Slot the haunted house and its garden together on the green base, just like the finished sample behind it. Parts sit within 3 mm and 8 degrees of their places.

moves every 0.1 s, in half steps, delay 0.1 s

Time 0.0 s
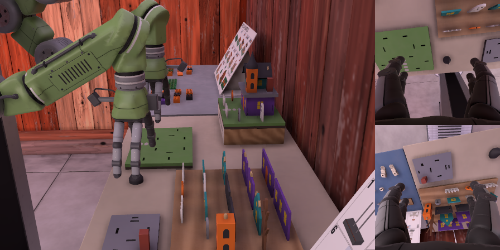C521 R467587437500600500513500599126t518426647i518574647m482574647r482426647e396552430 L472587513500600500487500401126t518574647i518426647m482426647r482574647e401551528

hold
R498494499 L497494500
R498480499e500480500 L497480500e500480500
R499464502e500464500 L498464499e500464500
R499454502e500456500 L500454500e501456498
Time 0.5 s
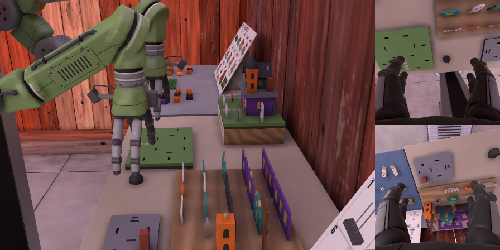C521 R468583437500600500513500599126t518426647i518574647m482574647r482426647e396548430 L472583513500600500487500401126t518574647i518426647m482426647r482574647e401546528

R497456500e500458500 L500456500e500458500
R498466499e500466500 L499466502e500466500
R498482499e500482500 L497482500e500482500
hold
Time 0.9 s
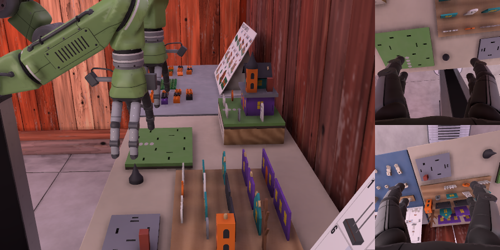C521 R467576437500600500513500599126t518426647i518574647m482574647r482426647e396542430 L472576513500600500487500401126t518574647i518426647m482426647r482574647e402540528

hold
hold
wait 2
R498500499498498499500
R498504496496494499500
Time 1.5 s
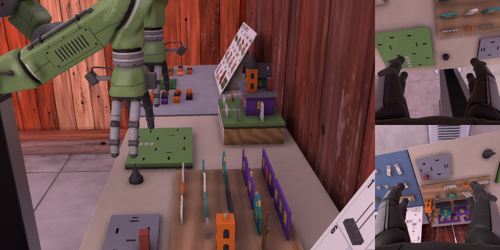C521 R467576437500600500512500599126t518426647i518574647m482574647r482426647e396541430 L472576513500600500487500401126t518574647i518426647m482426647r482574647e401540528

R497506493493490500500
R497510490490486498500
R496512488485482497500
R496514485482478497500
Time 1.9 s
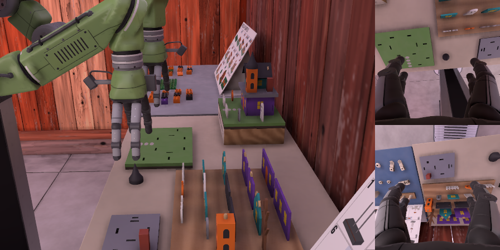C521 R467578435501600494504506600126t518426647i518574647m482574647r482426647e395542429 L472576513500600500487500401126t518574647i518426647m482426647r482574647e401540528

R495514482480474498500
R495516479476468500500e490520498 Le500498500
R497514476471464499500
R500512473468460500500
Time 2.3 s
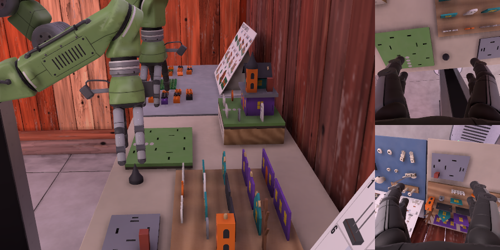C521 R467581430506597476480525595126t518426647i518574647m482574647r482426647e392546429 L472576513500600500487500401126t518574647i518426647m482426647r482574647e401539528

R501508471464456499500e480522493
R502504472461452500500e480526491 Le500502500
R505498472457448502500e476526488 Le500498500
R507490473452444503500e474522484
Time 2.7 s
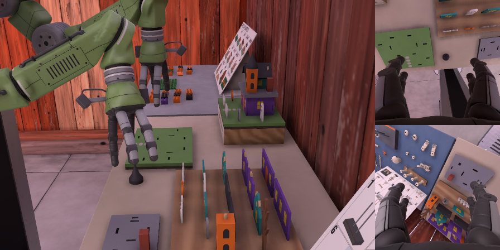C521 R468582424516589457454546576126t518426647i518574647m482574647r482426647e389550428 L472576513500600500487500401126t518574647i518426647m482426647r482574647e401540528

R510482475446442504500e472524480 Le500500500
R512474479442440506500e472524478
R516462487437438507500e471522472 Le500500500
R516452494429436507500e470522467 Le500498500
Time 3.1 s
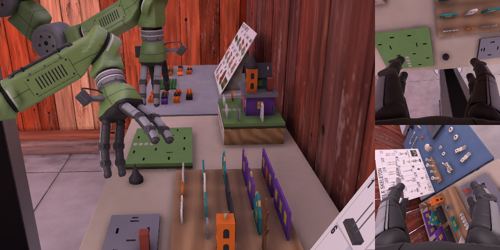C521 R471577419537568437428564527126t518426647i518574647m482574647r482426647e383555424 L472576513500600500487500401126t518574647i518426647m482426647r482574647e401540528

R515440506425436506500e470520459
R515430518421436505500e472516453 Le500502500
R511420530413438505500e472514449 Le500498500
R506410541407444500500e477510445
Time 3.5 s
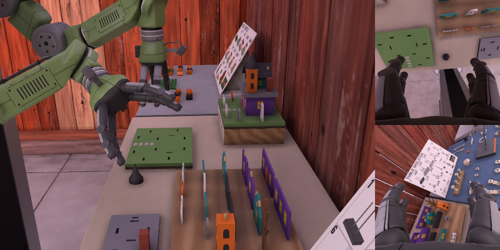C521 R476563421567533433429556456126t518426647i518574647m482574647r482426647e377559415 L472576513500600500487500401126t518574647i518426647m482426647r482574647e401540528

R497404547404452491500e480508442 L500500500e500500500
R487402547404464484500e479506443
R476406534411478474500e475504456 Le500500500
R470422508429496462500e466506476 Le500498500
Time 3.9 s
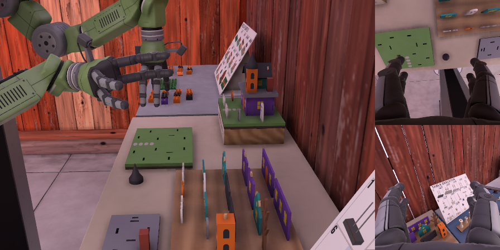C521 R475541431586486451452511413126t518426647i518574647m482574647r482426647e373560404 L472576513500600500487500401126t518574647i518426647m482426647r482574647e402540528

R467444477451510451500e458504505
R467468457472516449500e454508531 Le500500500
R468486451483514451500
R472496456486508454500
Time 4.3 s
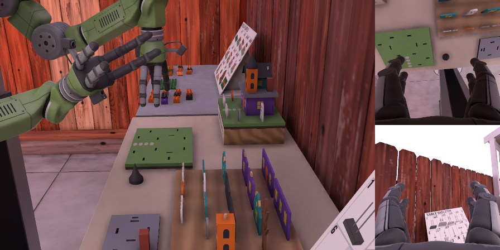C521 R468529426572445457448499415126t518426647i518574647m482574647r482426647e364561403 L472576513500600500487500401126t518574647i518426647m482426647r482574647e402540528

R475504470483500459500
R481508496474490467500
R495510538462476481500
R511518588450460499500
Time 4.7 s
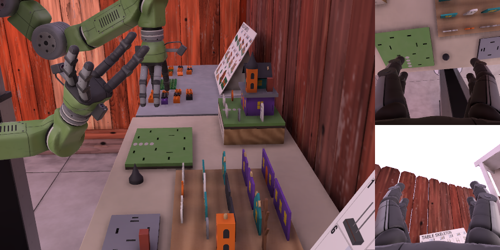C521 R463530425555421475454496411126t518426647i518574647m482574647r482426647e357563417 L472576513500600500487500401126t518574647i518426647m482426647r482574647e401539528

R523534634440450516500
R525558662433448533500
R521584671426452546500
R510608656422462552500
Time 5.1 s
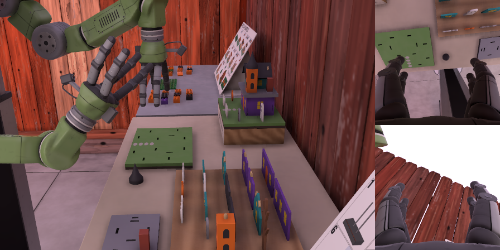C521 R468542458570436532492449414126t518426647i518574647m482574647r482426647e353561418 L472576513500600500487500401126t518574647i518426647m482426647r482574647e401539528

R501624620420476551500
R495626577421490547500
R497616532424504539500
R503596492428518530500
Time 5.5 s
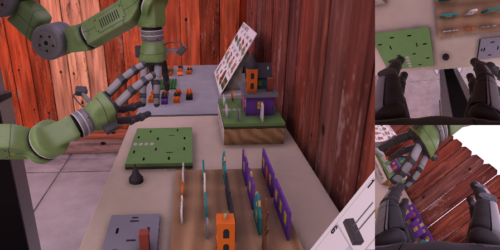C521 R469567475578482559520416449126t518426647i518574647m482574647r482426647e350558415 L472576513500600500487500401126t518574647i518426647m482426647r482574647e402539528

R509566460432528516500
R516532435437536502500
R523500426442540489500e507484459
R526474425447542478500e517490458
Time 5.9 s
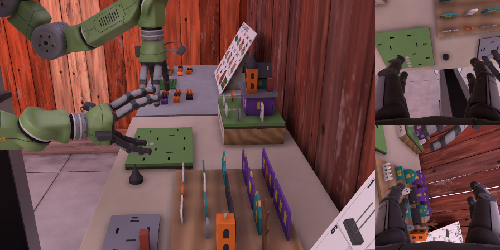C521 R472580465590514541520403488126t518426647i518574647m482574647r482426647e348552409 L472576513500600500487500401126t518574647i518426647m482426647r482574647e401539528

R527454431450540470500e528494461
R521454442452540471500
R517460451452538474500
R513470460451538480500 L500500500
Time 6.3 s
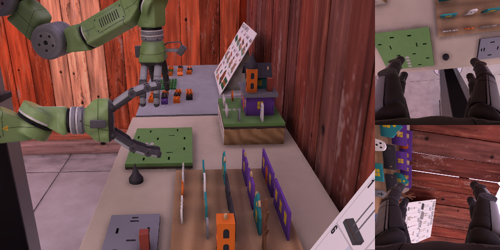C521 R478570449600502507500403525126t518426647i518574647m482574647r482426647e354552401 L472576513500600500487500401126t518574647i518426647m482426647r482574647e401539528

R507480469448540488500
R501490474445542495500
R494496474443542501500
R491494471440544509500
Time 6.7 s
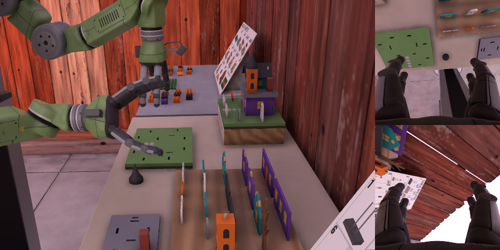C521 R478567441598493480507420560126t518426647i518574647m482574647r482426647e366555398 L472576513500600500487500401126t518574647i518426647m482426647r482574647e401539528

R486492468437550517500
R482488463437554524500
R477484457435558533500
R473476452433562543500
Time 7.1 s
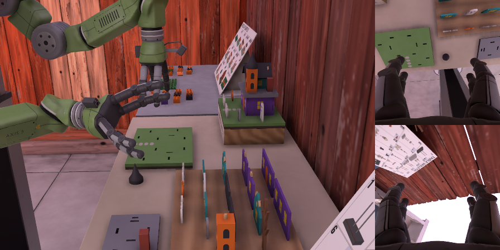C521 R475565433588491453538452579126t518426647i518574647m482574647r482426647e373558402 L472576513500600500487500401126t518574647i518426647m482426647r482574647e401539528

R470470452435566554500
R468464451439568562500
R466458454448568571500
R468458455459566579500
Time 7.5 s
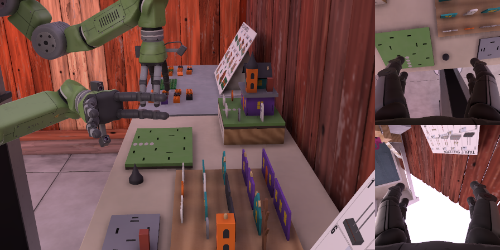C521 R466557420557490418582518554126t518426647i518574647m482574647r482426647e380561413 L472576513500600500487500401126t518574647i518426647m482426647r482574647e401539528

R473468459478560577500
R480490462501550564500
R489512468524538546500
R494532474540530526500
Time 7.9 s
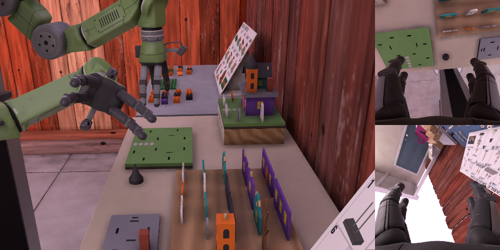C521 R461554412528503404579556525126t518426647i518574647m482574647r482426647e385562421 L472576513500600500487500401126t518574647i518426647m482426647r482574647e401539528

R495546482549526510500
R497552490553526501500
R491558499562530492500
R491558509566534486500
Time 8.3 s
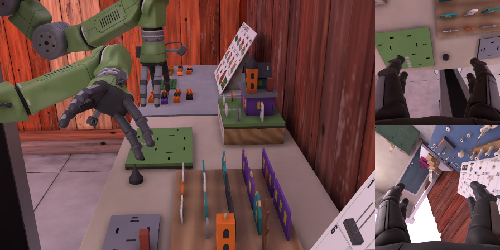C521 R461564408511533406579554528126t518426647i518574647m482574647r482426647e389554426 L472576513500600500487500401126t518574647i518426647m482426647r482574647e401539528

R498548520559530483500
R503540527551526482500
R504534529549526483500e507490505
R506528533546526483500e508498506
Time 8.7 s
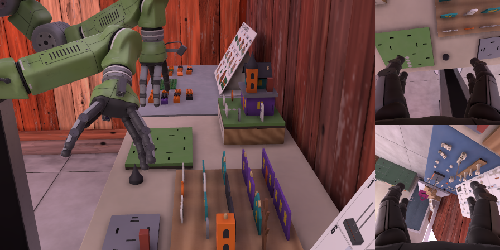C521 R460575413498568427591532527126t518426647i518574647m482574647r482426647e391541428 L472576513500600500487500401126t518574647i518426647m482426647r482574647e401539528

R507520535542526485500e509500504
R509514533539526486500e509500504
R509508533538524488500e508500503
R510504534535522488500e508500503
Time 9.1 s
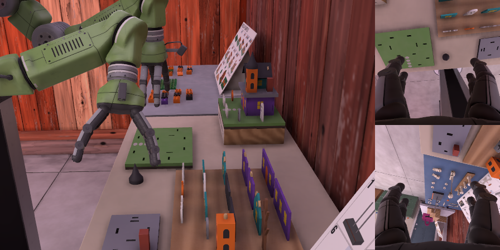C521 R461580421494587451598515515126t518426647i518574647m482574647r482426647e393541429 L472576513500600500487500401126t518574647i518426647m482426647r482574647e401539528

R511498532531520490500e508500503
R511496530529518491500e508500503
R510494527527516492500e506500502
R509492526525516493500e506500502
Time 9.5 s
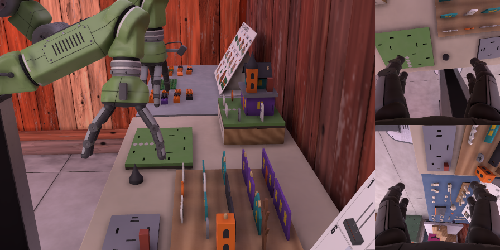C521 R464580428495596473600506503126t518426647i518574647m482574647r482426647e394541429 L472576513500600500487500401126t518574647i518426647m482426647r482574647e401540528

R508490523523514494500e504504501
R508490520521512495500e504502501
R507490517518510495500e504502501
R506490516515510496500e503498500
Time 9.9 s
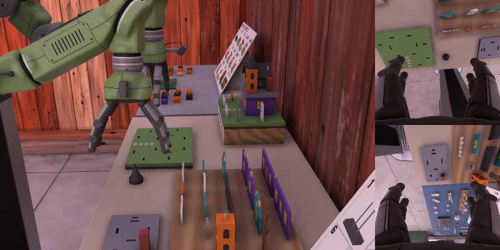C521 R466578434498600490600502493126t518426647i518574647m482574647r482426647e396541430 L472576513500600500487500401126t518574647i518426647m482426647r482574647e402540528

R505490513512508496500e503498500
R503492510511506498500e503500500
R503494507508504499500e503504500
R501496506506504499500
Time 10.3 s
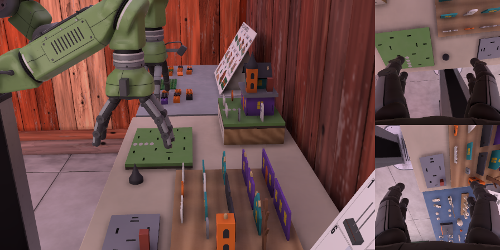C521 R467577437499600499599501488126t518426647i518574647m482574647r482426647e396541430 L472576513500600500487500401126t518574647i518426647m482426647r482574647e402540528

R499496504
hold
R497500500501500498500
R498500499
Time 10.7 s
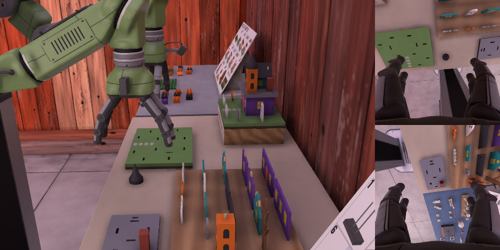C521 R468576437499600500599500487126t518426647i518574647m482574647r482426647e396541430 L472576513500600500487500401126t518574647i518426647m482426647r482574647e402540528

hold
hold
hold
B500502501
B501510503
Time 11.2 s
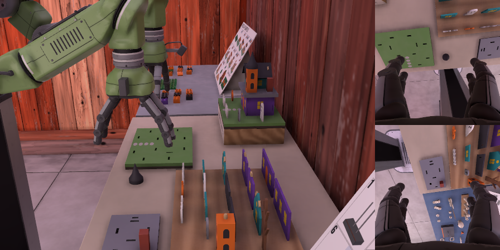C521 R468576437500600500599500487126t518426647i518574647m482574647r482426647e396541430 L472576513500600500487500401126t518574647i518426647m482426647r482574647e402540528

B503522507
B504534511
B505544514
B505552516
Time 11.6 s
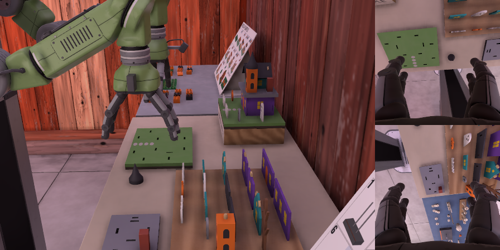C521 R471576448500600501599500489126t518426647i518574647m482574647r482426647e399541438 L474576524500600501489501401126t518574647i518426647m482426647r482574647e403540537

B506558518
B506560519
B506559519
B505555518
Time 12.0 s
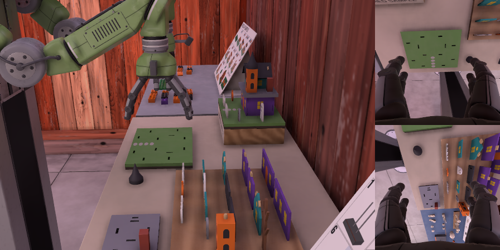C521 R479576482500600500600500495126t518426647i518574647m482574647r482426647e408541468 L477576558500600500495500400126t518574647i518426647m482426647r482574647e405540567

B505549516
B504541513
B504531509
B502519506
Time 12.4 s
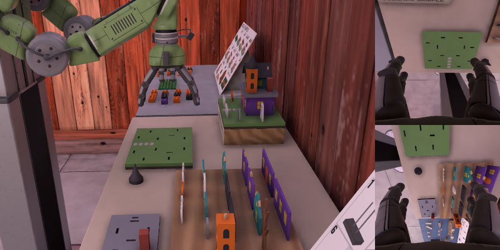C521 R483576504500600500600500499126t518426647i518574647m482574647r482426647e412541487 L478576580500600499499499400126t518574647i518426647m482426647r482574647e406540586

hold
hold
hold
hold
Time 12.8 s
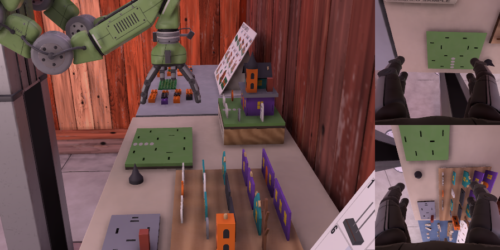C521 R483576505500600500600500500126t518426647i518574647m482574647r482426647e413541489 L478576581500600500500500400126t518574647i518426647m482426647r482574647e406540588

hold
hold
hold
hold
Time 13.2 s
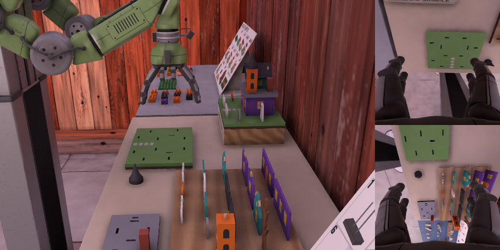C521 R483576506500600500600500500126t518426647i518574647m482574647r482426647e413541489 L478576582500600500500500400126t518574647i518426647m482426647r482574647e406540588

hold
R509506487t500501500i500499500m500499500r500501500 L515498496
R524512476t500507500i500493500m500493500r500507500 L536498498
R545522461t500512500i500488500m500488500r500512500 L561500504500498500500
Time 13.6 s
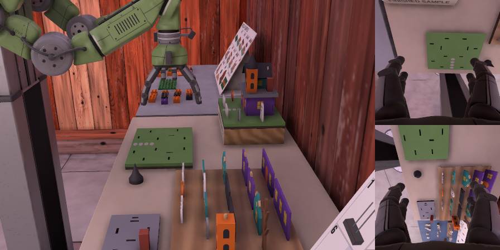C521 R485577503500600500600500500126t518428647i518571647m482571647r482429647e415542489 L481576581500600500500500400126t518574647i518426647m482426647r482574647e410540587

R560530449t500511500i500489500m500489500r500511500 L582500509500494500500
R570536439t500509500i500489500m500489500r500511500e556520497 L594500520500492500500
R574538432t500506500i500489500m500489500r500511500e559512493 L596498533500488497500e552498500
R574538430t500505500i500489500m500489500r500511500e560504488 L587498554500484497500
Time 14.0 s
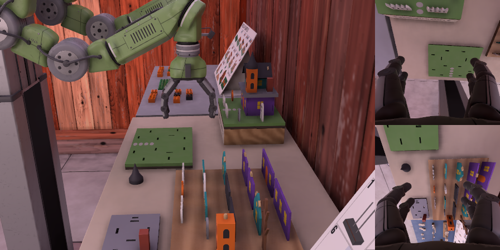C521 R497584493499600501600501500101t518441647i518558647m482558647r482442647e423545489 L497576584499600500504500400126t518574647i518426647m482426647r482574647e423539587

R573536431t500505500i500489500m500489500r500511500e562504485 L575496570501478498500
R573536431t500507500i500489500m500489500r500511500 L556498588501476498500
R573536431t500508500i500489500m500489500r500511500 L536500599501474496500
R574536432t500508500i500489500m500489500r500511500 L518498606502472497500
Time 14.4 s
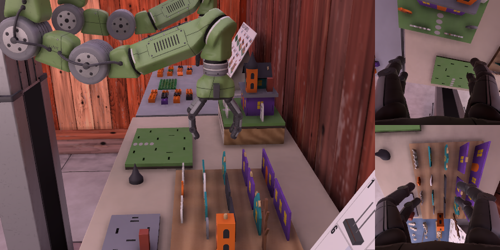C521 R516593476499600501600501500077t518450647i518543647m482543647r482457647e441547485 L513576603499600499522500402126t518574647i518426647m482426647r482574647e440536592

R574538432t500509500i500488500m500488500r500512500 L503498607501472498500
R573536431t500509500i500488500m500488500r500512500 L488498607501472498500
R573536431t500508500i500488500m500488500r500512500 L478498607501472498500
R574538432t500511500i500487500m500487500r500513500 L468500602503472500500
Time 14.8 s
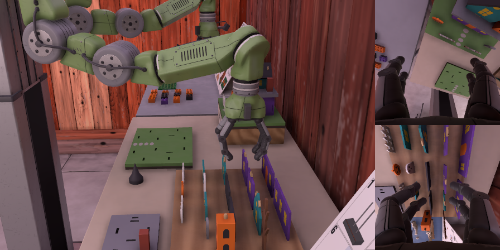C521 R530601464498600501600502500055t518460647i518531647m482531647r482469647e453546480 L512576622500600499539499408126t518574647i518426647m482426647r482574647e443536597

R573538434t500512500i500489500m500489500r500508500 L460500599503472500500
R562536443t500513500i500494500m500494500r500506500 L452498596502472501500
R545534456t500513499i500496499m500496499r500504499 L446498594502472501500
R526528474t500504499i500493498m500493498r500507498 L442498589502472501500
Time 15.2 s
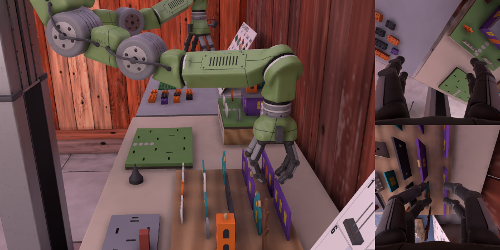C521 R545610450498600501600502500027t518477647i518519647m482519647r482480647e472540471 L503576646500600500560500420126t518574647i518426647m482426647r482574647e440536606

R512520489t500510496i500482493m500482493r500519493 L439498584500474500500
R504510498t500503500i500501500m500501500r500500501 L444498566500478500500
Rt500508499i500493498m500493498r500507498 L456500549503482500500
Rt500499502i500509503m500509503r500491503 L467500533502488501500
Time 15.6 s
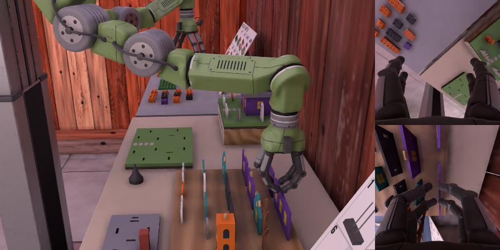C521 R547613449500600500600500500012t518483645i518511644m482511644r482489645e474539470 L492576659500600499571499430126t518574647i518426647m482426647r482574647e437535610

R497500500 L477498523502492501500
L488498511
hold
hold
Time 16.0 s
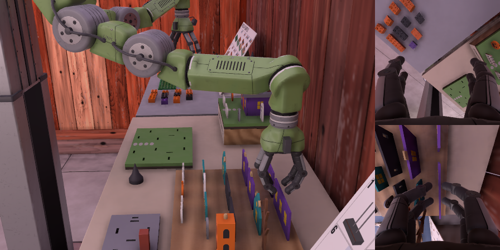C521 R547613449500600500600500500018t518483647i518517646m482517646r482483646e473539470 L489576664500600500575500434126t518574647i518426647m482426647r482574647e436536612

hold
hold
hold
R497498500 L496498499
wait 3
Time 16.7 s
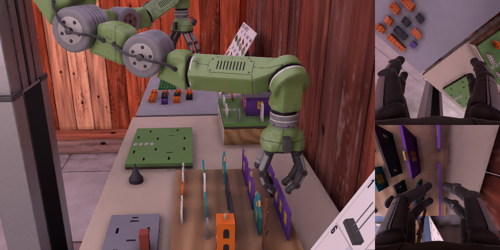C521 R547613449500600500600500500019t518482647i518517646m482517646r482482646e473539470 L488576663500600500575500433126t518574647i518426647m482426647r482574647e436536612

hold
hold
L498498499
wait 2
R502500504
R506502509
R504510508
R500518503
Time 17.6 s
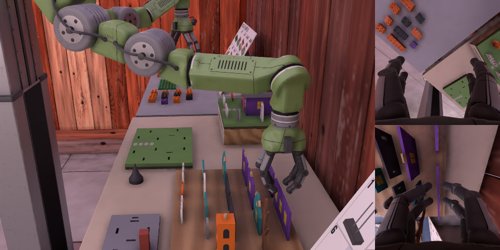C521 R548613450500600500600500500019t518482647i518517646m482517646r482482646e474539470 L488576663500600500575500433126t518574647i518426647m482426647r482574647e436536612

R497522500
R498518499
R497518500
R498514499t500503500i500498500m500498500r500502500
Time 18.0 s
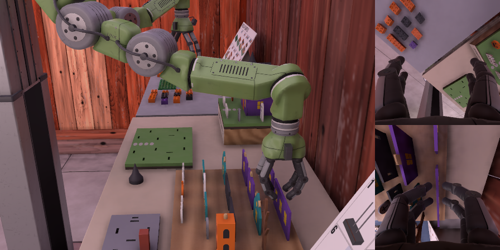C521 R548618450500600500600500500019t518482647i518517646m482517646r482482646e475539470 L488576663500600500575500433126t518574647i518426647m482426647r482574647e436536612

R497510500t500505500i500496500m500496500r500505500
R496506499t500505500
Rt500505500i500496500m500496500r500505500
R498498499t500505500i500496500m500496500r500505500
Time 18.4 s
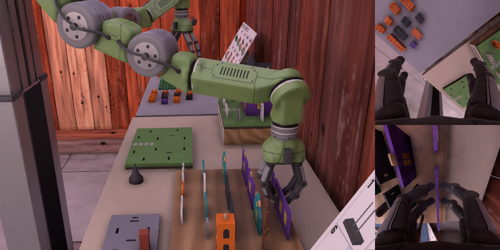C521 R548620450500600500600500500011t518487647i518514646m482514646r482487646e476539470 L488576663500600500575500433126t518574647i518426647m482426647r482574647e436536612

Rt500505500i500496500m500496500r500505500
Rt500505500i500496500m500496500r500505500
R497494500t500503500i500496500m500496500r500505500
R497492500t500502499i500499499m500499499r500501499
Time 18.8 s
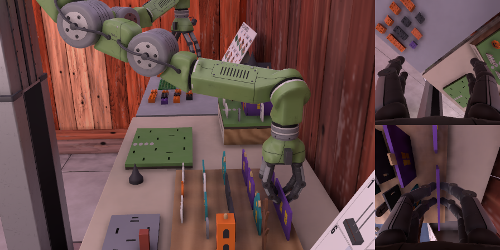C521 R548620450500600500600500500003t518492647i518511647m482511647r482492647e476539470 L488576663500600500575500433126t518574647i518426647m482426647r482574647e436536612

R497488500t500510495i500485493m500486493r500514493
R496484499t500519489i500473485m500473485r500527484
R496478499t500525485i500466478m500466478r500533477
R498476499t500524485m500467479r500532478
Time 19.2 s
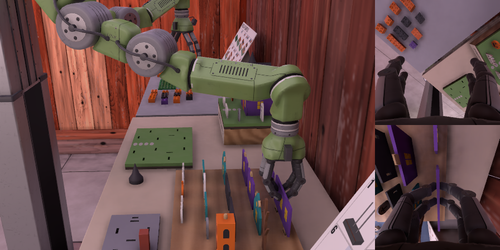C521 R548618450500600500600500500000t518494646i518509646m482509645r482494646e475539470 L488576663500600500575500433126t518574647i518426647m482426647r482574647e436536612

R497478500
R497480500
R498486499t500523486
hold
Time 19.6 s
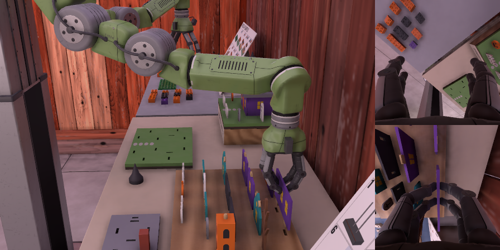C521 R548613450500600500600500500000t518494646i518509646m482509645r482494645e474538471 L488576663500600500575500433126t518574647i518426647m482426647r482574647e436536612

hold
R497498500
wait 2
R497480500
R496460502
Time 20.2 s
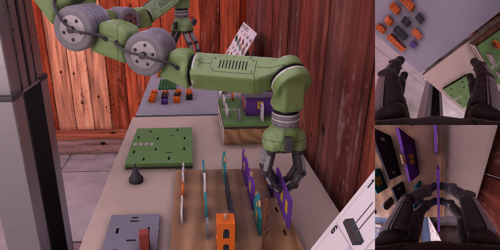C521 R548613450500600500600500500000t518494646i518509646m482509645r482494645e474538471 L488576663500600500575500433126t518574647i518426647m482426647r482574647e436536612

R492444511
R484440526
R472446551
R460458574e460522540
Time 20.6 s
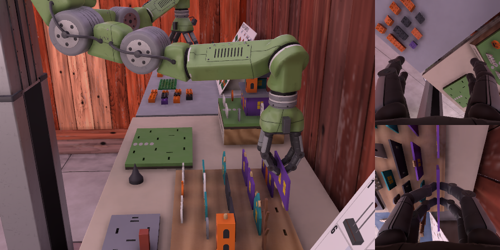C521 R546602454501600500600499500000t518494646i518509646m482508645r482494645e472538472 L488576663500600500575500433126t518574647i518426647m482426647r482574647e436536612

R450472592
R447480600
R448486602
R448486602 L498498499
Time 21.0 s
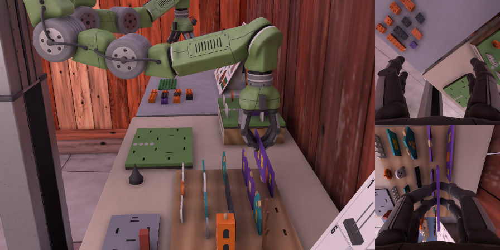C521 R536596473501600499600499500000t518494646i518509646m482508645r482494645e461543481 L488576664500600500575500433126t518574647i518426647m482426647r482574647e436536612

R446486601502500501500
R446486601
R446492601
R448498602
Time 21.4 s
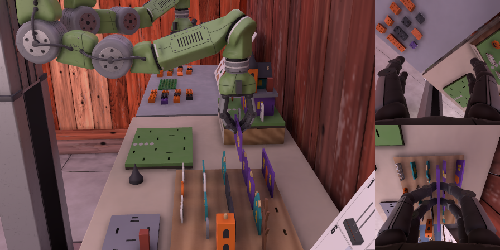C521 R525593494502600500600498500000t518494646i518509646m482508645r482494645e450544490 L488576664500600500575500433126t518574647i518426647m482426647r482574647e436536612

R448508602
R446514601
R447522600
R448526598
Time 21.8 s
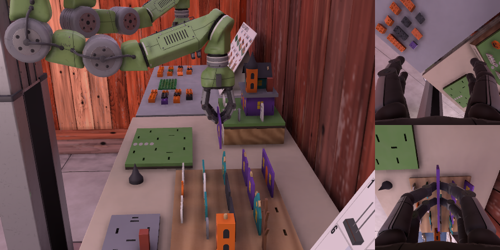C521 R515595516501600500600499500000t518494646i518509646m482508645r482494645e441545496 L488576664500600500575500433126t518574647i518426647m482426647r482574647e436536612

R448528598
R447528597
R447528597
R447528597
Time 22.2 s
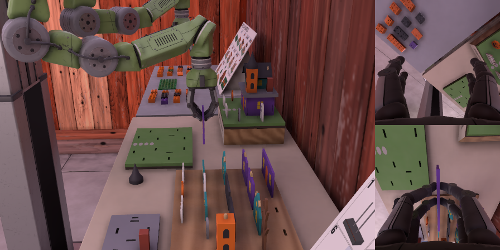C521 R504601537501600500600499500000t518494646i518509646m482508645r482494645e436546501 L488576664500600500575500433126t518574647i518426647m482426647r482574647e436536612

R448528598501498498500
R451530595
R458534581
R466534562i500467478r500531480
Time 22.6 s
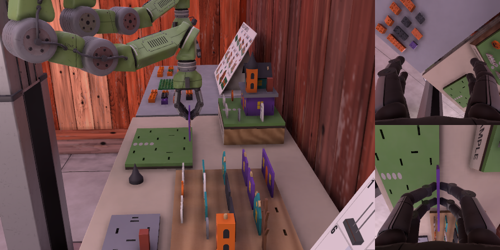C521 R493607557502600499600498501000t518494646i518509646m482508645r482494645e434547507 L488576664500600500575500433126t518574647i518426647m482426647r482574647e436536612

R479530537
R490524515
R497512500
hold
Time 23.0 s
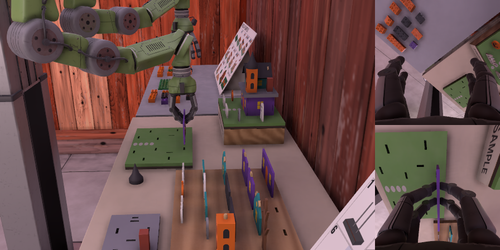C521 R490614564501600499600499501000t518494646i518509645m482508645r482494645e434549511 L488576664500600500575500433126t518574647i518426647m482426647r482574647e436536612

hold
hold
hold
hold
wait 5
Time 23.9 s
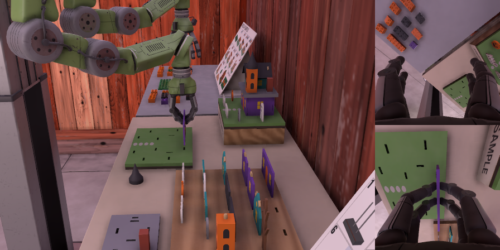C521 R490614564502600500600498501000t518494646i518509645m482508645r482494645e434549510 L488576664500600500575500433126t518574647i518426647m482426647r482574647e436536612

R496506495
R496512492500500503500
R496512495
R498508499
R498506499
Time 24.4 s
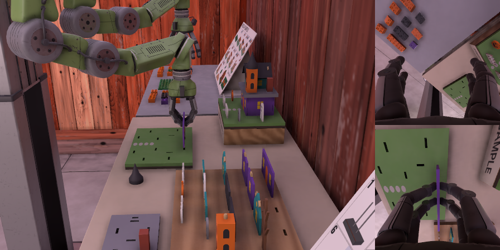C521 R490616564500600500600500501000t518494646i518509645m482508645r482494645e434549510 L488576664500600500575500433126t518574647i518426647m482426647r482574647e436536612

R497506498
R498504496
R500504497
R498506499
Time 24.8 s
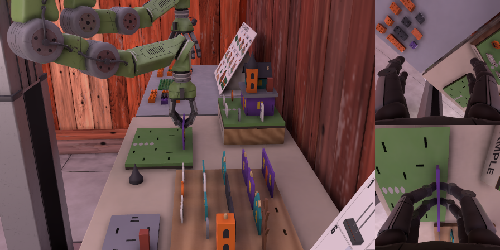C521 R490617564500600500600500501000t518494646i518509645m482508645r482494645e434550510 L488576664500600500575500433126t518574647i518426647m482426647r482574647e436536612

R498506499
hold
R498500499
R497500498
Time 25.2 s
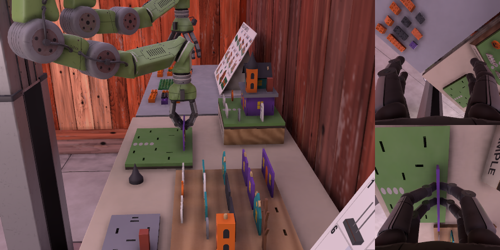C521 R490618564500600500600500501000t518494646i518509645m482508645r482494645e434550510 L488576664500600500575500433126t518574647i518426647m482426647r482574647e436536612

hold
hold
hold
R500502497
R500506497t500518490i500474484m500474485r500524486
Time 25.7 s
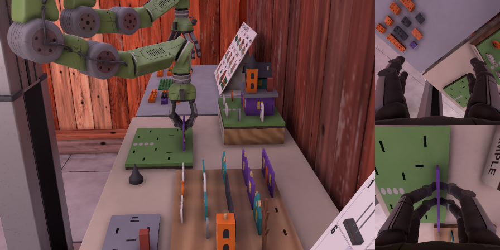C521 R490619564500600500600500501000t518494646i518509645m482508645r482494645e434550510 L488576664500600500575500433126t518574647i518426647m482426647r482574647e436536612

R498506499t500506497i500490496m500491496r500509496
R498504499t500499500i500501500m500501500r500499500
Rt500499500i500501500m500501500r500499500
Rt500499500i500501500m500501500r500499500
R498500499t500498500i500502500m500502500r500498500
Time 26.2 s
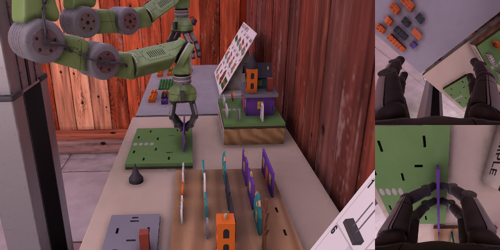C521 R490620564500600500600500501003t518492646i518511646m482510646r482492646e434551510 L488576664500600500575500433126t518574647i518426647m482426647r482574647e436536612

R498498499t500493500i500505500m500505500r500494500
R498496499t500490500i500508500m500509500r500491500
R497492498t500493500i500506500m500506500
R498480496i500502501m500503501
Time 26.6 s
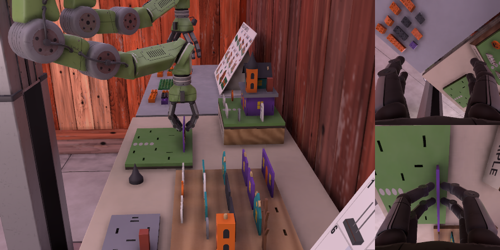C521 R490619564500600500600500501017t518484646i518517646m482517646r482485646e434550510 L489576664500600500575500433126t518574647i518426647m482426647r482574647e436536612

R501466496
R509454484
R517450468
R532460444
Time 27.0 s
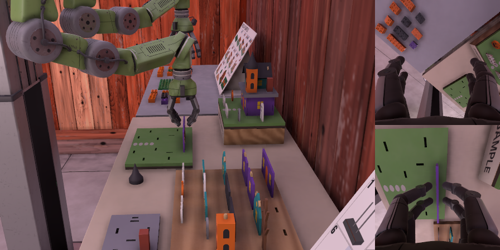C521 R490613562500600500600500501019t518483646i518518647m482518647r482482646e434549509 L488576664500600500575500433126t518574647i518426647m482426647r482574647e436536612

R545474426
R554484413i500501500
R556492407r500500501
R557496405
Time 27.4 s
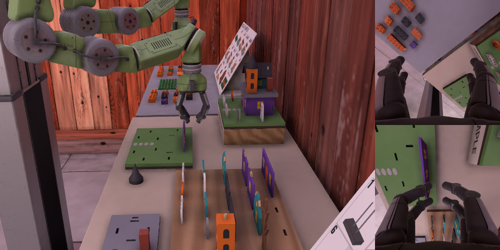C521 R499607548500600501600500501019t518483646i518517647m482518647r482482646e435547505 L488576664500600500575500433126t518574647i518426647m482426647r482574647e436536612

R557498408
R557500408498502499500
R556502407
R556502407
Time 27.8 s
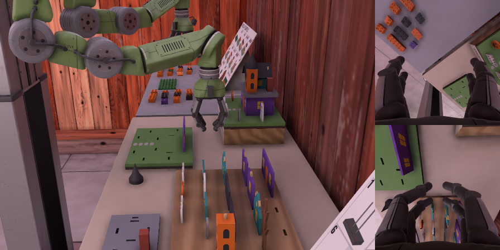C521 R512607529500600500600500500020t518483646i518518647m482518647r482482647e440547500 L488576664500600500575500433126t518574647i518426647m482426647r482574647e436536612

R556504407
R557504408
R555504411
R548506421
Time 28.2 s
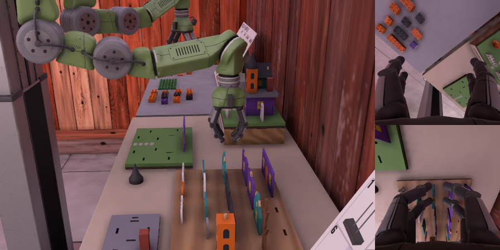C521 R526608507500600500600500500020t518483646i518518647m482518647r482482647e451546494 L488576664500600500575500433126t518574647i518426647m482426647r482574647e436536612

R538510436
R523514460
R509514480
hold
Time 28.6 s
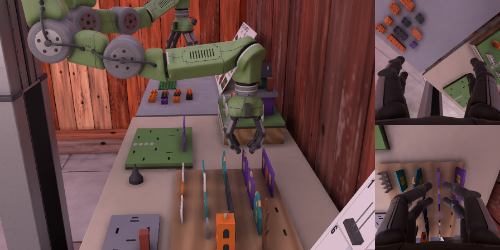C521 R533611496500600500600500500020t518483646i518518647m482518647r482482647e456545491 L489576664500600500575500433126t518574647i518426647m482426647r482574647e436536612

R498500499
hold
hold
R498500499
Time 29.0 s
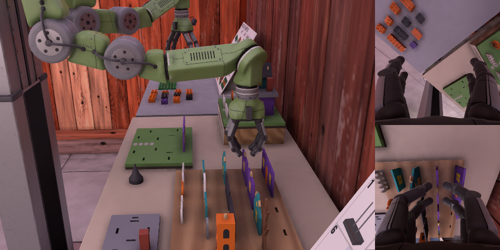C521 R533611495500600500600500500020t518483646i518518647m482518647r482482647e456545491 L488576664500600500575500433126t518574647i518426647m482426647r482574647e436536612

hold
R498500499
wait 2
R497512500
R499524502
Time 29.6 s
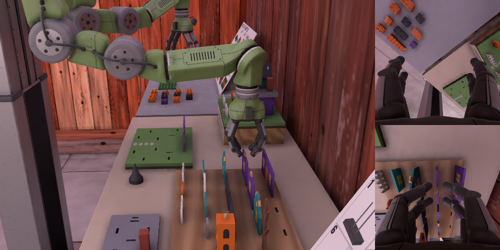C521 R534612495500600500600500500020t518483646i518518647m482518647r482482647e456545491 L488576664500600500575500433126t518574647i518426647m482426647r482574647e436536612

R499530502
R500526500
R497524498
R497520498t500502501i500496500m500497500r500504500
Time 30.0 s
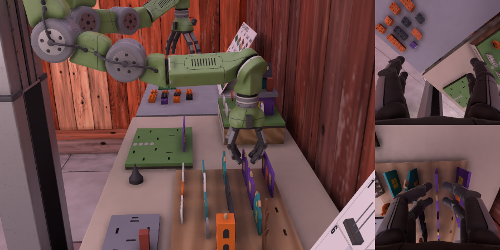C521 R534618496500600500600500500020t518483646i518518647m482518647r482482647e457547491 L489576664500600500575500433126t518574647i518426647m482426647r482574647e436536612

R498512499t500504501i500494500m500495500r500506500
R498506499t500505500m500495500r500506500
R498502499t500506500i500494500m500494500r500506500
Rt500506500i500494500m500494500r500506500
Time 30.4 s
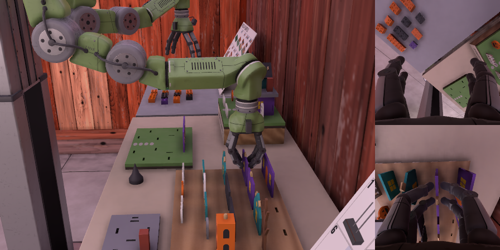C521 R534621496500600500600500500010t518487647i518513647m482514647r482488647e457548491 L488576664500600500575500433126t518574647i518426647m482426647r482574647e436536612

Rt500505500i500494500m500494500r500506500
Rt500506500i500494500m500494500r500506500
R498496499t500505498i500492497m500493497r500508497
R497494498t500515492i500478488m500479489r500521488
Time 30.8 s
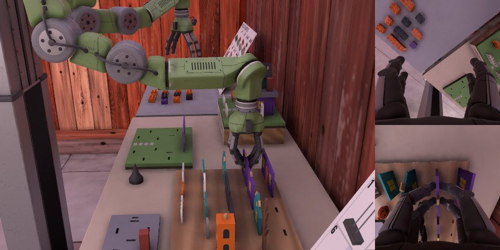C521 R534621496500600500600500500002t518492648i518509648m482510648r482492648e457548491 L488576664500600500575500433126t518574647i518426647m482426647r482574647e436536612

R497488498t500523486i500467478m500467479r500533478
R498484499t500525484i500464475m500465476r500535475
R498480499r500534476
R498478499i500465476
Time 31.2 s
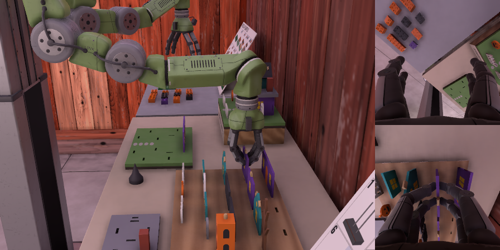C521 R534618496500600500600500500000t518493646i518508647m482508646r482494646e457547491 L488576664500600500575500433126t518574647i518426647m482426647r482574647e436536612

R498478499
R498482499t500523486
R498488499
R497494498
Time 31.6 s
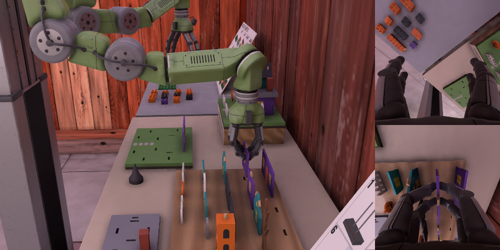C521 R534614496500600500600500500000t518493646i518508647m482508646r482494646e456546491 L488576664500600500575500433126t518574647i518426647m482426647r482574647e436536612

R498496499
hold
hold
hold
R490482503500496500500
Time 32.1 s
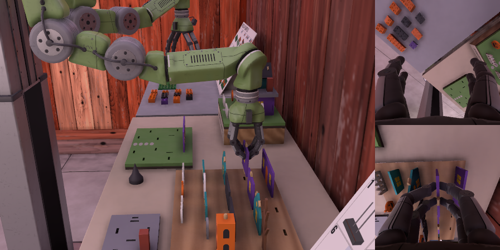C521 R534614496500600500600500500000t518493646i518508647m482508646r482494646e456546491 L488576664500600500575500433126t518574647i518426647m482426647r482574647e436536612

R484466508500490500500
R477458516500484500500
R473458518500480500500
R473462518502480501500
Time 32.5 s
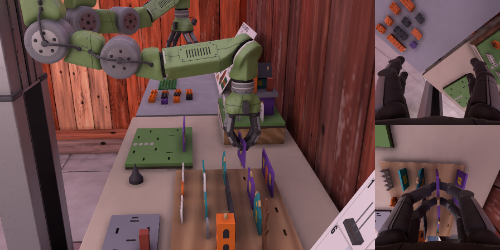C521 R530607498501600500600499508000t518493646i518508647m482508646r482494646e454545492 L488576664500600500575500433126t518574647i518426647m482426647r482574647e436536612

R473468518502480501500
R468468521500476500500
R458466529500468500500
R451468534500464500500
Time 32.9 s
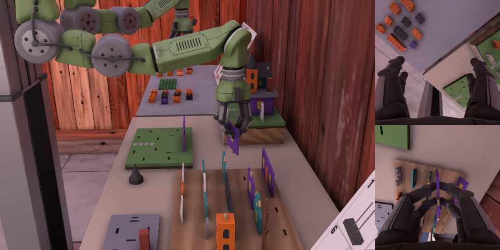C521 R523599504502600500596499528000t518493646i518508647m482508646r482494646e446544493 L489576664500600500575500433126t518574647i518426647m482426647r482574647e436536612

R449474538502462501500
R449480538500460503500
R447484536499460502500
R447488536500460500500
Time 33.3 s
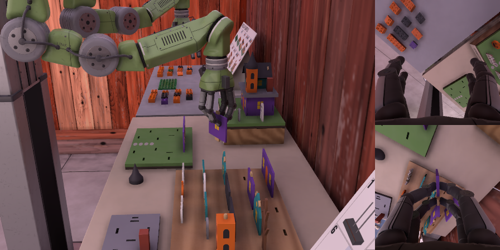C521 R514595511501600500586499551000t518493646i518508647m482508646r482494646e439544494 L488576664500600500575500433126t518574647i518426647m482426647r482574647e436536612

R449490538502460501500
R448490539502460501500e469508503
R446490538502460501500e470508501
R447490536502460501500e470504501
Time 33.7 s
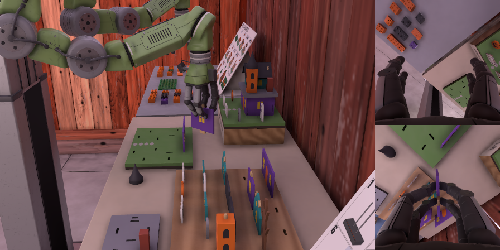C521 R503592520502600501567498574000t518493646i518508647m482508646r482494646e431545495 L488576664500600500575500433126t518574647i518426647m482426647r482574647e436536612

R449488538502460501500e473498500
R449490538502460501500i500464475r500533478e474498499
R447490536500460500500e475500497
R447490536500460500500e477500498
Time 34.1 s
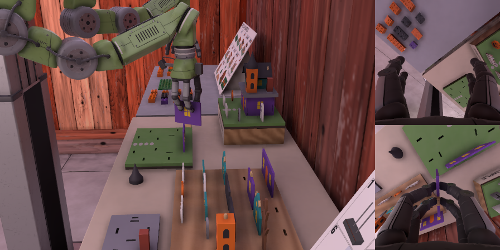C521 R493590528502600502543497590000t518493646i518508647m482508646r482494646e424546494 L488576664500600500575500433126t518574647i518426647m482426647r482574647e436536612

R447492536502460501500e480500498
R450498536502462501500e482502497
R451504534502464501500e485506497
R459518527500470503500
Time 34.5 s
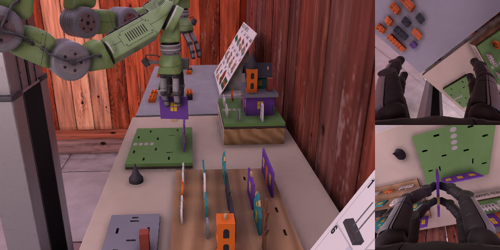C521 R482589536501600503516497599000t518493646i518508647m482508646r482494646e419546494 L488576664500600500575500433126t518574647i518426647m482426647r482574647e436536612

R469534520502476501500
R482560512502486501500
R492582504
R497586500
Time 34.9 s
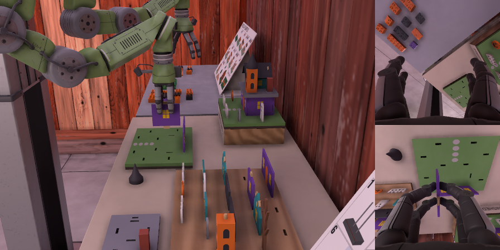C521 R477601540500600503501497600000t518493646i518508647m482508646r482494646e416553492 L488576664500600500575500433126t518574647i518426647m482426647r482574647e436536612

R498578499
R498556496501500498500
R498534496
R498516499
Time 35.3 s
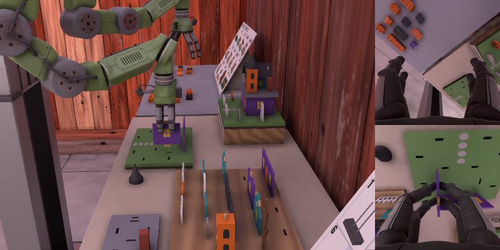C521 R476613540500600503501497600000t518493646i518508647m482508646r482494646e416557492 L489576664500600500575500433126t518574647i518426647m482426647r482574647e436536612

R498504499
hold
hold
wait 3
R504502498
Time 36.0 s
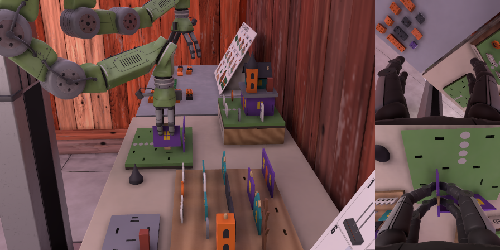C521 R476615540500600503501497600000t518493646i518508647m482508646r482494646e415558491 L488576664500600500575500433126t518574647i518426647m482426647r482574647e436536612

R510506497
R507508497
R502508497
R500506497
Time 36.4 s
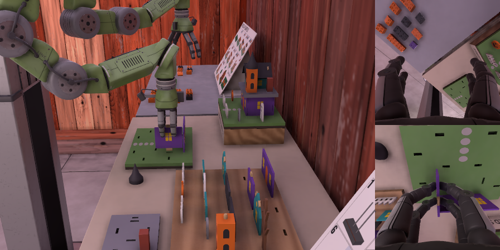C521 R478616540500600503501497600000t518493646i518508647m482508646r482494646e416558492 L488576664500600500575500433126t518574647i518426647m482426647r482574647e436536612

R498506499
R498506499
R498504499
R498504499
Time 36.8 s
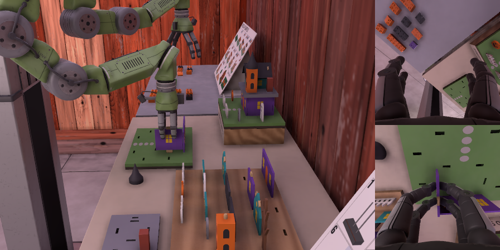C521 R478618540500600503501497600000t518493646i518508647m482508646r482494646e416559492 L488576664500600500575500433126t518574647i518426647m482426647r482574647e436536612

R498506499
hold
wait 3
R498500499
hold
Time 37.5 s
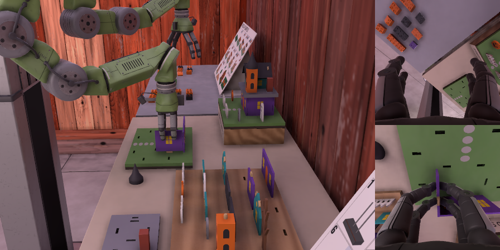C521 R478619540500600503501497600000t518493646i518508647m482508646r482494646e416559492 L488576664500600500575500433126t518574647i518426647m482426647r482574647e436536612

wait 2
R497502498
R497506498t500517490i500471482m500472483r500526485
R500508497t500506497i500489495m500490496r500509496
R500506497t500499500i500501500m500501500r500499500
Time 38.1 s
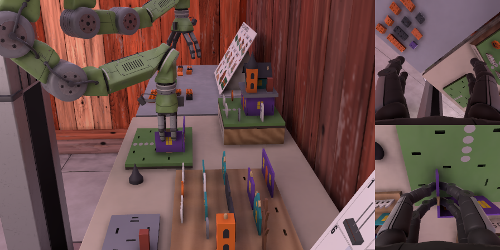C521 R478620540500600503501497600000t518492646i518508647m482508647r482493647e416559492 L488576664500600500575500433126t518574647i518426647m482426647r482574647e436536612

hold
R497500498t500499500i500502500m500502500r500499500
Rt500498500i500502500m500502500r500498500
Rt500495500i500505500m500505500r500494500
R498498499t500491500i500508500m500508500r500491500
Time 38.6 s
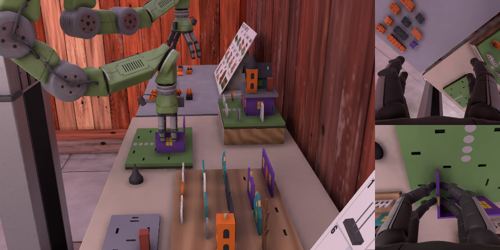C521 R478620540500600503501497600005t518490647i518511647m482512647r482490647e416559492 L488576664500600500575500433126t518574647i518426647m482426647r482574647e436536612

R498492499t500493500m500506500
R498480499i500504500
R498464496
R503446492500504500500i500500499
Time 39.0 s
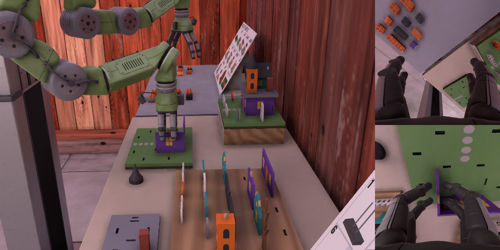C521 R478617540500600503501497600020t518482647i518518647m482518647r482482647e416559492 L488576664500600500575500433126t518574647i518426647m482426647r482574647e436536612

R508440486500508500500
R510454482500510500500
R512474476500514500500
R517488468497520500500
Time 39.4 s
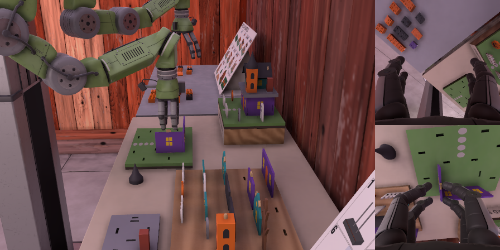C521 R480607536501600503508496600020t518482647i518518646m482518647r482482647e416555492 L488576664500600500575500433126t518574647i518426647m482426647r482574647e436536612

R523496460497526500500
R529500452500532500500
R531502446500536500500
R530502443498538499500
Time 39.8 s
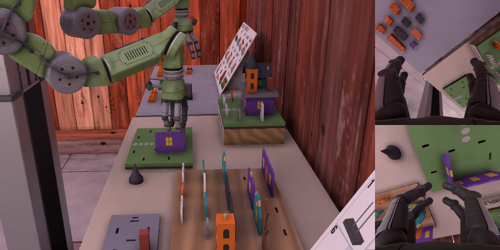C521 R486606529501600503527497596020t518482647i518518646m482518647r482482647e417554492 L488576664500600500575500433126t518574647i518426647m482426647r482574647e436536612

R527504444498538499500
R526504442498538499500
R526504442498538499500
R524504441500538500500
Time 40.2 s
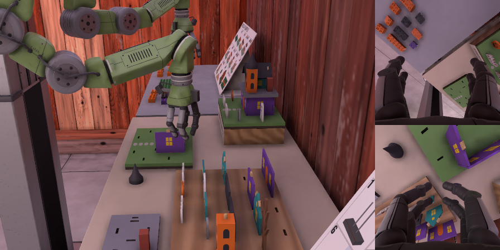C521 R492607517501600502553498585020t518482647i518518646m482518647r482482647e418554491 L488576664500600500575500433126t518574647i518426647m482426647r482574647e436536612

R523506440500538500500
R521506442497538500500
R520506441497538500500
R520504441498538499500
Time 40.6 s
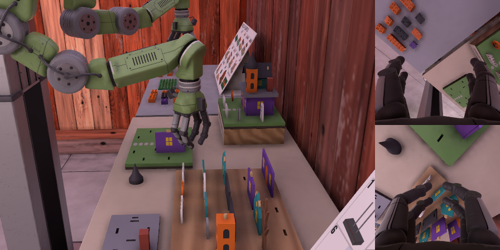C521 R497609504501600501574499567020t518482647i518518646m482518647r482482647e420553490 L488576664500600500575500433126t518574647i518426647m482426647r482574647e436536612

R515504440500538500500
R514504442500536500500
R515504440498536499500
R514506439497538500500
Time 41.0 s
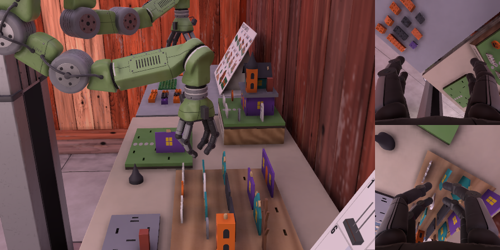C521 R501610492501600501590499544020t518482647i518518646m482518647r482482647e423553489 L488576664500600500575500433126t518574647i518426647m482426647r482574647e436536612

R511506439499538502500
R508506440500538500500
R508508440498536499500
R505510447498532499500
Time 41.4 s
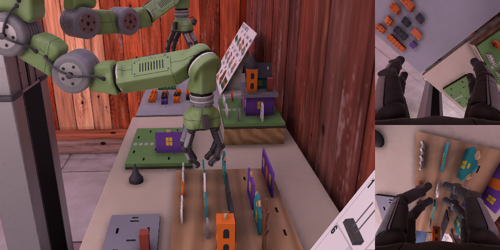C521 R504612478500600500599500514020t518482647i518518646m482518647r482482647e427552486 L488576664500600500575500433126t518574647i518426647m482426647r482574647e436536612

R503512458500526500500
R501514471500518500500
R500512483498510499500
R500508493
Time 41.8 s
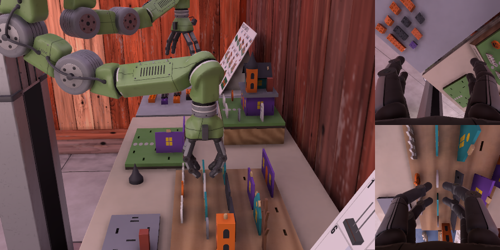C521 R505614471500600501600500501020t518482647i518518646m482518647r482482647e429552485 L488576663500600500575500433126t518574647i518426647m482426647r482574647e436536612

R498502499
hold
hold
R497510500
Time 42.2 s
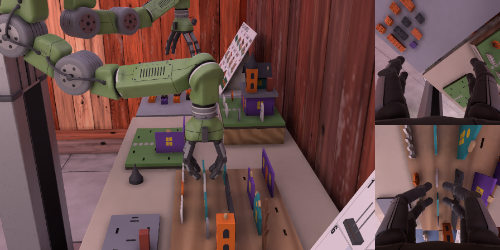C521 R505615471500600500600500500020t518482647i518518646m482518647r482482647e429553485 L488576664500600500575500433126t518574647i518426647m482426647r482574647e436536612

R497520500
R498526499
R498526499500498500500
R498522499
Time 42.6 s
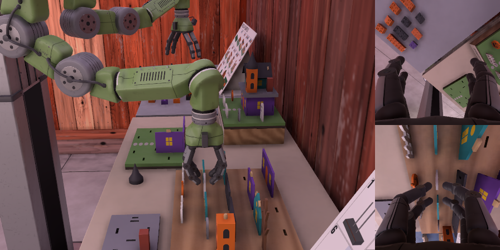C521 R505619471500600500600500500020t518482647i518518646m482518647r482482647e429554485 L488576664500600500575500433126t518574647i518426647m482426647r482574647e436536612

R498516499500500500500t500503500i500498500m500496499r500504499
R498512499t500505500i500496500m500494499r500506499
Rt500505500i500496500m500495500
R497502500t500505500i500496500m500496500r500504500
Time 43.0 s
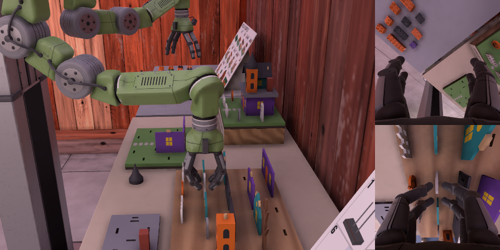C521 R505623471500600500600500500014t518486647i518516646m482514646r482486646e429555485 L488576664500600500575500433126t518574647i518426647m482426647r482574647e436536612

Rt500505500i500496500m500496500r500504500
R498500499t500505500i500496500m500495500r500504500
Rt500505500i500496500m500495500r500504500
R498496499t500505500i500496500m500495500r500504500
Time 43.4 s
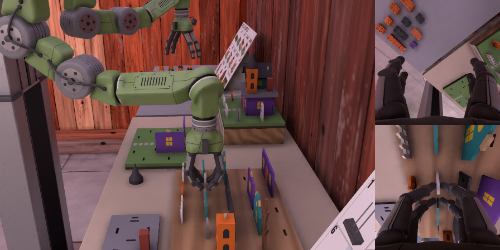C521 R505623471500600500600500500004t518492647i518511646m482509647r482490646e429555485 L488576664500600500575500433126t518574647i518426647m482426647r482574647e436536612

R498494499t500499500i500501500m500495500r500504500
R498488499t500502499i500498499m500499500r500501500
R498484499t500511495i500484493m500487493r500513494
R498480499t500520489i500472485m500474484r500526485
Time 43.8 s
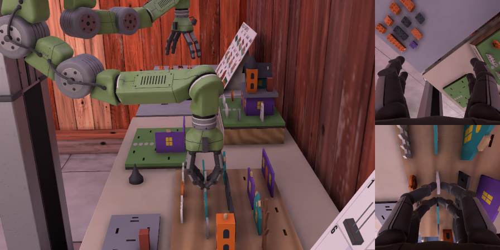C521 R505621471500600500600500500001t518494647i518511647m482506646r482493646e429555485 L488576664500600500575500433126t518574647i518426647m482426647r482574647e436536612

R498478499t500525484i500464477m500467476r500533477
R498478499m500468478
R498482499t500524485m500468478
R498490499t500523486
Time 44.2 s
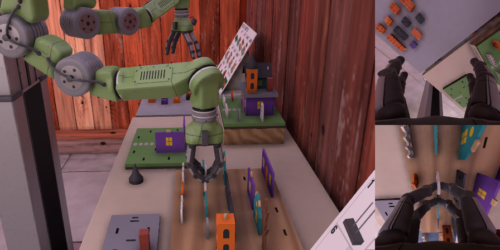C521 R505617471500600500600500500000t518495646i518510646m482504645r482495645e429554485 L488576664500600500575500433126t518574647i518426647m482426647r482574647e436536612

R498494499
hold
hold
hold
R497486508
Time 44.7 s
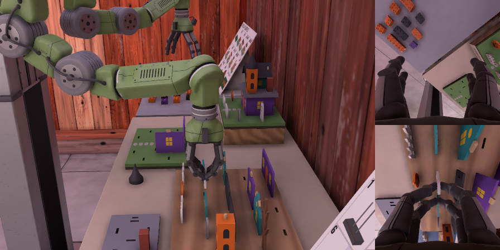C521 R505616471500600500600500500000t518495646i518510646m482504645r482495645e429553485 L488576664500600500575500433126t518574647i518426647m482426647r482574647e436536612

R498474516
R499470526
R497472535
R495474543500500500500
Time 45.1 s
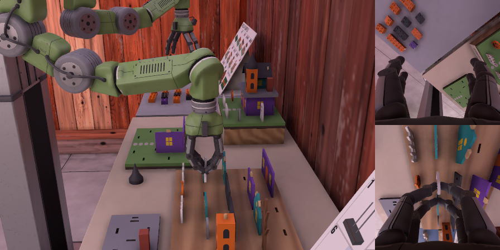C521 R505612475500600500600500500000t518495646i518510646m482504645r482495645e428551486 L488576664500600500575500433126t518574647i518426647m482426647r482574647e436536612

R492478550
R483486569500500497500
R476494586
R464506592
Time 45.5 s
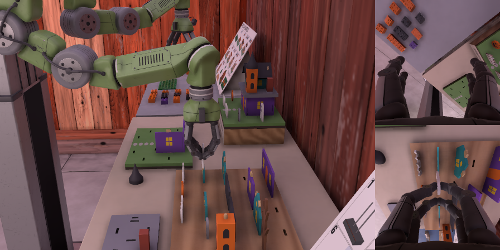C521 R503608486501600499600499500000t518495646i518510646m482504645r482495645e425550488 L488576664500600500575500433126t518574647i518426647m482426647r482574647e436536612

R456512591
R447516590501498498500
R442516586
R436516580501500498500
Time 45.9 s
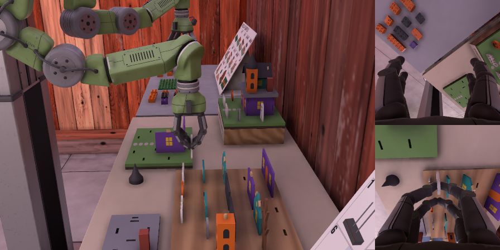C521 R493610508503600498600497501000t518495646i518510646m482504645r482495645e415549490 L488576664500600500575500433126t518574647i518426647m482426647r482574647e436536612

R434518573
R439520560
R451520546
R469520527500500500500
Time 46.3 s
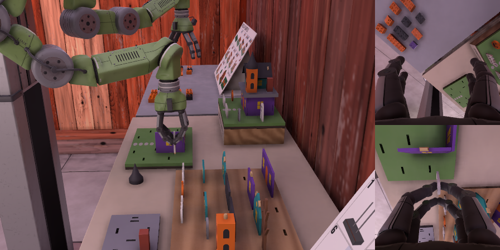C521 R481613521504600498600496501000t518495646i518510646m482504645r482495645e410549488 L488576664500600500575500433126t518574647i518426647m482426647r482574647e436536612

R485518511
R493510503
hold
R497500498503500500500
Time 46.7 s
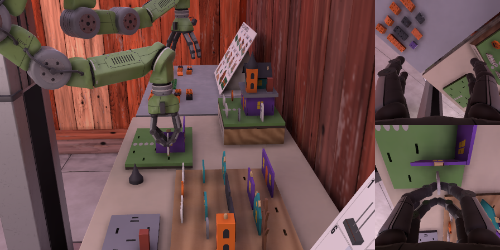C521 R477617525504600498600496501000t518495646i518510646m482504645r482495645e409550487 L489576664500600500575500433126t518574647i518426647m482426647r482574647e436536612

hold
hold
hold
hold
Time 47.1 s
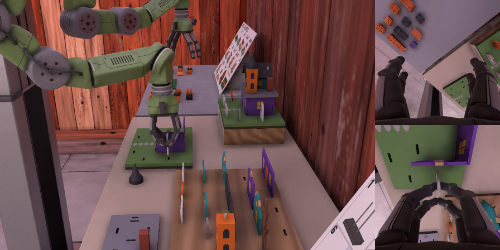C521 R477617525504600499600496501000t518495646i518510646m482504645r482495645e408550487 L488576664500600500575500433126t518574647i518426647m482426647r482574647e436536612

hold
R500502497
R500506497498502499500
R500508497
R500508497
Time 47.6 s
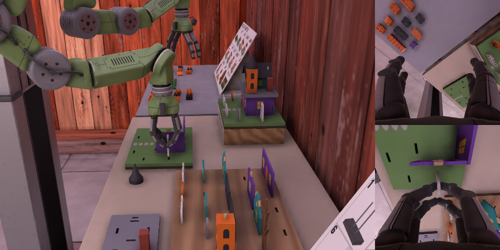C521 R477618525504600498600496500000t518495646i518510646m482504645r482495645e409550487 L488576664500600500575500433126t518574647i518426647m482426647r482574647e436536612

R498506499
R498506499
R498506499
R498506499
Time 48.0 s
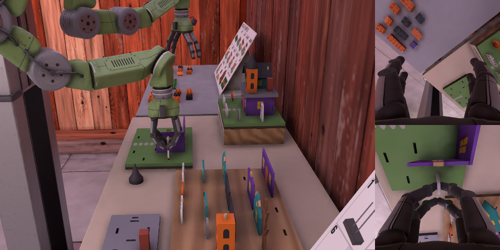C521 R477620525504600498600496500000t518495646i518510646m482504645r482495645e409551487 L488576664500600500575500433126t518574647i518426647m482426647r482574647e436536612

R498504499
R500504497
Ri500464476
R498502499
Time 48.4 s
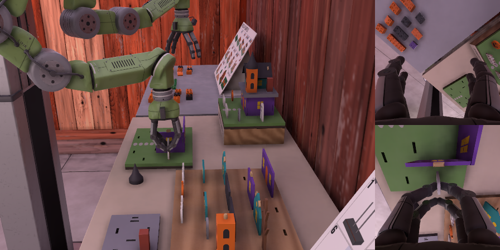C521 R478621525504600498600496500000t518495646i518510646m482504645r482495645e409551487 L488576664500600500575500433126t518574647i518426647m482426647r482574647e436536612

hold
hold
hold
R498504499
R498506499t500517491i500472484m500475485r500525485
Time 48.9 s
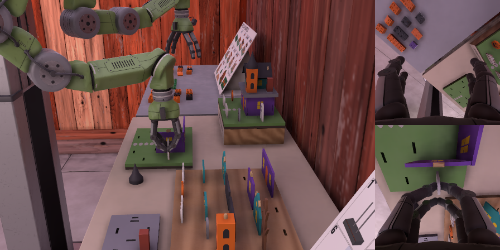C521 R478621525504600498600496500000t518495646i518510646m482504645r482495645e409551487 L488576664500600500575500433126t518574647i518426647m482426647r482574647e436536612

R497508498t500506497i500490496m500491496r500509496
R497506498t500499500i500501500m500501500r500499500
Rt500499500i500501500r500499500
Rt500499500i500501500m500501500r500499500
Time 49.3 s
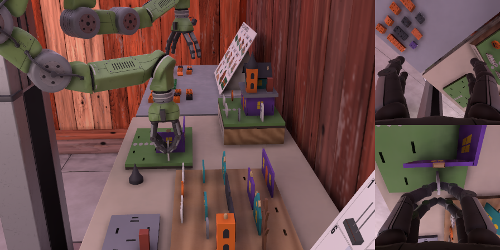C521 R478622525504600498600496500002t518493646i518511647m482506646r482493646e409552487 L488576664500600500575500433126t518574647i518426647m482426647r482574647e436536612

R498498499t500498500i500501500m500502500r500499500
Rt500494500i500505500m500506500r500495500
R498496499t500490500i500509500m500509500r500491500
R497494498i500506500m500509500
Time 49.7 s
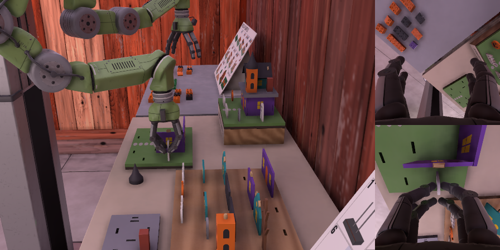C521 R478622525504600498600496500010t518489646i518514647m482510646r482490646e409552487 L488576664500600500575500433126t518574647i518426647m482426647r482574647e436536612

R500478497i500502500m500506501
R501462496r500497501
R510448492
R519444487e511488508
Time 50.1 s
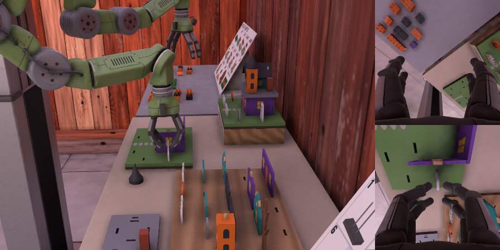C521 R478617525504600498600496500020t518482646i518518647m482517647r482483646e409550487 L488576664500600500575500433126t518574647i518426647m482426647r482574647e436536612

R528458478e519500511
R537478472
R552494458500500503500
R567500442
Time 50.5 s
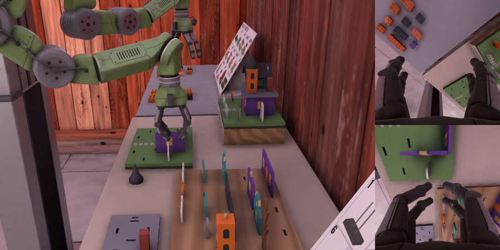C521 R485609520504600498600496500020t518482646i518518647m482517647r482482647e412549489 L488576664500600500575500433126t518574647i518426647m482426647r482574647e436536612

R575504428
R576504416500500500500
R567506405
R555508397500500500500
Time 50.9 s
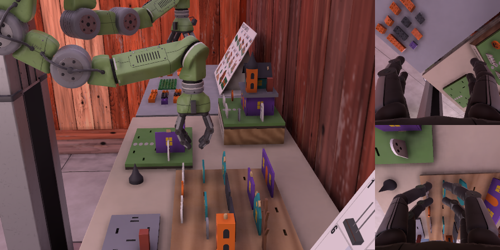C521 R501610504502600499600498500020t518482646i518518647m482517647r482482647e422550491 L488576664500600500575500433126t518574647i518426647m482426647r482574647e436536612

R534510392
R513510387500500500500
R487510386
R469510390
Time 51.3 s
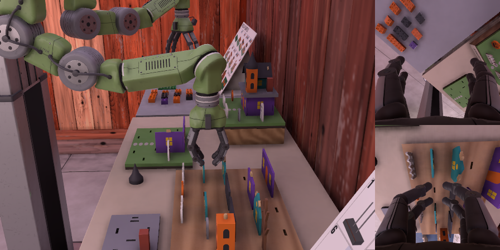C521 R507612482500600500600500500020t518482646i518518647m482517647r482482647e430551488 L489576664500600500575500433126t518574647i518426647m482426647r482574647e436536612

R458510407500500500500
R455508425499500502500
R464504450
R476502471
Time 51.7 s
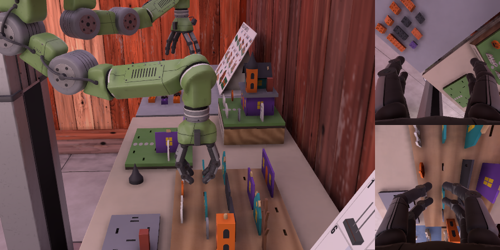C521 R499614462500600500600500500020t518482646i518518647m482517647r482482647e425552484 L488576663500600500575500433126t518574647i518426647m482426647r482574647e436536612

R486502488
hold
R498500499
hold
B499501500
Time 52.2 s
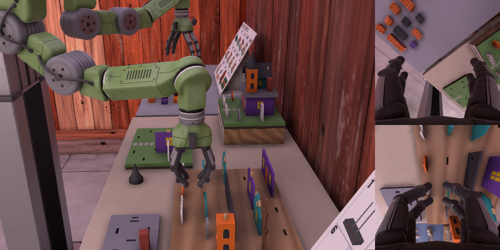C521 R497615461500600500600500500020t518482646i518518647m482517647r482482647e424553484 L488576664500600500575500433126t518574647i518426647m482426647r482574647e436536612

B494507501
B486517501
B481524501
B483522501
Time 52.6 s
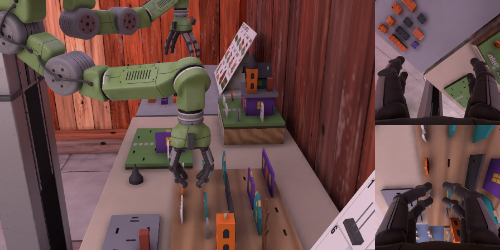C521 R496616463499600500600501500020t518482646i518518647m482517647r482482647e421553488 L487576665499600501575501434126t518574647i518426647m482426647r482574647e433536615

B491512501
hold
hold
hold
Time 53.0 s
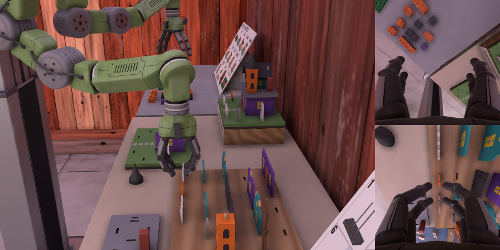C521 R489614472500600499600500500020t518482646i518518647m482517647r482482647e417553494 L479576674500600499575499434126t518574647i518426647m482426647r482574647e428536621

hold
hold
hold
hold
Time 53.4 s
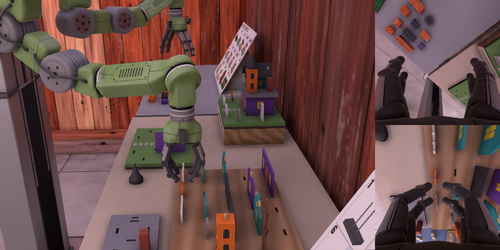C521 R491615469500600500600500500020t518482646i518518647m482517647r482482647e417553493 L482576672499600500575501434126t518574647i518426647m482426647r482574647e429536621

hold
hold
hold
R498512496
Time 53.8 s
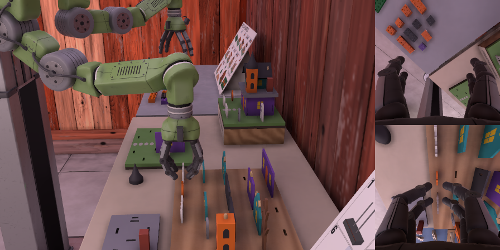C521 R490615470500600500600500500020t518482646i518518647m482517647r482482647e417553493 L481576673500600500575500434126t518574647i518426647m482426647r482574647e429536621

R495524497
R498526496
R500518497
R500510497
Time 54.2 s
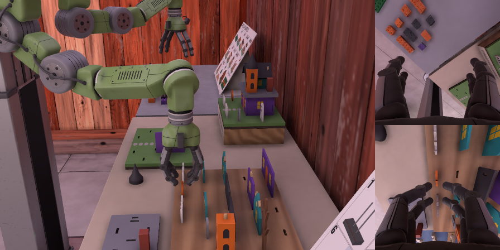C521 R490619470500600500600500500020t518482646i518518647m482517647r482482647e417554493 L481576673500600500575500434126t518574647i518426647m482426647r482574647e429536621

hold
hold
hold
hold
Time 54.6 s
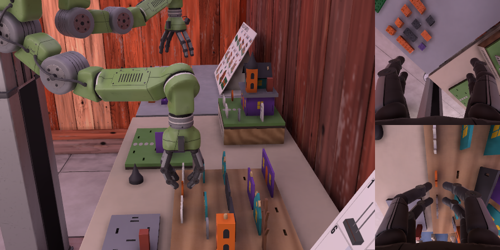C521 R491620469500600500600500500020t518482646i518518647m482517647r482482647e417555493 L481576673500600500575500434126t518574647i518426647m482426647r482574647e429536621

hold
R497500500
hold
hold
R498498499
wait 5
R496510502
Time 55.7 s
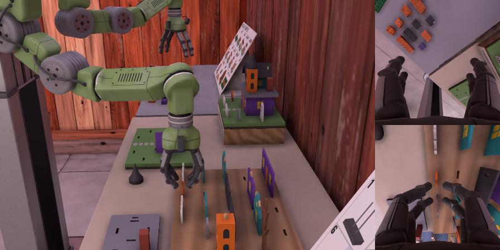C521 R490620469500600500600500500020t518482646i518518647m482517647r482482647e417554493 L481576673500600500575500434126t518574647i518426647m482426647r482574647e429536621

R495522504
R496528502
R500526500
R500524500501500498500
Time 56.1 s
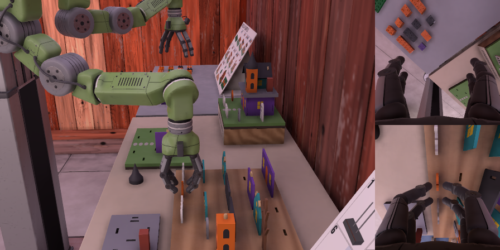C521 R490625470500600500600500500020t518482646i518518647m482517647r482482647e417556493 L481576673500600500575500434126t518574647i518426647m482426647r482574647e429536621

R498518499t500502500i500497500m500497500r500503500
R498512499t500504500i500495500m500495500r500506500
R498508499t500504500i500495500m500495500
Rt500504500i500495500m500494500r500506500
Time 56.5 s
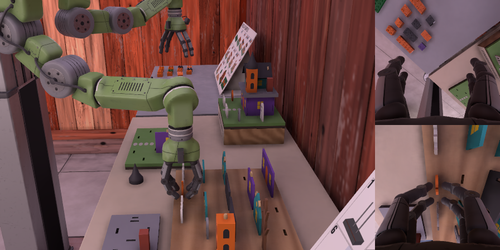C521 R490628470500600500600500500013t518486646i518514647m482514647r482487647e417557493 L481576673500600500575500434126t518574647i518426647m482426647r482574647e429536621

Rt500504500i500495500m500494500r500506500
Rt500504500i500495500m500494500r500506500
Rt500504501i500495500m500494500r500506500
R498496499t500504501i500495500
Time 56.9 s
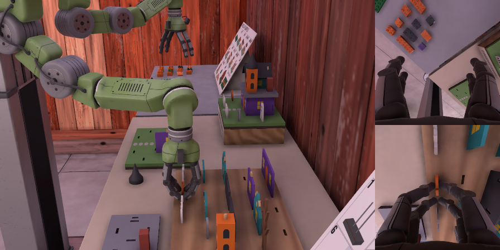C521 R490629470500600500600500500004t518490646i518510647m482508647r482492647e417557493 L481576673500600500575500434126t518574647i518426647m482426647r482574647e429536621

R498492499t500504498i500494497m500493497r500507497
R498488499t500513492i500480489m500480488r500520488
R498484499t500521487i500468480m500469479r500532479
R497480500t500524485i500466477m500466475r500535475
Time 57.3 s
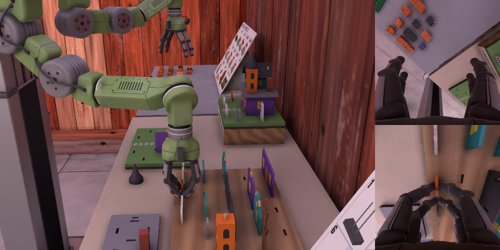C521 R490627470500600500600500500000t518492646i518507646m482505646r482495646e417557493 L481576673500600500575500434126t518574647i518426647m482426647r482574647e429536621

R497478500t500523486m500466476r500534476
R498480499
R500482497m500467477
R498490499
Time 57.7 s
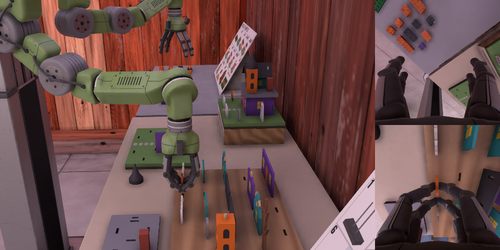C521 R490622470500600500600500500000t518492645i518507646m482505646r482495646e416555493 L481576673500600500575500434126t518574647i518426647m482426647r482574647e429536621

R500494500
hold
R498498499
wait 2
R500486507
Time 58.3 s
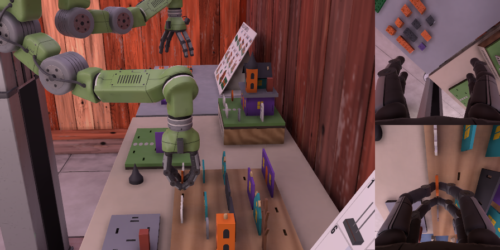C521 R490622470500600500600500500000t518492645i518507646m482505646r482495646e417555493 L481576673500600500575500434126t518574647i518426647m482426647r482574647e429536621

R505474521
R514468549
R522468577
R523472597
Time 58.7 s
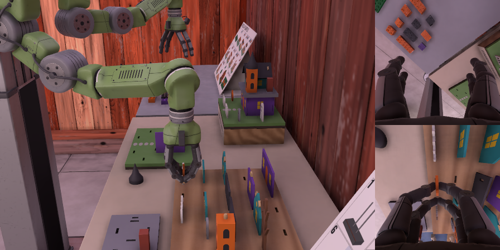C521 R492617475500600500600500500000t518492645i518507646m482505646r482495646e417553494 L481576673500600500575500434126t518574647i518426647m482426647r482574647e429536621

R521476605
R518478610
R512478611
R505478611
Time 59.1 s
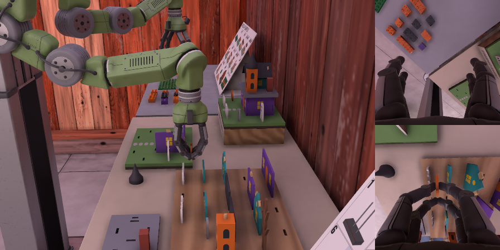C521 R497611500500600499600500500000t518493645i518507646m482505646r482495646e420549498 L481576673500600500575500434126t518574647i518426647m482426647r482574647e429536621

R501476610
R493476610501500498500
R486476610e512490525
R477476609e509492526
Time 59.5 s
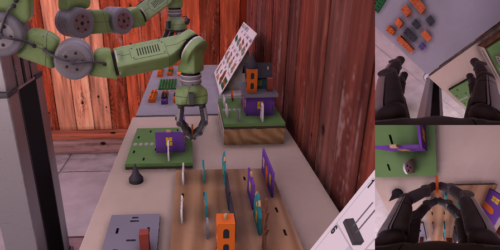C521 R497607521501600499600499500000t518493645i518507646m482505646r482495646e422547502 L481576673500600500575500434126t518574647i518426647m482426647r482574647e429536621

R470480609e508492527
R461492604500500500500
R453504601
R445516596
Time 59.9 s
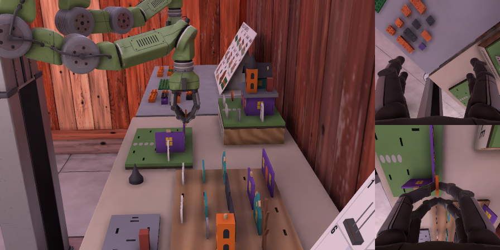C521 R491604544501600498600499500000t518493645i518507646m482505646r482495646e423545508 L481576673500600500575500434126t518574647i518426647m482426647r482574647e429536621

R440526592
R435532586
R428532581
R423534575
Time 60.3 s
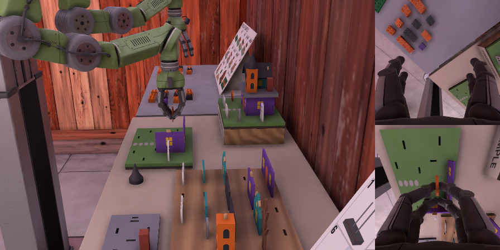C521 R479609564501600498600499500000t518493645i518507646m482505646r482495646e421545513 L481576673500600500575500434126t518574647i518426647m482426647r482574647e429536621

R423534571
R430536558
R442536545500500500500
R460532526
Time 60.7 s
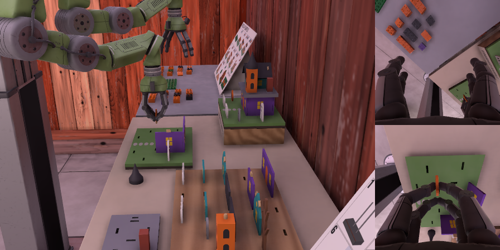C521 R463616579502600498600498500000t518493645i518507646m482505646r482495646e418547517 L481576673500600500575500434126t518574647i518426647m482426647r482574647e429536621

R482522512503500500500
R494512501
hold
hold
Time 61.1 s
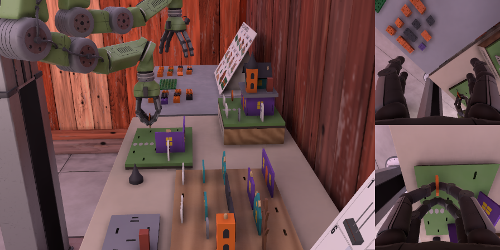C521 R458621583502600498600498500000t518493645i518507646m482505646r482495646e417549519 L481576673500600500575500434126t518574647i518426647m482426647r482574647e429536621

hold
hold
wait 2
R497506498
R498514496498500499500
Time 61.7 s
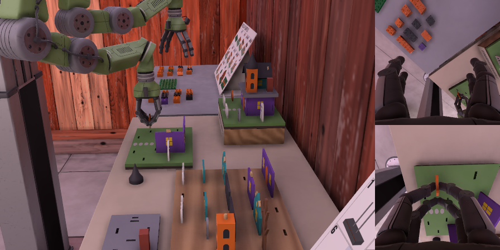C521 R458621583502600498600498500000t518493645i518507646m482505646r482495646e417549519 L481576673500600500575500434126t518574647i518426647m482426647r482574647e429536621

R498516496
R498514499
R498510499501500498500
R498506499
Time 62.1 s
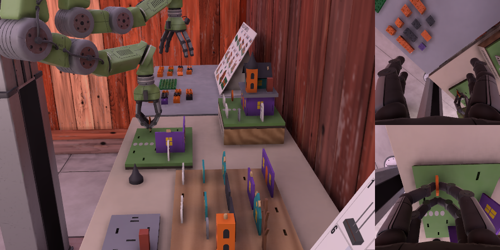C521 R458625583502600497600498500000t518493645i518507646m482505646r482495646e417550519 L481576673500600500575500434126t518574647i518426647m482426647r482574647e429536621

R498506499
R498506499
hold
hold
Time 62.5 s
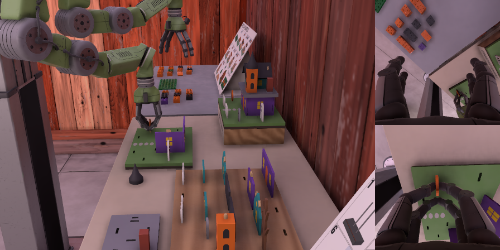C521 R458626583503600498600497500000t518493645i518507646m482505646r482495646e417550519 L481576673500600500575500434126t518574647i518426647m482426647r482574647e429536621

R497500498
hold
hold
hold
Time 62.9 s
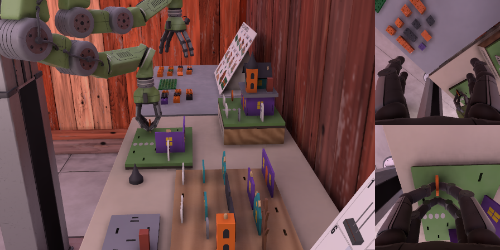C521 R458627583503600498600497500000t518493645i518507646m482505646r482495646e417550519 L481576673500600500575500434126t518574647i518426647m482426647r482574647e429536621

hold
hold
R500500497
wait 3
R498502496
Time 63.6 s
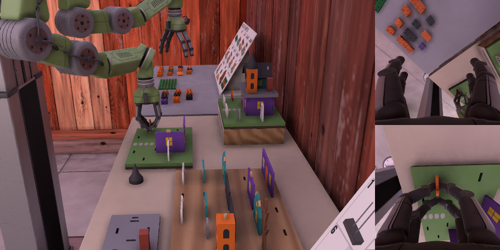C521 R458627583503600498600497500000t518493645i518507646m482505646r482495646e417550519 L481576673500600500575500434126t518574647i518426647m482426647r482574647e429536621

R497506498t500517491i500473484m500474484r500527483
R498506499t500506498i500490496m500490496r500510496
R498506499t500499500i500501500m500501500r500499500
Rt500499500i500501500r500499500
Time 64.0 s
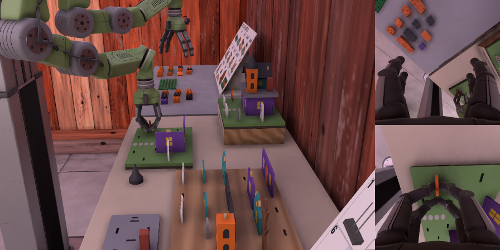C521 R458628583503600498600497500000t518492646i518508646m482506646r482494647e417551519 L481576673500600500575500434126t518574647i518426647m482426647r482574647e429536621

R498500496t500499499i500501499m500501499r500499499
Rt500498499i500502499m500501499r500498499
R498496499t500494500i500506500m500507500r500494500
Rt500491500i500509500m500510500r500490500
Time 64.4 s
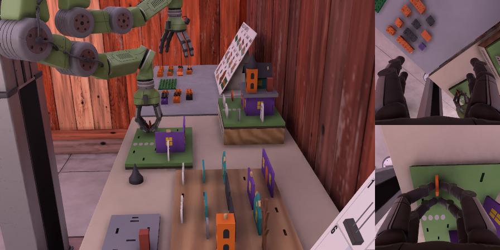C521 R458628582503600498600497500007t518488645i518511646m482509646r482491646e417551519 L481576673500600500575500434126t518574647i518426647m482426647r482574647e429536621

R498492499t500494501i500507501m500509501
R498480499t500498501
R500464497
R505448489
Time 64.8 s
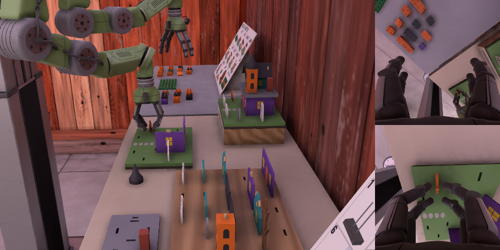C521 R458625583503600498600497500020t518482646i518518647m482517647r482483646e417550519 L481576673500600500575500434126t518574647i518426647m482426647r482574647e429536621

R512440476
R527444455
R540456433e497494469
R553468415499500502500e497500466
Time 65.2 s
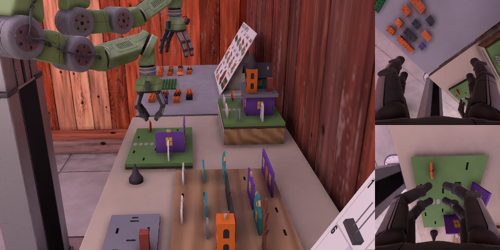C521 R462614576503600498600497500019t518483647i518518647m482517647r482482646e416547515 L481576673500600500575500434126t518574647i518426647m482426647r482574647e429536621

R557478408
R558482407e500504473
R558484407
R559484405
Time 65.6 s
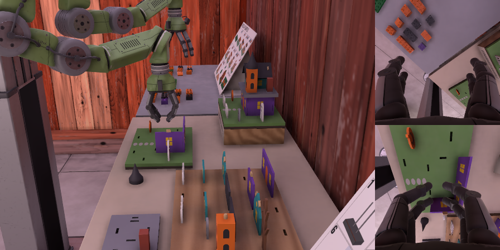C521 R475609557502600499600498500019t518483647i518518647m482517647r482482646e415547508 L481576673500600500575500434126t518574647i518426647m482426647r482574647e429536621

R559486405500500500500
R559490405
R559492405
R558496404
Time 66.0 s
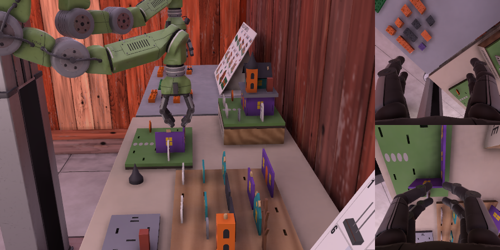C521 R487606538501600500600499500019t518483647i518518647m482517647r482482646e417547504 L481576673500600500575500434126t518574647i518426647m482426647r482574647e429536621

R558500404
R559500405
R561500403500500500500
R561500403
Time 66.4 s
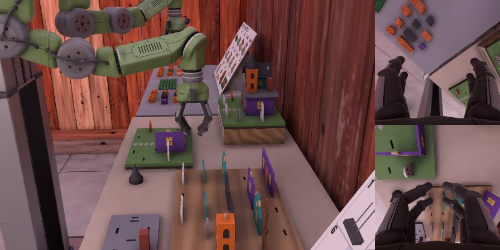C521 R502606515501600500600499501019t518483647i518518647m482517647r482482646e425547501 L481576673500600500575500434126t518574647i518426647m482426647r482574647e429536621

R559502405
R559502405
R559500405
R559500405
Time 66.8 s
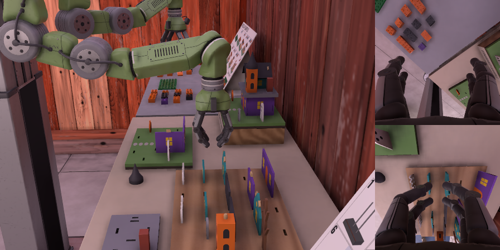C521 R515607496500600500600500500019t518483647i518518647m482517647r482482646e437546497 L481576673500600500575500434126t518574647i518426647m482426647r482574647e429536621

R559500405500500500500
R561500403
R560502408
R552508419
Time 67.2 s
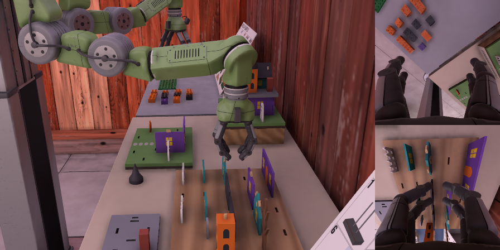C521 R526607478499600501600501501019t518483647i518518647m482517647r482482646e448543491 L481576673500600500575500434126t518574647i518426647m482426647r482574647e429536621

R540514436
R523518460
R508518481
R502512494
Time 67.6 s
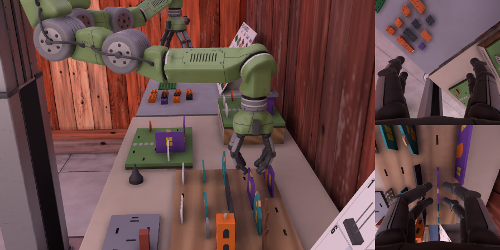C521 R533610467499600501600501501019t518483647i518518647m482517647r482482646e458540485 L481576673500600500575500434126t518574647i518426647m482426647r482574647e429536621

hold
hold
hold
hold
R497498500
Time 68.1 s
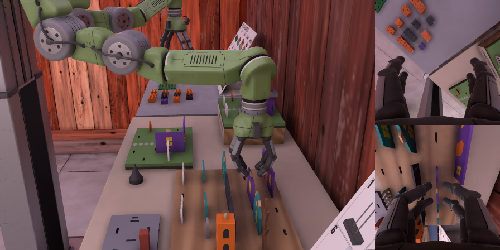C521 R534612467500600500600500501019t518483647i518518647m482517647r482482646e459541484 L481576673500600500575500434126t518574647i518426647m482426647r482574647e429536621

R499498502
hold
hold
hold
R497510500500502500500
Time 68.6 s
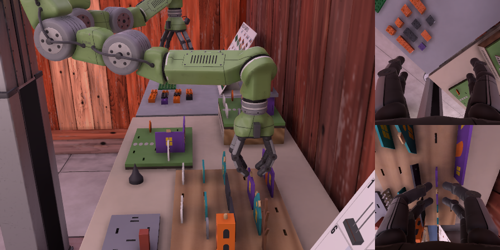C521 R534611467500600500600500501019t518483647i518518647m482517647r482482646e459541484 L481576673500600500575500434126t518574647i518426647m482426647r482574647e429536621

R496522502
R496530502
R497528500
R498524499
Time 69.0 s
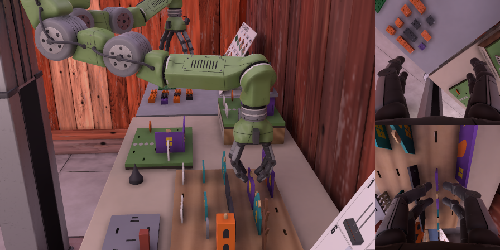C521 R534616467500600500600500500019t518483647i518518647m482517647r482482646e459542484 L481576673500600500575500434126t518574647i518426647m482426647r482574647e429536621

R498518499t500503500i500497500m500497500r500502500
R498512499t500505500i500495500m500495500r500504500
R497508500t500505500i500495500m500495500
Rt500505500i500495500m500495500r500504500
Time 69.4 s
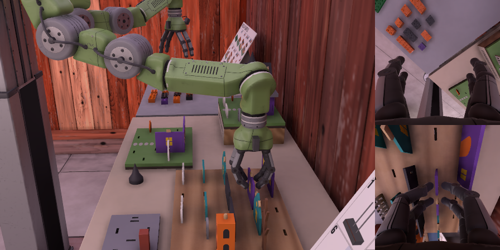C521 R534620467500600500600500500013t518486647i518515647m482514647r482485646e460543484 L481576673500600500575500434126t518574647i518426647m482426647r482574647e429536621

R498500499t500505500i500495500m500495500r500504500
Rt500505500i500495500m500495500r500504500
Rt500505500i500495500m500495500r500504500
R497496500t500500499i500499500m500494500r500504501
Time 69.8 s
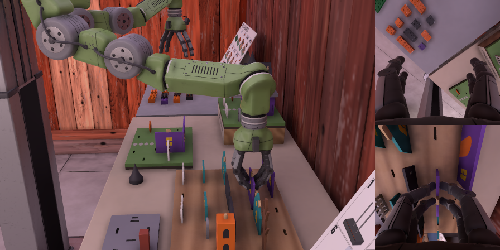C521 R534620467500600500600500500003t518491647i518510647m482509647r482489646e460543484 L481576673500600500575500434126t518574647i518426647m482426647r482574647e429536621

R497494500t500500499m500499499r500505500
R497488500t500507497i500490496m500492496r500507497
R498482499t500517493i500477488m500478488r500520489
R498478499t500525487i500466479m500466478r500531480
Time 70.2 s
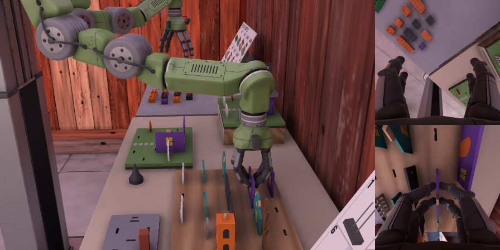C521 R534619467500600500600500500001t518492646i518509647m482508647r482491647e459543484 L481576673500600500575500434126t518574647i518426647m482426647r482574647e429536621

R498476499t500525485i500464476m500464476r500533478
R497478500i500463475
R497482500
R498488499
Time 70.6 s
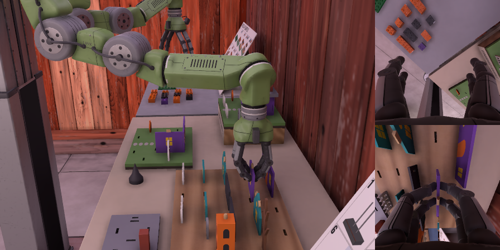C521 R534615467500600500600500500000t519494646i518508647m482507646r482492646e459542485 L481576673500600500575500434126t518574647i518426647m482426647r482574647e429536621

Ri500464476
hold
hold
R493484507500496500500
R486468520500492500500
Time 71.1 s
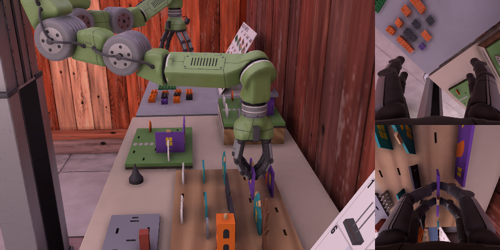C521 R534614467500600500600500500000t519494646i518508647m482507646r482492646e459541485 L481576673500600500575500434126t518574647i518426647m482426647r482574647e429536621

R476452542500482500500
R466442562500474500500
R459438576502468501500
R453440584502464501500
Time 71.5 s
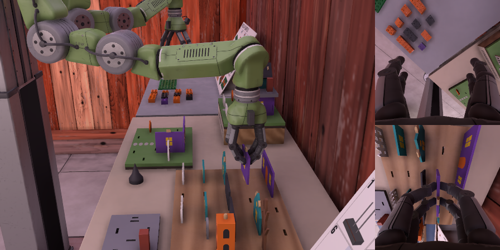C521 R530605475501600500599499512000t519494646i518508647m482507646r482492646e453541489 L481576673500600500575500434126t518574647i518426647m482426647r482574647e429536621

R452452589502462501500
R451464590502462501500
R450476592502460501500
R450484592502460501500
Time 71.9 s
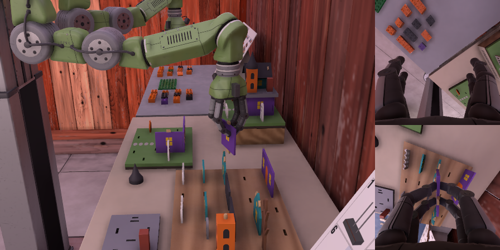C521 R520594494502600500593498537000t519494646i518508647m482507646r482492646e442540496 L481576673500600500575500434126t518574647i518426647m482426647r482574647e429536621

R450490592503460502500
R450490592503460502500
R450492592502460501500
R450492592502460501500
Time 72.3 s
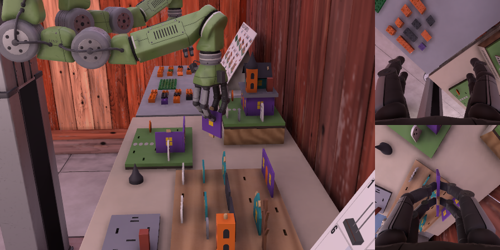C521 R510591513502600501578498562000t519494646i518508647m482507646r482492646e433541501 L481576673500600500575500434126t518574647i518426647m482426647r482574647e429536621

R450492592502460501500
R450490592502460501500
R448492591503462502500
R450490592503462502500
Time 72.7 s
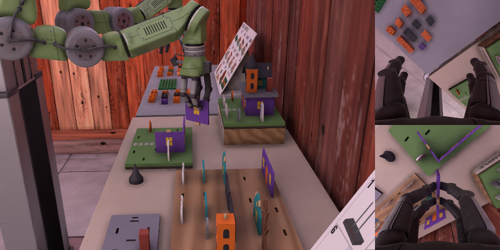C521 R499589532501600501557498582000t519494646i518508647m482507646r482492646e427540506 L481576673500600500575500434126t518574647i518426647m482426647r482574647e429536621

R451492590502460501500
R451490590502460501500
R448490591502460501500
R450490589502462501500
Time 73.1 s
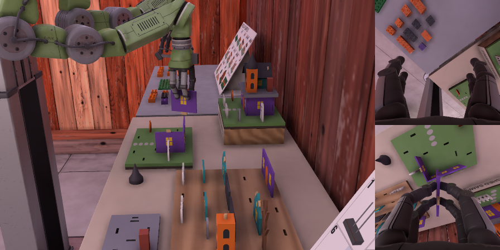C521 R489588552500600502531498595000t519494646i518508647m482507646r482492646e425539510 L481576673500600500575500434126t518574647i518426647m482426647r482574647e429536621

R452498586503462502500
R456506579503464502500
R466524562503472500500
R477542540503482500500
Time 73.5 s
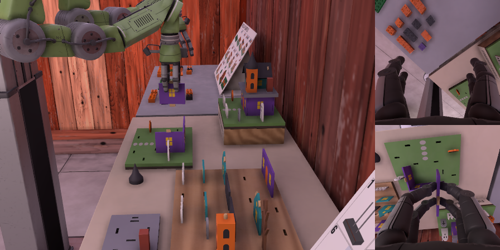C521 R479587571499600502504498600000t519494646i518508647m482507646r482492646e425539517 L481576673500600500575500434126t518574647i518426647m482426647r482574647e429536621

R487568518
R495588504
R497590498
R498578496t500523487i500463475r500533478
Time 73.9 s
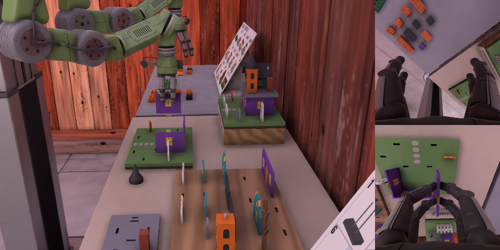C521 R476603577498600503496497600000t519494646i518508647m482507646r482492646e424547519 L481576673500600500575500434126t518574647i518426647m482426647r482574647e429536621

R498556496501500498500
R498532499
R498512499
hold
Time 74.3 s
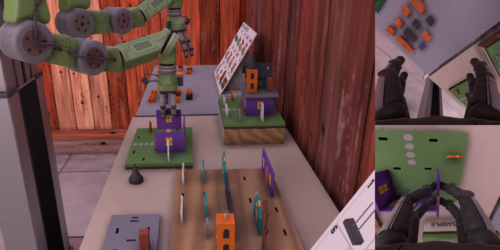C521 R476613576498600503496497600000t519494646i518508647m482507646r482492646e424550518 L481576673500600500575500434126t518574647i518426647m482426647r482574647e429536621

hold
hold
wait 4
R498498496
hold
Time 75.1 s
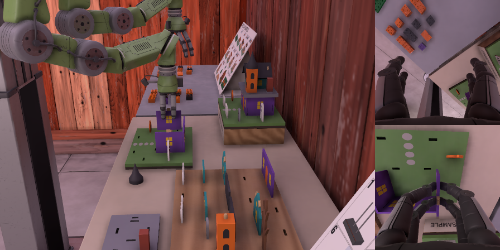C521 R476614576499600503496497600000t519494646i518508647m482507646r482492646e424550518 L481576673500600500575500434126t518574647i518426647m482426647r482574647e429536621

hold
R498500499
hold
hold
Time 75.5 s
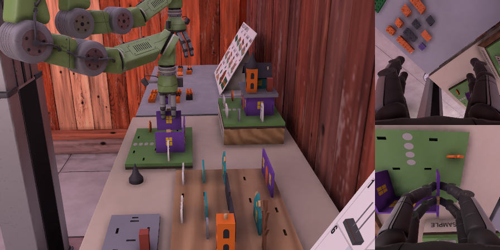C521 R476614576499600503496497600000t519494646i518508647m482507646r482492646e424550518 L481576673500600500575500434126t518574647i518426647m482426647r482574647e429536621

R504504498
R510508497502500501500
R508510499
R501508498
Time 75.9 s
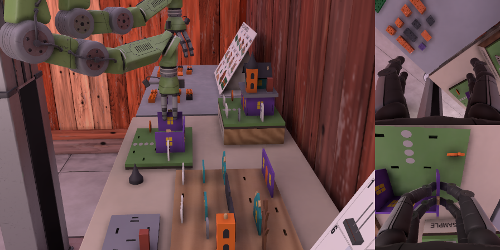C521 R478616576498600504496496600000t519494646i518508647m482507646r482492646e425550519 L481576673500600500575500434126t518574647i518426647m482426647r482574647e429536621

R498506499501500498500
R498504499
R500504497
R500504497
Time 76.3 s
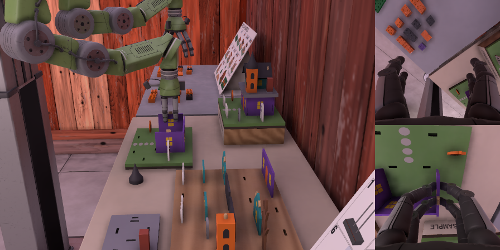C521 R478617576498600504496496600000t519494646i518508647m482507646r482492646e425551518 L481576673500600500575500434126t518574647i518426647m482426647r482574647e429536621

R498506499
R498506499
hold
R497500498
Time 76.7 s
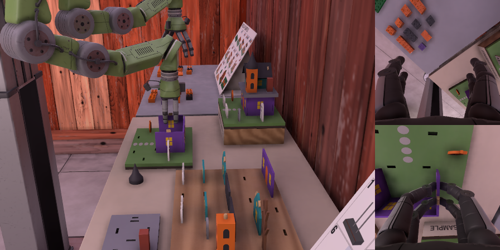C521 R478618576498600504496496600000t519494646i518508647m482507646r482492646e425551519 L481576673500600500575500434126t518574647i518426647m482426647r482574647e429536621

hold
hold
hold
R498504499
R498506499t500518490i500471482m500473484r500526484
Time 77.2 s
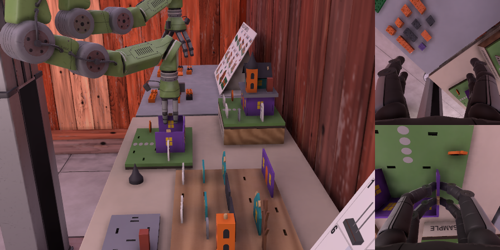C521 R478618576499600504496496600000t519494646i518508647m482507646r482492646e425552518 L481576673500600500575500434126t518574647i518426647m482426647r482574647e429536621

R498506499t500506498i500489496m500490496r500510496
R498506499t500499500i500501500m500501500r500499500
Rt500499500i500501500r500499500
R498502496t500498500i500501500m500501500r500499500
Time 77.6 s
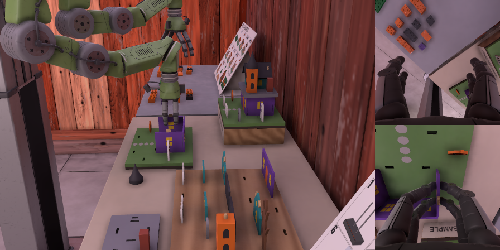C521 R478620577499600504496496600003t519492647i518510647m482509647r482490646e425552519 L481576673500600500575500434126t518574647i518426647m482426647r482574647e429536621

Rt500498500i500502500m500501500r500498500
R500498497t500494499i500505499m500506499r500495499
Rt500491499i500508499m500510499r500490500
R497492498t500493500i500506500m500508500r500493501
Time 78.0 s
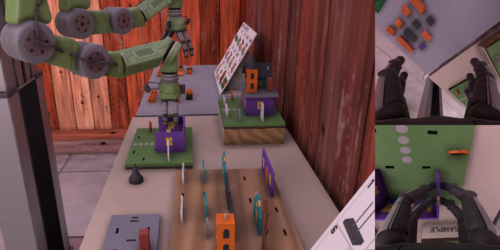C521 R478620576498600504496496600010t519488646i518513647m482512646r482487646e425552519 L481576673500600500575500434126t518574647i518426647m482426647r482574647e429536621

R497478498r500497501
R500460497i500501500
R501444491500502500500
R504438481500506500500
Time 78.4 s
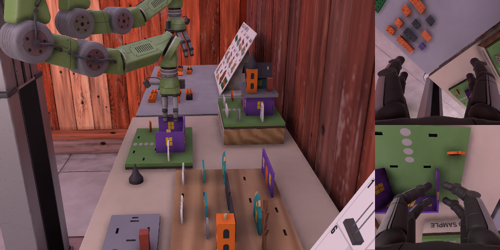C521 R478614576499600504496496600020t519482646i518518647m482518647r482482647e425551518 L481576673500600500575500434126t518574647i518426647m482426647r482574647e429536621

R509452470500510500500
R514472456500512500500t500497500i500503500m500503500r500497500
R523484433498520499500t500496500i500504500m500504500r500496500
R530486411497526498500m500503500r500496500
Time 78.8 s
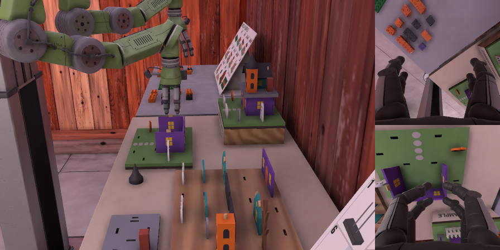C521 R481605569500600505504495600023t519481647i518519647m482520647r482481647e424547515 L481576673500600500575500434126t518574647i518426647m482426647r482574647e429536621

R532490398497530498500
R536492393498532496500
R537492392498532496500
R537492392498532496500
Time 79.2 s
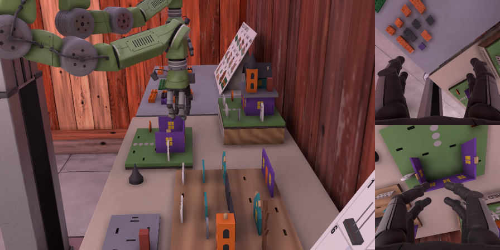C521 R490603545503600503529496596028t519478647i518522647m482522647r482478647e420547506 L481576673500600500575500434126t518574647i518426647m482426647r482574647e429536621

R537492392497534498500
R537492392495534497500
R538492390495532497500
R537492392495532497500
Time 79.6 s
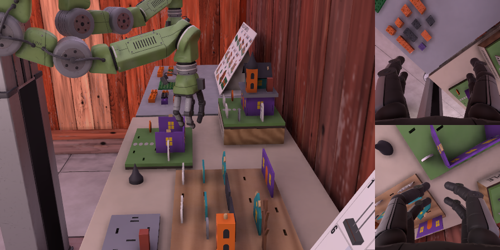C521 R497602525505600501548497588028t519478647i518522647m482522647r482478647e420546502 L481576673500600500575500434126t518574647i518426647m482426647r482574647e429536621

R537492392495532497500e522502486
R537492392495532497500e528502485
R538492390495534497500e533502481 Le502498501
R540490391495534497500
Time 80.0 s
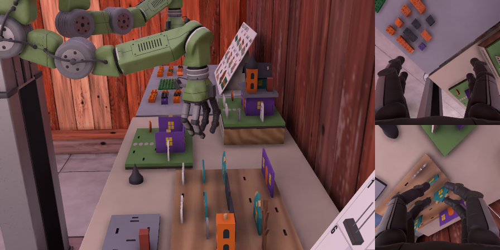C521 R505600502506600498567497574028t519478647i518522647m482522647r482478647e424547499 L481576673500600500575500434126t518574647i518426647m482426647r482574647e429536621

R539490393496532499500
R539490393497532498500
R538492390495532497500
R538492390494534498500
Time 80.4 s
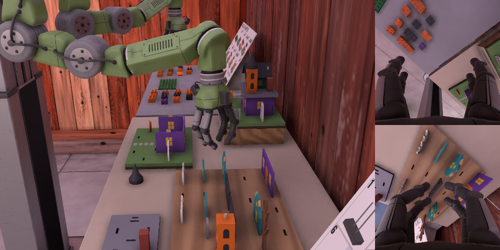C521 R515598476506600494585498553028t519478647i518522647m482522647r482478647e435544492 L481576673500600500575500434126t518574647i518426647m482426647r482574647e429536621

R540490391494534498500
R541490392494532498500
R539490393494532498500
R539490393494534498500
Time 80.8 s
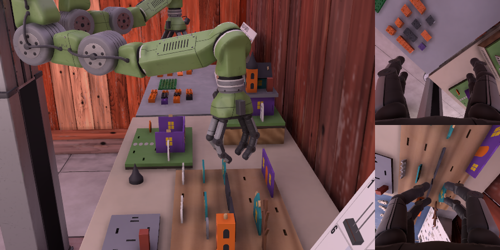C521 R523597453504599489595500531028t519478647i518522647m482522647r482478647e448540483 L481576673500600500575500434126t518574647i518426647m482426647r482574647e429536621

R539490393494532498500
R539488396495532497500
R535490405495528497500
R529490420496524499500
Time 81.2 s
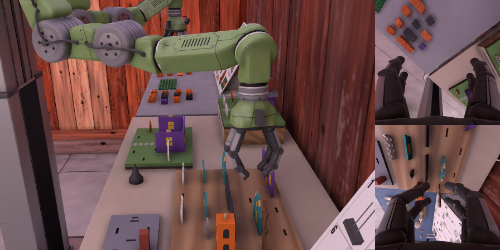C521 R530595434501599487599500511028t519478647i518522647m482522647r482478647e457534475 L481576673500600500575500434126t518574647i518426647m482426647r482574647e429536621

R519492445496516499500
R512494469497510498500
R504498488
R501496498
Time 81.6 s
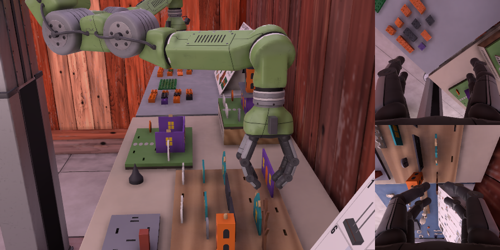C521 R534595423499599485600501500028t519478647i518522647m482522647r482478647e465527467 L481576672500600500575500434126t518574647i518426647m482426647r482574647e428536621

hold
hold
hold
hold
R499498502
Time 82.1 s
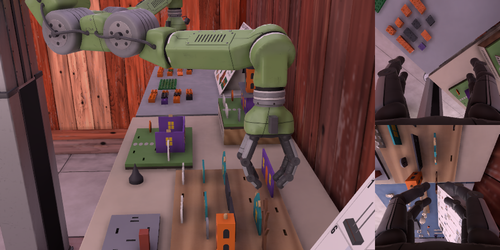C521 R535595423500599484600500500028t519478647i518522647m482522647r482478647e465527467 L481576673500600500575500434126t518574647i518426647m482426647r482574647e429536621

hold
R499498502
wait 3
B500497500
B499487500
B498477500
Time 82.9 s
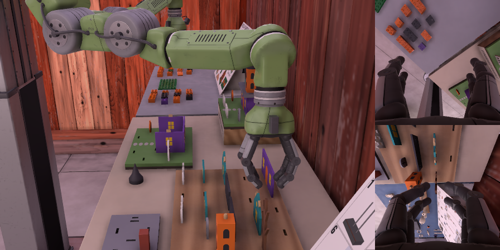C521 R535594423500599484600500500028t519478647i518522647m482522647r482478647e465527467 L481576672500600500575500434126t518574647i518426647m482426647r482574647e429536620

B498475500
B499483500
hold
hold
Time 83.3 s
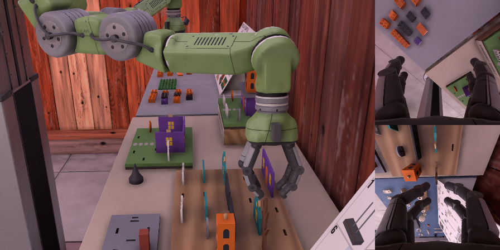C521 R534595413500599485600500500028t519478647i518522647m482522647r482478647e465527458 L480575662500600501575501434126t518574647i518426647m482426647r482574647e428536612

hold
hold
hold
hold
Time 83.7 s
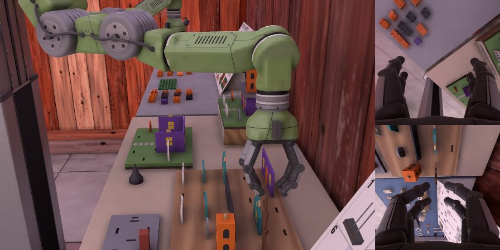C521 R535594416500599484600500500028t519478647i518522647m482522647r482478647e465527458 L480577665500600500575500434126t518574647i518426647m482426647r482574647e428536612

hold
hold
hold
hold
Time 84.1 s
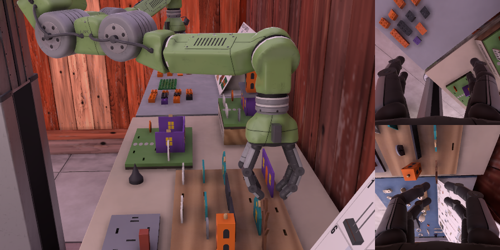C521 R534595413500599485600500500028t519478647i518522647m482522647r482478647e465527458 L480576663500600500575500434126t518574647i518426647m482426647r482574647e428536612

R497506505
R495516504e500514503
R495520504
R496516502
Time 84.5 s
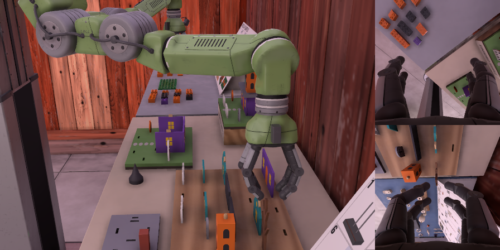C521 R534596415500599484600500500028t519478647i518522647m482522647r482478647e465528458 L480576664500600500575500434126t518574647i518426647m482426647r482574647e428536612

hold
hold
hold
hold
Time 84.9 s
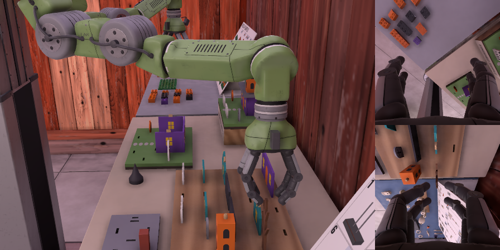C521 R534599415500599484600500500028t519478647i518522647m482522647r482478647e464530458 L480576663500600500575500434126t518574647i518426647m482426647r482574647e428536612

hold
hold
R497500498
hold
R496498499
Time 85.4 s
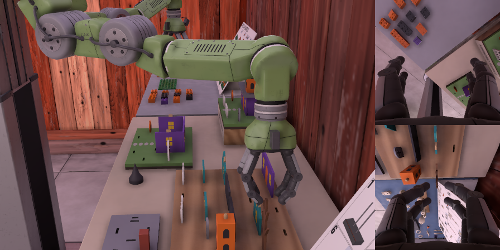C521 R534599415500599484600500500028t519478647i518522647m482522647r482478647e464530458 L480576663500600500575500434126t518574647i518426647m482426647r482574647e428536612

hold
hold
hold
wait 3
R498510499
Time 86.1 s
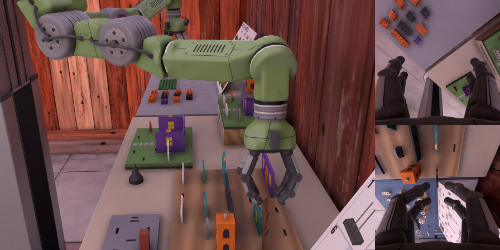C521 R534599415500599484600500500028t519478647i518522647m482522647r482478647e464530458 L480576664500600500575500434126t518574647i518426647m482426647r482574647e428536612

R498522496
R498530496
R498532499
R497532500
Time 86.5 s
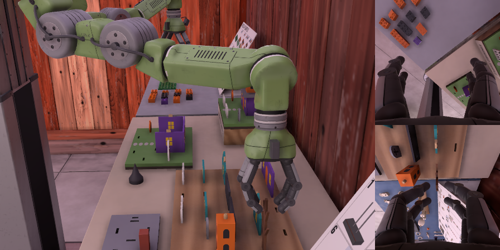C521 R534605414500599485600500500028t519478647i518522647m482522647r482478647e465531458 L480576663500600500575500434126t518574647i518426647m482426647r482574647e428536612

R497530500
R497522500
R497514500
R497508500
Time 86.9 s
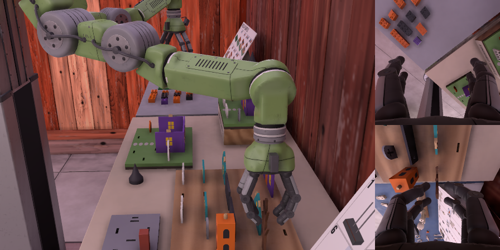C521 R534610414500599485600500500028t519478647i518522647m482522647r482478647e465533457 L480576664500600500575500434126t518574647i518426647m482426647r482574647e428536612

R497506500
hold
hold
R499498502t500503500i500497500m500497500r500503500
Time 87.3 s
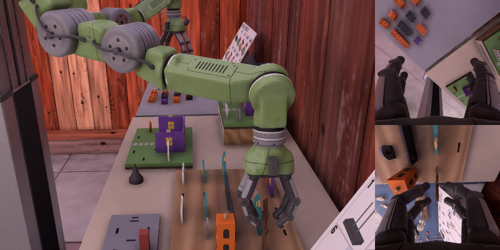C521 R534611414500599484600500500028t519478647i518522647m482522647r482478647e466533457 L480576664500600500575500434126t518574647i518426647m482426647r482574647e428536612

Rt500505500i500495500m500495500r500505500
Ri500495500m500495500r500505500
Rt500505500i500495500m500495500r500505500
Rt500505500i500495500m500495500r500505500
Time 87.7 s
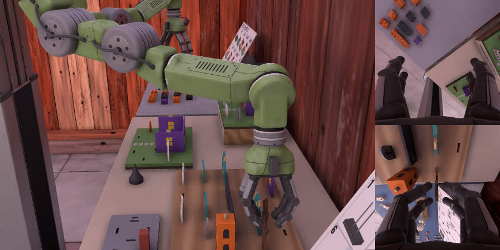C521 R534611414500599484600500500018t519483646i518517647m482517647r482483647e466533457 L480576664500600500575500434126t518574647i518426647m482426647r482574647e428536612

Rt500505500i500495500m500495500r500505500
Rt500505500i500495500m500495500r500505500
Rt500505500i500495500m500495500r500506500
Rt500505500i500495500m500495500r500506500
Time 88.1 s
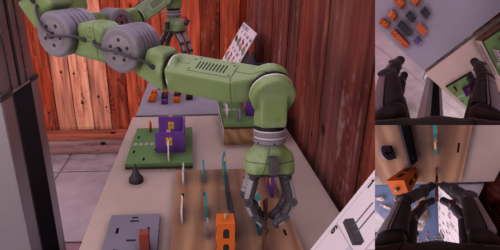C521 R534611414500599484600500500005t519490647i518511647m482511647r482489647e466533457 L480576664500600500575500434126t518574647i518426647m482426647r482574647e428536612

Rt500505500i500495500m500495500r500506500
Rt500501500i500498500r500503500
Rt500509495i500485492m500487493r500513493
Rt500518489i500472483m500475484r500525484
Rt500525484i500464475m500467476r500533476
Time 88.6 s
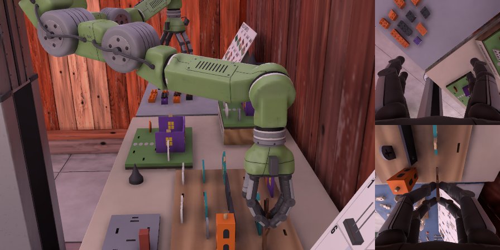C521 R534611414500599484600500500001t519492647i518509647m482506647r482494647e466533457 L480576664500600500575500434126t518574647i518426647m482426647r482574647e428536612

Rt500524485i500466477m500468478
R497494500r500532478
R497492500t500523486
R497488500
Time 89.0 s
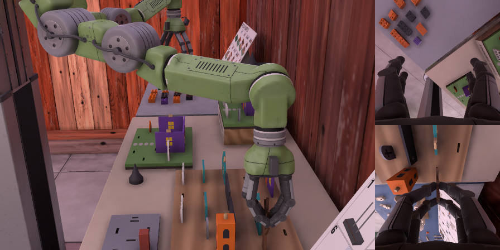C521 R534611414500599484600500500000t519494646i518508646m482505645r482496645e466533457 L480576663500600500575500434126t518574647i518426647m482426647r482574647e428536612

R497482500
R497478500
R497476500
R497478500
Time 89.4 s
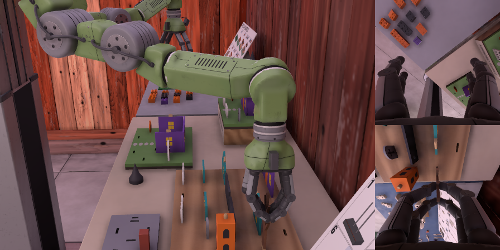C521 R534607414500599484600500500000t519494646i518508646m482505645r482496645e465532458 L480576664500600500575500434126t518574647i518426647m482426647r482574647e428536612

R497482500
R497488500
hold
hold
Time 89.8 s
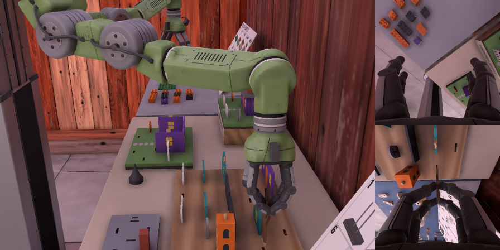C521 R534604414500599484600500500000t519494646i518508646m482505645r482496645e465531458 L480576664500600500575500434126t518574647i518426647m482426647r482574647e428536612

R498496499
hold
hold
R497482500
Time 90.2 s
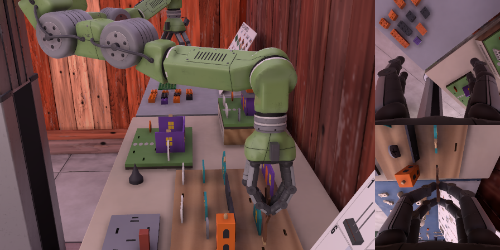C521 R534604414500599484600500500000t519494646i518508646m482505645r482496645e465531458 L480576664500600500575500434126t518574647i518426647m482426647r482574647e428536612

R498464503
R495448514
R489444529
R480454557
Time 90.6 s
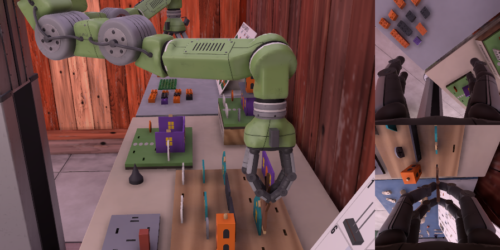C521 R533596416500599484600500500000t519494646i518508646m482505645r482496645e464530459 L480576663500600500575500434126t518574647i518426647m482426647r482574647e428536612

R473468584
R469482600
R467490606
R466496608
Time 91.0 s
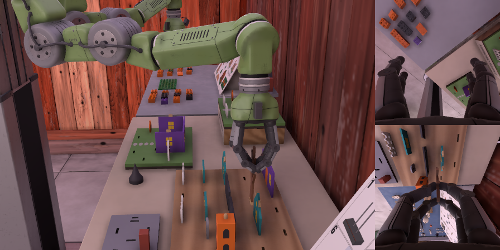C521 R528590433501599484600499500000t519494646i518508646m482505645r482496645e456532468 L480576664500600500575500434126t518574647i518426647m482426647r482574647e428536612

R466496608502500501500
R466498608
R466498608
R467496609502500501500
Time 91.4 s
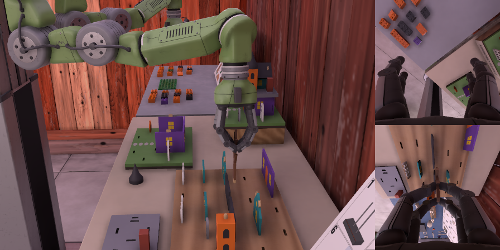C521 R521589456501599484600499500000t519494646i518508646m482505645r482496645e446534479 L480576664500600500575500434126t518574647i518426647m482426647r482574647e428536612

R467496609
R466496608
R466496608502500501500
R466496608
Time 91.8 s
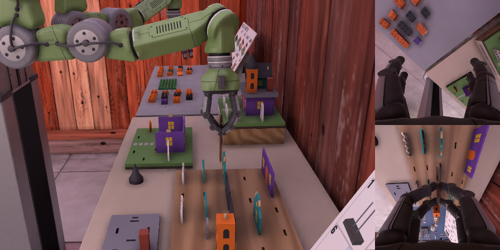C521 R514588479501599484600499500000t519494646i518508646m482505645r482496645e437534488 L480576664500600500575500434126t518574647i518426647m482426647r482574647e428536612

R465498610
R465498610
R466496608
R467496606
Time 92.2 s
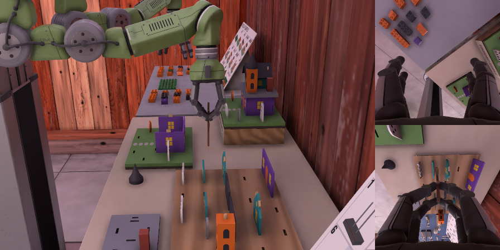C521 R507587502502599484600498501000t519494646i518508646m482505645r482496645e432535494 L480576664500600500575500434126t518574647i518426647m482426647r482574647e428536612

R466498608
R466496608502498501500
R466496608503498500500
R467496606
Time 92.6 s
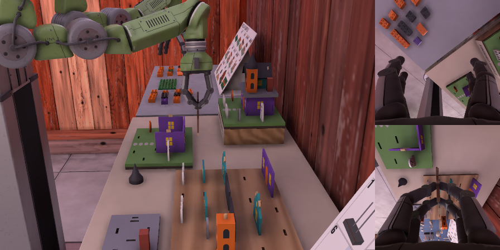C521 R501586525502599484600498501000t519494646i518508646m482505645r482496645e431535500 L480576664500600500575500434126t518574647i518426647m482426647r482574647e428536612

R465496605
R465494605
R467494606
R467494606
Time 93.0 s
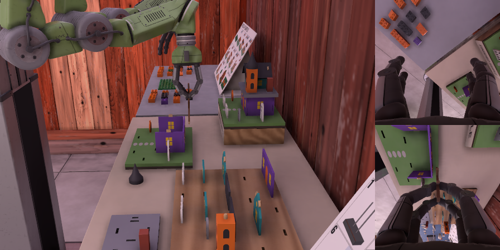C521 R494586547502599484600498501000t519494646i518508646m482505645r482496645e431532509 L480576664500600500575500434126t518574647i518426647m482426647r482574647e428536612

R465494605
R466500603
R469508600501500498500
R473522584
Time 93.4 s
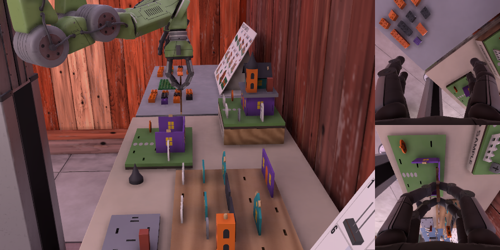C521 R486586573502599483600498501000t519494646i518508646m482505645r482496645e435527524 L480576664500600500575500434126t518574647i518426647m482426647r482574647e428536612

R478534563
R485540538
R491544523
R495552514
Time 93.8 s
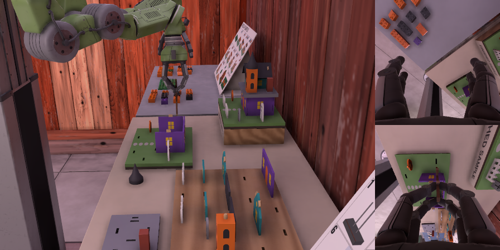C521 R483593583502599483600498501000t519494646i518508646m482505645r482496645e435528530 L480576664500600500575500434126t518574647i518426647m482426647r482574647e428536612

R495558511
R495548507503498500500
R498532503
R498514499
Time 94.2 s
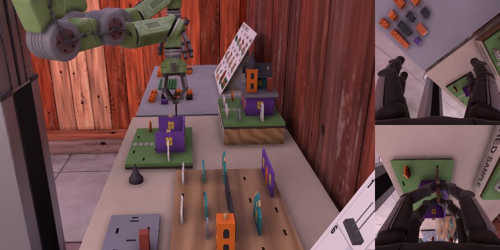C521 R483604585502599484600498502000t519494646i518508646m482505645r482496645e436532533 L480576664500600500575500434126t518574647i518426647m482426647r482574647e428536612

R498504496501500498500
hold
hold
R498498499
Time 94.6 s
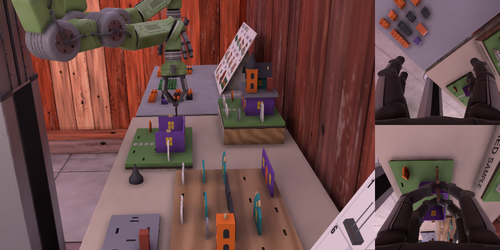C521 R483605585503599484600498502000t519494646i518508646m482505645r482496645e436533533 L480576664500600500575500434126t518574647i518426647m482426647r482574647e428536612

hold
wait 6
R500498497
hold
hold
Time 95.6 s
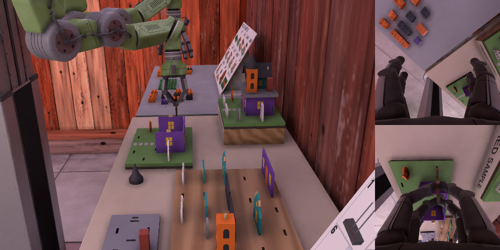C521 R483605585503599484600498502000t519494645i518508646m482505645r482496645e436533533 L480576664500600500575500434126t518574647i518426647m482426647r482574647e428536612

hold
R499504494
R499508494501498498500
R499508494
R500506497
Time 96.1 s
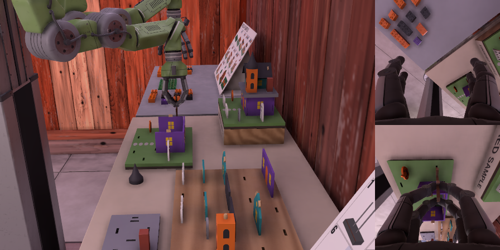C521 R483606584503599484600497503000t519494645i518508646m482505645r482496645e436534532 L480576664500600500575500434126t518574647i518426647m482426647r482574647e428536612

R498506499
R498504499
R497504498
R497506498
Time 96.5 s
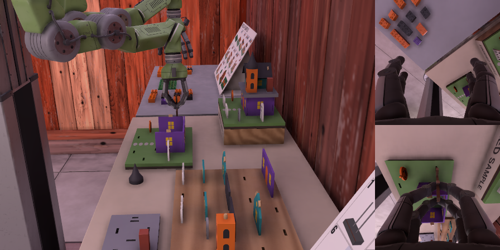C521 R483607584503599485600497503000t519494645i518508646m482505645r482496645e436535532 L480576664500600500575500434126t518574647i518426647m482426647r482574647e428536612

R497506498t499523487i501465477
R498504499
hold
R500500497
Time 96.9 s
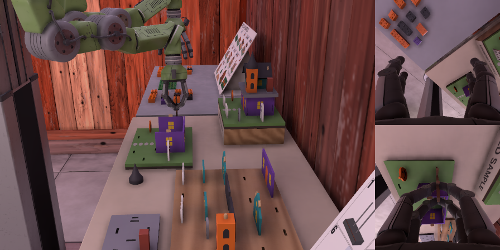C521 R483609584503599485600497503000t518494646i518508646m482505645r482496645e436535532 L480576664500600500575500434126t518574647i518426647m482426647r482574647e428536612

R500500497
hold
hold
R497504498
R497508498t500518490i500472484m500475485r500525485
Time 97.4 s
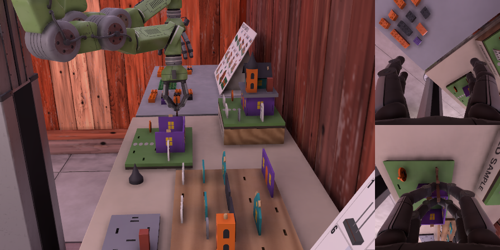C521 R483609584503599485600497503000t518494646i518508646m482505645r482496645e436536532 L480576664500600500575500434126t518574647i518426647m482426647r482574647e428536612

R498508499t500506497i500490496m500491496r500509496
R498504499t500499500i500501500m500501500r500499500
Rt500499500i500501500m500501500
R498506496m500499500
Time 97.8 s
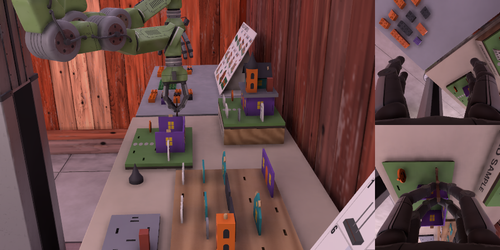C521 R483610585503599485600497503001t518492646i518509646m482506646r482494646e436536532 L480576664500600500575500434126t518574647i518426647m482426647r482574647e428536612

Rm500500499r500500499
Rt500497500i500503500m500503500r500497500
R497498498t500493500i500506499m500507500r500493500
Rt500492500i500506500m500507501r500493501
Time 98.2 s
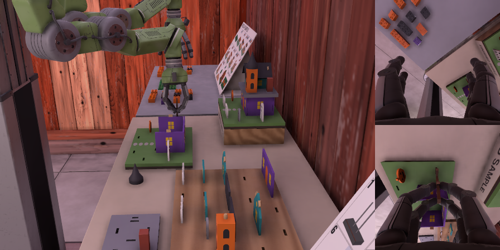C521 R483611584503599485600497503006t518490646i518512647m482509646r482492646e436536532 L480576664500600500575500434126t518574647i518426647m482426647r482574647e428536612

Rt500496500i500503500
Rt500498501i500502501m500504501r500495501
Rt500494500i500506500m500508500r500492500
Rt500494500m500507500r500493500
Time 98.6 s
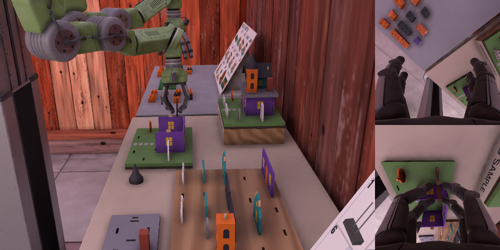C521 R483611584503599485600497503016t518484646i518516647m482515646r482485646e436536532 L480576664500600500575500434126t518574647i518426647m482426647r482574647e428536612

hold
hold
hold
hold
R498496499
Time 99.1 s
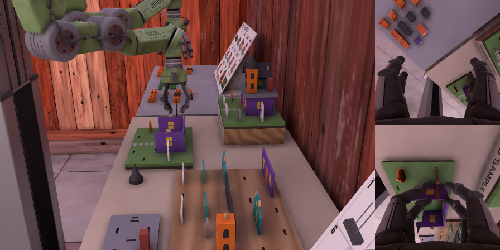C521 R483611584503599485600497503028t518478646i518522646m482521646r482479646e436536532 L480576664500600500575500434126t518574647i518426647m482426647r482574647e428536612

R498494499
R498486499
R498476496
R498464496
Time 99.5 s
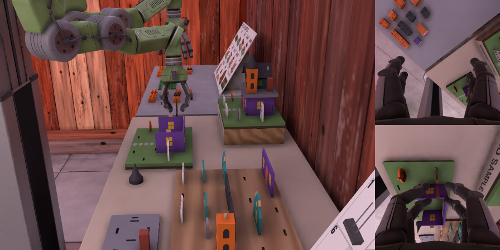C521 R483609585503599485600497503028t518478646i518522646m482521646r482479646e436536532 L480576664500600500575500434126t518574647i518426647m482426647r482574647e428536612

R497454498
R498450499
R498452499
R498464499
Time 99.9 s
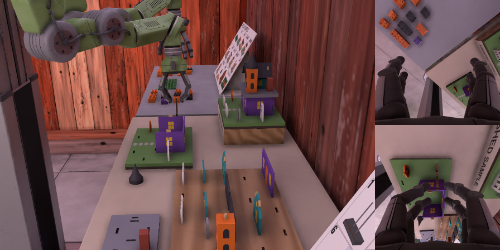C521 R483600584504599485600497503028t518478646i518522646m482521646r482479646e435532532 L480576664500600500575500434126t518574647i518426647m482426647r482574647e428536612

R497478498
R498490496
hold
hold
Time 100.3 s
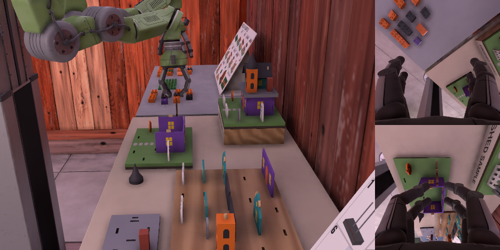C521 R483596584503599485600497503028t518478646i518522646m482521646r482479646e435530531 L480576664500600500575500434126t518574647i518426647m482426647r482574647e428536612

hold
R499500484t500504500i500496500m500496500r500504500
R501502464503502500500t500506498i500491497m500491497r500509497
R503508436t500501500i500499500m500499500r500501500
R505514416504500501500t500503500i500495499m500495499r500505499
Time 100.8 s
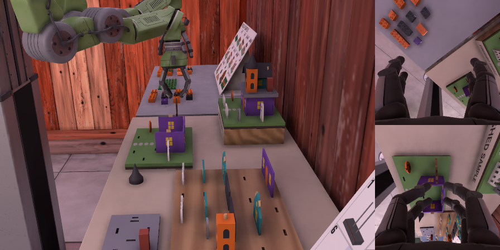C521 R483596581503599485600497502021t518481646i518518646m482518646r482482646e434530529 L480576664500600500575500434126t518574647i518426647m482426647r482574647e428536612

R506518401504500501500t500511496i500485494m500485494r500515494
R505520396503502502500t500501500i500499500m500499500r500502500
R506522394503502502500i500505502m500506502r500494502
R506522394504500501500t500494503i500510504m500510504r500490504
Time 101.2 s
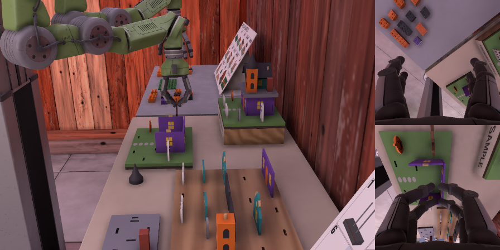C521 R485601559502599490600498501008t518487644i518510643m482510644r482490644e427536510 L480576664500600500575500434126t518574647i518426647m482426647r482574647e428536612

R508524395504500501500i500505502
R508526395503500502500
R506530394503502502500
R505532396504502501500
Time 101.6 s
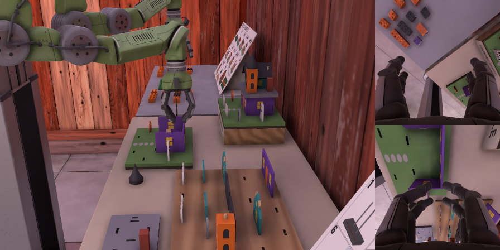C521 R487606537501600494600499501019t518482647i518517646m482518646r482482646e420540498 L480576664500600500575500434126t518574647i518426647m482426647r482574647e428536612

R505532399
R506532397503500500500
R506532397504500501500
R506532401504502501500
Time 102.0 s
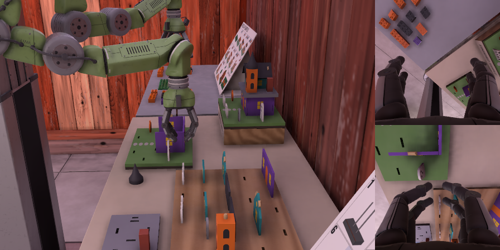C521 R489612519501600497600499501019t518482647i518518646m482518646r482482646e416543493 L480576664500600500575500434126t518574647i518426647m482426647r482574647e428536612

R505532416
R504528432500500500500
R501524457500500500500
R501516478
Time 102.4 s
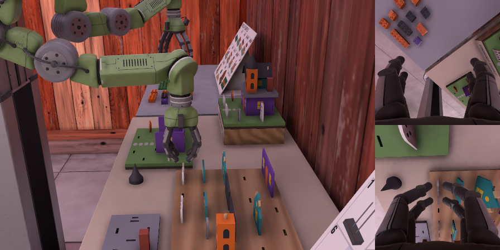C521 R490619499500600500600500500019t518482647i518518646m482518646r482482646e414547490 L480576664500600500575500434126t518574647i518426647m482426647r482574647e428536612

R499508492
hold
R498500499
hold
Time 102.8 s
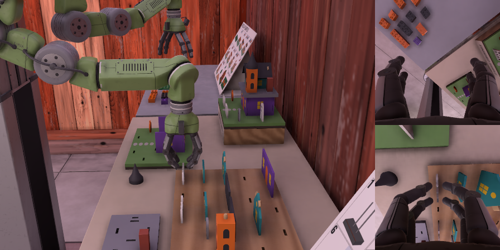C521 R490621498500600500600500500019t518482647i518518646m482518646r482482646e414547489 L480576664500600500575500434126t518574647i518426647m482426647r482574647e428536612

R498502499
R498512499
R497522500
R497526500
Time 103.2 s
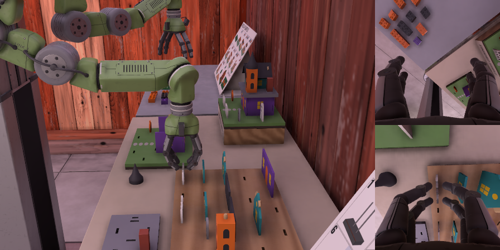C521 R490623498500600499600500500019t518482647i518518646m482518646r482482646e415548489 L480576664500600500575500434126t518574647i518426647m482426647r482574647e428536612

R498526499
R498522499
R498518499t500503500i500498500m500498500r500502500
R498512499501500498500t500505500i500495500m500496500r500505500
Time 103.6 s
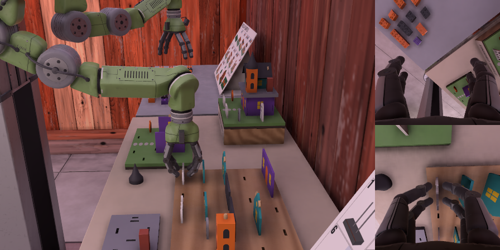C521 R490628498500600499600500500019t518483647i518517646m482518646r482482646e415550490 L480576664500600500575500434126t518574647i518426647m482426647r482574647e428536612

R498508499t500505500m500495500
Rt500505500i500495500m500495500r500505500
Rt500505500i500495500m500495500r500505500
Rt500505500i500495500m500495500r500505500
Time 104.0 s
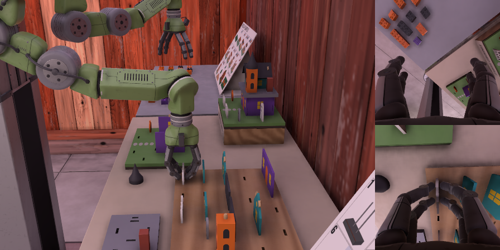C521 R490630498500600500600500500006t518490647i518511647m482512646r482488647e415550490 L480576664500600500575500434126t518574647i518426647m482426647r482574647e428536612

Rt500505500i500495500m500495500r500505500
R498496499t500505500i500495500m500495500r500505500
R498494499t500505498i500493497m500494497r500506497
R498488499t500514492i500479488m500480489r500520489
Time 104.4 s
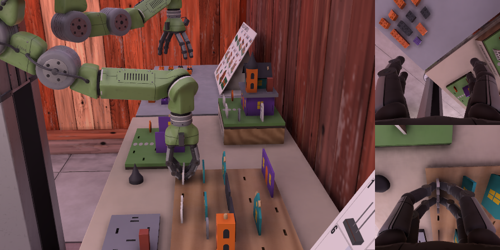C521 R490629498500600500600500500000t518493648i518509648m482509647r482492647e415550490 L480576664500600500575500434126t518574647i518426647m482426647r482574647e428536612

R498484499t500522486i500468479m500469480r500531480
R500480497t500524484i500466476m500466477r500534477
R500478497t500523485i500467478m500467478r500533478
R498478499t500523486
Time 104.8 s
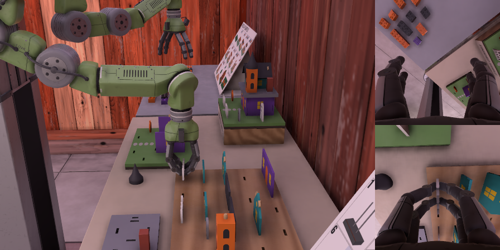C521 R490626498500600500600500500000t518495646i518507646m482508646r482493646e414549489 L480576664500600500575500434126t518574647i518426647m482426647r482574647e428536612

R498482499
R498488499
hold
hold
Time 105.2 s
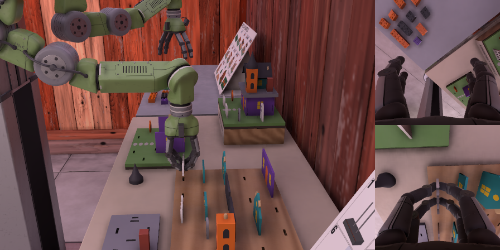C521 R490623498500600500600500500000t518495646i518507646m482508646r482493646e414548489 L480576664500600500575500434126t518574647i518426647m482426647r482574647e428536612

hold
R493486507
R486472520
R473462545
R462460568
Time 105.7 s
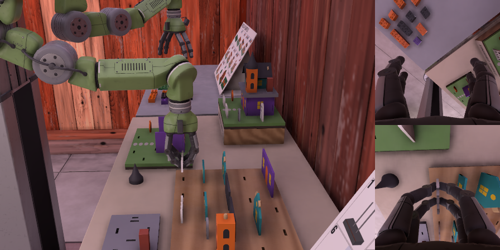C521 R489620500500600500600500500000t518495646i518507646m482508646r482493646e413547490 L480576664500600500575500434126t518574647i518426647m482426647r482574647e428536612

R454458583
R450460589
R447462592
R447464592500498500500
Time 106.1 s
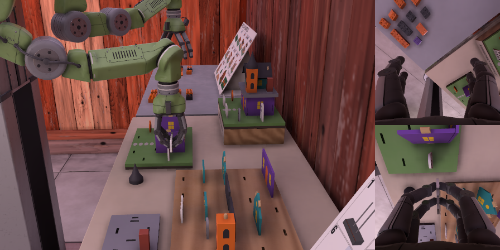C521 R479611519501600499600499500000t518495646i518507646m482508646r482493646e407544490 L480576664500600500575500434126t518574647i518426647m482426647r482574647e428536612

R448472595
R447486597
R447504597
R447518597
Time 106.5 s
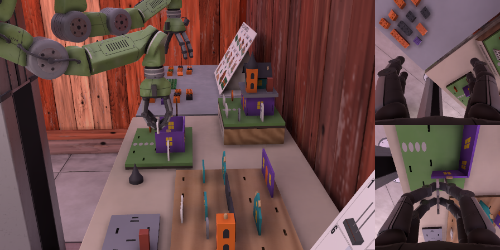C521 R469606537502600498600498501000t518495646i518507646m482508646r482493646e407544491 L480576664500600500575500434126t518574647i518426647m482426647r482574647e428536612

R448528595502500501500
R448536595
R447540592
R450540589
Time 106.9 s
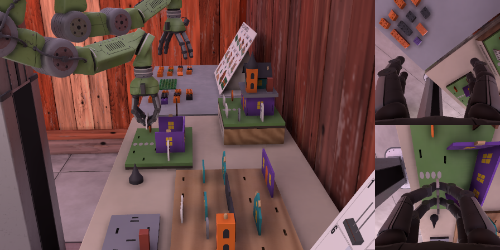C521 R459612557502600498600498501000t518495646i518507646m482508646r482493646e410545497 L480576664500600500575500434126t518574647i518426647m482426647r482574647e428536612

R457542575
R466542559501500498500
R480534535
R490524515
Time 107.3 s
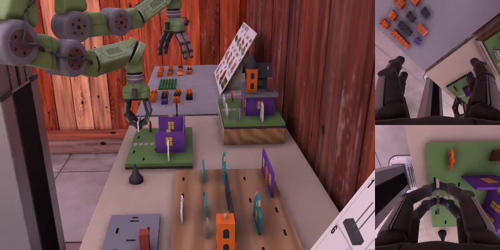C521 R449621574502600497600498501000t518495646i518507646m482508646r482493646e413548508 L480576664500600500575500434126t518574647i518426647m482426647r482574647e428536612

R496514502
hold
R500500497502500501500
hold
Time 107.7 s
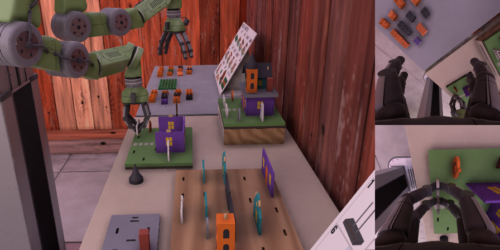C521 R449624575502600498600498501000t518495646i518507646m482508646r482493646e413549508 L480576664500600500575500434126t518574647i518426647m482426647r482574647e428536612

hold
hold
hold
hold
R497504498501498498500
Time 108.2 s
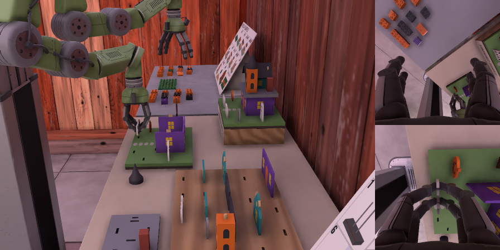C521 R449624575502600498600498501000t518495646i518507646m482508646r482493646e413549508 L480576664500600500575500434126t518574647i518426647m482426647r482574647e428536612

R496508499500498497500
R496510499
R498506499
R500506497
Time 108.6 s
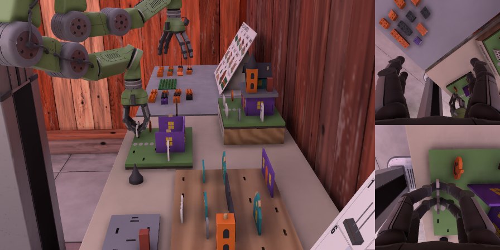C521 R448626575503600498600497502000t518495646i518507646m482508646r482493646e413550508 L480576664500600500575500434126t518574647i518426647m482426647r482574647e428536612

R498504499
R498504499
R498506499
R498506499
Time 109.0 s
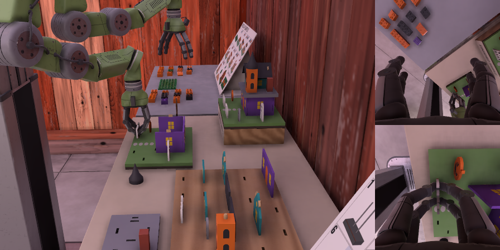C521 R448627575503600498600497502000t518495646i518507646m482508646r482493646e413550508 L480576664500600500575500434126t518574647i518426647m482426647r482574647e428536612

R498504499
R498502499
hold
hold
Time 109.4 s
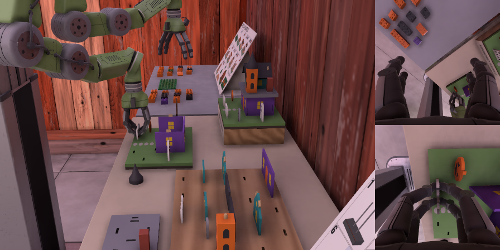C521 R448628575503600498600497502000t518495646i518507646m482508646r482493646e413551508 L480576664500600500575500434126t518574647i518426647m482426647r482574647e428536612

R500500497
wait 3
R498502499
R498506499t500517490i500474485m500473484r500525485
R497508498t500506497i500491496m500490496r500509496
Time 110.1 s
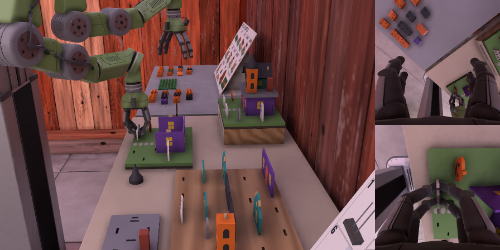C521 R448629575503600498600497502000t518495646i518507646m482508646r482493646e413551508 L480576664500600500575500434126t518574647i518426647m482426647r482574647e428536612

R497506498t500499500i500501500m500501500r500499500
Rt500499500i500501500m500501500
Rt500499500i500501500m500501500r500499500
R498502499t500498500i500501500m500501500r500498500
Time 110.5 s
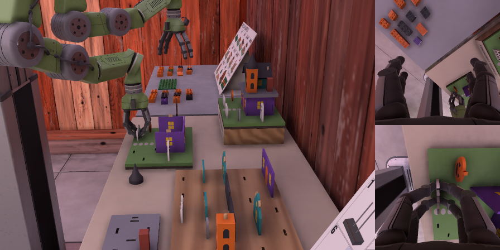C521 R448629575503600498600497502001t518492646i518510646m482510646r482491646e413551508 L480576664500600500575500434126t518574647i518426647m482426647r482574647e428536612

R498498499t500494500i500505500m500505500r500494500
Rt500490500i500509500m500509500r500491500
R498494496i500507500m500507500r500493500
R498478496
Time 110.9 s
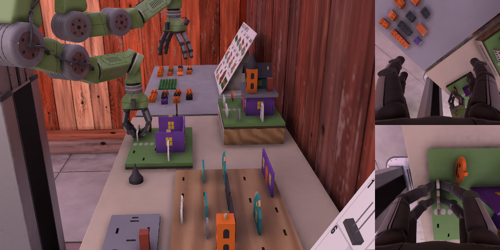C521 R448629575503600498600497502015t518485646i518516646m482516646r482485646e413551508 L480576664500600500575500434126t518574647i518426647m482426647r482574647e428536612

R500460497m500501500
R505444496
R515438489
R540440474
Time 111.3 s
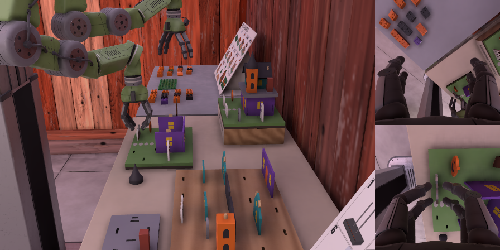C521 R450619574503600499600497502020t518482646i518518646m482518646r482482646e413547507 L480576664500600500575500434126t518574647i518426647m482426647r482574647e428536612

R564448457
R579462440
R585474431
R585480425500500500500
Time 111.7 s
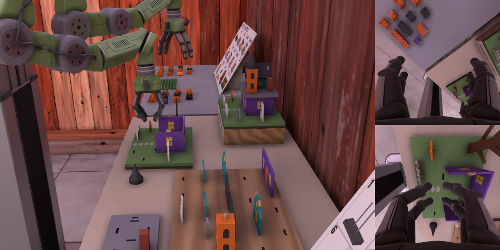C521 R463611565502600499600498502020t518482646i518518646m482518646r482482646e415545504 L480576664500600500575500434126t518574647i518426647m482426647r482574647e428536612

R582482421
R576486416
R572492411500502500500
R567500405
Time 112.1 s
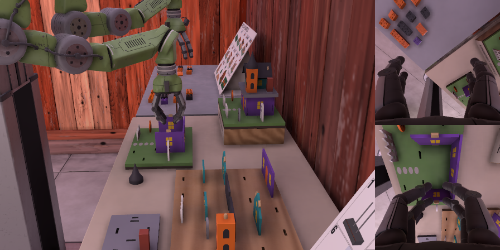C521 R481608548502600499600498501020t518482646i518518646m482518646r482482646e419544501 L480576664500600500575500434126t518574647i518426647m482426647r482574647e428536612

R560508400
R551512396
R542514395
R534514392
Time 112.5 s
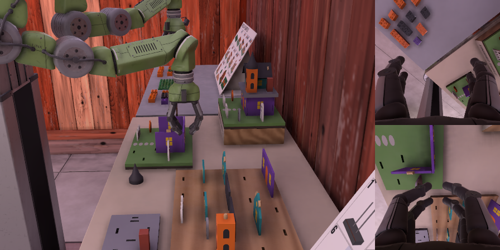C521 R493609527501600500600499501020t518482646i518518646m482518646r482482646e421545497 L480576664500600500575500434126t518574647i518426647m482426647r482574647e428536612

R527514389
R517514385
R510516385500500500500
R500516385
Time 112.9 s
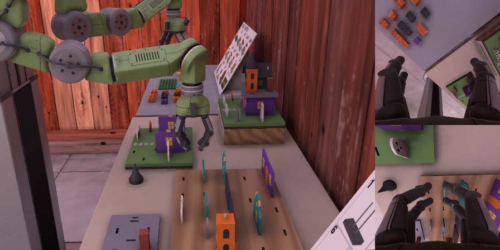C521 R499612504501600500600499501020t518482646i518518646m482518646r482482646e422547492 L480576664500600500575500434126t518574647i518426647m482426647r482574647e428536612

R493514385
R486514385
R483514385497502500500
R474514387
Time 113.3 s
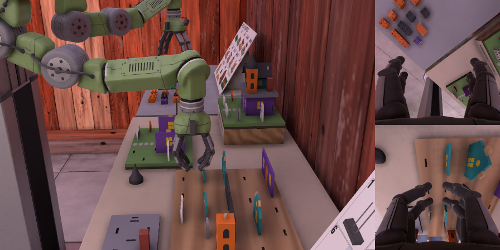C521 R497615480501600501600499501020t518482646i518518646m482518646r482482646e420549487 L480576664500600500575500434126t518574647i518426647m482426647r482574647e428536612

R472514390
R470516403
R473518420
R482518449
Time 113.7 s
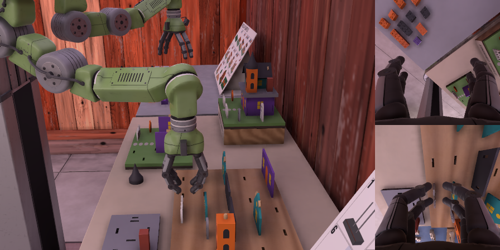C521 R491619456500600501600500500020t518482646i518518646m482518646r482482646e419551483 L480576664500600500575500434126t518574647i518426647m482426647r482574647e428536612

R488516475
R494508491
Re501546498
R498500499500500500500
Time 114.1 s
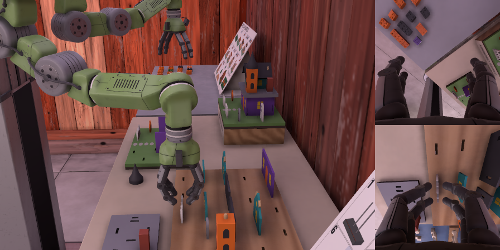C521 R490621453500600500600500500020t518482646i518518646m482518646r482482646e419552482 L480576664500600500575500434126t518574647i518426647m482426647r482574647e428536612

hold
R498502499
R500510500
R499520502
R499524502
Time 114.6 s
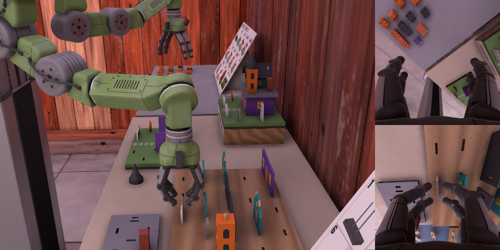C521 R490623453500600500600500500020t518482646i518518646m482518646r482482646e419553482 L480576664500600500575500434126t518574647i518426647m482426647r482574647e428536612

R500526500
R498522499
R498518499t500501500i500498500m500498500r500502500
R498510499t500504500i500496500m500496500r500504500
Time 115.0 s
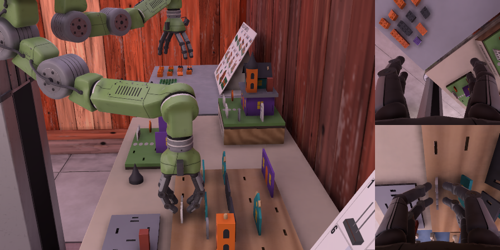C521 R490628453500600500600500500020t518482646i518518646m482518646r482482646e419554482 L480576664500600500575500434126t518574647i518426647m482426647r482574647e428536612

R497506500m500496500
R497504500t500504500i500496500m500496500r500504500
Rt500504500i500496500m500496500r500504500
Ri500496500m500496500r500504500
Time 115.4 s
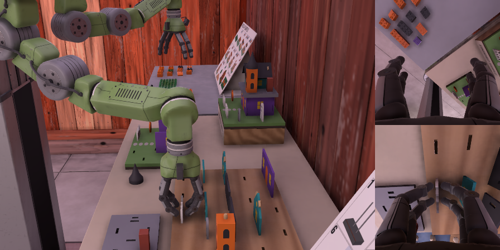C521 R490630453500600500600500500012t518486646i518514646m482514646r482486646e419555482 L480576664500600500575500434126t518574647i518426647m482426647r482574647e428536612

R498498499t500504500i500496500m500495500r500504500
R498496499t500504500i500496500m500495500r500504500
R498492499i500496500m500495500r500504500
R498488499t500504500i500495500m500500499r500499500
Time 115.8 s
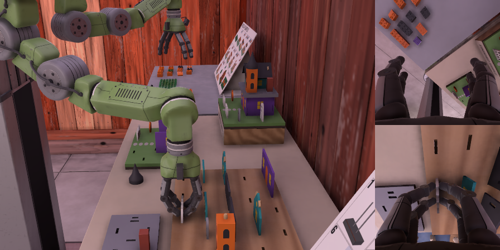C521 R490629453500600500600500500003t518491646i518510646m482510647r482490646e419555482 L480576664500600500575500434126t518574647i518426647m482426647r482574647e428536612

R498484499t500504498i500493496m500492496r500508496
R498480499t500513493i500480489m500478489r500521489
R498478499t500522487i500469479m500468480r500532480
R498480499t500523486i500468478m500467478r500534478
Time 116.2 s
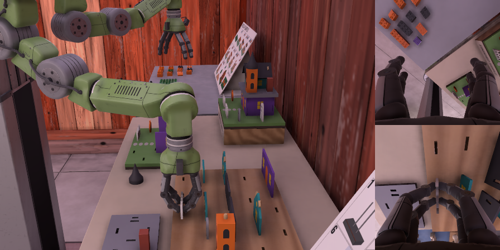C521 R490626453501600500600499500000t518493646i518507646m482507646r482492646e419553482 L480576664500600500575500434126t518574647i518426647m482426647r482574647e428536612

R498482499i500468479
R498488499i500469480
hold
hold
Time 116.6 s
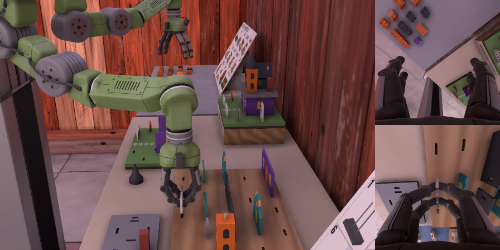C521 R490623453500600500600500500000t518494645i518506645m482507646r482493645e419553482 L480576664500600500575500434126t518574647i518426647m482426647r482574647e428536612

R500498500
hold
hold
R503490510
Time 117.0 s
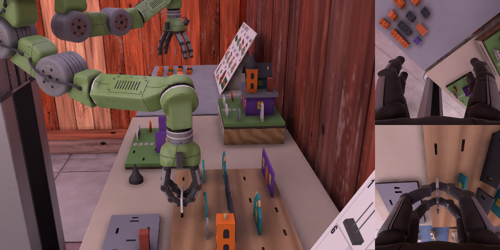C521 R490623453500600500600500500000t518494645i518506645m482507646r482493645e419553482 L480576664500600500575500434126t518574647i518426647m482426647r482574647e428536612

R513482524
R527478548
R537480570
R538480588
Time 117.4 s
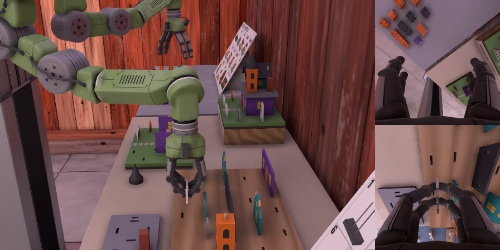C521 R494619460500600500600500500000t518494645i518506645m482507646r482493645e420551483 L480576664500600500575500434126t518574647i518426647m482426647r482574647e428536612

R533482596
R524482602
R512480604
R497480605
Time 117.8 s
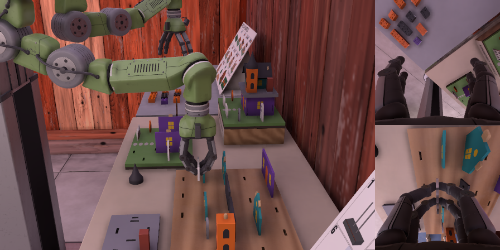C521 R501615481500600499600500500000t518494645i518506645m482507646r482493645e424549486 L480576664500600500575500434126t518574647i518426647m482426647r482574647e428536612

R485480605
R470482601
R457482597502498501500
R444482590
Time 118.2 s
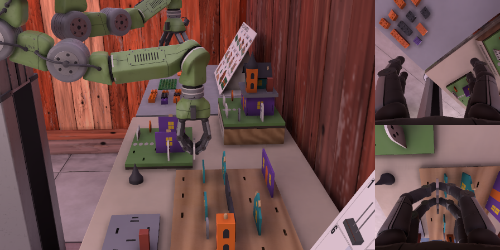C521 R497612503501600499600499500000t518494645i518506645m482507646r482493645e421546491 L480576664500600500575500434126t518574647i518426647m482426647r482574647e428536612

R436482584
R428486579
R421488574
R416492568
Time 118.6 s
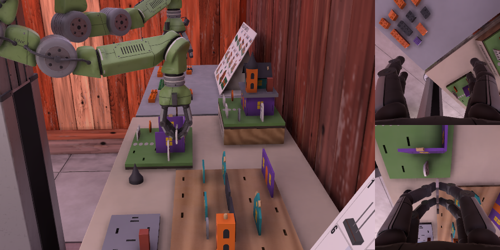C521 R483608521501600499600499501000t518494645i518506645m482507646r482493645e413544492 L480576664500600500575500434126t518574647i518426647m482426647r482574647e428536612

R414498564502500501500
R414508557
R419518549502500501500
R434522534
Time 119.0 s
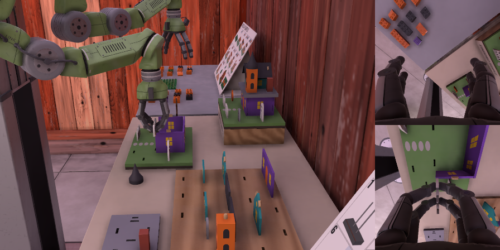C521 R466609535501600499600499501000t518494645i518506645m482507646r482493645e405544489 L480576664500600500575500434126t518574647i518426647m482426647r482574647e428536612

R451522524
R456526521
R455532522
R455542519
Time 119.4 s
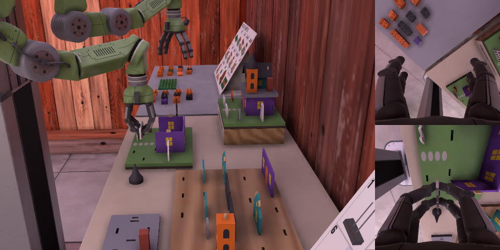C521 R455614541501600499600499501000t518494645i518506645m482507646r482493645e402545486 L480576664500600500575500434126t518574647i518426647m482426647r482574647e428536612

R459548517
R473540510
R488526504
R498512499
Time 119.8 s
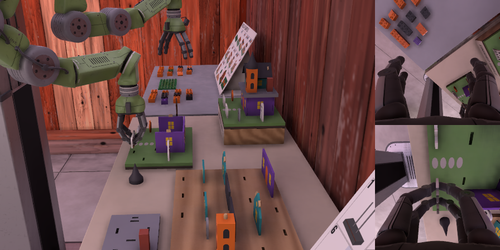C521 R449623544501600499600499501000t518494645i518506645m482507646r482493645e401548485 L480576664500600500575500434126t518574647i518426647m482426647r482574647e428536612

hold
hold
hold
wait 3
R497504498498500499500
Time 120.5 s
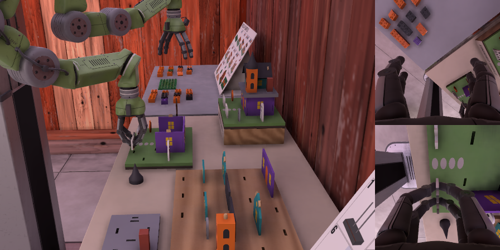C521 R449624544501600500600499501000t518494645i518506645m482507646r482493645e401548485 L480576664500600500575500434126t518574647i518426647m482426647r482574647e428536612

R497508498497500498500
R497508498
R498506499
R498506499
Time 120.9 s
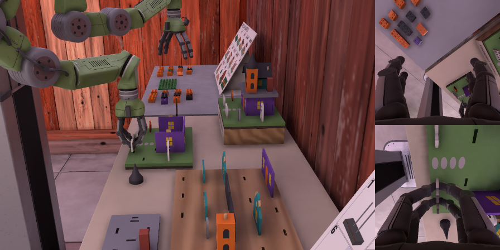C521 R449626544501600498600499501000t518494645i518506645m482507646r482493645e401549485 L480576664500600500575500434126t518574647i518426647m482426647r482574647e428536612

R498506499
R498504499
R498504499
R500506497
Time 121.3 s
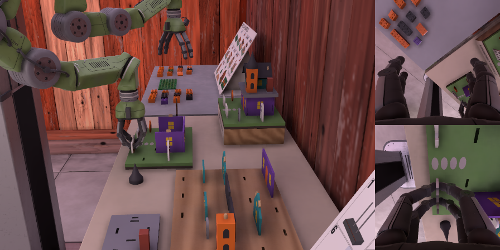C521 R449627544501600498600499501000t518494645i518506645m482507646r482493645e401549485 L480576664500600500575500434126t518574647i518426647m482426647r482574647e428536612

R500506497
R498504499
hold
R497500498
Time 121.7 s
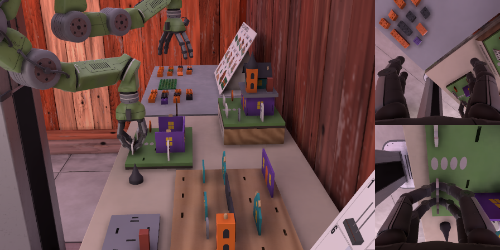C521 R449628544501600498600499501000t518494645i518506645m482507646r482493645e401550485 L480576664500600500575500434126t518574647i518426647m482426647r482574647e428536612

Re497532498
hold
hold
Re500522500
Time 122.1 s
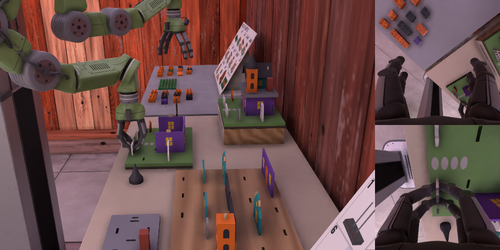C521 R448628544501600498600499501000t518494645i518506645m482507646r482493645e401551485 L480576664500600500575500434126t518574647i518426647m482426647r482574647e428536612

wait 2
R498502499
R498506499t500516492i500476487m500474485r500526485
R498508499t500506497i500491496m500490496r500510496
R498506499t500499500i500501500m500501500r500499500
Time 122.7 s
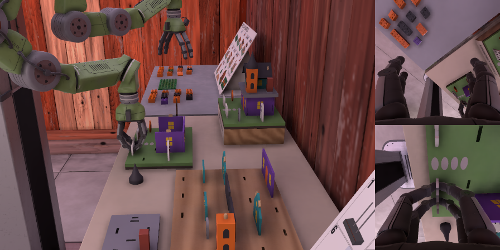C521 R448629544501600498600499501000t518494645i518507645m482507646r482493645e401551485 L480576664500600500575500434126t518574647i518426647m482426647r482574647e428536612

Rt500499500m500501500r500499500
R497502498t500499500i500501500m500501500r500499500
R498500499t500498500i500502500m500502500r500498500
Rt500494500i500506500m500506500r500494500
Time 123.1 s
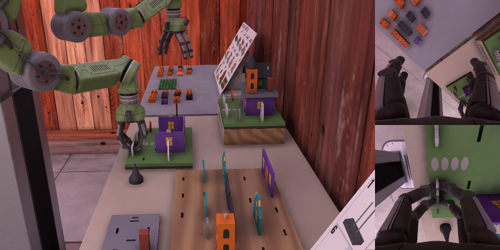C521 R448629544502600498600498501002t518491645i518509646m482509646r482490646e401551485 L480576664500600500575500434126t518574647i518426647m482426647r482574647e428536612

R500498497t500491500i500509500m500508500r500493500
R498494496t500493501i500507501
R497480498
R498462499
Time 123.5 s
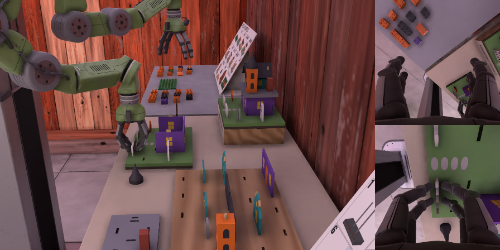C521 R449629544501600498600499501017t518483646i518516646m482516646r482484646e401551485 L480576664500600500575500434126t518574647i518426647m482426647r482574647e428536612

R508442496
R517428490r500499500
R529432484
R537446479
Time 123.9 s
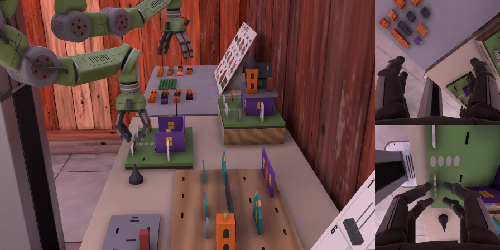C521 R450618543502600499600498501019t518482646i518517647m482518646r482483646e401547485 L480576664500600500575500434126t518574647i518426647m482426647r482574647e428536612

R539462476
R542472476
R555476470
R574478461500500500500
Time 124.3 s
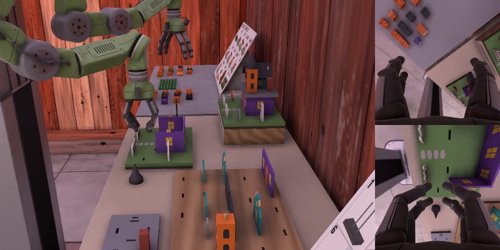C521 R459609539501600499600499501019t518482646i518517647m482518646r482482646e402544487 L480576664500600500575500434126t518574647i518426647m482426647r482574647e428536612

R587486453
R593494451
R594498449
R596502447
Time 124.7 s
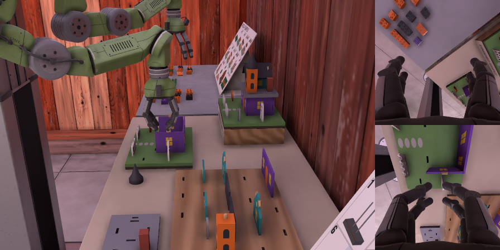C521 R476606530500600499600500501019t518482646i518517647m482518646r482482646e410545492 L480576664500600500575500434126t518574647i518426647m482426647r482574647e428536612

R596504447
R596504450501500498500
R596504450
R594504449
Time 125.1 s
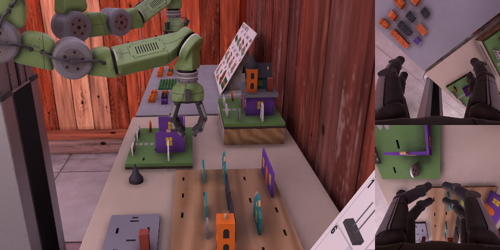C521 R497607519500600499600500501019t518482646i518517647m482518646r482482646e424546495 L480576664500600500575500434126t518574647i518426647m482426647r482574647e428536612

R594502449
R596502450500502497500
R596504450
R596504450
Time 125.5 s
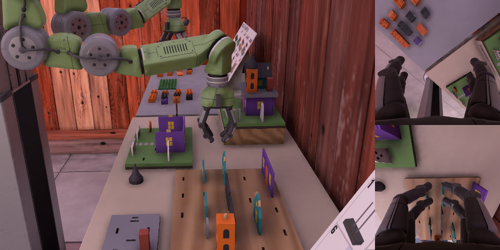C521 R518607509499600499600501500019t518482646i518517647m482518646r482482646e442543495 L480576664500600500575500434126t518574647i518426647m482426647r482574647e428536612

R596504450
R593504451
R582508457501500498500
R565512467
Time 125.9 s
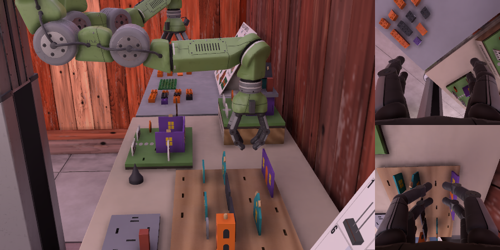C521 R538609499499600499600501500019t518482646i518517647m482518646r482482646e462537493 L480576664500600500575500434126t518574647i518426647m482426647r482574647e428536612

R541516480501500496500
R517516490
R502510497
hold
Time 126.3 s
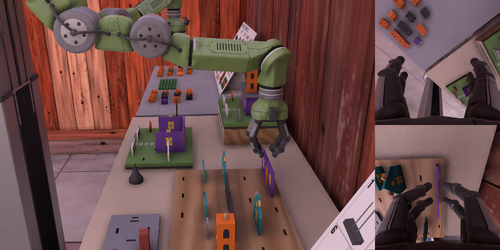C521 R548612494499600500600501500019t518482646i518517647m482518646r482482646e473533491 L481576664500600500575500434126t518574647i518426647m482426647r482574647e428536612

hold
hold
hold
hold
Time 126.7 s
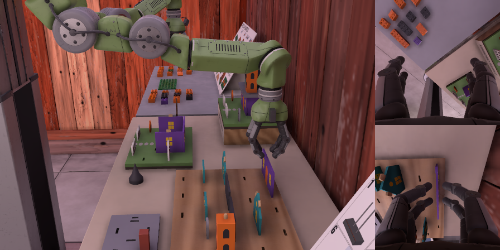C521 R548612494500600500600500500019t518482646i518517647m482518646r482482646e472533491 L480576664500600500575500434126t518574647i518426647m482426647r482574647e428536612

R498510499
R497520500
R497524500
R496524499
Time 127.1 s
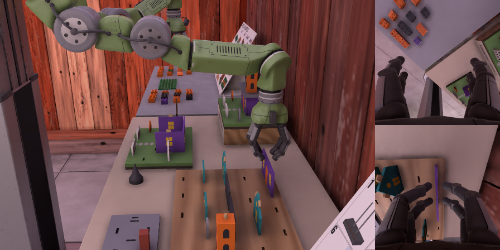C521 R548615494500600500600500500019t518482646i518517647m482518646r482482646e473533491 L480576664500600500575500434126t518574647i518426647m482426647r482574647e428536612

R497520498
R497516498t500502500i500497500m500498500r500502500
R498510499t500504500i500495500m500496500r500504500
R498506499t500504500i500495500m500496500
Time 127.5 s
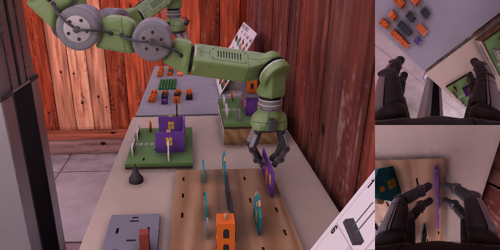C521 R548619494500600500600500500019t518483646i518517647m482518646r482482646e474534491 L480576664500600500575500434126t518574647i518426647m482426647r482574647e428536612

Rt500504500i500495500m500496500r500504500
Rt500504500i500495500m500496500r500504500
Rt500504500i500495500m500496500r500504500
Rt500504500i500495500m500495500r500504500
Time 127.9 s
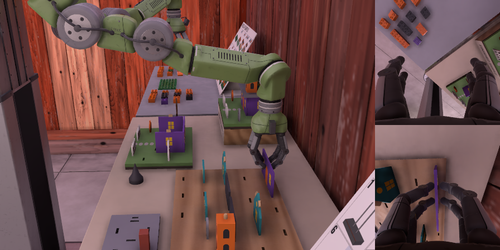C521 R549620494500600500600500500007t518488646i518511647m482513646r482487646e474534491 L480576664500600500575500434126t518574647i518426647m482426647r482574647e428536612

R496496499t500504500i500495500m500495500r500504500
R496492499t500499500i500499499m500495500r500504500
R496488499t500501499i500497498m500498499r500501499
R497482498t500511495i500483492m500486493r500514493
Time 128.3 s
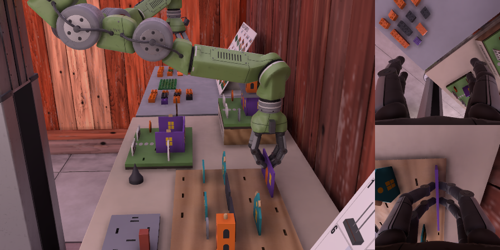C521 R548620494500600500600500500003t518490647i518509648m482509647r482490647e474535491 L480576664500600500575500434126t518574647i518426647m482426647r482574647e428536612

R498478499t500521489i500472484m500474484r500527484
R497476498t500526485i500465477m500467478r500534478
R497478498
R497480498t500524486
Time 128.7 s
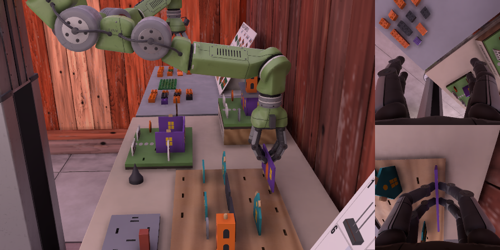C521 R548616494500600500600500500000t518492646i518507646m482507646r482492645e473534491 L480576664500600500575500434126t518574647i518426647m482426647r482574647e428536612

Rr500532480
R497494500
hold
hold
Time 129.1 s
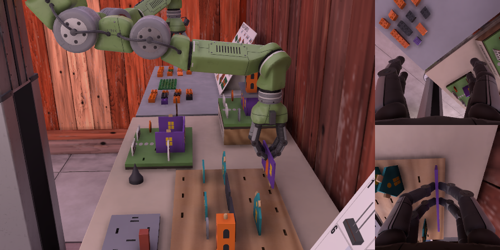C521 R548614494500600500600500500000t518492646i518507646m482507646r482492645e473533491 L480576664500600500575500434126t518574647i518426647m482426647r482574647e428536612

R497498498
hold
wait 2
R488486506
R476470517
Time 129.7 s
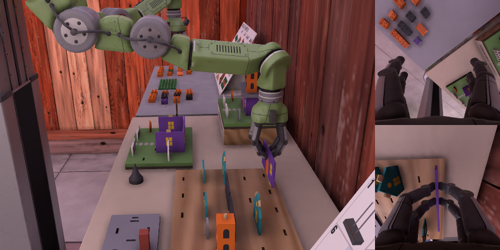C521 R548613494500600500600500500000t518492646i518507646m482507646r482492645e473533491 L480576664500600500575500434126t518574647i518426647m482426647r482574647e428536612

R454458534
R436450550
R423446561
R421446564
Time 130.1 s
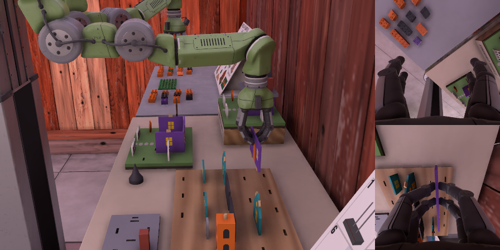C521 R538604502501600500600499500000t518492646i518506646m482507646r482492645e462535494 L480576664500600500575500434126t518574647i518426647m482426647r482574647e428536612

R417452566
R417458569
R415466569
R412472570
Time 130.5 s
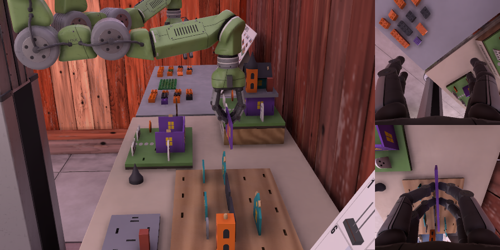C521 R521594517502600500600498500000t518492646i518506646m482507646r482492645e447535498 L480576664500600500575500434126t518574647i518426647m482426647r482574647e428536612

R409478573
R409482573
R409484573
R409484573502500501500
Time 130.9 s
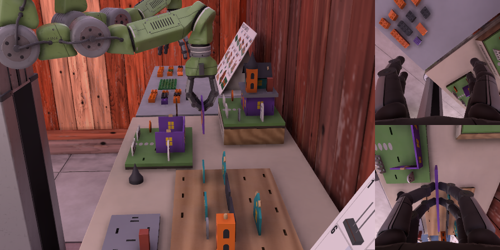C521 R500589534502600500600498500000t518492646i518506646m482507646r482492645e430535501 L480576664500600500575500434126t518574647i518426647m482426647r482574647e428536612

R409486573
R409486573
R409484573
R412486573
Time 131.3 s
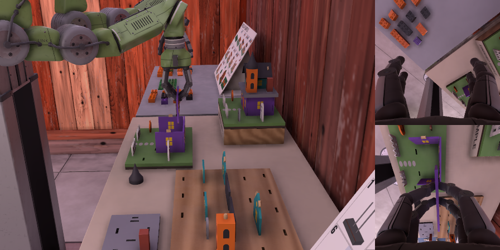C521 R484586548502600500600498500000t518492646i518506646m482507646r482492645e423538502 L480576664500600500575500434126t518574647i518426647m482426647r482574647e428536612

R415494569
R422508562
R445528544500502500500
R467548526
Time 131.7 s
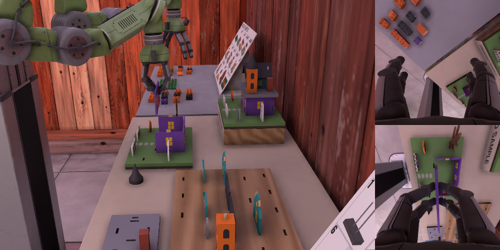C521 R468586562502600500600498500000t518492646i518506646m482507646r482492645e418540504 L480576664500600500575500434126t518574647i518426647m482426647r482574647e428536612

R483574510
R493594503502500501500
R497596498
R500582497
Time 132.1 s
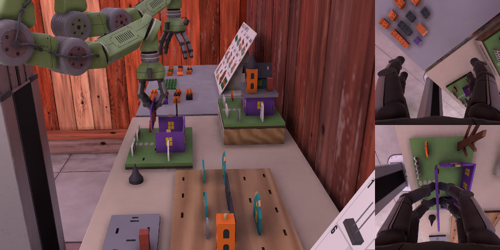C521 R465606564501600499600499499000t518492646i518506646m482507646r482492645e416548504 L480576664500600500575500434126t518574647i518426647m482426647r482574647e428536612

R498556499
R498532499
R497514498
hold
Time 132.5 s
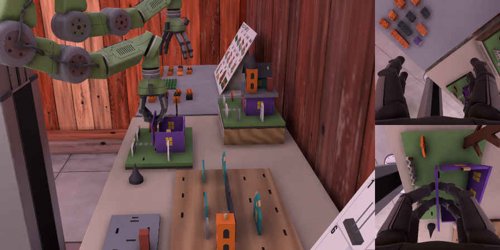C521 R465614564502600500600498499000t518492646i518506646m482507646r482492645e416551504 L480576664500600500575500434126t518574647i518426647m482426647r482574647e428536612

hold
hold
R500500497
hold
hold
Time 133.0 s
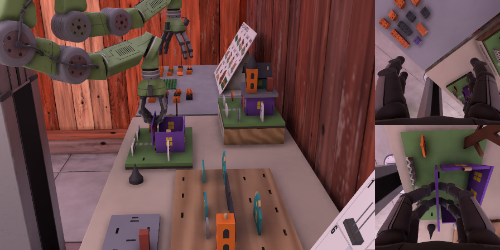C521 R465614564502600500600498499000t518492646i518506646m482507646r482492645e416552503 L480576664500600500575500434126t518574647i518426647m482426647r482574647e428536612

R498498499
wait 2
R504502498
R508506499
R507508497
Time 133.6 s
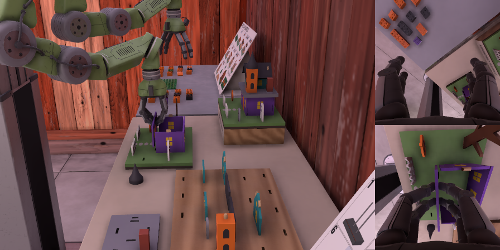C521 R466615564502600500600498499000t518492646i518506646m482507646r482492645e416552504 L480576664500600500575500434126t518574647i518426647m482426647r482574647e428536612

R501506498
R498506499
R498504499
R498504496
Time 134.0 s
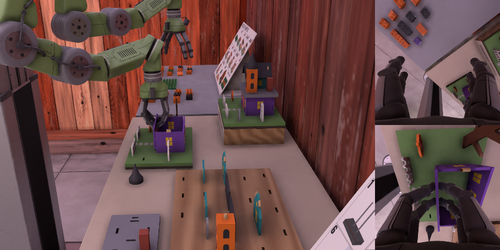C521 R466617564502600500600498499000t518492646i518506646m482507646r482492645e416552504 L480576664500600500575500434126t518574647i518426647m482426647r482574647e428536612

R498504496
R498506499
R498506499
hold
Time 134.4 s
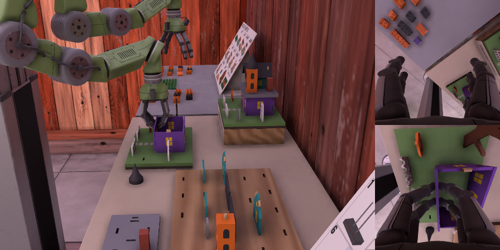C521 R466618564502600500600498499000t518492646i518506646m482507646r482492645e416553504 L480576664500600500575500434126t518574647i518426647m482426647r482574647e428536612

hold
R498500499
hold
hold
hold
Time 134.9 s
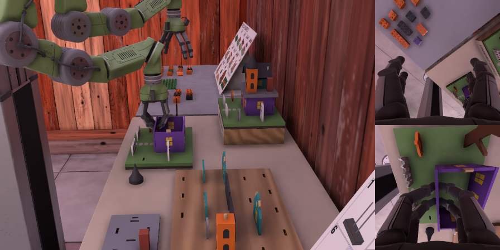C521 R466618564502600500600498499000t518492646i518506646m482507646r482492645e416553504 L480576664500600500575500434126t518574647i518426647m482426647r482574647e428536612

R498502499
R498506499t500519490i500474485m500474485r500525486
R498506499t500507497i500490496m500491496r500509496
R498504499t500499500i500501500m500501500r500499500
Rt500499500i500501500m500501500r500499500
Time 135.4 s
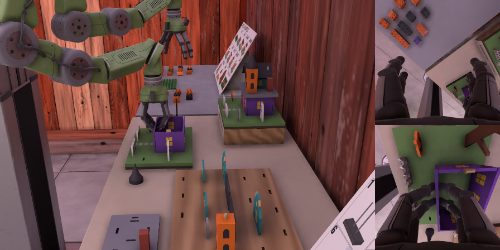C521 R466619564502600500600498499000t518491646i518507647m482508646r482492646e416553504 L480576664500600500575500434126t518574647i518426647m482426647r482574647e428536612

R498500499t500498500i500501500m500501500r500499500
Rt500498500i500501500m500502500r500498500
R498498499t500494500i500507500m500506500r500495500
Rt500493500i500509499m500508500r500492500
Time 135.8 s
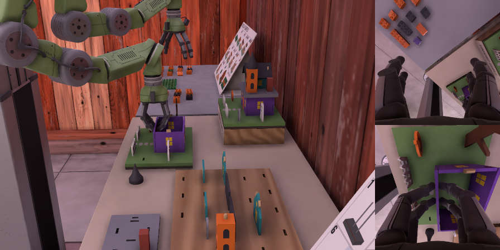C521 R466620564502600500600498499004t518489646i518509647m482510646r482490646e417553504 L480576664500600500575500434126t518574647i518426647m482426647r482574647e428536612

R497492498t500495500r500494500
R498478496i500504500
R500462497
R505446493r500499500
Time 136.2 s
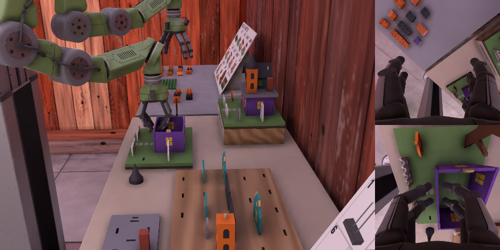C521 R466618564502600500600498499019t518483646i518517646m482517646r482483646e416553504 L480576664500600500575500434126t518574647i518426647m482426647r482574647e428536612

R514436488t500496500i500503500m500504500r500496500
R530444475t500491500i500509500m500509500r500491500
R544462462t500486500i500514500m500514500r500486500
R545480461t500484500i500517500m500517500r500483500
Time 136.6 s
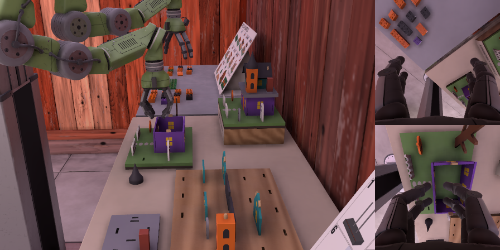C521 R470606561502600501600498499026t518478646i518521646m482521646r482479646e417548503 L480576664500600500575500434126t518574647i518426647m482426647r482574647e428536612

R540490464t500483500i500518500m500518500r500482500
R545496456t500483500i500519500m500519500r500482500
R556498444t500482500i500519500m500519500r500481500
R567502430t500482500i500519500m500519500r500481500
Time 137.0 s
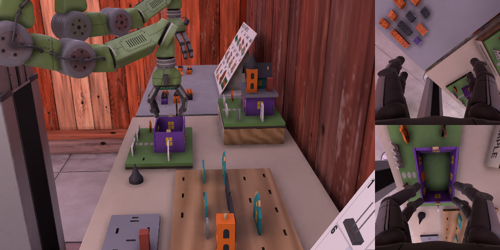C521 R480603553501600500600499499068t518457647i518542647m482542647r482458646e420547503 L480576664500600500575500434126t518574647i518426647m482426647r482574647e428536612

R573504417t500483500i500518500m500518500r500481500
R570506410498498499500t500485500i500518500m500518500r500482500
R564508406t500489501i500514500m500514500r500486500
R554512399r500492500
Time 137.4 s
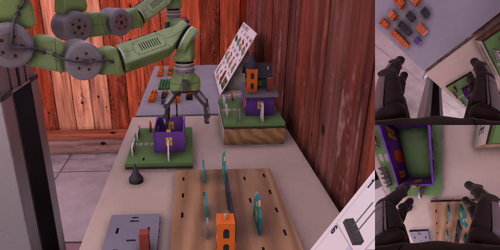C521 R495604537501600500600499500115t518435647i518566647m482566647r482434647e426548500 L480576664500600500575500434126t518574647i518426647m482426647r482574647e428536612

R546510396t500494500i500503500m500503500
R535510390t500496499
R525512388500500500500t500498499
R512512386
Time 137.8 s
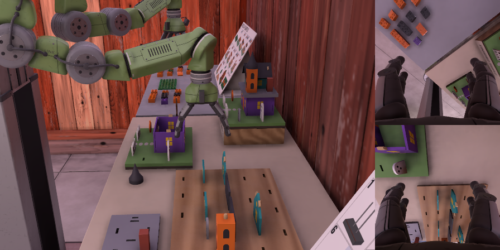C521 R505607515501600500600499500126t518426647i518574647m482574647r482426646e430549495 L480576664500600500575500434126t518574647i518426647m482426647r482574647e428536612

R500512385
R487512386498498499500
R476512388
R465512390
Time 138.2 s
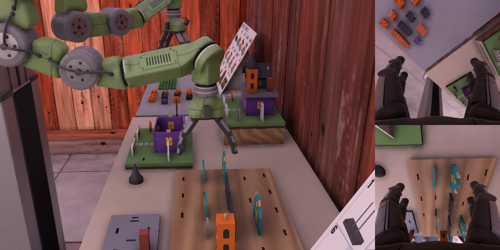C521 R506609491501600501600499501126t518426647i518574647m482574647r482426647e429551489 L480576664500600500575500434126t518574647i518426647m482426647r482574647e428536612

R457510391
R449510396497500500500
R444510399
R436510404
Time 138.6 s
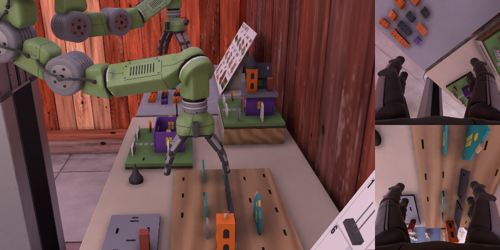C521 R498612468501600501600499501126t518426647i518574647m482574647r482426647e422553484 L480576664500600500575500434126t518574647i518426647m482426647r482574647e428536612

R431508407
R426508411
R424510413
R421510415499498502500
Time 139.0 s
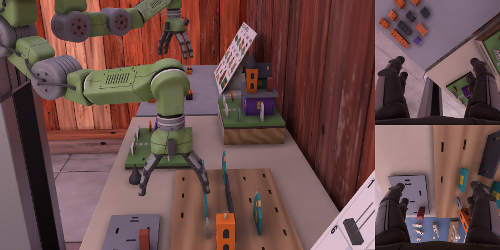C521 R484614448501600501600499502126t518426647i518574647m482574647r482426647e415555483 L480576664500600500575500434126t518574647i518426647m482426647r482574647e428536612

R420508419
R426508431
R437508444
R457506460
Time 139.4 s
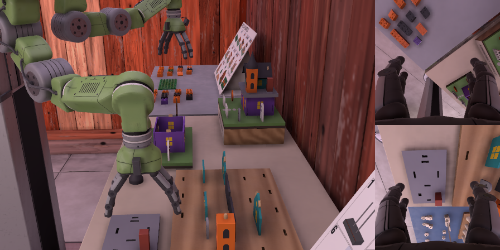C521 R468616432501600501600499502126t518426647i518574647m482574647r482426647e410557482 L480576664500600500575500434126t518574647i518426647m482426647r482574647e428536612

R474504477
R488502489
R495500497
hold
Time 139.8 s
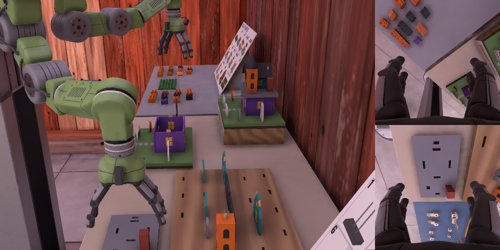C521 R462617426501600500600499503126t518426647i518574647m482574647r482426647e409557482 L480576664500600500575500434126t518574647i518426647m482426647r482574647e428536612

hold
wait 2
R499500502
hold
hold
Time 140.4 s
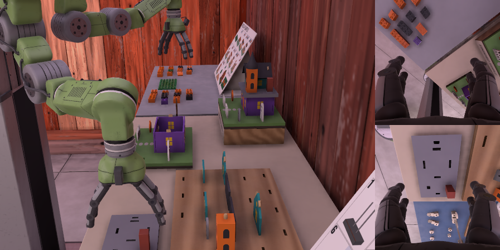C521 R462617426500600500600500502126t518426647i518574647m482574647r482426647e409557482 L480576664500600500575500434126t518574647i518426647m482426647r482574647e428536612

hold
B500503500
B501513499
B501522498
B501522499
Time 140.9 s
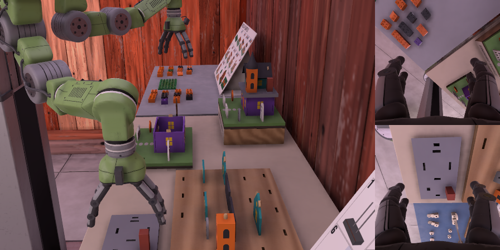C521 R462618429500600501600500502126t518426647i518574647m482574647r482426647e409557487 L481575666500600501575501433126t518574647i518426647m482426647r482574647e429536616

hold
hold
hold
hold
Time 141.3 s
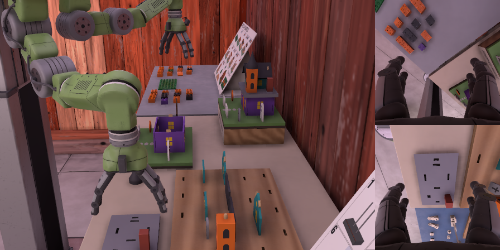C521 R462616435500600499600500502126t518426647i518574647m482574647r482426647e410557490 L481577673500600499575500434126t518574647i518426647m482426647r482574647e429536620

hold
hold
hold
hold
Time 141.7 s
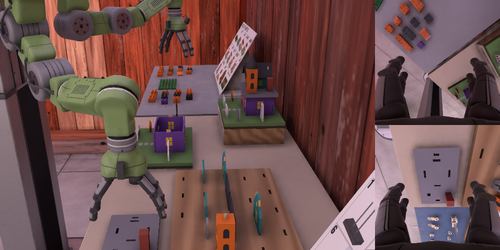C521 R462617433500600500600500502126t518426647i518574647m482574647r482426647e409557490 L481576670500600500575500434126t518574647i518426647m482426647r482574647e429536619

hold
hold
hold
R498508496
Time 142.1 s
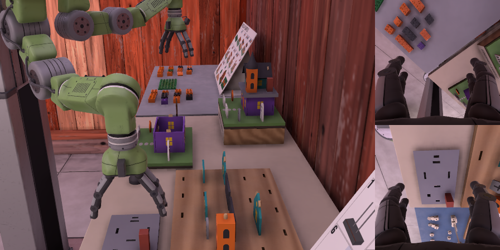C521 R462617434500600500600500502126t518426647i518574647m482574647r482426647e409557490 L481576671500600500575500434126t518574647i518426647m482426647r482574647e429536619

R497514498
R497514500
R497510500
R498506499
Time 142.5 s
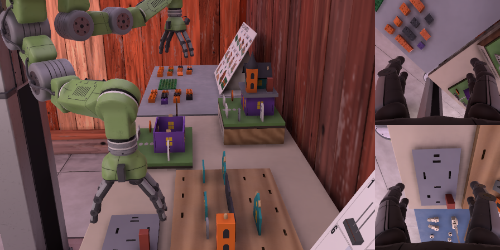C521 R462619433500600500600500502126t518426647i518574647m482574647r482426647e410558490 L481576671500600500575500434126t518574647i518426647m482426647r482574647e429536619

hold
hold
hold
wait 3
R497500500
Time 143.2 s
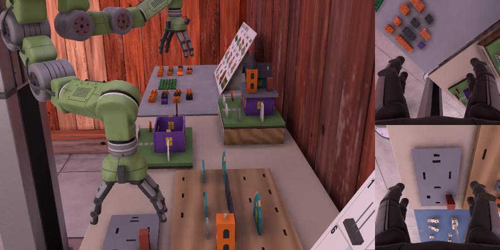C521 R462620433500600500600500502126t518426647i518574647m482574647r482426647e410558490 L481576671500600500575500434126t518574647i518426647m482426647r482574647e429536619

hold
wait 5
R499514502
R500528503
R499538502
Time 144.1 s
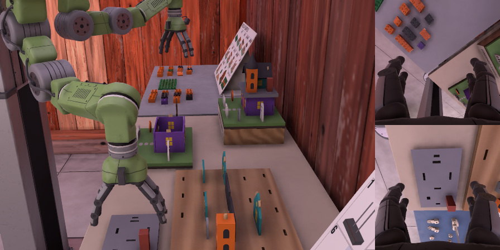C521 R462622434500600500600500502126t518426647i518574647m482574647r482426647e409559490 L481576671500600500575500434126t518574647i518426647m482426647r482574647e429536619

R498540499
R498540499
R498536499
R500528500
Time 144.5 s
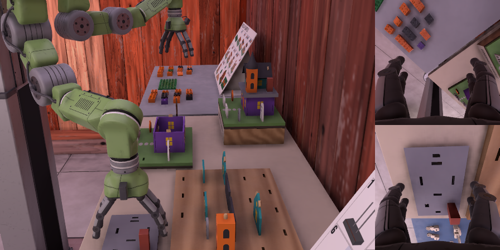C521 R462631434500600501600500502126t518426647i518574647m482574647r482426647e410561490 L481576671500600500575500434126t518574647i518426647m482426647r482574647e429536619

R497520500
R498512499
R500508500
hold
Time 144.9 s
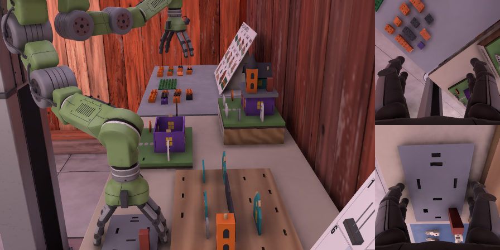C521 R462635433500600500600500502126t518426647i518574647m482574647r482426647e410563489 L481576671500600500575500434126t518574647i518426647m482426647r482574647e429536619

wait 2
Rt500505500i500495500m500495500r500505500
hold
Rt500505500m500496500r500505500
Rt500504500i500497500m500496500r500504500
Ri500496500m500496500r500505500
Rt500503500m500496500r500505500
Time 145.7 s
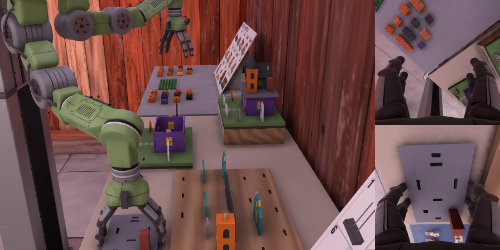C521 R462635434500600500600500502118t518433647i518567647m482567647r482433647e410563489 L481576671500600500575500434126t518574647i518426647m482426647r482574647e429536619

Rt500499500i500499500m500499500r500501500
Rt500510502i500484503m500483503r500517503
Rt500522503i500466503m500465503r500535503
Rt500531503i500455501m500454501r500547501
R497498500r500546500
R498494499r500546500
R498488499t500529502i500456501
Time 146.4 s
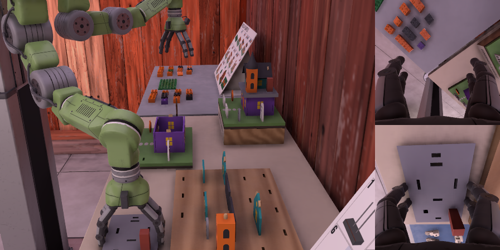C521 R462635434500600500600500502114t518435648i518565647m482565647r482435647e410563489 L481576671500600500575500434126t518574647i518426647m482426647r482574647e429536619

R498482499
R497478500
R498474499
R498476499
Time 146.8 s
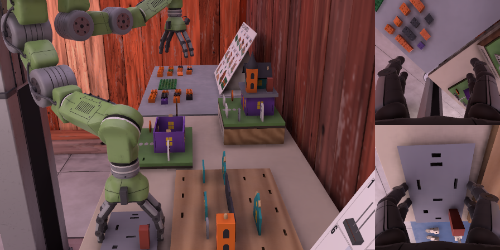C521 R462632434500600500600500502114t518435648i518565647m482565647r482435647e409562490 L481576671500600500575500434126t518574647i518426647m482426647r482574647e429536619

R498482499
R500488500
hold
hold
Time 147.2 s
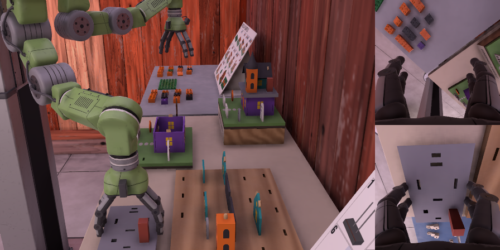C521 R462628434500600500600500502114t518435648i518565647m482565647r482435647e409561490 L481576671500600500575500434126t518574647i518426647m482426647r482574647e429536619

hold
R509490509
R523478519
R545470537
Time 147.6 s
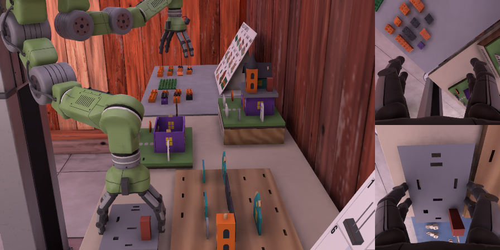C521 R464627435500600500600500502114t518435648i518565647m482565647r482435647e410561490 L481576671500600500575500434126t518574647i518426647m482426647r482574647e429536619

R564468552500502500500
R573466563
R578464570
R578462574
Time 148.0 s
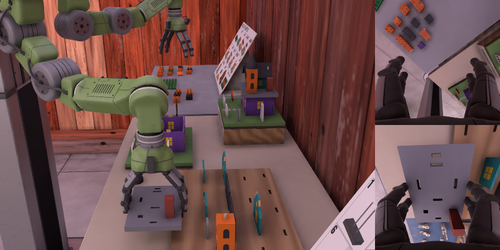C521 R477620446500600499600500501114t518435648i518565647m482565647r482435647e413558490 L481576671500600500575500434126t518574647i518426647m482426647r482574647e429536619

R574460576
R568460580503500500500
R565460582
R561460587
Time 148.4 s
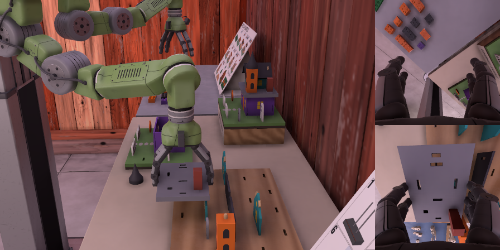C521 R493612463500600500600500501114t518435648i518565647m482565647r482436647e419554490 L481576671500600500575500434126t518574647i518426647m482426647r482574647e429536619

R556462591
R548466595
R540472599
R531478605
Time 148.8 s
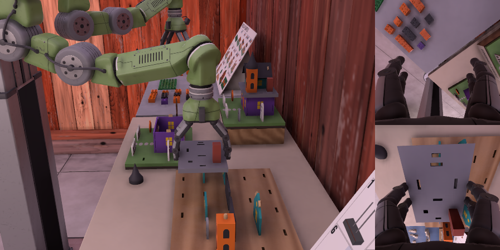C521 R504605483500600500600501501114t518435648i518565647m482565647r482436647e427549492 L481576671500600500575500434126t518574647i518426647m482426647r482574647e429536619

R519484609
R507488612503502500500
R495490611
R482492609
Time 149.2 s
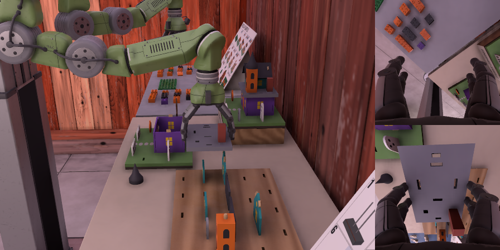C521 R508602506500600500600500500114t518435648i518565647m482565647r482436647e431545498 L481576671500600500575500434126t518574647i518426647m482426647r482574647e429536619

R471492607
R459492603
R450492599
R441494595t500528502i500455500m500454500
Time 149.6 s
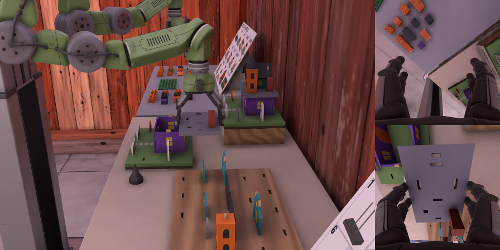C521 R500601532500600500600500500114t518435648i518565647m482565647r482435647e427543505 L481576671500600500575500434126t518574647i518426647m482426647r482574647e429536619

R436494592
R432496587
R428500581503502500500
R436512567
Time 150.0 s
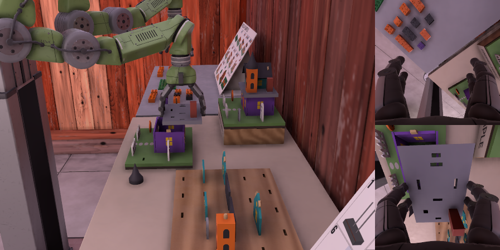C521 R488600549500600500600500500114t518435648i518565647m482565647r482435647e423542507 L481576671500600500575500434126t518574647i518426647m482426647r482574647e429536619

R448522549502500501500
R469526527
R486522510
R494510501
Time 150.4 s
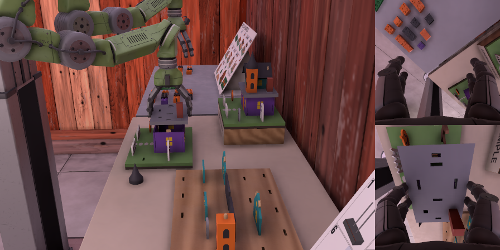C521 R479605558500600501600500499114t518435648i518565647m482565647r482435647e419543508 L481576671500600500575500434126t518574647i518426647m482426647r482574647e429536619

R497502498
hold
hold
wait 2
R500498497
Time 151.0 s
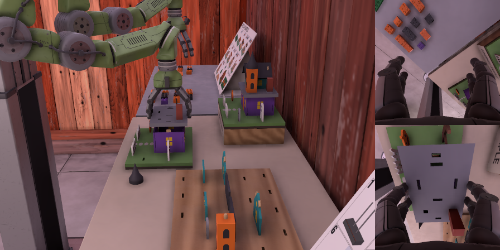C521 R478606558500600501600500500114t518435648i518565647m482565647r482435647e419544508 L481576671500600500575500434126t518574647i518426647m482426647r482574647e429536619

hold
R498498496
hold
hold
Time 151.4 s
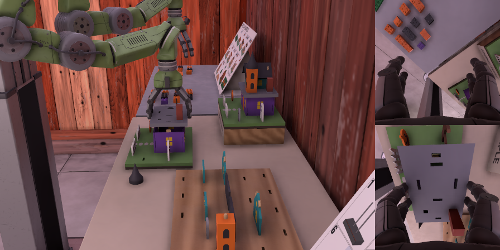C521 R478606558500600501600500500114t518435648i518565647m482565647r482435647e419544508 L481576671500600500575500434126t518574647i518426647m482426647r482574647e429536619

hold
hold
R498498499
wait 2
R496506499
R496514499
R497514498
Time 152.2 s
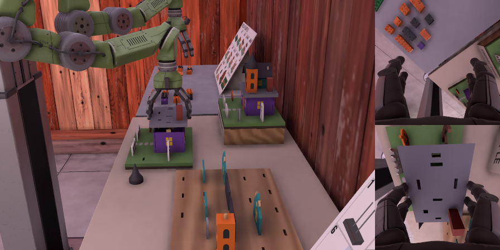C521 R478608558500600501600500500114t518435648i518565647m482565647r482435647e419544508 L481576671500600500575500434126t518574647i518426647m482426647r482574647e429536619

R498508499
R498504499
R498504499
R497504498
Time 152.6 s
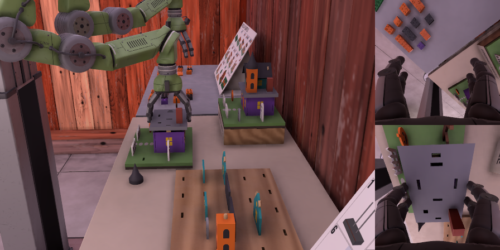C521 R478609558500600501600500500114t518435648i518565647m482565647r482435647e419545508 L481576671500600500575500434126t518574647i518426647m482426647r482574647e429536619

R497504498
R498504499
R498504499t500527502m500453500r500547500
hold
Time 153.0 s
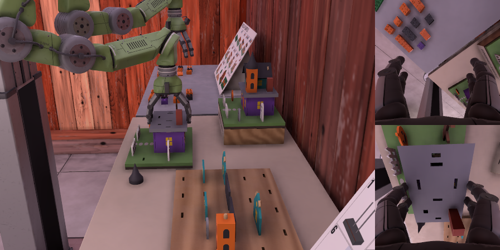C521 R478611558500600501600500500114t518435648i518565647m482565647r482435647e419545508 L481576671500600500575500434126t518574647i518426647m482426647r482574647e429536619

R500500497
hold
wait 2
R498500499
R498504499
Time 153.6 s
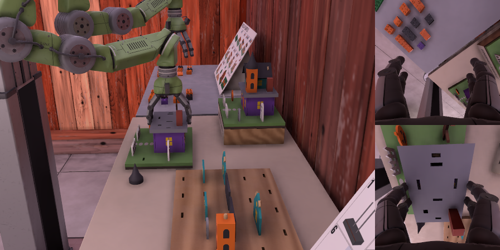C521 R478611558500600501600500500114t518435648i518565647m482565647r482435647e419546508 L481576671500600500575500434126t518574647i518426647m482426647r482574647e429536619

R498504499
R497504498
R497502498
Rt500520502i500466502m500465502r500536502
Rt500507501i500489502m500488502r500512502
Rt500499500i500501500m500501500r500499500
Rt500499500i500501500m500501500r500499500
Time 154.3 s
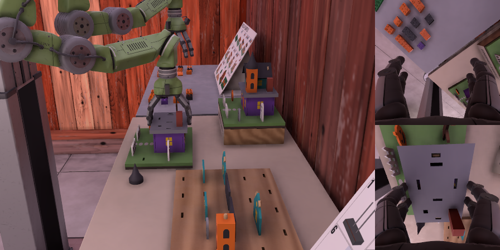C521 R478612558500600501600500500116t518434647i518566647m482566647r482434647e419546508 L481576671500600500575500434126t518574647i518426647m482426647r482574647e429536619

Rt500498500i500501500m500501500r500499500
Ri500501501m500501501r500498501
Rt500495500i500505500m500505500r500494500
Rt500494500i500505500m500506500r500494500
Ri500504500
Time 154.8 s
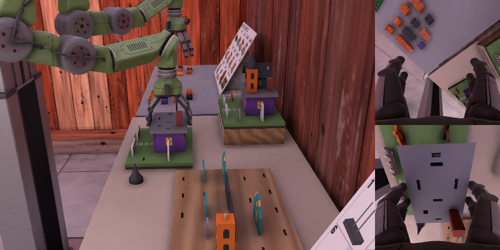C521 R478612558500600501600500500123t518431647i518569647m482569647r482430647e419546508 L481576671500600500575500434126t518574647i518426647m482426647r482574647e429536619

Ri500502500
hold
hold
R498480499
R500460497
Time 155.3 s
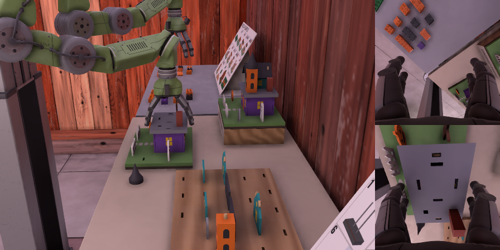C521 R478612558500600501600500500126t518426647i518574647m482574647r482426647e419546508 L481576671500600500575500434126t518574647i518426647m482426647r482574647e429536619

R501440496
R501428491t500503500i500497500m500497500r500503500
R512432476t500509500i500492500m500491500r500508500
R522448462t500511500i500489500m500488500r500512500
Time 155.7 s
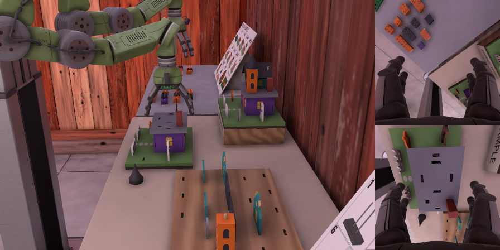C521 R479601558500600501600500500126t518427647i518573647m482573647r482427647e419541508 L481576671500600500575500434126t518574647i518426647m482426647r482574647e429536619

R527470455t500510499i500490499m500489499r500511499
R529484455t500507499i500490499m500489499r500511499
R530494450t500506500i500490500m500489500r500511500
R536500442t500505500i500488500m500488500r500513500
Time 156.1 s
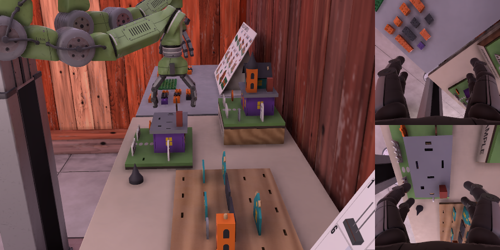C521 R484593549500600502600500500103t518440647i518559647m482558646r482442646e420541506 L481576671500600500575500434126t518574647i518426647m482426647r482574647e429536619

R545506429t500506500i500488500m500487500r500513500
R553514415498500499500t500507500i500489500m500488500r500512500
R557522408t500508500i500488500m500488500r500512500
R560526408t500509500i500488500m500488500r500512500
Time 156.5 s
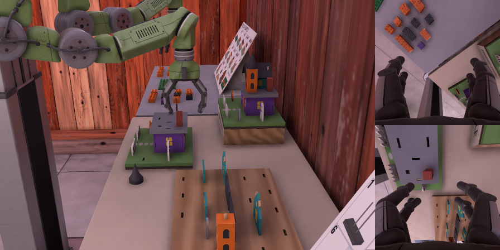C521 R494595535500600501600500500082t518447647i518545647m482544646r482457646e423542504 L481576671500600500575500434126t518574647i518426647m482426647r482574647e429536619

R560528408t500509500i500488500m500488500r500512500
R557530408t500509500i500488500m500488500r500512500
R556532410t500510500i500488500m500488500r500512500
R555532411t500512500i500487500m500488500r500511500
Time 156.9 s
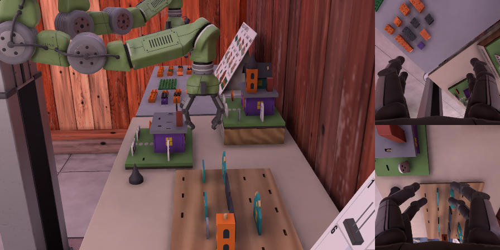C521 R508602514499600501600501500053t518460647i518530647m482528647r482473646e434545500 L481576671500600500575500434126t518574647i518426647m482426647r482574647e429536619

R550530422t500512500i500494500m500495500r500505500
R540528436497500498500t500513500i500494500m500496500r500504500
R524524458t500512500m500498500
R512516479t500506498i500488497m500489497r500511497
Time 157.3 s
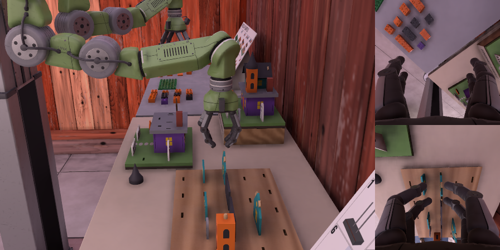C521 R517608500499600501600501500031t518474647i518521647m482520647r482480647e441546497 L481576671500600500575500434126t518574647i518426647m482426647r482574647e429536619

R502508494t500502500i500499500m500499500r500501500
Rt500505498i500495498m500495498r500505498
R498500499t500512496i500487494m500488495r500512495
Rt500500501i500501500m500501500r500499500
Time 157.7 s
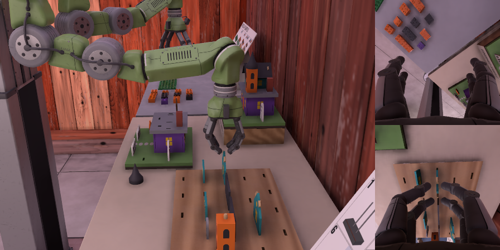C521 R519610497500600500600500500015t518483645i518514645m482514645r482486645e442547496 L481576671500600500575500434126t518574647i518426647m482426647r482574647e428536619

Rt500497502i500507502m500507502r500493502
Rm500510504r500490504
Rm500505502r500495502
Ri500502501
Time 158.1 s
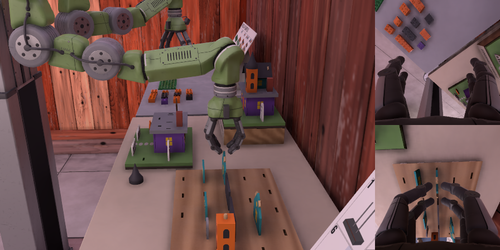C521 R519610497500600500600500500017t518483646i518516646m482516646r482484646e442547496 L481576671500600500575500434126t518574647i518426647m482426647r482574647e429536619

hold
hold
R497510500
R497520500500498500500
R498528499
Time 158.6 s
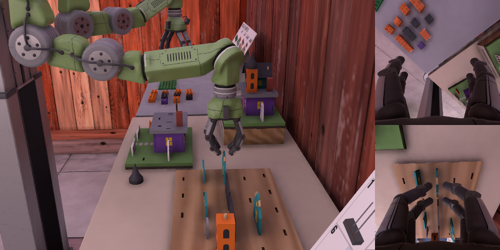C521 R519612497500600500600500500019t518483647i518518647m482517647r482482646e442547496 L481576671500600500575500434126t518574647i518426647m482426647r482574647e429536619

R498532499
R498530499
R498528499501500498500
R498522499
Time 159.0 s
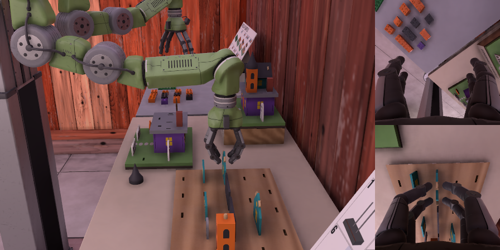C521 R519618497500600500600500501019t518483647i518518647m482517647r482482646e442549496 L481576671500600500575500434126t518574647i518426647m482426647r482574647e429536619

R497514498t500503500i500497500m500497500r500502500
R498508499t500505500i500495500m500495500r500505500
R498506499t500505500i500495500m500495500
Rt500505500i500495500m500495500r500505500
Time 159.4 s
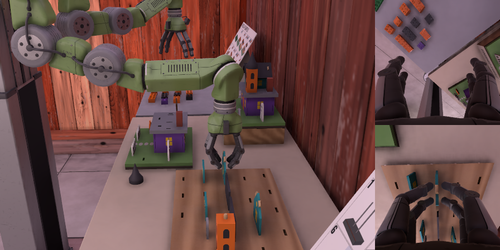C521 R519622497500600500600500500011t518487647i518514647m482514647r482486647e442551496 L481576671500600500575500434126t518574647i518426647m482426647r482574647e429536619

Rt500505500i500495500m500495500r500505500
Rt500505500i500495500m500495500r500505500
Rt500505500i500495500m500495500r500505500
R498496499t501500500i500499500m500497500r500505500
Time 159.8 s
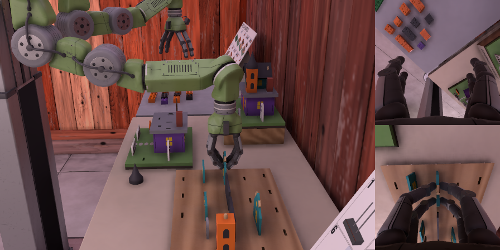C521 R519622497500600500600500501003t518491647i518510647m482510647r482490647e442551496 L481576671500600500575500434126t518574647i518426647m482426647r482574647e429536619

R497494498t500505497i500491496m500491496r500508496
R498488499t500515492i500477488m500478488r500521488
R498484499t500524486i500467479m500467478r500532479
R497480500t500525485i500466477m500465476r500533477
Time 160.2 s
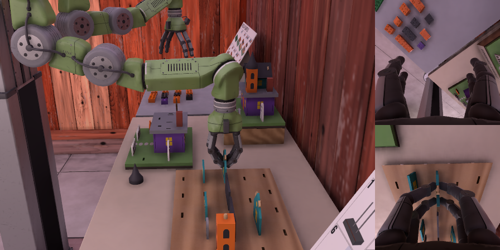C521 R519620497500600500600500501000t519493646i518508646m482508646r482492646e442550496 L481576671500600500575500434126t518574647i518426647m482426647r482574647e429536619

R497478498i500466477m500466477r500533478
R498478499t500523486
R498482499r500532479
R498488499
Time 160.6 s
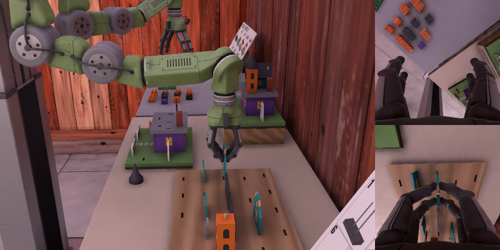C521 R519616497500600500600500500000t519494646i518508646m482507646r482493646e442549496 L481576671500600500575500434126t518574647i518426647m482426647r482574647e429536619

R498494499
hold
R498498499
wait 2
R494488508
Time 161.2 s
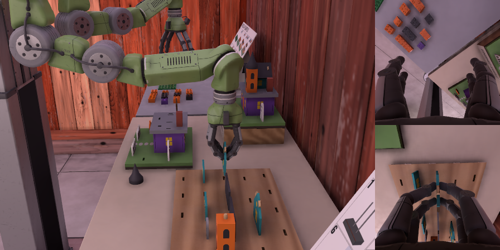C521 R519615497500600500600500501000t519494646i518508646m482507646r482493646e442548496 L481576671500600500575500434126t518574647i518426647m482426647r482574647e429536619

R488474521
R477464543
R466458562
R460454574
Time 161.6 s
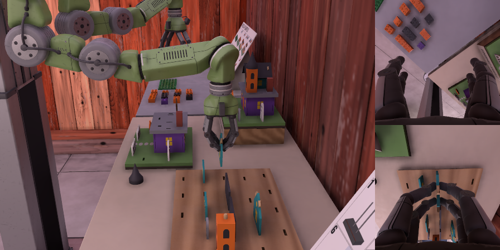C521 R516609504501600500600499500000t519494646i518508646m482507646r482493646e439547498 L481576671500600500575500434126t518574647i518426647m482426647r482574647e429536619

R457452582
R457452585503500500500
R457452585
R457452585
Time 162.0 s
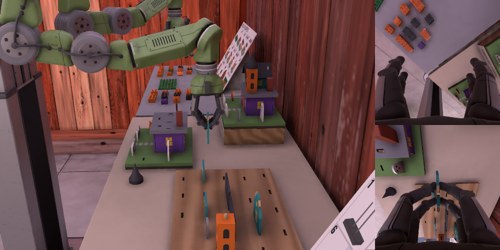C521 R506598523502600501600498500000t519494646i518508646m482507646r482493646e431542503 L481576671500600500575500434126t518574647i518426647m482426647r482574647e429536619

R457452585500498500500
R457450585
R455452585
R455458585502500501500
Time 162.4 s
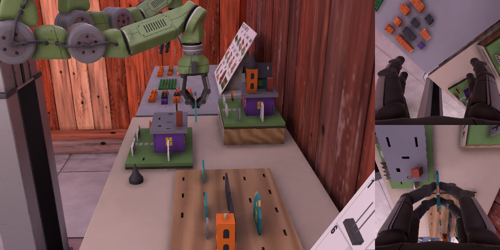C521 R499589539503600500600497501000t519494646i518508646m482507646r482493646e428538506 L481576671500600500575500434126t518574647i518426647m482426647r482574647e429536619

R459466583
R465480571503500500500
R471494555
R476510544
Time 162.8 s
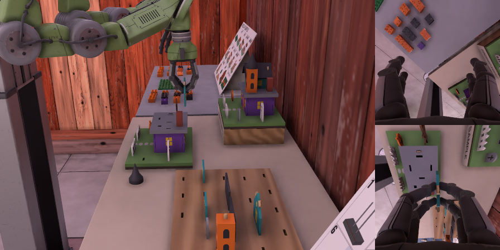C521 R490583557503600501600497501000t519494646i518508646m482507646r482493646e427536512 L481576671500600500575500434126t518574647i518426647m482426647r482574647e429536619

R479524537
R483540527
R487548518
R494540508
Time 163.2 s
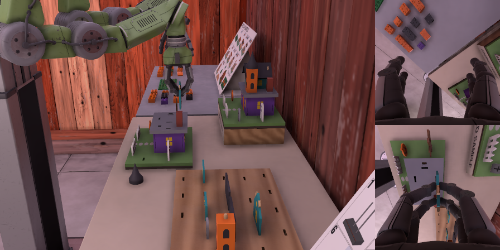C521 R487590563503600501600497501000t519494646i518508646m482507646r482493646e426538514 L481576671500600500575500434126t518574647i518426647m482426647r482574647e429536619

R497526500
R498512499
hold
hold
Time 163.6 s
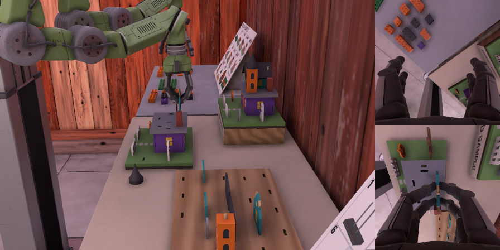C521 R487595564503600501600497501000t519494646i518508646m482507646r482493646e426541514 L481576671500600500575500434126t518574647i518426647m482426647r482574647e429536619

hold
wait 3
R498502496
R498506496
R500510497498498499500
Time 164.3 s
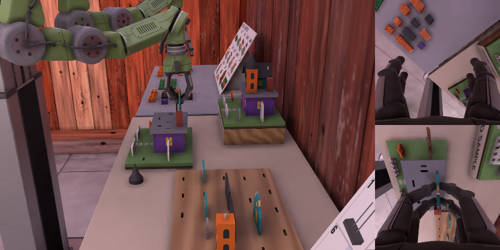C521 R487595564503600501600497501000t519494646i518508646m482507646r482493646e426541514 L481576671500600500575500434126t518574647i518426647m482426647r482574647e429536619

R500512497
R498510499500500500500
R497506498
R497504498
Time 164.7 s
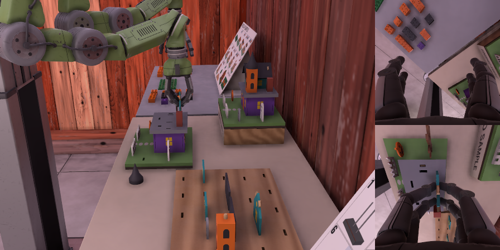C521 R487598564503600501600497502000t519494646i518508646m482507646r482493646e426542514 L481576671500600500575500434126t518574647i518426647m482426647r482574647e429536619

R498506499
R498504499
hold
hold
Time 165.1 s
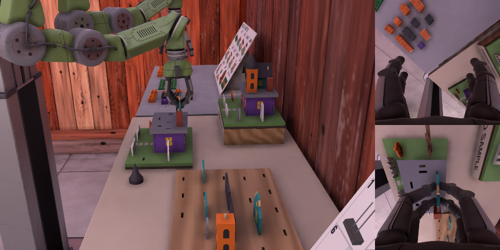C521 R487599564503600501600497502000t519494646i518508646m482507646r482493646e426542514 L481576671500600500575500434126t518574647i518426647m482426647r482574647e429536619

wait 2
R500504497
R500506497t499518490i501473484m501473484r501525486
R497506498t500506497i500490496m500490496r500509496
R497504498t500499500i500501500m500501500r500499500
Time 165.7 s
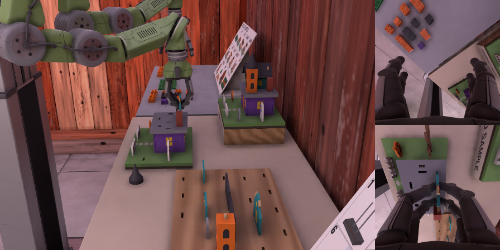C521 R487600564503600501600497502000t518493646i518508646m482508646r482493646e426543514 L481576671500600500575500434126t518574647i518426647m482426647r482574647e429536619

Rt500499500i500501500m500501500r500499500
Rt500499500i500502500m500501500r500499500
R498500499t500498500i500502500m500502500r500498500
R498498499t500494500i500505500m500505500r500495500
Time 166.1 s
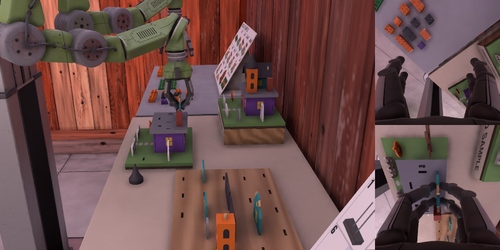C521 R487600564503600501600497502005t518491646i518511647m482510647r482490646e426543514 L481576671500600500575500434126t518574647i518426647m482426647r482574647e429536619

R498496499t500492500i500507500m500508500r500492500
R498494499
R497480498m500504500
R498464496
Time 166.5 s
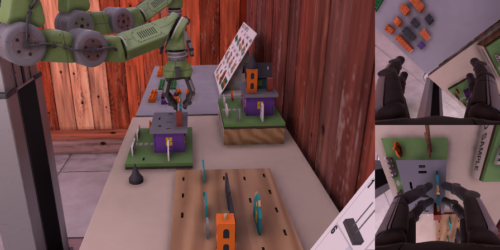C521 R487599564503600501600497502018t518483646i518517647m482517647r482483646e426543514 L481576671500600500575500434126t518574647i518426647m482426647r482574647e429536619

R500446493
R500436486
R504444476
R507464466
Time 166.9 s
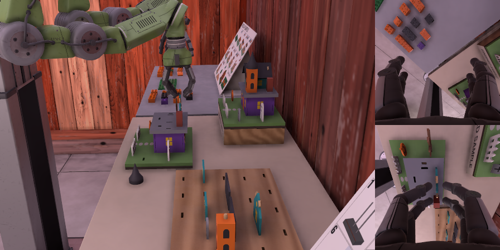C521 R487588562504600501600496502019t518483646i518518647m482518647r482482646e426538514 L481576671500600500575500434126t518574647i518426647m482426647r482574647e429536619

R511486454
R514502442499500502500
R517522427
R521538415
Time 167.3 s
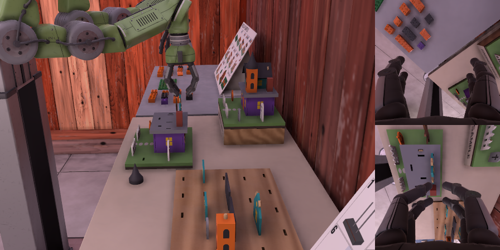C521 R490586552503600501600497502019t518483646i518518647m482518647r482482646e425537510 L481576671500600500575500434126t518574647i518426647m482426647r482574647e429536619

R523548408499502502500
R523550408
R523552408
R522552410
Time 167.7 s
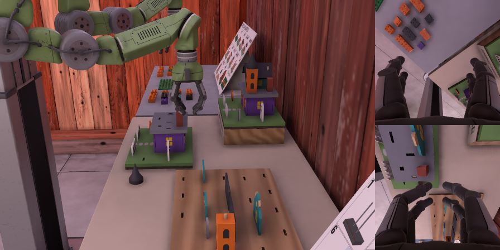C521 R496596533501600501600499501019t518483646i518518647m482518647r482482646e424542504 L481576671500600500575500434126t518574647i518426647m482426647r482574647e429536619

R522552410500500500500
R522552410499500502500
R522552410
R521552415
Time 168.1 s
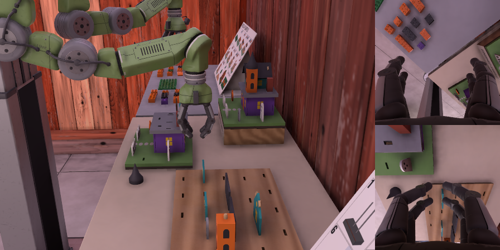C521 R501608514500600501600500501019t518483646i518518647m482518647r482482646e425547500 L481576671500600500575500434126t518574647i518426647m482426647r482574647e429536619

R518548429
R514544446
R507534469
R502522487
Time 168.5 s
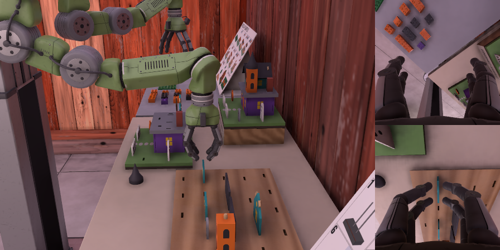C521 R505618500500600501600500501019t518483646i518518647m482518647r482482646e427552497 L481576671500600500575500434126t518574647i518426647m482426647r482574647e429536619

R498510496
R498502499
Re504548501
Re504548501
hold
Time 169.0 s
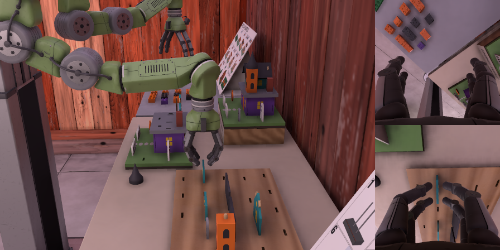C521 R505620500500600500600500501019t518483646i518518647m482518647r482482646e427553497 L481576671500600500575500434126t518574647i518426647m482426647r482574647e429536619

hold
R498508499500502500500
R498518499
R498522499500502500500
R498522499
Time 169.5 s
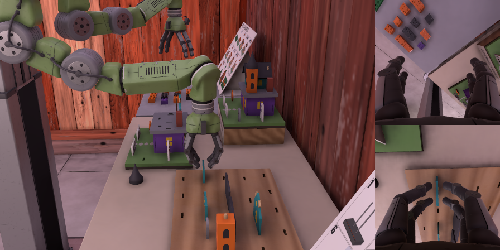C521 R505623500500600500600500500019t518483646i518518647m482518647r482482646e428554497 L481576671500600500575500434126t518574647i518426647m482426647r482574647e429536619

R498520499
R498516499t500502500i500497500m500497500r500502500
R498510499t500504500i500495500m500495500r500504500
Ri500495500m500495500
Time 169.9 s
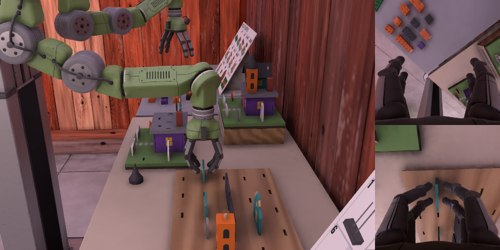C521 R505627500500600500600500500017t518484646i518517647m482517647r482483646e428555497 L481576671500600500575500434126t518574647i518426647m482426647r482574647e429536619

R498502499t500504500i500495500m500495500r500504500
Rt500504500i500495500m500495500r500504500
Rt500504500i500495500m500495500r500504500
Rt500504501i500494500m500495500r500504501
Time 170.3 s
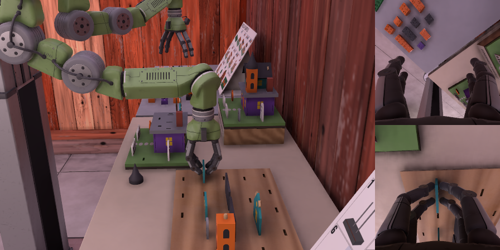C521 R505627500500600500600500500006t518489646i518511647m482511647r482488646e428555497 L481576671500600500575500434126t518574647i518426647m482426647r482574647e429536619

R497496498t500504501i500494500m500495500r500504501
R497492498t500499500i500499500m500498500r500502500
R498488499t500509495i500485492m500486493r500514493
R498484499t500519489i500472483m500474484r500526484
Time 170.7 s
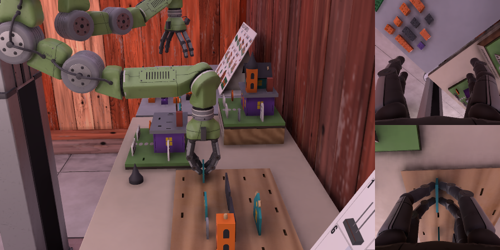C521 R505626500500600500600500499001t518490647i518507647m482508647r482490647e428555497 L481576671500600500575500434126t518574647i518426647m482426647r482574647e429536619

R498480499t500526485i500465476m500465476r500534477
R498478499
R498478499t500524486
R498482499r500532479
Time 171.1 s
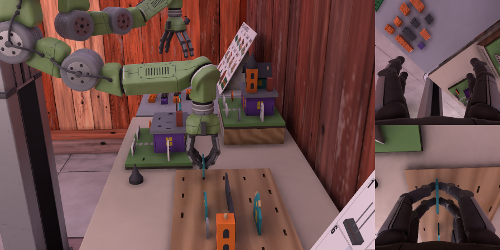C521 R505622500500600500600500500000t518492646i518507646m482506646r482492646e428554497 L481576671500600500575500434126t518574647i518426647m482426647r482574647e429536619

R498488499
hold
hold
hold
R495484507500496500500
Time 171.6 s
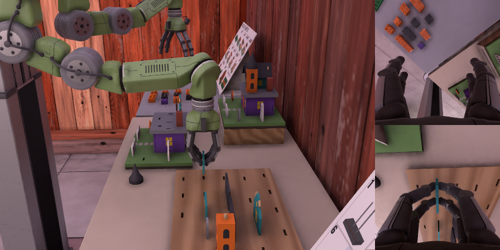C521 R505620500500600500600500500000t518492646i518507646m482506646r482492646e428553497 L481576671500600500575500434126t518574647i518426647m482426647r482574647e429536619

R491468516500490500500
R485458531500480500500
R478454546500470500500
R475452556500464500500
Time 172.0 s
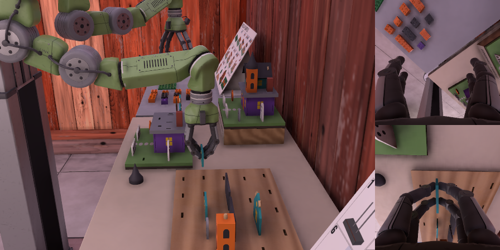C521 R503615503501600500600499507000t518492646i518507646m482506646r482492646e426551497 L481576671500600500575500434126t518574647i518426647m482426647r482574647e429536619

R473454559500462500500
R475456560502462501500
R475456560500462503500
R475454560500462503500
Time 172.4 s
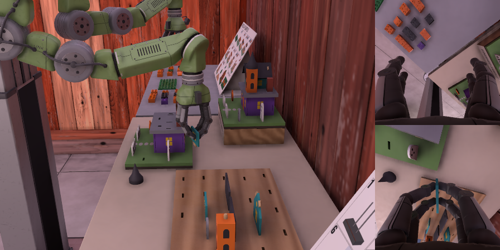C521 R498605516501600500594499533000t518492646i518507646m482506646r482492646e422548500 L481576671500600500575500434126t518574647i518426647m482426647r482574647e429536619

R472454561502462501500
R472456561502462501500
R475456560500460500500
R475456560500460500500
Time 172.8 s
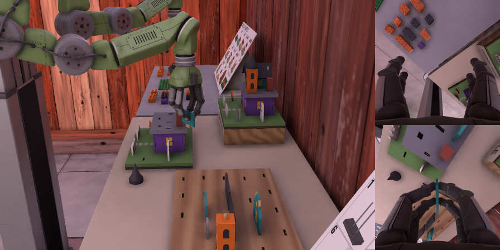C521 R493595529501600500581499558000t518492646i518507646m482506646r482492646e421544502 L481576671500600500575500434126t518574647i518426647m482426647r482574647e429536619

R473460559502462501500
R473464559502462501500
R473468559502462501500
R475472560502462501500
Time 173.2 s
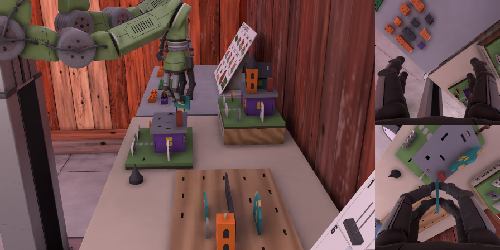C521 R488587542501600500561499579000t518492646i518507646m482506646r482492646e421541505 L481576671500600500575500434126t518574647i518426647m482426647r482574647e429536619

R475478560502462501500
R473482559500462500500
R473484559501462498500
R473488559503462500500
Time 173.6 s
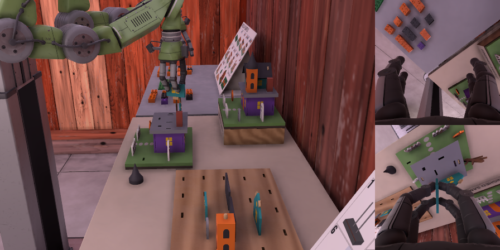C521 R482582555501600500537499593000t518492646i518507646m482506646r482492646e422539510 L481576671500600500575500434126t518574647i518426647m482426647r482574647e429536619

R473494559502462501500
R476506554502466501500
R479518547502470501500
R485536531503478500500
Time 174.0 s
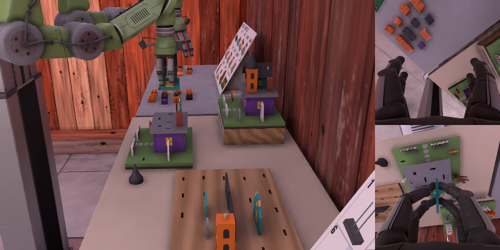C521 R477581568501600501511499599000t518492646i518507646m482506646r482492646e424538515 L481576671500600500575500434126t518574647i518426647m482426647r482574647e429536619

R490552518501488498500
R494566505501494498500
R497566500
R498552496
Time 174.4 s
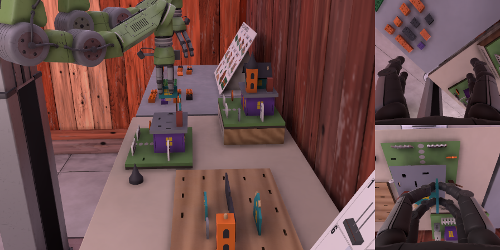C521 R475592573501600501499499600000t518492646i518507646m482506646r482492646e423544517 L481576671500600500575500434126t518574647i518426647m482426647r482574647e429536619

R497532498
R497514498
hold
hold
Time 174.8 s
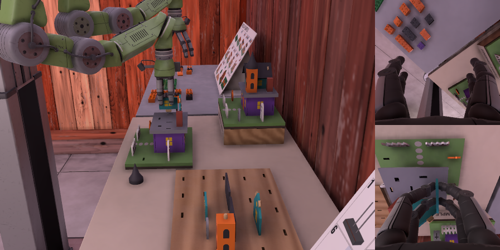C521 R475600573501600501499499600000t518492646i518507646m482506646r482492646e423548516 L481576671500600500575500434126t518574647i518426647m482426647r482574647e429536619

hold
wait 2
R504504498502502501500
R511508498
R508508499
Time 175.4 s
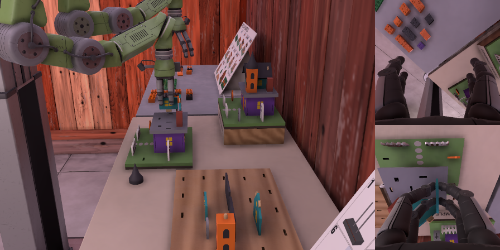C521 R476600573501600502500498600000t518492646i518507646m482506646r482492646e423548516 L481576671500600500575500434126t518574647i518426647m482426647r482574647e429536619

R501506498
R498506499500500500500
R497506498
R497504498
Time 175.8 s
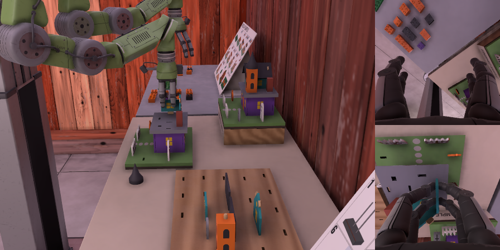C521 R477602573500600502500498600000t518492646i518507646m482506646r482492646e424549516 L481576671500600500575500434126t518574647i518426647m482426647r482574647e429536619

R497506498
R498506499
R498504499
R500502497
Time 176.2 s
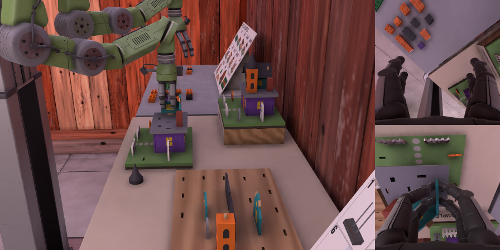C521 R477604573500600502500498600000t518492646i518507646m482506646r482492646e424550516 L481576671500600500575500434126t518574647i518426647m482426647r482574647e429536619

hold
R498500499
hold
hold
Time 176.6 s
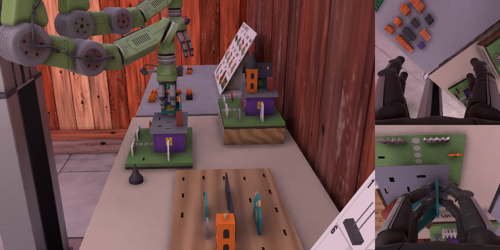C521 R477604573500600502500498600000t518492646i518507646m482506646r482492646e424550516 L481576671500600500575500434126t518574647i518426647m482426647r482574647e429536619

hold
R497502498
R497506498t500519490i500473484m500474484r500525486
R497508498t500507497i500490496m500490496r500509496
R500506497t500499500i500501500m500501500r500499500
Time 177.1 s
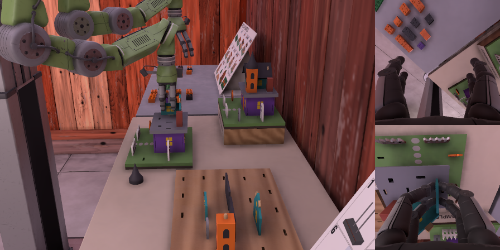C521 R477605573500600502500498600000t518492646i518507646m482507646r482492646e424550516 L481576671500600500575500434126t518574647i518426647m482426647r482574647e429536619

R500502497t500499500i500501500m500501500r500499500
Rt500498500i500501500m500501500r500499500
R500500497t500498500i500502500m500502500r500498500
R498498499t500494500i500507500m500507500r500495500
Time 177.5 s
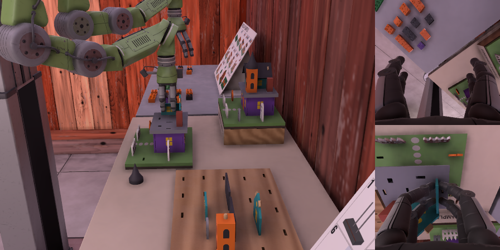C521 R477606573500600502500498600004t518489646i518509647m482509647r482489646e424550516 L481576671500600500575500434126t518574647i518426647m482426647r482574647e429536619

R497496498t500493500i500509500m500510500r500492500
R497492498t500495500m500507500r500494500
R497478498i500504500
R500460497
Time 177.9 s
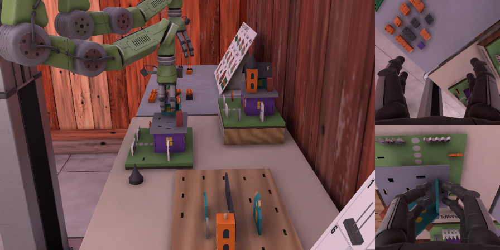C521 R477604573500600502500498600019t518483646i518518647m482517647r482482646e424550516 L481576671500600500575500434126t518574647i518426647m482426647r482574647e429536619

R501434496
R502420490500504500500
R507426476499510502500
R513446460499516502500
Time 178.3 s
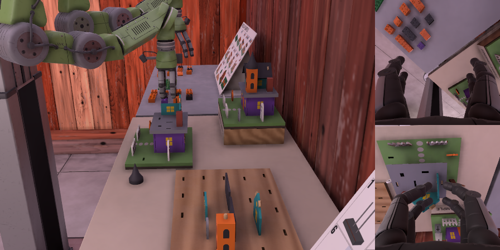C521 R477591572500600502502498600020t518483646i518518647m482518647r482482646e424545516 L481576671500600500575500434126t518574647i518426647m482426647r482574647e429536619

R515466452499518502500
R515484447500518500500
R521498432500526500500
R528508415497534500500
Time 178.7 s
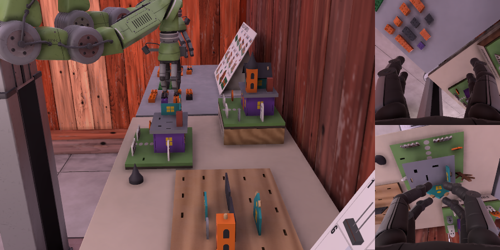C521 R481585562500600503515497599020t518483646i518518647m482518647r482482646e423540513 L481576671500600500575500434126t518574647i518426647m482426647r482574647e429536619

R532520403497538500500
R531528397500538500500
R529532396498540499500
R526532396498540499500
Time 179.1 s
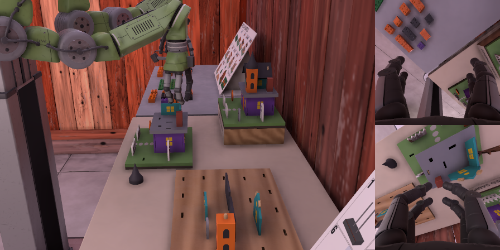C521 R489590539500600502545498589020t518483646i518518647m482518647r482482646e421543504 L481576671500600500575500434126t518574647i518426647m482426647r482574647e429536619

R525534395498540499500
R525534395498538499500
R525532395497538500500
R522532396497540500500
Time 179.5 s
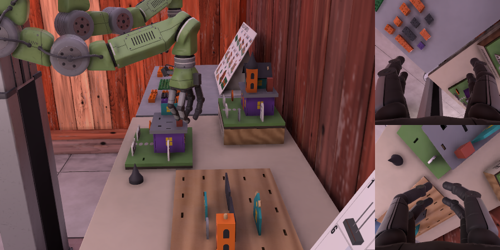C521 R494597519500600502566498575020t518483646i518518647m482518647r482482646e419545500 L481576671500600500575500434126t518574647i518426647m482426647r482574647e429536619

R520532395498540499500
R520534395498540499500
R519532393498540499500
R516534394498540499500
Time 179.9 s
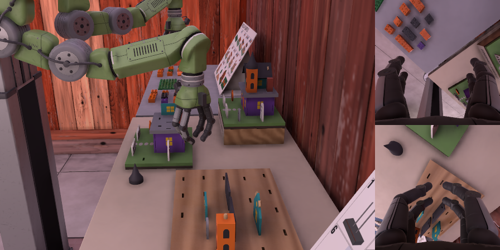C521 R499604497500600502585499552020t518483646i518518647m482518647r482482646e421547496 L481576671500600500575500434126t518574647i518426647m482426647r482574647e429536619

R516534394497540500500
R516532394497540500500
R514532393497540498500
R512534396497538498500
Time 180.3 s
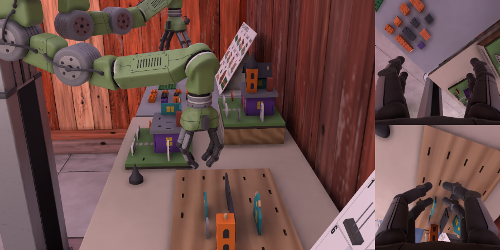C521 R502611475499600501597500525020t518483646i518518647m482518647r482482646e427549491 L481576671500600500575500434126t518574647i518426647m482426647r482574647e429536619

R508532405498534499500
R506530421498528499500
R504524449498518499500
R503518475498510499500
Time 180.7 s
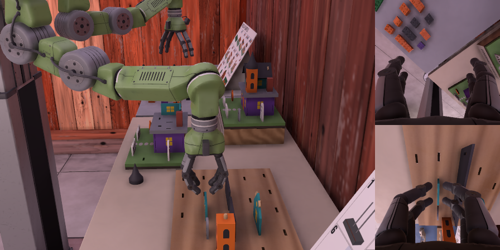C521 R504618456499600501600500502020t518483646i518518647m482518647r482482646e432550485 L481576671500600500575500434126t518574647i518426647m482426647r482574647e429536619

R500510493
hold
hold
hold
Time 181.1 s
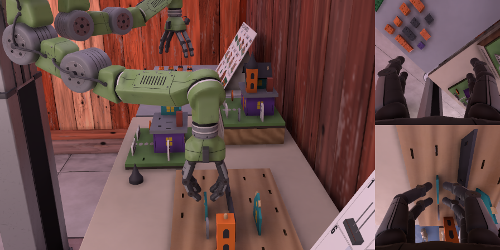C521 R504620455500600501600500499020t518483646i518518647m482518647r482482646e433551483 L481576671500600500575500434126t518574647i518426647m482426647r482574647e429536619

hold
hold
R500508500
R500516500
R500522500500498500500
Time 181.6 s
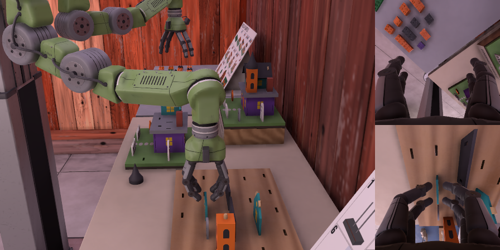C521 R505621455500600500600500500020t518483646i518518647m482518647r482482646e434551484 L481576671500600500575500434126t518574647i518426647m482426647r482574647e429536619

R498522499
R498518499
R498514499t500502500i500497500m500497500r500502500
R497510500t500505500i500494500m500495500r500504500
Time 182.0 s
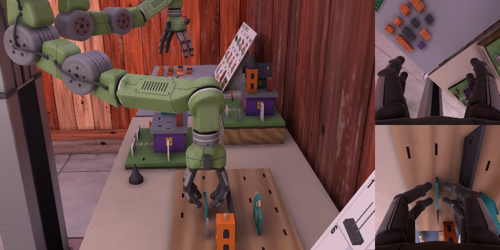C521 R505625455500600501600500500020t518483646i518518647m482518647r482482646e434553483 L481576671500600500575500434126t518574647i518426647m482426647r482574647e429536619

R497506500m500495500
Rt500504500i500494500m500495500r500504500
Rt500504500i500494500m500495500r500504500
Rt500504500i500494500m500495500r500504500
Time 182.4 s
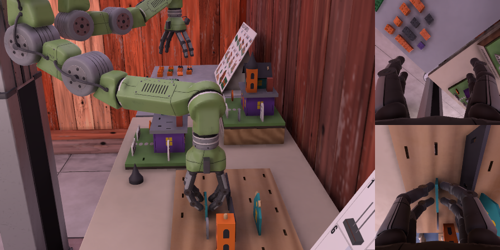C521 R505627455500600500600500500009t518488646i518512647m482513647r482486646e434553483 L481576671500600500575500434126t518574647i518426647m482426647r482574647e429536619

Rt500504500i500494499m500495500r500504500
R498496499t500499500i500499499m500495500r500504500
R498494499t500499500m500499500r500502500
R498488499t500510495i500485493m500487493r500513494
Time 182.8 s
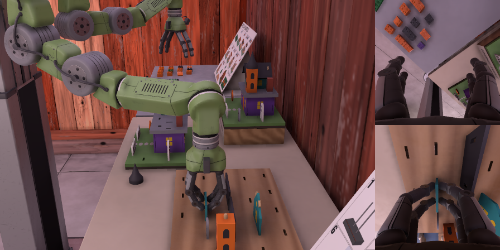C521 R505627455500600500600500500003t518490647i518509647m482508647r482489647e434553483 L481576671500600500575500434126t518574647i518426647m482426647r482574647e429536619

R497484500t500520490i500472485m500474484r500526486
R499480502t500526485i500464476m500465475r500534477
R500478500i500466477m500467477r500533478
R498478499m500467478r500533479
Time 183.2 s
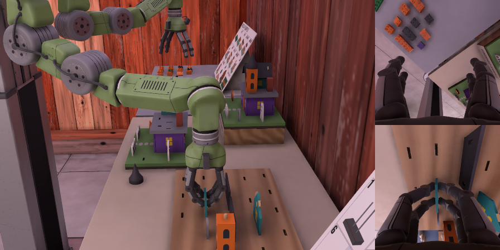C521 R505624455500600500600500500000t518491646i518506646m482506646r482491646e434552484 L481576671500600500575500434126t518574647i518426647m482426647r482574647e429536619

R498482499
R498488499t500524486i500466477
hold
hold
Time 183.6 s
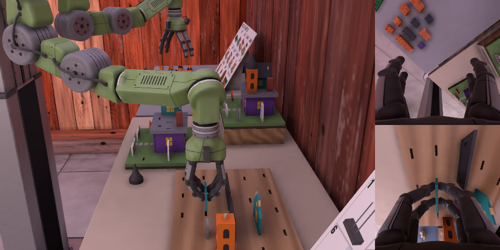C521 R505620455500600500600500500000t518492646i518506646m482506646r482491645e434551484 L481576671500600500575500434126t518574647i518426647m482426647r482574647e429536619

R498498499
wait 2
R496488512500496500500
R496478527500488500500
R494472550498478499500
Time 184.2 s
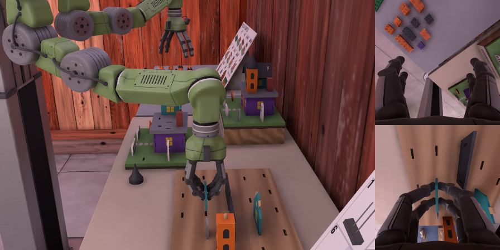C521 R505619455500600500600500501000t518492646i518506646m482506646r482491645e433551484 L481576671500600500575500434126t518574647i518426647m482426647r482574647e429536619

R491470569500470500500
R490468581500464500500
R489468585502462501500
R485470587502462501500
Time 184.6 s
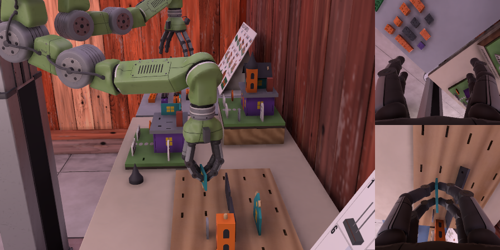C521 R503612471500600499597500525000t518492646i518506646m482506646r482491645e427549490 L481576671500600500575500434126t518574647i518426647m482426647r482574647e429536619

R483470586502462501500
R482470585502460501500
R481470587502460501500m500468479r500532480
R478468587502460501500
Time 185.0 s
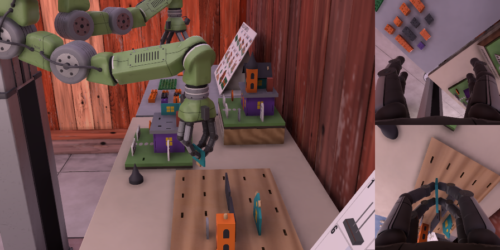C521 R500607487500600499588500548000t518492646i518506646m482506646r482491645e423548494 L481576671500600500575500434126t518574647i518426647m482426647r482574647e429536619

R476468586502462501500
R475470585502462501500
R473470586502460501500
R472468585502460501500
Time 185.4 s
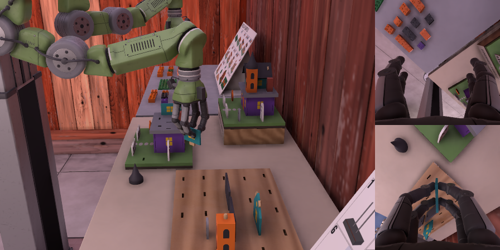C521 R496600505500600499571500571000t518492646i518506646m482506646r482491645e419545497 L481576671500600500575500434126t518574647i518426647m482426647r482574647e429536619

R470470584502462501500
R467470585502462501500
R465470585502460501500
R463470584502460501500
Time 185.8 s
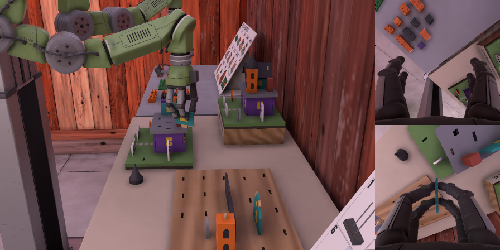C521 R490594524501600499548500588000t518492646i518506646m482506646r482491645e417543500 L481576671500600500575500434126t518574647i518426647m482426647r482574647e429536619

R463472584500462503500t500525485i500465476
R465476578500464503500
R466482569502468501500
R472490554502474501500
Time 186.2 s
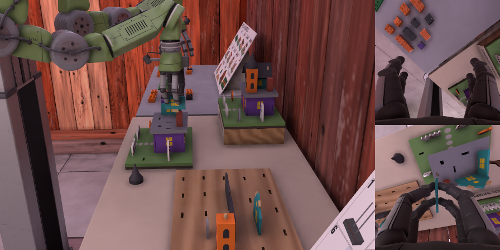C521 R482588541500600499522501598000t518492646i518506646m482506646r482491645e417542504 L481576671500600500575500434126t518574647i518426647m482426647r482574647e429536619

R478498541502480501500
R480512535502484501500
R479526534502484501500
R484544523501488498500
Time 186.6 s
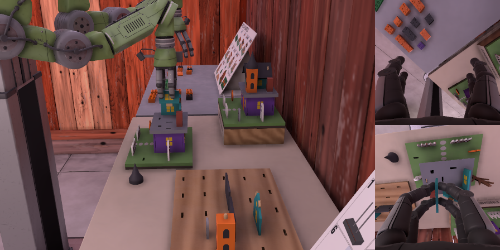C521 R477588551500600499506501600000t518492646i518506646m482506646r482491645e417542506 L481576671500600500575500434126t518574647i518426647m482426647r482574647e429536619

R492556511501494498500
R496548502m500469480
R498530499
R497514498
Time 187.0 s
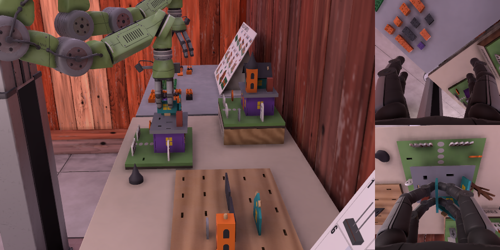C521 R475598555500600499500501600000t518492646i518506646m482506646r482491645e417547507 L481576671500600500575500434126t518574647i518426647m482426647r482574647e429536619

hold
hold
R498498499
hold
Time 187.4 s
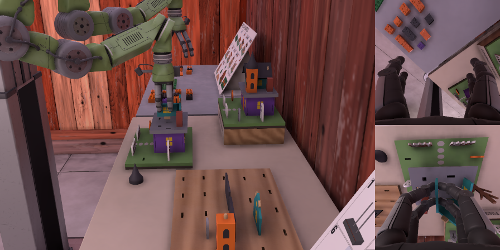C521 R475600555500600499500501600000t518492646i518506646m482506646r482491645e416548506 L481576671500600500575500434126t518574647i518426647m482426647r482574647e429536619

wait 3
R504504498502498501500
R510508497
R510508497
R502508497
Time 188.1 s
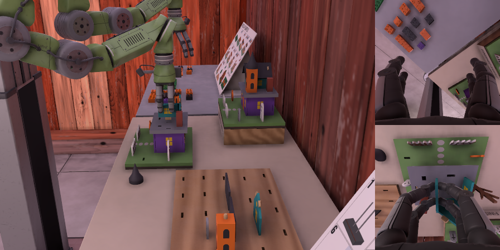C521 R476601555500600500499500600000t518492646i518506646m482506646r482491645e417549507 L481576671500600500575500434126t518574647i518426647m482426647r482574647e429536619

R498506499
R496504499i500464475m500469481r500531481
R497504498
R498506499
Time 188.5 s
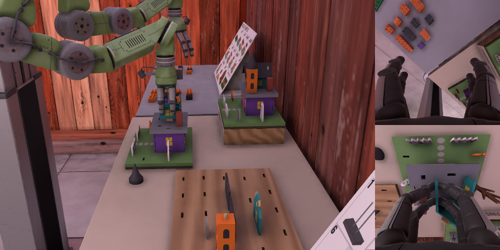C521 R477602555500600500499500600000t518492646i518506646m482506646r482491645e418549507 L481576671500600500575500434126t518574647i518426647m482426647r482574647e429536619

R498506499
R498506499
hold
R500500497
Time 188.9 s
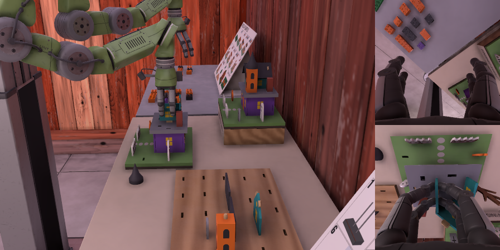C521 R477604555500600500499500600000t518492646i518506646m482506646r482491645e417550507 L481576671500600500575500434126t518574647i518426647m482426647r482574647e429536619

hold
R497500498
hold
hold
hold
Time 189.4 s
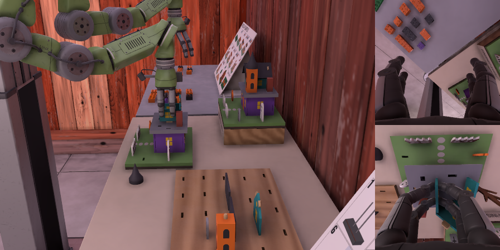C521 R477604555500600500499500600000t518492646i518506646m482506646r482491645e417550507 L481576671500600500575500434126t518574647i518426647m482426647r482574647e429536619

R498502499
R498506499t500520489i500472482m500476487r500524487
R498508499t500507497i500489495m500491496r500509496
Rt500499500i500501500m500501500r500499500
Rt500499500r500499500
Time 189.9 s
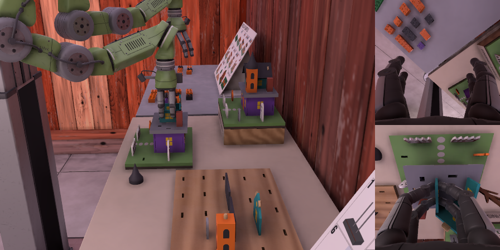C521 R477605555500600500499500600000t518491646i518506646m482506646r482491646e417551507 L481576671500600500575500434126t518574647i518426647m482426647r482574647e429536619

Rt500499500i500501500m500501500r500499500
Rt500498500i500502500m500502500r500498500
R500498497t500494500i500507500m500507500r500495500
Rt500492500i500510500m500510500r500492500
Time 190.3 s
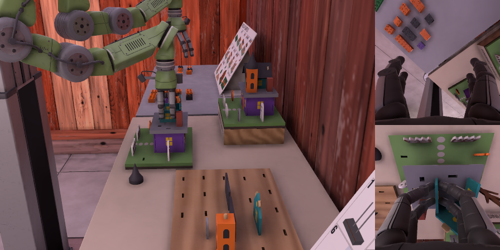C521 R477605555500600500499500600005t518488646i518509646m482509646r482488646e417551507 L481576671500600500575500434126t518574647i518426647m482426647r482574647e429536619

R497492498t500495500i500508500m500508500r500495500
R497480498m500504500
R498462499
R501438496500502500500
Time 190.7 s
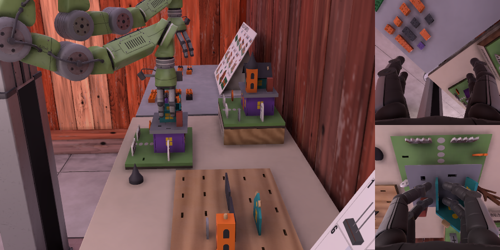C521 R477602555500600500499500600020t518482646i518518646m482518646r482482646e417550507 L481576671500600500575500434126t518574647i518426647m482426647r482574647e429536619

R501424491
R505438482500506500500
R512462469500512500500
R522484452499520502500
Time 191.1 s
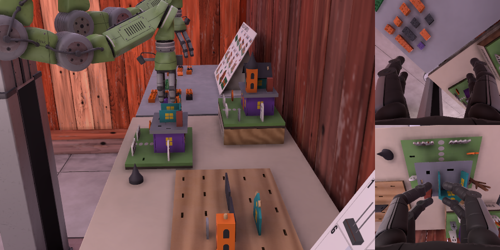C521 R478590553500600500503500600020t518482646i518518646m482518646r482482646e418544507 L481576671500600500575500434126t518574647i518426647m482426647r482574647e429536619

R532496434499526502500
R539508417500532500500
R544514406500536500500
R546516400500538500500
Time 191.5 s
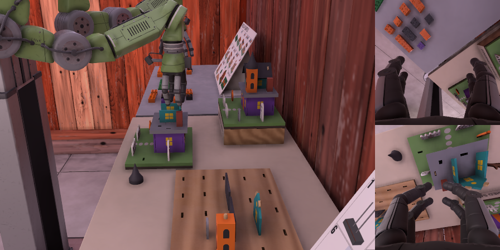C521 R487590536499600501526499596020t518482646i518518646m482518646r482482646e419543503 L481576671500600500575500434126t518574647i518426647m482426647r482574647e429536619

R547516399498538499500
R547516399498538499500
R547518399498540499500
R549518400498540499500
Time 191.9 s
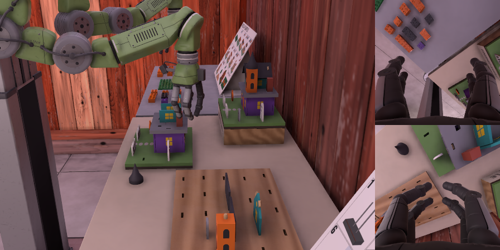C521 R496593517499600501549500587020t518482646i518518646m482518646r482482646e421543500 L481576671500600500575500434126t518574647i518426647m482426647r482574647e429536619

R549516400497540498500
R549516400497540498500
R547516399500538497500
R547516399500538497500
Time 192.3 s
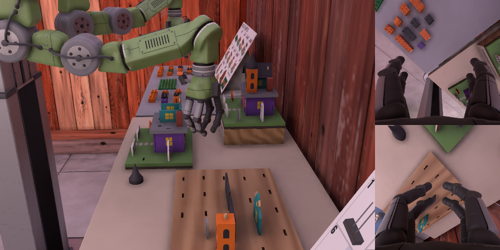C521 R506597496499600501572500569020t518482646i518518646m482518646r482482646e429544496 L481576671500600500575500434126t518574647i518426647m482426647r482574647e429536619

R549516400498540499500
R549516400497540498500
R549516400497540498500
R549516400497540498500
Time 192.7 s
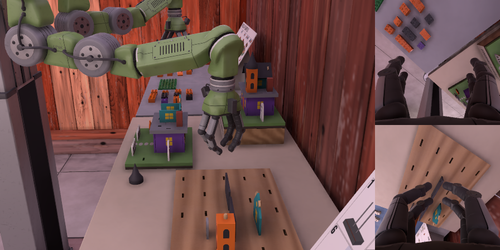C521 R517601475499600501589501546020t518482646i518518646m482518646r482482646e440543490 L481576671500600500575500434126t518574647i518426647m482426647r482574647e429536619

R549514400500538497500
R549516400500538497500
R546516403497538498500
R541516414497534498500
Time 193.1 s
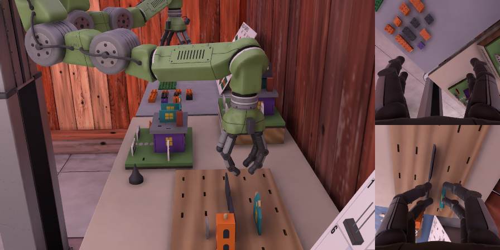C521 R527605454499600501598501519020t518482646i518518646m482518646r482482646e453539479 L481576671500600500575500434126t518574647i518426647m482426647r482574647e428536619

R535516429498528496500
R522516454498518496500
R511514478497510498500
R503508495
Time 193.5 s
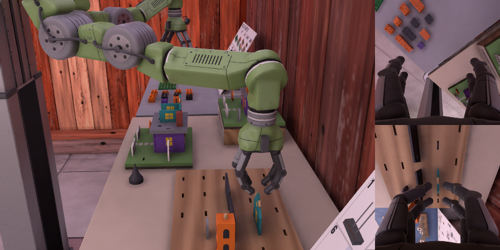C521 R533609441499600501600501501020t518482646i518518646m482518646r482482646e463534471 L481576671500600500575500434126t518574647i518426647m482426647r482574647e428536619

R502502501
hold
hold
R498498499
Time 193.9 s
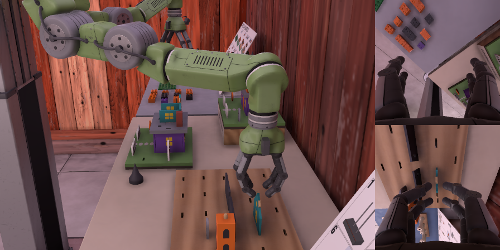C521 R534610441500600500600500500020t518482646i518518646m482518646r482482646e464535470 L481576671500600500575500434126t518574647i518426647m482426647r482574647e428536619

hold
R497504500
R496514502
R496524502
R497532500
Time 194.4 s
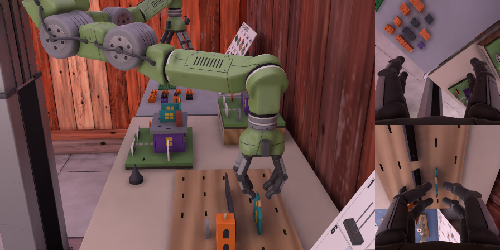C521 R534611441500600500600500500020t518482646i518518646m482518646r482482646e464535470 L481576671500600500575500434126t518574647i518426647m482426647r482574647e428536619

R499534502
R499530502501500498500
R497524500
R496518499
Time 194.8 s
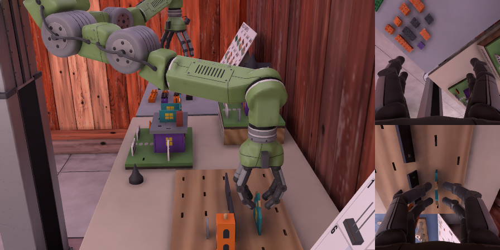C521 R534618441500600500600500500020t518482646i518518646m482518646r482482646e465537470 L481576671500600500575500434126t518574647i518426647m482426647r482574647e428536619

R497510500t500504500i500496500m500496500r500504500
R497506500
R497504500t500504500i500496500m500496500
Rt500504500i500496500m500496500r500504500
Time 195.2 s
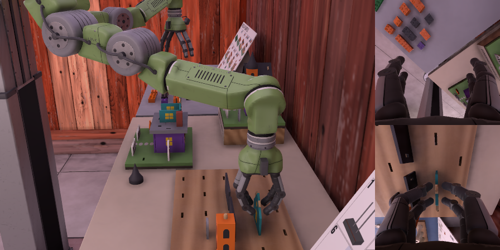C521 R534622441500600500600500500014t518485646i518515646m482514646r482485646e465538470 L481576671500600500575500434126t518574647i518426647m482426647r482574647e428536619

Rt500504500i500496500m500496500
Rt500504500i500496500m500496500r500504500
Rt500504500i500496500m500495500r500504500
R498494499t500504500i500496500m500495500
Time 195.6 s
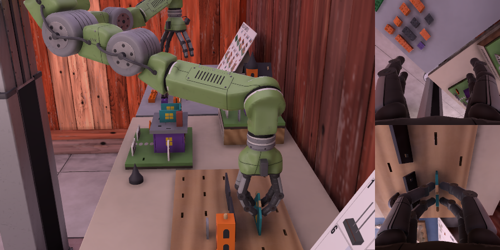C521 R534622441500600500600500500006t518490646i518511646m482511646r482489646e465538470 L481576671500600500575500434126t518574647i518426647m482426647r482574647e428536619

R498490499t500502500i500495500m500498500r500504500
R499484502t500505498i500492497m500493497r500507497
R496480502t500514492i500479488m500479488r500521489
R497476500t500523486i500468479m500468479r500531480
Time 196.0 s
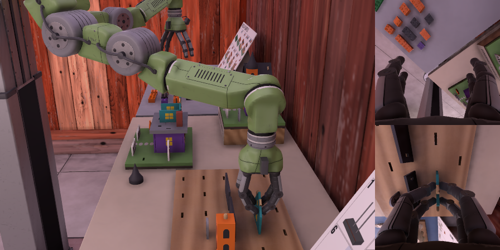C521 R534620441500600500600500500002t518491647i518509647m482509647r482491647e465538470 L481576671500600500575500434126t518574647i518426647m482426647r482574647e428536619

R497478500t500524485i500467477m500466477r500533478
R497480500t500523486i500468478m500467478r500532479
R498484499
R498490499i500468479m500468479
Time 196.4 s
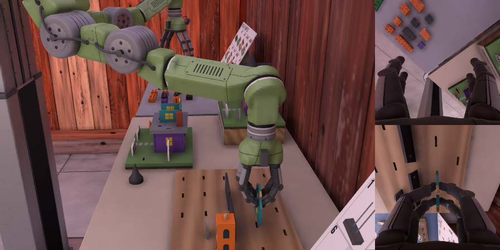C521 R534616441500600500600500500000t519493646i518508646m482507645r482492645e464537470 L481576671500600500575500434126t518574647i518426647m482426647r482574647e428536619

hold
hold
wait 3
R496498502
hold
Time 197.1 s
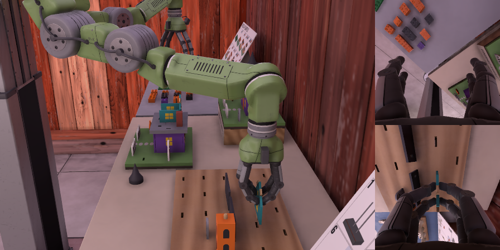C521 R534615441500600500600500500000t519493646i518508646m482507646r482492645e464536470 L481576671500600500575500434126t518574647i518426647m482426647r482574647e428536619

R498498503
hold
hold
R494482505
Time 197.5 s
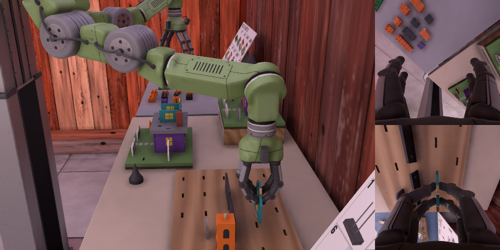C521 R534615441500600500600500500000t519493646i518508646m482507646r482492645e464536470 L481576671500600500575500434126t518574647i518426647m482426647r482574647e428536619

R488466516
R475458543
R459460569
R450462589
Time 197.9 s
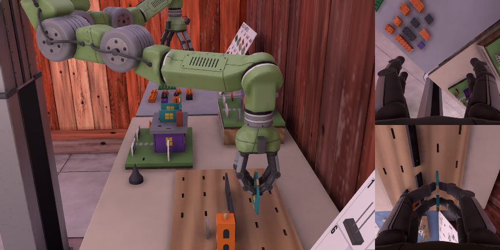C521 R532609445501600500600499500000t519493646i518508646m482507646r482492645e460537474 L481576671500600500575500434126t518574647i518426647m482426647r482574647e428536619

R447466597
R444470600
R445472599
R445472599e442506540
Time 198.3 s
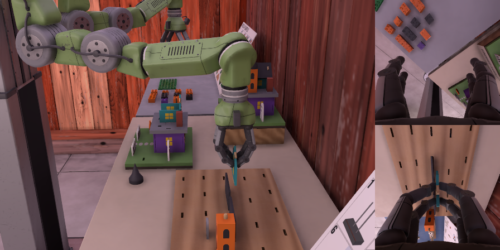C521 R521602465501600499600499500000t519493646i518508646m482507646r482492645e445539485 L481576671500600500575500434126t518574647i518426647m482426647r482574647e428536619

R445472599
R444472600503498502500
R446470601
R444470600
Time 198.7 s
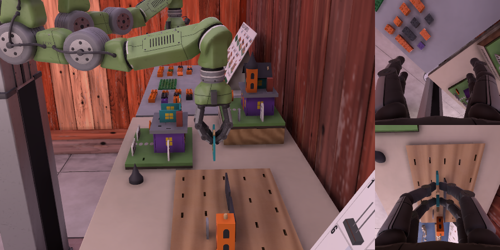C521 R510596486502600500600498501000t519493646i518508646m482507646r482492645e432539493 L481576671500600500575500434126t518574647i518426647m482426647r482574647e429536619

R445470599502500501500
R445472599
R445474599
R445474599
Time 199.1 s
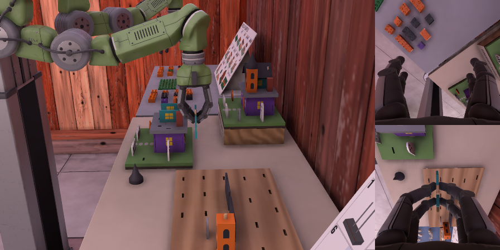C521 R497589510502600500600498501000t519493646i518508646m482507646r482492645e420542499 L481576671500600500575500434126t518574647i518426647m482426647r482574647e429536619

R444472600
R444470600
R445472599503500500500
R445472599
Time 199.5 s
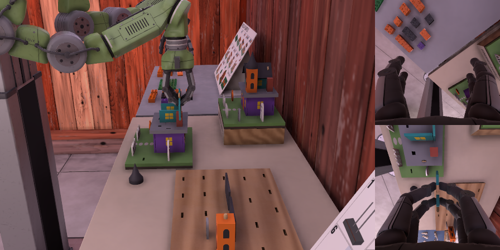C521 R487583528502600500600498501000t519493646i518508646m482507646r482492645e417543501 L481576671500600500575500434126t518574647i518426647m482426647r482574647e429536619

R445476599
R449482594
R453490584
R461498566
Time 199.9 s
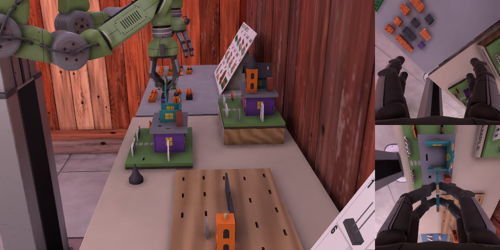C521 R476578548503600500600497501000t519493646i518508646m482507646r482492645e416542505 L481576671500600500575500434126t518574647i518426647m482426647r482574647e429536619

R471506548
R476522542
R475540539
R482558526
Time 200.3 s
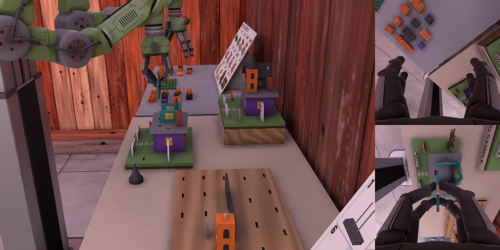C521 R470580561502600501600498501000t519493646i518508646m482507646r482492645e417543508 L481576671500600500575500434126t518574647i518426647m482426647r482574647e429536619

R492564511503498500500
R496552502
R497532498
R497514498
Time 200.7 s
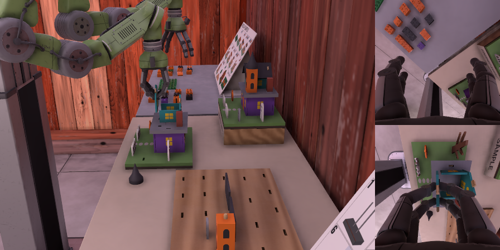C521 R467592565502600501600498502000t519493646i518508646m482507646r482492645e416550509 L481576671500600500575500434126t518574647i518426647m482426647r482574647e429536619

Re504514505
hold
hold
hold
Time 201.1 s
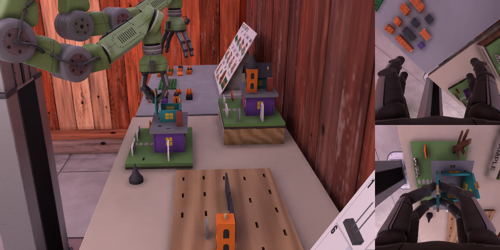C521 R467594565502600501600498502000t519493646i518508646m482507646r482492645e416552508 L481576671500600500575500434126t518574647i518426647m482426647r482574647e429536619

R500498497
hold
hold
hold
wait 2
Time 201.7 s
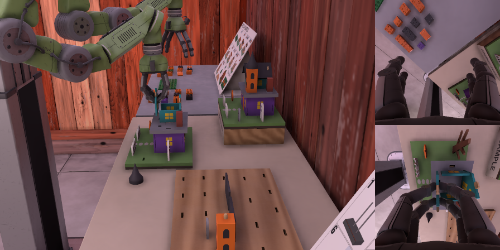C521 R467594564502600502600498502000t519493646i518508646m482507646r482492645e416552508 L481576671500600500575500434126t518574647i518426647m482426647r482574647e429536619

hold
R498500496
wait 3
R505506496
R512510494499502502500
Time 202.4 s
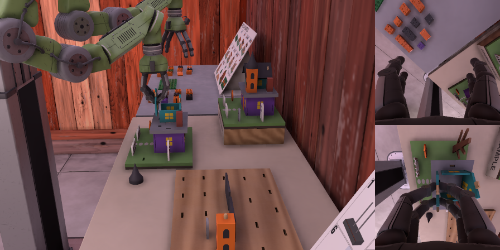C521 R468595564502600502600498502000t519493646i518508646m482507646r482492645e415552508 L481576671500600500575500434126t518574647i518426647m482426647r482574647e429536619

R509510494
R502508497500500500500
R498506496
R497504498
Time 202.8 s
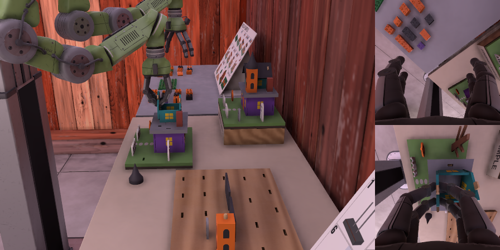C521 R469597564501600501600499501000t519493646i518508646m482507646r482492645e416553509 L481576671500600500575500434126t518574647i518426647m482426647r482574647e429536619

R497506498
R498506499
R498506499
R500506497
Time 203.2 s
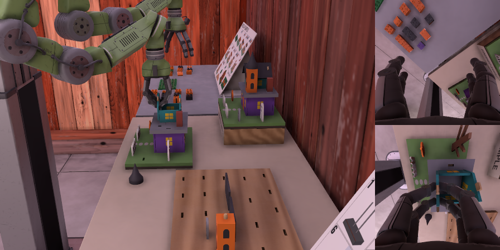C521 R469598564502600501600498501000t519493645i518508646m482507646r482492645e416553508 L481576671500600500575500434126t518574647i518426647m482426647r482574647e429536619

hold
R497500498
R497500498i500467478r500531480
hold
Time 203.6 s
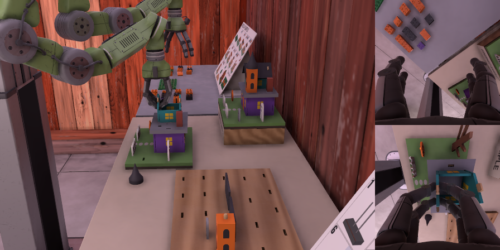C521 R469599564502600501600498501000t519493645i518508646m482507646r482492645e416554508 L481576671500600500575500434126t518574647i518426647m482426647r482574647e429536619

hold
R498502499
R498506499t500517491i500474485m500475486r500524487
R498508499t500506497i500490496m500491496r500509496
R497506498t500499500i500501500m500501500r500499500
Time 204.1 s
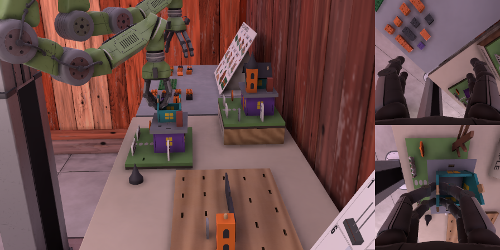C521 R469600564502600501600498501000t519493646i518508646m482507646r482492645e416554508 L481576671500600500575500434126t518574647i518426647m482426647r482574647e429536619

Rt500499500i500501500m500501500r500499500
R498502496t500499500i500501500m500501500r500499500
R500500497t500498500i500502500m500502500r500498500
Rt500494500i500506500m500506500r500494500
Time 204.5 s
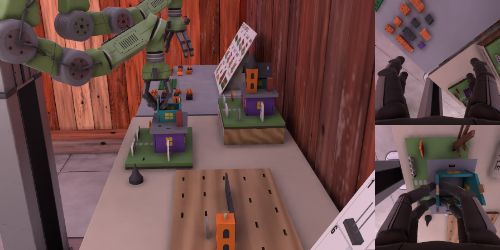C521 R469600563502600501600498501004t519490646i518510646m482510646r482490646e416554508 L481576671500600500575500434126t518574647i518426647m482426647r482574647e429536619

R498496499t500492500i500508500m500508500r500492500
R497492498i500506500r500494500
R497480498r500497501
R498464499
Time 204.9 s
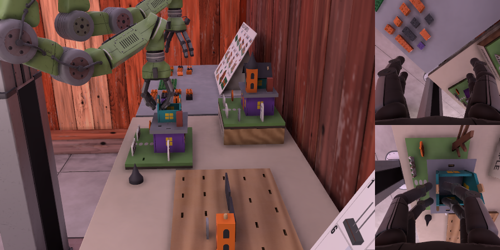C521 R469599563502600501600498501018t519483646i518517646m482517646r482483646e416554508 L481576671500600500575500434126t518574647i518426647m482426647r482574647e429536619

R500438497500498500500e509476509
R500424493
R506432485497494500500
R510454472494488501500t500496500i500504500m500504500r500496500
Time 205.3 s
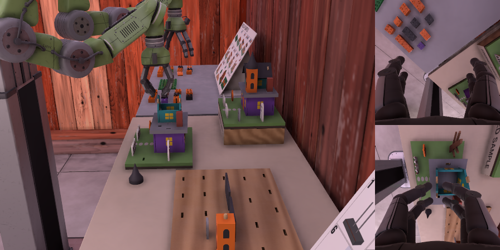C521 R470585562502600501600498503019t519482646i518518646m482518646r482482647e417547509 L481576671500600500575500434126t518574647i518426647m482426647r482574647e429536619

R516478463493484500500t500491500i500510500m500509500r500491500
R521496453491480499500t500486500i500514500m500514500r500486500
R525512440488472499500t500484500i500517500m500517500r500483500
R529520430487466498500t500483500i500518500m500518500r500481500
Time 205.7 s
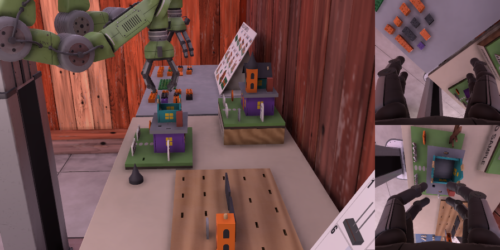C521 R474583554502600496599498516042t519471646i518528646m482528646r482472647e418545508 L481576671500600500575500434126t518574647i518426647m482426647r482574647e429536619

R533526425485464497500t500482500i500519500m500519500r500481500
R533528425485466494500t500482500i500519500m500519500r500481500e493524483
R531528424486466492500t500483500i500518500m500519500r500482500
R531528424486464492500e483518479
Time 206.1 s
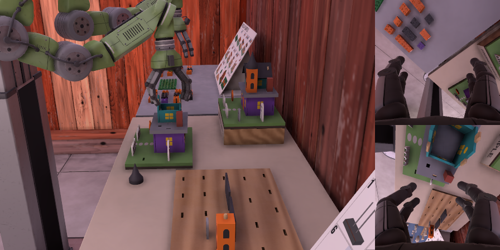C521 R481588539507599487591499541087t519448646i518551647m482551647r482449647e417550505 L481576671500600500575500434126t518574647i518426647m482426647r482574647e429536619

R532530423486464492500e481518479
R532530423487464491500m500502500
R532532423488464489500i500501500
R534528424488464489500
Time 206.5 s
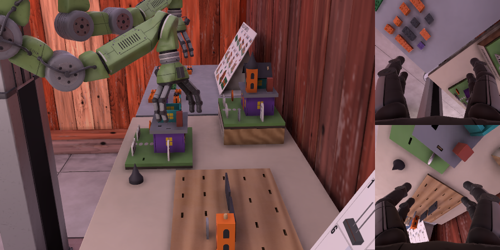C521 R489595523516597481577499563104t519440646i518560647m482560647r482440647e413555501 L481576671500600500575500434126t518574647i518426647m482426647r482574647e429536619

R531530424489466488500
R531530424489466488500
R532530423490464486500
R532528423490464486500
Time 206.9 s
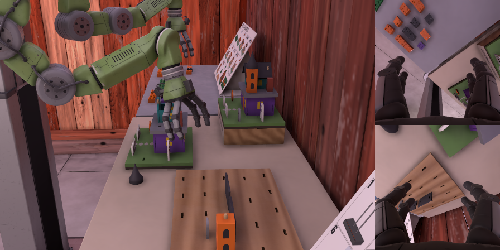C521 R496602507528594480558500581104t519440646i518560647m482561647r482440647e409563497 L481576671500600500575500434126t518574647i518426647m482426647r482574647e429536619

R532528423493464485500
R532530423493466485500
R534530421494466484500
R534530421494464484500
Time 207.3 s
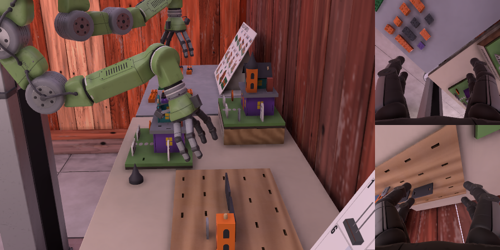C521 R505609488542589486532500595104t519440646i518560647m482560647r482440647e403569496 L481576671500600500575500434126t518574647i518426647m482426647r482574647e429536619

R532530423495464482500
R531530424497466483500
R528530432498470486500
R526528442498476486500
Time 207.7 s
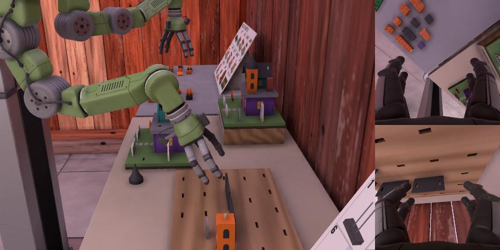C521 R512615473553584496507500600104t519440646i518560647m482560647r482440647e405571496 L481576671500600500575500434126t518574647i518426647m482426647r482574647e429536619

R516522463500486490500
R507518480499492494500
R500510493
hold
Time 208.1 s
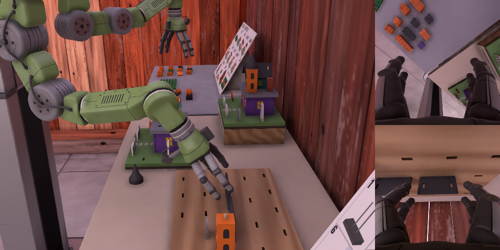C521 R514619468557582500499500600104t519440646i518560647m482560647r482440647e406572495 L481576671500600500575500434126t518574647i518426647m482426647r482574647e429536619

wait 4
R500500500
hold
hold
hold
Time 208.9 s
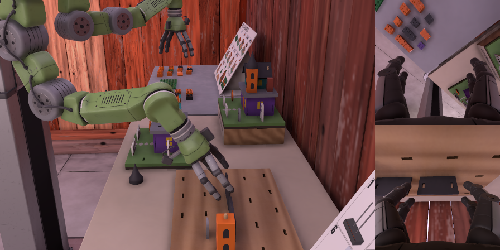C521 R515619468557582500500500600104t519440646i518560647m482560647r482440647e406573495 L481576671500600500575500434126t518574647i518426647m482426647r482574647e429536619

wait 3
R497510500
R497522500
R496528499
R497528500
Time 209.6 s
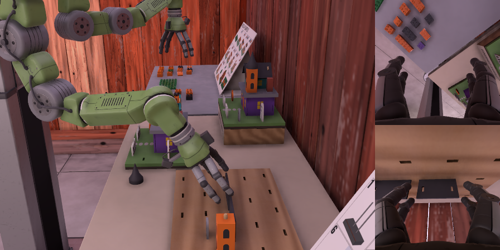C521 R515623468557582500500500600104t519440646i518560647m482560647r482440647e406573495 L481576671500600500575500434126t518574647i518426647m482426647r482574647e429536619

R497524500
R498518499
R498512499
R498508499
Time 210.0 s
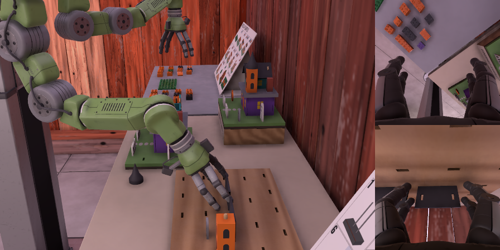C521 R514627468557582500500500600104t519440646i518560647m482560647r482440647e406574495 L481576671500600500575500434126t518574647i518426647m482426647r482574647e429536619

hold
hold
Rt500503501i500498500m500497500r500502500
Rt500506501i500495500m500495500r500504500
Rt500505500
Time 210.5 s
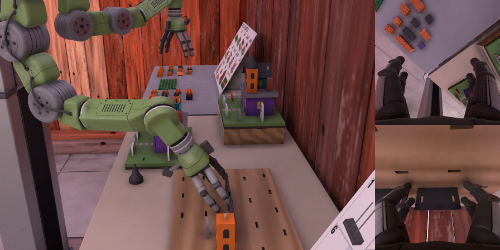C521 R514628468557582500500500600102t519442647i518559647m482559647r482441647e406574495 L481576671500600500575500434126t518574647i518426647m482426647r482574647e429536619

Ri500496500m500496500r500504500
R498500499
Rt500503501i500490501m500490501r500509501
Rt500513501i500476500m500475500r500524500
Rt500523499i500464496m500462496r500538497
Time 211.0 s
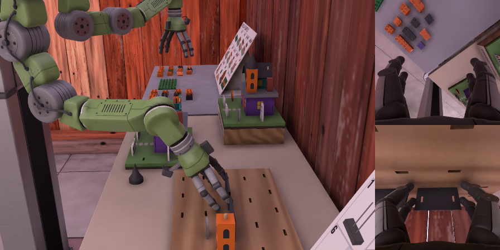C521 R514628468557582500500500600091t519446647i518553647m482555647r482444647e406574495 L481576671500600500575500434126t518574647i518426647m482426647r482574647e429536619

Rt500496499i500509499m500500499r500501500
Ri500521500m500501500
hold
Rr500502499
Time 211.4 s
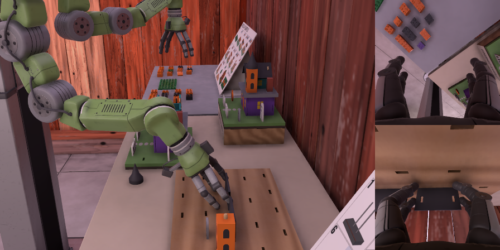C521 R514628468557582500500500600078t519451647i518545647m482556646r482444647e406574495 L481576671500600500575500434126t518574647i518426647m482426647r482574647e429536619

Rm500498500
R498496499m500497500
R498492499r500502500
R498488499m500496500r500503500
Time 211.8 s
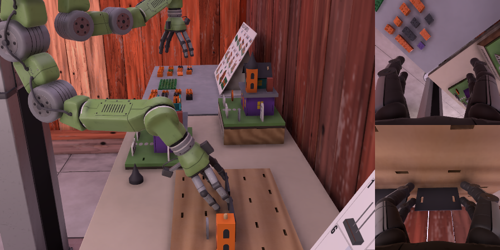C521 R514628468557582500500500600092t519446647i518554647m482556646r482444646e406574495 L481576671500600500575500434126t518574647i518426647m482426647r482574647e429536619

R497484500r500503501
R498480499r500504501
R498478499m500496501
R498478499
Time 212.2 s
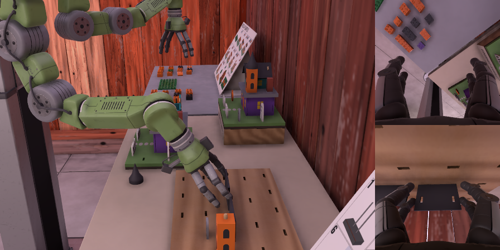C521 R514625468557582500500500600092t519446647i518554647m482555646r482444646e406573495 L481576671500600500575500434126t518574647i518426647m482426647r482574647e429536619

R498482499r500505501
R500488500m500495501
R500494500
hold
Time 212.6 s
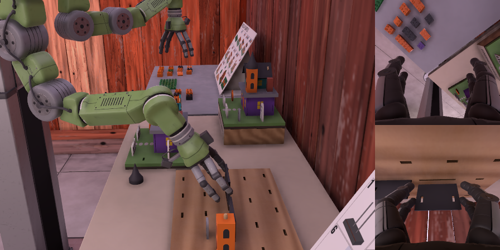C521 R514621468557582500500500600092t519446647i518554647m482556647r482445647e406573495 L481576671500600500575500434126t518574647i518426647m482426647r482574647e429536619

hold
R494488508500496503500m500495500r500506500
R489476519501490506500m500494500
R483468535500480510500
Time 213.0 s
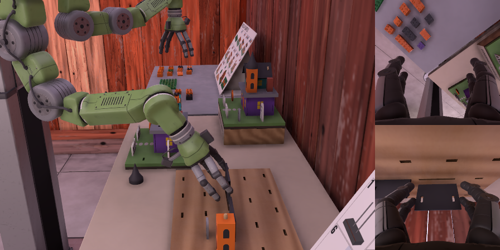C521 R514620469557582501499500600092t519446647i518554647m482555647r482445647e406573495 L481576671500600500575500434126t518574647i518426647m482426647r482574647e429536619

R478466548498472513500r500506501
R474468558498468516500
R474470562497466518500
R472472564497464518500m500493501r500507501
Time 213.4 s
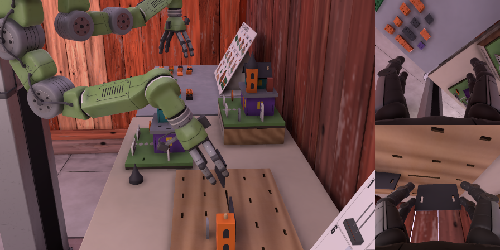C521 R509613481547588510478501598092t519446647i518554647m482555646r482445647e407570495 L481576671500600500575500434126t518574647i518426647m482426647r482574647e429536619

R474472565496464517500
R474472565495464518500
R472472564495464518500
R472472564493464517500m500493500
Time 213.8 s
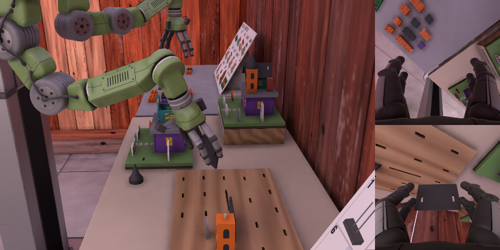C521 R504608493534593516457501590092t519446647i518554647m482555647r482445647e408568495 L481576671500600500575500434126t518574647i518426647m482426647r482574647e429536619

R473472566491464516500r500508500
R473472566491462516500e525486506
R471472565488462516500e529486508
R473470566488464514500m500492501
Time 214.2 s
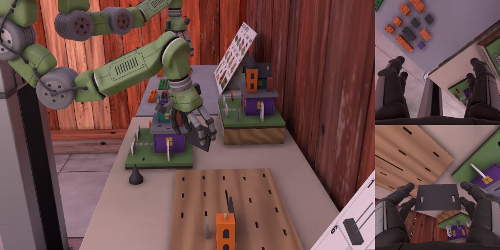C521 R498602507520597516435500576092t519446647i518554647m482555646r482445646e412565496 L481576671500600500575500434126t518574647i518426647m482426647r482574647e429536619

R473472566488464514500
R473472566488464514500
R473472566486464512500m500491501
R470472567486464510500r500508501e517456521
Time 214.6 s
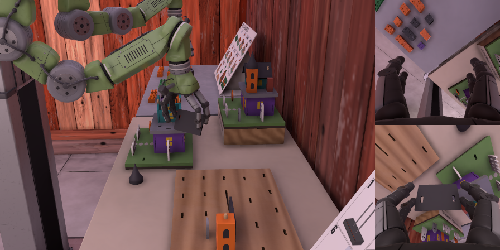C521 R492597521507599510417500556092t519446647i518554647m482555646r482445646e417560499 L481576671500600500575500434126t518574647i518426647m482426647r482574647e429536619

R470472567484466508500
R471472565485466507500m500491501
R471476565485464507500
R472476564485466504500m500491501r500509501
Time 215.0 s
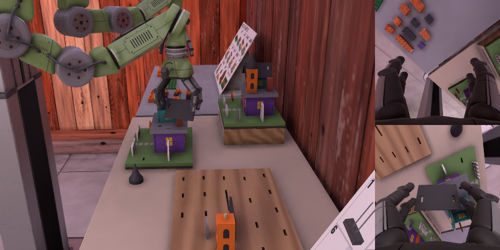C521 R486591535500600498406500534092t519446647i518554647m482555647r482445646e420552504 L481576671500600500575500434126t518574647i518426647m482426647r482574647e428536619

R474480558485470504500
R478488546488476504500
R483494535493480503500
R485502528494484501500m500490500
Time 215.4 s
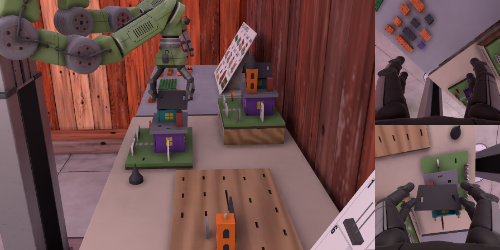C521 R481587547498599487401500512092t519446647i518554647m482555647r482445647e423546510 L481576671500600500575500434126t518574647i518426647m482426647r482574647e428535619

R486508527493486500500r500510500
R489514519494490501500
R493516510497494500500
R496512502500496500500m500490501r500510501
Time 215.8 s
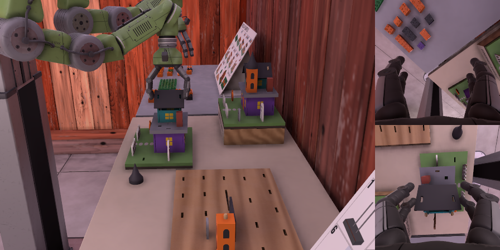C521 R479589553499598482400499501092t519446647i518554647m482555646r482445646e424546514 L481576671500600500575500434126t518574647i518426647m482426647r482574647e428535619

hold
hold
Rr500511501
hold
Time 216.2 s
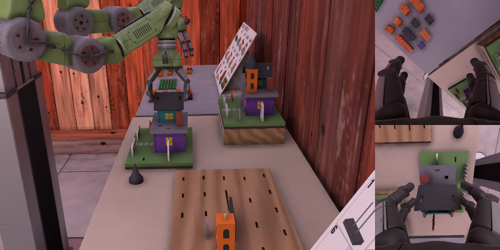C521 R478590553499598481400499500092t519446647i518554647m482555646r482445646e423547514 L481576671500600500575500434126t518574647i518426647m482426647r482574647e428535619

hold
hold
Rm500489501
hold
Rr500511501
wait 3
Rr500512501
R498498496m500488501
hold
hold
R497500498
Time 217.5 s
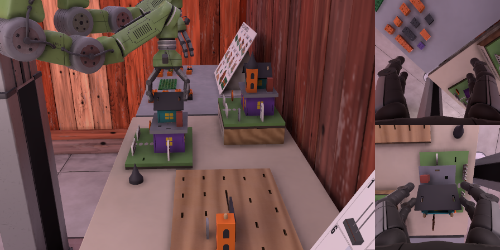C521 R478590553499598482400499500092t519446647i518554647m482555647r482445647e423547514 L481576671500600500575500434126t518574647i518426647m482426647r482574647e428535619

Rr500512500
hold
R499498502493500500500
R498498503488500499500
R498498503491500499500m500487500
R499502502
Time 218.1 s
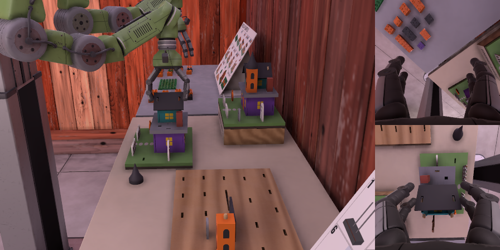C521 R478590553500597477400499500092t519446647i518554647m482555647r482446646e424546515 L481576671500600500575500434126t518574647i518426647m482426647r482574647e428535619

R499502502e502494504
R498504503e502490504 Le500500500
R498504503
R498504503r500513501
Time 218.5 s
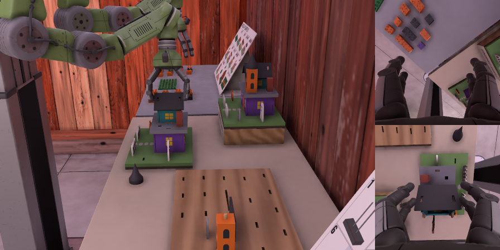C521 R478591554500597476400500500092t519446647i518554647m482554646r482445646e424544516 L481576671500600500575500434126t518574647i518426647m482426647r482574647e428535619

hold
hold
hold
hold
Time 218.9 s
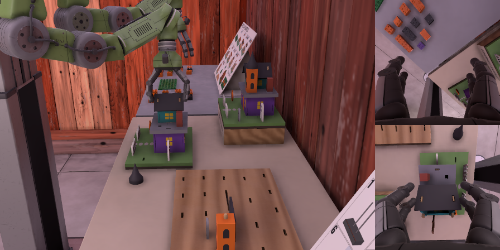C521 R478592555500597476400500500092t519446647i518554647m482554646r482445646e424544516 L481576671500600500575500434126t518574647i518426647m482426647r482574647e428535619

R498500499m500487501
hold
Rr500514501
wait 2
R498500499
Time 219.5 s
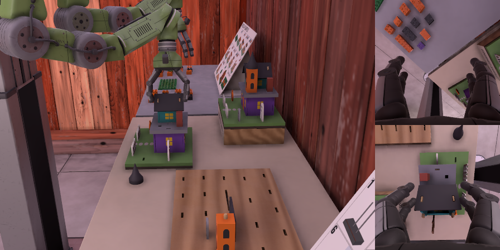C521 R478592555500597476400500500092t519446647i518554647m482555647r482445647e425545516 L481576671500600500575500434126t518574647i518426647m482426647r482574647e428535619

R497502500
R497504500
hold
R498502499r500514501
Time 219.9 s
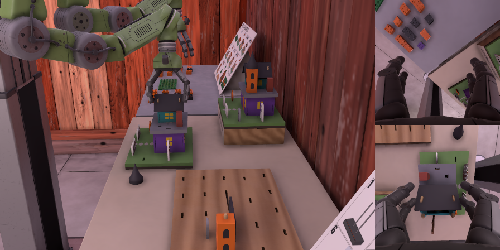C521 R478592555500597476400500500092t519446647i518554647m482555647r482445647e425545516 L481576671500600500575500434126t518574647i518426647m482426647r482574647e428535619

R498500499t500497500i500503500m500489501r500511501
Rt500491500i500509500m500496502r500504502
Rt500490500i500510500m500500503r500500503
Rm500501503r500499503
Rm500502501r500498501
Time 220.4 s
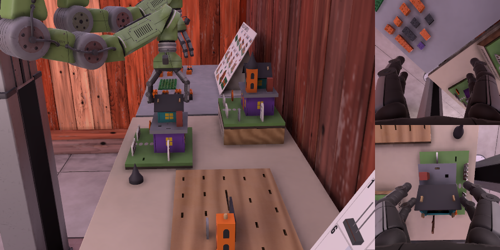C521 R478592555500597476400500500110t519437647i518563647m482556648r482444648e425545517 L481576671500600500575500434126t518574647i518426647m482426647r482574647e428535619

Rm500504500r500497500
Rm500507498r500493498
Rr500493498
Rm500505498
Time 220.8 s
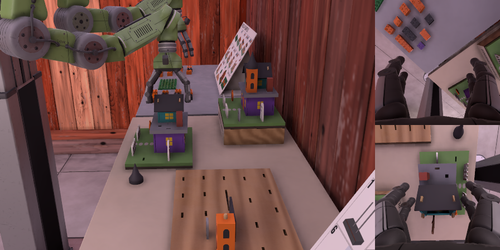C521 R478593555500597476400500500113t519436647i518564647m482561648r482439648e425545517 L481576671500600500575500434126t518574647i518426647m482426647r482574647e428535619

Rr500497499
hold
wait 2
R497482498
R498464496500502500500
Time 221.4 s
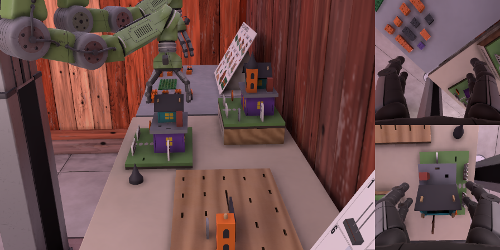C521 R478593555500597476400500500113t519435647i518564647m482565647r482435647e425545517 L481576671500600500575500434126t518574647i518426647m482426647r482574647e428535619

R500452486500504500500
R505452469500510500500
R510466444502518501500
R516486418504526501500t500504500i500498500m500498500r500502500
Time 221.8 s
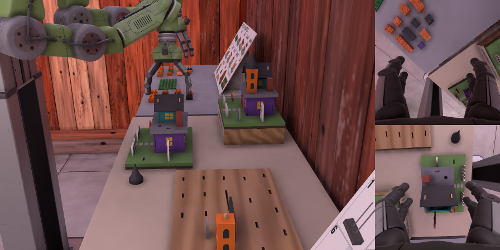C521 R479584553499597476400500503113t519435647i518564647m482565647r482435647e424538515 L481576671500600500575500434126t518574647i518426647m482426647r482574647e428535619

R520502399506532499500t500509500i500492500m500492500r500507500
R523512391504534498500t500512500i500488500m500488500r500511500
R521518390503534500500t500509500i500488500m500489500r500511500
R521520390503534500500t500506500i500488500m500489500r500511500
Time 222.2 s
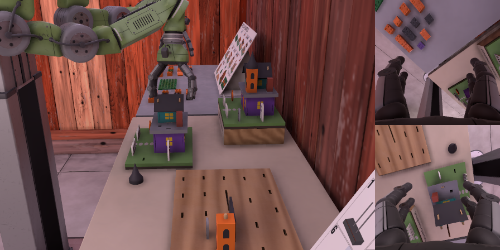C521 R483583533495598481403500525097t519444647i518557647m482558647r482442647e422539506 L481576671500600500575500434126t518574647i518426647m482426647r482574647e428535619

R521518390504536498500t500503500i500488500m500488500r500511500
R521518390503536495500t500504500i500488500m500488500r500511500
R522518388503536495500t500506500i500488500m500488500r500511500
R522518388502536497500t500508500i500495500m500495500r500510500
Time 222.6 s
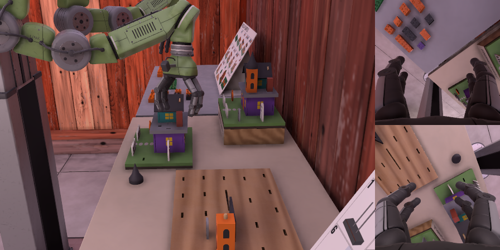C521 R488588511491599486413499549076t519450647i518543647m482544647r482455647e420542500 L481576671500600500575500434126t518574647i518426647m482426647r482574647e428535619

R522518388502534497500t500509500i500495500m500495500r500505500
R521518390503534495500t500509500m500496500r500504500
R523516391502536494500t500502500i500495499m500495499r500505499e521506473
R523516391502536494500t500510498i500482496m500482496r500519496e527500472
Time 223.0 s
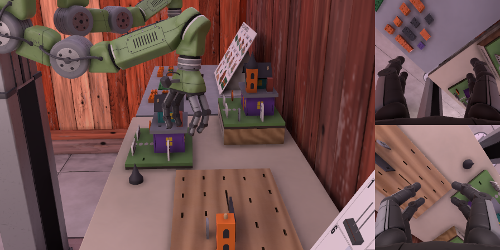C521 R493592487490599492428498570059t519461647i518536647m482536647r482464647e423545495 L481576671500600500575500434126t518574647i518426647m482426647r482574647e428535619

R522516388502534494500t500503500i500501500m500499500r500501500
R522518388499534494500t500510499i500492499m500491499r500508499
R523518391499536494500t500499501i500509502m500508502r500491502
R523518391500536493500i500506501
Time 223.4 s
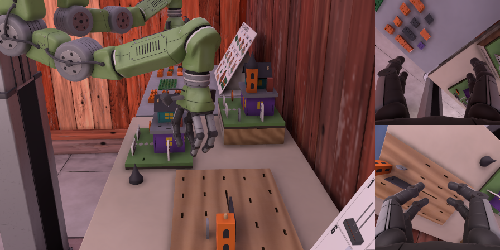C521 R498596464492600497449499586045t519468646i518528646m482528646r482472646e430546488 L481576671500600500575500434126t518574647i518426647m482426647r482574647e428535619

R521516390500536493500t500496501
R523516391500534493500r500497500
R522518393499534492500
R521518400497532493500
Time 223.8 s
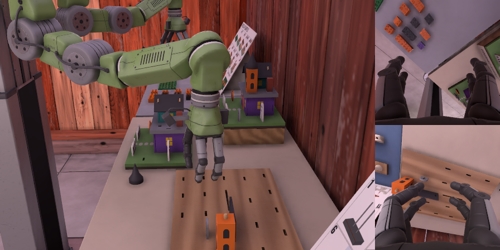C521 R503600441495600500473498596052t519466647i518534647m482534647r482466647e438545477 L481576671500600500575500434126t518574647i518426647m482426647r482574647e428535619

R516516421497526493500
R513512440498520496500
R510514451498516496500
R511518456498514496500
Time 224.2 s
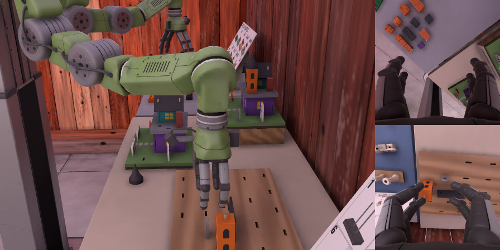C521 R506604424498600501492499600052t519466647i518534647m482534647r482466647e444543467 L481576671500600500575500434126t518574647i518426647m482426647r482574647e428535619

R506520470498510496500
R504516483
R501510496498502499500
R500502500
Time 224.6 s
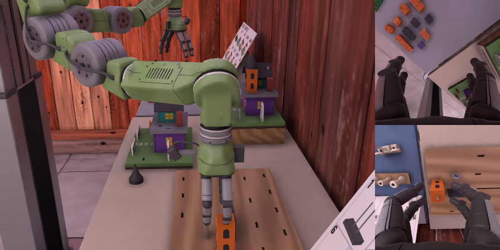C521 R508608417500600501500499600052t519466647i518534647m482534647r482466647e447542463 L481576671500600500575500434126t518574647i518426647m482426647r482574647e428535619

hold
hold
hold
hold
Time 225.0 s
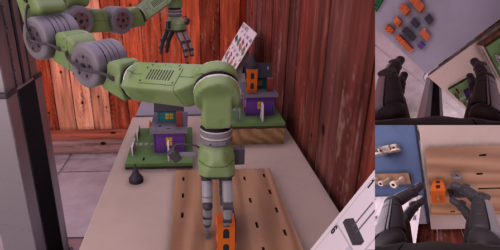C521 R508608417500600500500500600052t519466647i518534647m482534647r482466647e447542463 L481576671500600500575500434126t518574647i518426647m482426647r482574647e428535619

R499498502
hold
R499498502
R499498502
hold
R497500500
R499508502
R499516502
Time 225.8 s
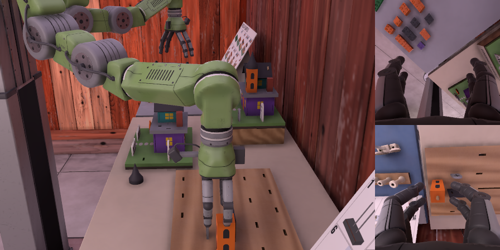C521 R509609417500600500500500600052t519466647i518534647m482534647r482466647e447543463 L481576671500600500575500434126t518574647i518426647m482426647r482574647e428535619

R499520502
R497522500
R497518500
R497514500
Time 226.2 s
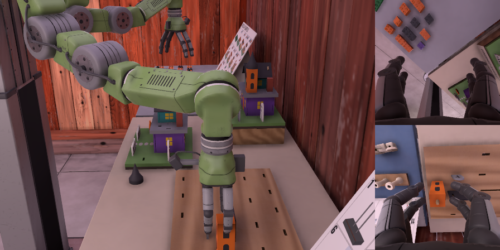C521 R509613417500600500500500600052t519466647i518534647m482534647r482466647e447544463 L481576671500600500575500434126t518574647i518426647m482426647r482574647e428535619

R499508502
R499506502
hold
hold
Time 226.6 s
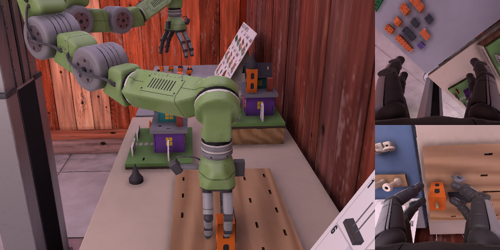C521 R509615417500600500500500600052t519466647i518534647m482534647r482466647e447544463 L481576671500600500575500434126t518574647i518426647m482426647r482574647e428535619

Rt500503500i500497500m500497500r500503500
Rt500509500i500492500m500491500r500509500
Rt500503500i500498500m500498500r500502500
Rt500508498i500488497m500488497r500512497
Rt500503500i500498500m500497500r500503500
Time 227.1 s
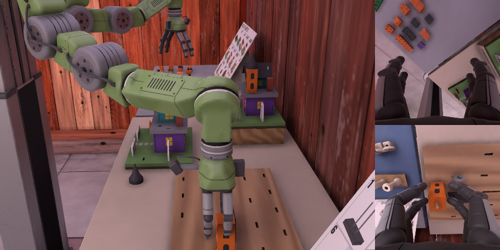C521 R509615417500600500500500600040t519472647i518528646m482528646r482472646e447545463 L481576671500600500575500434126t518574647i518426647m482426647r482574647e428535619

Rt500505500i500496500m500496500r500504500
Rt500501500
Rt500510496i500484495m500484495r500516495
Rt500518492i500472489m500472488r500529488
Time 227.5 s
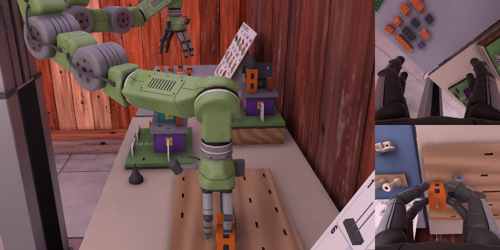C521 R509615417500600500500500600027t519478645i518522645m482524646r482476646e447545463 L481576671500600500575500434126t518574647i518426647m482426647r482574647e428535619

Rt500519492i500471487m500468486r500532486
Rt500509497i500487495m500473489r500527489
Rt500486506i500519508m500500501r500501501
hold
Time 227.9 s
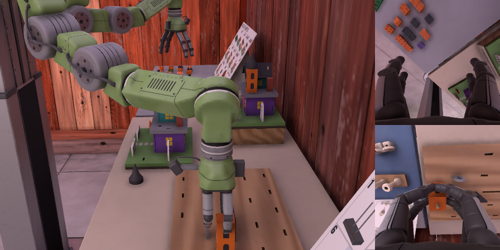C521 R509615417500600500500500600000t519489642i518505640m482523646r482476646e447545463 L481576671500600500575500434126t518574647i518426647m482426647r482574647e428535619

Rm500499501
Rr500503500
R498498499t500499501i500503501r500504500
R498494499m500497500
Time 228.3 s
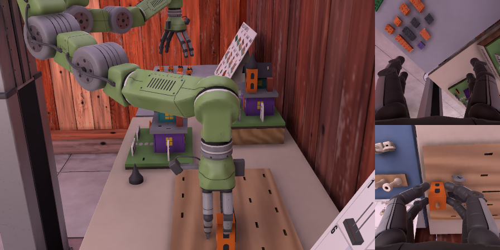C521 R509615417500600500500500600028t519477646i518521646m482525647r482475647e447545463 L481576671500600500575500434126t518574647i518426647m482426647r482574647e428535619

R497488500r500504499
R497482500m500496499r500505499
R499478502m500495499
R497476500
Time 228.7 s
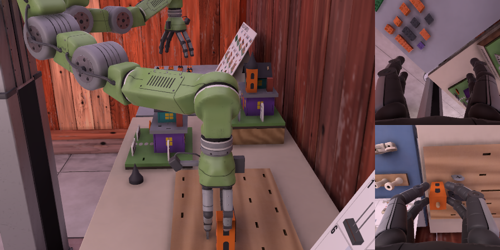C521 R509613417500600500500500600029t519477647i518522647m482525648r482476647e447544463 L481576671500600500575500434126t518574647i518426647m482426647r482574647e428535619

R497478500m500494499
R500480500m500494498r500505498
R500486500m500494498r500506498
Rm500493498
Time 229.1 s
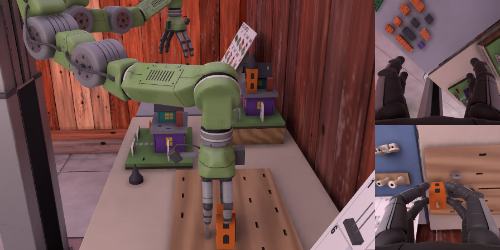C521 R509609417500600500500500600029t519477647i518522647m482524647r482476647e447543463 L481576671500600500575500434126t518574647i518426647m482426647r482574647e428535619

Rm500493498
Rr500507498
hold
Rm500493497
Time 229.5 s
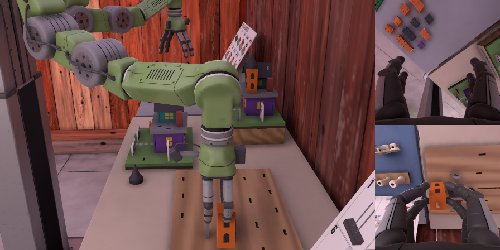C521 R509608417500600500500500600029t519477647i518522647m482524647r482476647e447542463 L481576671500600500575500434126t518574647i518426647m482426647r482574647e428535619

R497494500m500492497
R499480502r500508497
R499462504
R504450512m500492498
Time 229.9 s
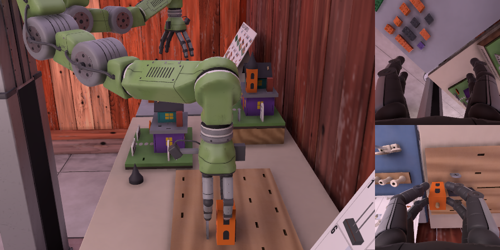C521 R509606417500600500500500600029t519477647i518522647m482524646r482476647e447542463 L481576671500600500575500434126t518574647i518426647m482426647r482574647e428535619

R507448522
R511456537m500491498r500509498
R515466555
R519474577
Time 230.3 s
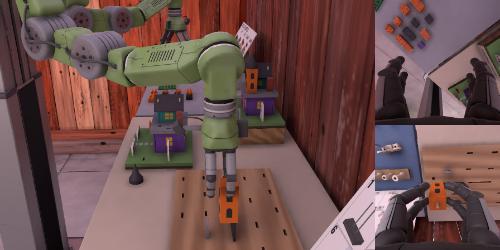C521 R511595425500600500500500600029t519477647i518522647m482524647r482476647e447538467 L481576671500600500575500434126t518574647i518426647m482426647r482574647e428535619

R520476597m500490498r500510498
R513478610
R508478613m500490497r500510497e487504550
R500480615
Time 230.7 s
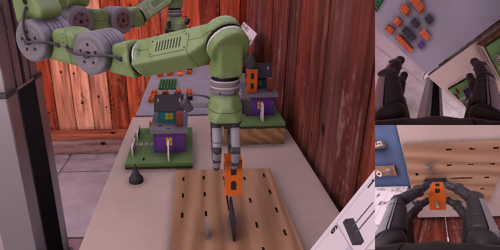C521 R515591444500600499500501600029t519477647i518522647m482524647r482476647e445538475 L481576671500600500575500434126t518574647i518426647m482426647r482574647e428535619

R491482614r500511497
R484482613
R476480610m500489497
R469482610
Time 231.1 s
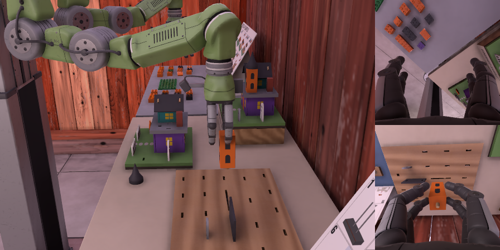C521 R513587468501600499500501600029t519477647i518522647m482524647r482476647e440539486 L481576671500600500575500434126t518574647i518426647m482426647r482574647e428535619

R463484608r500512497e463498535
R459484608e464512531
R454484604e463514528 Le502500501
R449484601503502502500m500488497
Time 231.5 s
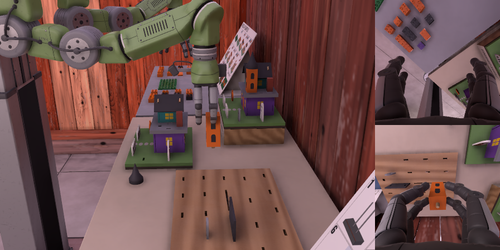C521 R505584491501600499500501600029t519477647i518522647m482524647r482476647e431539494 L481576671500600500575500434126t518574647i518426647m482426647r482574647e428536619

R445484599r500512496
R438486598m500488496
R437486597r500513496
R434486593m500487496
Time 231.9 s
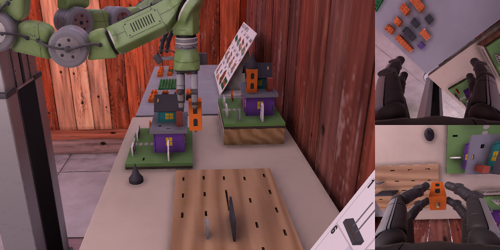C521 R493581512501600500501500600029t519477647i518522647m482524647r482477647e421539498 L481576671500600500575500434126t518574647i518426647m482426647r482574647e428535619

R433488592
R428488591
R428490589
R428500581r500513496
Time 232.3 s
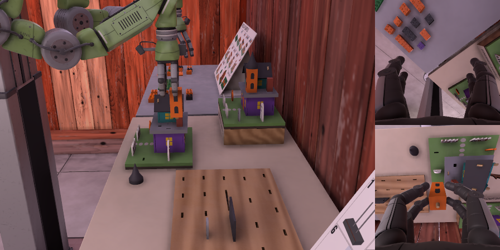C521 R479578532501600500501500600029t519477647i518522647m482524647r482477647e414541500 L481576671500600500575500434126t518574647i518426647m482426647r482574647e428535619

R433514575m500486496
R450530553
R468542531r500514496
R486540512
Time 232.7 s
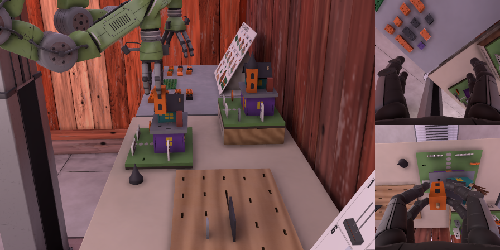C521 R467582545500600500501500600029t519477647i518522647m482524647r482477647e410542500 L481576671500600500575500434126t518574647i518426647m482426647r482574647e428535619

R493528503
R497514498
Rm500485495r500514495
hold
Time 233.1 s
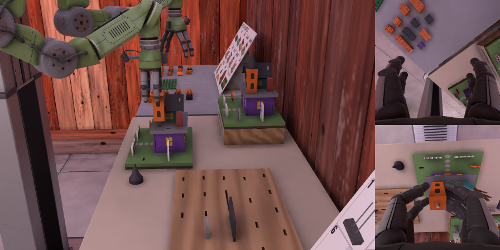C521 R466587547500600500501500600029t519477647i518522647m482524647r482477647e409546500 L481576671500600500575500434126t518574647i518426647m482426647r482574647e428535619

R498498499r500515495
hold
hold
Rm500484495
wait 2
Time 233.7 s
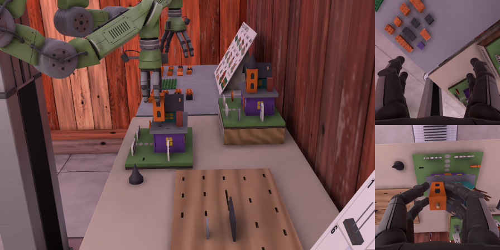C521 R466587547500600501501499600029t519477647i518522647m482523647r482477647e409546500 L481576671500600500575500434126t518574647i518426647m482426647r482574647e428535619

hold
hold
R498500496r500516495
Rm500483495
R497498498
R497498498
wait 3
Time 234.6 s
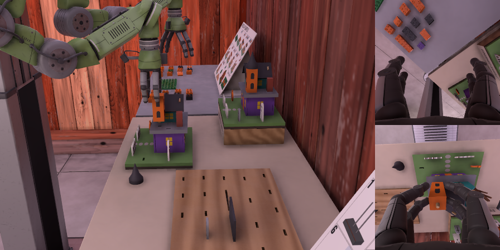C521 R466587546500600501501499600029t519477647i518522647m482523647r482477647e409547499 L481576671500600500575500434126t518574647i518426647m482426647r482574647e428535619

R500502497r500517495
R500508497502498501500
R500510497m500482495
R498510499
R497508498m500482494
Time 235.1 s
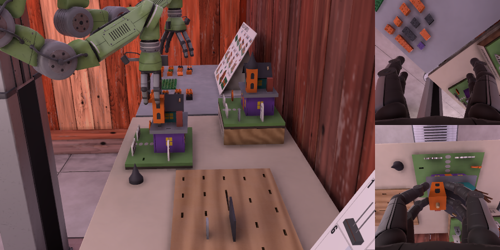C521 R466589546499600501500499600029t519477647i518522647m482523647r482477647e409548499 L481576671500600500575500434126t518574647i518426647m482426647r482574647e428535619

R497506498
R497506498r500518494
R498506499
R500504497
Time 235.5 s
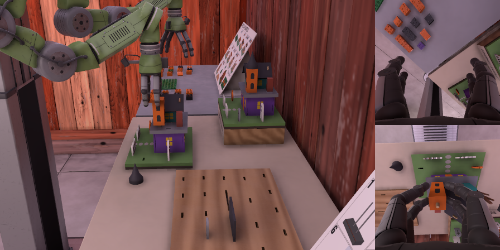C521 R466591546499600501500499600029t519477647i518522647m482523647r482476647e408548499 L481576671500600500575500434126t518574647i518426647m482426647r482574647e428535619

hold
hold
Rr500519494
Rm500482493
hold
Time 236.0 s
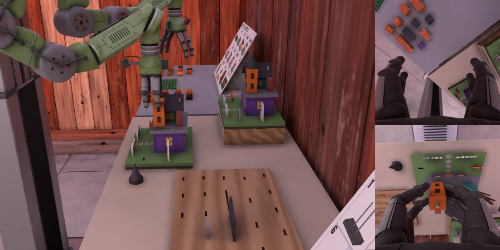C521 R466591546499600501500499600029t519477647i518522647m482523647r482476647e408549499 L481576671500600500575500434126t518574647i518426647m482426647r482574647e428535619

hold
R498504499
R498506499r500520493
R498506499
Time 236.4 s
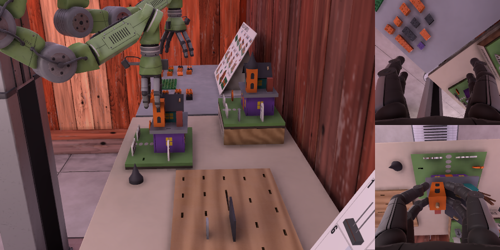C521 R466592546499600501500499600029t519477647i518522647m482523647r482476647e408549499 L481576671500600500575500434126t518574647i518426647m482426647r482574647e428535619

R497504498
hold
Rt500497500i500503500m500484494r500517494
R498498499t500492500i500509500m500490495r500511495
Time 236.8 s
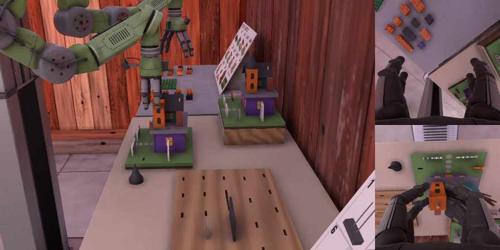C521 R466593546499600501500499600030t519477647i518523647m482523646r482477647e408550499 L481576671500600500575500434126t518574647i518426647m482426647r482574647e428535619

Rt500489500i500512500m500496496r500505496
Ri500509500m500497497r500503497
Rm500499498r500501498
Rm500500499r500500499
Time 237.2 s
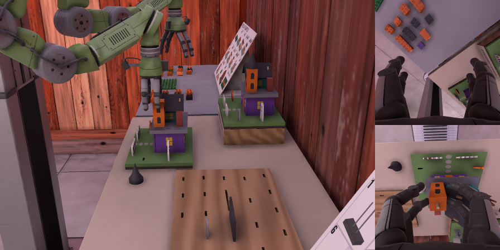C521 R466593546499600501500499600051t519466647i518533647m482525644r482476645e408550499 L481576671500600500575500434126t518574647i518426647m482426647r482574647e428535619

Rm500502500r500498500
Rm500503501r500496501
Rm500504501r500495501
Rm500507502r500493502
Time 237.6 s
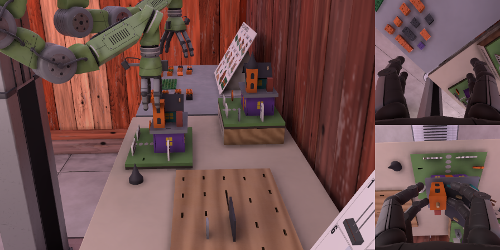C521 R466593546499600501500499600052t519466647i518534647m482527645r482473645e408550499 L481576671500600500575500434126t518574647i518426647m482426647r482574647e428535619

Rr500494502
Rr500495501
Rm500502501
hold
Rm500501500
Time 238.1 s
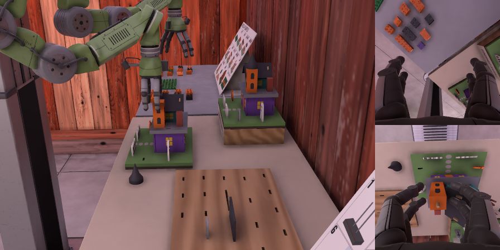C521 R466593546499600501500499600052t519466647i518534647m482534647r482466646e408550499 L481576671500600500575500434126t518574647i518426647m482426647r482574647e428535619

R500496497
R500482497
R502466494
R511454481500500497500
R520454468499500494500
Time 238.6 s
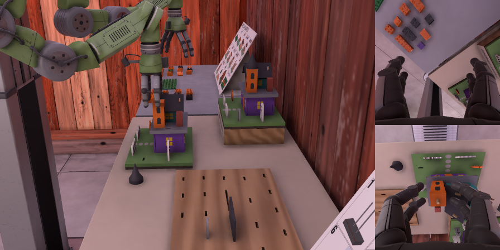C521 R467589546499600501500499600052t519466647i518534647m482534647r482465646e409547499 L481576671500600500575500434126t518574647i518426647m482426647r482574647e428535619

R526466462499500494500
R529482459499500494500t500497500i500503500m500502500r500498500
R536494449500500493500t500492500i500508500m500508500r500492500
R544504433501500488500t500487500i500514500m500513500r500487500
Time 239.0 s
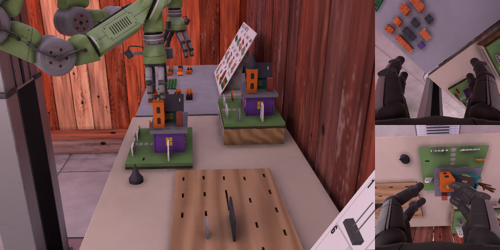C521 R472582539503600501500499600053t519465647i518535647m482535647r482465646e409545499 L481576671500600500575500434126t518574647i518426647m482426647r482574647e428535619

R552514419500500486500t500484500i500517500m500517500r500483500
R556522410499500484500t500483500i500518500m500518500r500482500
R558530407497500483500t500487500i500514500m500514500r500486500
R555534404497500483500
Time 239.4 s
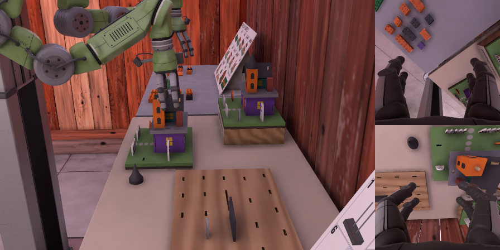C521 R485586521513599502500498600095t519444647i518555647m482555647r482445647e409553497 L481576671500600500575500434126t518574647i518426647m482426647r482574647e428535619

R552534405497500483500e497530493 Le500498500
R549534402498500482500
R545536402498502482500
R543536401498502482500
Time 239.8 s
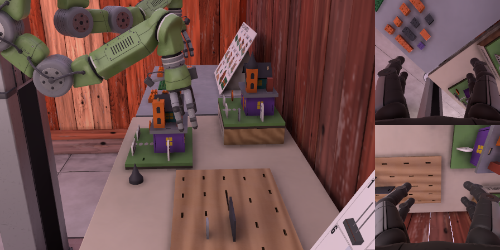C521 R495592503522598501500499600105t519440647i518560647m482560647r482440647e410558496 L481576671500600500575500434126t518574647i518426647m482426647r482574647e428535619

R541536399498500482500
R538538397497500480500
R534538397497500480500
R529538396499500480500
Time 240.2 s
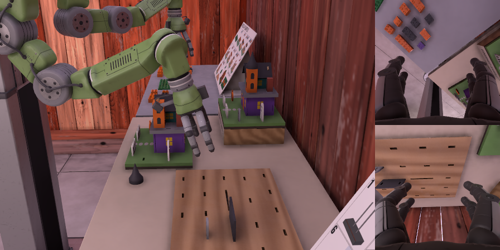C521 R505600482534594501500499600105t519440647i518561647m482560647r482440647e411563494 L481576671500600500575500434126t518574647i518426647m482426647r482574647e428535619

R525540395499502480500
R522540396497502480500
R518540395497502480500
R512540396497502480500
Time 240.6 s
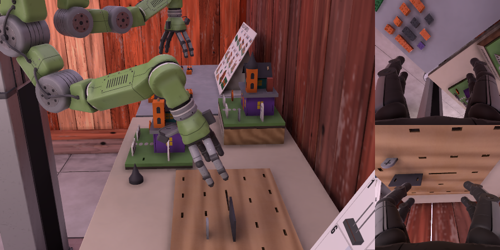C521 R511608460546589501500499600105t519440647i518561647m482560647r482440647e414566491 L481576671500600500575500434126t518574647i518426647m482426647r482574647e428535619

R508540408498502482500
R504536425498500486500
R499530453499500492500
R499522477499502494500
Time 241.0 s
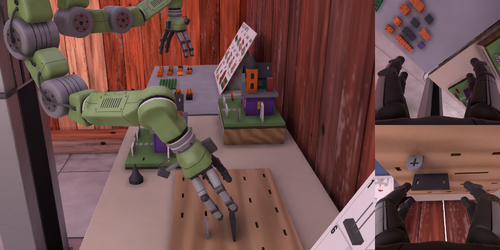C521 R514616441556583501499499600105t519440647i518561647m482560647r482440647e417568486 L481576671500600500575500434126t518574647i518426647m482426647r482574647e428535619

R500512493
R498504499
hold
hold
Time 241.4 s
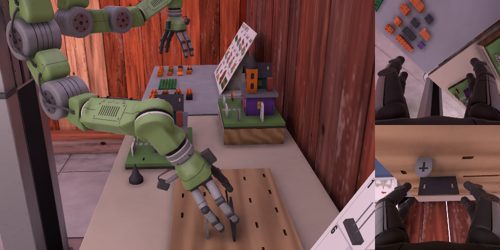C521 R514619438558582500500500600105t519440647i518561647m482560647r482440647e417569485 L481576671500600500575500434126t518574647i518426647m482426647r482574647e428535619

hold
hold
R499498502
hold
R499500502
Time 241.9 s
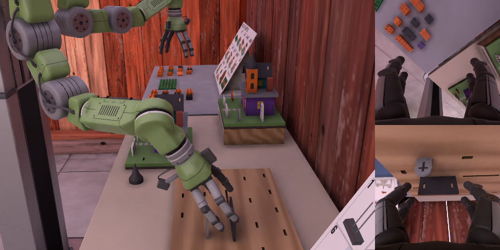C521 R514619438558582500500500600105t519440647i518561647m482560647r482440647e417569485 L481576671500600500575500434126t518574647i518426647m482426647r482574647e428535619

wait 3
R498498499
hold
hold
R497510500
R497522500
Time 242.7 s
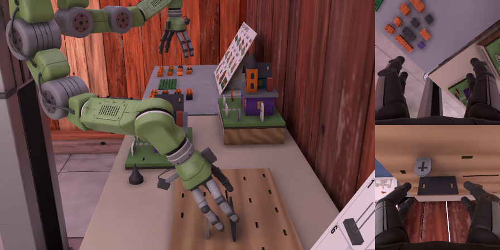C521 R514619438558582500500500600105t519440647i518561647m482560647r482440647e417569485 L481576671500600500575500434126t518574647i518426647m482426647r482574647e428535619

R497530500
R500528500
R500524500
R497518500
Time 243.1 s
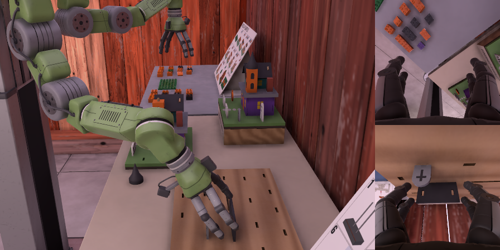C521 R514625438558582500500500600105t519440647i518561647m482560647r482440647e417569485 L481576671500600500575500434126t518574647i518426647m482426647r482574647e428535619

R497512500
R497508500
hold
R498500499
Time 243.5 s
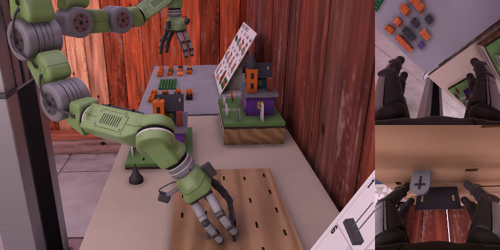C521 R514628439558582500500500600105t519440647i518561647m482560647r482440647e417570485 L481576671500600500575500434126t518574647i518426647m482426647r482574647e428535619

hold
Rt500505500i500496500m500496500r500504500
hold
Ri500496500m500496500r500504500
Rt500502500i500496500m500497500r500503500
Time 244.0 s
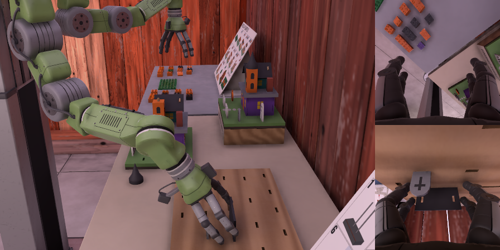C521 R514628438558582500500500600098t519443647i518558647m482557647r482442647e417570485 L481576671500600500575500434126t518574647i518426647m482426647r482574647e428535619

hold
Rt500503501i500491501m500490501r500510501
Rt500513500i500477500m500476500r500525500
Rt500523499i500465497m500462497r500538497
Rt500517499i500475497m500466497r500534497
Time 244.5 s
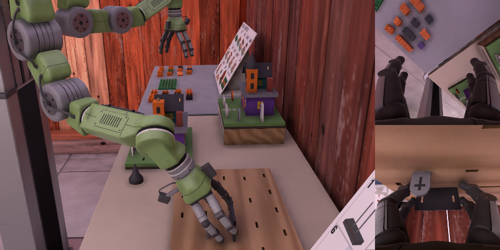C521 R514628438558582500500500600071t519453648i518541648m482554647r482446647e417570485 L481576671500600500575500434126t518574647i518426647m482426647r482574647e428535619

Rt500488499i500520499m500500499r500500499
Ri500530501
hold
Rr500501500
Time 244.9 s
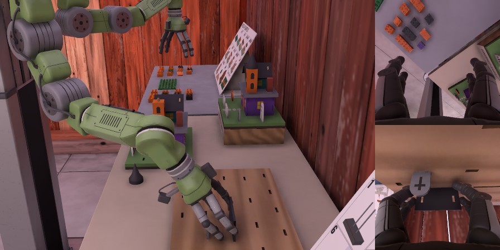C521 R514628438558582500500500600077t519451647i518544647m482556646r482445646e417570485 L481576671500600500575500434126t518574647i518426647m482426647r482574647e428535619

hold
Ri500501500m500497501r500502501
hold
Rm500497501r500503501
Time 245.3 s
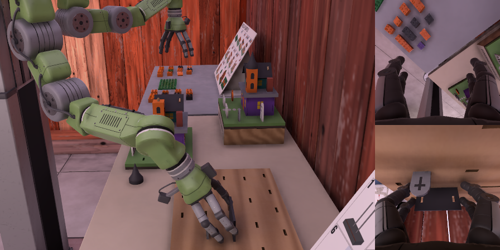C521 R514628438558582500500500600092t519446646i518554647m482556646r482444646e417570485 L481576671500600500575500434126t518574647i518426647m482426647r482574647e428535619

Rm500497500
Rm500496500r500504500
hold
Rr500505500
R498494499
R498490499m500496501
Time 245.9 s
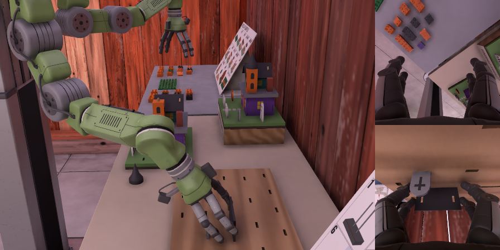C521 R514628438558582500500500600092t519446646i518554647m482555646r482445646e417570485 L481576671500600500575500434126t518574647i518426647m482426647r482574647e428535619

R497486500m500495501
R499482502r500505501
R499478502
R498478499m500494501
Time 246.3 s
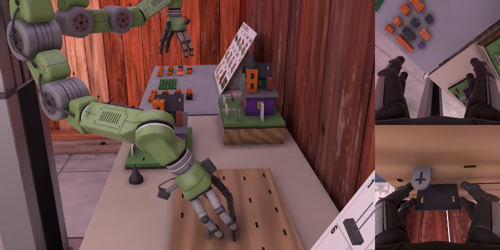C521 R514624438558582500500500600092t519446646i518554647m482555647r482445646e417569486 L481576671500600500575500434126t518574647i518426647m482426647r482574647e428535619

R498480499500498500500r500506501
R498484499
R498490499
Rm500494500
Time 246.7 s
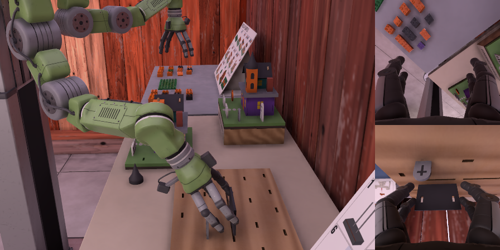C521 R514621438558582500500500600092t519446646i518554647m482555647r482445647e417569485 L481576671500600500575500434126t518574647i518426647m482426647r482574647e428535619

hold
Rm500493500r500507500
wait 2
R496484509499504502500
R494470523499508504500
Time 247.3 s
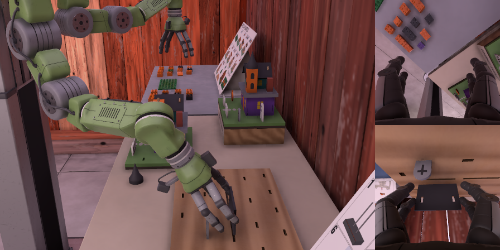C521 R514621438557582500500500600092t519446646i518554647m482555646r482445646e417569485 L481576671500600500575500434126t518574647i518426647m482426647r482574647e428535619

R487460550501516508500r500508500
R480456577502524511500
R475456595502530514500m500492501r500508501
R474458604503532517500
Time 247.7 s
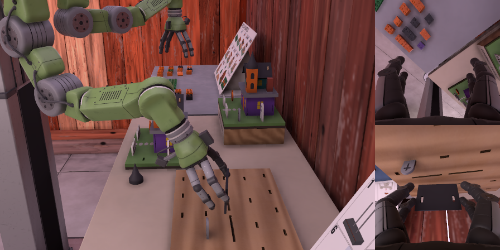C521 R510612453550586491517500599092t519446646i518554647m482555646r482445646e410568493 L481576671500600500575500434126t518574647i518426647m482426647r482574647e428535619

R474460604505534518500
R474460604507534517500
R474460604508534516500
R474460604510534517500m500491501
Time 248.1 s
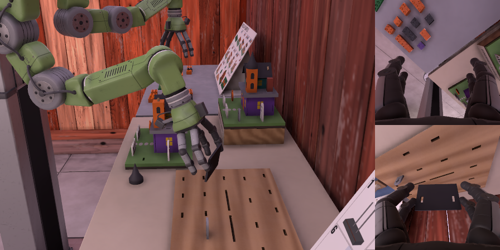C521 R504603475536592483541500591092t519446646i518554647m482555647r482445646e407564495 L481576671500600500575500434126t518574647i518426647m482426647r482574647e428535619

R474462604510534517500
R474462604510534517500e533474509
R474460604513534516500m500491500r500509501e537474514
R476458603514534515500
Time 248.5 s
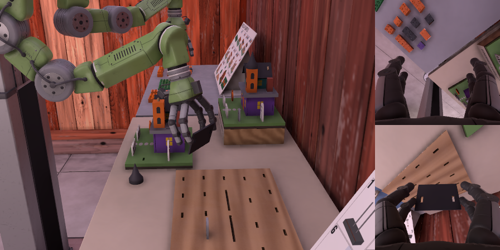C521 R499596494524595482560500580092t519446646i518554647m482555647r482445647e410560496 L481576671500600500575500434126t518574647i518426647m482426647r482574647e428535619

R475462602514534515500
R472462603515534513500
R472460603516534512500r500510500
R472460603516534512500
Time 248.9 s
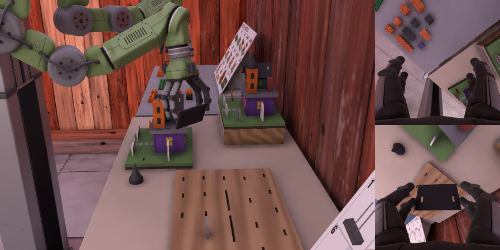C521 R494588516511598486578500562092t519446646i518554647m482554646r482445647e417552500 L481576671500600500575500434126t518574647i518426647m482426647r482574647e428535619

R472460603518534513500m500491501
R470460601519534511500r500510501e526462526
R472462603519534508500e525480527
R472466603519534508500m500490501r500510501e521484529
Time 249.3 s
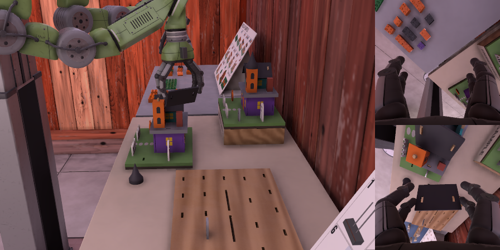C521 R488580538502600496591500541092t519446646i518554647m482555646r482445646e421541505 L481576671500600500575500434126t518574647i518426647m482426647r482574647e428535619

R470478601520534507500e515490528
R471492597518534505500e510500524
R475504580515528503500m500489501e505506518
R481512562513520502500e501510513
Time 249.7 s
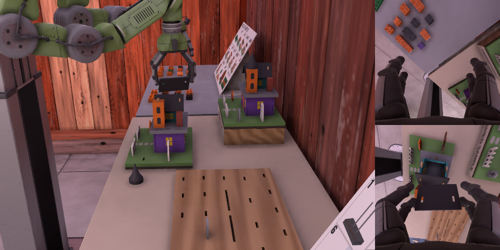C521 R482576561499600508599500515092t519446646i518554647m482555646r482445646e424539511 L481576671500600500575500434126t518574647i518426647m482426647r482574647e428535619

R484522550512516501500
R485528546510516502500r500511501
R486540544509516501500
R488552538510514500500m500489501
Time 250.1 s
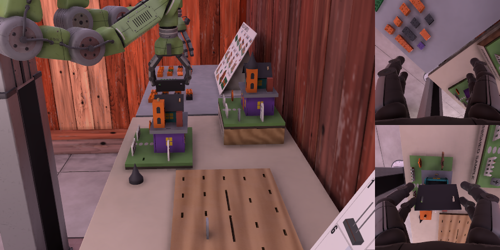C521 R479581571499599514600501505092t519446646i518554647m482555647r482445647e424542513 L481576671500600500575500433126t518574647i518426647m482426647r482574647e428535619

R491546523
R495530507503504500500
R498514499
Rm500488501
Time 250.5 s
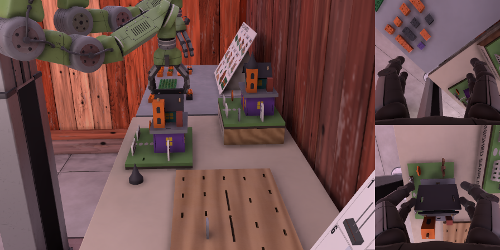C521 R478590575500599517600500499092t519446646i518554647m482555647r482445647e423547513 L481576671500600500575500434126t518574647i518426647m482426647r482574647e428535619

R497500498
hold
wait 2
Rr500512500
R498498496m500488500
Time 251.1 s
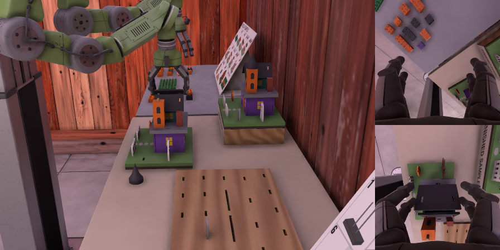C521 R478590575500598517600500499092t519446646i518554647m482555647r482445647e423547513 L481576671500600500575500434126t518574647i518426647m482426647r482574647e428535619

hold
Rr500512501
hold
hold
Rr500513501
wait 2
R501500496507498500500
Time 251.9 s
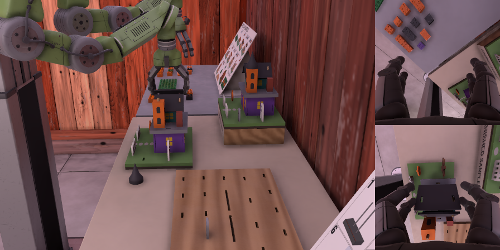C521 R478590575500598517600500499092t519446646i518554647m482554646r482445646e423547513 L481576671500600500575500434126t518574647i518426647m482426647r482574647e428535619

R502500494513498499500m500488501
R500500493
R497500493r500514501
R499502494
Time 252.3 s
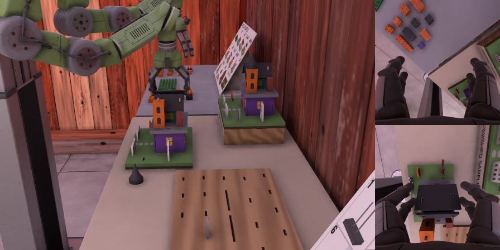C521 R478590574500597523600500500092t519446646i518554647m482555646r482445647e422548511 L481576671500600500575500434126t518574647i518426647m482426647r482574647e428535619

R499504494m500487501
R499504494
R497504493
hold
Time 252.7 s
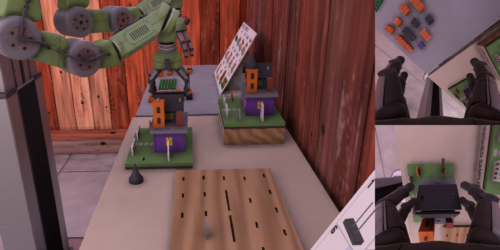C521 R478591573500597523600500500092t519446646i518554647m482555647r482446647e421549510 L481576671500600500575500434126t518574647i518426647m482426647r482574647e428535619

R498500496
hold
Rm500486500
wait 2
R498500496m500486501
R496502495502500501500
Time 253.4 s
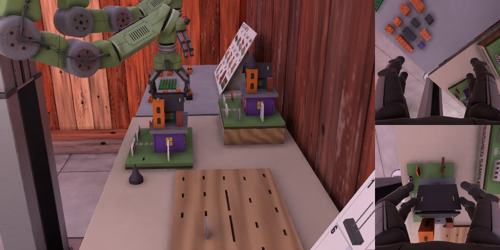C521 R478592573500597523600500500092t519446646i518554647m482555646r482445647e421549510 L481576671500600500575500434126t518574647i518426647m482426647r482574647e428535619

R496504495r500514500
R498504496
hold
Rt500497500i500503500m500488501r500511501
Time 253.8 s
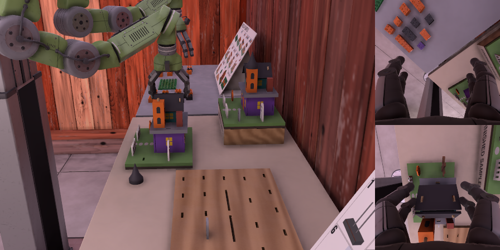C521 R478592573499597523600501500092t519446646i518554647m482555646r482446647e421549510 L481576671500600500575500434126t518574647i518426647m482426647r482574647e428535619

Rt500491500i500508500m500495502r500504502
Rt500490500i500510500m500499503r500500502
Rm500501503r500499502
Rm500502502r500497501
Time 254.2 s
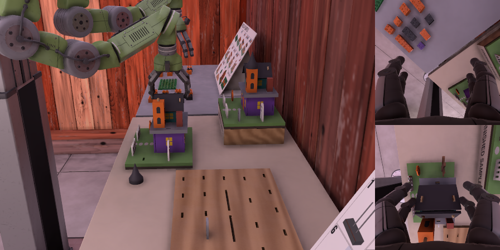C521 R478592573499597523600501500107t519438646i518561647m482556648r482444648e421549510 L481576671500600500575500434126t518574647i518426647m482426647r482574647e428535619

Rm500503500r500496501
Rm500506498r500494499
Rm500507497r500494498
R498498496
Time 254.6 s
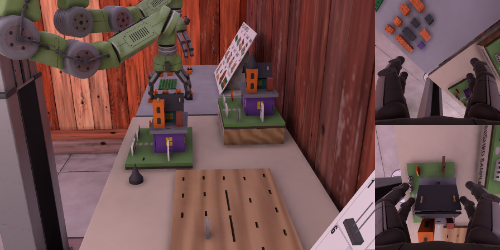C521 R478593573499597523600501500113t519436646i518565647m482559649r482440649e421549510 L481576671500600500575500434126t518574647i518426647m482426647r482574647e428535619

hold
hold
hold
R498482499
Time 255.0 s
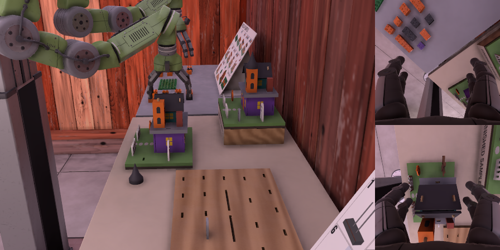C521 R478592572499597523600501500113t519436646i518565647m482564647r482435647e421549510 L481576671500600500575500434126t518574647i518426647m482426647r482574647e428535619

R499464494
R504450481
R508448464498500499500
R513458450
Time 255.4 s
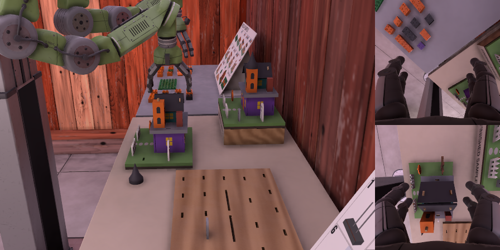C521 R479583569500597523600500500113t519436646i518565647m482565647r482435647e421545509 L481576671500600500575500434126t518574647i518426647m482426647r482574647e428535619

R516474443497500500500t500505500i500497500m500497500r500503500
R515486444497500500500t500511500i500492500m500491500r500508500
R514492446496500499500t500513500i500488500m500488500r500512500
R518498429494500501500i500488500m500488500r500512500
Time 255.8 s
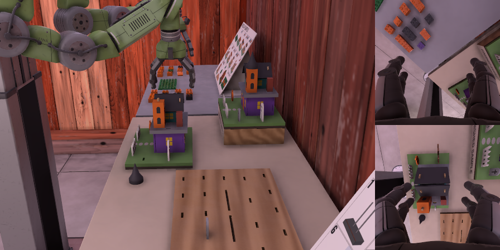C521 R482580559500598522600500500100t519443646i518559647m482559647r482441647e421543506 L481576671500600500575500434126t518574647i518426647m482426647r482574647e428535619

R523504411494500501500i500488500m500488500r500512500
R524514400496500499500t500503500i500488500m500488500r500512500
R522522396496500499500t500504500i500488500m500488500r500512500
R523528394493500500500t500507500i500488500m500488500r500512500
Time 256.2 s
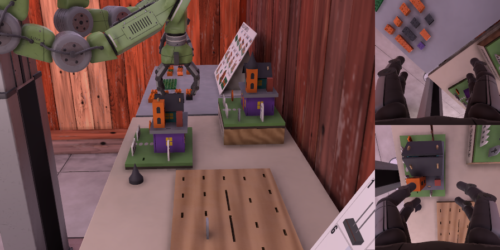C521 R488582540500598519600500500078t519451646i518544647m482544646r482456647e419543502 L481576671500600500575500434126t518574647i518426647m482426647r482574647e428535619

R522532396493500500500t500508500i500488500m500488500r500512500
R522532396494500498500t500509500i500488500m500488500r500512500
R520532395494500498500t500510500i500488500m500488500r500512500
R519532396493500500500t500512500i500488500m500488500r500512500
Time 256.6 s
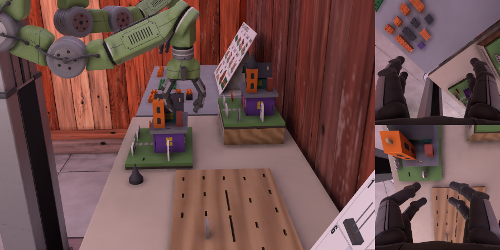C521 R493588518500599516600500500054t519461646i518530647m482530647r482470647e419546498 L481576671500600500575500434126t518574647i518426647m482426647r482574647e428535619

R519532396493500500500t500512500i500489500m500490500r500511500
R518532395494500498500t500512500i500495500m500495500r500505500
R516532394494502498500t500512500i500496500m500496500r500504500
R516532394493500500500t500505499i500490497m500490497r500510497
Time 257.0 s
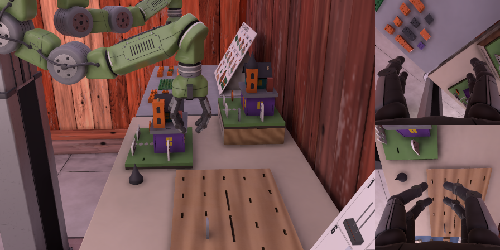C521 R497595496500599512600500500028t519476646i518520647m482520647r482480647e421549495 L481576671500600500575500434126t518574647i518426647m482426647r482574647e428535619

R516532394493500500500t500501500i500499500m500499500r500501500
R513532394494500498500t500502499i500497499m500497499r500503499
R512532396492500497500t500512496i500488495m500488495r500512495
R512532393492500497500t500501501i500503501m500503501r500497501
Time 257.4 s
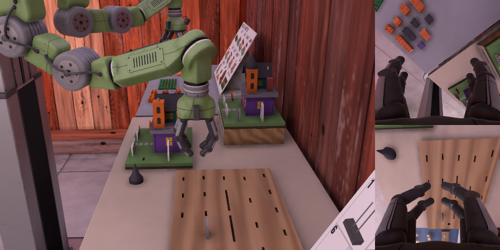C521 R500602474499600509600501500018t519481646i518515646m482515645r482485646e427552490 L481576671500600500575500434126t518574647i518426647m482426647r482574647e428535619

R512532393491500499500t500500501i500499500m500499500r500501500
R509532394t500496502i500509503m500509503r500491503
R509532394494500498500
R508532395492500497500
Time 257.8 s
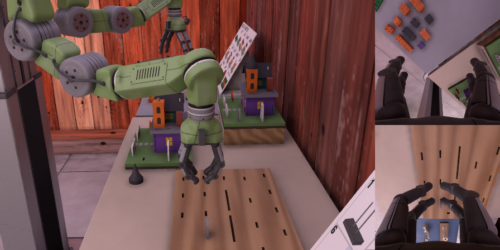C521 R502610452499600506600501500016t519483646i518515646m482515646r482485646e433554483 L481576671500600500575500434126t518574647i518426647m482426647r482574647e428535619

R506532397491500499500
R504532410
R503530429494500498500
R503526458
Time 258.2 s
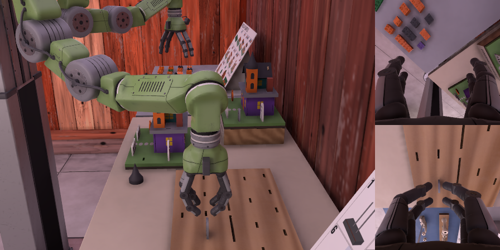C521 R504618430499600502600501501019t519483646i518518647m482518646r482482646e440553471 L481576671500600500575500434126t518574647i518426647m482426647r482574647e428535619

R502518480
R500508493
hold
R499498502
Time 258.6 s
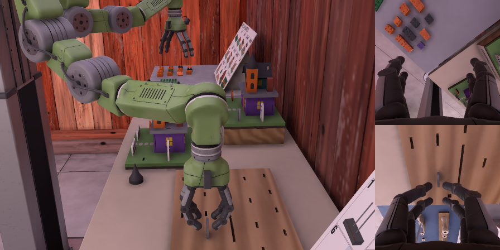C521 R504620427500600501600500500019t519483646i518518647m482518646r482482646e441553470 L481576671500600500575500434126t518574647i518426647m482426647r482574647e428535619

hold
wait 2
R500500500
R500500503
hold
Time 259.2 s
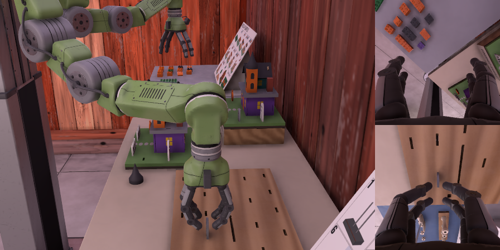C521 R504620427500600501600500500019t519483646i518518647m482518646r482482646e441554470 L481576671500600500575500434126t518574647i518426647m482426647r482574647e428535619

hold
hold
R500508500
R502518501498502499500
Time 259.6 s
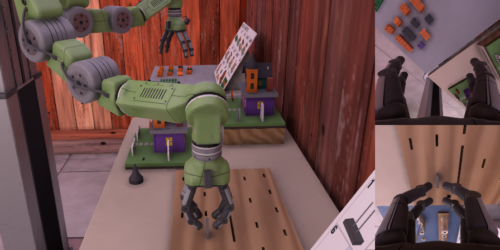C521 R504621427500600500600500500019t519483646i518518647m482518646r482482646e441554470 L481576671500600500575500434126t518574647i518426647m482426647r482574647e428535619

R500522503
R499520502
R498518499
R498514499t500502500i500497500m500498500r500503500
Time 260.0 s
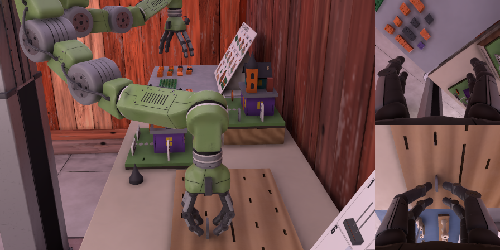C521 R505625428500600500600500500019t519483646i518518647m482518646r482482646e441555471 L481576671500600500575500434126t518574647i518426647m482426647r482574647e428535619

R497510500t500504500i500495500m500496500r500505500
R497506500m500496500
Rt500504500i500495500m500496500r500505500
Rt500504500i500495500m500496500r500505500
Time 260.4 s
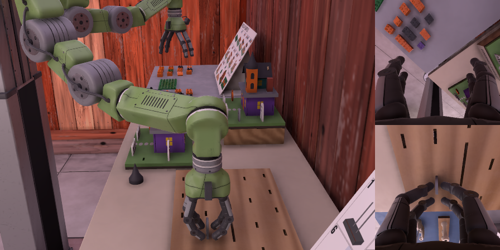C521 R505627428500600500600500500011t519486646i518514647m482514646r482486647e441555471 L481576671500600500575500434126t518574647i518426647m482426647r482574647e428535619

Rt500504500i500495500m500496500r500505500
Rt500504500i500495500m500495500r500505500
R500496500t500504500i500495500m500495500r500505500
R500492500t500499500i500499500m500495500r500505500
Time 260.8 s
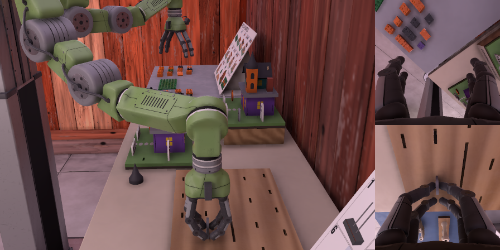C521 R505627428500600500600500500003t519490647i518509647m482510646r482492647e441555471 L481576671500600500575500434126t518574647i518426647m482426647r482574647e428535619

R497488500i500500499m500495500
R497484500t500510496i500485493m500488494r500513494
R498478499t500520490i500472484m500475485r500525484
R500476500t500526485i500464476m500467476r500534475
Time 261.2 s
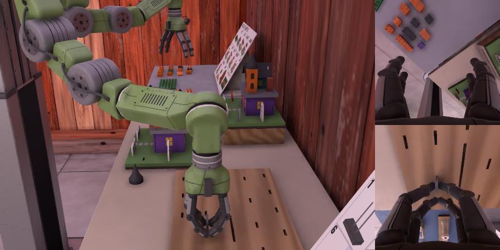C521 R505624428500600500600500500000t519492646i518507646m482506646r482495646e441555471 L481576671500600500575500434126t518574647i518426647m482426647r482574647e428535619

R499478502
R497482500m500468478
R497488500t500524486r500532477
hold
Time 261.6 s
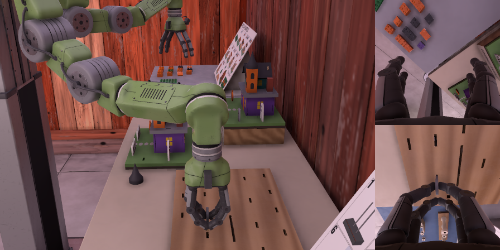C521 R505621428500600500600500500000t519492646i518507646m482505645r482496646e440554471 L481576671500600500575500434126t518574647i518426647m482426647r482574647e428535619

hold
hold
R505490511
R512482525
R520480551
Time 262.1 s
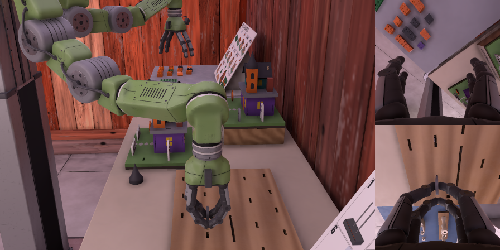C521 R505620428500600500600500500000t519492646i518507646m482505645r482496646e441554471 L481576671500600500575500434126t518574647i518426647m482426647r482574647e428535619

R526480574
R519482594
R508484603
R492488605
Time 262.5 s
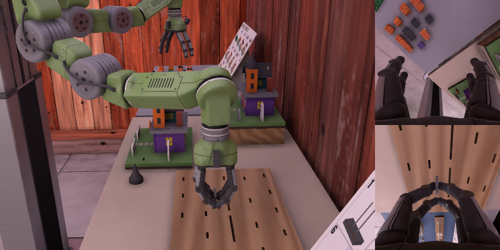C521 R510616443500600499600500500000t519492646i518507646m482505645r482496646e440553478 L481576671500600500575500434126t518574647i518426647m482426647r482574647e428535619

R481486604
R469488603500498500500
R459488601
R449490596e444510534
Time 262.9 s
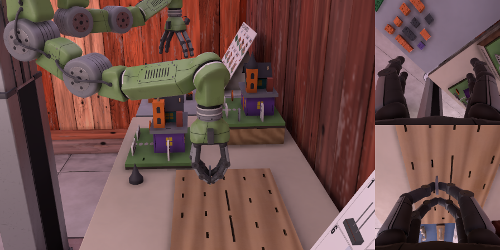C521 R507613465501600498600499500000t519492646i518507646m482505645r482496646e432555488 L481576671500600500575500434126t518574647i518426647m482426647r482574647e428535619

R444490593e442510530
R440492590
R435492586
R431492584
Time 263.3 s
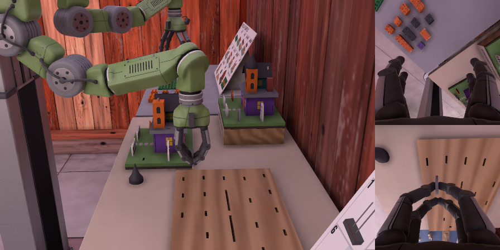C521 R494611488501600498600499500000t519492646i518507646m482505645r482496646e415556495 L481576671500600500575500434126t518574647i518426647m482426647r482574647e428535619

R430492583
R426494580500500503500
R423496578
R423496575
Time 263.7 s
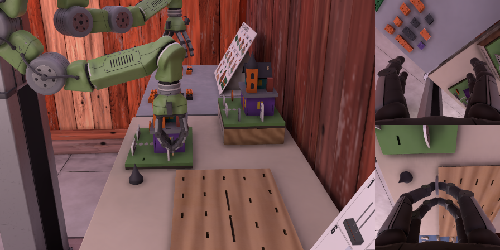C521 R481609503501600498600499500000t519492646i518507646m482505645r482496646e404555496 L481576671500600500575500434126t518574647i518426647m482426647r482574647e428535619

R426498570
R435502557
R450504543
R460514533e484510484 Le500498500
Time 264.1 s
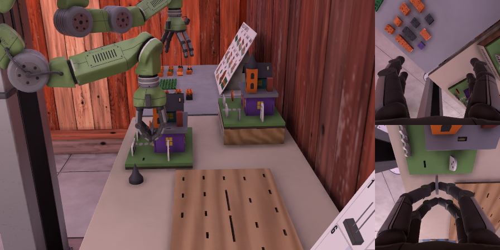C521 R466609518501600497600499500000t519492646i518507646m482505645r482496646e394552492 L481576671500600500575500434126t518574647i518426647m482426647r482574647e428535619

R466526527
R475542519
R485552511
R492544504
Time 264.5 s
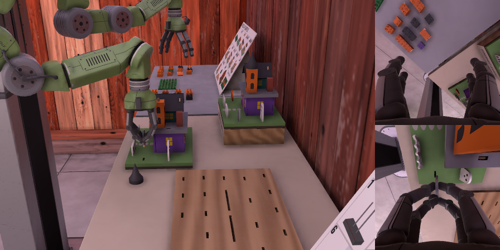C521 R459614524500600498600500500000t519492646i518507646m482505645r482496646e391554489 L481576671500600500575500434126t518574647i518426647m482426647r482574647e428535619

R497528500
R498514499
hold
hold
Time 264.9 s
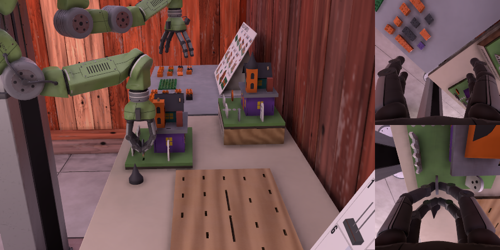C521 R459621525500600498600500500000t519492646i518507646m482505645r482496646e391556489 L481576671500600500575500434126t518574647i518426647m482426647r482574647e428535619

hold
hold
hold
R498498496
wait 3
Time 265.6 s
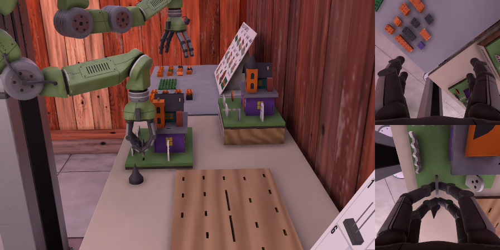C521 R458621524500600498600500500000t519492646i518507646m482505645r482496646e391556489 L481576671500600500575500434126t518574647i518426647m482426647r482574647e428535619

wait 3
R497504500
R496510499
R497512498500500497500
R498512499
R498510499
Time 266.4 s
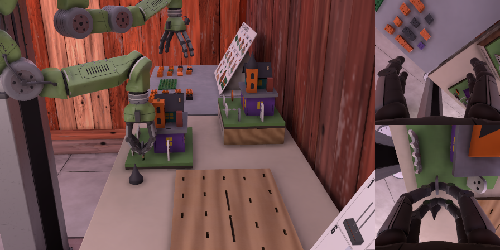C521 R458623524501600498600499500000t519492646i518507646m482505645r482496646e390557488 L481576671500600500575500434126t518574647i518426647m482426647r482574647e428535619

R498506499
R498506499
R498506499
hold
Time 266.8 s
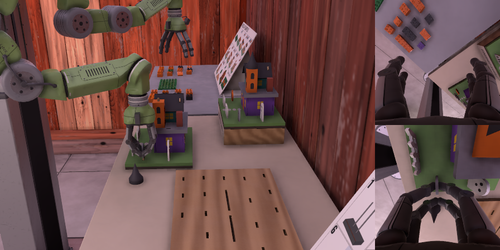C521 R458624525501600498600499500000t519492646i518507646m482505645r482496646e390557488 L481576671500600500575500434126t518574647i518426647m482426647r482574647e428535619

R497502498
hold
R498500499
hold
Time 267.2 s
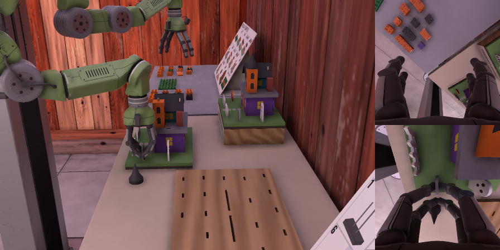C521 R458625525501600498600499500000t519492646i518507646m482505645r482496646e390558488 L481576671500600500575500434126t518574647i518426647m482426647r482574647e428535619

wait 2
R498504499
R498506499t500519490i500473484m500475485r500526484
R498508499t500507497i500490496m500491496r500509496
R498506499t500499500i500501500m500501500r500499500
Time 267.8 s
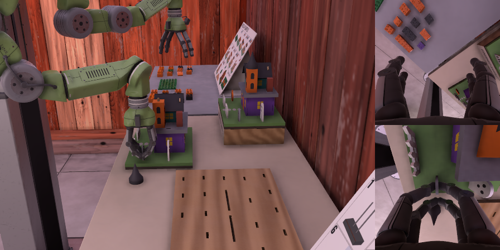C521 R458626525501600498600499500000t519492646i518507646m482505646r482496646e391558488 L481576671500600500575500434126t518574647i518426647m482426647r482574647e428535619

Rt500499500i500501500m500501500r500499500
R498500499t500498500i500501500m500501500r500499500
R498498499i500501499m500501499r500499499
Rt500494500i500506500m500506500r500494500
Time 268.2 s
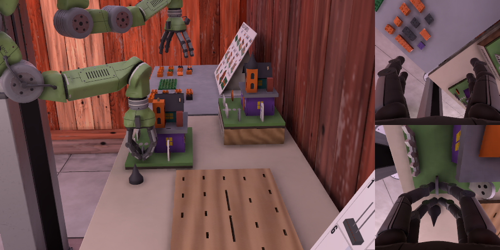C521 R458627525501600498600499500004t518489646i518509647m482508646r482493647e391558488 L481576671500600500575500434126t518574647i518426647m482426647r482574647e428535619

R498496499t500492500i500509500m500509500r500490500
R498494499t500497500i500503500m500504500r500495500
R498482499t500495500i500506500m500507500r500492500
R498468496t500491500i500509500m500510500r500489500
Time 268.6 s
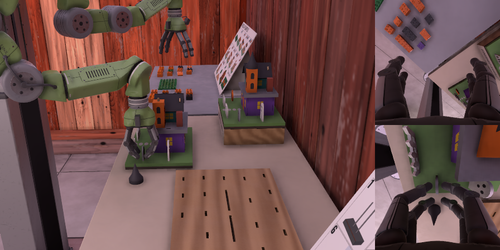C521 R458626525501600498600499500016t518483646i518515646m482514646r482486646e390558488 L481576671500600500575500434126t518574647i518426647m482426647r482574647e428535619

R495458482t500485500i500515500m500516500r500484500
R495458469i500513500m500514501r500487500
R492472455502500501500
R490488444r500496500
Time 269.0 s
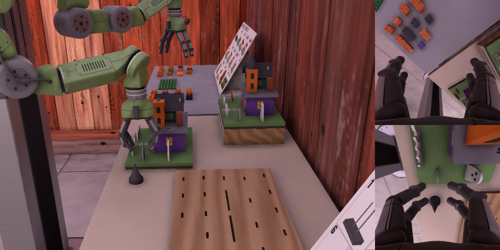C521 R458617520501600498600499501044t518469646i518529646m482530646r482471646e388555488 L481576671500600500575500434126t518574647i518426647m482426647r482574647e428535619

R492500445m500501500
R493506451500500500500
R491512450502500501500
R491516447
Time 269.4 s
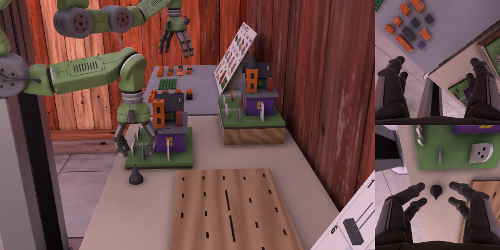C521 R456618509501600500600499500047t518468646i518532646m482532647r482469646e382554489 L481576671500600500575500434126t518574647i518426647m482426647r482574647e428535619

R493518458
R496516478
R497508490
hold
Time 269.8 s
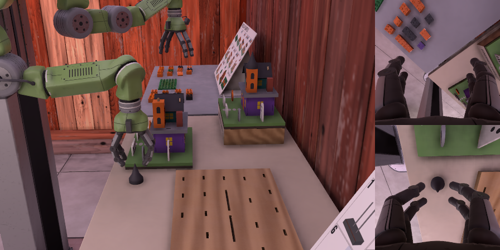C521 R455621502500600500600500500047t518468646i518532646m482531647r482468646e379555493 L481576671500600500575500434126t518574647i518426647m482426647r482574647e428535619

R500500497
hold
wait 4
R500512500
R500526500
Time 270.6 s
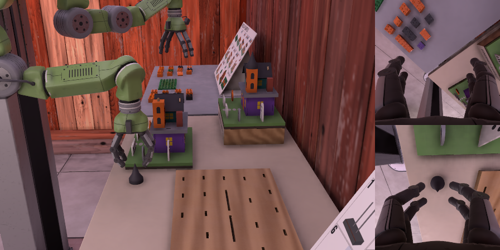C521 R455621502500600500600500500048t518468646i518532646m482531647r482468646e379555493 L481576671500600500575500434126t518574647i518426647m482426647r482574647e428535619

R498536499
R498540499
R500540497
R498534499
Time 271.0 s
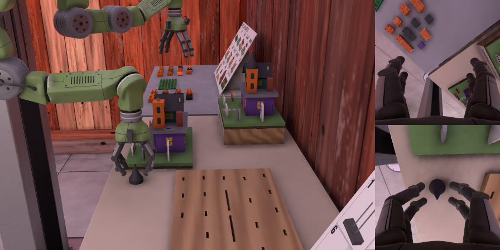C521 R456629502500600500600500500048t518468646i518532646m482531647r482468646e380557493 L481576671500600500575500434126t518574647i518426647m482426647r482574647e428535619

R498526499
R498518499
R498512499
R498508499
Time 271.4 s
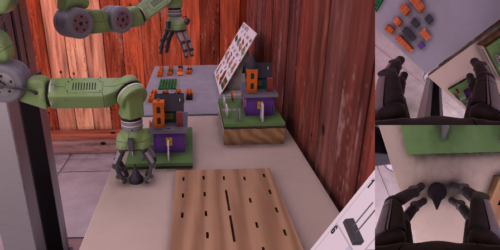C521 R456635502500600500600500500048t518468646i518532646m482531647r482468646e380559493 L481576671500600500575500434126t518574647i518426647m482426647r482574647e428535619

hold
hold
Rt500502500i500498500m500498500r500502500
Rt500508500i500492500m500492500r500508500
Rt500512500i500488500m500488500r500511500
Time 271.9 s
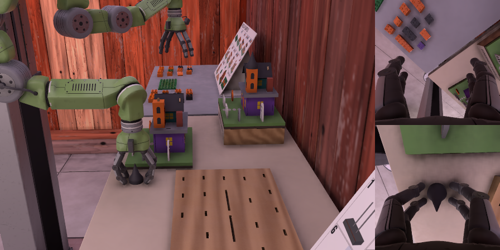C521 R456635502500600500600500500045t518469646i518531646m482531646r482469646e380559493 L481576671500600500575500434126t518574647i518426647m482426647r482574647e428535619

Rt500502500i500499500m500499500r500501500
Rt500507498i500489497m500489497r500511497
Rt500516494i500477491m500476491r500524491
Rt500525490i500465484m500465484r500535484
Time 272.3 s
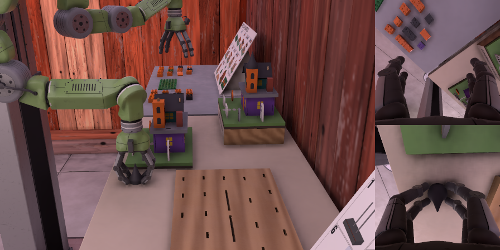C521 R455635502500600500600500500025t518479645i518520645m482520645r482479645e380559493 L481576671500600500575500434126t518574647i518426647m482426647r482574647e428535619

Rt500523490i500468485m500469485r500531485
hold
Ri500470485m500471486
Rt499520491i500472486m500473487r500528487
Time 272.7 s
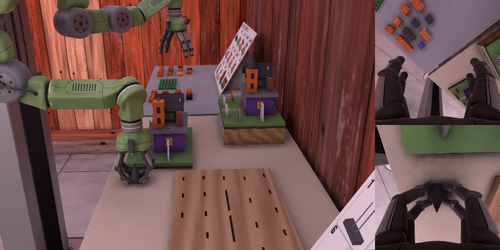C521 R456635502500600500600500500019t520482645i518517645m482516644r482482644e380559493 L481576671500600500575500434126t518574647i518426647m482426647r482574647e428535619

R498500499t499519492i500473487m500474488r500527488
Rt498517492i500474487m500475488r500526488
R498496499t498516493i500475489m500476489r500525489
R498490499i500476489
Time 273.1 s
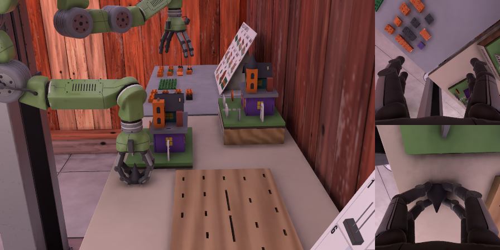C521 R455635502500600500600500500018t520482645i518517645m482517644r482482645e380559493 L481576671500600500575500434126t518574647i518426647m482426647r482574647e428535619

R498484499i500477489m500477490r500524489
R498480499t498515494r501524490
R498478499i501477490
R498478499i501477490m501477490
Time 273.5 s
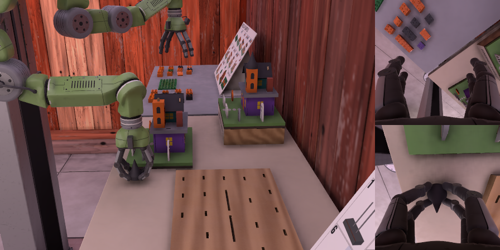C521 R455632502500600500600500501019t520482645i518517645m482517645r482482645e380558493 L481576671500600500575500434126t518574647i518426647m482426647r482574647e428535619

R498482499i501478490m501478490r501523490
R501486498t498515494i501479491m501479491
Rt498514494i501479491m501479491r501522491
R498496499i501479491m501480491r501522491
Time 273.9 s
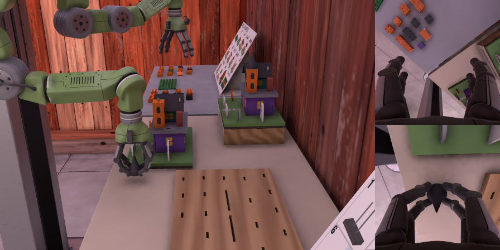C521 R456628502500600500600500500019t520482645i518517645m482517645r482482645e380557493 L481576671500600500575500434126t518574647i518426647m482426647r482574647e428535619

Ri501480491m501480492r501522491
R498500499i501480491m501480492r501522491
Ri501480491m501480492r501522491
hold
R499490502
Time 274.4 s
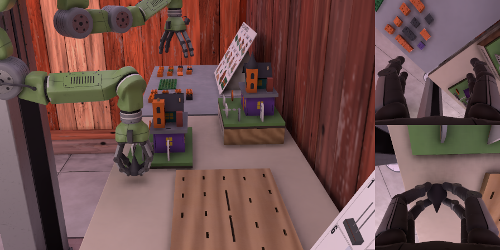C521 R456628502500600500600500500019t519482645i518517645m482517645r482482645e380557493 L481576671500600500575500434126t518574647i518426647m482426647r482574647e428535619

R501476508i501480491m501480491r501521491e502502497
R505456521i501480491m501480491r501521491
R512438535i501480491m501480491r501521491
R519424550i501480491m501480491r501522491
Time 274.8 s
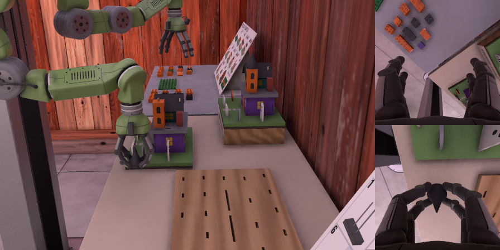C521 R456622505500600500600500500019t519482645i518517645m482517645r482482645e380557492 L481576671500600500575500433126t518574647i518426647m482426647r482574647e428535619

R520418558i501480491m501480491r501522491
R521416564i501480491m501480491r501522491
R521414564i501480491m502480491r501522491
R521414564i502480492m502480492r502522491
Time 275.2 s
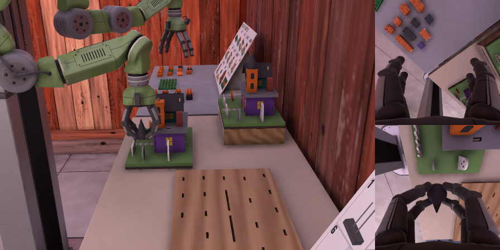C521 R461605518501600499600499500019t519482645i518517645m482517645r482482645e388552490 L481576671500600500575500434126t518574647i518426647m482426647r482574647e428535619

R521414564i502480492m502480492r502522491
R523420565i502480492m502480492r502522491
R523428568502500501500i502480491m502480491r502521491
R520444563i502480491m502480491r502521491
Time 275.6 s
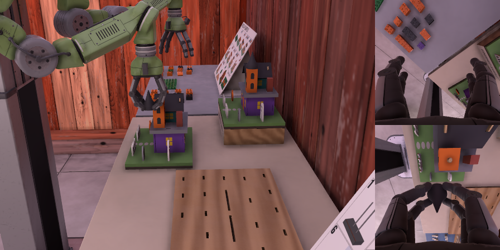C521 R466587532500600499600500500019t519482645i518517645m482517645r482482645e400544493 L481576671500600500575500434126t518574647i518426647m482426647r482574647e428535619

R518466551t498513495i502480492m502480492r502521492
R515486542i502480492m502480492r502521492
R511500540i502481492m502480492r502521492
R508510530i502481492m502481492r502520491
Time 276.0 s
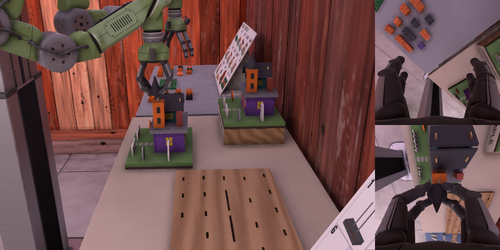C521 R470581543500600499600500500019t519482645i518517645m482517645r482482645e410542500 L481576671500600500575500434126t518574647i518426647m482426647r482574647e428535619

R506516516i502482493m502482493r502520492
R502514504t498512495i502482493m502482493r502519492
Ri502483493m502482493r502519492
R497502498i502483493m502483493r502519492
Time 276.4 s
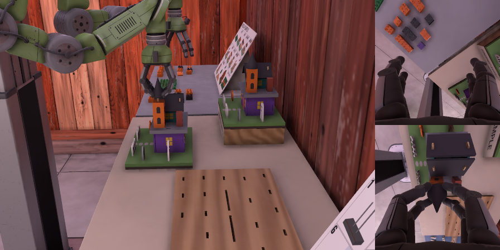C521 R471584547500600500600500500019t519482645i518517645m482517645r482482645e412544502 L481576671500600500575500434126t518574647i518426647m482426647r482574647e428535619

Ri502483493m502483493r502519492
Ri502483493m502483493r502519492e507514505
Ri502483493m502482493r502519492e505514503 Le500498500
Ri502483493m502482493r502519492
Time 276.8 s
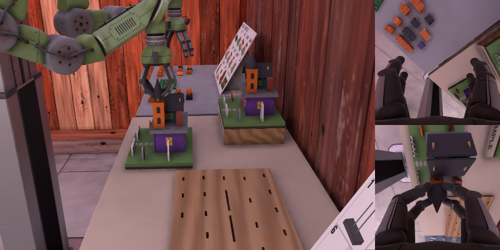C521 R471584547500600500600500500019t519482645i518517645m482518645r482482645e412545502 L481576671500600500575500434126t518574647i518426647m482426647r482574647e428535619

R498498499i502483493m502482493r502519492
Ri502483493m502482493r502519492
Ri502483493m502482493r502519492
Ri502483493m502482493r502519492
Ri502483493m502482493r502519492
Ri502483493m502482493r502519492
Ri502483493m502482493r502519492
Ri502483493m502482493r502519492
Ri502483493m502482493r502519492
R498500496i502483493m502482493r502519492
R498502496i502483493m502482493r502519492
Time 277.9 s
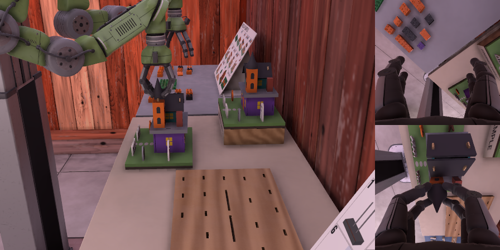C521 R471584547500600500600500500019t519482645i518517645m482518645r482482645e413546502 L481576671500600500575500434126t518574647i518426647m482426647r482574647e428535619

R498504496i503483493m503482493r502519492
R498504496i503483493m503482493r503519492
R497506498i503483493m503482493r503519492
R497506498i503483493m503482493r503519492
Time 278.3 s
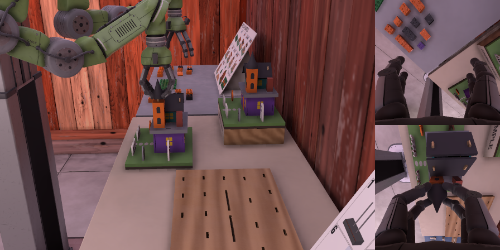C521 R471586546500600500600500500019t519482645i518517645m482518645r482482645e412547502 L481576671500600500575500434126t518574647i518426647m482426647r482574647e428535619

R498506499i503483493m503482493r503519492
R498506499i503483493m503482493r503519492
Ri503483493m503482493r503519492
R497502498i503483493m503482493r503519492
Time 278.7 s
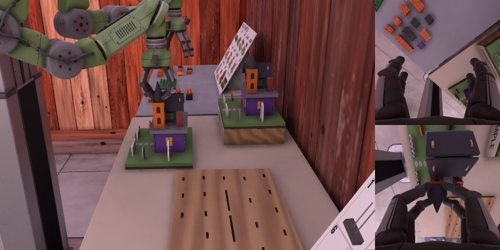C521 R471587546500600500600500500019t519482645i518517645m482518645r482482645e412548502 L481576671500600500575500434126t518574647i518426647m482426647r482574647e428535619

Ri503483493m503482493r503519492
Ri503483493m503482493r503519492
Ri503483493m503482493r503519492
Ri503483493m503482493r503519492
Ri503483493m503482493r503519492
Ri503483493m503482493r503519492
Ri503483493m503482493r503519492
R500502497i503483493m503482493r503519492
R500504497i503483493m503483493r503519492
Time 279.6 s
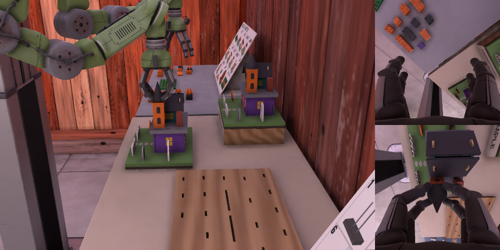C521 R471587546500600500600500500019t519482645i518517645m482518645r482482645e412548502 L481576671500600500575500434126t518574647i518426647m482426647r482574647e428535619

R500506497i503483493m503483493r503519491
R498506499i503483493m503482493r503519491
Ri503483493m503482493r503519492
Ri503482493m503482493r503520492
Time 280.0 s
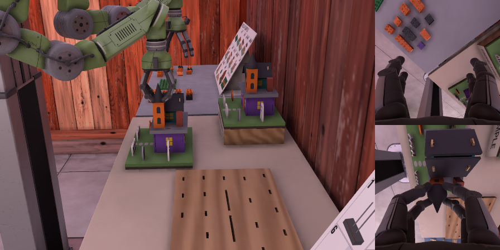C521 R471588546500600500600500500019t519482645i518517645m482518645r482482645e412549502 L481576671500600500575500434126t518574647i518426647m482426647r482574647e428535619

Rt499506498i502491497m502490497r502510497
Rt500501500i500499500m500499500r500501500
Rt500499500i500501500m500501500r500499500
Rt500499500i500501500m500501500r500499500
Rt500498500i500501500m500502500r500498500
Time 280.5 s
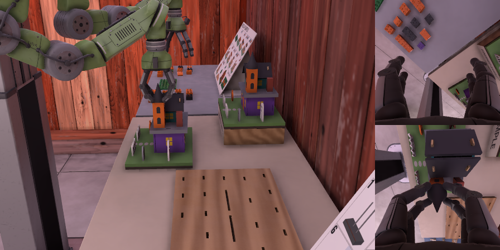C521 R471588546500600500600500500023t519480646i518519646m482519646r482481645e412548502 L481576671500600500575500434126t518574647i518426647m482426647r482574647e428535619

Rt500498500i500502500m500502500r500498500
Rt499490500i500510500m500510500r500490501
Rt499490500i500513500m500510500r500486501
Ri500510501m500508501r500485502
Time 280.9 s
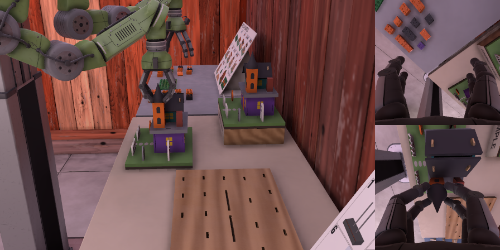C521 R471588546500600500600500500031t519476646i518523646m482523646r482478645e412549502 L481576671500600500575500434126t518574647i518426647m482426647r482574647e428535619

Rt500497501i500504501m500504501r500495501
hold
Rm500501500r500502500
Rr500502500
Rr500501500
hold
R498494499e503496500 L498494499e500496500
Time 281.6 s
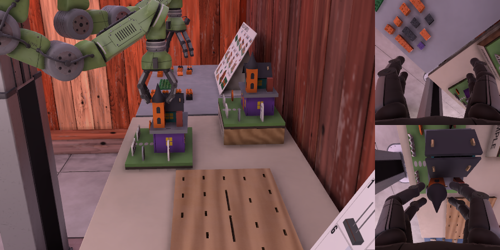C521 R471589546500600500600500500048t519468647i518532647m482531646r482468647e412549502 L481576671500600500575500434126t518574647i518426647m482426647r482574647e428535619

R498482499e503484500 L498482499e500484500
R497464498e503470502 L498464499e502470501
R497456498e503462502 L497454498e502462501
R498460496e503462502 L497458498e500462500
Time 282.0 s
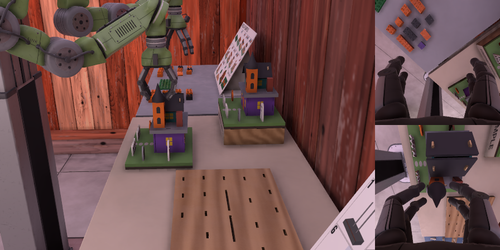C521 R471583546500600500600500500048t519468647i518532647m482531646r482468647e412543502 L481571671500600500575500433126t518574647i518426647m482426647r482574647e428529619

R498464499e502462501 L497462498e500464500
R498462499e502462501 L498462499e502464501
R498462499e502462501 L500460497e502462501
R500462497e502464501 L498462496e500464500
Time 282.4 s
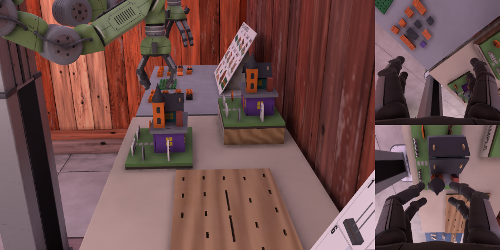C521 R471576546500600500600500500048t519468647i518532647m482531646r482468647e412537502 L481564671500600500575500434126t518574647i518426647m482426647r482574647e428523619

R498466496e502466501 L497466498e500466500
R497478498e501474498 L497478498e498474499
R497492498e501486498 L498490499e498486499
Re502498501 Le500498500
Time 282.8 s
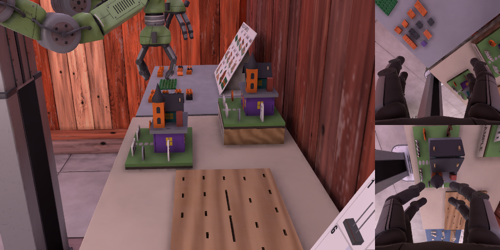C521 R471570546500600500600500500048t519468647i518532647m482531646r482468647e412530502 L481558671500600500575500434126t518574647i518426647m482426647r482574647e428516619

hold
Re503498500 Le500500500
hold
R498492496
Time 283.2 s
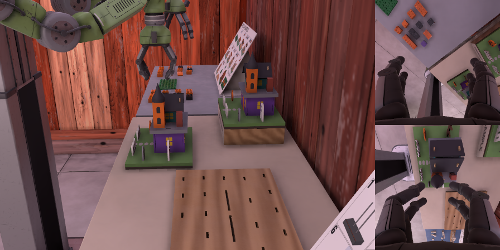C521 R471570546500600500600500500048t519468647i518532647m482531646r482468647e412530502 L481558671500600500575500434126t518574647i518426647m482426647r482574647e428516619

R501478491
R515466479
R533464457
R549470437
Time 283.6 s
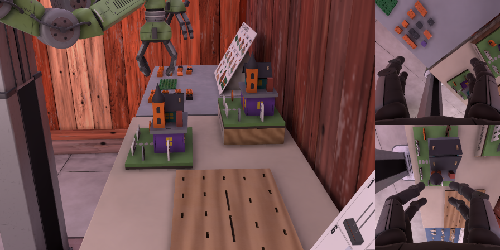C521 R473565544500600500600500500048t519468647i518532647m482531646r482468647e413526502 L481558671500600500575500434126t518574647i518426647m482426647r482574647e428516619

R561478423
R566484417500500500500
R567486415
R562486419e543496494 L497498498
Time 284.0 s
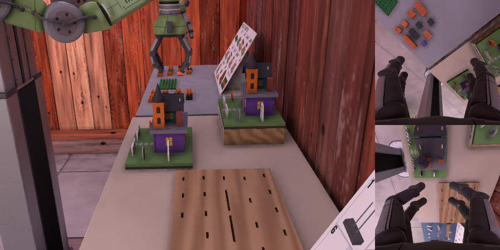C521 R485561530499600501600501500048t519468647i518532647m482531646r482468647e418524502 L481558671500600500575500434126t518574647i518426647m482426647r482574647e428516619

R551488431e541498494
R538492449e531498495
R523492467e522498496
R510496482e511502498
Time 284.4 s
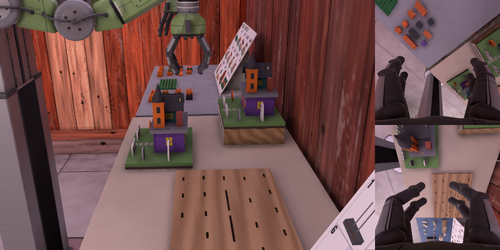C521 R497559516499600501600501500048t519468647i518532647m482531646r482468647e426523500 L481558671500600500575500434126t518574647i518426647m482426647r482574647e428516619

R503498492e506502499
Re503500500
hold
hold
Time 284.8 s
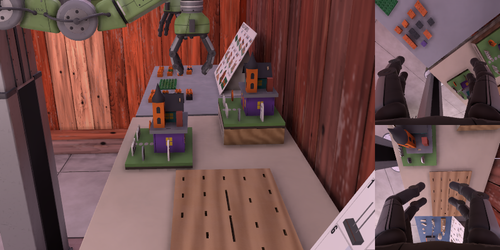C521 R498558514499600500600501500048t519468647i518532647m482531646r482468647e428523500 L481558671500600500575500434126t518574647i518426647m482426647r482574647e428516619

hold
hold
hold
hold
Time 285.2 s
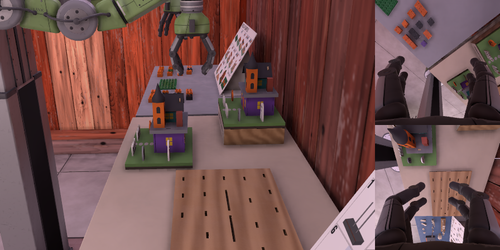C521 R498558514500600500600500500048t519468647i518532647m482531646r482468647e427523500 L481558671500600500575500434126t518574647i518426647m482426647r482574647e428516619

hold
hold
hold
hold
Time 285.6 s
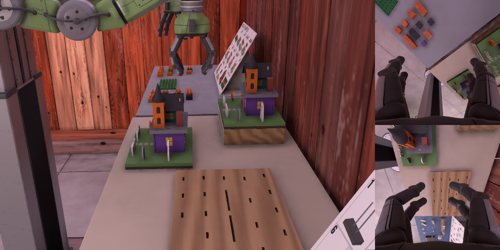C521 R498558514500600500600500500048t519468647i518532647m482531646r482468647e427523500 L481558671500600500575500434126t518574647i518426647m482426647r482574647e428516619

done
